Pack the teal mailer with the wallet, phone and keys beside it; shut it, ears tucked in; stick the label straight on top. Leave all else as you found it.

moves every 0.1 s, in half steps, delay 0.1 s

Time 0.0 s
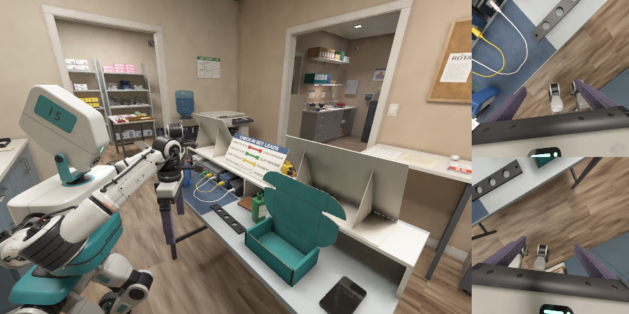C520 R454609382501600500503500400128e410576329 L434615460499600500505500400128e404581519

hold
R500496500 L500496500
R500488500e500488500 L500488500e500488500
R500476500e500474500 L500476500e500474500
R500464500e500464500 L500466500e500464500
R500456500e499460502 L500456500e501460498
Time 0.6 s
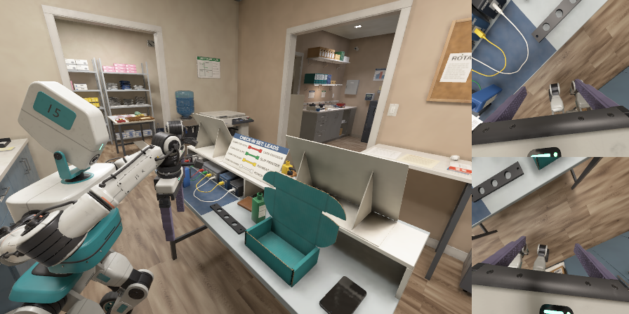C520 R454604382501600500503500400128e410571329 L434610460499600500505500400128e404576519

R500450500e500456504 L500450500e500456496
R500454500e501458503 L500454500e499458497
R500460500e500460500 L500460500e500460500
R500464500e500462500 L500462500e500460500
R500464500e501464498 L500464500e500462500
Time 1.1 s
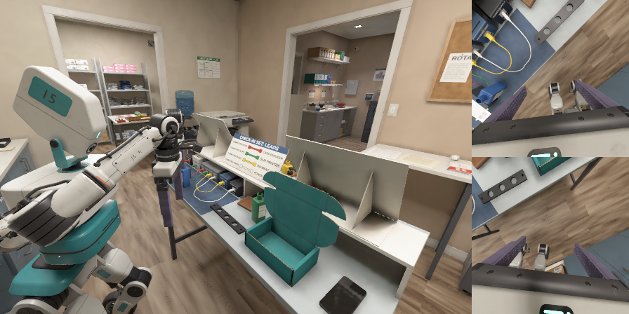C520 R454592382501600500503500400128e410559330 L434598460499600500505500400128e404564518

R500462500e501462498 L500462500e500462500
R500460500e500460500 L500460500e500460500
R500460500e500460500 L500460500e500460500
R500460500e500460500 L500460500e500460500
R500462500e500460500 L500462500e500460500
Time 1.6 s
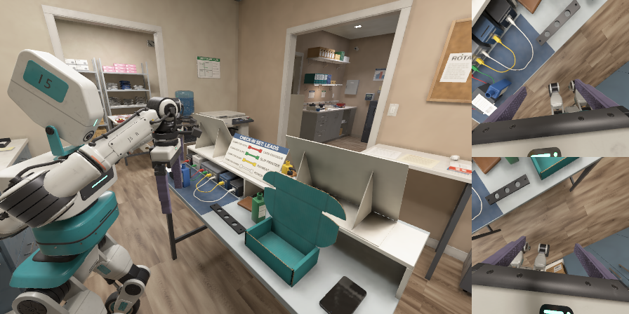C520 R454581382501600500503500400128e410548330 L434586460499600500505500400128e404553518

R500462500e500460500 L500462500e500460500
R500462500e500460500 L500460500e500462500
R500462500e500462500 L500462500e500462500
R500462500e500462500 L500464500e500462500
R500468500e499464497 L500468500e501464503
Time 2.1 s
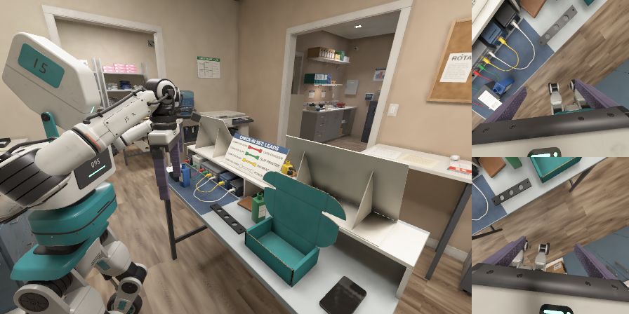C520 R454570382501600500503500400128e410538330 L434576460499600500505500400128e404542518

R500478500e501470494 L500476500e501470506
R500490500
hold
hold
hold
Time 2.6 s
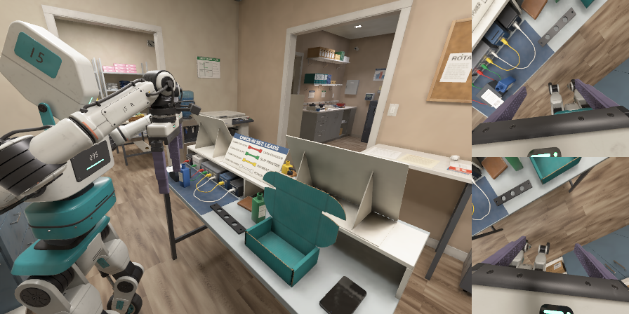C520 R454567382500600500503500400128e411534329 L434573460499600500505500400128e404539519

hold
L500498500
B501500496
B503500488
B506500478
B510500468
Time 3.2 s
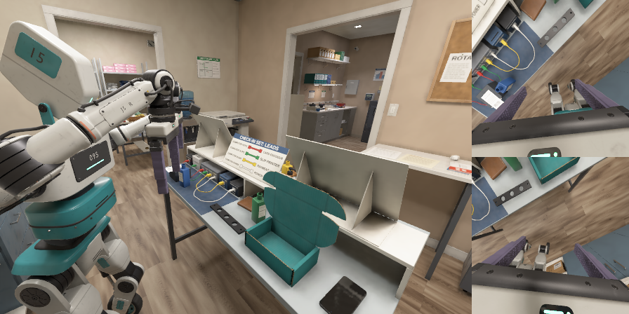C520 R454567380501600500501500400128e409534327 L436573457499600500502500400128e409538516

L501500498 B512499458
R501500498 B514499450
R498500496 L499500497 B516499443
B518499436
R501500498 L501500498 B520499431
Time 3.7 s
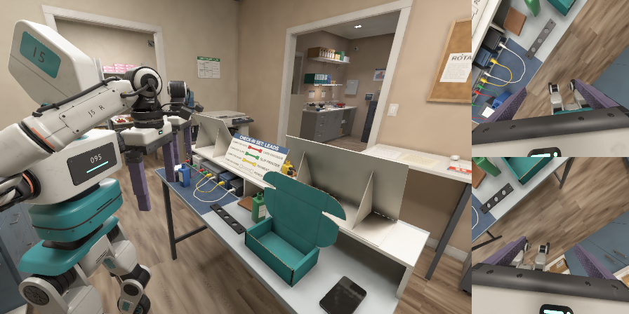C520 R452567357501600500482500402128e396534312 L449573437499600500484500401128e435538498

B521499427
B522499424
B522498422
B522498422
R498500499 B521498423
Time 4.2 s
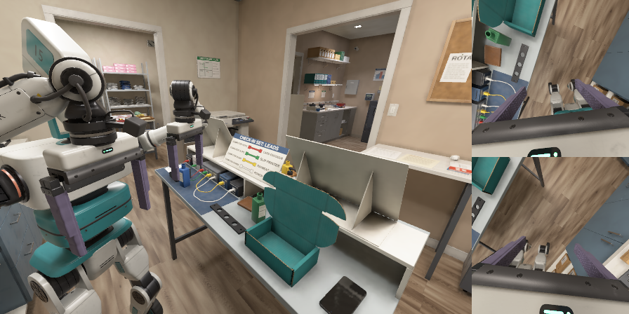C520 R440567324501600500455500411128e374534297 L461573401499600500456500410128e465538464

B521499425
B520499429
B519499434
B517499440
B515499447
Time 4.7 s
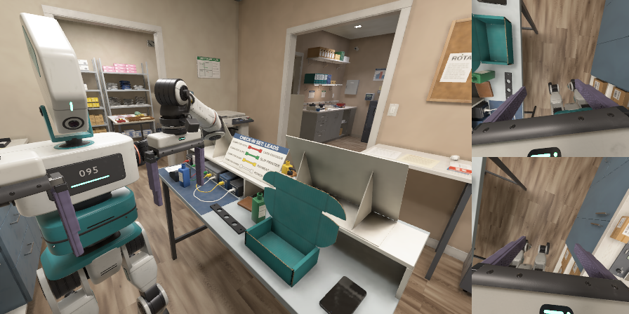C520 R421567297501600500432501427128e351534290 L462573366499600501433500426128e483538426

R501500503 B513499455
B510500464
R502500501 L502500501 B507500473
B505500483
R502498501 L501500503 B503500493
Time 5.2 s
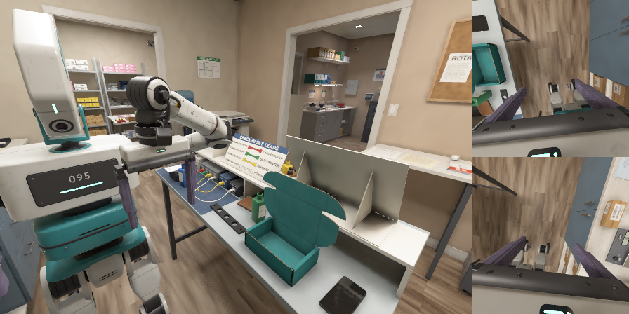C520 R408567286501600500422501437128e339534289 L458573348500600501423500436128e488538407

B505500499
B512500501
B522500500
B532500499
B541500499
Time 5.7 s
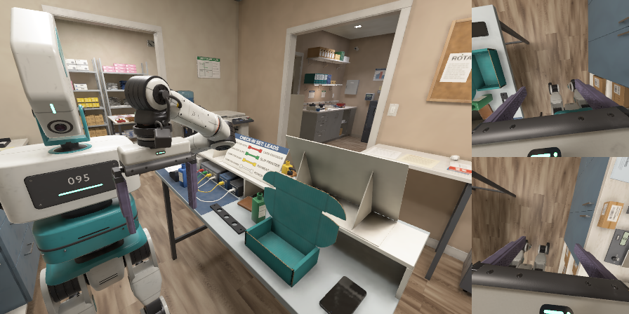C520 R412567280501600499422500438128e345534282 L462573342500600500423500437128e493538400

B549500500
B555500500
R501502498 B560500500
B563500499
B565500499
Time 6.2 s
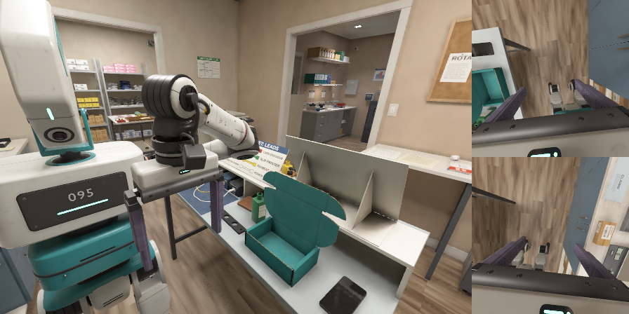C520 R431567257501600500422500438128e365534257 L481573319500600500423500437128e513538376

B566500500
B566500500
B564500500
B561500499
B556500499
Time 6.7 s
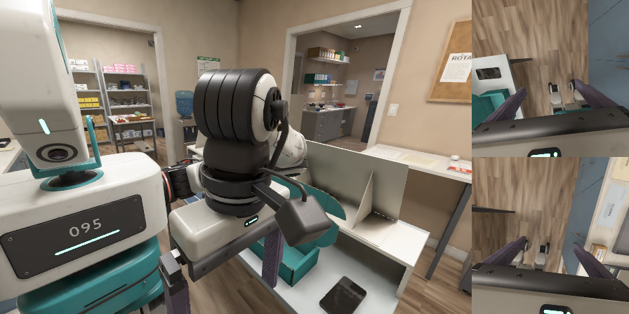C520 R454567228501600500422500438128e387534229 L504573290500600501422500437128e536538347

B550500500
B543500500
B534500500
B525500500
L498498503 B516500500
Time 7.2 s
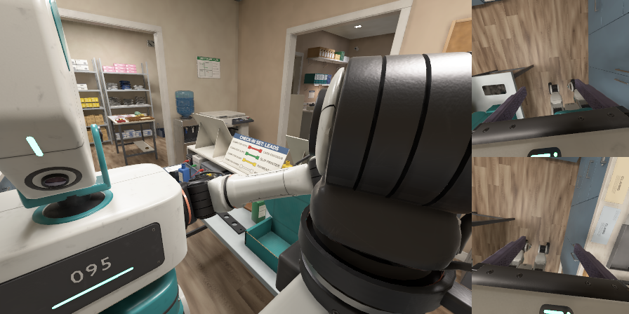C520 R469567209500600500422500438128e401534212 L520573271499600501422500437128e550538330

B507500500
B501500503
B500500508
B500500515
B501500522
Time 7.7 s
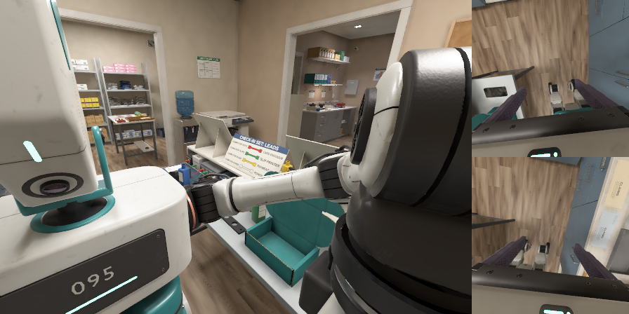C520 R472567208501600500423500437128e405534210 L522573271500600500423500436128e551538332

R502500501 L502500501 B501500529
R502500501 B501500535
R502500501 B501500541
B502500547
B502500552
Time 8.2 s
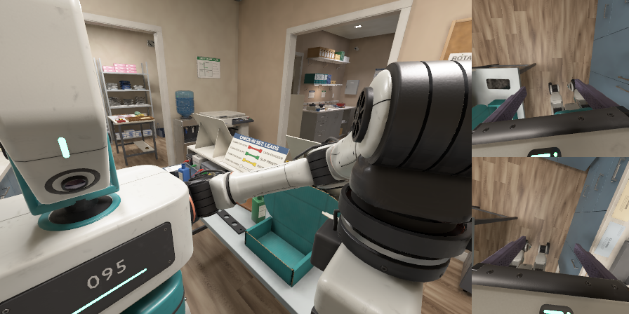C520 R489567215501600500432500427128e423534208 L529573283500600500433500426128e549538349

R502500501 B501500557
L501500503 B501500561
B502500565
B502500570
B502500573
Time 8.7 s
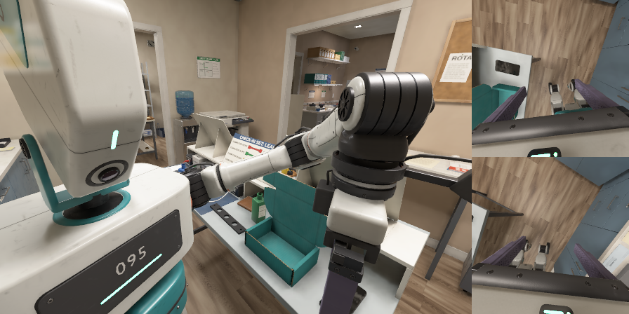C520 R514567231501600500451500413128e453534209 L538573307500600500452500412128e541538377

B502500576
B502500578
B502500580
R502500501 B502500582
B502501583
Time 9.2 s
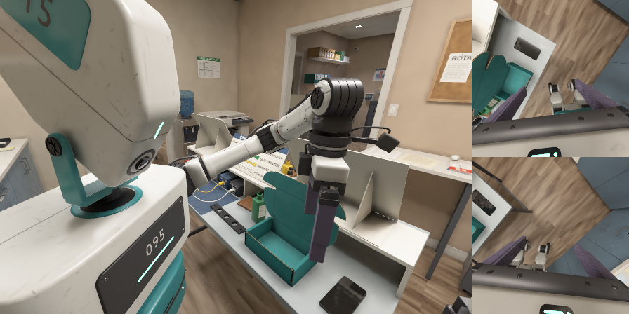C520 R540567260500600500479500402128e488534221 L539573340499600500480500402128e522538408

B502501582
B502500582
B502500582
B502500580
B501500578
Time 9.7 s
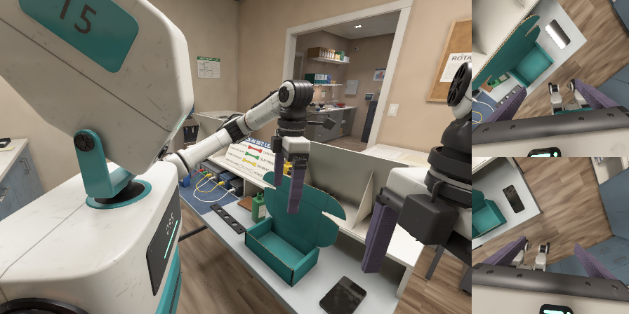C520 R557567298500600500511500401128e520534245 L531573373500600500512500401128e493538432

B501500576
B502500573
B502500569
B502500565
R499500497 B502500561
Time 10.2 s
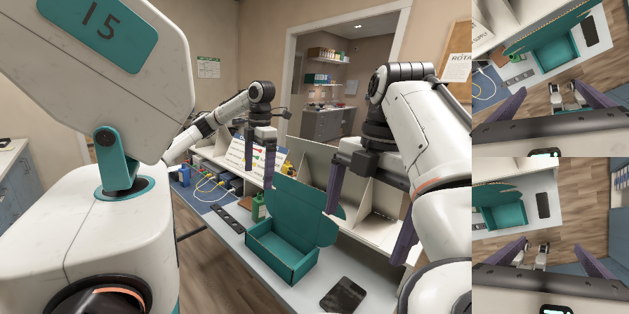C520 R560567334500600500538500408128e540534272 L515573399500600500539500408128e462538445

B501500557
B501500552
B501500546
L501500498 B501500540
B501500534
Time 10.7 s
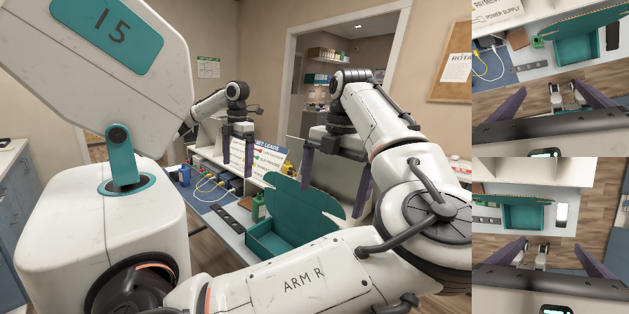C520 R557567360500600500556500417128e549534293 L499573414500600499557500418128e440538448

B501500528
B501500522
R501500498 B500500516
L503500499 B500500509
hold
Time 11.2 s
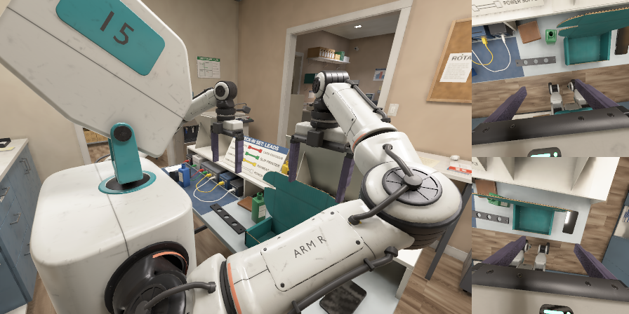C520 R554567371500600500563500423128e551534302 L491573420500600499564500423128e431538448

R501500498
hold
hold
hold
R507514493500500500467e502500485 L506514513501500498500e489498503
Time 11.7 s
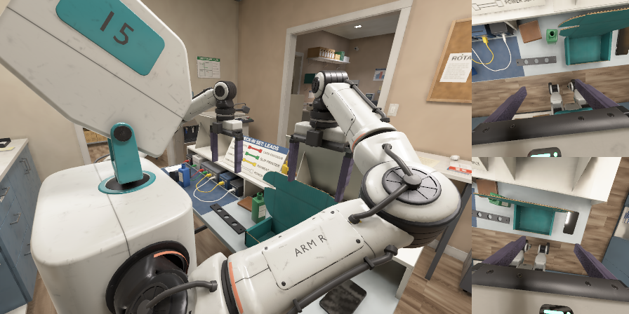C520 R554567371500600501563500423128e551534302 L491573420500600500564500424128e431538448

R517528484501502498500e504500470 L513528529503502495500e480498506
R520534479e504500463 L512532533504502493500e474496508
R519536481e503498464 L510530534504502493500e475494506
R519536481e501498468 L511530532504502493500e478494505
R520534482501502498500e503500469 L512530533503500495500e481496505
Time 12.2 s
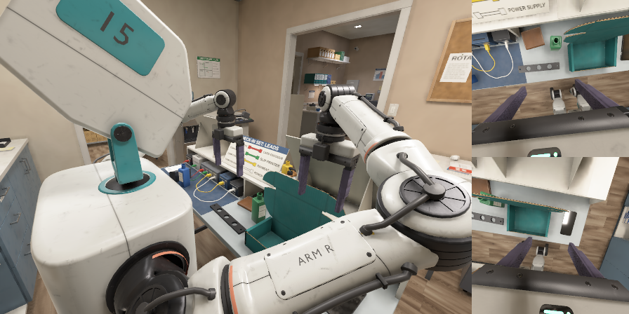C520 R559576366501600501563500422095e552534293 L494581429505600503563499422128e425537450

R519534481e503506472 L512530533503500495500e484504507
R519534481 L512530531504502493500
R518534483501502498500 L512530531506502494500
R518536483 L512530531506500494500
R519536484 L512530531504500493500
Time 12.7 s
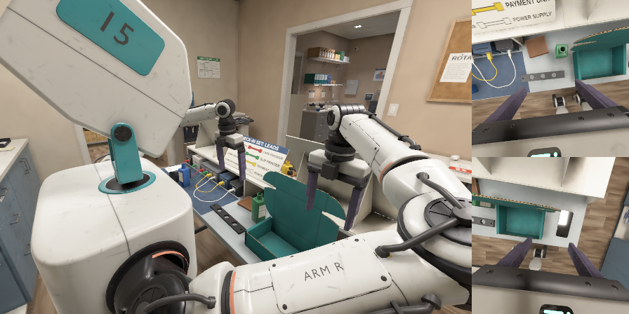C520 R564586361503600502561500421095e554537286 L498590437510599507563499422128e421541452

R521534485501500498500 L513530532504502493500
R518534485501502498500 L513530532503502495500
R519534484 L512528531503502495500
R519534484501502498500 L512528531504502493500
R519534481 L513532532504502493500
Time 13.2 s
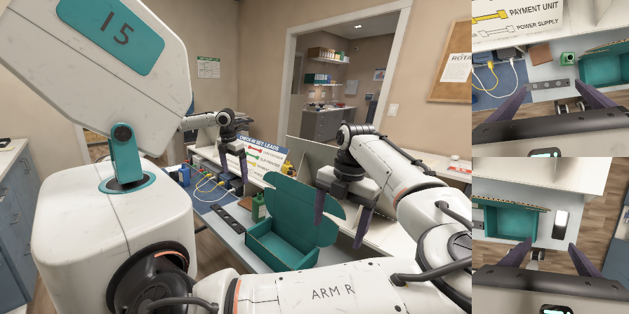C520 R570595356504600503560500420095e556543280 L501598446515598510561498421128e419546454

R519534481 L513532532504500493500
R522532483501500498500 L512530533505500496500
R519534484501502498500 L512530533505502496500
R517534484e501512484 L512532533504502493500
R516534486e499508486 L511530532504500493500
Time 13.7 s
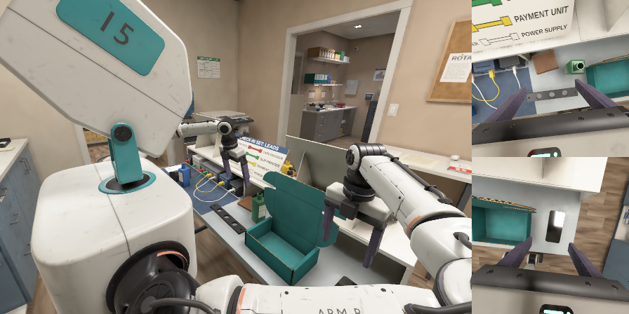C520 R575605352505600503559500420095e556548275 L505607455521597513560498420128e417551456

R513534490501500498500e503520488 L509530531504500493500
R511534493 L511530528503502495500
R509534496 L509530524502502497500
R507534500 L509528520502500497500
R506536499 L509530515502500497500
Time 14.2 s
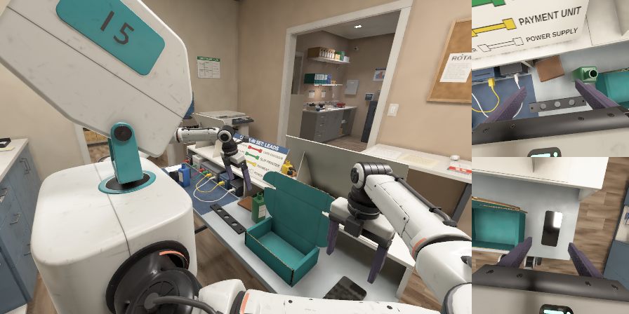C520 R578615350505600504559500420095e557552273 L507615463525596516559498419128e416555457

R504534500500502500500 L512530512
R503534502 L512530507
R503532507 L512528507
R503530507 L512528507
R504530505 L512528507
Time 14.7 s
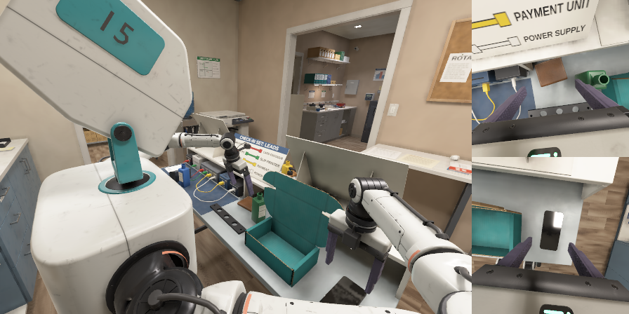C520 R579624351505600504559500419095e558556274 L511624465526595516559498419128e419559457

R503534502 L512530507
R503534502 L512532507
R505534503e501504506 L511530509
R505534503 L512528507
R504532505 L512528507
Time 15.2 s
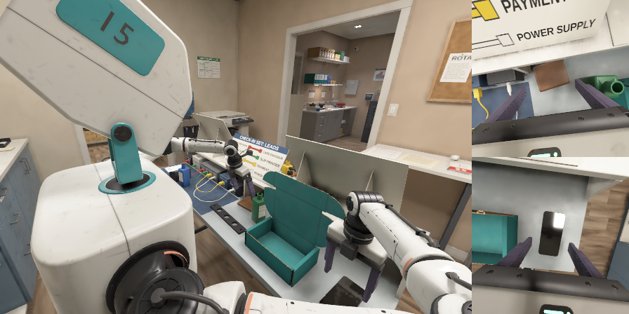C520 R580633352505600504559500419095e559558275 L514632468525595516559498419128e422563457

R503532502 L510530506
R502530501 L510528506
R502518501 L507516504
hold
hold
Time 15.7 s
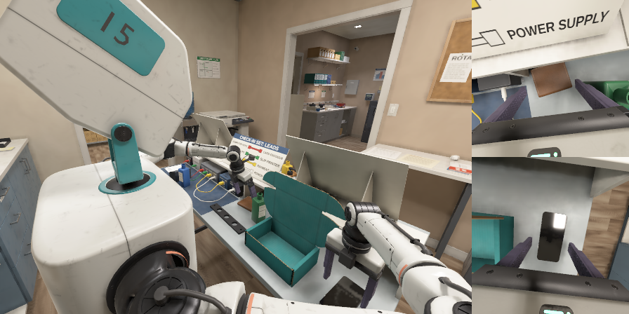C520 R581639352505600504559500419095e559561276 L516638469525595516559498419128e424566456

hold
R500508500 L503510502
R500516500 L506520501
R502520501 L506522501
R502518501 L507520504
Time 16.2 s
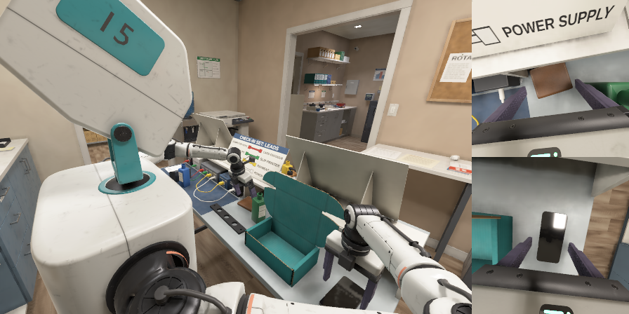C520 R581642352505600504559500419095e559562277 L517641469526595516559498419128e425568456

R503518499 L507522504e511504497
R503520499 L505522503
R503520502 L505520503
R502516504 L507522504
R502514501 L507520504
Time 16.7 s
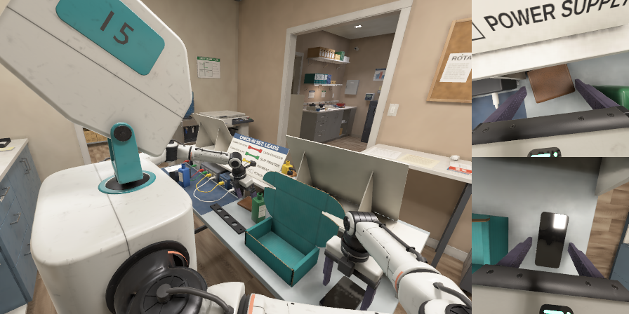C520 R581647352505600504559500419095e559564278 L519647470526595516559498419128e428570455

R500514500500500500460 L505516503500500500460
R500510500500500500460 L504510500500500500460
R502506501500500500460 L503506499500500500460
R502502501500500500460
R500502500500500500460 L499502502500500500460
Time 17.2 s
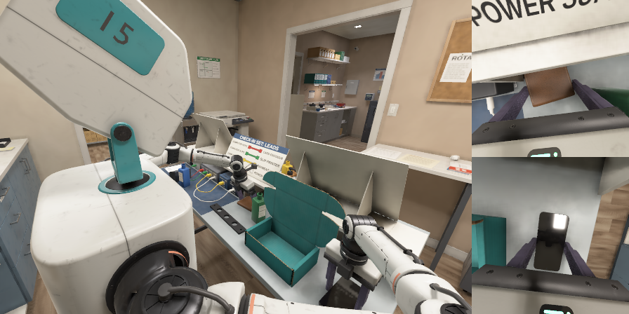C520 R582649353505600504559500419072e559565278 L520649471526595516559498419112e429571455

R500502500500500500490 L500502500500500500490
R500502500500500500490 L500502500502500501490
R500502500500500500490 L500502500502500501490
L500502500500500500490
hold
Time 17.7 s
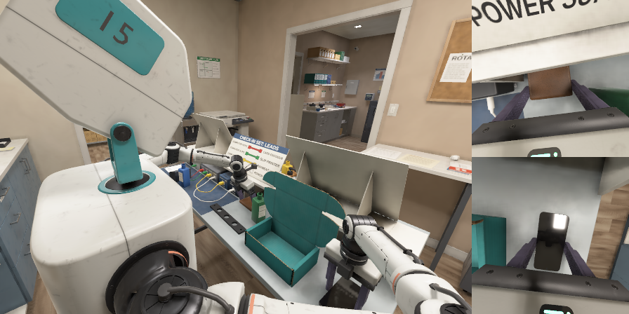C520 R582649353505600504559500419072e560565278 L520649471526595516559498419106e429571455

hold
hold
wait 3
L497494498
L490486496
L490480496
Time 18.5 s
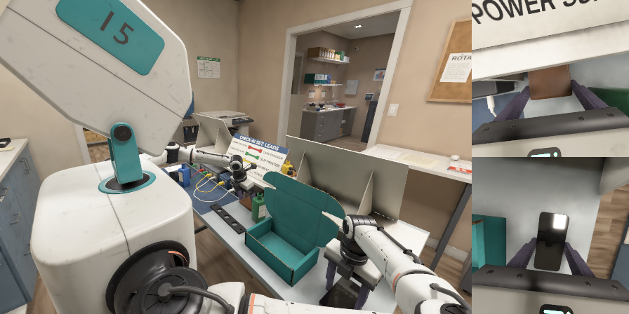C520 R582649353505600504559500419072e559565278 L518648470526595516559498419105e428571455

L491478495
L490478494
L486478492
L481478486
L477476481
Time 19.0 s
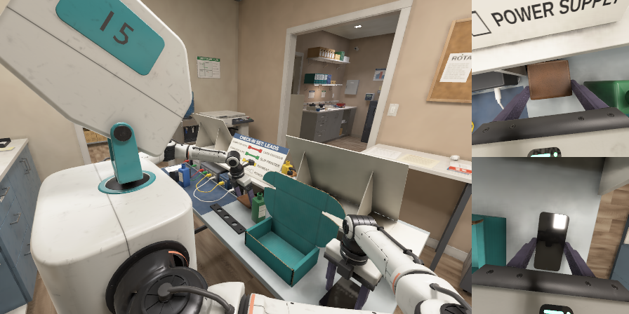C520 R582649353505600504559500419072e559565278 L515642468526595517559498419105e423568457

L474476477e474480505
L470478477
L470476477
L471474475
L472476476
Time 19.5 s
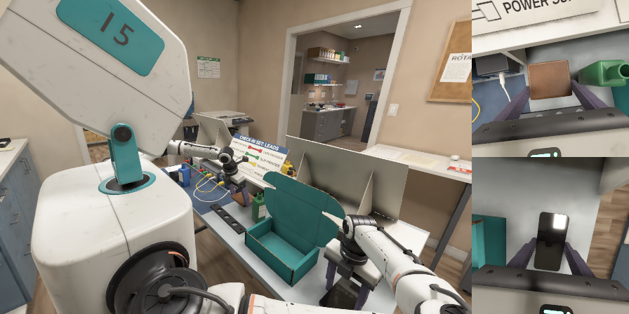C520 R582649353505600504559500419072e559565278 L507635461526595517559498419105e415564458

L472478476
L471476478
L469476478
L470476477
L474476474
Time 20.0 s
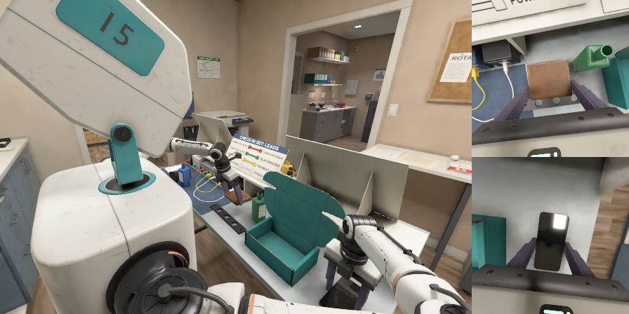C520 R582649353505600504559500419072e559565278 L498629455526595516559498419105e408562459

L478478470
L483482466499498502500
L492484460e506484499
L500486453500498500500
L508490449500496500500
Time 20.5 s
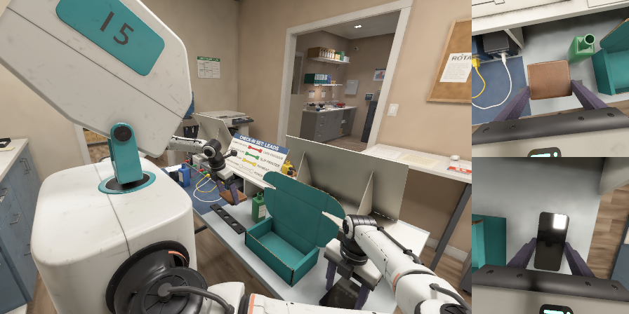C520 R582649353505600504559500419072e559565278 L495624444525595517560498420105e407558458

L515492446500496500500
L522494445
L526496446500498500500
L531498446
L536498449498498499500e559488484
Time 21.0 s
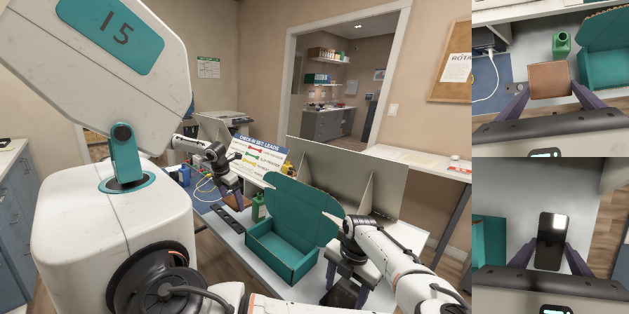C520 R582649353505600504559500419072e559565278 L501622429525595518562499422105e421556456

L540498454e558488482
L541498457e556494481
L541500457e555498480
L541502457e554496477
L543502456
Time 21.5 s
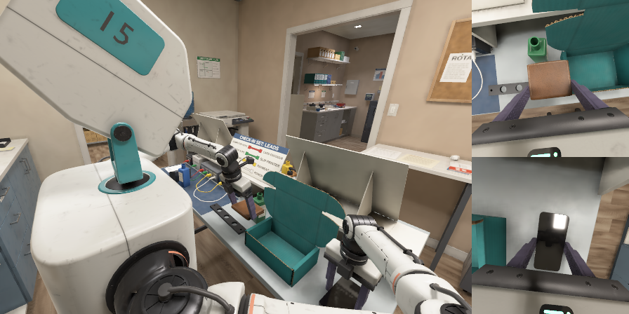C520 R582649353505600504559500419072e559565278 L512622417524595518563498422105e437554451

L544502454
L544502454
L542502455
L541502457
L542502458
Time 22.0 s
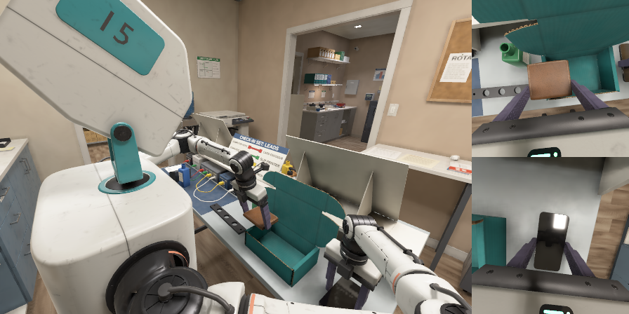C520 R582649353505600504559500419072e559565278 L524623404524595518563498422105e452555442

L542500458
L541502460e540494461
L536506464
L532508468
L525512475
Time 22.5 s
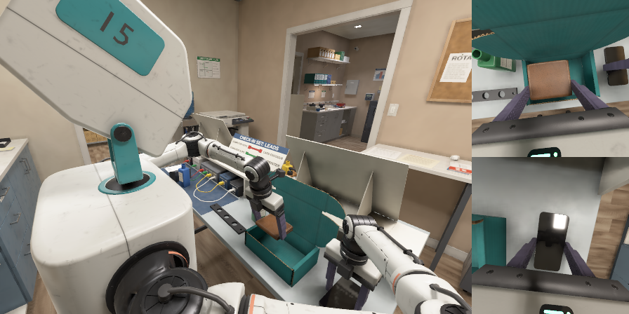C520 R582649353505600504559500419072e559565278 L535624394524595518563498422105e463555432

L520518482
L515522488
L511524490
L509526494
L506526494
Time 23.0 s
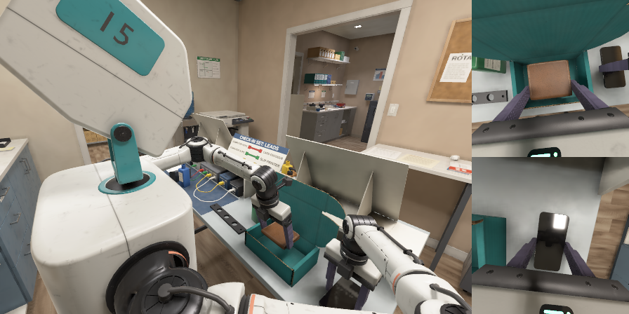C520 R582649353505600504559500419072e559565278 L539631390525595517563498422105e466559428

L502514497
L501504498
hold
hold
L500514500
L500526500
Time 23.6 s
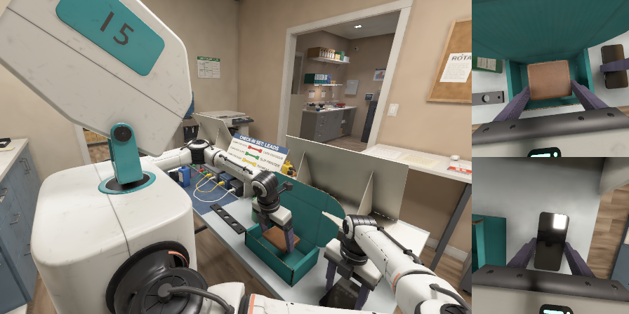C520 R582649353505600504559500419072e559565278 L539634390525595517563498422105e467561428

L500532500
L500532500
L502532501
L502532501
L501532503e504512498
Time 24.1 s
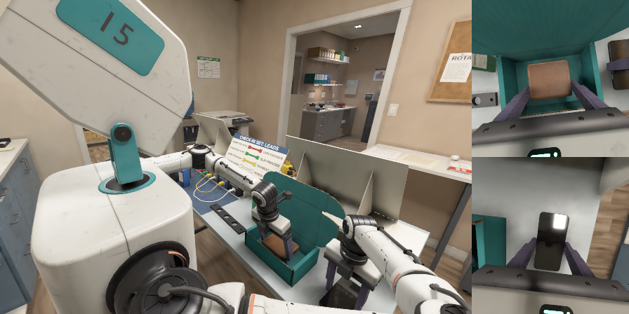C520 R582649353505600504559500419072e559565278 L539643390525595517563498422105e467566428

L499530502e504510498
L500520500e504508498
L500514500
L501506498
L498506499502500501514
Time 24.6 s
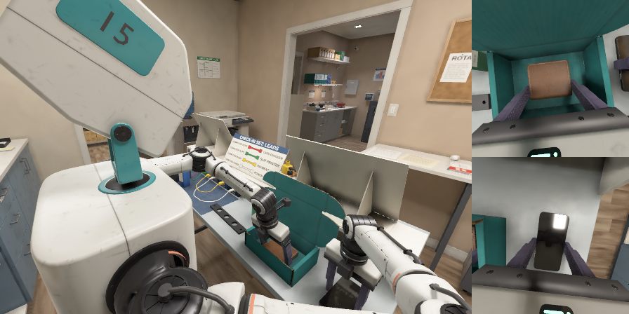C520 R582649353505600504559500419072e559565278 L539648390525595517563498422105e468568427

L500504500502500501513
L500502500500500500500
hold
hold
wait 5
L498476499
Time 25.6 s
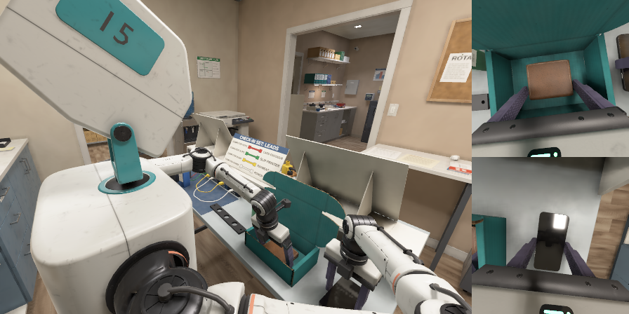C520 R582649353505600504559500419072e559565278 L539649390525595518563498422118e468568427

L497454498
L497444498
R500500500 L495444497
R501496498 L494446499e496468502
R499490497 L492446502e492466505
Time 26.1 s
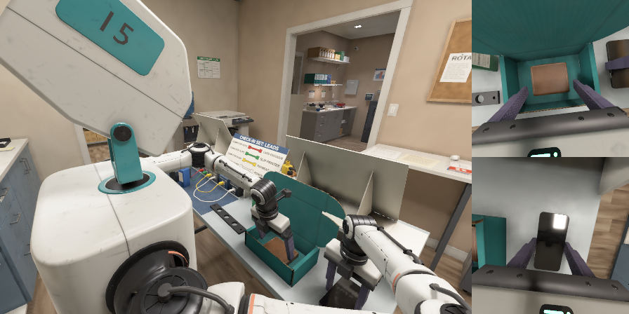C520 R582649353505600504559500419072e559565278 L538636389525595518563498422118e467561428

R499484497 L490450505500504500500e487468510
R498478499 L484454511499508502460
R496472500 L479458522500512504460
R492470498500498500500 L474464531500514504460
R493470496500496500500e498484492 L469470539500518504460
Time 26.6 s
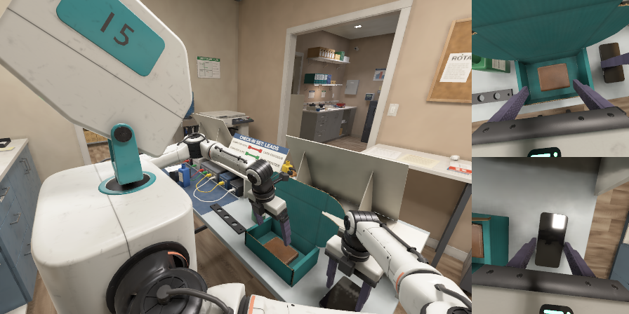C520 R581644352505600504559500419073e559563276 L534623393525596516557499418097e461554434

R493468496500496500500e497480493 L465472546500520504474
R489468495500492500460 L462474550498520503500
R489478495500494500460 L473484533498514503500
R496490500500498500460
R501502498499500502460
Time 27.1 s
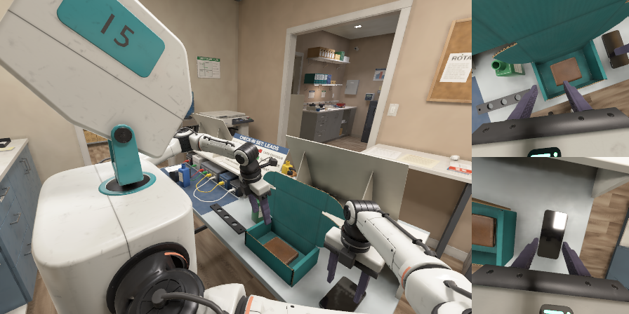C520 R578636351506600504563500422046e558560274 L525616403524596511543499410061e450553443

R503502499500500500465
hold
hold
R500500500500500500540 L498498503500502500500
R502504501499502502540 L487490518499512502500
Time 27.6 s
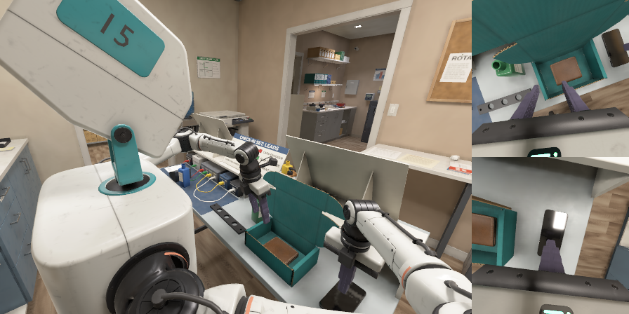C520 R579637351506600504563500422000e558560274 L525616403524597511544499410061e450553443

R503510502499502502540 L474480535500520504500
R503512502498502503540 L466478545500524504500
R504512500498502503540 L466478545500526504500
R504512500497502501537 L467478546500526504500
R503512502497502501500 L472478546500526504500
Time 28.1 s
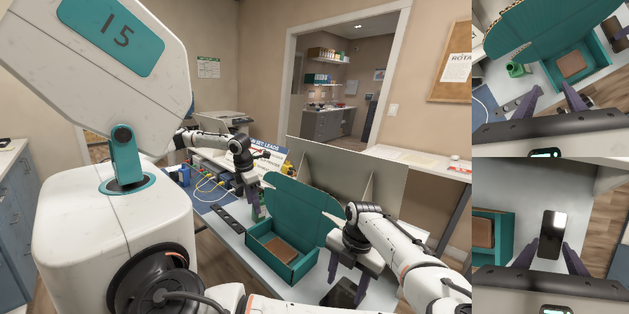C520 R580639351503600503562500421083e559561276 L517611414522597506524500403061e438553450

R503512502498504503500 L477480542500526504500
R503512502 L482482541501526503480
R506512501499502502500 L489486538501526503500
R504512500499502502500 L494490536501526503500e482498506
R503514502 L501494533500526500500e488498504
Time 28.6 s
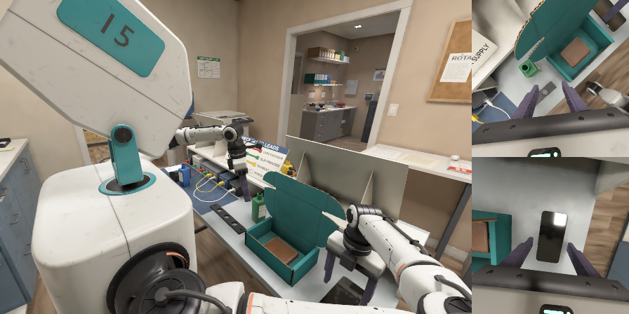C520 R581643352501600501559500420089e559562279 L512606425520598500499500400061e430554453

R504516500 L505494534500526500500
R503516499 L508496533500526500500
R502518501 L510496530500526500500
R501516503500500500500 L511496528502528501500
R501516503 L511496528502528501500
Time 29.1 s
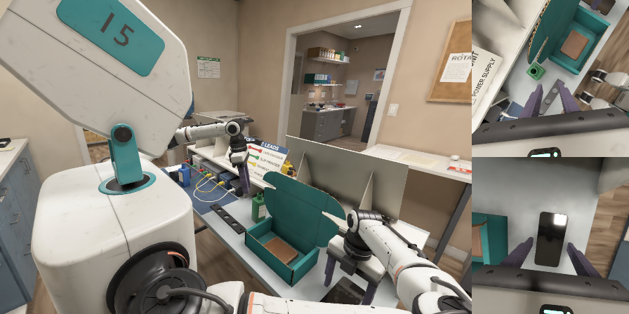C520 R582647352501600501559500419089e560564280 L514604435519598494473500404041e430555453

R502514501 L510496530500528500500
R502510501 L509494531501526498500
R500506500 L507494530501526498500
R500506500500500500500 L508496529500528500500
L512498531500528500500
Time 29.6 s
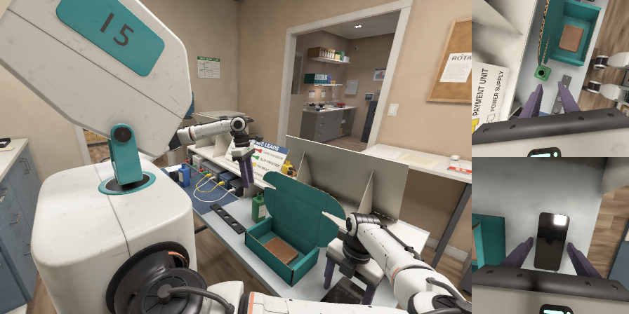C520 R582650352501600501559500419089e560565281 L516603443517598489449500414041e434556452

R500506500500500500460 L512496531500526500500
R500506500500500500460 L510496530503526499500
R500506500500500500460 L510496530503528499500
L509496531500528500500
R500506500499500502460 L510496530500524500500
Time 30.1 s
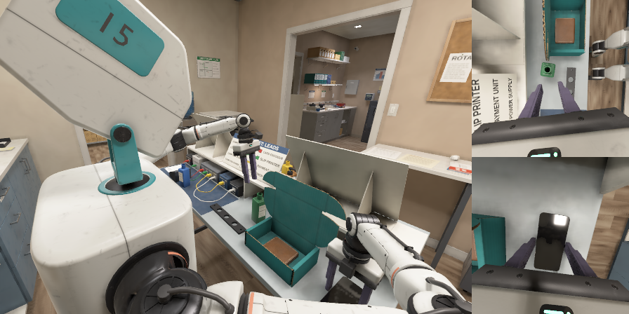C520 R582650352501600501559500419073e560565281 L519602452514598485428500431041e440556450

R500506500499500502490 L506496518501514498500
R498506499500500500490
R498506499500500500490 L502500501502500501500
hold
hold
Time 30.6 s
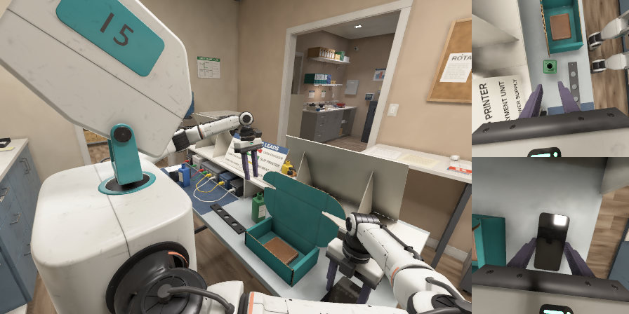C520 R582650352501600501559500419072e560565281 L520601455512598484422500438041e442555448

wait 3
R499504497
R501502498
R501500498
R498496499
R498492499
R500488500
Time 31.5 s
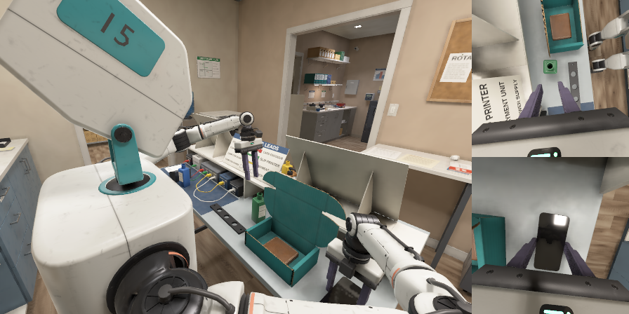C520 R582649352501600500559500419072e560565280 L520601455512598484422500438041e442555448

R500486500
R500486500
R500490500
hold
hold
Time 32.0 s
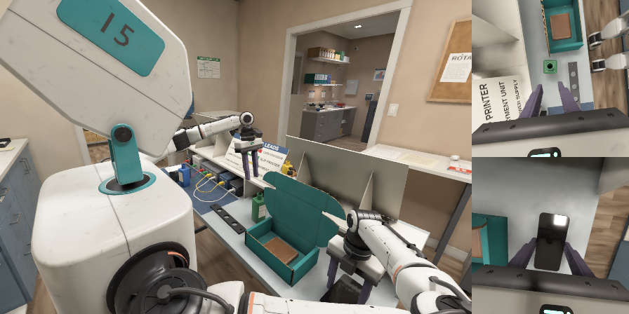C520 R582646352501600500559500419072e560564280 L520601455512598484422500438041e442555448

R496490500 L475492506500488500500
R492480498 L453484511500476500500e439490526
R490476496 L445480513500472500500e438488525
R491476495500498500500 L445480509499472502500
R491478495499496502500 L445480509501472503500
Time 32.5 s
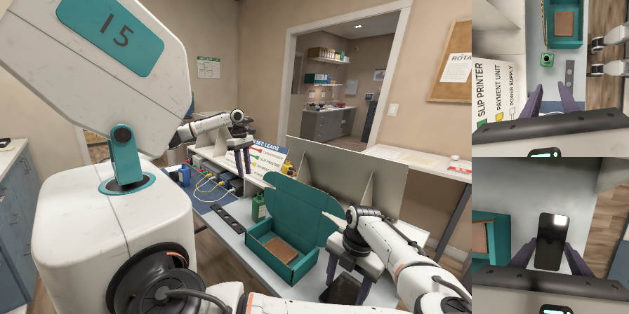C520 R580642351501600501560500420072e559562278 L509598457515598487436500423041e429553454

R490476496499494502500e498482496 L444478510502472501500
R489474498500492500500 L444478510499472502500
R485472498500488500500 L444480510499474502500
R485472498500486500500 L447480510499474502500
R485470498500486500500 L447480510499472502500
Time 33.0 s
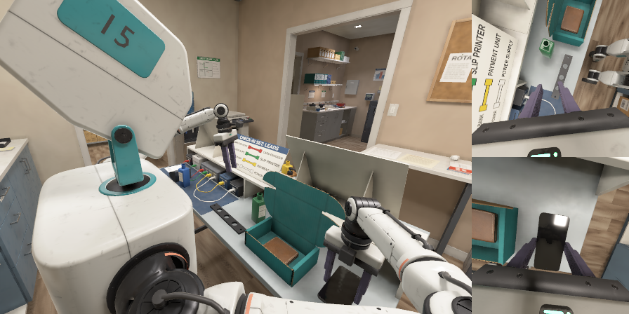C520 R576635350501600501567500426072e559559276 L494592459517598492458500409041e413553457

R483470497498484499500 L445482509499472502500
R482472496500482500500 L445482509501472503500
R479472496499482502500 L446482511501472503500
R480472497499482502500 L448484513499474502500
R479476504500480500500 L448484515500474500500e455494496
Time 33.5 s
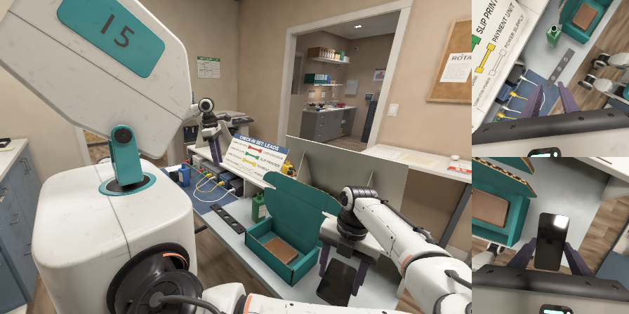C520 R571627349500600500579500438072e558556274 L479587462517598497484500401041e400553457

R480478509500480500500 L446486519502472501540
R480482514500478500500 L444488522501472503540
R482488517500478500500 L447492526499474502540
R482492522500478500500 L447492529500474500540
R480494525500476500500 L446494530501474498531
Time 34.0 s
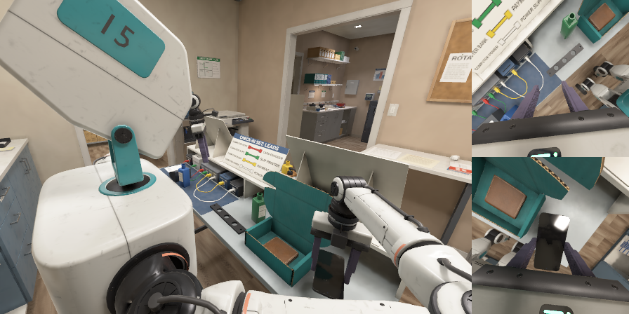C520 R566623353501600500590500456072e558555277 L464583468517598503511501401080e388553455

R480496525500474500500 L447496533501474498500
R482498526500474500500 L449498534502474501500
R482500529500476500500e501492524 L450498535502474501500
R481502531500476500500e501492529 L450498535501472498500
R481500531500474500500e501496529 L449498534501472498500
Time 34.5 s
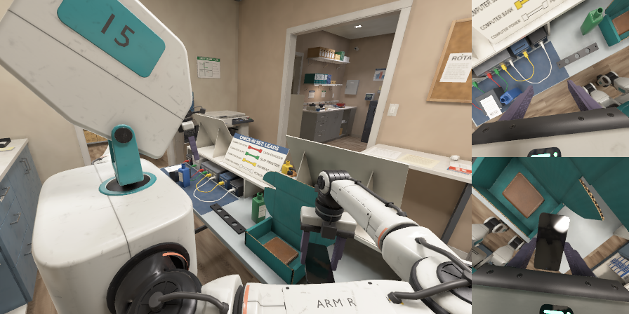C520 R560623361500600500598500479072e559554285 L449583477517598508536501407090e378556453

R479500530500474500500 L450496532502474501500
R481500528502476501500 L451496533502474501500
R482500526502476501500 L450496535501474498500
R481498528500474500500 L448496536501474498500
R479498530501474498500 L448496536503474499500
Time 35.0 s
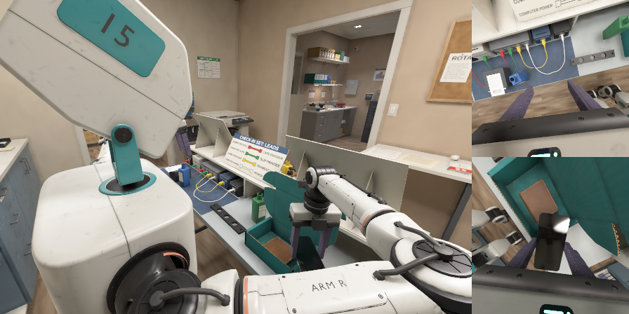C520 R554623368500600500600500504072e559554293 L435582487516598513559502419090e371559450

R479500530501476498500 L450496535502474501500
R479500530500476500500 L451496533500472500500
R481500531500474500500 L450498535501472498500
R479500530500474500500 L446500538503474499500e481500488
R479498530500476500500 L446500535503474499500e481498488
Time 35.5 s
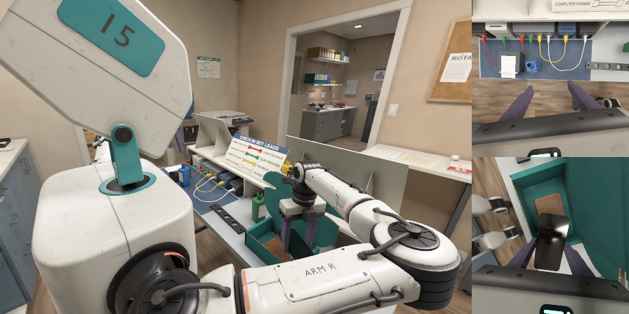C520 R549624376500600500596500528072e558554301 L421581496512598518577502437090e366560448

R481498528500476500500e494494529 L449498534503474499500e486500492
R482500526500476500500e493494526 L450498532502474501500e490500494
R483500527502476501500 L448496531500472500500e491496492
R484502526502478501500 L447496533501472498500e493498496
R485504524501482498500 L449496534503474499500e493500493
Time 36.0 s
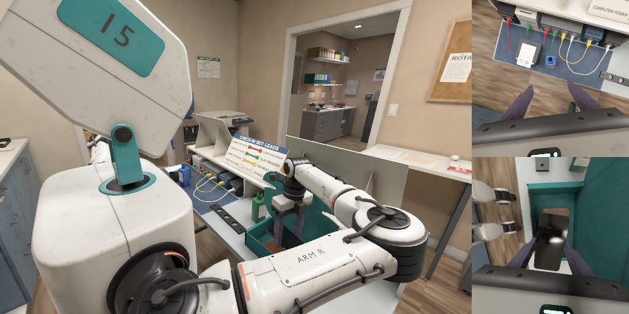C520 R544624384500600501587500549072e556554309 L407580505508597521591501459090e363560446

R489506522501486498500 L447498533503474499500
R491510518500488500500 L446496535503474499500
R495512516500490500500 L448496536502474501500
R498514515500494500500 L449496534502474501500
R497514512500496500500 L449496534503472499500
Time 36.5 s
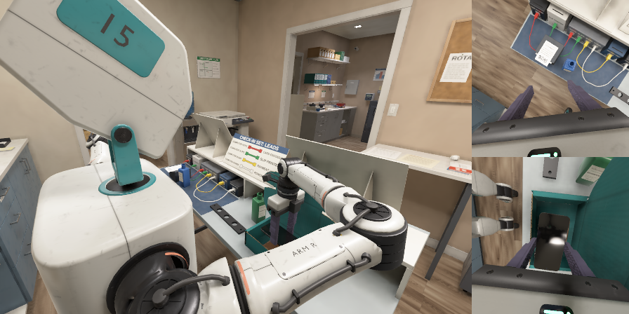C520 R542627389500600500581500558072e555556314 L392579515503597524599501483090e363559446

R497514512500494500500 L448496536503472499500
R497514512 L447496533503474499500
R497514512500496500500 L452498529502476501500
R499508509 L471500517502484501500
L491500506
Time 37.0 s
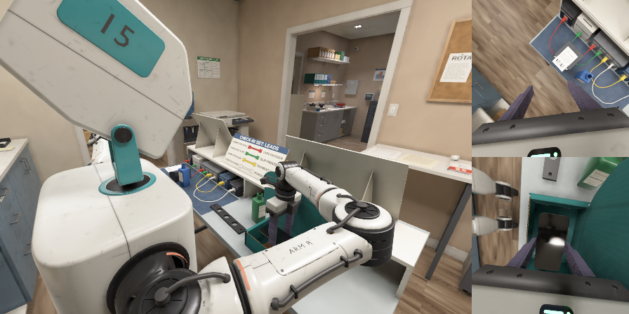C520 R541631392500600500579500562072e554558318 L380579523499597525600500506090e366556447

hold
hold
R500510500
R500522500
R500526500
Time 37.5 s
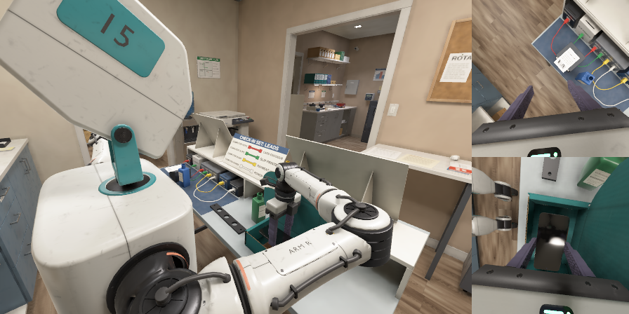C520 R541633392500600500579500561072e554559318 L380579523498597526600500506090e365556447

R500524500
R500524500
R500526500
R500526500e500504500
R502524501
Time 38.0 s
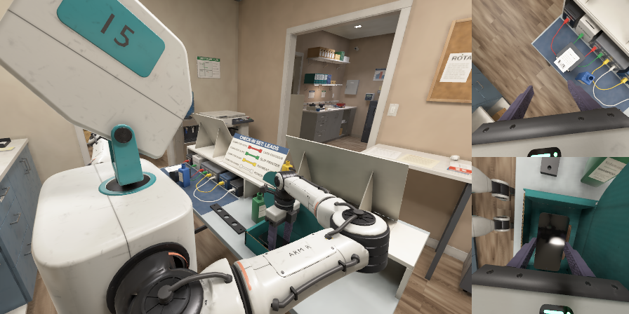C520 R541641392500600500579500561072e554562318 L380579523498597526600500506090e365556447

R501516503
R500510500
R499506497
R499508497500500500514
R498506499500500500510
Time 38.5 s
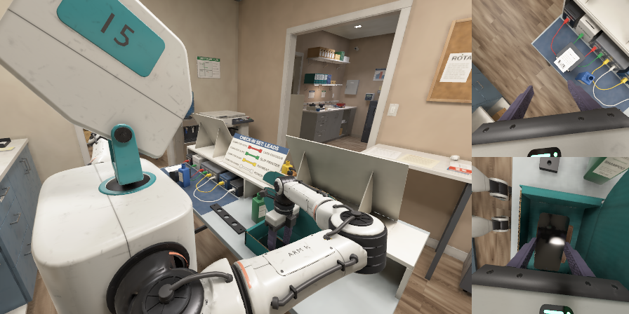C520 R541644392500600500579500562072e554564319 L380579523498597525600500506090e365556447

hold
hold
hold
hold
hold
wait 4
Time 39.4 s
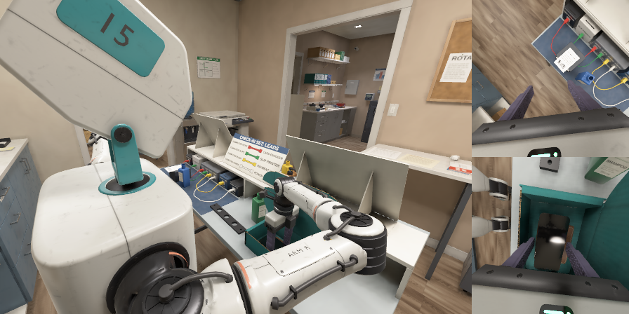C520 R541644392500600500579500562082e554564319 L380579523498597526600500506090e365556447

hold
R498478499
R497456498
R495448497
R493450496
R496452495
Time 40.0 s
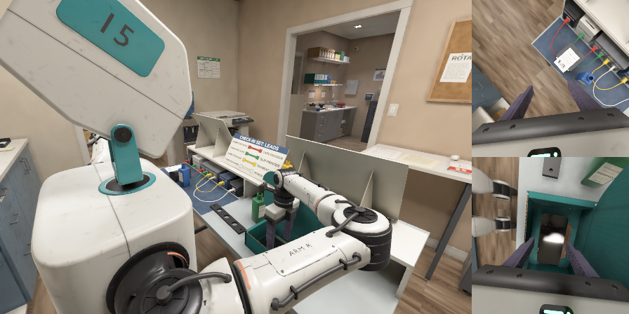C520 R540634391500600501579499562082e554559317 L380579523498597526600500506090e365556447

R498452492502502501500
R502456489503504502500
R508462484503506502500e505476473
R512470477507508504500
R518478471510512506500
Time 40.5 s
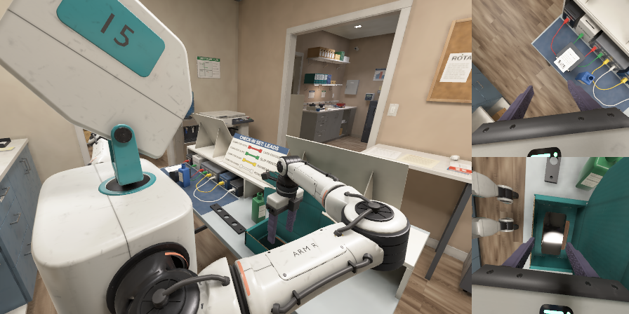C520 R541623387499600505582498558082e556554310 L380579523498597525600500506090e365556447

R523486463512514507500
R528488458515516507500
R532492456516518508500
R533494454515518509500
R531494453515518509500
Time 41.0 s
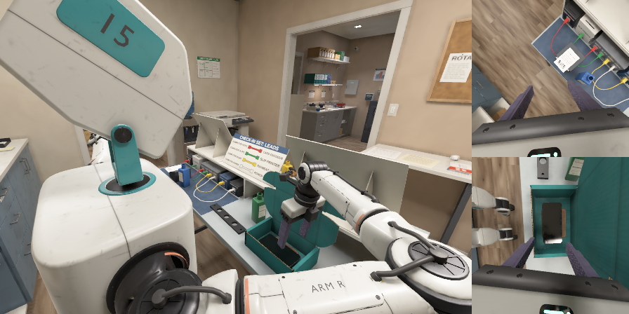C520 R549619376493598520590497544082e559557288 L380579523498597525600500506090e365556447

R530496455516518508500
R532494456516518508500
R533492457516518508500
R537496459516520508500e480512422
R540500461517520506540e477512427
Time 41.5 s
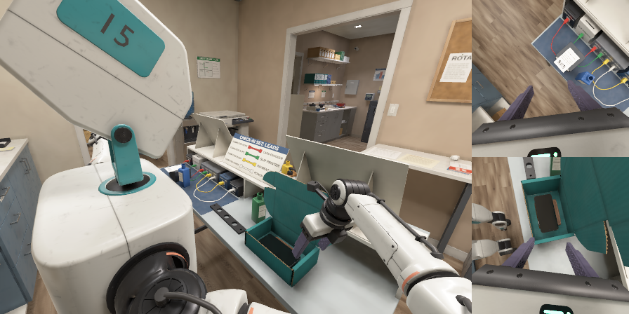C520 R558618364491593537597498526082e556562265 L380579523498597525600500506090e365556447

R543506465517518506540e475518433
R546510467518518504540e473514441
R553514471518518502533e474514447
R556514473518518502500
R555518475518518502500
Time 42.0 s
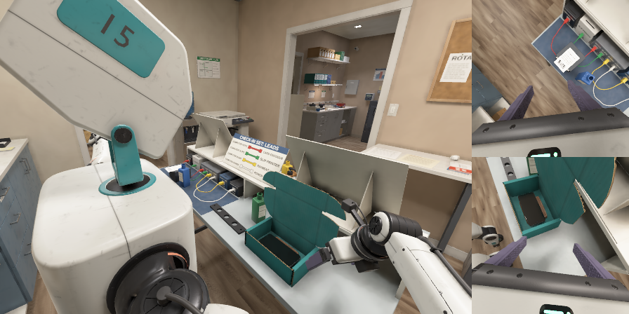C520 R572621356496584554600499509127e549566249 L380579523498597526600500506090e365556447

R553520479518518502500
R550520484516518501500
R547520489516516501500
R541520495512512500500
R534518502509508501500
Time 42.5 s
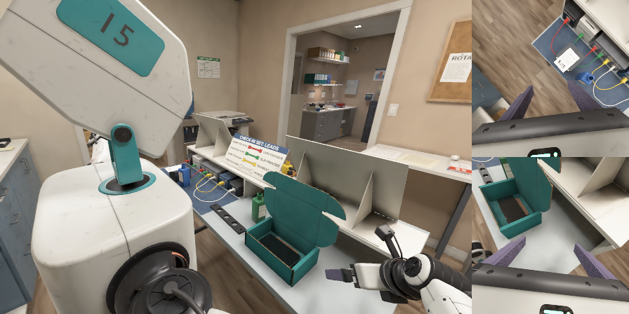C520 R585626352504575566600500493128e545569243 L380579523498597526600500506090e365556447

R528516508507506500500
R525516513506506499500
R521514515
R519516514503504499500
R521516515503504499500
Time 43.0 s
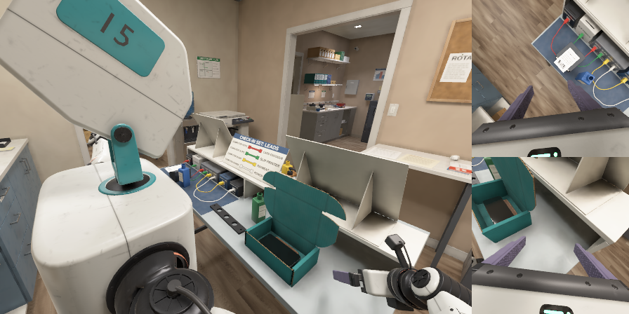C520 R592630355507572569599500489128e547571246 L380579523498597525600500506090e365556447

R519514514503504499500
R511508509
hold
hold
hold
R500498493503510499500
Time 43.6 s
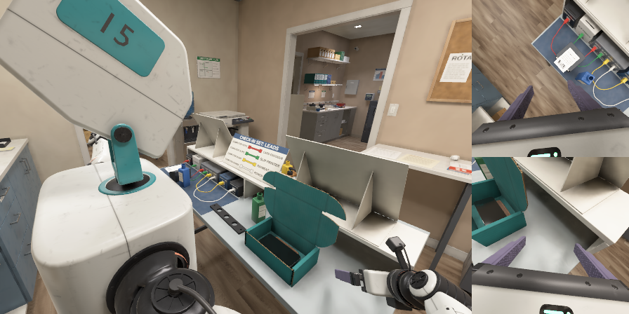C520 R595633357509571570599500487128e549571248 L380579523498597526600500506090e365556447

R497496489503520499500
R494494487503522499500
R494494487503522499500
R492494486503522499500
R491494488503522499500
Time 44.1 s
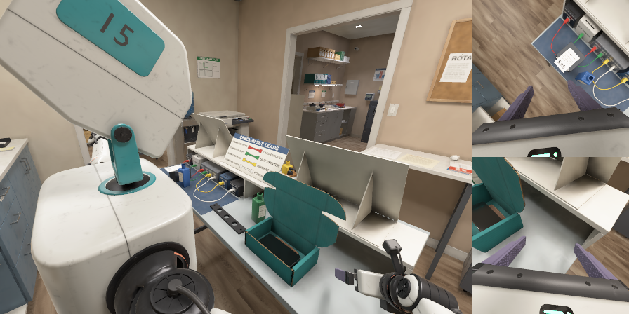C520 R594631354522569569595500469128e544570242 L380579523498597525600500506090e365556447

R495494490503524499500
R495496492503524499500
R495496492503524499500
R497496493503526499500
R499498494503528499500
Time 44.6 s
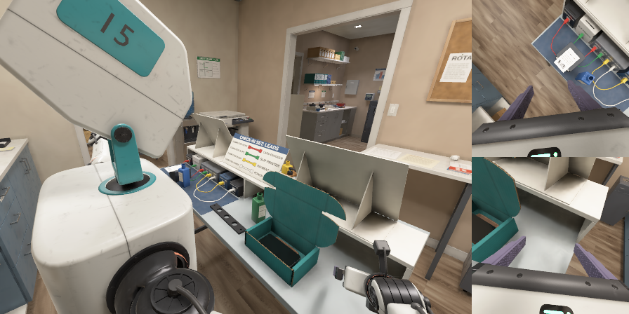C520 R592630352538567564586500448128e542570239 L380579523498597526600500506090e365556447

R501498498503528499500
R502496501501528498500
R500496500501528498500
R498496499504528498500
R498498499504526498500e517502522
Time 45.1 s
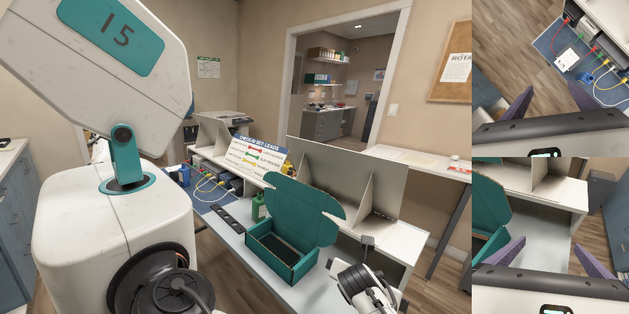C520 R592629351555565552569500427128e545572243 L380579523498597526600500506090e365556447

R500498500501516498500
R502498501
hold
hold
L530482493498492492538
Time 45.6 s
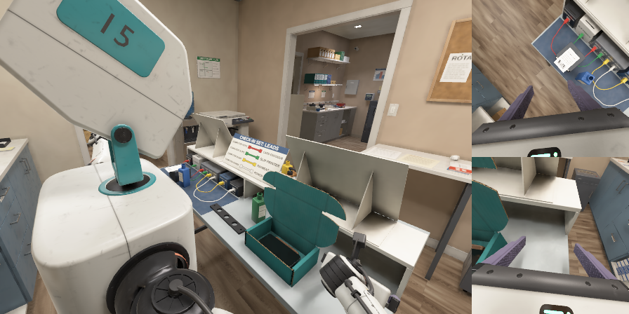C520 R592628351561564547561500421128e547571245 L380579523498597526600500506090e365556447

L561466486496482483500
L572460483495478481500
L572460483495478481500
L569460484495480481500e521470504
L569462484495480481500e520468503
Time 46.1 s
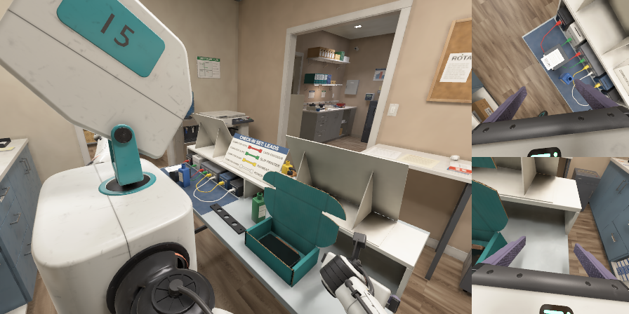C520 R592628351561564547561500421128e547571245 L399568518510597522596484525128e372549449

L569462484494478480500
L568464485494480480500
L569464486495480481500
L569462486496478479500
L570460485496480479500
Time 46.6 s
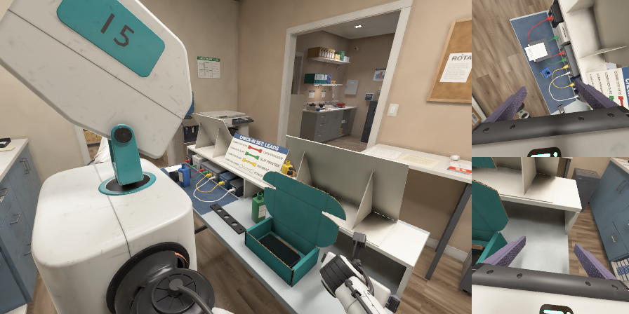C520 R592629351561564547561500421128e547571245 L418558514524595522583468545128e378543450

L570462485495480481500
L572462486495480481500
L572462486495480481500
L569458484494480480500
L566456484494478480500
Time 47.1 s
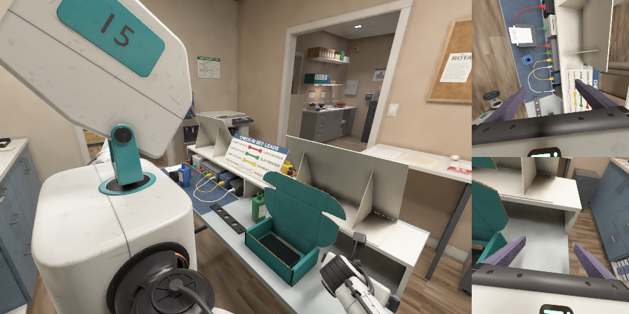C520 R592629351561564547561500421128e547571245 L438546510537590523566457562128e385539450

L569458486496478479500e518480497
L572458486496480479500e518480494
L570458485495480481500
L570460485495480481500
L571460487496480479500
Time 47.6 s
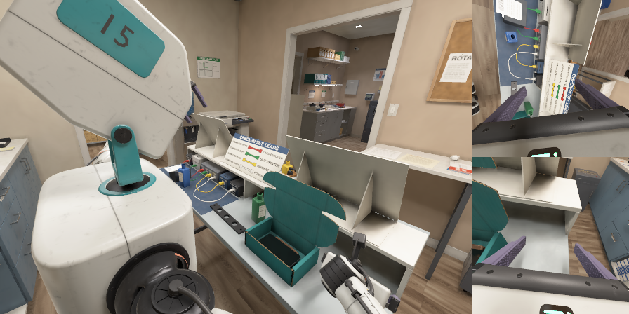C520 R592629351561564547561500421128e547572245 L458534506548583528543450575128e392533449

L569458486496480479500
L568458485495480481500
L568460485495478481500
L569460486495478481500
L570462489495480481500
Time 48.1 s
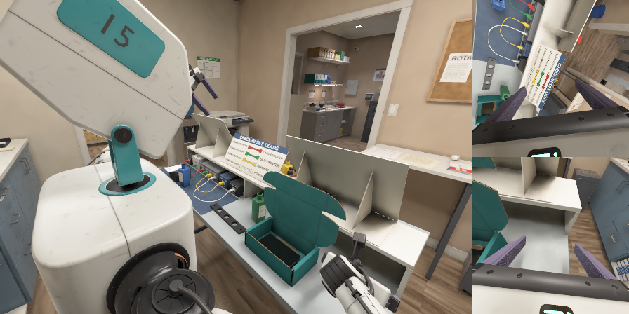C520 R592628351561564547561500421128e547572245 L478523503556575535516448584128e401528448

L570462489496480479500
L569460486496480479500e529478487
L569458484495480481500
L568456485495478481500
L568460488498478480500
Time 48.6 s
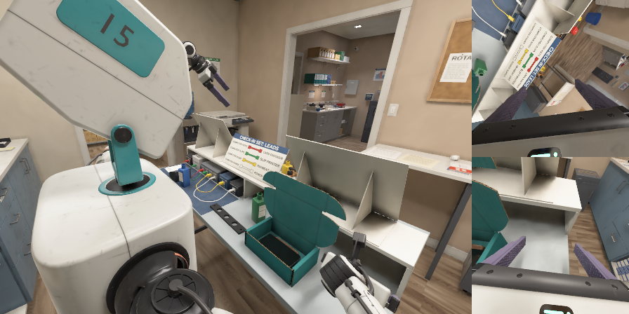C520 R592628351561564547561500421128e547571245 L497511499561566544489452587128e412522443

L562464491497480482500
L536476494497490489500
L511492497500498496500
hold
hold
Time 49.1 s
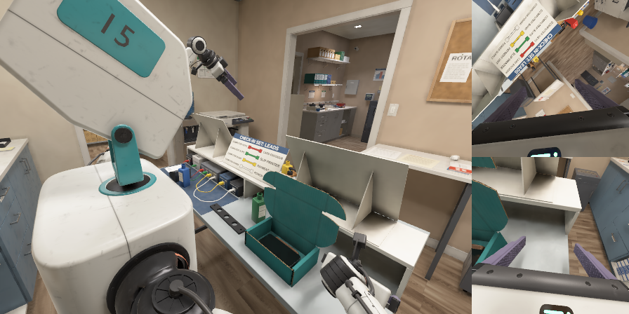C520 R592628352561564547561500421128e547572245 L505506498562561549477455586128e417520441

R491492495498500503500 L499512486506510506500
R483482490497500505500 L502522471512520512500
R480478490497500505500 L498526468515524514500
R479480492496500507500 L499526467515526514500
R482480491494500506500 L501528468512526515500
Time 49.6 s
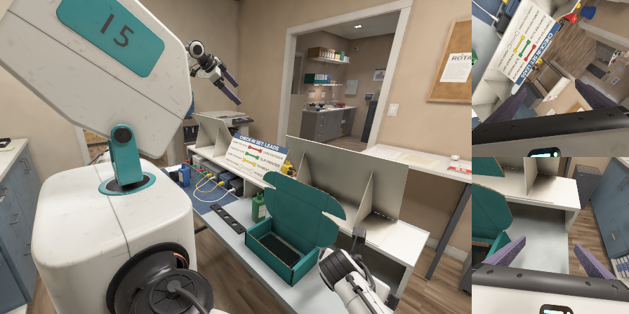C520 R588624349558568545561501421128e545570243 L506511491564562545497444583128e412524445

R480480490495500504500 L503530469512524515500
R480482490497500505500 L501530468512524515500e481508507
R481482488496500507500 L501528468512526515500
R480480490494500506500 L500526469512526515500
R482480491495500504500 L500530469512524515500
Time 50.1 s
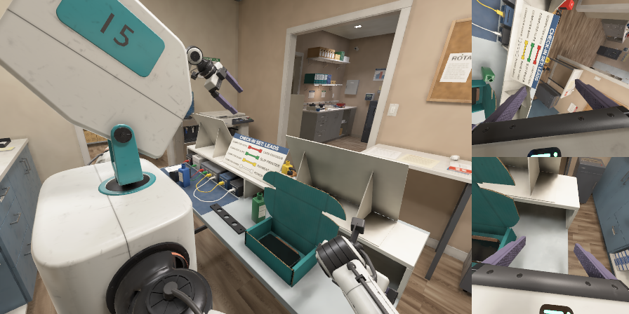C520 R583619346554573542561500421128e544568242 L506520482565566537524436573128e408527447

R482480491497500505500 L501530468513524513500
R480480490496500507500 L501530468513524513500
R481480493494500506500 L501528468512524515500
R482480496495502504500 L502528466512524515500
R480480497497502505500 L502530466514524516500
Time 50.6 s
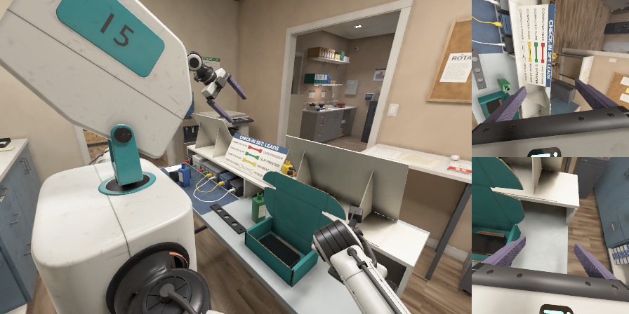C520 R578613344551577539561500421128e544567242 L506528473564570531548432555128e406530449

R481480500497502505460 L498528468514524516500
R481480505496502507460 L497528470512524515500
R479480511497504505460 L499530471512524515500
R478480517497504505500 L500530469513526513500
R479480520497504505460e522480537 L499528467513526513500e493502500
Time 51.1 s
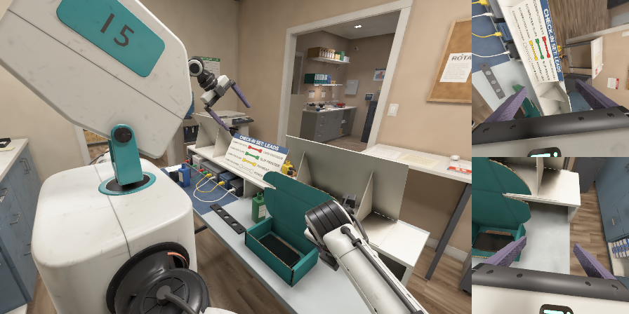C520 R572607346548581535559501419103e548565247 L506536464561575526568434532128e405532450

R479478522497504505477 L498528468512524515500
R478478524497506505500 L498528468512524515500
R478476524497506505500 L498528468512524515500
R476476523497504505500 L498528468513524513500
R476476523497504505500 L499530467513524513500
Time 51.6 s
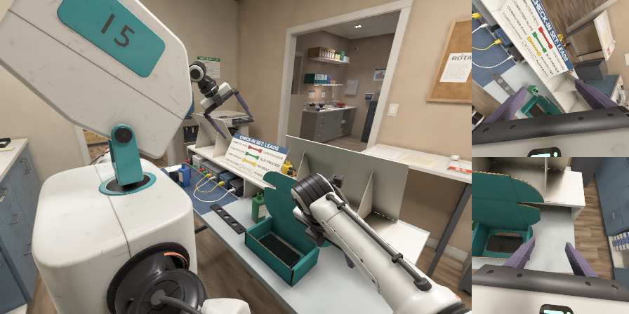C520 R566601353545584531555501416080e554559259 L505544455556579523581441506128e405533450

R476476523498506503500 L499532467514524516500
R476476523498506503500 L498530468514524516500
R477478521497504505500 L497528470512524515500
R476478523497504505500 L496528469512524515500
R477480526497506505500 L497528467513524513500
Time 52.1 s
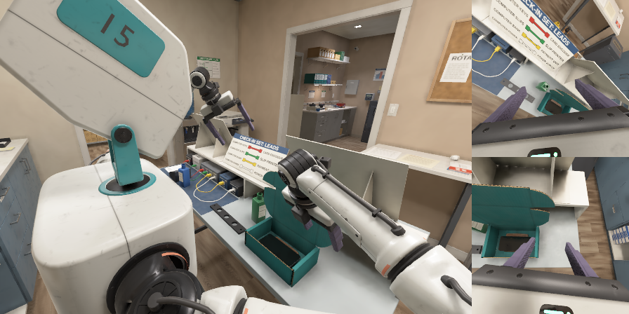C520 R559594359543586526551501414080e557553272 L504553446550584521586454480128e408533450

R477480526497506505500 L498528468513524513500
R477476526497504505500 L500528469512524515500
R476476523497504505500 L500528469514526516500
R477476521498504503500e497474536 L499528471515524514500e512492496
R476476523500506504500e493470534 L497528470513524513500
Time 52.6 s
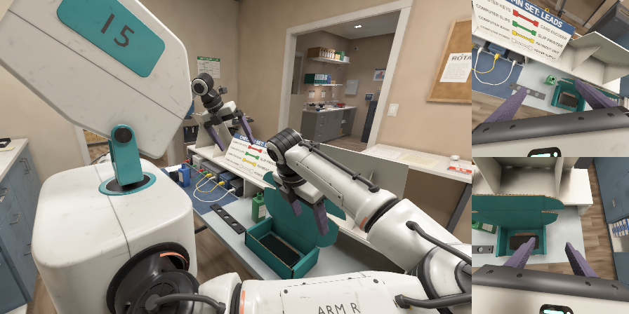C520 R553588366540589521546500411080e557547284 L503561438543587522584470454128e411532450

R476476523499506506500e491468534 L497526467512524515500
R476478523497504505500e487462532 L497530470512524515500
R479480522497504505500e486464531 L497530470512524515500
R476478523497504505500e484464530 L496528469513524513500
R476474523498506503500e481460528 L498526468513524513500
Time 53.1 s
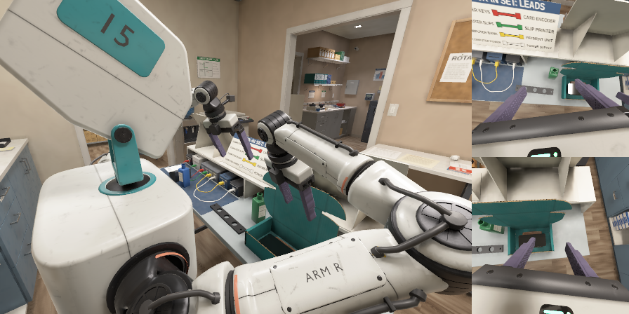C520 R546582372536592517542500409080e554537294 L502569429537590524573488433128e416532449

R476474523498506503500e481466531 L502526471512524515500
R479478522500504504500 L500524474512522515500
R489488514500502504500 L501516484509514508500
hold
R500498500500500500500
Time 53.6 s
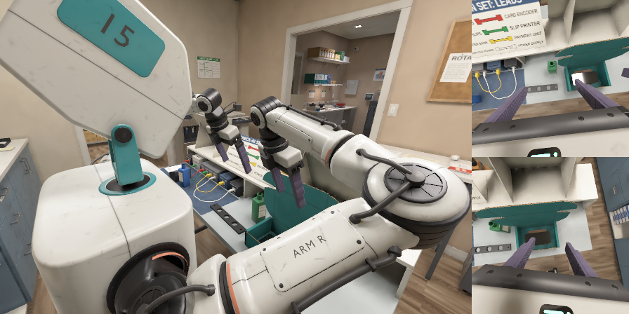C520 R542577377534593514538500408080e550532300 L502574424532591527562501422128e421531447

R500500500
hold
B500500503
B500500510
B500500517
B500500523
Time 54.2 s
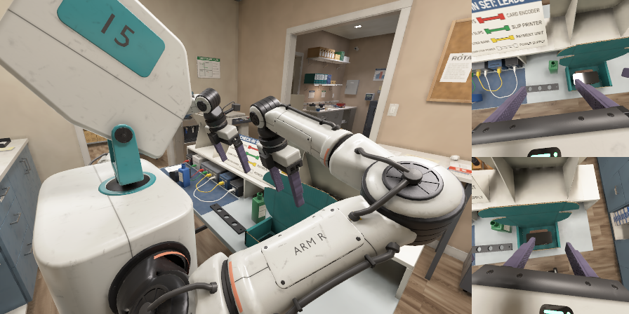C520 R541577380534593515541500409080e551532303 L499574426532591528564501423128e417531447

R499500502 B500500530
B500500537
L497500501 B500500543
B500500548
B500500553
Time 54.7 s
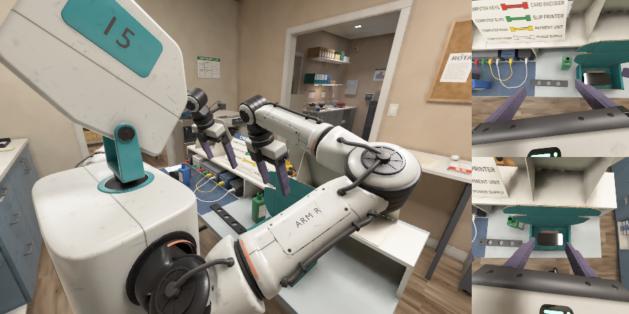C520 R531577395531593520554500416080e553532321 L484574434527591532575501434128e399531443

R499500502 B500500558
B500500563
L499500502 B500500568
B500500571
B500500574
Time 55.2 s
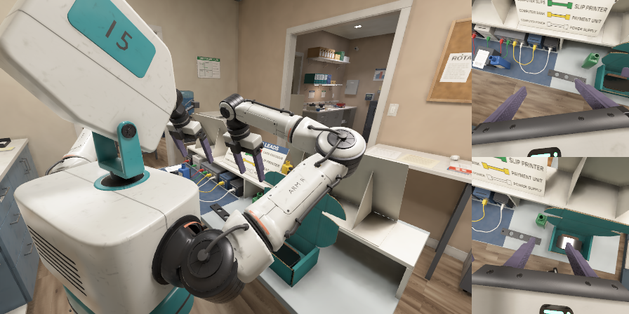C520 R511577417525593527573500432080e551532351 L455574443519591538589501455128e371531431

B500500577
B500500579
L498500499 B500500581
B500500582
R498498499 B500500582
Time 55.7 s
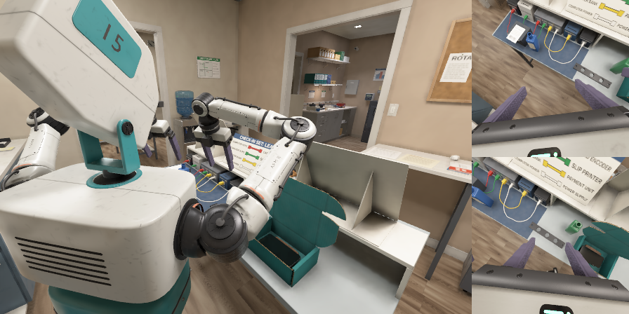C520 R480577437516593534591500458080e538532385 L419574444506591542599501484128e342531407

B500500582
B500500582
B500500580
B500500578
B500500576
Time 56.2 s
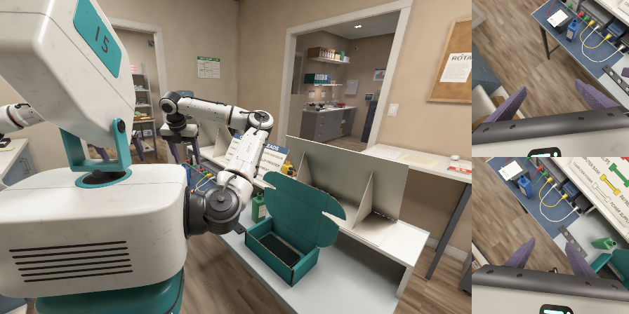C520 R444577445505593537599500488080e515532415 L383574434493591541599500515128e322531374

B500500573
B500500569
B500500566
B500500561
L502500501 B500500556
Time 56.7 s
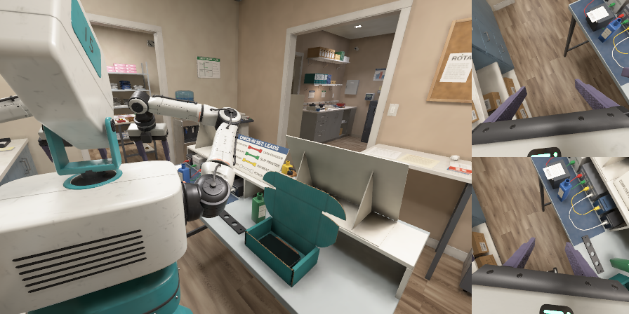C520 R412577443495593537599500514080e489532433 L357574416483591538591500541128e314531343

R502500501 B500500551
B500500546
B500500540
B500500533
B500500527
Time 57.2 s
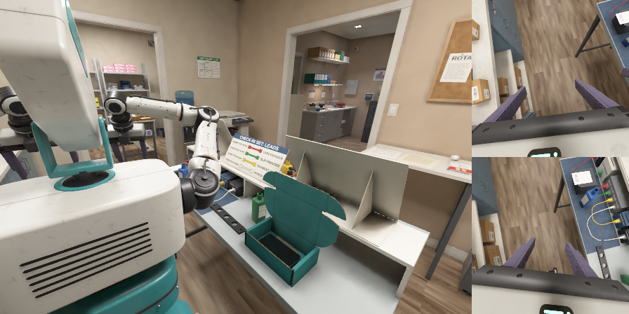C520 R393577438489593535595500531080e471532440 L343574402476591535583500556128e313531323

R502500501 B500500520
L502500501 B500500513
R502500501 B500500507
B501500502
B504500500
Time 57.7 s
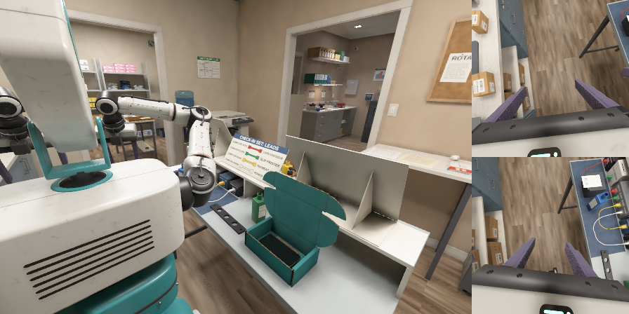C520 R388577436487593535594500535080e466532442 L340574398475591534581501559128e313531318

R500502500 L499500502 B509500500
B514500500
B519500500
B523500500
B527500500
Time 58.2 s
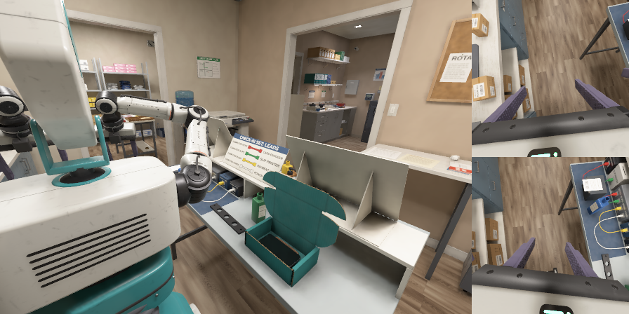C520 R383577443487593535594500535080e461532449 L335574405475591534581501559128e308531325

B531500500
B536500500
B540500500
B543500500
B546500500
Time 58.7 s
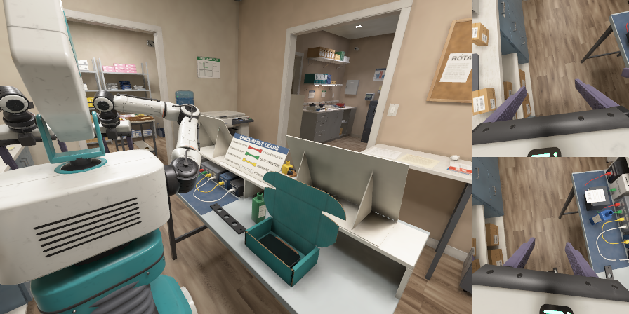C520 R371577459487593535594500535080e448532465 L322574421475591534581501559128e295531341

B550500500
B554500500
B557500500
B559500500
B561500500
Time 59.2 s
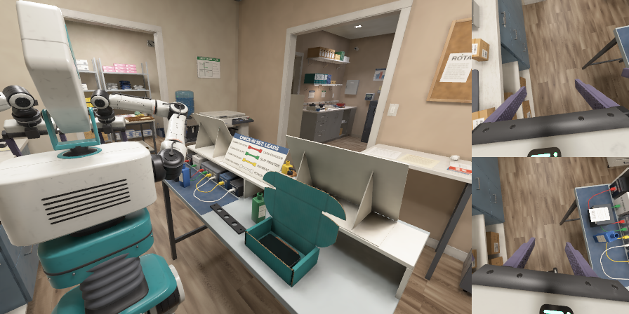C520 R352577483487593535594500535080e429532489 L303574445475591534581501559128e277531365

B564500500
B566500500
B568500500
B570500500
B571500500
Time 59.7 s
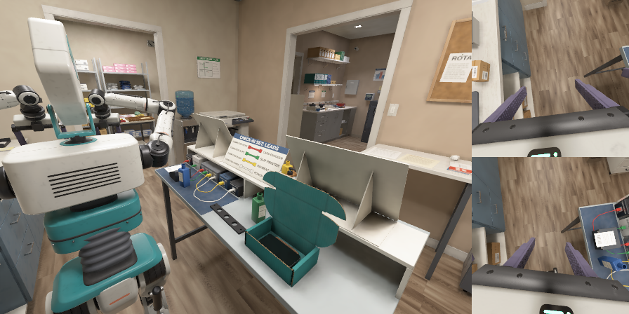C520 R329577513487593535594500535080e406532519 L281574475475591534581501559128e254531394

B572500500
B573500499
B573500499
B573500500
B573500500
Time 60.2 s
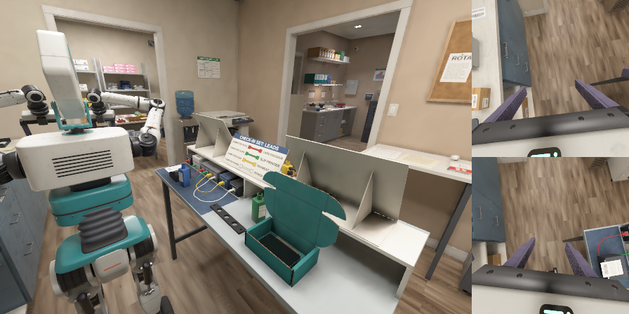C520 R304577545487593535594500535080e382532551 L256574507475591533581501559128e229531427

B573500500
B573500500
B572500500
B570500500
B568500500
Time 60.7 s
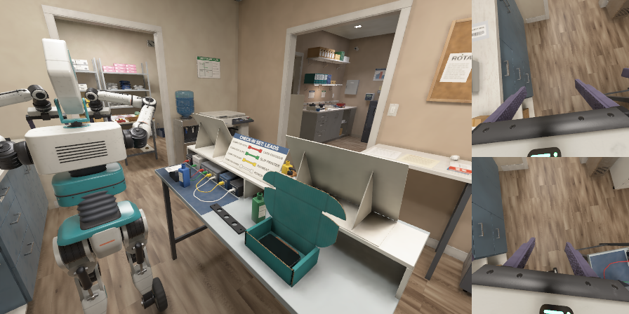C520 R280577577487593535594500535080e357532583 L231574539475591533581501559128e204531459

B566500500
B565500500
B563500500
B560500500
B557500500
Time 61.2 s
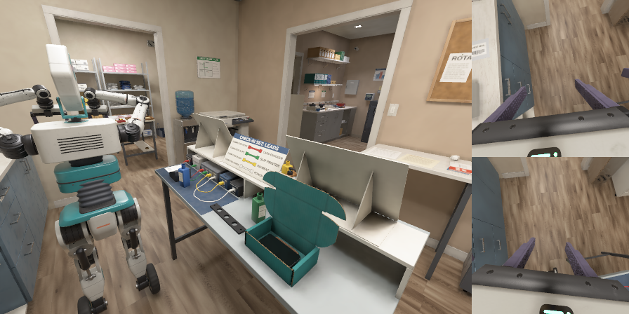C520 R258577605487593535594500535080e335532611 L209574567475591533581501559128e182531487

B554500500
B551500500
B547500500
B544500500
B540500500
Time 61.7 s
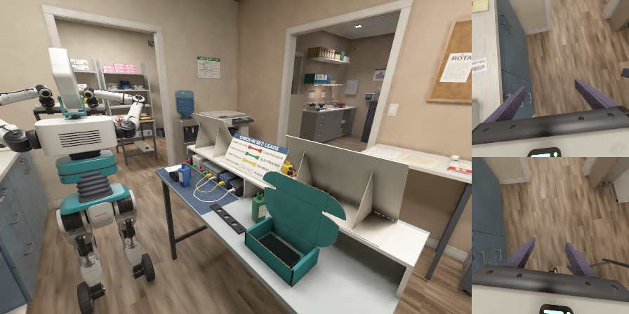C520 R241577627487593535594500535080e318532633 L192574589475591533581501559128e165531509

B536500500
B532500500
B528500500
B524500500
B520500500
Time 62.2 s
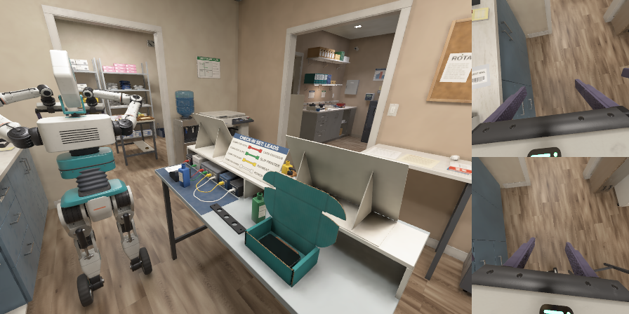C520 R230577641487593535594500535080e308532646 L181574603475591533581501559128e155531522

B515500500
B510500500
B505500500
B502500499
B504500495
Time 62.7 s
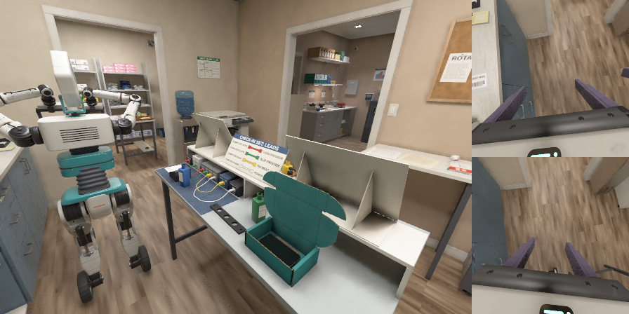C520 R227577645487593535594500535080e305532650 L179574607475591534581501559128e152531526

B508500489
B513500482
B518499475
R502500501 L501500503 B522499468
B526499462
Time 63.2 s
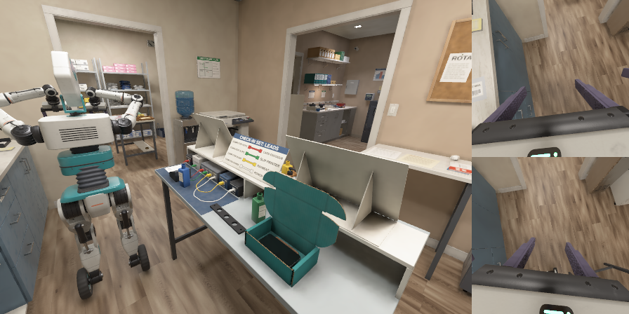C520 R232577654490593536596500527080e309532654 L180574621477591536585501552128e147531543

B530499457
B534499452
B538498446
L502500501 B542498441
B545497437
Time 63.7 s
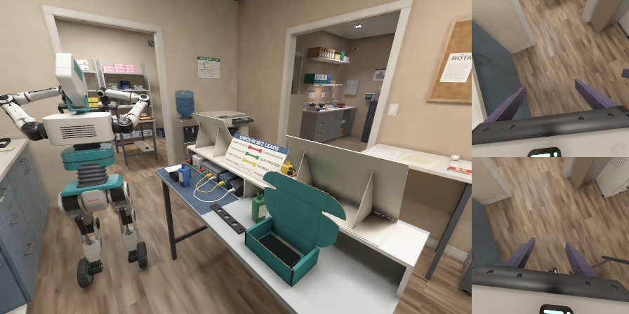C520 R245577677497593537600500508080e321532661 L188574654485591539594501535128e140531584

R502500501 B547497433
L502500501500502500500 B549497429
R502500501 B551497426
B554496423
B555496421
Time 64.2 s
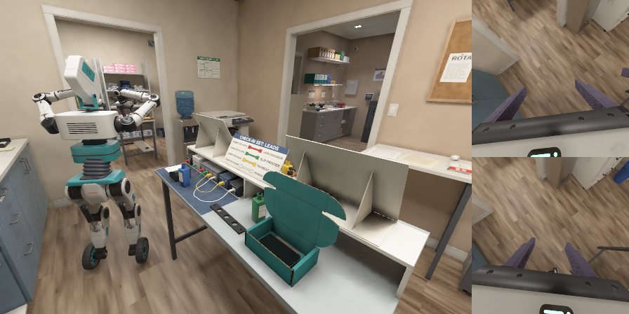C520 R272577703507593537598500480080e340532667 L210574697497591542600501507128e145531643

B556496419
R503500499 B557495418
B558495418
B557496418
B557496418
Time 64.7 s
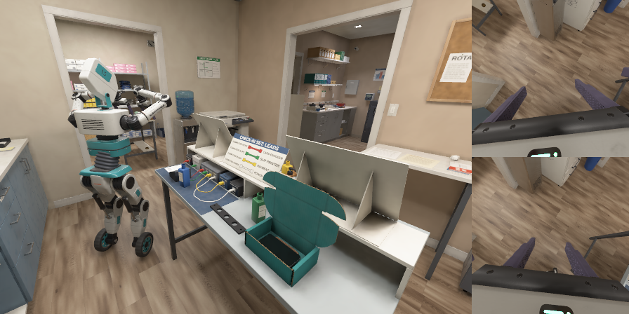C520 R310577723518593532587500450080e363532667 L249574737510591540597501475128e170531706

B556496419
B555496421
B554496423
B552496426
B550497429
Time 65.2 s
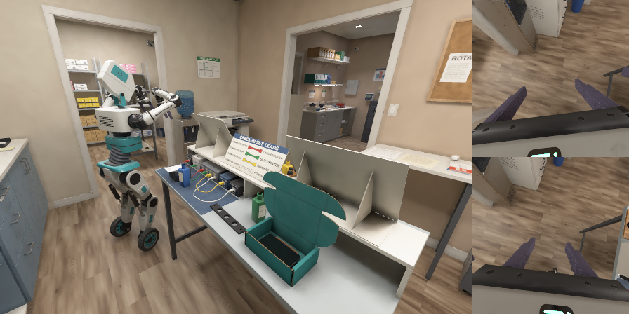C520 R350577730527593525568500427080e384532661 L296574761522591536585501447128e211531755

B547497432
R498500499 B544497436
B541498441
B538498446
B534499451
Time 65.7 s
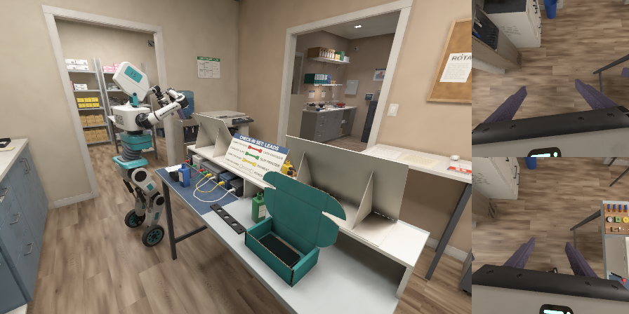C520 R382577727532593518548500412080e398532651 L337574770529591530570501428128e253531784

B530499457
B526499463
R497498501 L497500501 B522499469
B517500475
B513500481
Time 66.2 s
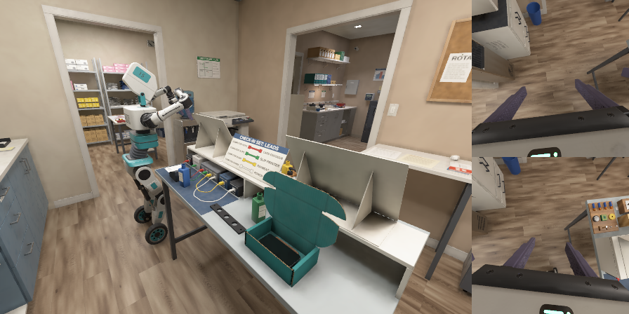C520 R399577722535593513536500407080e405532645 L361574770533591525559501419128e280531796

B508500488
R499500502 L497498501500498500500
hold
hold
hold
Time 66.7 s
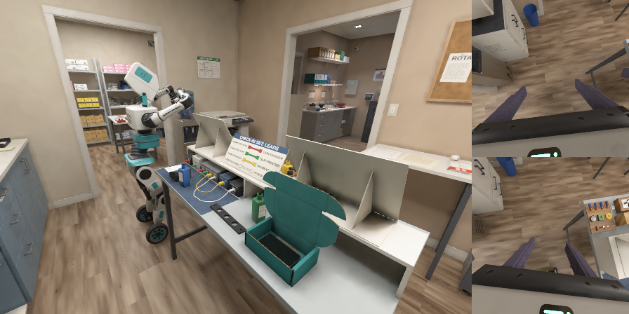C520 R401577721535593513534500406080e406532644 L363574770534591525558501419128e284531798

hold
hold
B505500500
B511500500
B518500500
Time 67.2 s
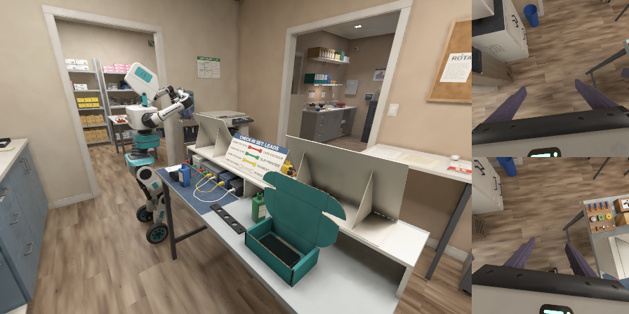C520 R403577722535593513534500406080e408532645 L365573771534591525558501419128e285531799

B525500501
B531500501
B536500500
B542500500
B547500501
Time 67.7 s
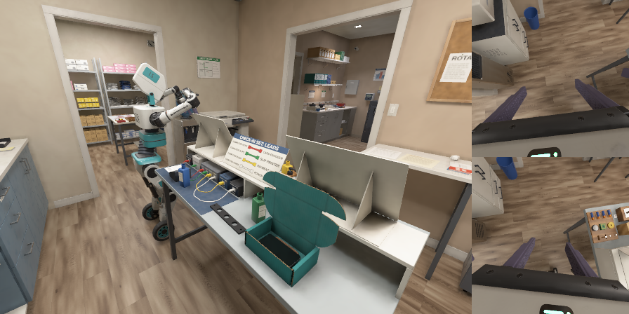C520 R417577733535593513534500406080e422532656 L379573782534591525558501419128e300531810

B551500501
B556500501
B560500501
B563500501
B565500501
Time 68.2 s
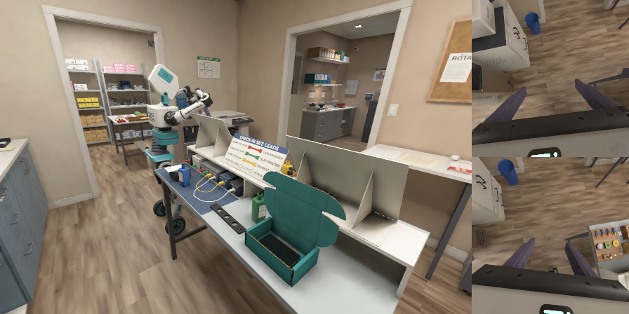C520 R442577753535593513534500406080e448532676 L405574802533591525559501419128e324531829

B568500501
B570500501
B571500501
B571500501
B571500501
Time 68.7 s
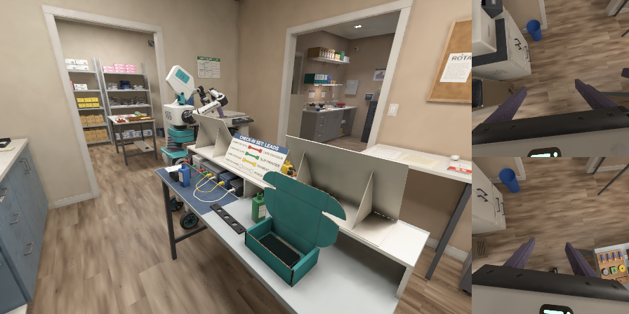C520 R473577777535593513535500406080e479532700 L435574826533591525559501419128e355531853

B570501501
B569501501
B567500501
B564500502
B561500501
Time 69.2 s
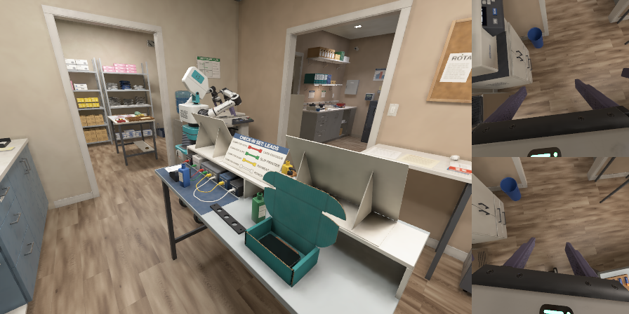C520 R503577801535593513535500406080e509532724 L465574850533591525560501420128e384531876

B557500501
B553500501
B549500501
B544500500
B538500500
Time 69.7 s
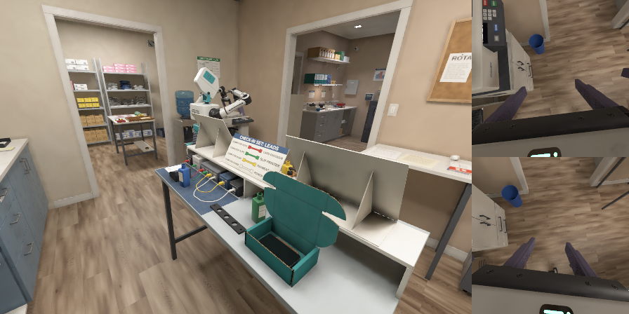C520 R526577820535593513536500407080e532532742 L487574868533591525560501420128e407531894

B533500501
B527500501
B520500500
B514500500
B508500500
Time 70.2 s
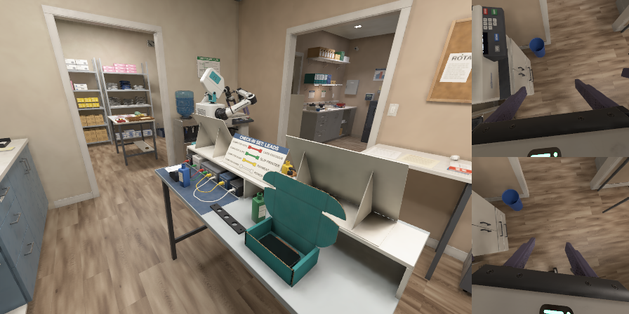C520 R536577828535593513536500407080e542532751 L498574877533591525560501420128e417531902

B503500499
B503500495
B508500488
B514500481
B519499474
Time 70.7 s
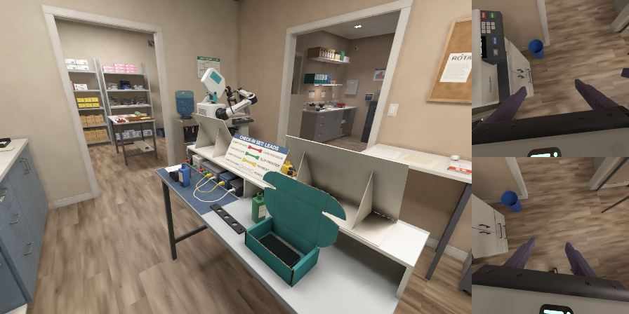C520 R540577827535593512532500405080e544532749 L504573876534591524557501418128e424531905

B523499468
R501500498 L501500498 B526499462
R501500498 B530499456
L503500499 B534499450
B538498445
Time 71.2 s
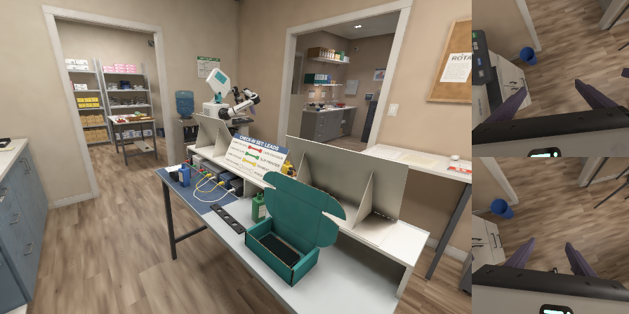C520 R559577817537593507517500402080e551532740 L531574872537591519544501410128e457531913

B541498440
B544497436
R501500498 B547497432
L501500498 B549497428
B551496425
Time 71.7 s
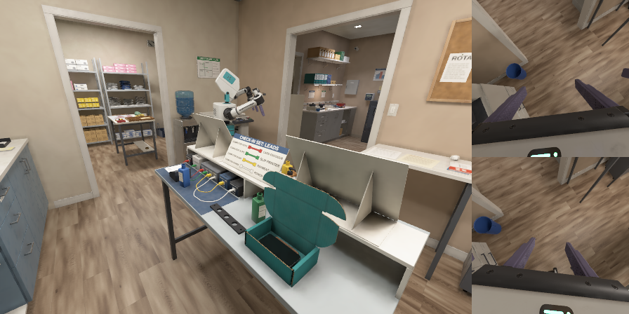C520 R585577796537593497492500400080e558532723 L572574856541591509519501402128e510531914

B553496423
B554496421
B555496419
B556496418
B557496417
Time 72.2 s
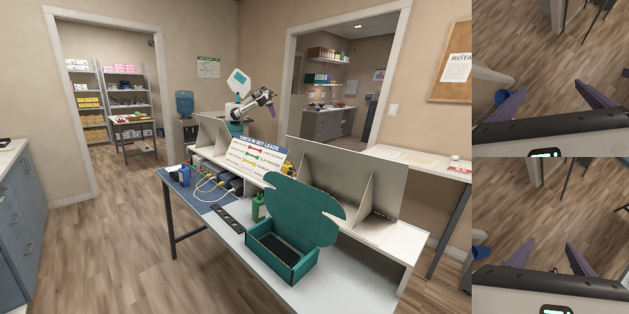C520 R608577762535593486462500408080e560532701 L614574823541591496489501401128e573531897

B556496418
B556496419
R498500499 L498500499 B555496420
B553496421
B552496424
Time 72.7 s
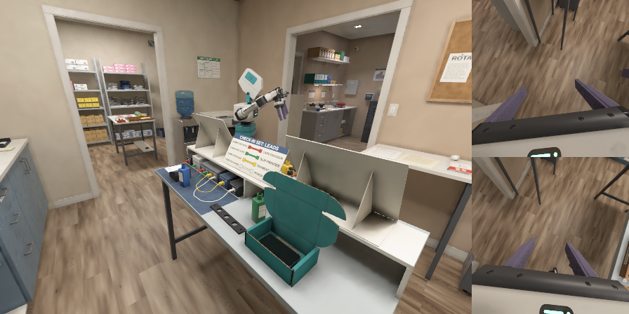C520 R620577722528593476435500424080e555532679 L645574778538591483458501409128e629531861

B550496427
B548497431
B545497435
B542498439
B538498443
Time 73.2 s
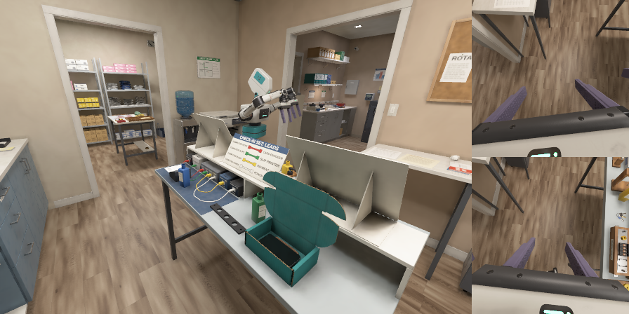C520 R620577686521593469417500444080e546532662 L658574735532591474436501423128e665531819

B535498448
B531499454
B528499460
R501500503 L501498503 B524499466
B519500472
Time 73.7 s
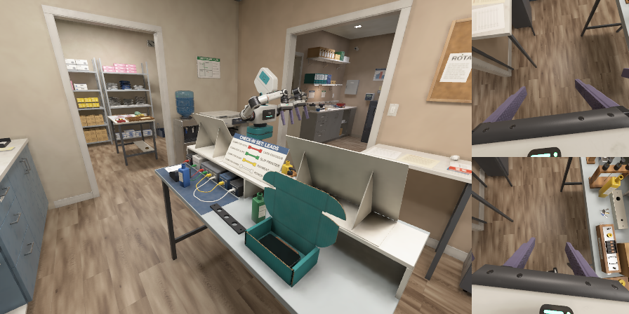C520 R615577664516593466409500459080e538532653 L661574705527591469424501435128e682531787

B514500478
R501498503 L500500504 B510500485
L501500503 B505500492
B504500495
B512500488
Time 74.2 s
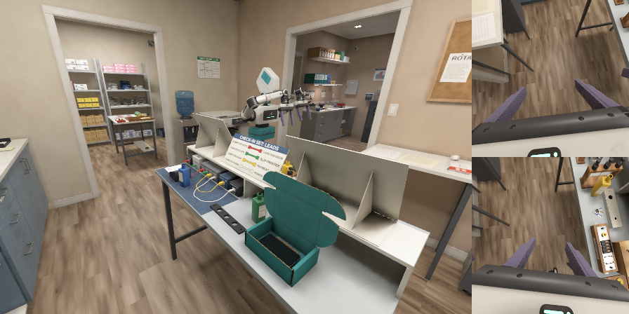C520 R613577658514593465407500464080e536532651 L661574697526591467420501439128e686531777

B525499474
B539498459
L501504491 B550498448
B557498442
R498500499 B559497438
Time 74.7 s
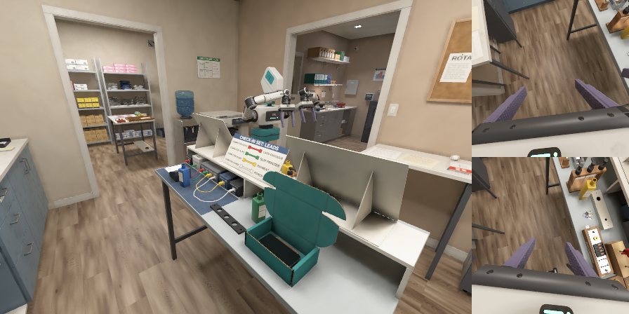C520 R607577633508593463402500479080e530532639 L661574664520591463412501453128e699531739

B558496438
B554497443
B547498451
B536498461
L500498504 B523499475
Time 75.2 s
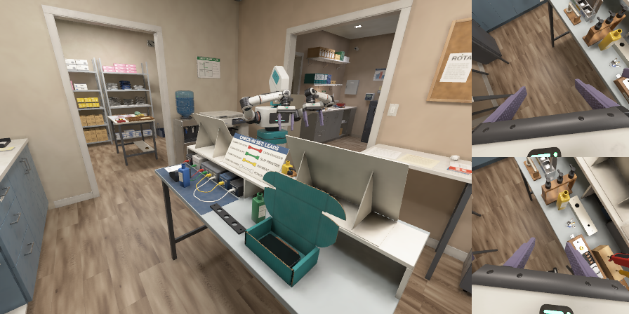C520 R594577603500593463400500499080e519532625 L653574622512591461404501472128e705531689

R500498504 B510500489
R504498505 L503496507
L504498505
R500500500
hold
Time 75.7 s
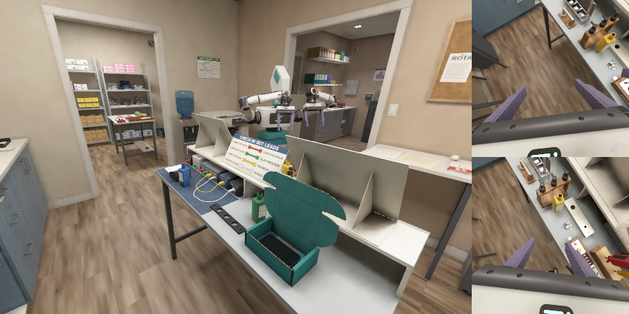C520 R593577602500593463400500501080e519532624 L652574620512591460403501474128e706531685

hold
hold
R491510492503508499490
R483522482507516497500
R480528476508518495500
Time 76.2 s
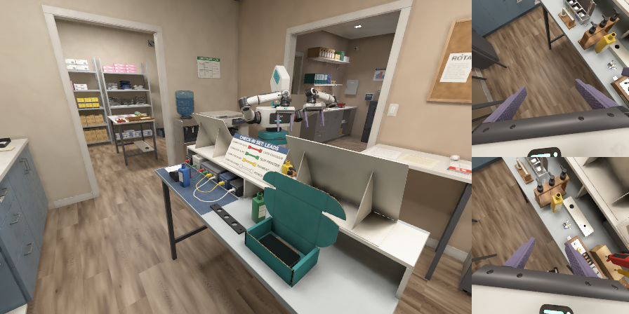C520 R591579600498594465400501507074e518534623 L652574619512591460403501474128e706531685

R480528476507518497500
R480528479508518498500
R483528478507518497500
R481528477507518497500
R481526477507518497500
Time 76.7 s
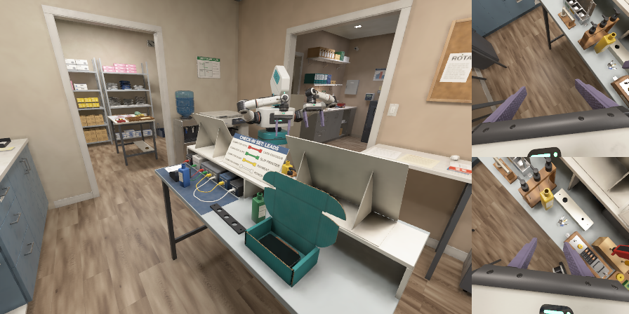C520 R586587593496596473403503525070e515539622 L652574619511591460403501474128e706531685

R482524480507518497500
R481526481507518497500
R482526480507518497500
R482526480507518497500
R480526479507518497500
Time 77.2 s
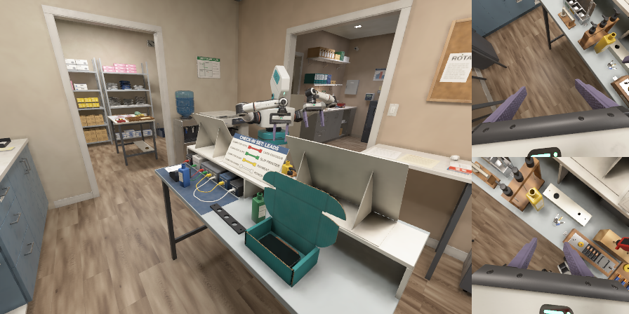C520 R580595587494598480409503542070e512543621 L652574619512591460403501474128e706531685

R480526476507518497500
R480526479507518497500
R482526480507518497500
R482528480507518497500e494512499
R482528480507518497500e497510498
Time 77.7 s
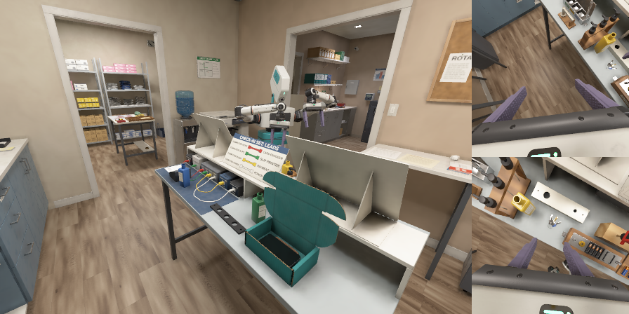C520 R575602581494599488418502557070e510548620 L652574619512591460403501474128e706531685

R483528478507518497500e497512498
R484528481507518497500
R485530482507516497500
R487532483505512496500
R490534487504510498500
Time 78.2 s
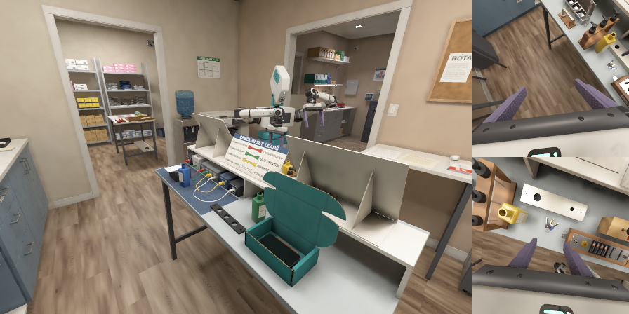C520 R571611575496600495428500569070e509552619 L652574619512591460403501474128e706531685

R493532489503510499500
R496536491501508498500
R497538493501504498500
R494540494501504498500
R494540491501504498500
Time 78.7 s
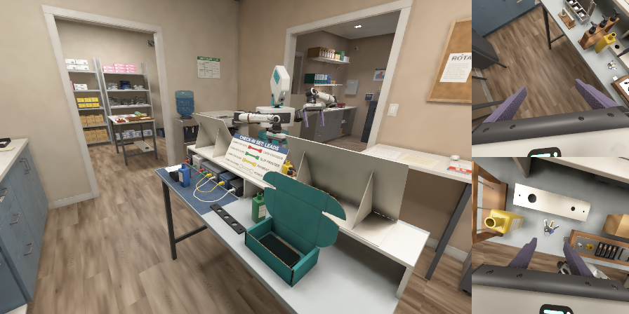C520 R569621573497600498433500574070e509557619 L652574619512591460403501474128e706531685

R495542492501504498500
R498542492501504498500e497510501
R497542493501504498500
R499540494501504498500
R498540496501504498500
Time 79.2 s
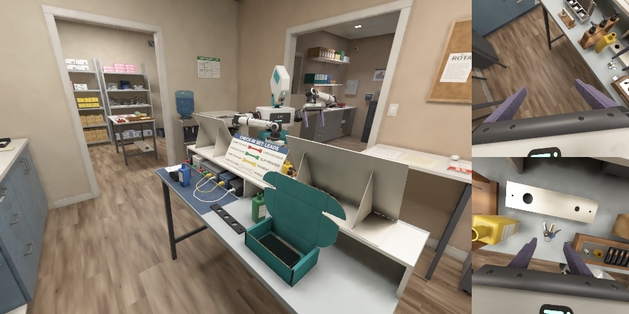C520 R568633571499600499436500577070e509561618 L652574619512591460403501474128e706531685

R496540495501504498500
R497540493501504498500
R497540493501504498500
R499524497
hold
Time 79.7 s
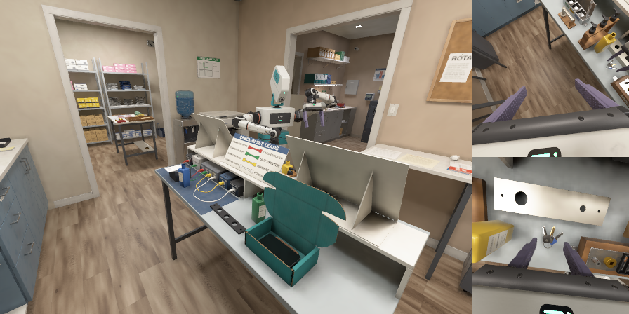C520 R567643569500600501438499579070e509566618 L652574619512591460403501474128e706531685

hold
R501500498
hold
R500502500500500500494
R500508500500506500500
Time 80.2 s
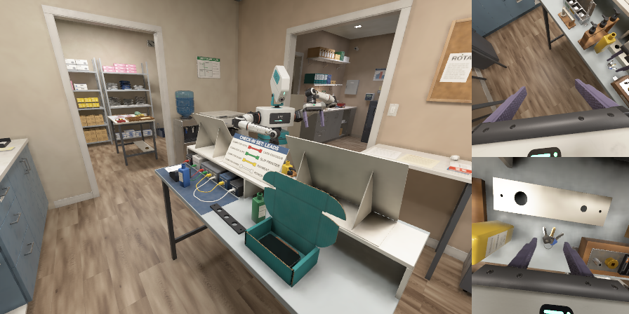C520 R567643569500600500438500579070e509566618 L652574619512591460403501474128e706531685

R500516500500512500500
R500520500500514500500
R500518500500516500496
R500518500500516500500
R503518499500514500500
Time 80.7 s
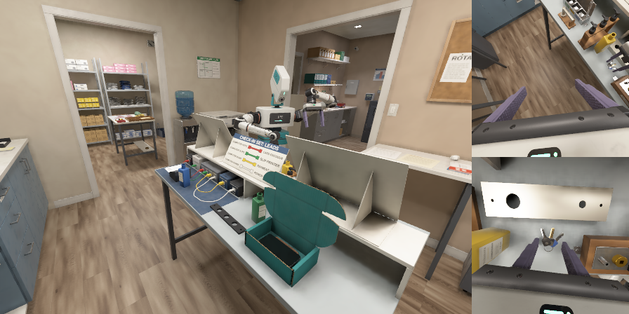C520 R567647569500600500450500586060e510569617 L652574619512591460403501474128e706531685

R503514499
R500510500
R500508500
R500506500
R500506500500500500500
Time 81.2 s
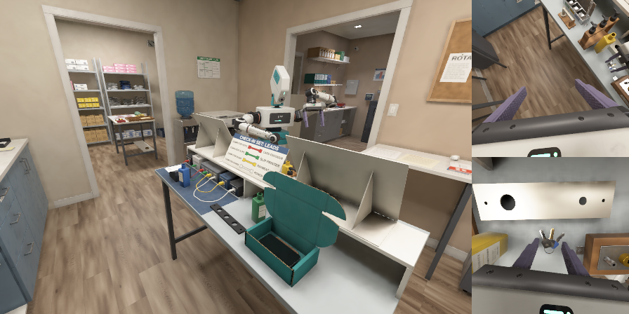C520 R567650569500600500453500588060e510570617 L652574619512591460403501474128e706531685

hold
hold
R500506500500500500494
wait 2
R498506499500500500494
hold
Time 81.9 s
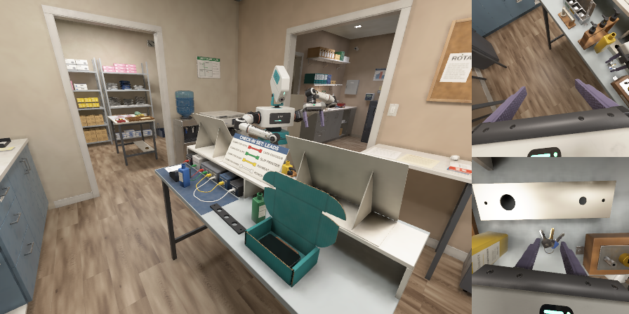C520 R567650569500600500453500588050e510570617 L652574620512591460403501474128e706531685

R498506499500500500494
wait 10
R500504500
R500500500
R500496500
R500492500
R500488500
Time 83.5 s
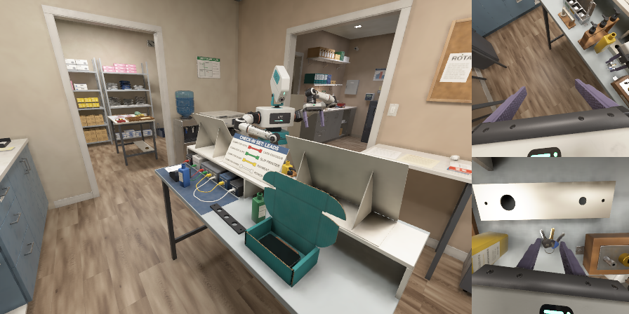C520 R567649569500600500453500588050e510570617 L652574619512591460403501474128e706531685

R500486500
R500486500
R500486500e501488498
R500486500e503488499
R501486498e499488502
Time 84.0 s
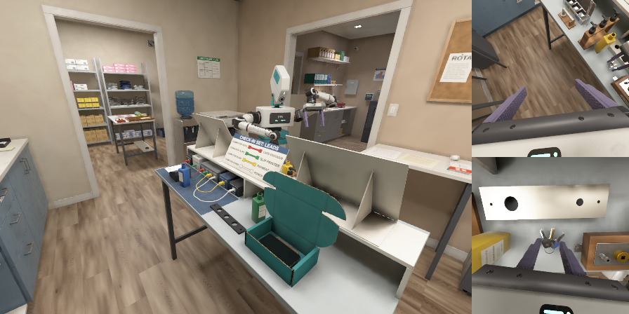C520 R567645569500600500453500588050e510567617 L652574619512591460403501474128e706531685

R500492500e500496500
hold
hold
hold
R502480504499498502500
R505460508499496502500
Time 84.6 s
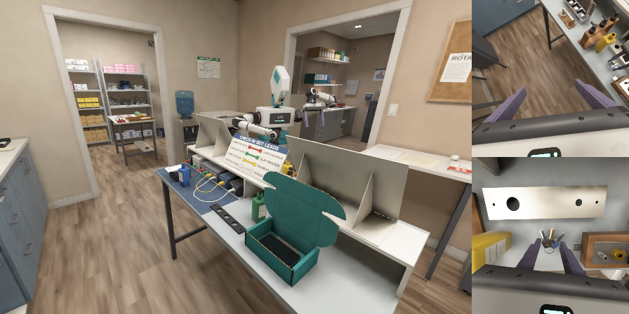C520 R567644569500600500452500588050e510566618 L652574619512591460403501474128e706531685

R505452508499494502500
R504456509499492502500
R506454509499494502500
R506454509501494503500
R505452508501494503500
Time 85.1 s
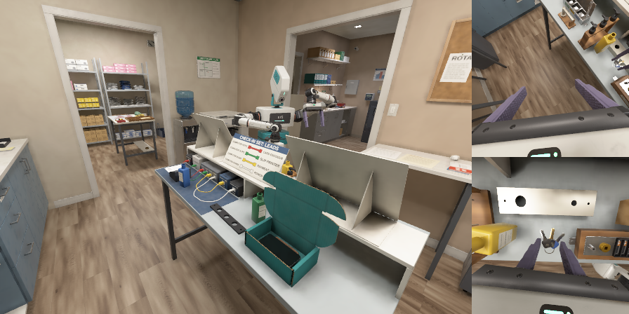C520 R569631572499600499447500585050e509561618 L652574619512591460403501474128e706531685

R505454508499494502500
R506454509499492502500e503476502
R505454508499492502500e502472504
R505456508499494502500
R505458510499492502500
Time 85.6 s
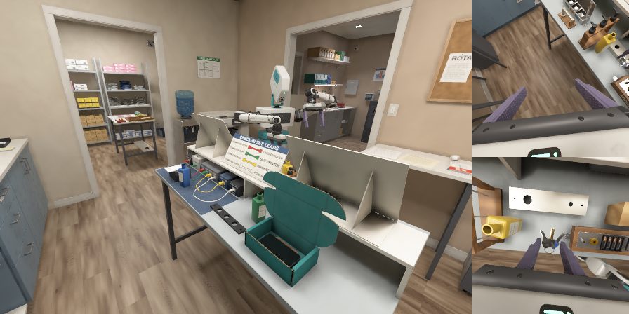C520 R570618574497600497442500581050e510554619 L652574619512591460403501474128e706531685

R507460511499490502500
R509462512499490502500
R510468513496488502500
R512470515496486502500
R514472516496484502500
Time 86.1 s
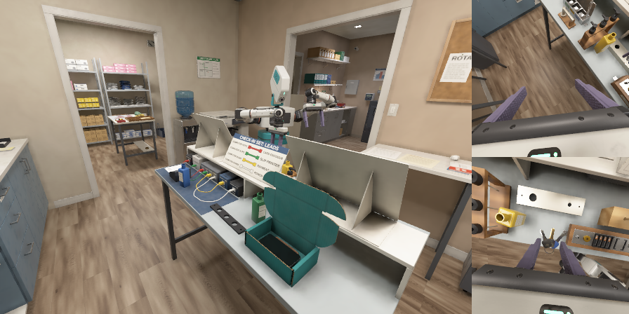C520 R573607577496600495434501575050e511550619 L652574619512591460403501474128e706531685

R516476517496482502500
R515480518496482502500
R515482518496482502500
R515480518496480502500
R517480518493480503500
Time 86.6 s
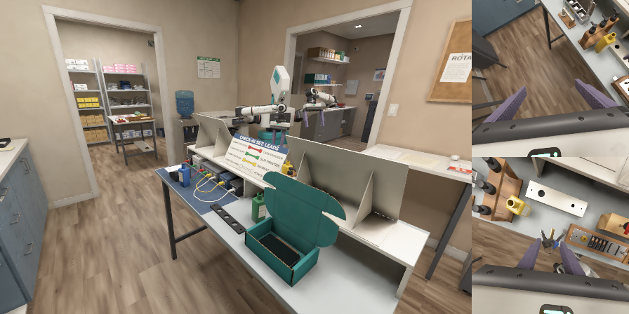C520 R577601582495599490422502562050e512547620 L652574619512591460403501474128e706531685

R516482519493480503500
R514482520496480502500e502484504
R515482521496480502500
R516482519496480502500
R517482518496482502500
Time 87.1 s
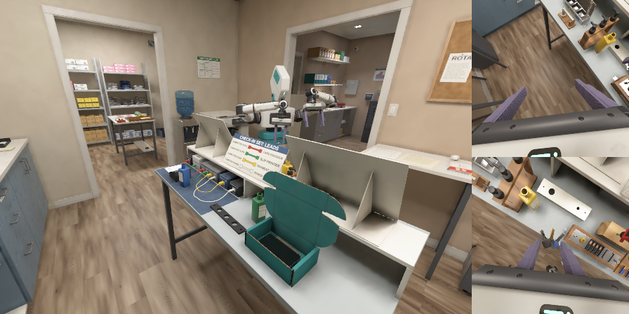C520 R582596588495598483411503545050e514543620 L652574619512591460403501474128e706531685

R517482518494482501500
R515480518493480503500
R515480518495480504500
R517482518496480502500
R519482519494480501500
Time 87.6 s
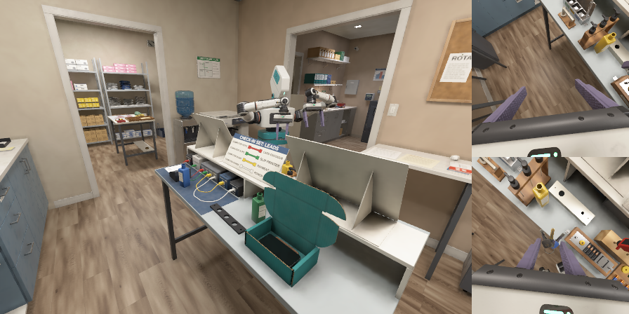C520 R586591593496597478404502528050e516540621 L652574619512591460403501474128e706531685

R516482519494480501500
R516482519496480502500
R519480519496482502500
R518480520493482503500
R517482522493480503500
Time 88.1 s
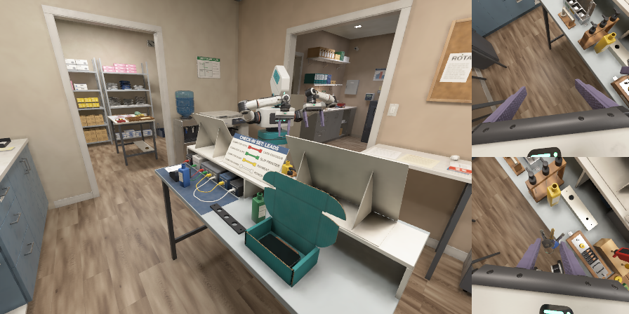C520 R591585599499596472400501509050e518537621 L652574619512591460403501474128e706531685

R515482518496482502500
R508490510499490502500
R503498502500496500500
hold
hold
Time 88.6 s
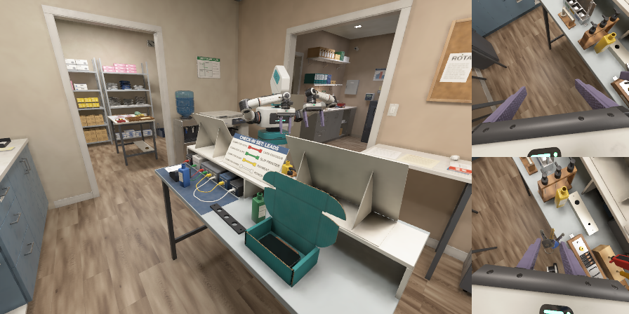C520 R594583602501595469400500498050e519536622 L652574619512591460403501474128e706531685

B499500501
B492500508
B480500521
B466499535
R502496508 L502496508 B455498547
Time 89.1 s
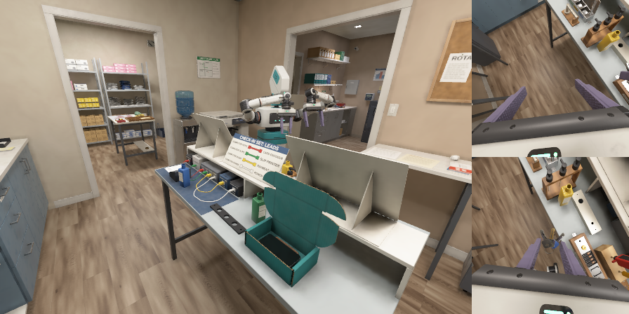C520 R599583609502595470400500492050e523536625 L656574631514591461405501468128e705531699

R501496506e500492504 B447497555
B442497560
B441497561
B444497559
B450497553
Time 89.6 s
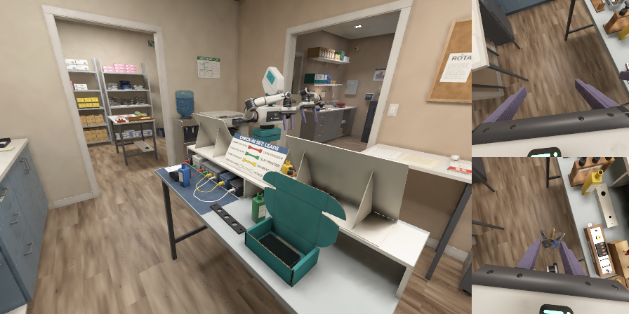C520 R611582644509595471405500470050e534535642 L662573677522591464415500448128e695531755

B459498543
B471499530
R500502496 B486499516
L501504494 B496500506
B497500506
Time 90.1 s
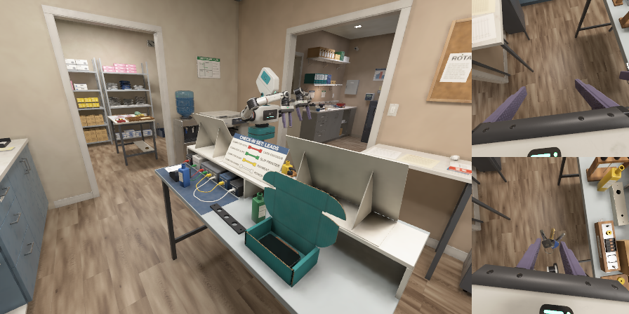C520 R614583659512595472408500460050e537535650 L661574697526591467421501439128e686531778

B492500512
B486500519
B481500526
B477499533
B473499539
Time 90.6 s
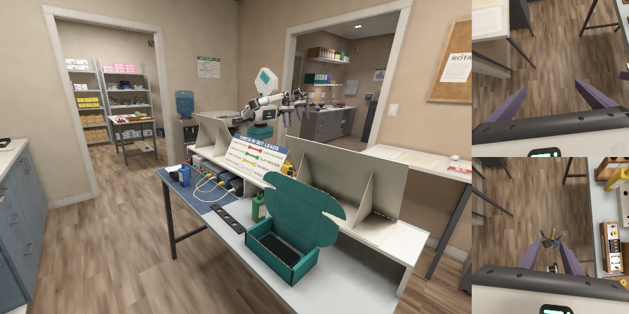C520 R617583669514595473412500453050e541535654 L661574711528591470426501433128e679531794

L499498502 B468499545
L500498504 B465499550
R501498503 B462498555
B458498560
B455497565
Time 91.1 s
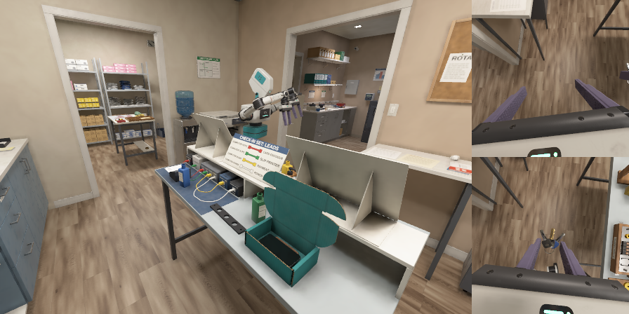C520 R622583696519595477423500436050e551535666 L656574746534591476441501419128e657531831

B453497569
B450497572
R500500500 B448496575
B446496578
B445496580
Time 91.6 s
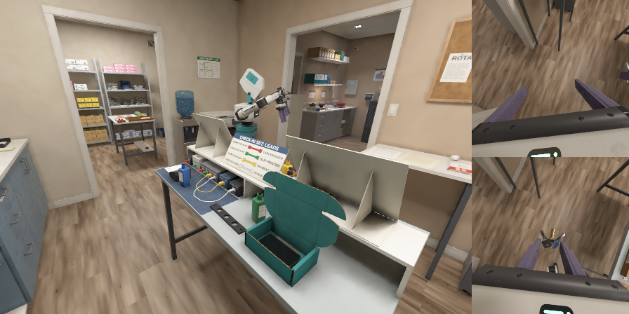C520 R619583735525595483444500417050e559535685 L638574792539591486466500406128e615531874

B444496581
B443495582
R498500499501498498500 B443495582
B443496582
L500500500 B444496582
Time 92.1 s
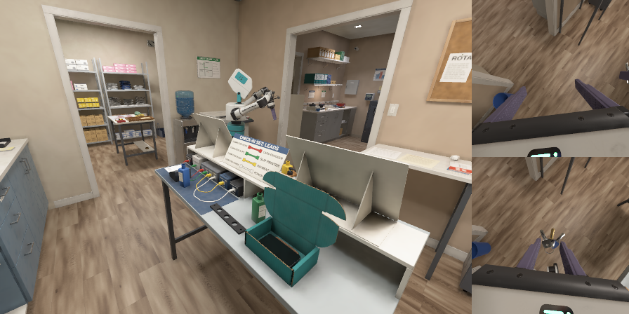C520 R602583774530595492474501404050e561535708 L602574835542591499497500400128e555531905

B445496580
B446496578
B447496576
B450496574
B452497570
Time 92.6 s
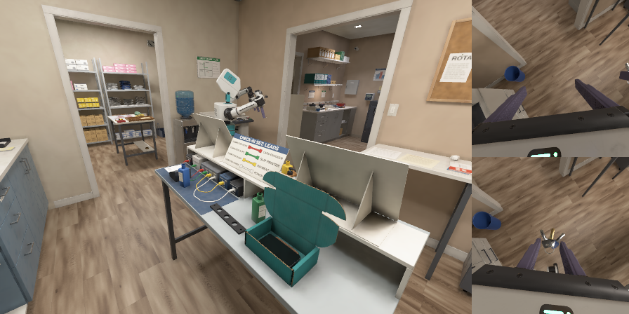C520 R576583805531595501504500400050e557535730 L558574863540591512527500404128e492531916

R503500499500500500500 B455498566
L501500498 B457498561
B460498557
B464498552
R501500498 B468498547
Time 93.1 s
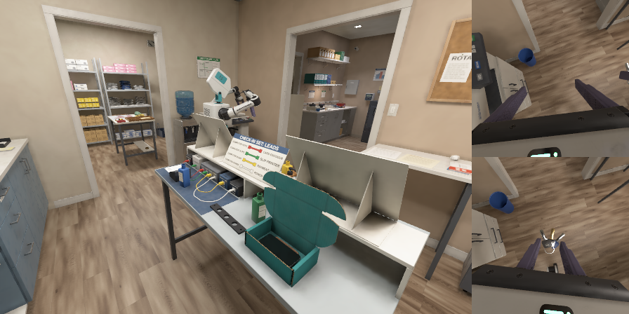C520 R551582823530595508526500404050e549535745 L519574875536591521549500413128e443531911

B472499541
B476500534
L503500499 B481500528
L503500499 B485500522
R503502499 B490500515
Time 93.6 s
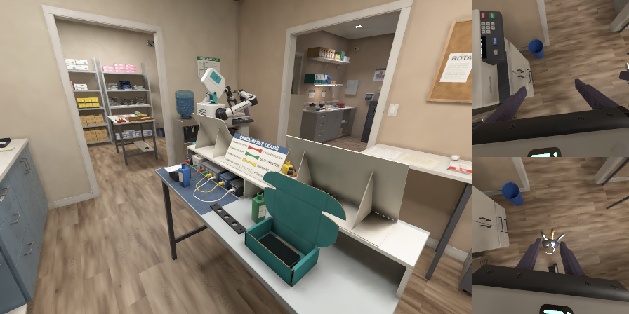C520 R535583830529595512538500408050e543535752 L498574877533591525559501419128e418531904

R501500498500502500500 B494500509
R501500498 B497500503
B495500500
L501500498 B489500499
B482500500
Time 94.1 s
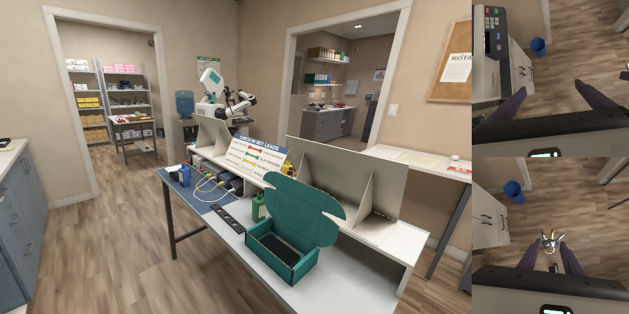C520 R532583829528595512539500408050e541535752 L494574876533591526560501420128e413531901

B476500500
B470500500
B464500500
B459500501
B454500501
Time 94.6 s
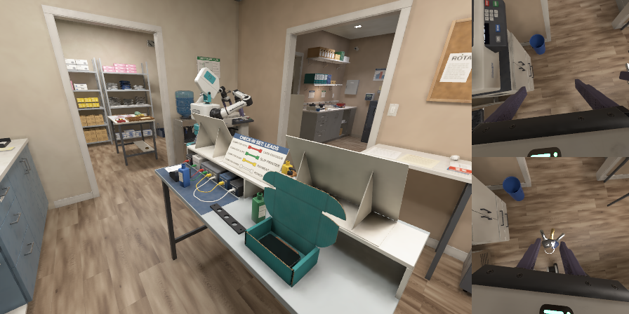C520 R518583818528595512539500408050e527535741 L480574865533591526560501420128e399531890

B449500500
B445500500
B441500500
B437500500
B435500500
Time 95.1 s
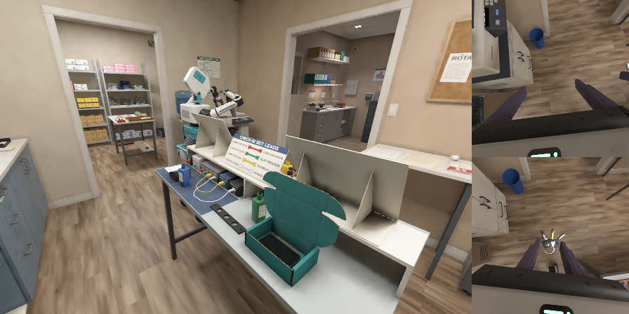C520 R493583798528595512539500408050e503535721 L455574845533591526561501420128e375531871

B433500500
B431500500
B429500500
B429500500
R500500500 L500500500 B429500500
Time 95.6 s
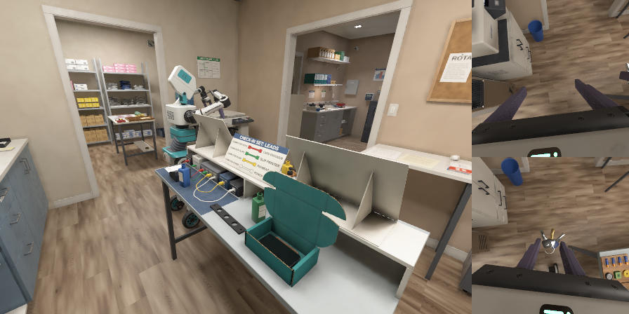C520 R463583774528595512539500408050e472535697 L425574821533591526561501420128e344531846

B430500500
B431500500
B432500500
B434500500
B438500500
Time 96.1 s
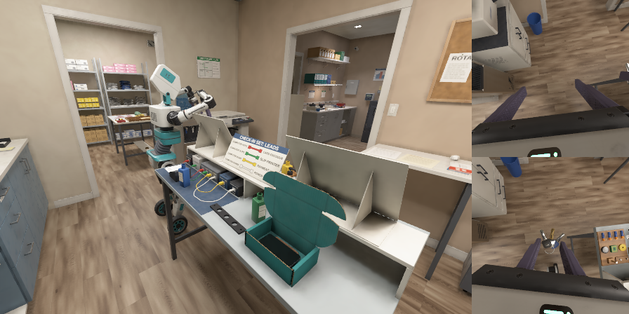C520 R433583750528595512539500408050e442535673 L395574797533591526561501420128e314531822

B441500500
B445500500
B449500500
B454500500
B459500500
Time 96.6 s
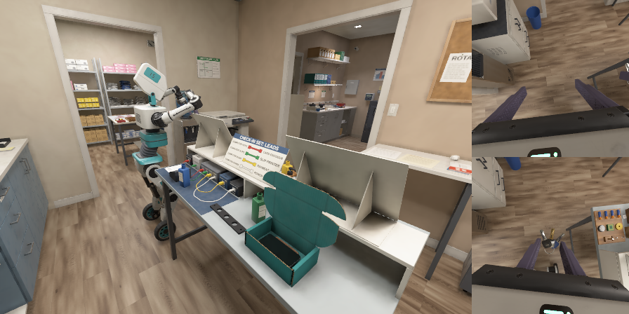C520 R410583731529595512539500408050e419535654 L372574778533591526561501420128e291531804

B464500500
B470500500
B476500500
B482500500
B489500500
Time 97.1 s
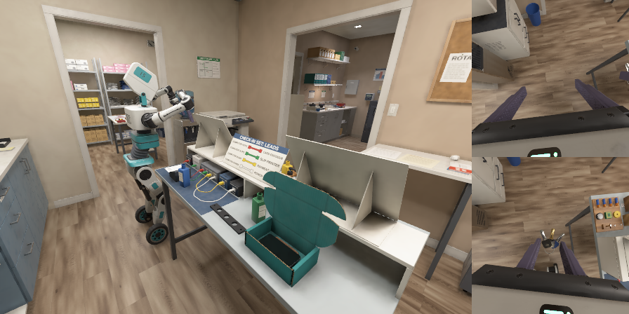C520 R397583721529595512539500408050e407535644 L359574768533591526561501420128e279531794

B495500501
B497500503
B495500508
B490499515
B484499522
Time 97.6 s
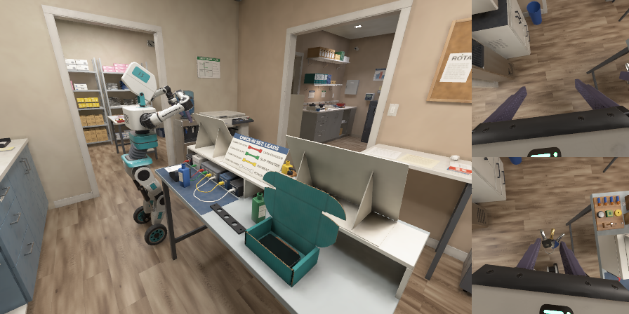C520 R394583722528595513541500409050e405535645 L355574768532591527563501422128e273531791

B479500529
R497498501 L497498501 B474500535
B470499541
B467498547
B463498553
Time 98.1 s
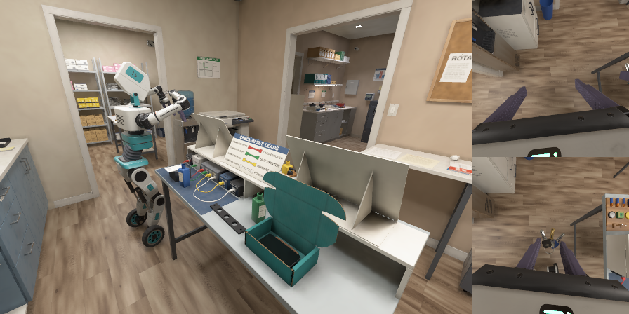C520 R375583727526595517554500416050e397535652 L329574767528591531573501432128e245531778

R500500500500498500500 L498500499 B459498558
B456498562
B453497566
B450496570
B448496574
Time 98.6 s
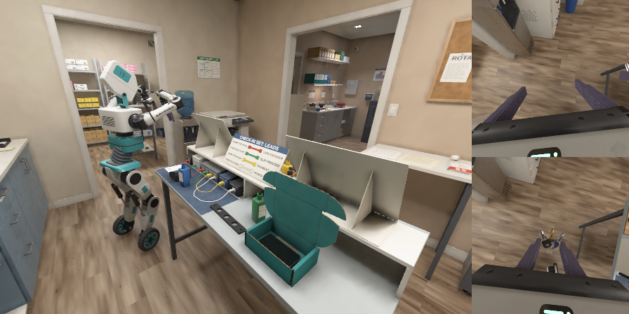C520 R341583728521595522574500432050e381535661 L287574755520591537588501452128e203531746

R498498499 L498500499 B446496577
B445496579
B444496580
B443496581
B442496582
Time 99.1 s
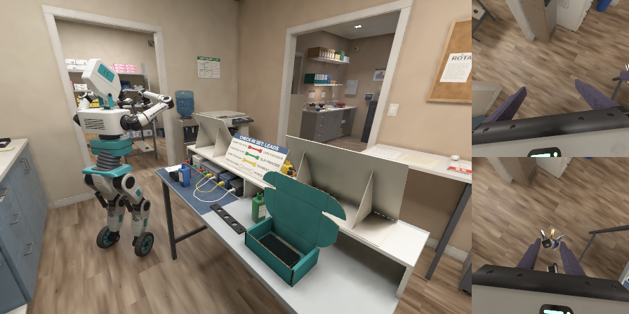C520 R300583718513595528591500458050e359535667 L241574728508591541598500481128e163531693

R500500500 B442496583
B442495582
B443495580
B445496578
B446497577
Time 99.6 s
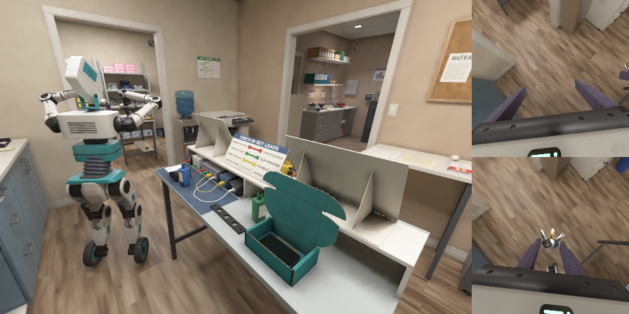C520 R264583696504595531599500488050e335535665 L204574686495591542599500512128e142531629

B448497574
B451497570
B454497566
R503500502 B456497562
R502500501 B459498557
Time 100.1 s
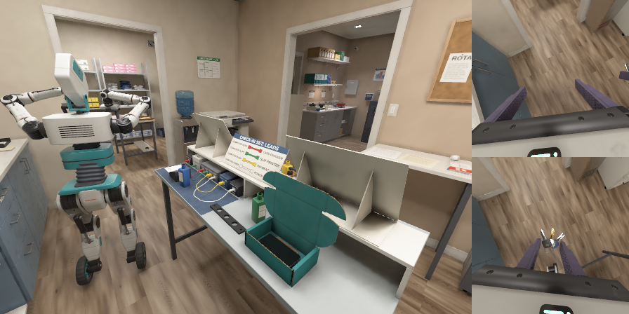C520 R240583669496595530599500515050e317535658 L185574644484591539593500538128e140531572

L502500501 B463498552
B467498547
B472499541
L501500503 B476500535
B480500528
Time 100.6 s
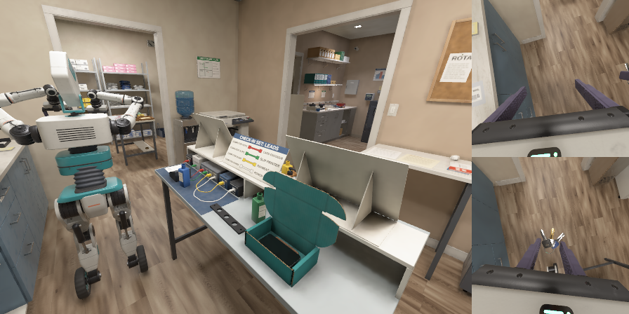C520 R229583648490595529595500532050e306535651 L179574614477591535585501553128e147531536

R502500501 B485499522
L502500501 B490500515
R502502504 L502500504 B494500508
hold
hold
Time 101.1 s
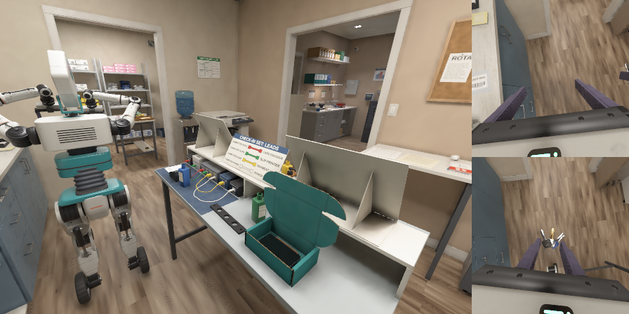C520 R227583642489595529593500537050e304536649 L178574606475591534582501558128e150531526

hold
hold
hold
hold
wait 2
B496500500
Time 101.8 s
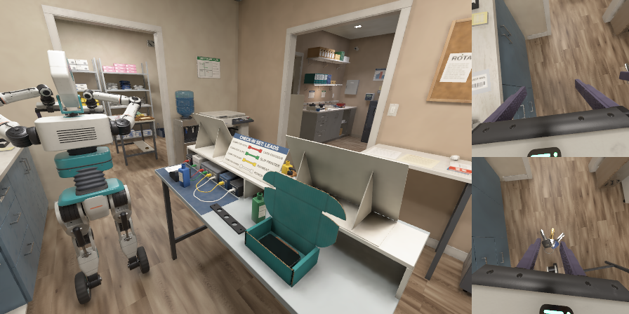C520 R227583642489595529593500537050e304536649 L178574606475591534582501558128e150531526

B491500500
B487500500
B483500500
B478500501
B473500501
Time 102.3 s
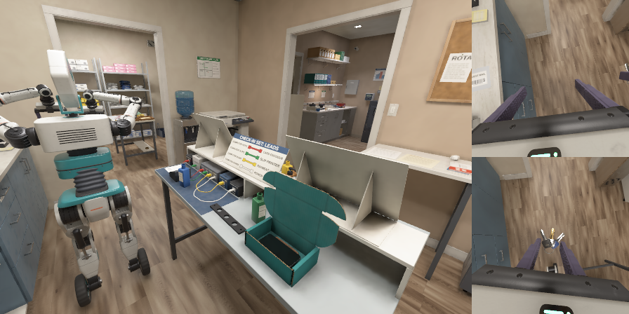C520 R231583636489595528593500537050e309536642 L183574600475591534582501558128e155531520

B469500501
B465500500
B461500500
B457500501
B454500501
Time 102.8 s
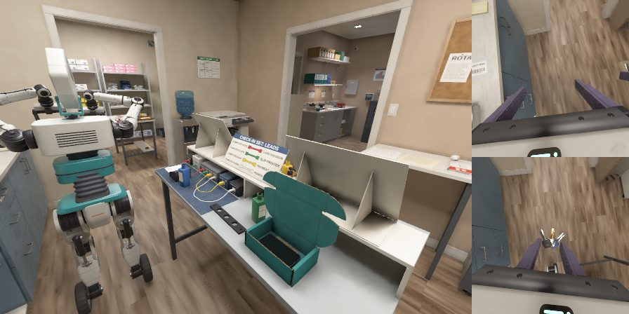C520 R243583619489595528593500537050e321536626 L195574583475591534582501558128e167531503

B450500501
B447500501
B444500501
B441500501
B438500502
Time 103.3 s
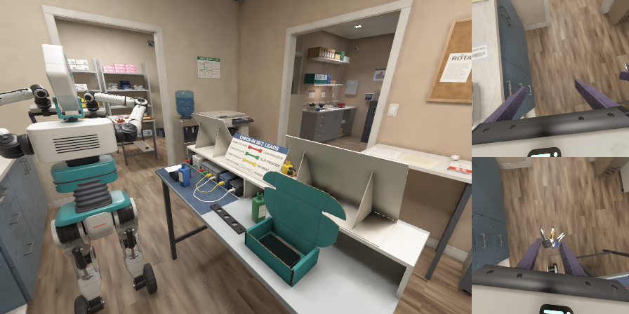C520 R261583595489595528593500537050e339536602 L213574558475591534581501558128e185531478

B436500502
B434500501
B432500501
B430500501
B429499502
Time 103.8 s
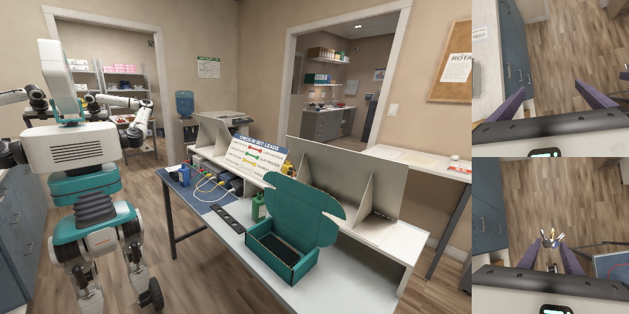C520 R283583565488595528593500538050e361536572 L235574528475591533581501559128e208531448

B428499502
B427500501
B427500501
B427500502
B427500502
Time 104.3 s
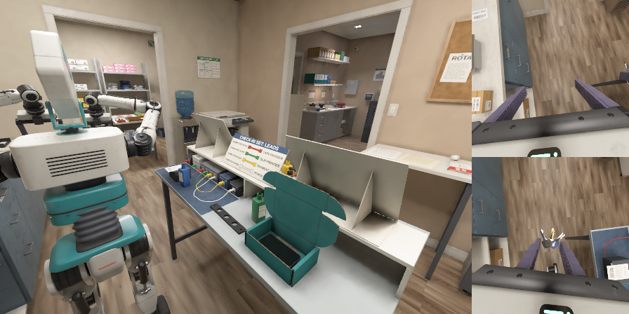C520 R307583532488595528592500538050e385536541 L260574495475591533581501559128e233531415

B427500501
B427500501
B429500501
B430500502
B432500502
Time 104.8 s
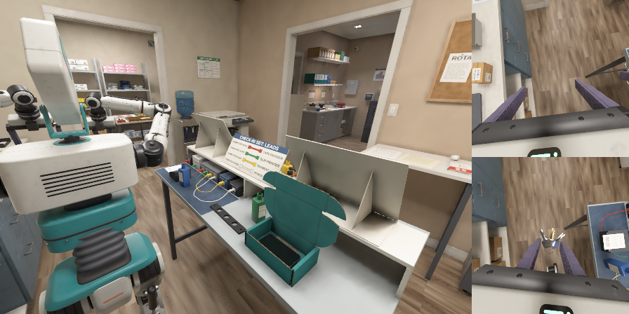C520 R331583500488595528592500539050e409536509 L284574463475591533580501560128e258531383

B434500501
B436500501
B438500501
B440500501
B443500501
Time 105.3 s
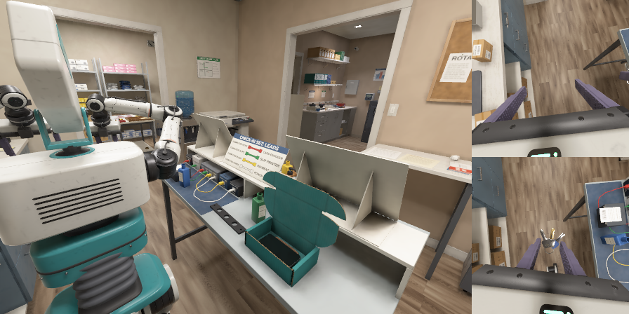C520 R353583472488595528592500539050e430536481 L306574435474591533580501560128e280531354

B446500501
B450500501
B453500501
B457500501
B461500501
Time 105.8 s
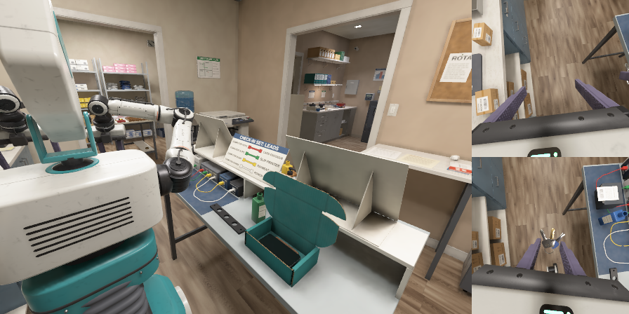C520 R370583450488595528592500540050e447536460 L322574413474591533580501560128e297531332

B465500501
B469500501
B473500500
B477500500
B481500500
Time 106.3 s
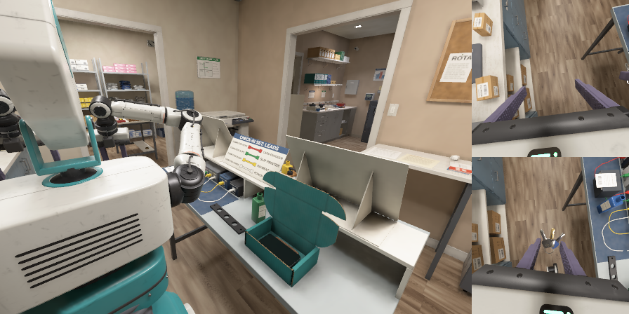C520 R380583437488595528592500540050e457536447 L333574399474591533580501560128e307531319

B486500501
B491500501
hold
B499500498
B500500493
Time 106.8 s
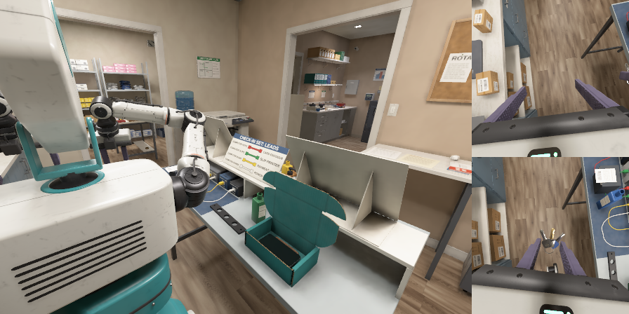C520 R382583434488595528592500540050e460536443 L335574396474591533580501560128e310531315

B500500486
B500500479
R502500501 L502500501 B500500473
B500500467
B500500461
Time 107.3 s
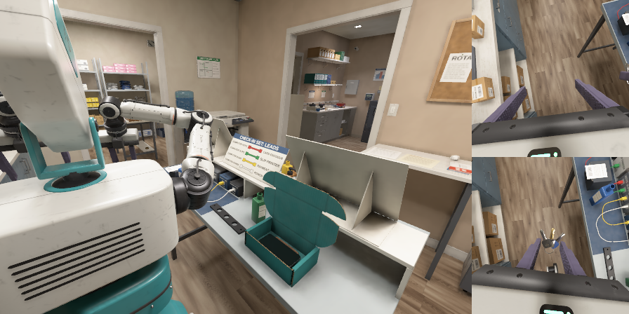C520 R392583438490595529595500532050e470536440 L342574404477591535585501553128e309531326

B499500455
B499500449
L502500501 B500500444
R502500501 B501500439
B500500435
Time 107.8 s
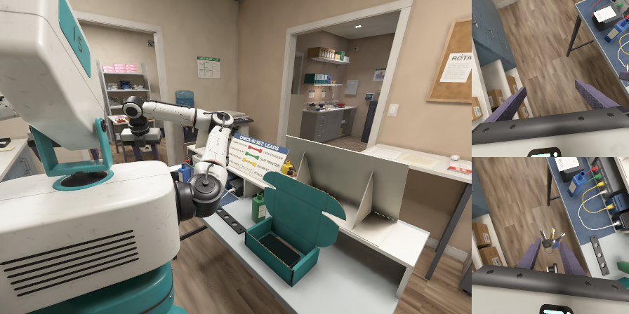C520 R416583444496595531599500512050e493536430 L360574421485591539594501535128e312531351

B500500431
B500500428
B500500425
B500500422
B500500420
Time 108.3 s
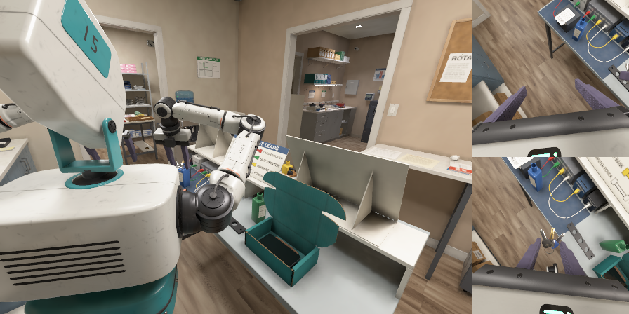C520 R449583443505595530599500483050e519536408 L389574437496591541600501507128e324531384

B500500419
R501500498 B500500418
B500500417
B500500417
B500500418
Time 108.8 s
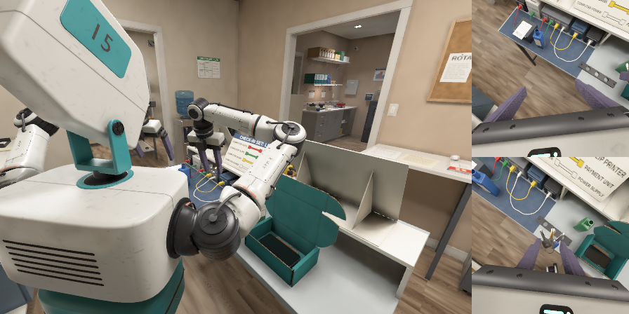C520 R486583431514595527588500453050e541536376 L426574444510591540597501475128e347531414

B500500420
B500500422
B500500424
B500500427
B500500431
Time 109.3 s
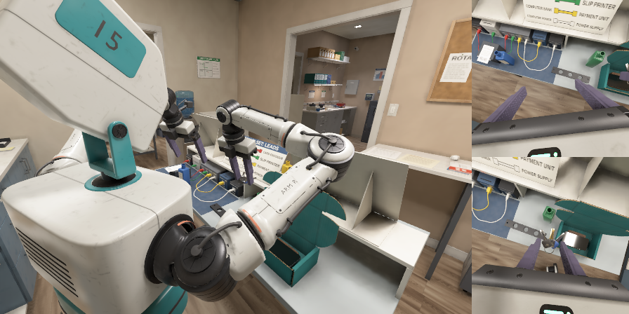C520 R514583410522595522570500429050e551536341 L462574440521591536585501448128e377531435

B500500435
B500500439
R499498502 B500500443
B500500448
B500500454
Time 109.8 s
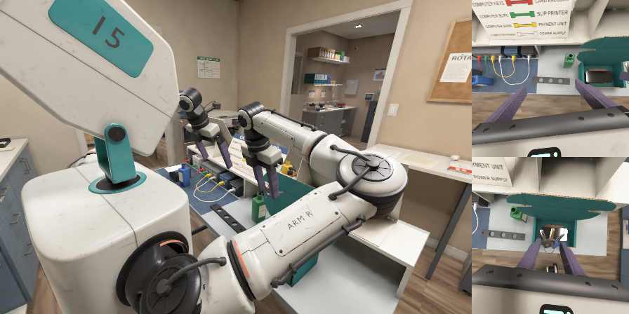C520 R531583389526595516552500415050e551536313 L487574430529591530571501429128e404531444

B500500460
B500500466
B500500472
L499500502 B500500479
R499500502 B500500486
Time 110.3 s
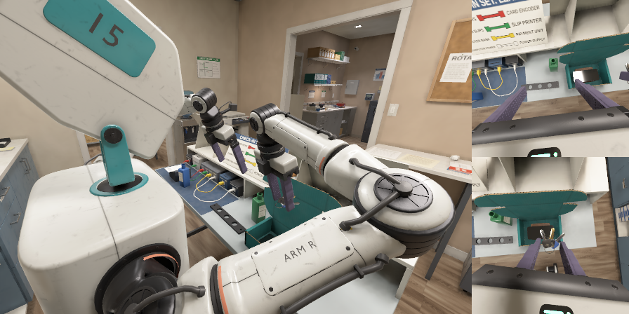C520 R538583376528595513541500409050e548536298 L499574422532591526562501421128e419531447

L497500501 B500500492
R499500502
hold
hold
hold
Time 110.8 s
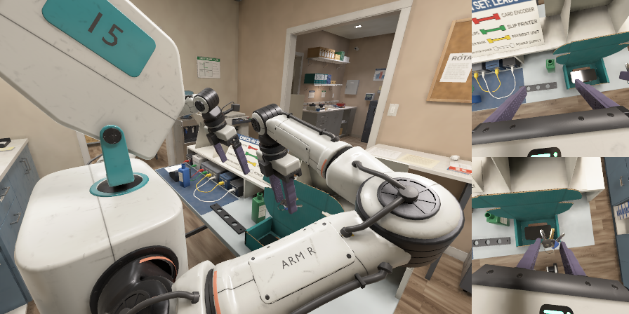C520 R539583374528595512540500408050e548536297 L500574421533591526560501420128e420531447

R501510506497486501500 L502506504501510503460
R503520511494474501500 L505514510500520507460
R503524514493470503500 L508516514499524506460
R502522513493470503500 L507516511499524506500
R501522510493470503500 L505514510500524507460
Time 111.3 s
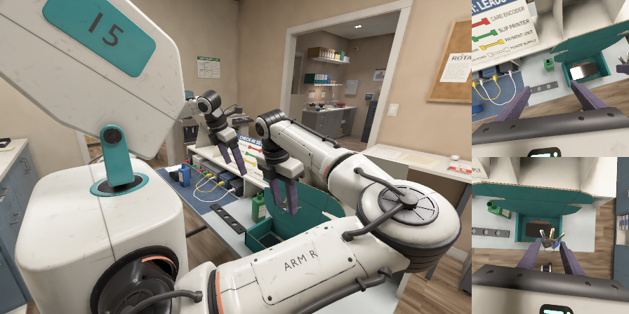C520 R539588377524596513559497419050e549539298 L502577424532593520546503411088e419535449

R503522511494470501500 L505514510500522507460
R503524511494470501500 L505514510500522507460
R500524512493470503500 L504516512500524507460
R500524512493470503500 L504514512501524506500
R500524512493470503500 L504514509501522506461
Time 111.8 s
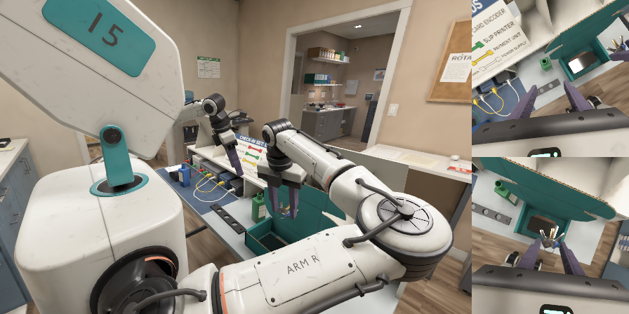C520 R539594380517598513580494440050e551544300 L503581427530595513524506403049e420539451

R500524512493470503500 L504514509499522506500
R503524511494470501500e502510508 L504516509499524506500
R503524511494468501500e501510510 L504516512500524507500
R503522511493468503500e501512510 L504514512500522507500
R503524511493470503500 L505516510500522507500
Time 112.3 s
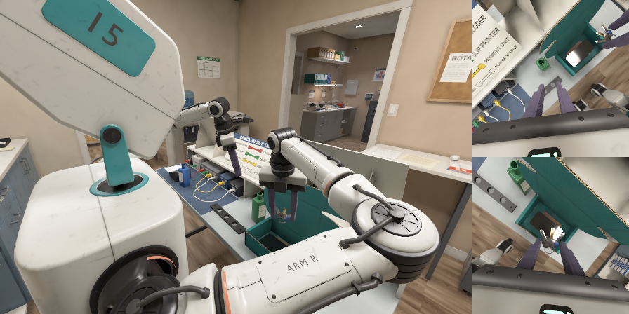C520 R539601383511599511594493467050e551548303 L504585430525597506502506400031e421543452

R503524511494470501500 L505516510500524507500
R504524512494470501500 L505514510500524507500
R503524511493470503500 L505514510501522506500e508500498
R503522511493470503500 L505514510501522506500
R501522510494470501500 L503514511499524506500
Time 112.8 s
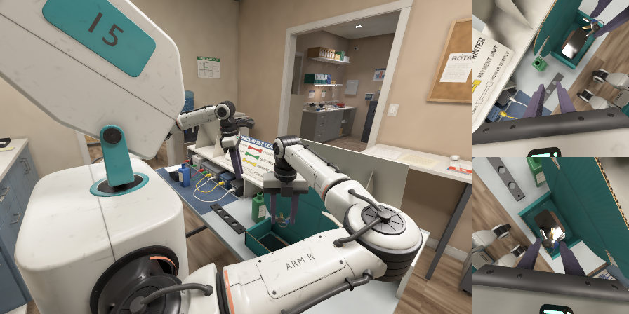C520 R540608386505600507600495496050e551552307 L505589434520598501479506402031e424544452

R501524510494470501500 L504516512499524506500
R503524511494470501500 L504516512500522507500
R504524509493472503500 L504514512500522507500
R502522508493472503500 L504514512501524506500
R500524507496474502500 L506516513501522506500
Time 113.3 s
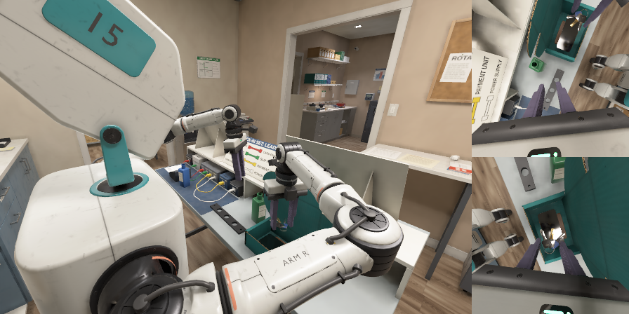C520 R540614388501600502597498525050e550556313 L506593437513599497457503410031e427547452

R500526507497478501500 L506514513501520506500
R503528507497486501500 L508512514501520506500
R504530505497490501500 L509512512501520506500
R502532504e500510504 L512514512501516506500
R503532502500496500500e501508498 L512514512502514504500
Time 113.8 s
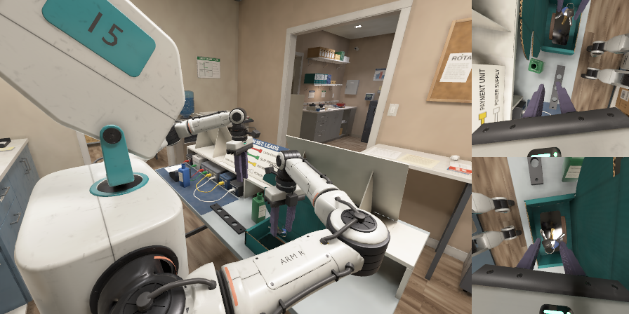C520 R541623390500600500593500538050e550560315 L509597441507600495441500420031e433549450

R503534502 L514512511502514504500
R502534501 L516510512502512504500
R503534502 L517512510503510502500
R503534502 L517512510503508502500
R502534501 L519512512502510501500
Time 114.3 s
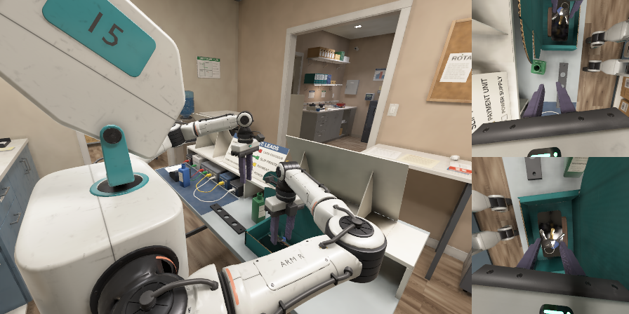C520 R541632390500600500592500539050e550565315 L513600444503600497432500427031e439550447

R502532501 L519512512502510501500
R500528500 L519512512503510502500
R502524501 L517510510503510502500
R502522501 L518510509502508501500
R502518501 L519510512503508502500
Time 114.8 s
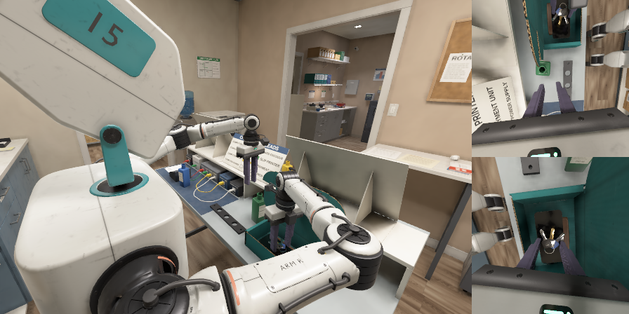C520 R542640390500600500592500539050e550569316 L518603447501600498425500433031e445551444

R502514501 L519510512503510502500
R499510502500500500514 L518510509502510501500
R499506502500500500512 L510506506
hold
L501500503503500499500
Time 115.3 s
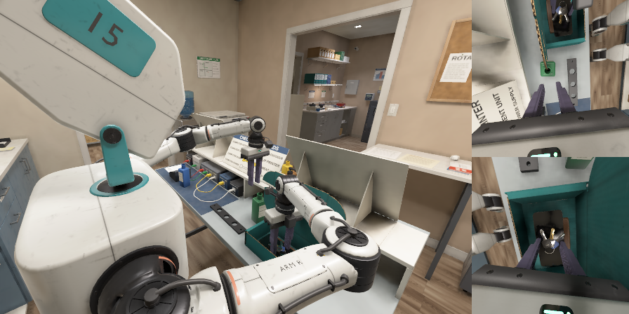C520 R542642391500600500592500539064e550570316 L522605449499600500421499438031e450552441

hold
hold
hold
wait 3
R498478499
R496456495e502472497 Le500502500
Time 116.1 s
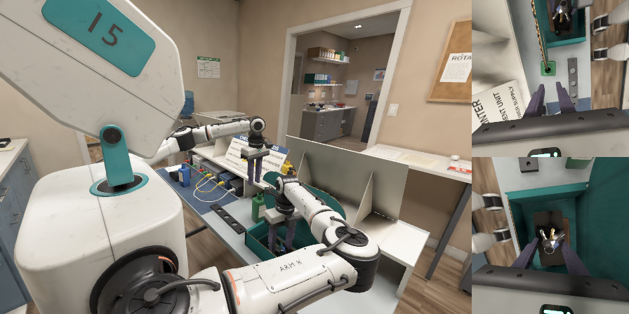C520 R542640390500600500592500539062e550569316 L522605450500600501421500438031e449552441

R496448495 Le498494499
R496450495
R496450495 L501498498
R497450493
R499452490
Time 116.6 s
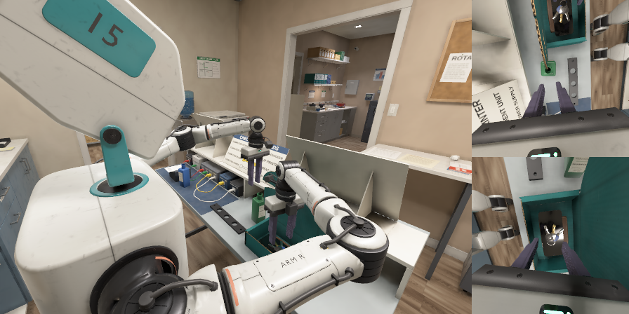C520 R541626389500600500592500539062e550562314 L522605450500600501421500438031e449551441

R504456486500498500462
R514464478500496500500
R524472468500494500500
R531478461499492502500
R536480456499492502500e509486459
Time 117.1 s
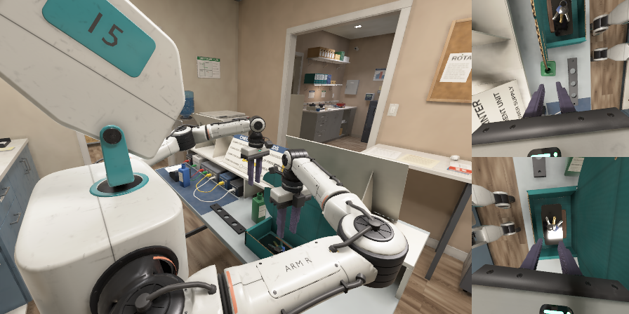C520 R546617382500600500590500543023e552558307 L522605450500600501421500438031e449551441

R538482453500492500500e509490454
R538482453500492500500e508496456
R539484456498492499500e505496461
R540482459498492499500e503492464
R539480456500492500500
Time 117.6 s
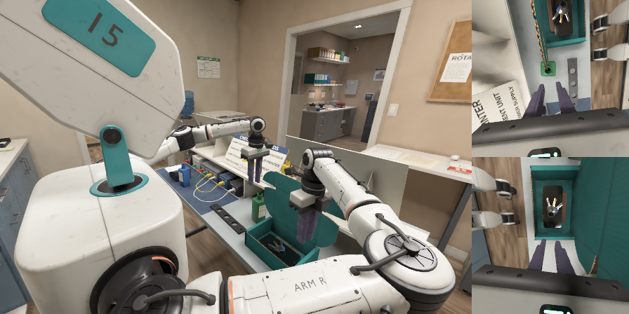C520 R556612369500600500587500550024e554556295 L522605450500600501421500438031e449551441

R540478454500492500500
R540480454500492500500
R541484457498492499500
R541486464498492499500
R542488474500492500500
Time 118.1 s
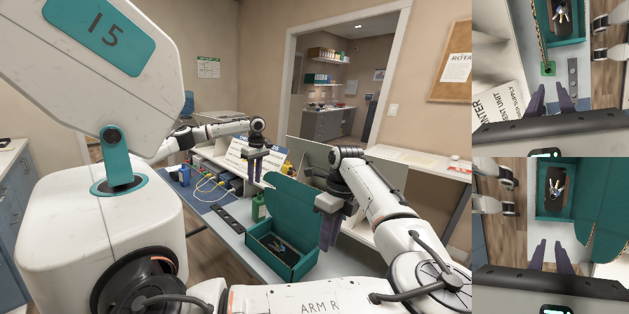C520 R568607357500600500582500557024e555556285 L522605450500600501421500438031e449551441

R545492492500494500500
R548496510 L502502497500500500494
R548500525498496499500 L504504493
R550504529 L506504490
R545504530501498498500 L510504487
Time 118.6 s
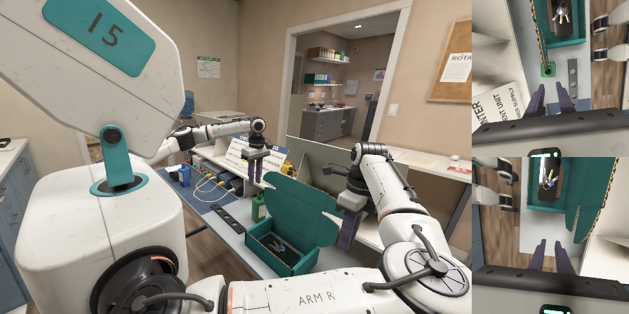C520 R581606360500600500580501560024e554556293 L523605448500600501421500438030e450551440

R539504529501498498500e494492544 L511506486
R526504523 L508506486
R513504517501498498500 L508504486
R501504514 L511504486
R493504512 L512504484
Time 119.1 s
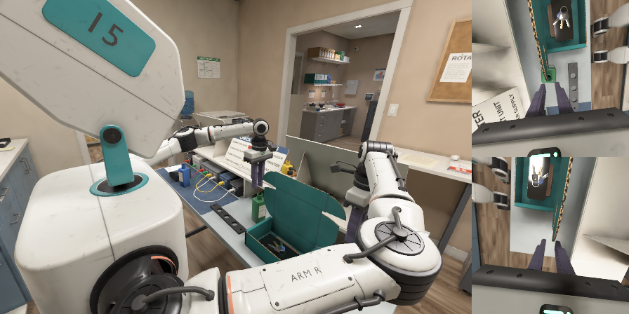C520 R586607366500600500579500562024e553555301 L526607444500600501421500438025e453552438

R488504516 L514504481
R485504521 L518504478
R482504526 L519504477
R481504528 L520504475500498500500
R480502525 L520504475
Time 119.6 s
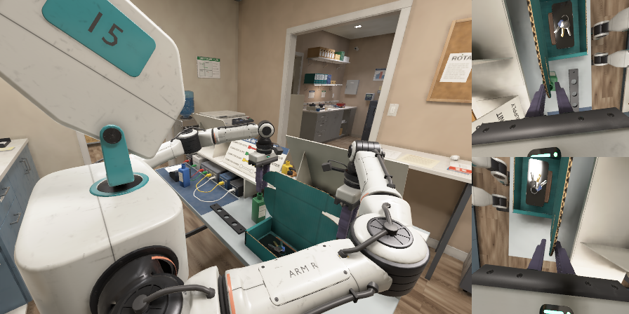C520 R582608372500600500579500562024e553555305 L530608438499600501422500438025e457553434

R478502524 L521504473
R478504524 L521506473
R480504525 L520506475
R488502516 L513502487
L505500496
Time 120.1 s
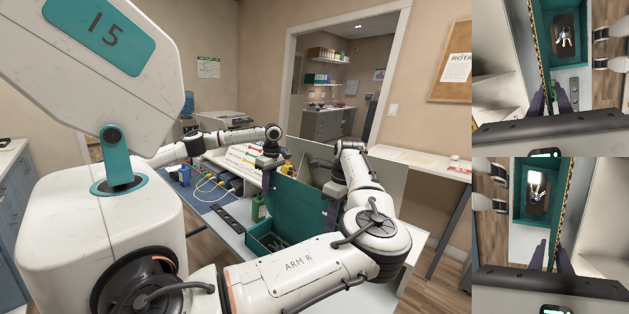C520 R577609378500600500579500562024e551556309 L536609432499600501422500438025e462553429

hold
hold
R497500498500504500493 L497500498500496500493
R493500496500508500500 L493500496500492500500
R490500494498514503500 L489500491497486501500
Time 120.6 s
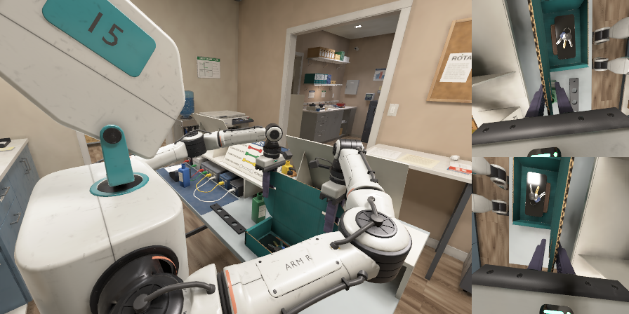C520 R576609377500600500581500559016e552556308 L535609431499600501424500435018e462553429

R486500492497520505500 L487500490495480504500
R487500494497524505500e499492502 L491500492495476504500e500494500
R490500496497526505500 L495500490495474504500
R492498498497526505500 L495500492495474504500
R489498498497526505500 L496500491495474504500
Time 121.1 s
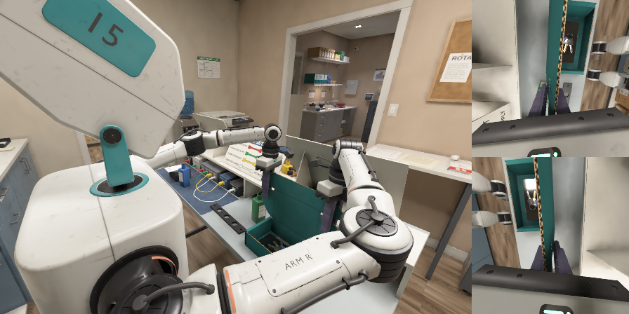C520 R573608376495600498592505540017e551555309 L533609429497600496440495420018e461553430

R489498498497526505500 L496500491495474504500
R490498501499526506500 L497500489496474502500
R492500502499526506500 L499500490496474502500
R492500502500526504500 L501500491494474501500
R490500501500526504500 L501500491494474501497
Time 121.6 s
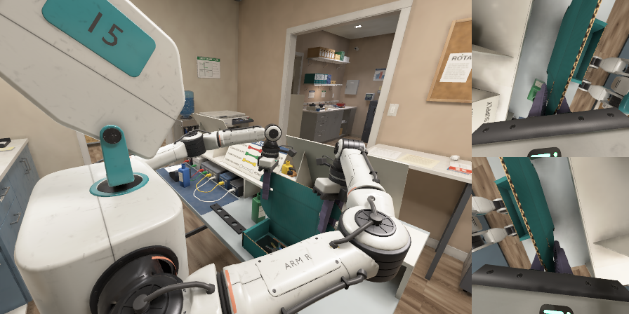C520 R571608377490600498598510515017e552556309 L532609426496600491463490408018e461554430

R489500503499526506500 L499500490494476501500
R490500505499526506500 L500500488494476501509
R490500505500526504500 L502500489494474501500
R490500505501526506500 L504500490494474501500
R490500505501526506500 L505500489494474501500e493498503
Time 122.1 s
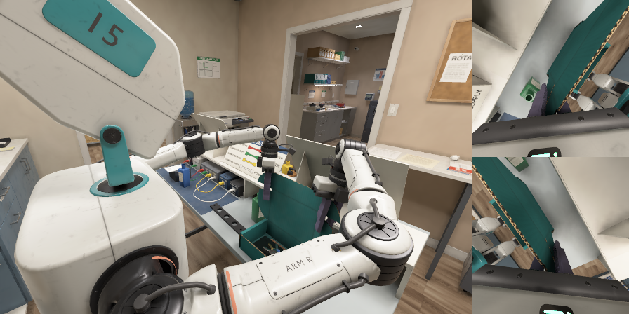C520 R569608377486599501599514490018e552557308 L532609424497599486486486402019e460555431

R489500507501526506500 L504500486496474500500e493498507
R489500510501526506500 L504500486496474500500e493500507
R491500511501526506500e501496494 L507500485494474499500e494502506
R491502511504526505500 L508500486494474499500e497498505
R491500511502526504500 L508500486496474500500e495500504
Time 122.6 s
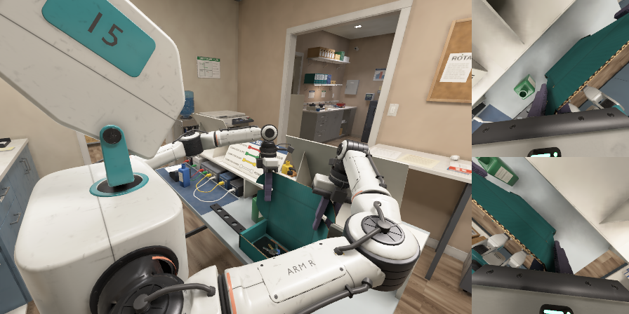C520 R568608379484599505593517466018e553556306 L532609422501599483511483402019e458554433

R491500511502524504500 L508500486496474500500
R494500510502514504500 L507500488497484498500
hold
R497500505502502501500
hold
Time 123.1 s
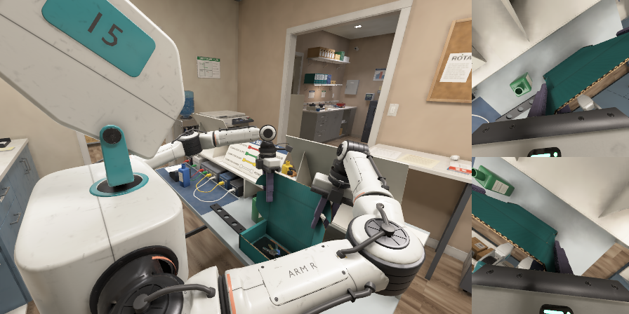C520 R567608380484598508588518455018e553556305 L533609420504598482523482404019e457554434

hold
R497500505502498501528 L503500495498500499527
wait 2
L503500495498502499500
hold
R500502500
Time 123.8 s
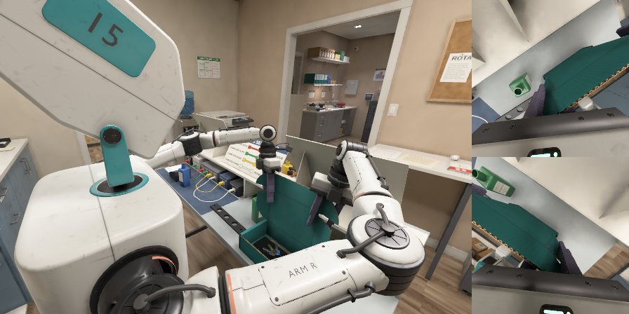C520 R566608381483598508588518456046e553557305 L534609420504598482523481404046e458554434

hold
hold
hold
hold
R505500491498488496484 L494500506504512500484
R510500483496476491500 L487500513512524500500
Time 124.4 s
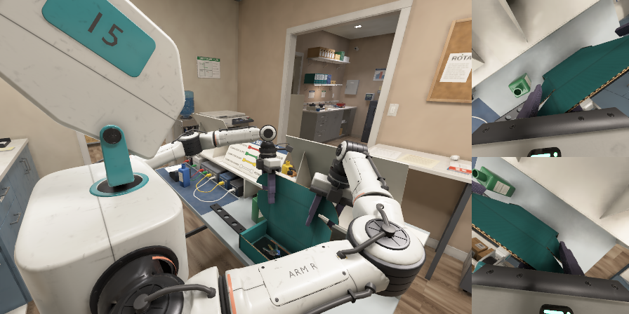C520 R567608380484598507590517459046e553557305 L533609420503598482519482404046e458554434

R512502481498472487500 L484500514513528501500
R511502478498472487500 L482502515513528501500
R514502478496472488500 L483502516513528501500
R513500480496472488500 L483502516512526500500
R512500481496472488500 L484502514512526500500
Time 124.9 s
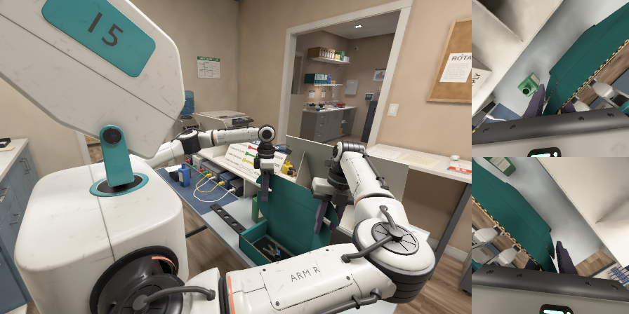C520 R570609374495600501599505485030e553556302 L528610425500600495493495400030e456553436

R512500484497474489500 L487500513512526500500
R508500491499484494500 L492500509507516500500
R502500497499494497500
hold
R500500500500500500483 L500500500500500500483
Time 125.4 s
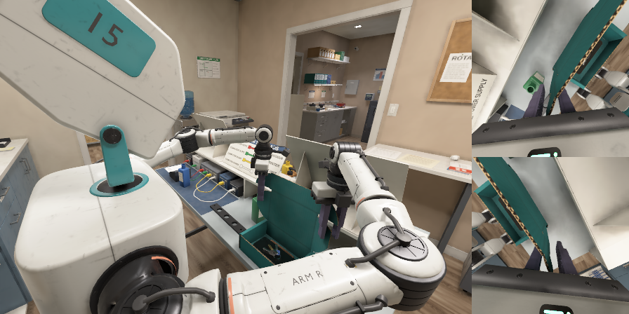C520 R572609372500600500600500498030e554556300 L527610427500600500481500402030e454553437

hold
hold
hold
R500500500500502500500 L500500500500498500500
R496500500500512500500 L499500497500490500500
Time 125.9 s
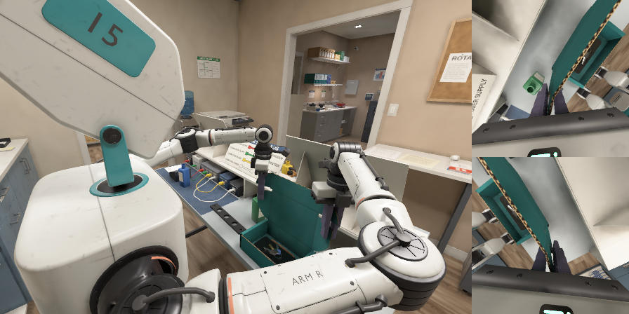C520 R571609371500600500600500497014e554556300 L527610427500600500481500402014e454553437

R492500498500520500500 L497500493500480500500e497492501
R489500498500524500500 L496498491500476500500
R488500500500524500500e499490497 L497498489500476500500
R489500503500524500500 L497498489500476500500
R487500502500524500500 L498498487500476500500
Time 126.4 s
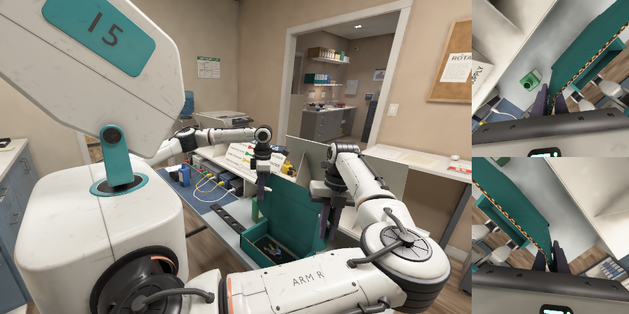C520 R569609371500600499597500476014e554554298 L525610424499600500502500400014e453551438

R487500502500522500500 L500500488500478500500
R489500503500520500500 L501500487501478498500
R488500504500520500500 L502498485501480498500
R485500505502520501500 L504498486498480499500
R485500505502520501500 L502500485498480499500
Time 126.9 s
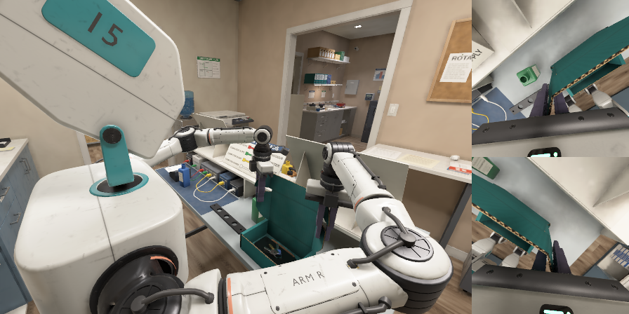C520 R566609371500600499590500457014e554554298 L525610421499600500523500403014e453551437

R486500503500520500505 L502500485500480500505
R483500508501520503500 L504498482497480498500
R483500513504520505500 L506498478495480497500
R483500513506520506500 L506498478492480498500e498496499
R483498513506520509500 L507496481490480496500
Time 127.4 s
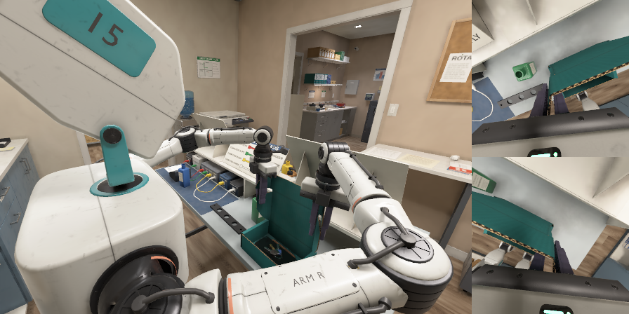C520 R563609373498600502580503440020e554555298 L526610417501600497541497409020e454551437

R485498512506520509500 L509496485491480495500
R488498512506520506500 L509498485491482495500
R490498508504512505500 L507498488495488497500
L503500495
hold
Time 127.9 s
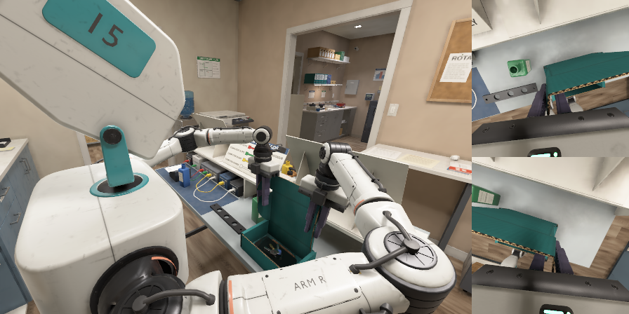C520 R561608375493600506571509430019e554556297 L527609414504600492553491415019e453551438

hold
R495498509503508502500 L504498493497492498500
R492498514506518506500 L509498489493484496500
R490498517507522507500e500498496 L512500488491478495500
R491498515509524505500e501496494 L515500488493476493500
R492498516509526505500 L515500488493474493500
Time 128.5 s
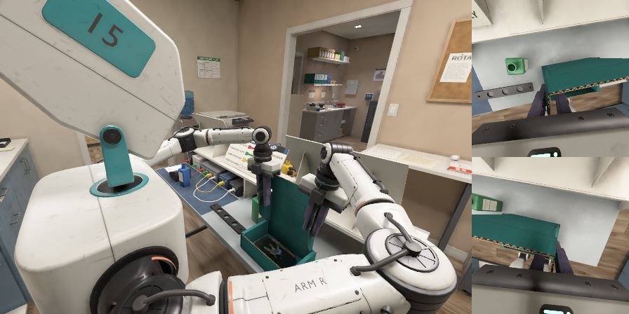C520 R560608378491599510561514422020e554556296 L529609412508599489563486424019e452552439

R495498516509530505500 L515498491494470494500
R497498517505532503500 L515498495496468495500
R498500515502530501500 L514498497498470496500
R498500515500530500500 L512500500500470500500
R499500513500530500500 L513500498500470500500
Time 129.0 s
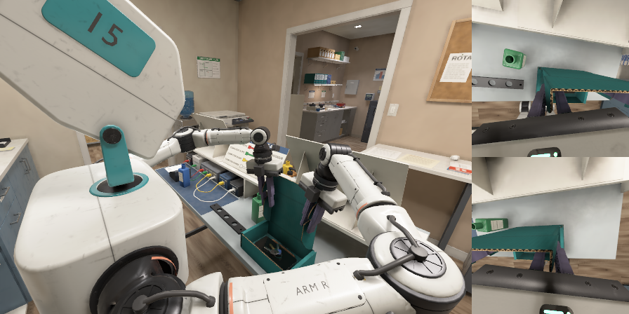C520 R559608381492598517536518408020e554556296 L533609410515598489581481445019e452552439

R502500513503530499500 L513500498501470498500e504488493
R502502513503528499500 L512502500501472498500e504488493
R502502508500518500500 L507502500500482500500
hold
hold
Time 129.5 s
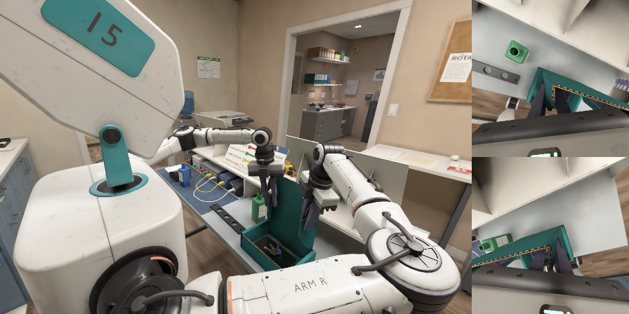C520 R560608384497598518514519403019e554555297 L536609410517598493592481465019e453550438

hold
R500502496498488499503 L496502502501514503503
R501502491494478499500 L492502505502526504500
R501502491492474498500 L494502506504530505500
R501502491492474498500 L494502506505530508500
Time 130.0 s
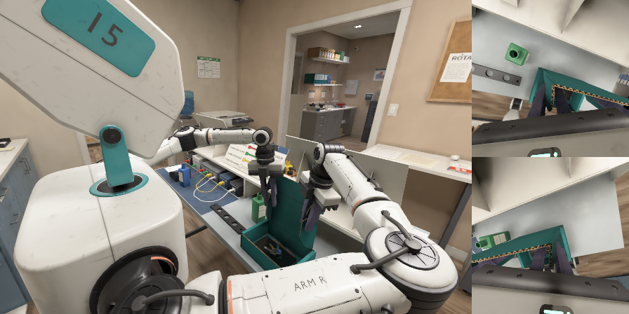C520 R560608383496599515525516404019e554555298 L535609411514599492587483453020e454551437

R502502489492474498500e497492505 L492502505505530508500
R503502488492476498512 L491502506506528506512
R503500488492478498500 L491502506506524506500
R505500489493480496500 L493502507506520506500
R505500489493482496500 L492500509506518506500
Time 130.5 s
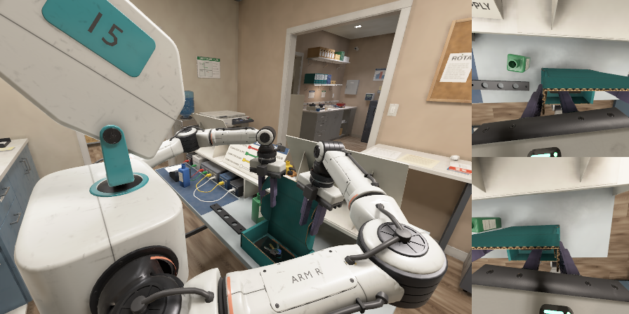C520 R560608379496600507547508412035e553554300 L532609413506600494572492431035e456551435

R505500489493484496500 L490500508506516506500
R506500487491484495500 L492500509507516507500
R507500488491486495500 L492500509507514507500
R504500493495492497500 L494500506504508505500
hold
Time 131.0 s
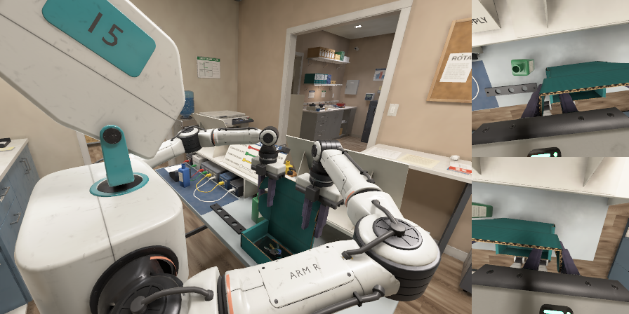C520 R562608376500600500560500420035e553553301 L530609415500600499561500421035e458550433

L500500500500500500500
hold
R499498502502500501487 L500498500500500500488
R498496503503504502500 L502494497497494498500
R498492508502510504500 L506492494495488497500
R496490510504512505500 L506492494495488497500
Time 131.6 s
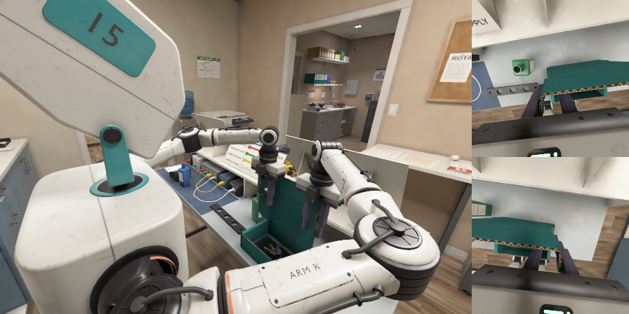C520 R561608377499600501558502419035e553553302 L530609415500600498563498423032e458550433

R496490510505512503500 L506490494496488495500e493490503
R495492509505512503500 L508490495496486495500
R494490510506512506500 L509488494493486496500
R496490510506512506500 L507490493493488496500
R499490509505512503500 L504492493495488497500
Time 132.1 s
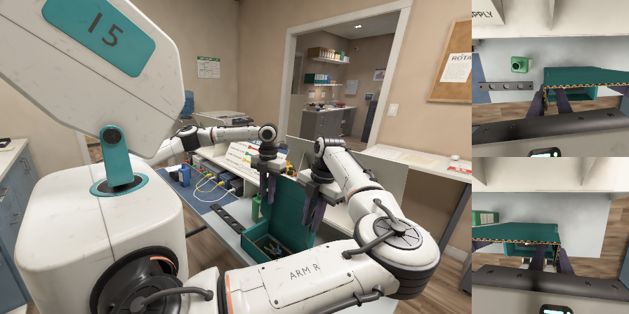C520 R560605379495600506548508413022e553553301 L532606414505600493572492431023e456549434

R493494503507508497500 L499496490500492493500
R488500493509502494500 L491500488505498491500
R486504489508500491500 L486504489508500491500
R486506489507500493500 L486506489506500490500
R487508490505500491500e502496471 L486506489505500491500
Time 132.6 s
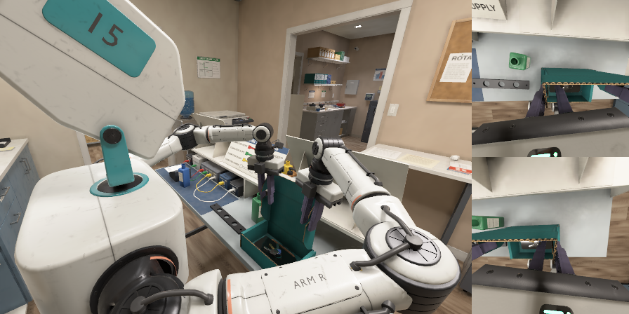C520 R558605379500599513545512411022e554554294 L531606411512599497575489434023e451548438

R487510490505500491500 L487508490506500494500
R487510490507500493500 L487508490507500493500
R487510490507500493500 L487510490505500491500
R486510492507500493500 L487510490505500491500
R486510492507500493500 L489512491505500491500
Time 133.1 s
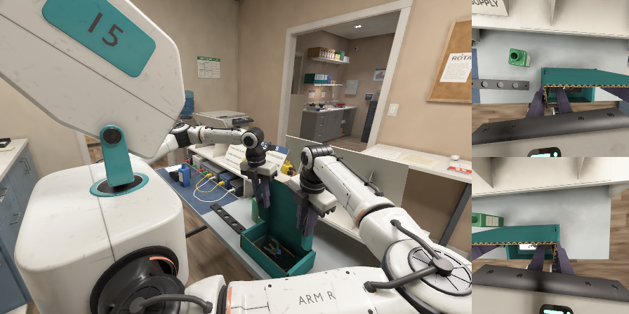C520 R555607376508598519546513412022e554554287 L527608408520598503573487434023e447548442

R488510493506500490500 L489512491508500491500
R489512491509500489500 L489512491509500489500e483490508
R489512491510500487500 L489510491510500487500
R489512491510500487500 L487512490510500487500
R488512493510500487500 L487512490511500486500
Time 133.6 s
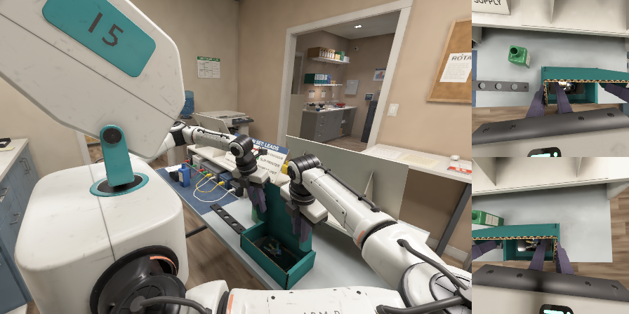C520 R551610373519594527547516413022e554556280 L524612406531594511572485432023e443546444

R488512493511500486500 L489512491511500486500
R491512492511500486500 L491512492510500487500
R493512493510498487500 L493512493508500486500
R496508495 L495508497505500491500
R497502498501500498500
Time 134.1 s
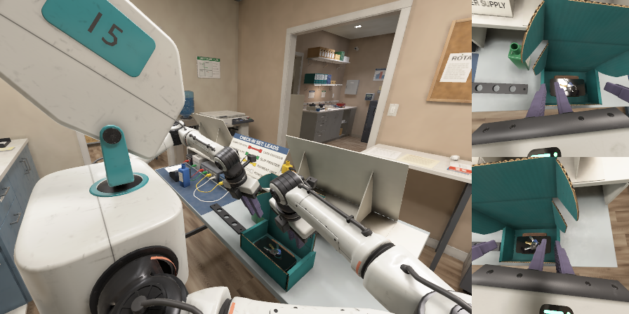C520 R549613371530588536550518415022e554558275 L521615403543588520570482430023e441546445

hold
hold
R505492496493492503500 L497490505499508506500
R510484492490484505500 L493482512499518513500
R513480490487480506500 L492480516498520515500
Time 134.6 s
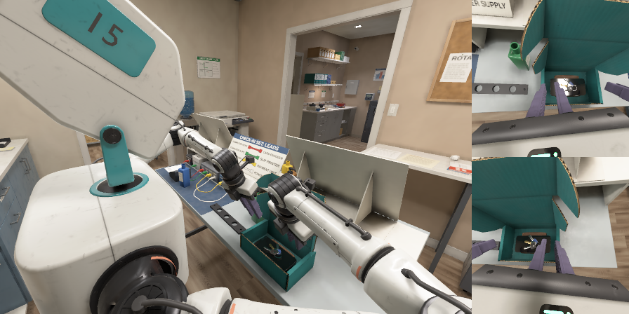C520 R549612371528589535553516417022e554557274 L521614404541589518567484428023e440546446

R515480488485480505500 L492482516499518513500
R512480488486480503500 L493482515499518513500
R511482490486480503500 L493482515499520516500
R512482488485482505500e499484506 L493480515499520516500
R515480488487482506500e498482508 L493480515498520515500e497490498
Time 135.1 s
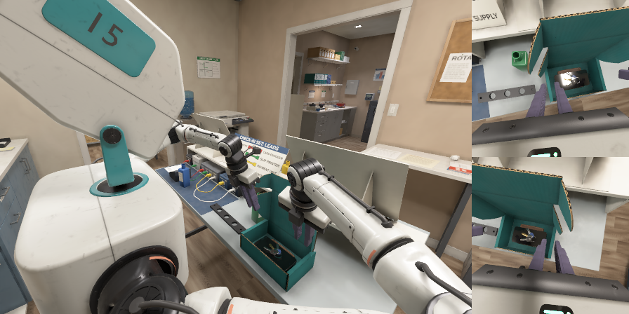C520 R552607367517595527568509427022e553554275 L518608409530595510554492416023e437545447

R515482488487480506500 L491482515499518513500
R515482488485480505500 L492480516499518513500
R513482490486480503500 L492482516499518516500
R513482490486482503500 L492482516499518516500
R515482488485482505500 L491482515499520513500
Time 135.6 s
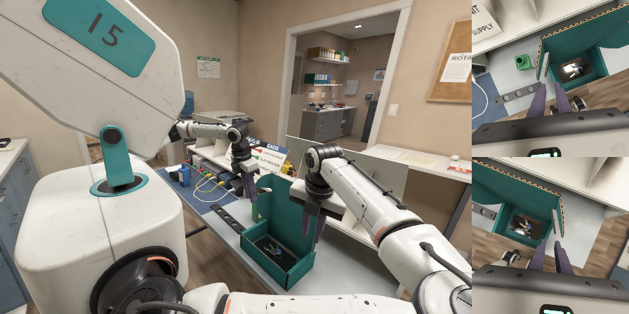C520 R556602364508598517580504440022e553551278 L516603413518598504539497408023e438543445

R515482488485480505500 L490482517499520513500
R512480488486480503500 L491482518499518516500
R513480487488482504500 L492480516501518514500
R513482490488482504500 L494482513500518512500
R514486497489484503500 L499484513498516511500
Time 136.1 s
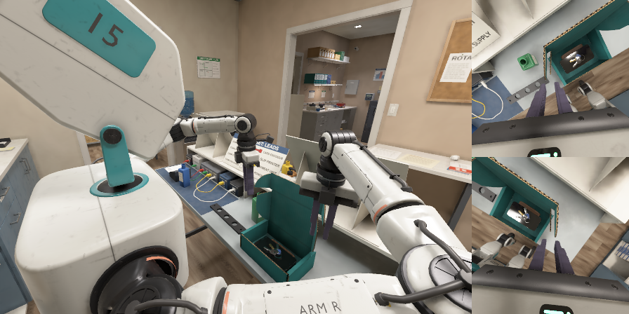C520 R560597360501600505590501456022e553549284 L513597418505600501521500402023e442542443

R513490506492486502500 L507490511499514509500
R513494510494488501500 L514496508501512506500
R513498517498492499500 L519498507502508501500
R511500523501492498500 L524500507500508500500
R511500523500492500500 L526500507500508500500
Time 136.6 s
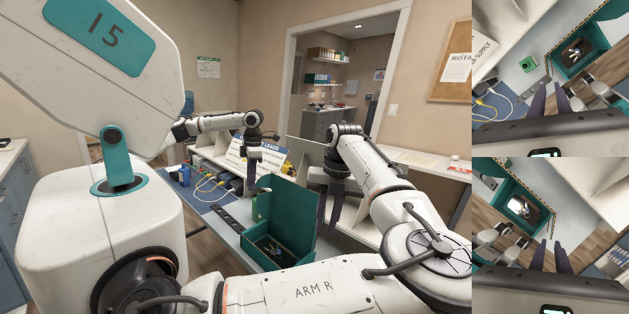C520 R563595363500600500594500467022e553548292 L516595421500600500510500400023e447543439

R511502523500492500500 L526500507500506500500
R512502522500494500500 L525500506501506498500
R511500521501494498500 L522500506501508498500
R513502517501494498500 L518502509501506498500
R515504514500494500500 L515504509500506500500
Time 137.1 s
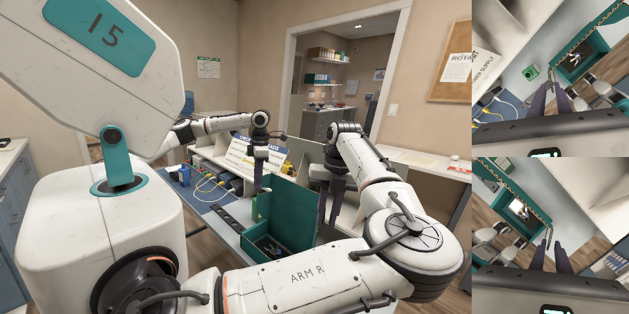C520 R566595369500600500596500474022e552548298 L523595423499600500502500400023e452543436

R515504509500494500500 L514506511
R516504508 L512506512502504501500
R516504508501496498500 L512506512503506499500
R515504507 L512504512501504498500
R510502504500498500500 L506502509
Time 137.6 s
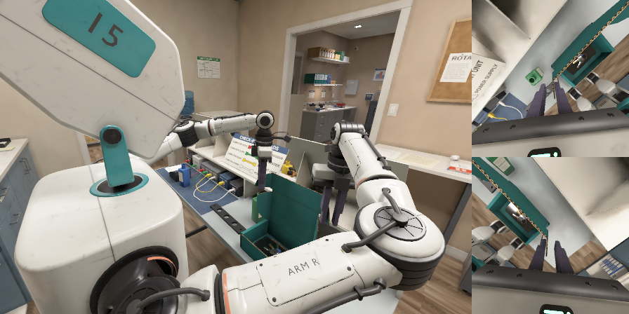C520 R570596372500600500598500478022e552548301 L527597426499600500497500400023e455545433

hold
L500500500
hold
R500502500 L499500502500502500500
R501504498500494500500e499494497 L499504502500506500500e497494501
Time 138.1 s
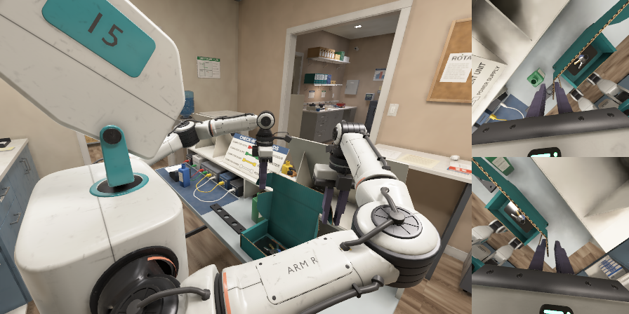C520 R571596372500600500598500479022e552549302 L527597427500600500497500400023e455545434

R503506499500490500500 L498506503500508500500
R504506498500490500500 L500506504500510500500
R504508498500490500500 L500510504500510500500
R503512499 L499514502500506500500
R501516503 L499516502
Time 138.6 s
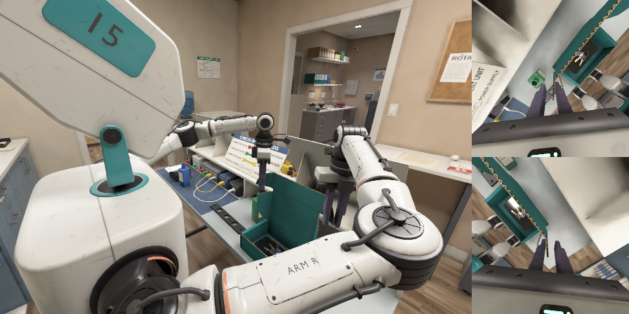C520 R572598371500600500599500487022e552549301 L527599428500600500489500401023e454545435

R499518502 L500516500
R500518500 L500518500500498500500
R499518497500502500500 L500518500
R499516497500504500492 L501518498500496500491
R496510500500510500500 L500510496500492500500
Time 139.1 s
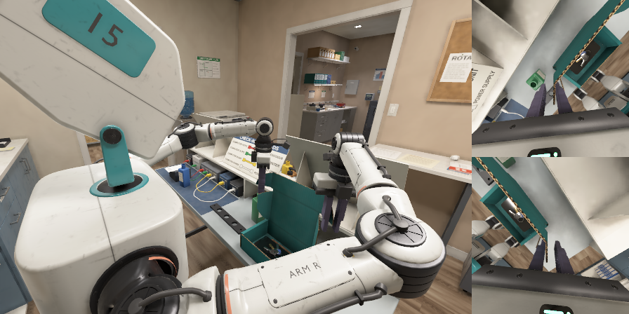C520 R572603371500600500599500486022e553551300 L527604428500600500490500400023e454548436

R488504500500516500500 L499502490500486500500
R486500501500518500500 L498500487500482500500
R487498502500518500500 L498500487500480500500
R491500504500518500500 L499498490500480500500
R491500504500518500500 L499498490500482500500
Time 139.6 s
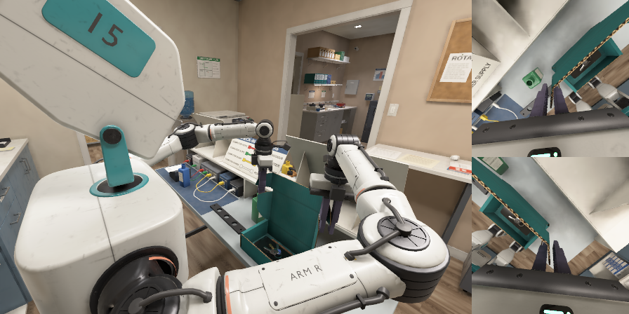C520 R569604372500600500595500469014e553551299 L526605425500600500507500400014e454547436

R491500504500518500500 L499500490500482500500
R491500504500518500500 L501500491498482499500
R491500504500518500500 L502500492498482499500
R492500505500520500500 L502500492500482500500
R494500506502520501500e499492502 L504500490500482500500e504492493
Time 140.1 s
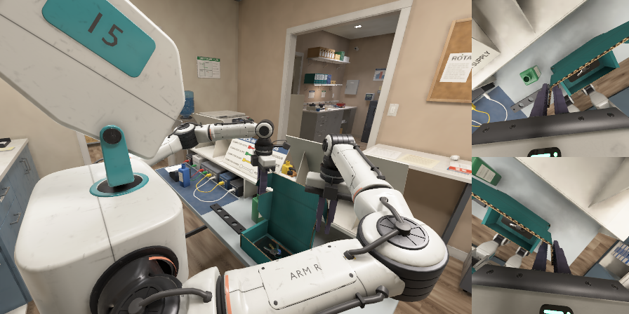C520 R567604373501600499588499452014e553551300 L527604422500600500525500403014e454547435

R494500506502518501500 L502500492500480500500e504488493
R493500503500522500500 L502500492499478502500e501494494
R492500505500526500500 L502502492500474500500e505500496
R491502506499528502500 L502502492500472500500
R491502506500528500500 L504502490500472500500
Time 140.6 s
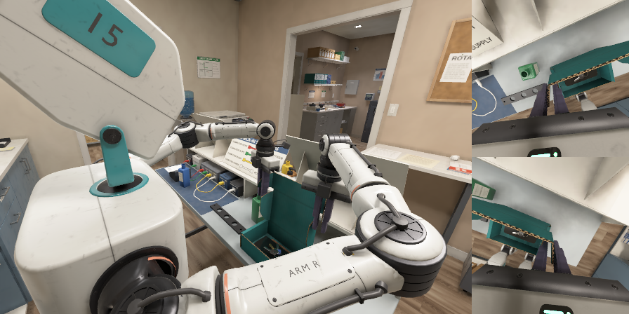C520 R565603374500600500575500434013e552550301 L527604419500600500546500411013e455546434

R491500506500528500500 L507500488500472500500
R491500506500526500500 L509500489500472500500
R494500506500516500500 L506500494500482500500
hold
hold
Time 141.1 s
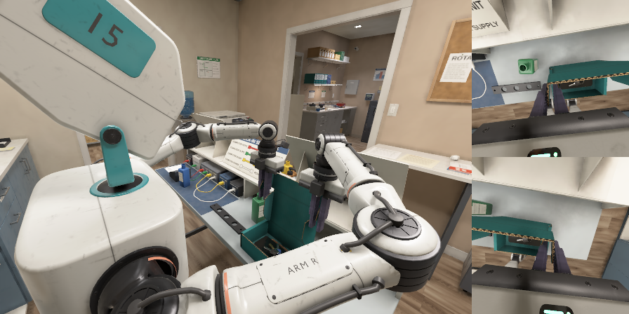C520 R563604375500600499561499421013e552550301 L529605417499600500562501422013e457546432

R499500502 L501500498
R499500502502500501496 L501500498498502499496
R500500504 L504500498
R500500507500500500496 L506500499500500500496
R500500507500498500504 L506500499
R501500503500498500504
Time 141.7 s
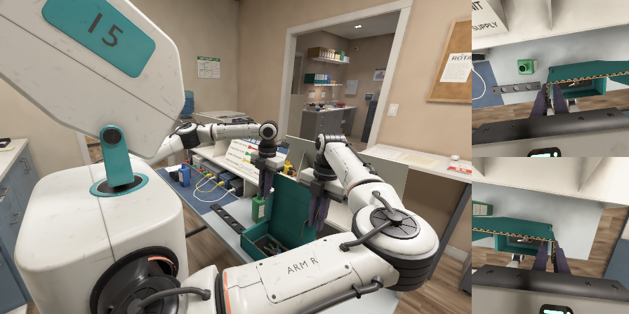C520 R563603376500600499561500421007e552550302 L529604417499600500562500422008e457546432

R500500500500500500504 L501502498500500500497
R500500500500500500504
L500502500500500500497
R500500500500500500504
hold
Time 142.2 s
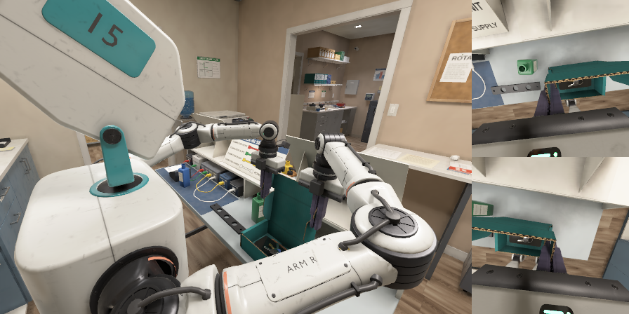C520 R563603376500600500561500421003e552550302 L529604417499600500562500422003e457546432

L500502500500500500504
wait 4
R498502499502500497500 L498502499502500497500
R493502496506500494500 L496504495504500493500
R491502495507500493500 L493504493505500491500
R490504494508500491500 L489504491508500491500
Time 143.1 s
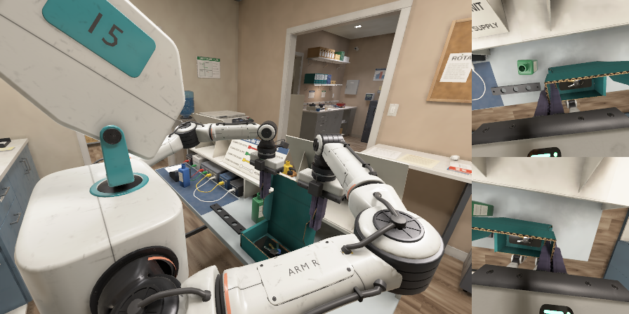C520 R562604376503600502561500421003e553550298 L529605416503600503562500421003e454545434

R488504493509500489500 L489506491510500487500
R485506491510500487500 L488506488510500487500e473486517
R485506491510500487500 L487508490510500487500e474484515
R486508492510500487500 L486508489511500486500
R486510492511500486500 L487510490511500486500
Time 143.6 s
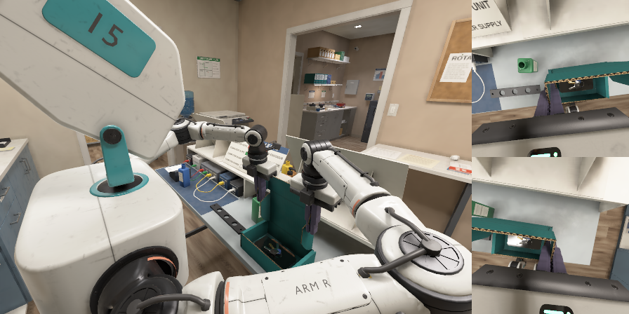C520 R559605373516598512561500421003e554551289 L525607414515598512562500422003e447542439

R487510490510500487500 L487510490510502487500
R487510490510498487500e498498473 L487510490510500487500
R489512491510500487500 L487512490510500487500
R489512491510500487500 L487512490510500487500
R488512493510500487500 L487512490510500487500
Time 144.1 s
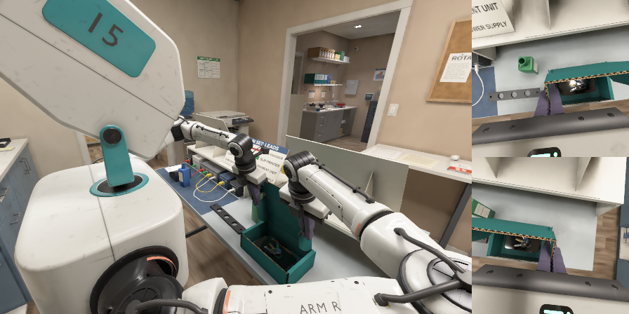C520 R556608371529593523561500421003e554551280 L522610411529593523562500422003e443540442

R489514491510500487500 L489512491510500487500
R491514492509500489500 L489514491509500489500
R491514492509500489500 L489514491509500489500
R489516491510500487500 L489514491510500487500e500492496
R491516492510500487500 L491516492510500487500
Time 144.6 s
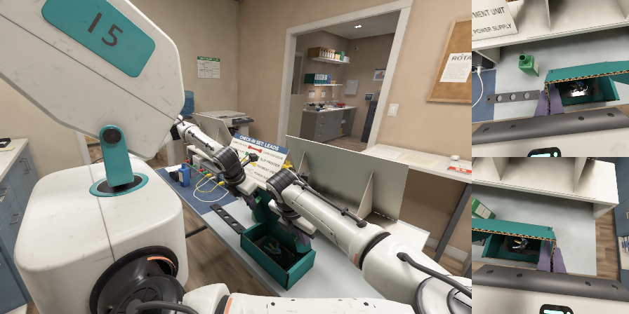C520 R553611368541585533561500421003e553554275 L519613409541585533562500422003e442539441

R491516492509500489500 L493516493509500489500
R493514493507500488500 L494514494509500489500
R494512494506500490500 L494514494508500491500
R497508498
R498504499
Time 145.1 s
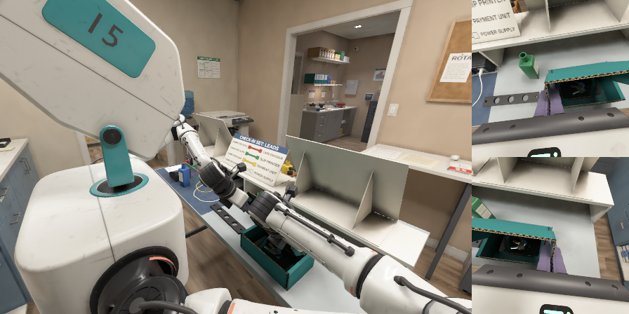C520 R550614366551576540561500421003e554557273 L517616407551576540562500422003e444539440

R500502500499500502500
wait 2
R502502501 L504504500 B499500500
R505502503 L505504503 B498500500
R507502507 L509504505 B496500500
R509502508 L512504507 B495500500
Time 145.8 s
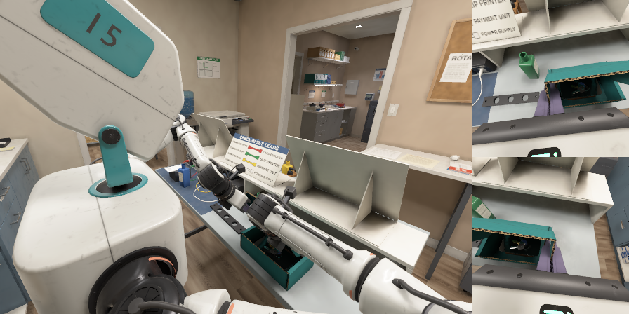C520 R550614366551576540561500421003e553558273 L517616407550577540562500422003e443540440

R511502509 L514504508 B493500500
R514502511 L514504511 B492500500
R516502512e500494507 L518504513 B490500500
R518502516e501490506 L519504514 B489500500
R520502517e501498510 L521504515 B488500500
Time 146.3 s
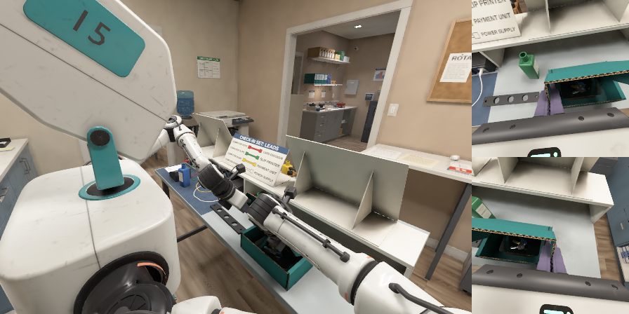C520 R550614366551577540561500421003e549557271 L517616407550577540562500422003e440540437

R520502517e502502508 L523504516 B488500500
R522502518 L525504517 B487500500
R523502519 L525504520 B485500500
R525502520 L527504521500502500500 B484500500
R525502520 L527504521e503504499 B484500500
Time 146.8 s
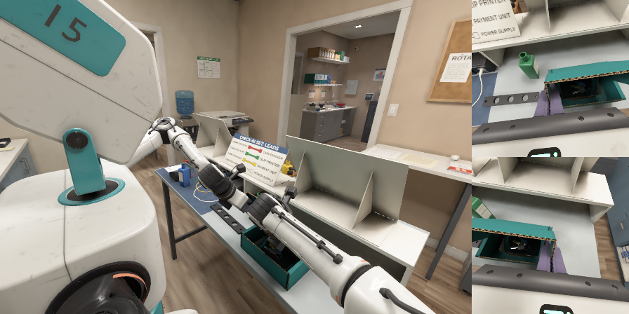C520 R551614366551577540561500421003e544557268 L517616407550577540562500422003e434542433

R527502521 L527502521e504502498 B485500500
R527502521 L529502522e503504499 B484500500
R527502521 L530504521 B484500500
R525502520 L528504519 B484500500
R525502520 L528502519 B484500500
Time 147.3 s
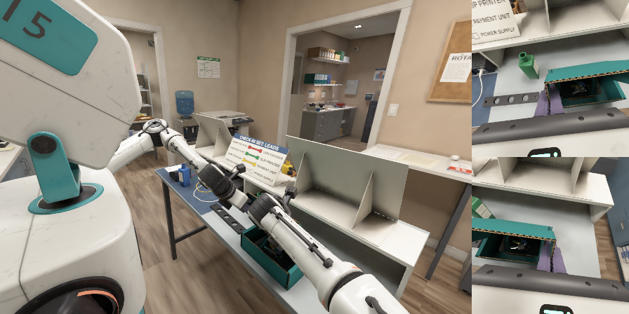C520 R551614366551577540562500421003e537558266 L517616407550577540562500422003e428543427

R525502520 L528502519 B485500500
R523502519 L526504518 B485500500
R523502519 L525504517 B486500500
R520502517e500492512 L523504516 B487500500
R520502517e500492512 L521502515 B488500500
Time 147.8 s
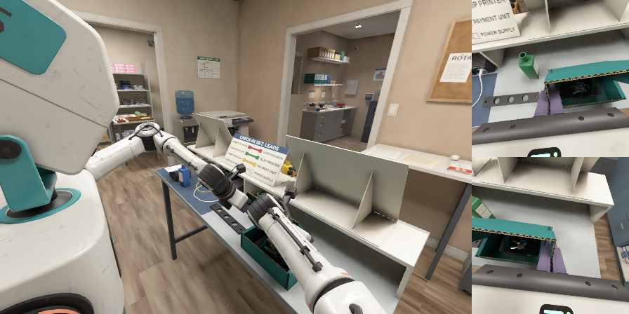C520 R551614366551577540561500421003e531558265 L517616407550577540562500421003e423545421

R518502516 L519502514 B489500500
R516502512 L518502513 B490500500
R514502511 L516502512 B491500500
R513502510 L514502508 B493500500
R509502508 L510502506 B494500501
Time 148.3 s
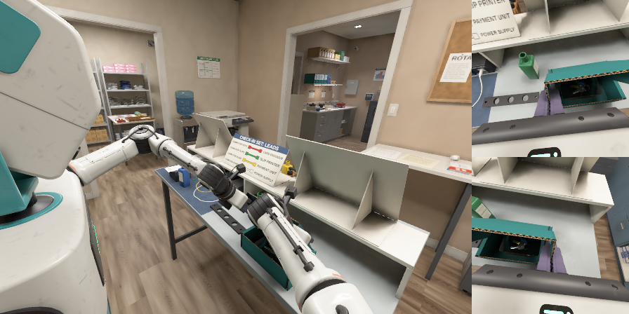C520 R551614366551577540561500421003e527558264 L517616408550577540562500421003e420546418

R507502507 L509502505 B496500501
L505502503 B497500500
hold
L502502501
hold
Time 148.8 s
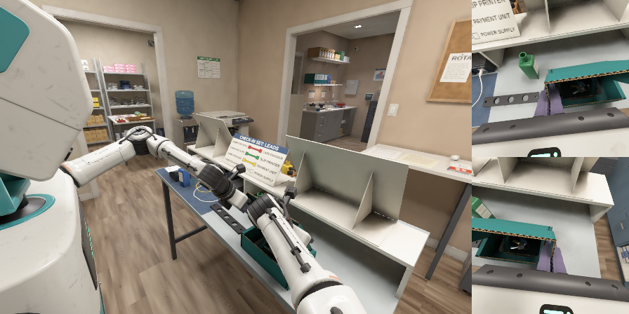C520 R551614366551577540561500421003e526558264 L517616407550577540562500421003e420547417

hold
R500506500502500497500 L500504500502500497500
R497510498504500493500 L497510498506500494500
R496514495505500491500 L495512497507500493500
R496516495508500491500 L495514497508500491500
R496518495509500489500 L492516498509500489500
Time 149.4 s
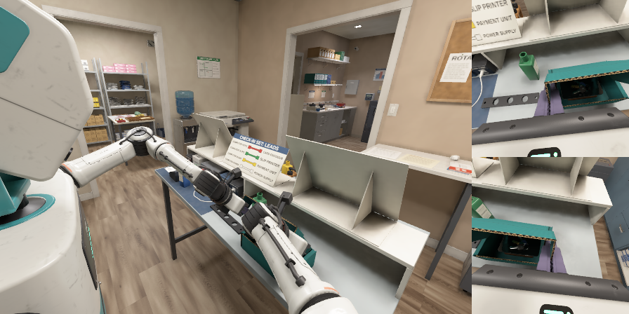C520 R550616366556570544562501421003e526561261 L516619407556570544562501421003e419548417

R494518494509500489500 L493518496509500489500
R494520494509500489500 L495518497509500489500
R494520494510500487500 L497518498510500487500
R496520495510500487500 L497520498510500487500e509514496
R495520497510500487500 L496520495508498486500
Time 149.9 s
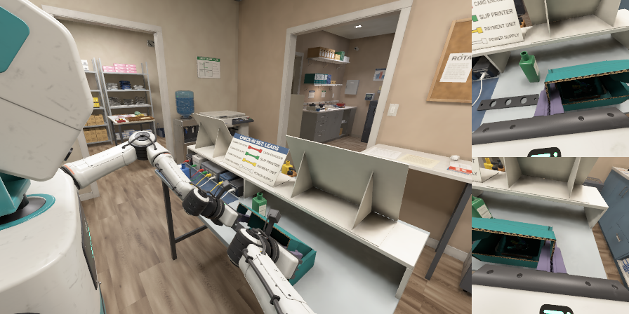C520 R548621364564558551562500421003e527567259 L515623406564558551562501421003e421552418

R496518500509500489500e500518500 L496518495507498488500e508512498
R497516501508500491500e501514503 L498516496508500491500e513518494
R498516499508500491500 L498514496508500491500
R498516499506500490500 L498514496508500491500
R498514499505500491500 L499512497507500493500
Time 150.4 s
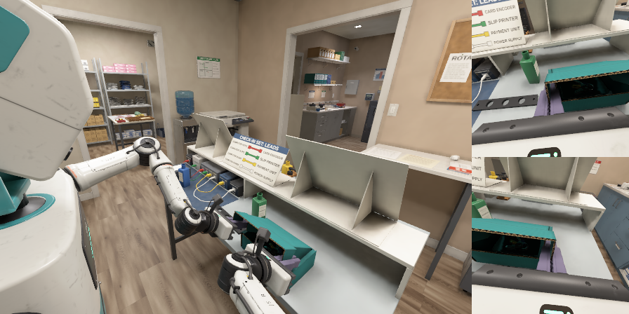C520 R547625363570545555562501421003e526573258 L514627405570546556562500422003e424558416

R500512500504500493500 L499510497506500494500
hold
hold
hold
R501502503499500502515
R501502503499500502513
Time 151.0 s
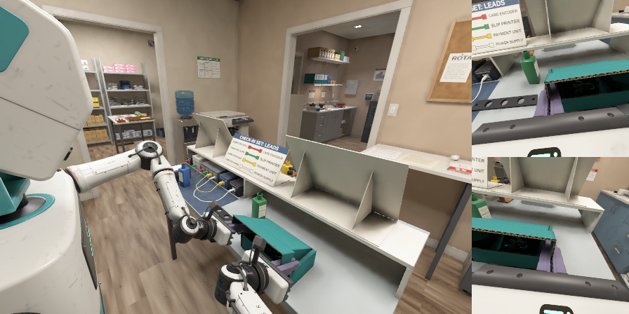C520 R547626363571542556562501421003e526575258 L514628405571542557562500422003e425560416

hold
R499502502
R500500500500500500500
R501500498
R502500497
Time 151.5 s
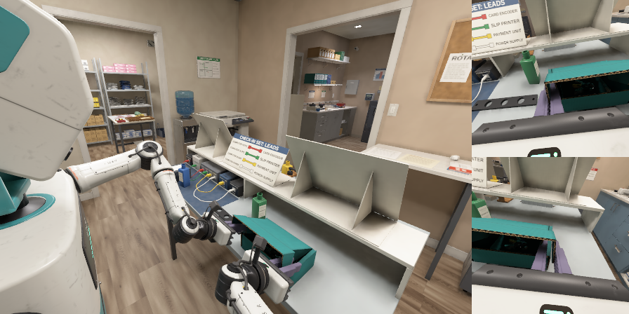C520 R547627363571542556562501421015e526575258 L514628405571542557562501422003e425560416

R502500497
R500496496499500502500
R493488493495500504500
R487482490494500506500
R485482491495500509500
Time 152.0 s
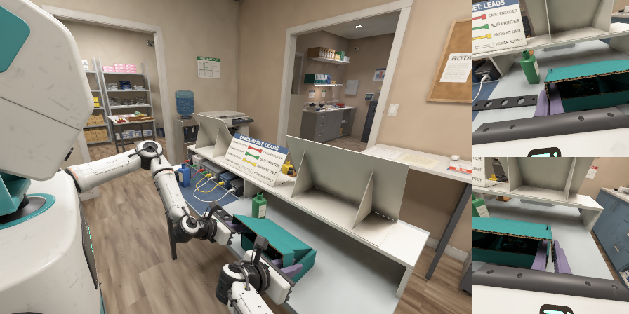C520 R546625361570545555561500421015e526573256 L514628405571542556562500422003e424560416

R486482492495500509500 L502502501500500500500
R485482493493498507500
R484480492496498507500 L499502502
R485480491496500507500e500476493 Le500500500
R486480492495500509500
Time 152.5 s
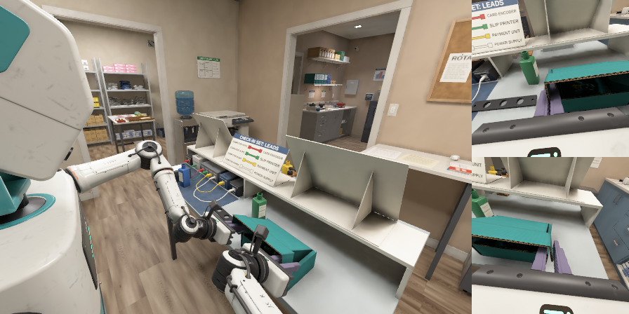C520 R542621359566553553562501421016e526568254 L514628405572542556561500421003e424560416

R489484491493500507500
R490486489493500507500
R488486488493500507500
R490488494496500507500
R492494502
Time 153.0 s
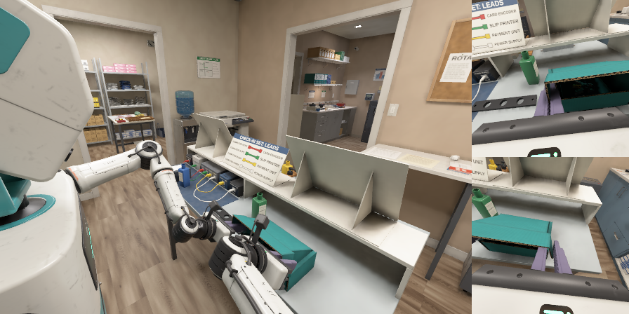C520 R539617356562561549562500421016e526564253 L514628405572542556561500421003e424560416

R494498506
hold
hold
R500500500500500500495
hold
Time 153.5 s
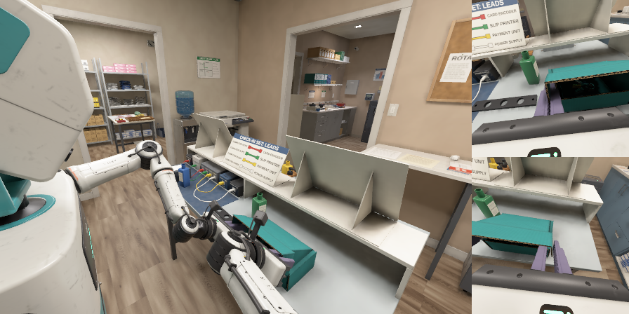C520 R538616356562562549562501421016e526563254 L514628405571542556562500421003e424560416

hold
R502500501500500500497
hold
R500500500500500500497
hold
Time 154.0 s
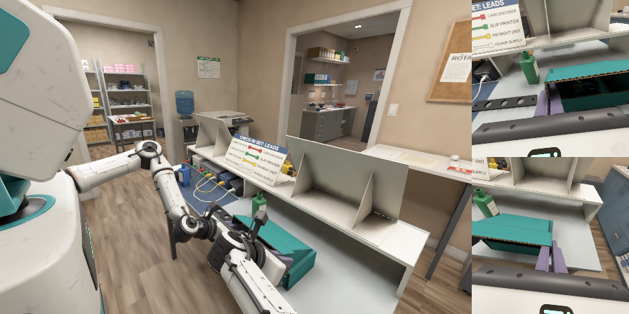C520 R538616356562562549562501421002e526563254 L514628405571542556562500421003e424560416

hold
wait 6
L502502501500500500514
hold
hold
hold
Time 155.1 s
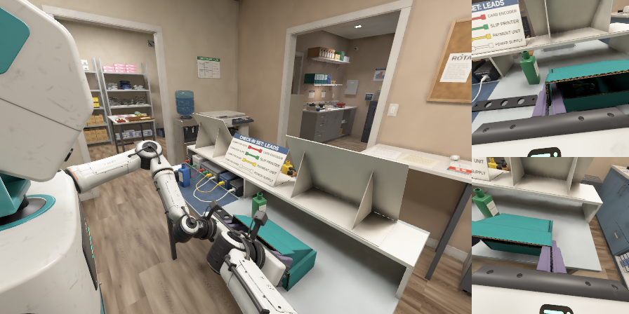C520 R538616356562562549561500421002e526563254 L513628405571542556562501422016e424560416

L502500497
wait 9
L501500498
hold
L500500500
L498500503
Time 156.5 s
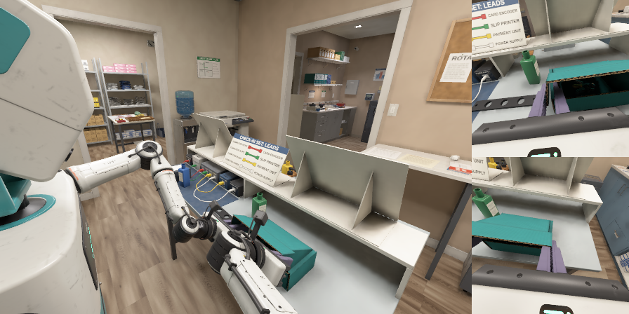C520 R538616356562562549561501421002e526563254 L513629405571542556562500422016e424560416

L494496501499500502500
L491490495497500505500
L487482490493500507500
L487480487493500507500
L487480487493500507500e492474502
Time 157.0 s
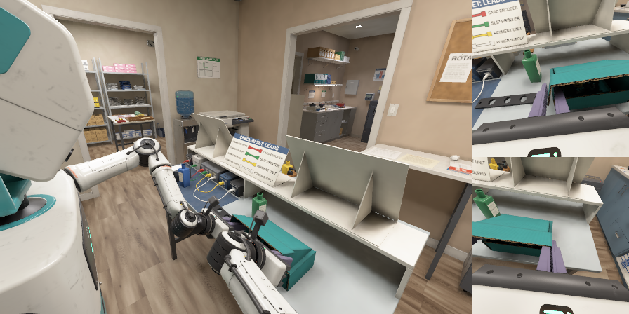C520 R538616357562561549562501422002e526563253 L510626404568548555562501422016e422557418

L488480488493500507500e493476500
L490482487494502506500e493478500
L488482485494502506500
L488480485493500507500
L487482487493500507500
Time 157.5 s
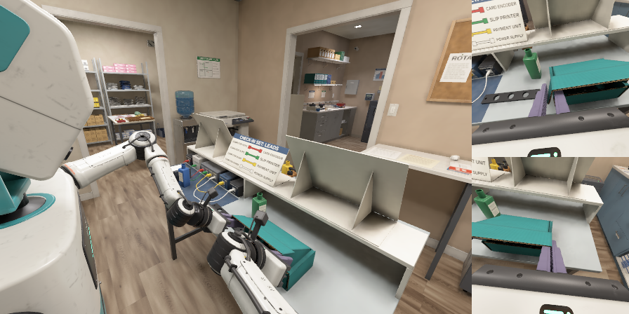C520 R538616356561561549562501422002e526563253 L507621401565556552562500422017e419550418

L486486492493500507500
L486484492493500507500
L492488490494500506500
L499494490
L503498495
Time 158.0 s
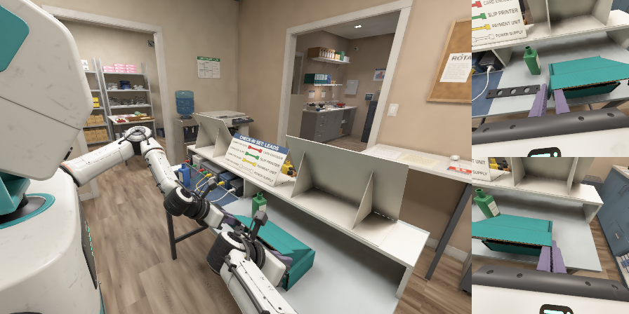C520 R538616356561562549562501422002e526563254 L504618398562562548562500422017e417547419

hold
hold
L501500498500500500495
hold
hold
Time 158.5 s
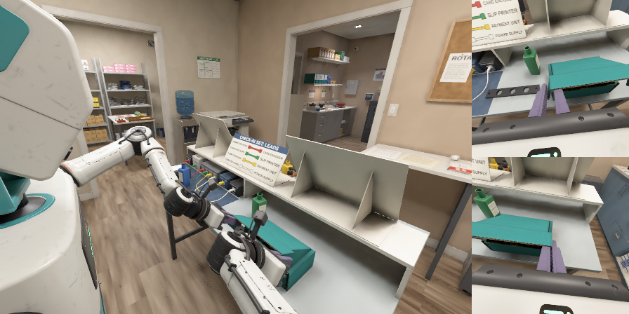C520 R538616356561562549562501422002e526563254 L504618398562562549562500422017e418547418

hold
L502500501500500500497
hold
L500500500500500500497
hold
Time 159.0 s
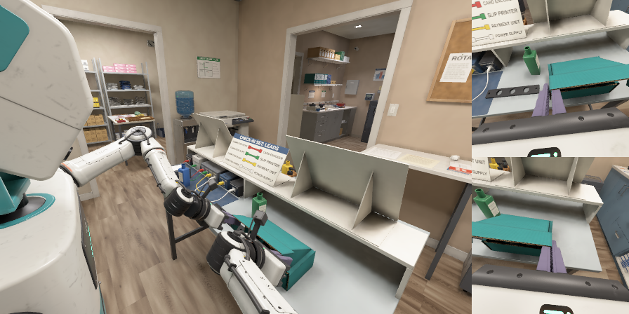C520 R538616357562562549562501422002e526563254 L505618398561562549562500422003e418547418

hold
hold
L499500502500500500497
hold
hold
L500500500500500500504
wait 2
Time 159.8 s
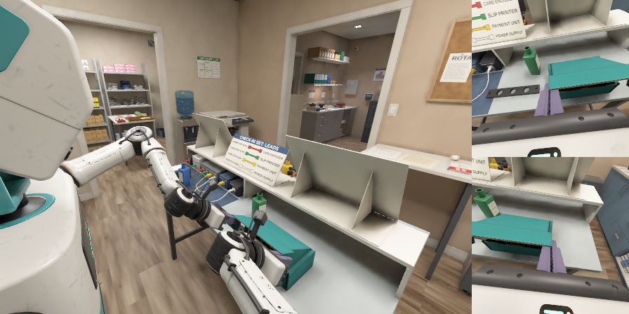C520 R538616357562562549562501422002e526563254 L504618398561562549563500422003e418547418

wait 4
R501508498501502498500 L498504499502500497500
R499514497504502493500 L497510498504500493500
R499520494505500491500 L495516497506502490500
R497522493508500491500 L495518497506502490500
R497524493509502489500 L495522497509500489500e517520492
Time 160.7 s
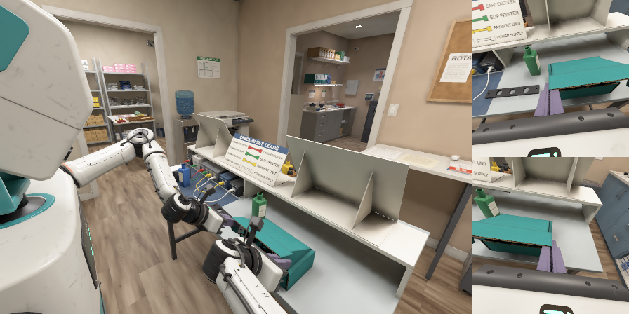C520 R537618356565556552562500422002e526567254 L504620397564557551562500422003e420551417

R497528493510502487500 L493526496511500486500e521522489
R499530494511500486500 L493526496509500485500
R498530496511500486500 L495528497511500486500
R499530497513502487500 L497528498511500486500
R501530498512502488500e497532512 L497526498511502486500
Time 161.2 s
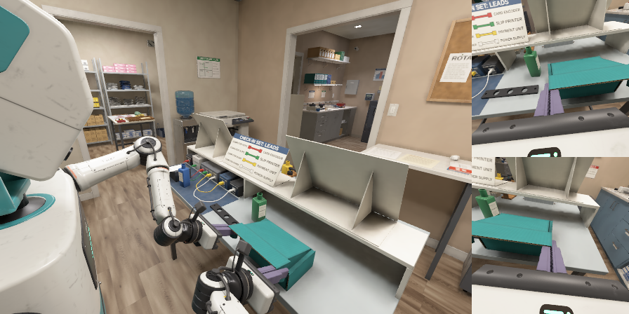C520 R536626355571542557562500422002e526577254 L503628396571542557563500422003e426559414

R503528499509502489500 L498524499510502487500
R502524501508500491500 L498520499507500488500
R502520501507500493500 L498516499506500490500
R502518501505502491500 L501514498505502491500
R502516501504502493500 L500514500504502493500
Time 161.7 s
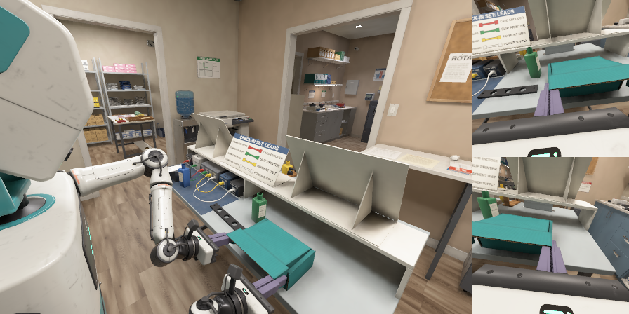C520 R536631355575529560562501422002e525584257 L503633396574529560563500422003e430568411

R502514501506500494500 L500512500506502494500
R501510498
hold
hold
R503506499502502497500 L500504500502502497500e495516504
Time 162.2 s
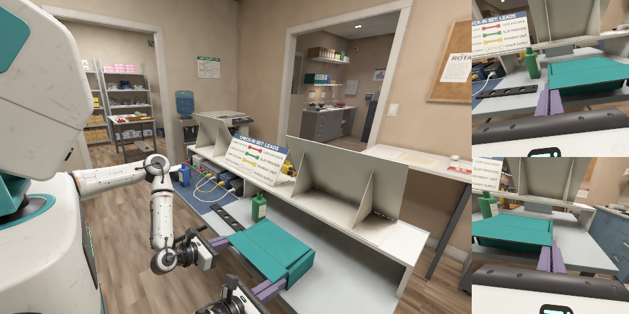C520 R535633355576524561562501422002e524586257 L503635396576525561563500422003e431570410

R503508499504502493500 L500506500504502493500e492534505
R504510500506500494500 L500508500505500491500e493536503
R504510500507500493500 L502508501505500491500e496532500
R504512500507502493500 L502508501506502490500e498532496
R503512499508502491500 L502508501508502491500e497530498
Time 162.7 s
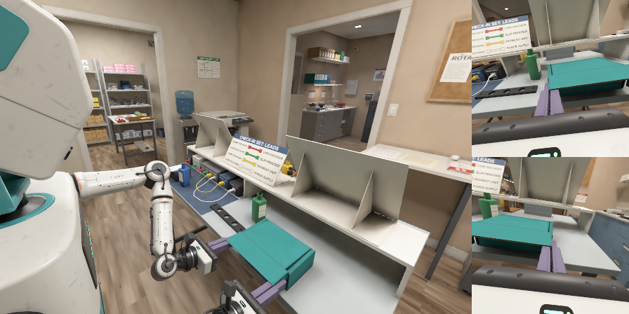C520 R536635355577516562562501422002e523590259 L503637397577517562563500422003e430579410

R504510500507502493500 L502506501507502493500e498526496
R503508502506500494500 L500508500504502493500e494526499
L500504500503502495500
hold
R503500499500502500500
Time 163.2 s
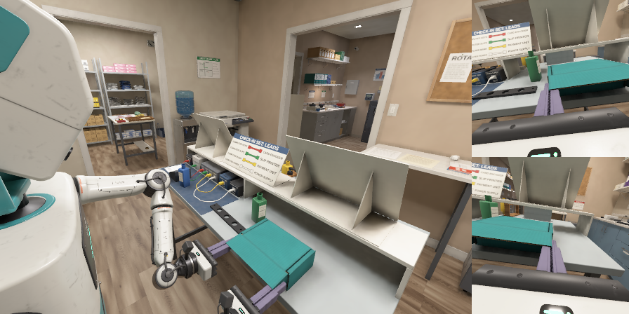C520 R536637355578509562562501422002e523593260 L504639397578510562562500422003e429585409

hold
hold
R502502501502500497500 L500500500502500497500
R503502502506500494500 L500500500504500493500e492522502
R503504502507500493500 L502502501507502493500e490528501
R503502502508502491500 L502502501508502491500
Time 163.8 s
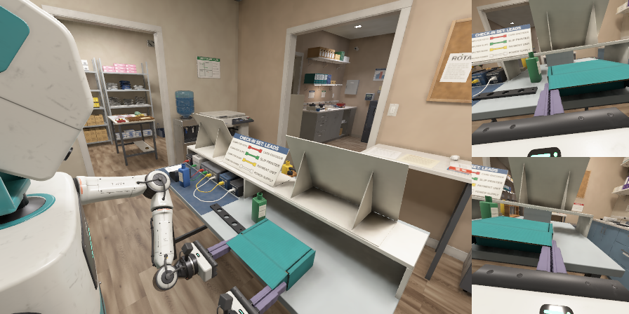C520 R536637355578505562562501422002e522595261 L504639397578506563563500422003e428588409

R503502502508502491500 L502502501506502490500e493526496
R503502502508500491500 L500500500506502490500
R503502502508500491500 L500500500508500491500e493524496
R503502502508502491500 L502502501508500491500
R503502502504502493500 L502502501504502493500
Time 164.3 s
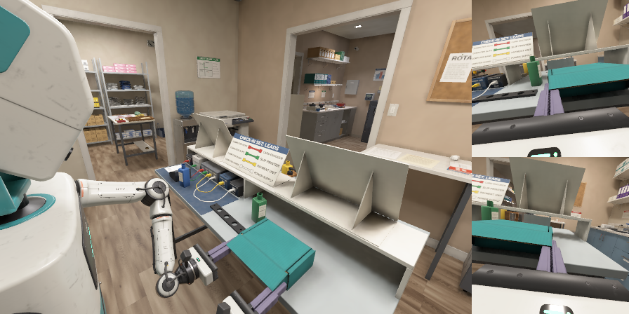C520 R537638356578494562563501422002e520599264 L504640398578495563563500422003e427595407

L500500500502502497500
hold
hold
R502500501505500496500 L500498500503502495500e493514500
R503500502508500491500 L502500501508502491500e490524496
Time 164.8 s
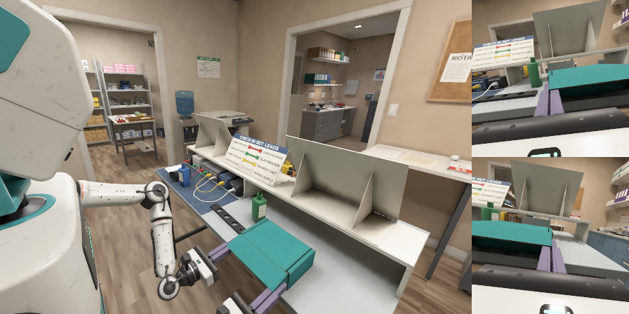C520 R537638356578490562563501422002e520600264 L505640398578491562563500422003e427597407

R505502503510502487500e488526509 L502502504510502487500
R505502503511502486500 L501502503511502486500e493528489
R506502501511500486500e482532506 L502502501512500484500
R508502502511500486500 L502502501512500484500e491534485
R506502501511502486500e481530507 L503502502511502486500
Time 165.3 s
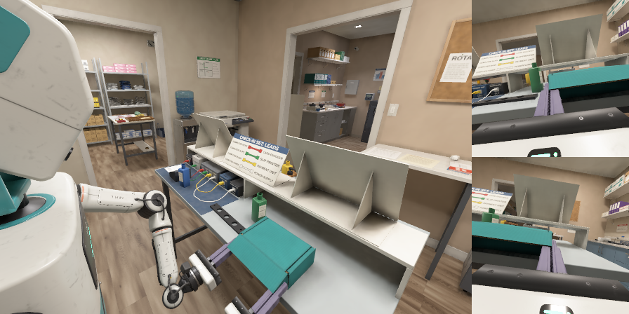C520 R538639357575474561563501422002e516607266 L506640399575474561563500422003e425605403

R505500503511502486500 L502502504511502486500e490528487
R506500501510502487500 L502500501510502487500
R504500500509502489500 L500500500509502489500e491522488
R503498499506502494500
L500500500
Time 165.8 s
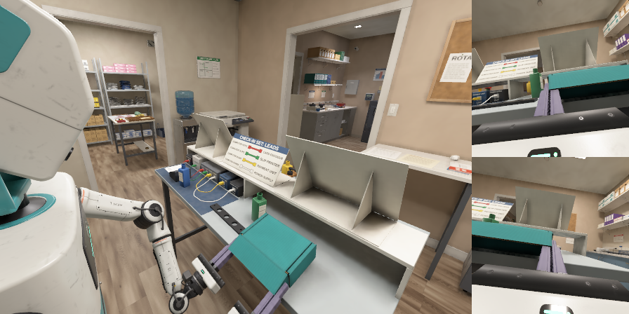C520 R539640357572462558563501422002e513612270 L506641399572462558563500422003e423611399

hold
hold
R503496499501500498516 L498498499501502498490
hold
R503498499
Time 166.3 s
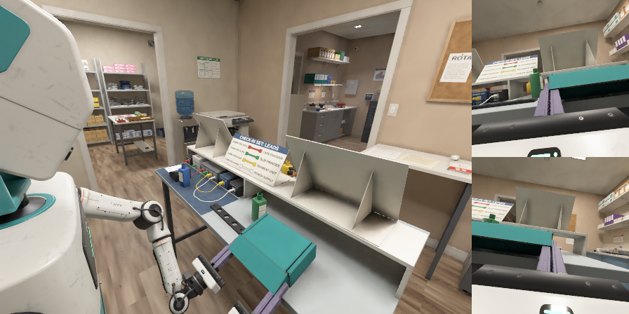C520 R539640357572462558563500422002e513612269 L507641399572462558563500422003e423611399

hold
hold
hold
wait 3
R497500498
R491502495
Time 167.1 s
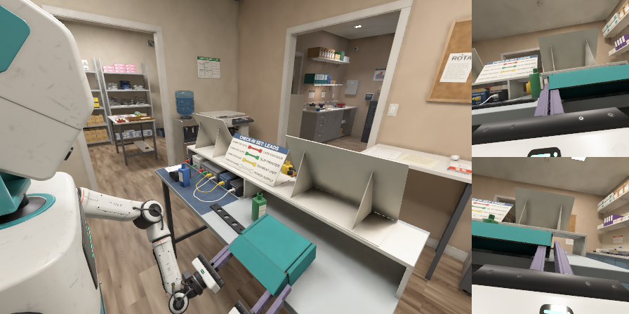C520 R539639357572461557562500422018e513612270 L506641399573462558562500422002e423611400

R484508488e492516483
R478512482e485524474
R474516477
R471516475
R471512478499500502500e489514479
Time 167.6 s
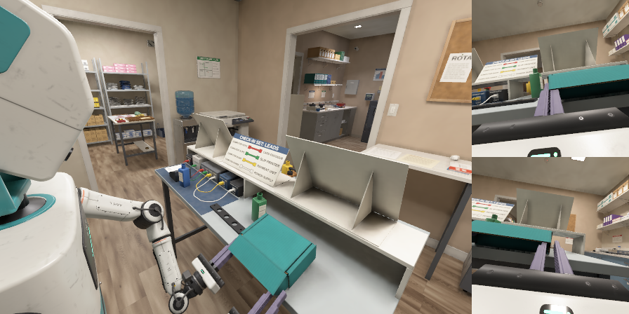C520 R533642353572461557562500422018e510617265 L506641399573463558562500422002e423611400

R473504479495502504500e491512469
R477494484488502504500e502496466
R481482488482502506500
R483474490480502506500
R484468492479502508500
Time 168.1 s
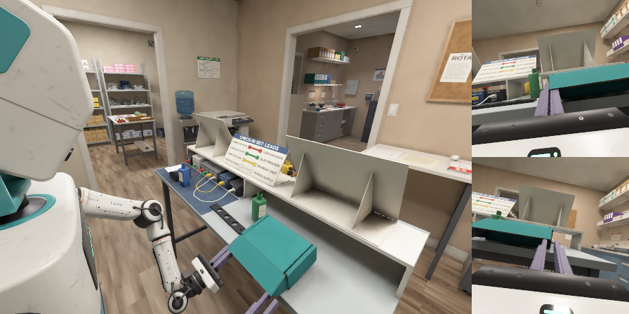C520 R527641348575472560561495421018e511614256 L506641399574463556560499420003e423611401

R484464492478502510500
R486464492476502509500
R487466494477502507500
R489468498477500507540
R494474506472496507540e517464492
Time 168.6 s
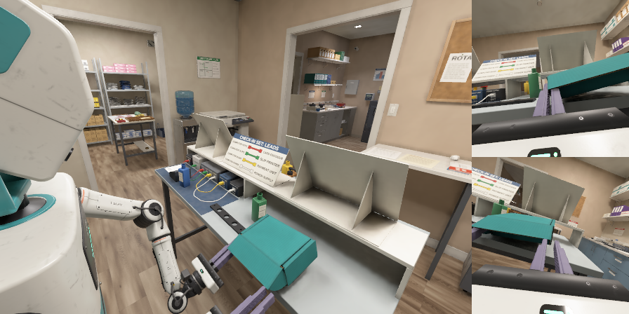C520 R523633346578494562561482423018e515606249 L506640399573462557562499421003e423611400

R500478512470494503540e519460495
R501482517470492503540
R504484517469490504540
R504486517467488503540
R503486518468488502540 L501500498
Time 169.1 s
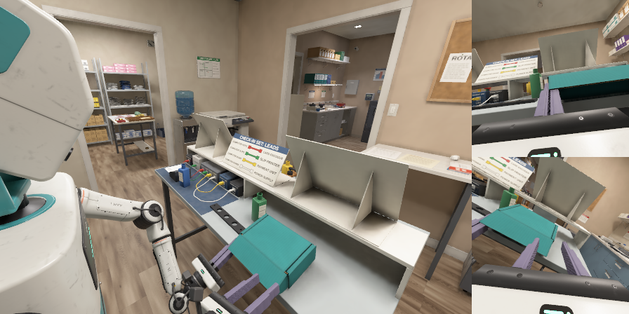C520 R524627350573516567567463436077e520595247 L506640399572462558562500422002e423611400

R504486517468490502525
R504486517467490503500
R504486517467488503500e515448509
R505486515467488503500e514444516
R504486517467490503500
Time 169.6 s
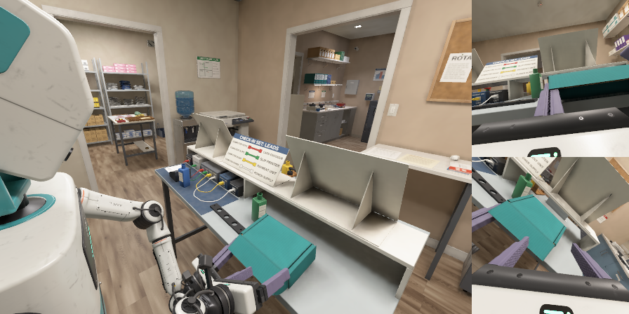C520 R524624354565538566574447458112e524581249 L506640399572462558562500422002e423611400

R504486517467490503500
R505486515467490503500
R505484515469490504500
R503484514468490506500
R504486512466490505500
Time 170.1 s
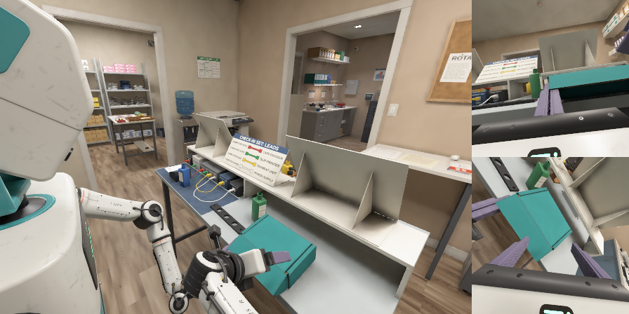C520 R525619359557559557579440483112e526569256 L506640399572462558562500422002e423611400

R503486514467490503500
R502486513467488503500
R504488512467488503500
R506494513469486504500
R507508519471484508500
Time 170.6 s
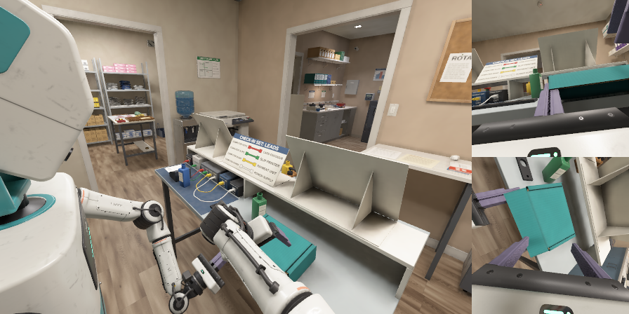C520 R526616362549577541581442511112e526559267 L506640399572462558562500422002e423611399

R510518522474482512500
R510524525476480513500
R510528525476478513500
R510532525476478513500e493502545
R511532523474478515500e491502549
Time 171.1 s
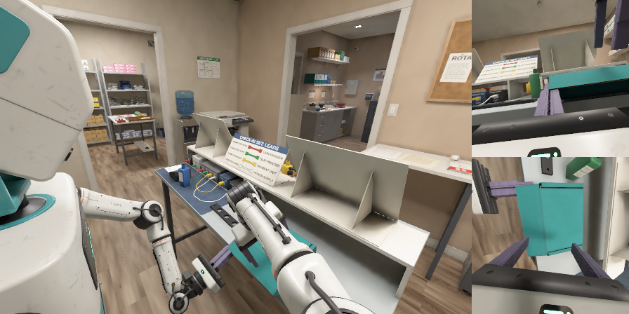C520 R529622368532591527582459540112e525558278 L506640399572462558562500422002e423611400

R512532522474476515500
R512530519478478512500
R506518513489488507500
hold
hold
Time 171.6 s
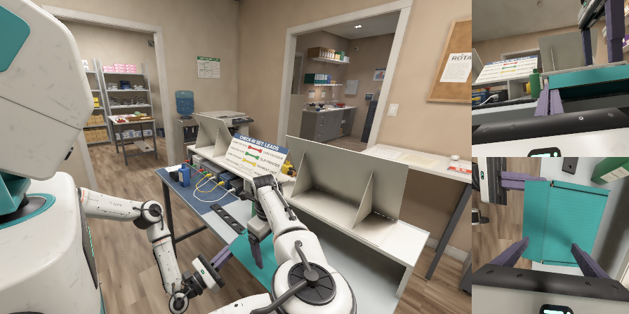C520 R531628373518597514577477559112e522560288 L506641399572462558562500422002e423611399

hold
R500500500500500500500
R500504500
R498510499
R498514499
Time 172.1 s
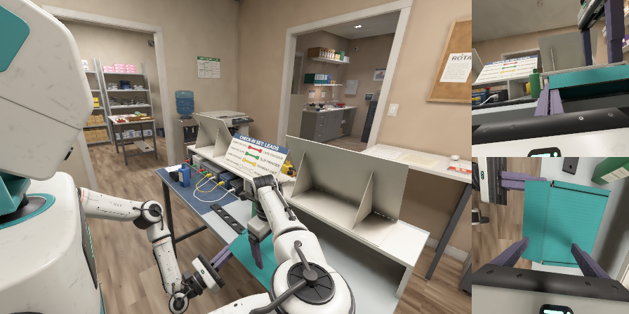C520 R531629373518597514577477559112e522561288 L506641399573462558562500422002e423611399

R498516499
R499514502
R500508500
R500506500
R500506500
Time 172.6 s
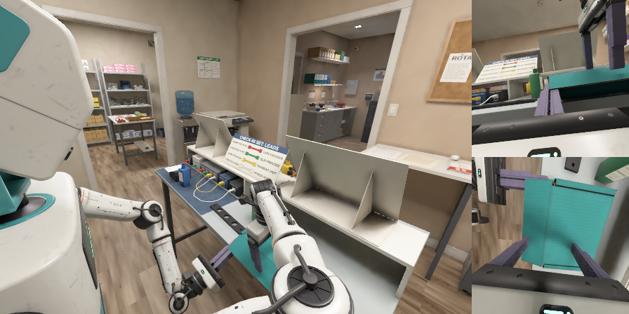C520 R531632373518597514577477559112e522563288 L506641399573462558562500422002e423611399

R499506502
R499508502
R497508501
R498510499
R497510498
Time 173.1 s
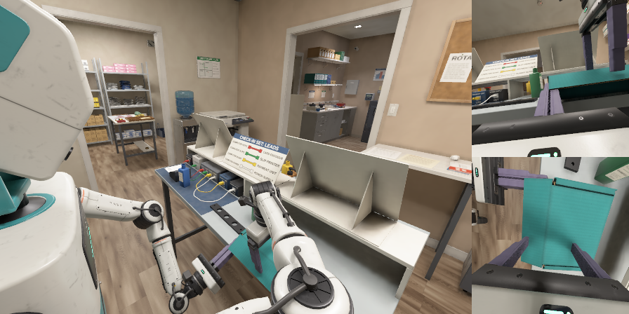C520 R531633373519597515577475559112e523563288 L506641399572463558562500422002e423611399

R497512498
hold
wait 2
R498510496
L500498500502500497516
R496510495
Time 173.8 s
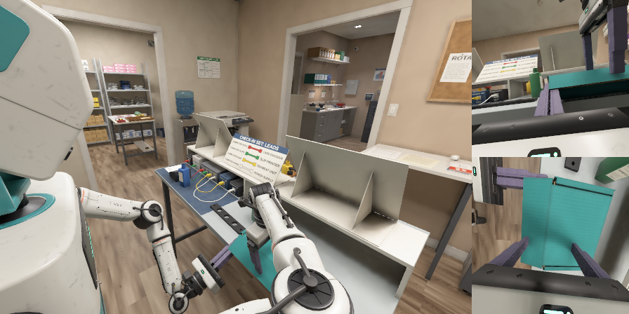C520 R531634373520597516577475559113e523564288 L506641399572463558563500422002e423611399

hold
hold
hold
hold
hold
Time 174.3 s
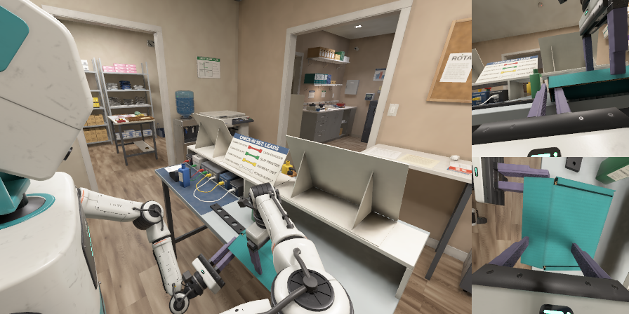C520 R531634373519597515577476559112e523564288 L506640399572461558562500422018e423611399

L498502496
L493504493e488510504
L486510489e478520505
L479514485e474526500
R501510498 L473514479e473526498
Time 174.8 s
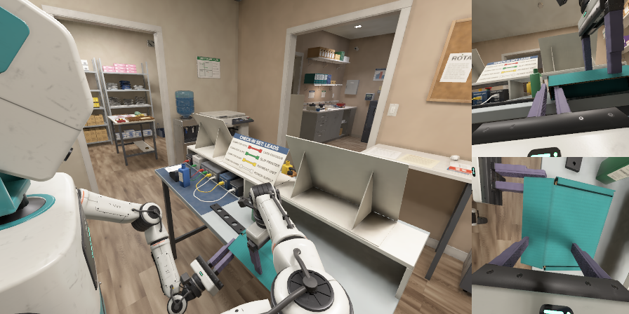C520 R531634373519597515577476559112e523564288 L504642397572462558562500422018e419616399

L471514475e472528497
R502510501 L472512476499500502500e471524498
R502512501 L473508479497500505482e471518506
R503512502 L479498480495502509500e470512514
R503512502 L483490485490502513500e469506521
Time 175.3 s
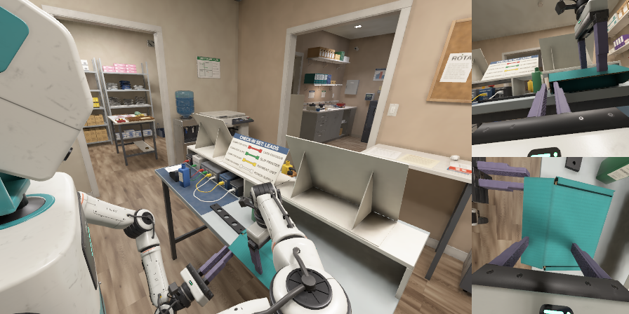C520 R531634373518597515577477559112e522564289 L496645391573465558562500422018e411621400

R503512502 L488482488488500516500e469500523
R505512503 L494478487487500518500e470502522
L496476488487500518500e472504518
R505512503 L496474488487500518500e473504514
R505512503 L497476489485500517500e474506508
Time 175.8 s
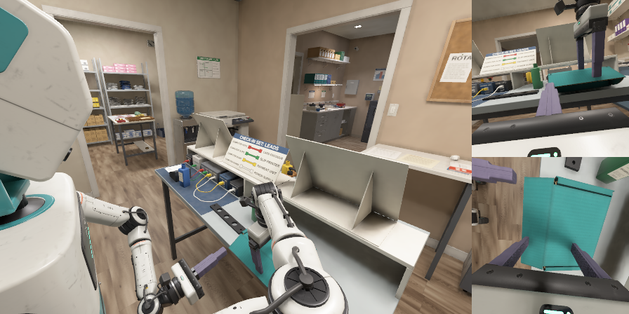C520 R532635374518597514577477559112e522564290 L493639387578485561562500422000e403622406

L500482493485500517500e477508503
L508488495486500519500e492502502
L515492498485500521500
L522496499483500520500
L523500500483500520500
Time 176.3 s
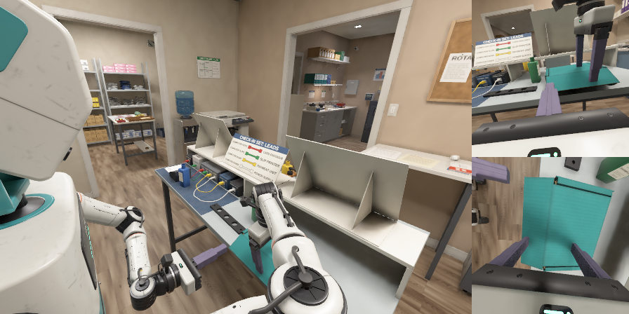C520 R532635374518597514577478559112e522564290 L495635385578509562562500422000e402622406

L524500499483500520500
L525500497485500521500
L525500497485500521500
L525500497483500520500e531486496
L524500499482500522500
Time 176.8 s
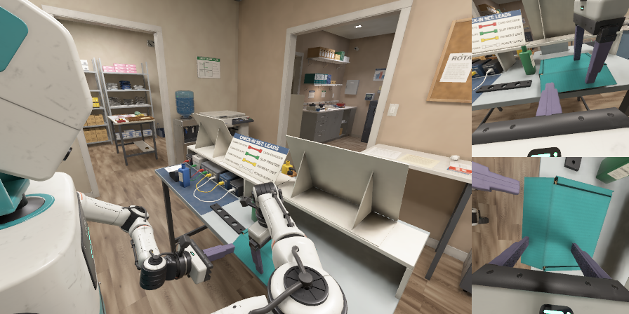C520 R532635374518597514577477559112e522564290 L501635384574534559562500422000e409619405

L522500499483500520500
L514500499490500513500
hold
hold
L500502500
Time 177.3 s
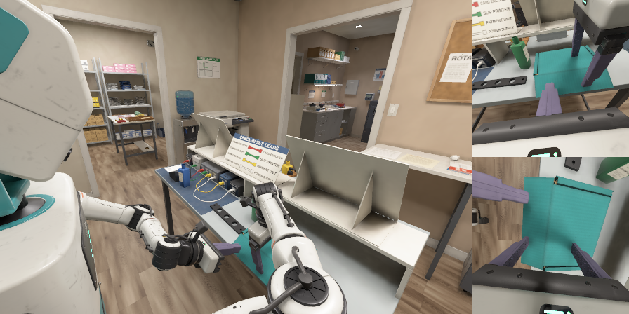C520 R532635374518597514577477559112e522564290 L505634383569548555562500422000e412618404

hold
hold
L502502501
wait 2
L505510503
L509516505
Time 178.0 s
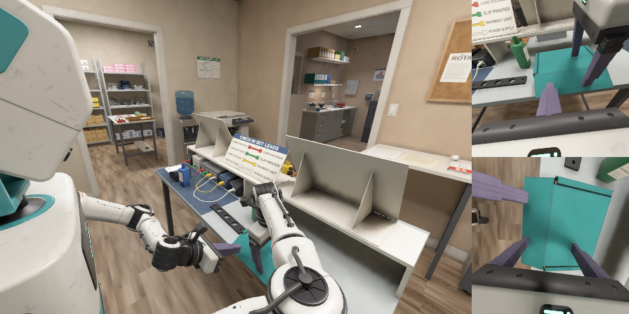C520 R532635374518597514577477559112e522564290 L505635383569548555562500422000e412618404

L509518505
L509518505
L507514504
R503512502 L505512503
L503514502
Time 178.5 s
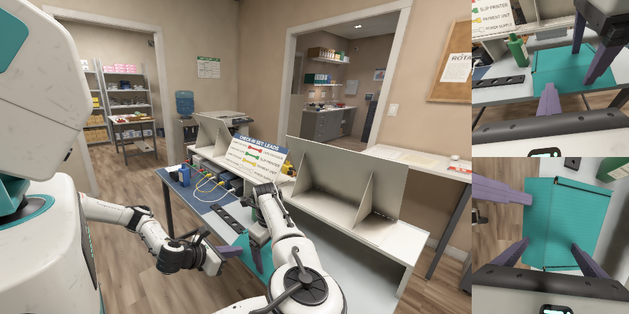C520 R532635374518597514577477559112e522565290 L507639385569547555562500422000e411619403

R502510501 L505516503
L507520504
L509522505
L510522506
L509520508
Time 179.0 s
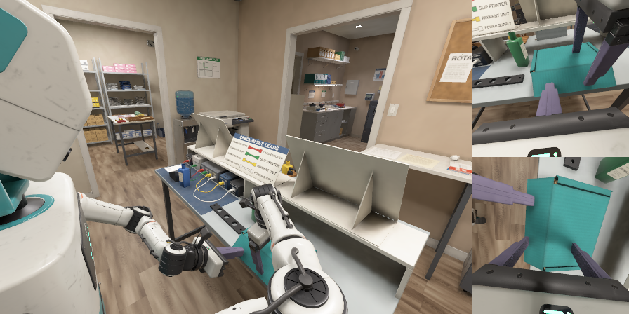C520 R532635374520597515577475559112e522565290 L508641386569547555562500422000e411619403

L509518508
L511520509e503494502
L511520509
L511518509
L509516508
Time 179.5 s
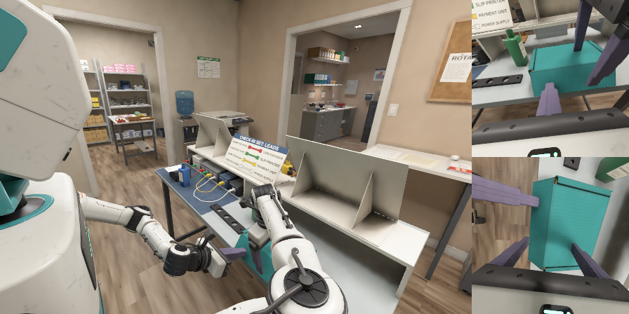C520 R532635374520597515577475559112e522565290 L510643387569547555562500422000e411619403

L507516507
hold
hold
R501510498 L506514506
R501512498 L507516507
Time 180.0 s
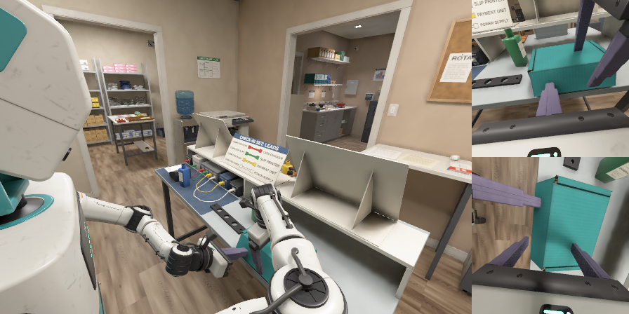C520 R532636374520597515577475559112e522565290 L511644388569546555562500422000e411619403

R501514498 L511518509
R498516499 L511518509
L511518509
L512518512
L512518512
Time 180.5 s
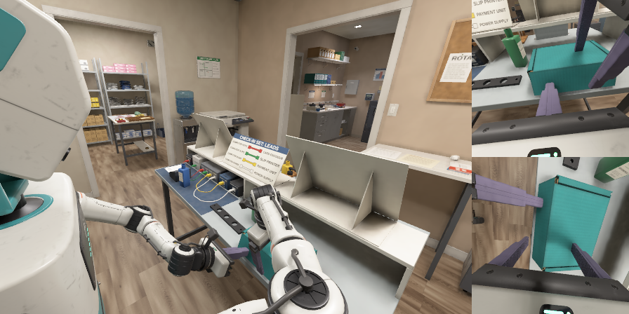C520 R533636375521597516577474559113e522565289 L513645389570546555562499422000e411619403

L513516513
L513516513
L513514510
L509510508
L509510508
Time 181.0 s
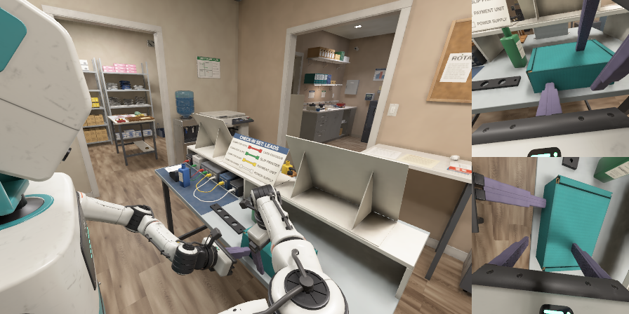C520 R533636375521596516577474558113e522565289 L514645391569546555562500422000e411618403

L509510508
hold
L507510507
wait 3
L503508502
L498508499
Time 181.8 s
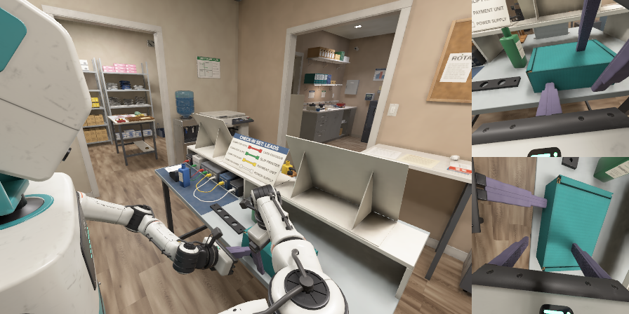C520 R533636375521596516577474558113e522565289 L515645391569547555562500422000e412618403

L497508493499500502500
L497502489501500498500
L502500485503500495500
L508502484506502494500
L514504481507502493500
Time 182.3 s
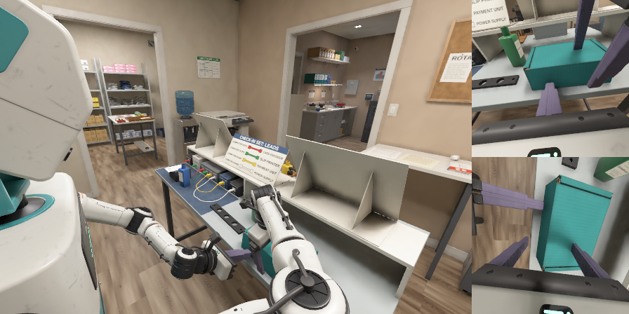C520 R533636375521596516577474558113e522565289 L515646388571544556562500421000e412620401

L517502480506502490500
L516502477506502490500e512502484
L516502477508502491500e514502485
L518502478508502491500e512504481
L517504480506502490500e510506480
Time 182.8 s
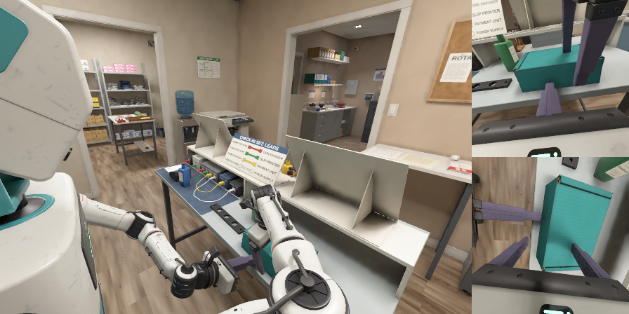C520 R533636375521596516577474558113e522565289 L520647382575533557561500420000e416621396

L515504479507502488500
L514504481508502491500
L512502488505502496500
L505502496
hold
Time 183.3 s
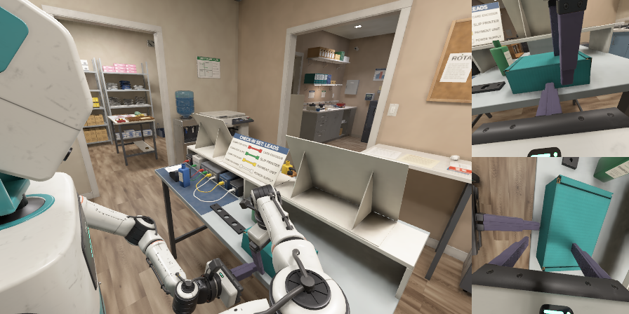C520 R533636375521596516577474558113e522565289 L523647378578525558560500420000e418622392

hold
L506502501
L512502500
L515500498
L514500497
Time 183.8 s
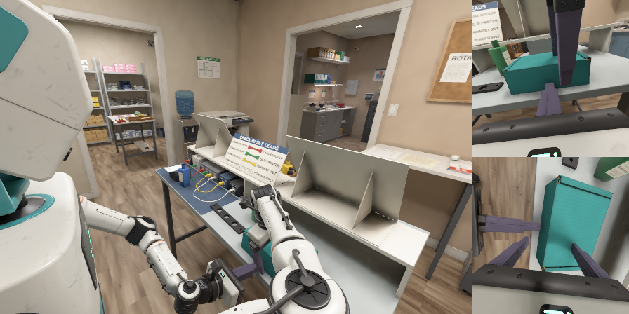C520 R533636375521596516577474558113e522565289 L524647377578525558560500420000e419622391

L511502502
L507502504
L506502506
L509502508
L511500509
L511500509
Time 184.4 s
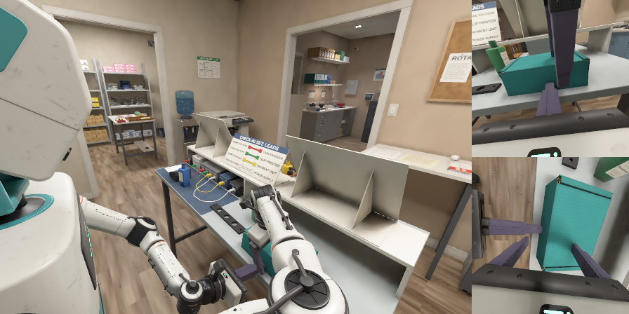C520 R533636375521596516577473558113e522565289 L526647377578525558559500420000e419622390

L511502509
L513502510
L512502512
L512500512
hold
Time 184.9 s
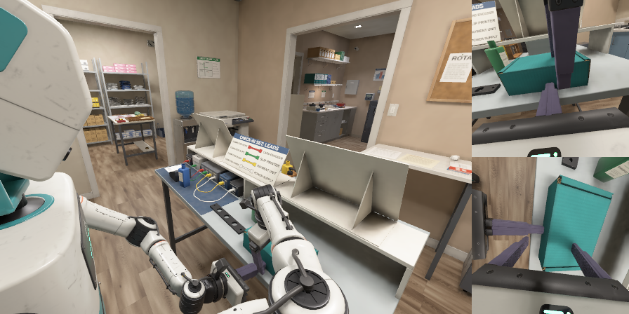C520 R533636375521596516577473558113e522565289 L527647378578525558559500420000e420622390

hold
hold
R493510496 L490494501504500505500
R493504496 L473486495507502511500e497494517
R493494496495498504500 L460484489508502514500e493494519
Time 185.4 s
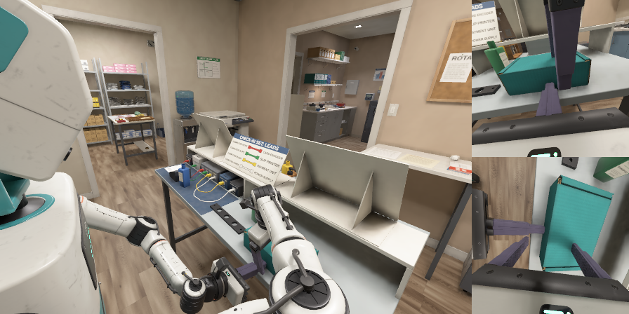C520 R533636375521597516577474558113e522565289 L526646378577526558559503419000e419621392

R494482499 L456482492508502514500e492496516
R497468501 L455482501508500514500e488494519
R501462498 L454480509509500512500e487492525
R506462499 L453480527510502513500
R509466501502500501460 L451480542510502513500
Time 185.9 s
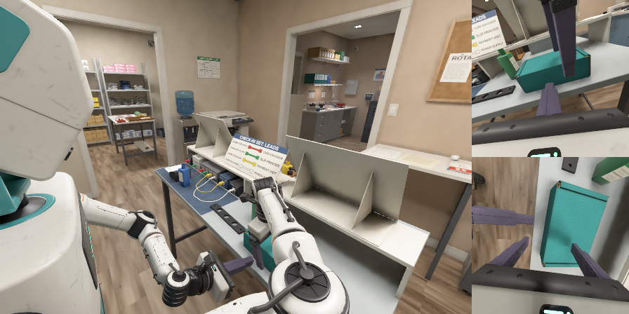C520 R533629374519597514577476560112e522561290 L513641379575532558556517419000e415619400

R516472505504500500460e501486491 L451480557510500513500
R526476504507500500460e502484489 L453480565511500516500
R533480504510500499500e505494484 L455478569511500516500
R536482503510500499460 L453478572510500513500
R538484502510498499460 L451478573510502513500e447462556
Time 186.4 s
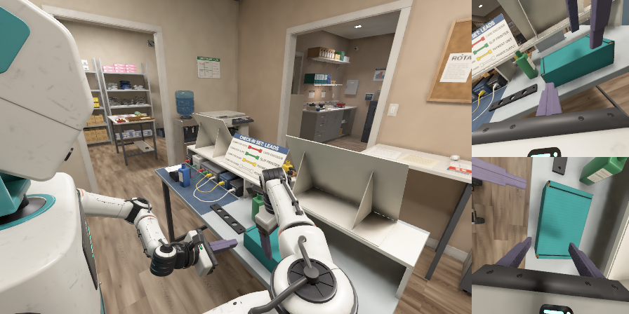C520 R539621375519596520577473558076e523559286 L499635396571536561551533421000e403612415

R537484504510498499460 L446478573512502515500e443458554
R537482504512500500460 L448478574512500515500e440460548
R537482504512500500460 L449480572511500516500e437460541
R538482502510498499468 L449480572511500516500e435456537
R538480502511498497500 L450480575510500513500e428454533
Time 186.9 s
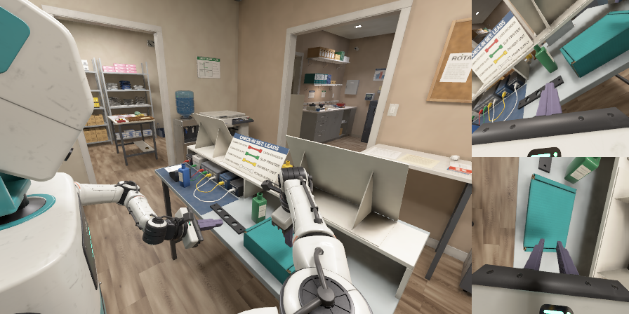C520 R549617376519594530576467556032e524559282 L484629416566540564544549424000e386600428

R538482502511500497500 L448484574512502512500e423456526
R536484503510500499500 L445486574513502513530
R521490501 L441492574513500513500
R507496500503500499500 L439496573514500511500
R500500500 L437500572517500510500
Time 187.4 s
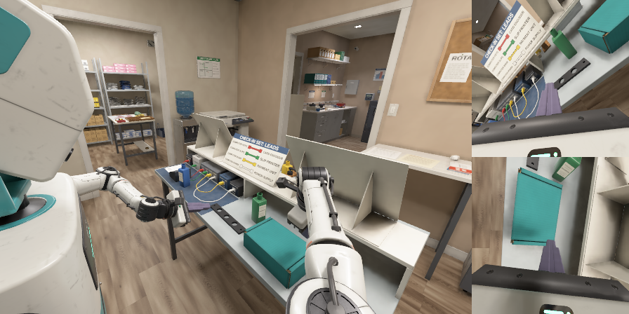C520 R558613377519591537575462554000e524560280 L469625437562540567536562430000e362589432

L436504573518500509500
L434506572518500509500
L432506573517500510500
L430504572517502510500
L431504570518502509500
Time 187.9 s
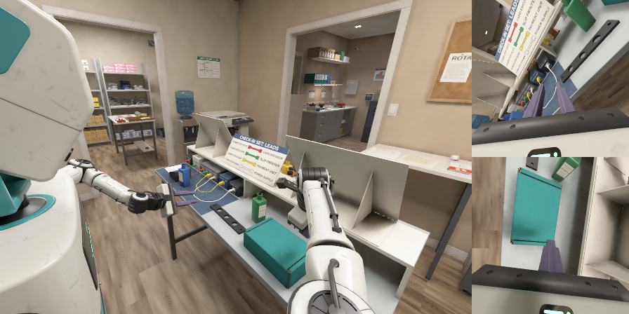C520 R558613377520591538575462554000e524560280 L450626457559534573529576442030e340579427

L433504571518500509500
L434504570518500509500
L434502570518500509500
L431504570515500509500
L433504571515500509500
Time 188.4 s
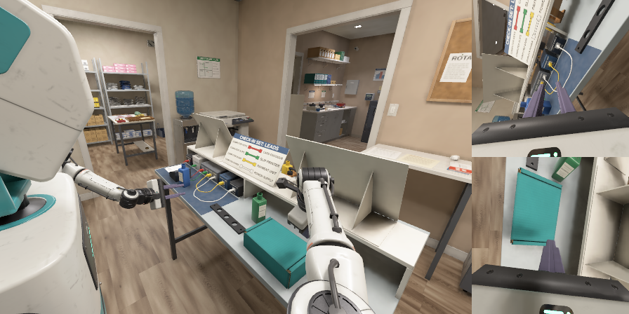C520 R558613377520591538575462554000e524560280 L431627477558526578521587456030e327570420

L434504570518500509500
L437504569518502509500
L438506570518502509500
L437506572516500508500
L441506569516500508500
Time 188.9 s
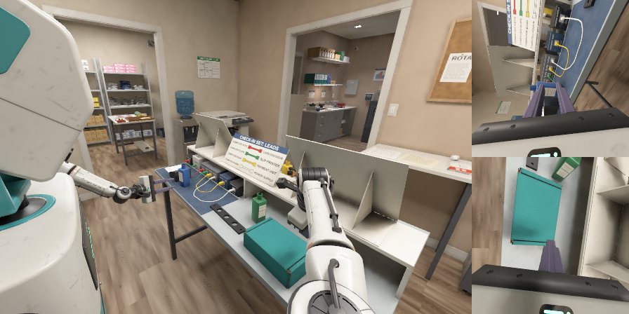C520 R557613377520591538575462554000e524560280 L413628497557517581513595471030e323567417

L448508566515500507500
L454510563513500506500
L457510565513500506500
L461510568513500506500
L464510567511500505500
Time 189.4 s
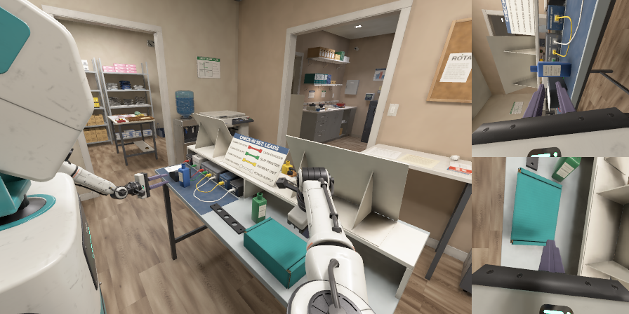C520 R557613377520591538575461554000e525560280 L399630515557509582506599484030e327571420

L463510564511500505500
L463510564513498506500
L464510567513498506500e541532521
L465510568511500505500
L471504562511500505500
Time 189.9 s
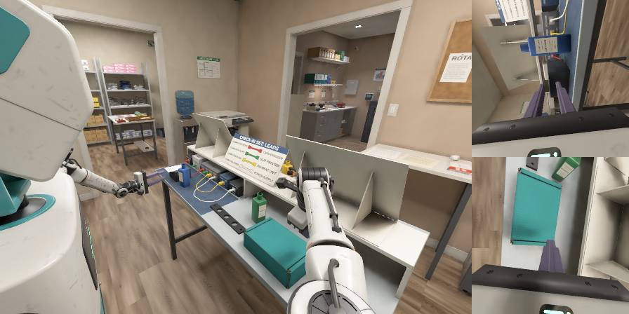C520 R557612377520591538575461554000e525560280 L389632534557502582502600496030e337581425

L481506535
L493500512
hold
hold
L504496505500498500490
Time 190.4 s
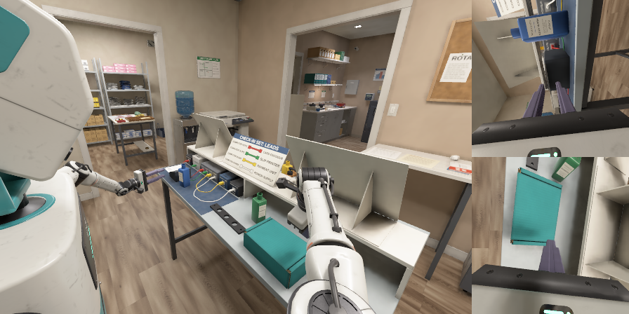C520 R558613377520591538575462554000e525560280 L386633540557501582500600499030e341584426

L509492505
L512492507
L512494507
L509496508
L508496510
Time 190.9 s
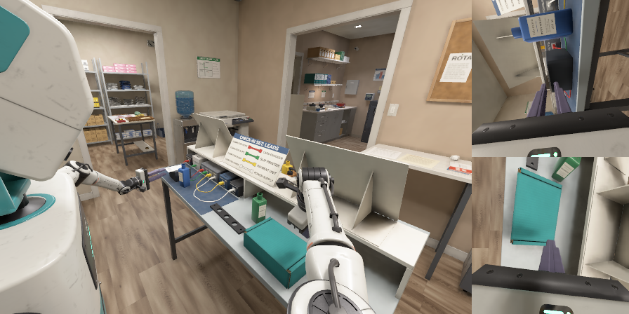C520 R558613377520591538575462554000e525560280 L389632542556501583500600499020e342584427

L508496510
L508498510
L510500511
L509502512
L507502511
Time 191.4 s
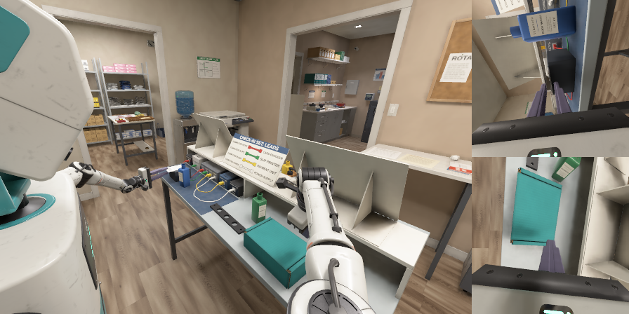C520 R557613377520591538575462554000e525560280 L391631545556500583500600500020e346586428

L508500510
hold
L501500503
hold
hold
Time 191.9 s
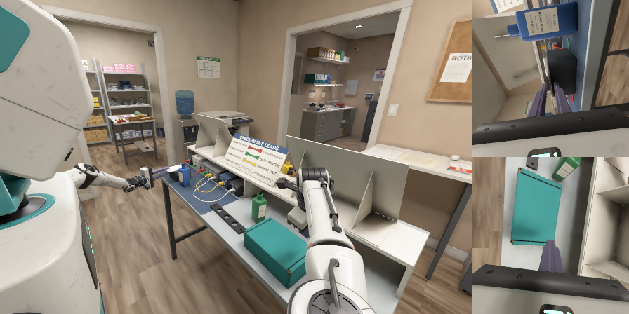C520 R557613377520591538575462554000e525560280 L392631547556501583500600499020e348588429

L500500500500500500493
hold
hold
hold
L500500500500500500495
hold
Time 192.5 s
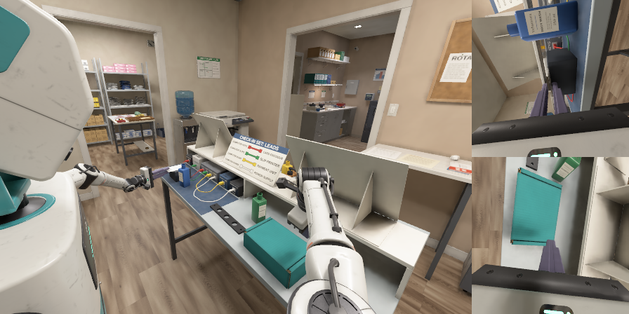C520 R558613377520591538575462554000e525560280 L392631547556501583500600499006e348588429

L500500500500500500497
hold
hold
hold
hold
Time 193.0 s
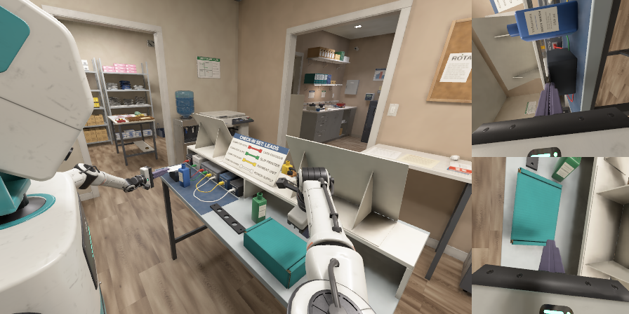C520 R558613377520591538575462554000e525560280 L392631547556501583500600500000e348588429

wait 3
L500502500
hold
hold
L498500499500500500500
L495498497
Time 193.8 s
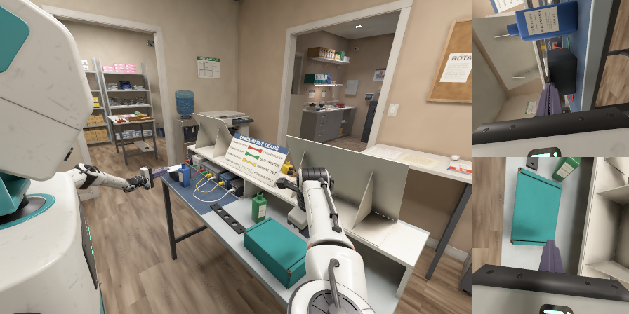C520 R558613377520591538575462554000e525560280 L392631547556500583500600500000e348588429

L491496495
L490494494
L491492492
L493492493
L491490492
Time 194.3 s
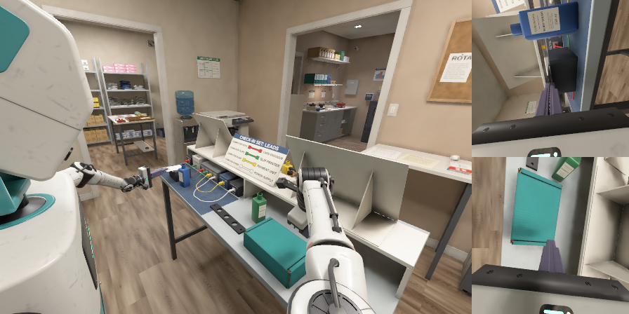C520 R557613377520591538575462554000e525560280 L390630545556500583500600500000e344585428

L489488491
L491488492
L491490492
L492490490
L491490492
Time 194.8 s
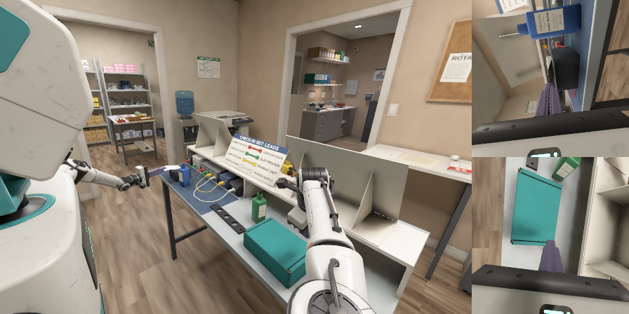C520 R558613377520591538575462554000e525560280 L387627542556500583500600500000e339581426

L495494497
hold
L500500500
hold
hold
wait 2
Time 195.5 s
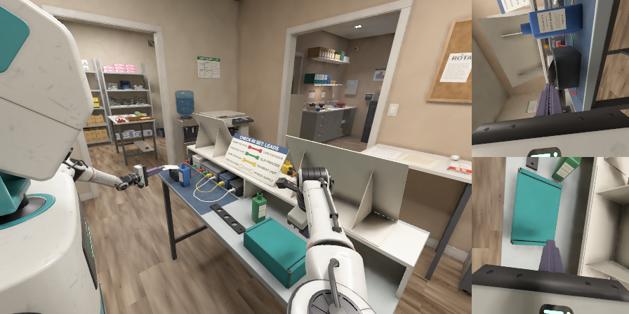C520 R558613377520591538575462554000e525560280 L386626542556500583500600500000e338580426

L498500499
hold
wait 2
L487484487
L472470476
L467462470
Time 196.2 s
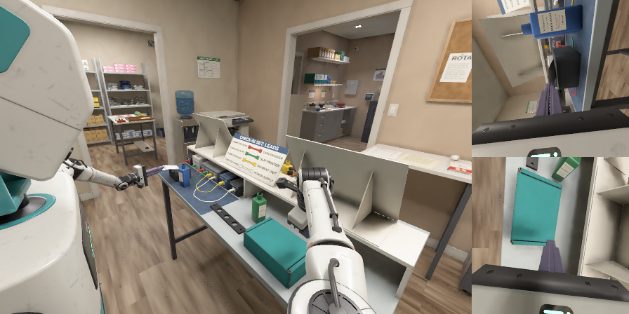C520 R558613377520591538575462554000e525560280 L384624540556500583500600500000e334577424

L470466468
L470466468
L472468466
L481468462
L490470459
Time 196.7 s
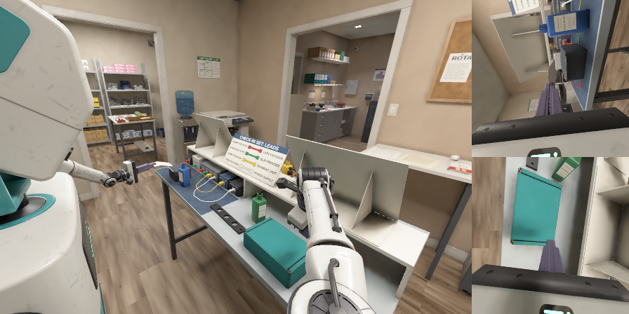C520 R557613377520591538575462554000e525560280 L376614531556500583500600500000e322566416

L504472455e466476467
L518474452
L529476450
L537480448
L545480446
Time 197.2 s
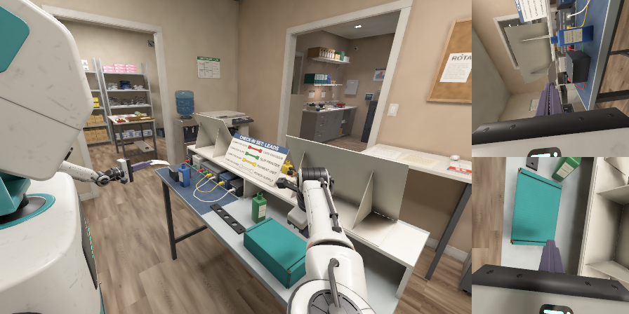C520 R557613377520591538575462554000e525560280 L380607517556500583500600500000e314560407

L549480443
L551480440
L554482439
L559488438
L566492435
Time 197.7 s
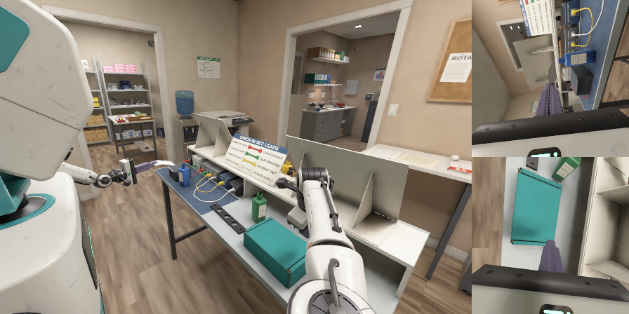C520 R557613377520591538575462554000e525560280 L394602501556500583500600500000e312557403

L572498432
L574502433
L576504434
L576502434
L577500435
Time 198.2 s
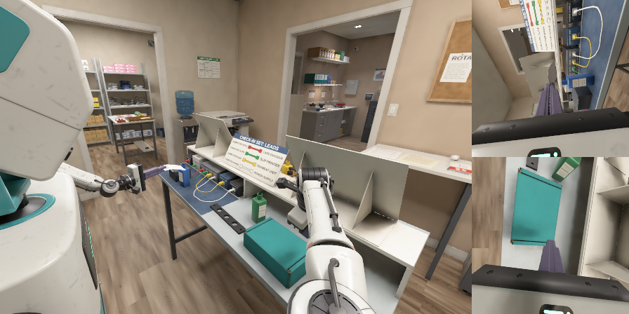C520 R557613377520591538575462554000e525560280 L414602482556501583500600499000e317561410

L577500435
L579502433
L579504433
L577504432
L569504437
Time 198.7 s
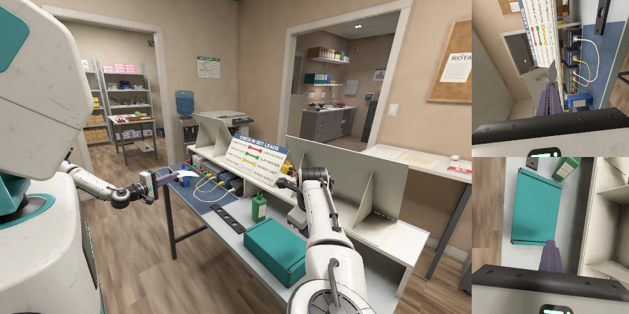C520 R557613377520591538575462554000e525560280 L436602464556500583500600500000e333574424

L542502462
L515500488
hold
hold
L534500472e548518518
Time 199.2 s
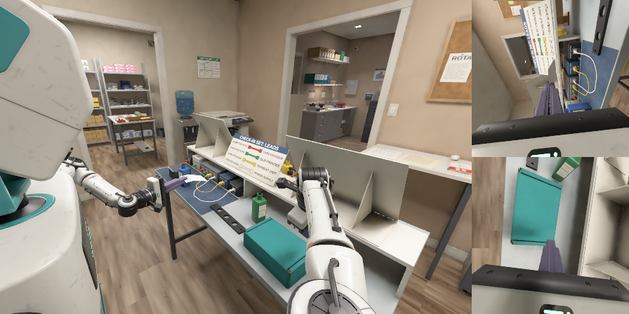C520 R557613377520591538575461554000e525560280 L443603457556500583500600500000e339579427

L567502440
L580504434
L577506439
L574506440
L574510440500502500500e608542491
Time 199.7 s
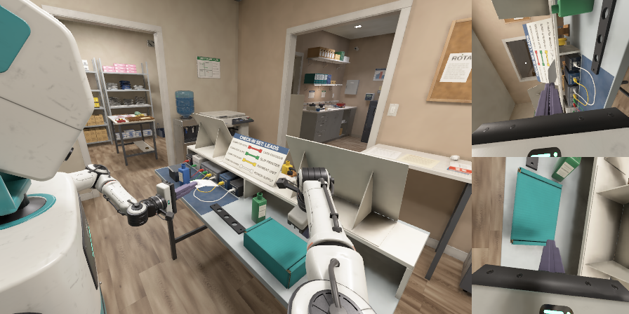C520 R557613377520591538575462554000e525560280 L461604442556500583500600500000e368593431

L576512441e604536484
L575514443500502500500e597534475
L571514445e591530471
L571512445500502500500e584526467
L574512444e581524460
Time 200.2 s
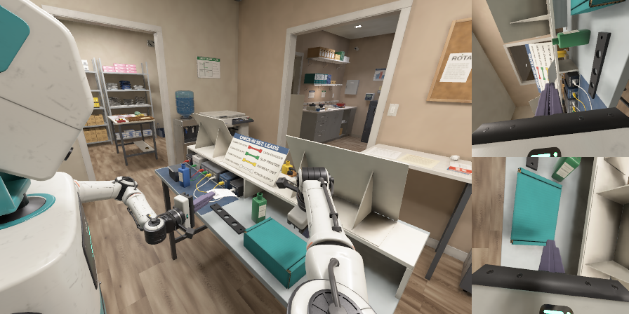C520 R557613377520591538575462554000e524560280 L482607426557500582500600500000e395602424

L574514444500502500500e578518457
L575514443e574516452
L575514443e569514449
L572514443500504500500e564510445
L571512445e560508445
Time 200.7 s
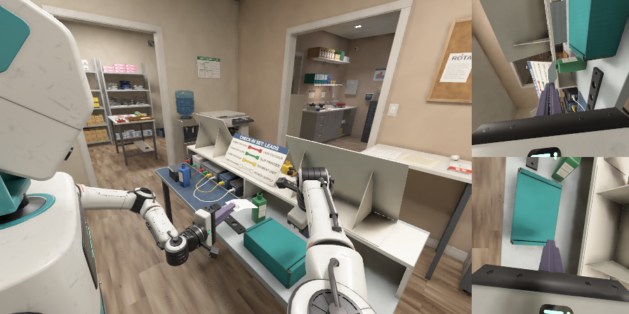C520 R558613377520591538575462554000e525560280 L503611411558500582500600500000e417607410

L567510448e555504445
L560506452497502501500
L551506459
L545510462
L537510466500502500500
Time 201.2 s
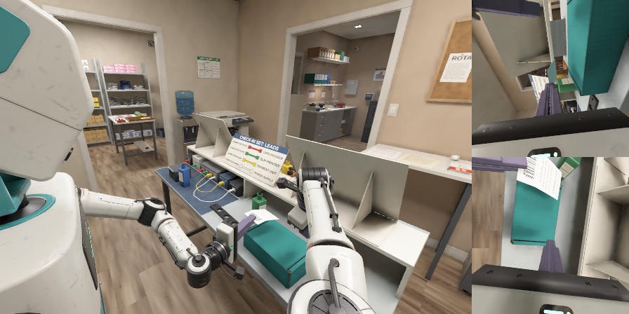C520 R557613377520591538575461554000e525560280 L520613398558500581500600500000e429608394

L533506469
L529506471
L527508472
L527510472
L524510472
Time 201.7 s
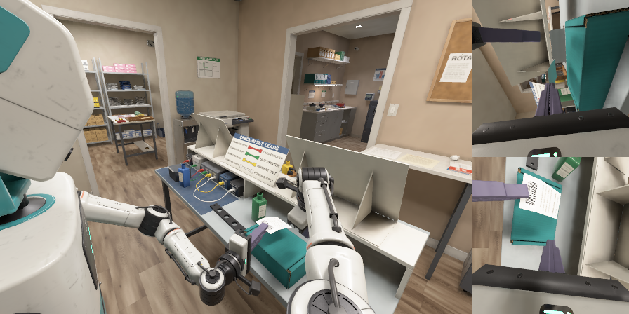C520 R558613377520591538575462554000e525560280 L529615389559500581500600500000e435608384

L515506483
hold
L500500500
hold
R499500502
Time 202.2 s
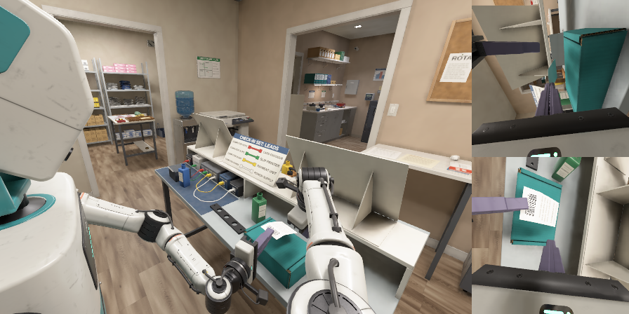C520 R557613377520591538575462554000e525560280 L531616387559500581500600500000e436608381

R496504510 L502508501
R490510520 L503516502
R488510523 L502520501499498502500
R489508522 L502518501
R490508520 L503518502
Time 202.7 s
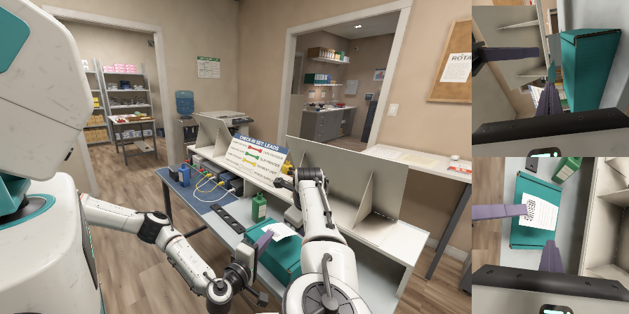C520 R555614381520591538575462554000e524561284 L532620387558501581499600499000e436609379

R489510522 L504518505499500502500e502498497
R488512523 L502518504
R488512523 L502516501499498502500
R488516523 L500516500497498505500
R488518523 L498512499494500506500
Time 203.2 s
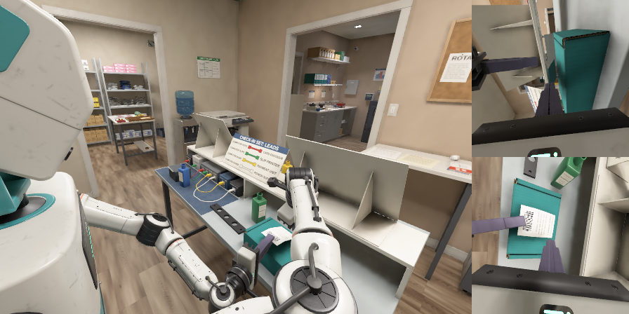C520 R552617387519591537575462554000e522562290 L532625387557502582498600498000e436609378

R487522525 L498510499494500506500
R488524523 L498508499497500505500
R490526524 L498506499497500505500
R490526524 L497506501496500507500
R490524524 L497506501496500507500
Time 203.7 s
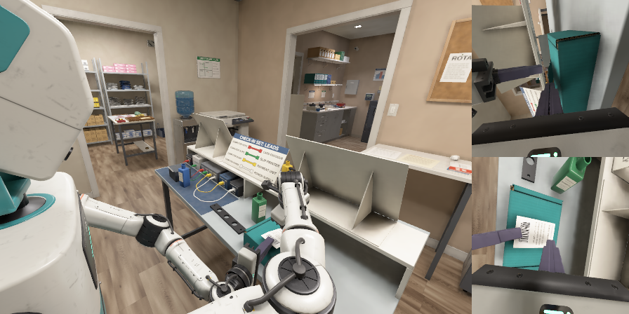C520 R549624394519591538575462554000e520565296 L532627387557509581492600494000e436610378

R489524522 L498508499494500506500
R493514512 L498506499
R497504505
hold
hold
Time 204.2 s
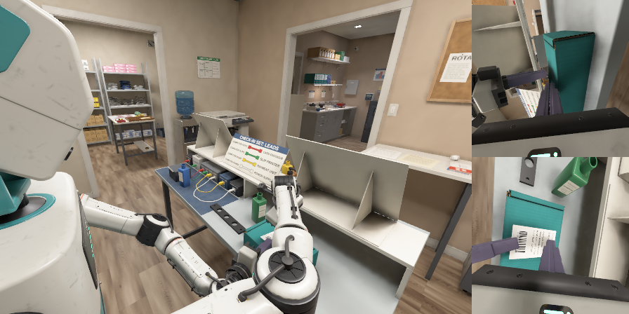C520 R547628397520591538575462554000e518567299 L531628387557514581489599491000e436610379

R502504504
R503508507
R502510508
R502510508
R501508506
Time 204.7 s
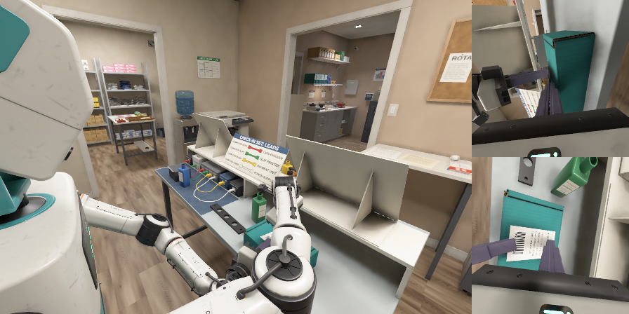C520 R548630399519591538575462554000e517568301 L531628387557514581489599491000e436610379

R501506503e497496505 Le500502500
R501506503
R501506503
R502508501
hold
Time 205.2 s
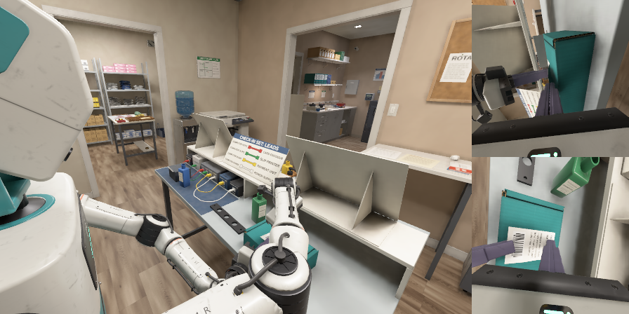C520 R548631399520591537575462554000e517568302 L531628387557514581489599491000e436610379

R502510501
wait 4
L500500500500500500514
hold
L500498500
hold
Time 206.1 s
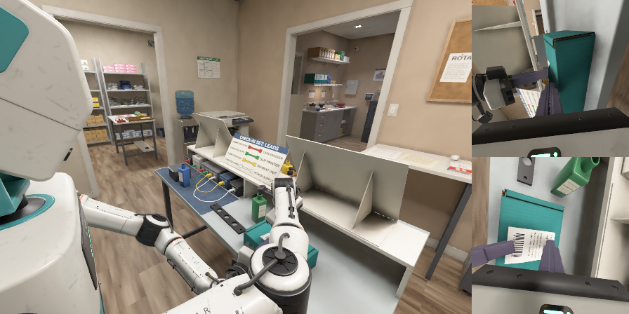C520 R548631399520591538575461554000e517568302 L531628387557513581489599491000e436610379

hold
hold
L500504500
L500502500
L500500500
L502498501
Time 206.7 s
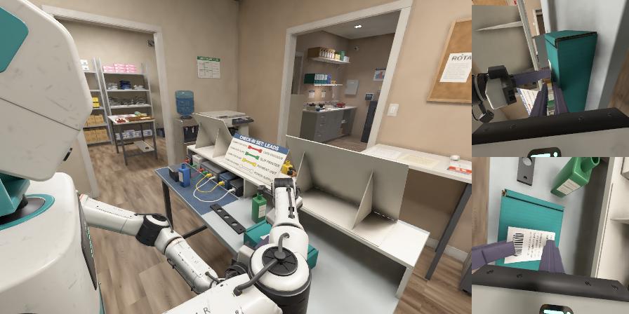C520 R548631399520591538575461554000e517568302 L531627387557513581489599492014e436610379

L499496497
L494496491
L491496488
L490498487
L489498484
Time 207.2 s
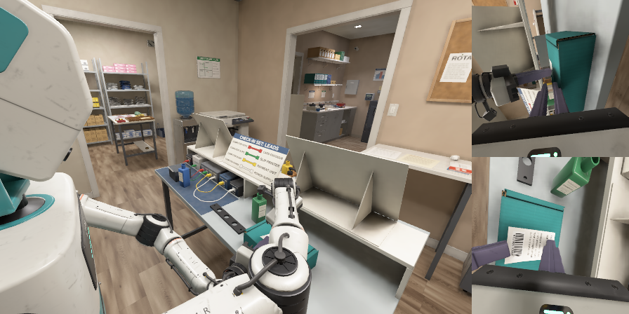C520 R548631399520591538575461554000e517568302 L529626384557513581489599491015e436610379

L487498483
L486496480500500500511
L487494476e507492497
L489494479e508486498
hold
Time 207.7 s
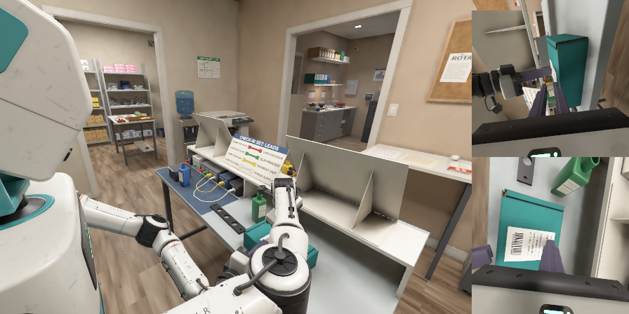C520 R548631399520591538575461554000e517568302 L526624378557513581489599491026e436609378

L498502499
hold
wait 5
L503502502
hold
hold
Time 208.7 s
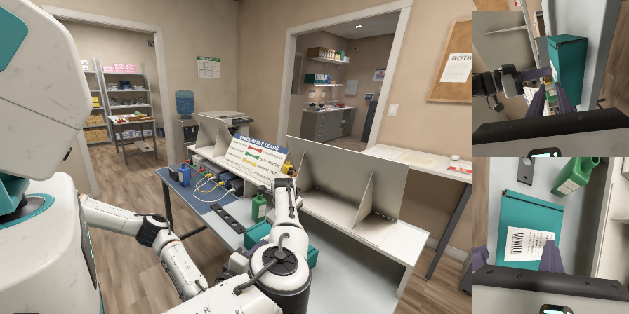C520 R548631399520591538575461554000e517568302 L526625378557513581489599491026e436609377

hold
R502504501 L490496494
R500498500 L477492488500502500535
R497492498 L468490499500504500500
R491490495 L463488515500506500500
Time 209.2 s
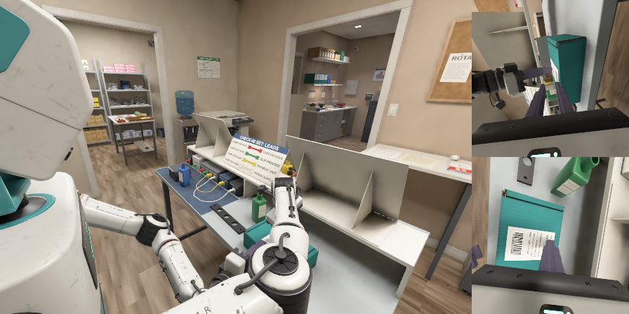C520 R547630399519591537575462554000e517567301 L521623377558514580489599491026e435610381

R485490491 L463484526500508500500
R479494485 L461484533500508500500
R475500483 L460484534500508500500
R477504484 L460484534502508501500e469490558
R481506488 L460484534501506498500e467488557
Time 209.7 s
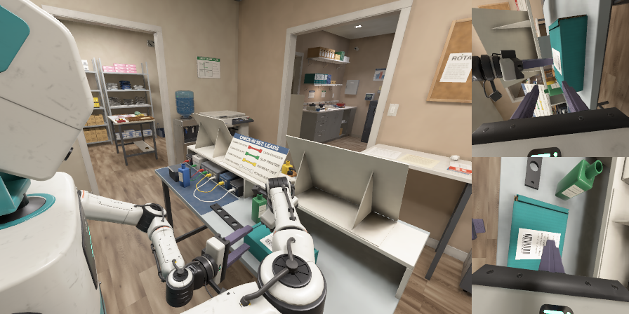C520 R542629395520590538575461553000e520566296 L510619385565514574487599492061e426610397

R486508492 L459484536501506498500
R493510493 L460484534500508500500
R498510496 L462484535500508500500
R500508500 L462486535500508500500
R500510500 L467486531500508500500
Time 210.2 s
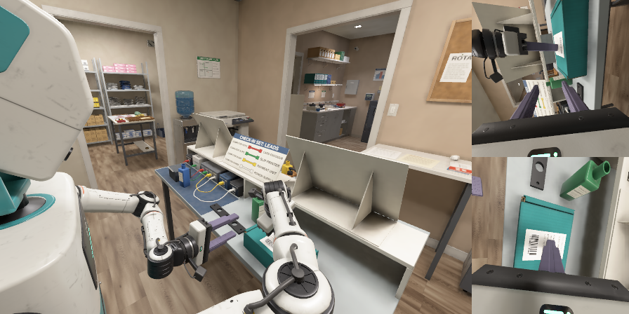C520 R540631394520590538575461553000e521567294 L499614395571514569487599493061e413607412

L479492520
hold
hold
hold
hold
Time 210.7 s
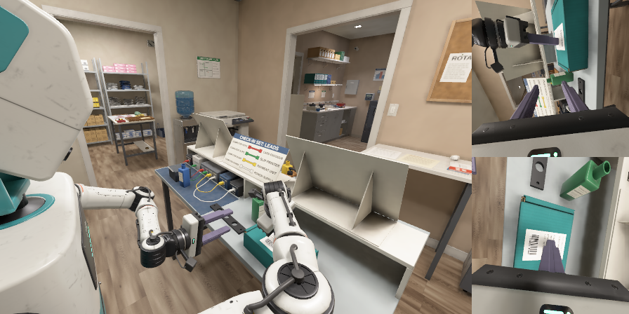C520 R540631394520590538575461553000e521567294 L496613397572514568487599493061e409606416

hold
L502500501
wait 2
R500502500
R498498499
R495494497
R490490494
R485490491
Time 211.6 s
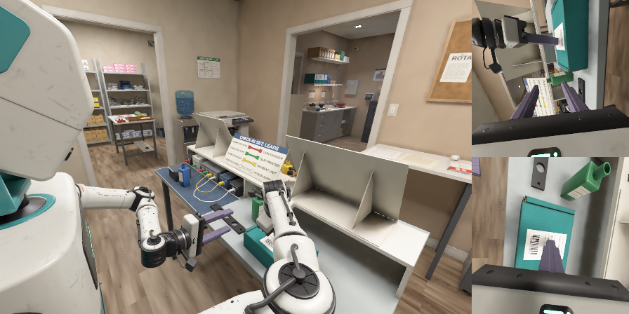C520 R539629393520591538575461554000e521566293 L496613397572514568487599493061e410606416

R479496485
R478500482e506488483
R477504484e505492484 Le503494502
R482506487
R489510491
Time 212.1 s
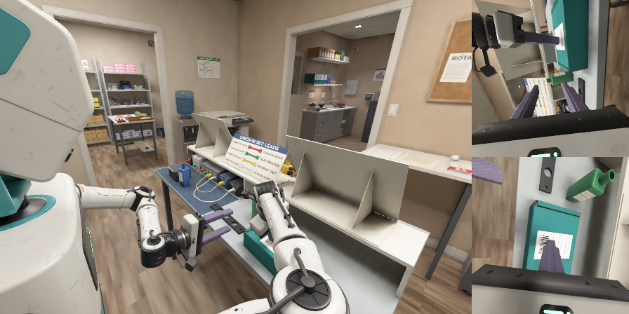C520 R533629389520590538575461553000e522565289 L496613397572514568487599493061e410605416

R493512496
R498508499
R498508499
R498510499
hold
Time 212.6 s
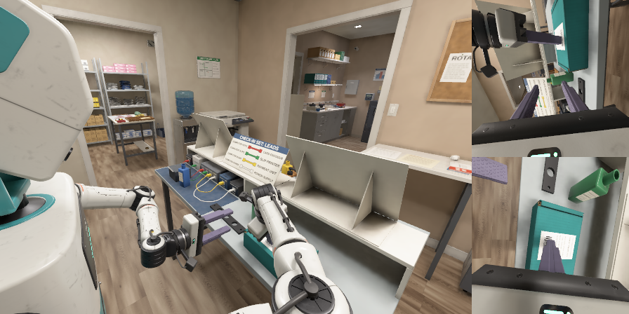C520 R533631389520590538575461553000e523566288 L496613397572514568487599493061e410605416

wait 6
R498496496
R495484492
R495474490
R495470485500500500540
R497472475500500500540
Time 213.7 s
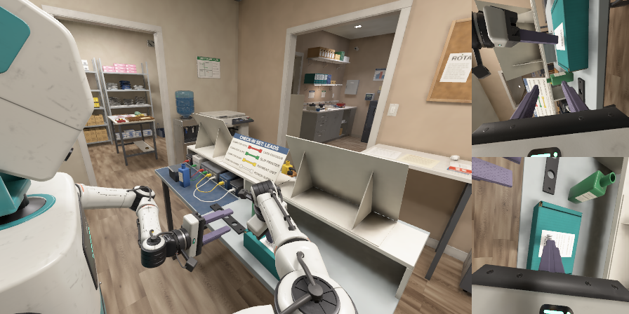C520 R532626386520591538575461553000e523563286 L496613397572514568487599493061e410605416

R497474467500500500540
R495474462499500502540
R494474456499500502540
R496474453500500500520
R496474453e504480455
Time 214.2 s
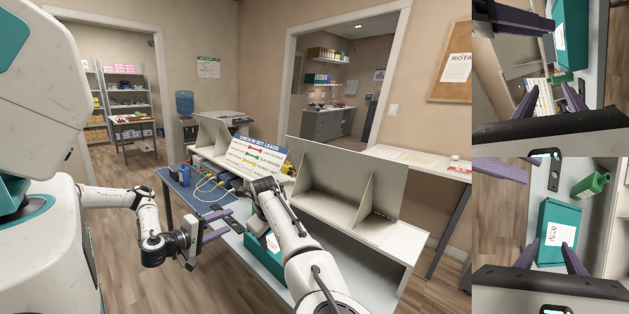C520 R530619375520590538575461553060e525560275 L496613397572514568487599493061e410605416

R496474453
R494476452
R496474453
R496474453
R496474453
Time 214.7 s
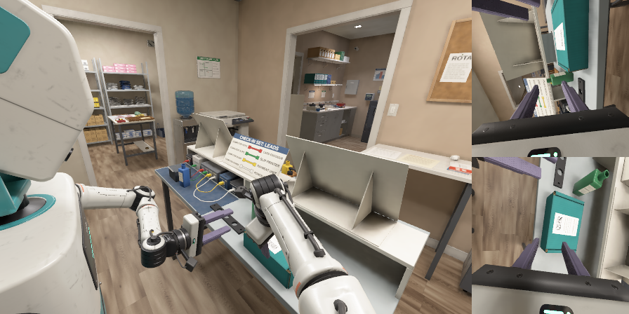C520 R529611362520590538575461553060e526557262 L496613397572514568487599493061e410605416

R496478457
R497486475
R500496493
hold
hold
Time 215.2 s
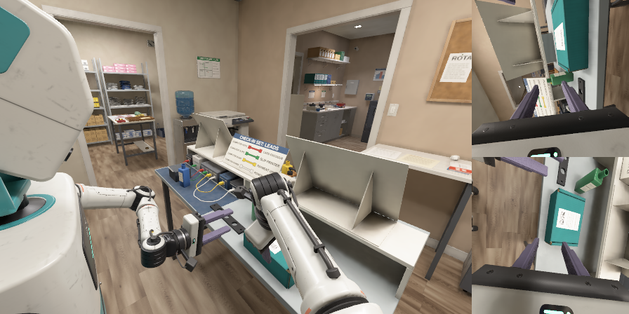C520 R529608356520590538575461553060e525556256 L496613398572514568487599493061e410605416

hold
hold
hold
hold
hold
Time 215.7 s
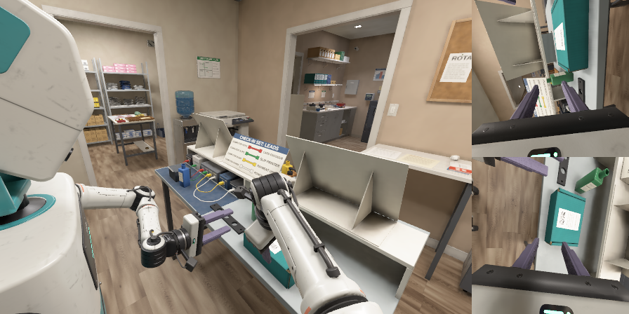C520 R529608356520591538575462553060e525556257 L496613397572514568487599493061e410605416

hold
hold
hold
hold
hold
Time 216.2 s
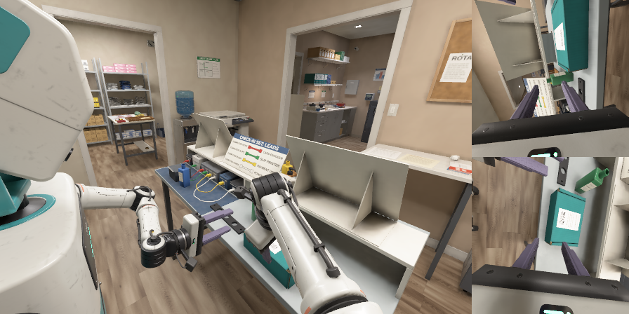C520 R529608356520591538575462553060e525556257 L496613397572514568487599493061e410605416

done
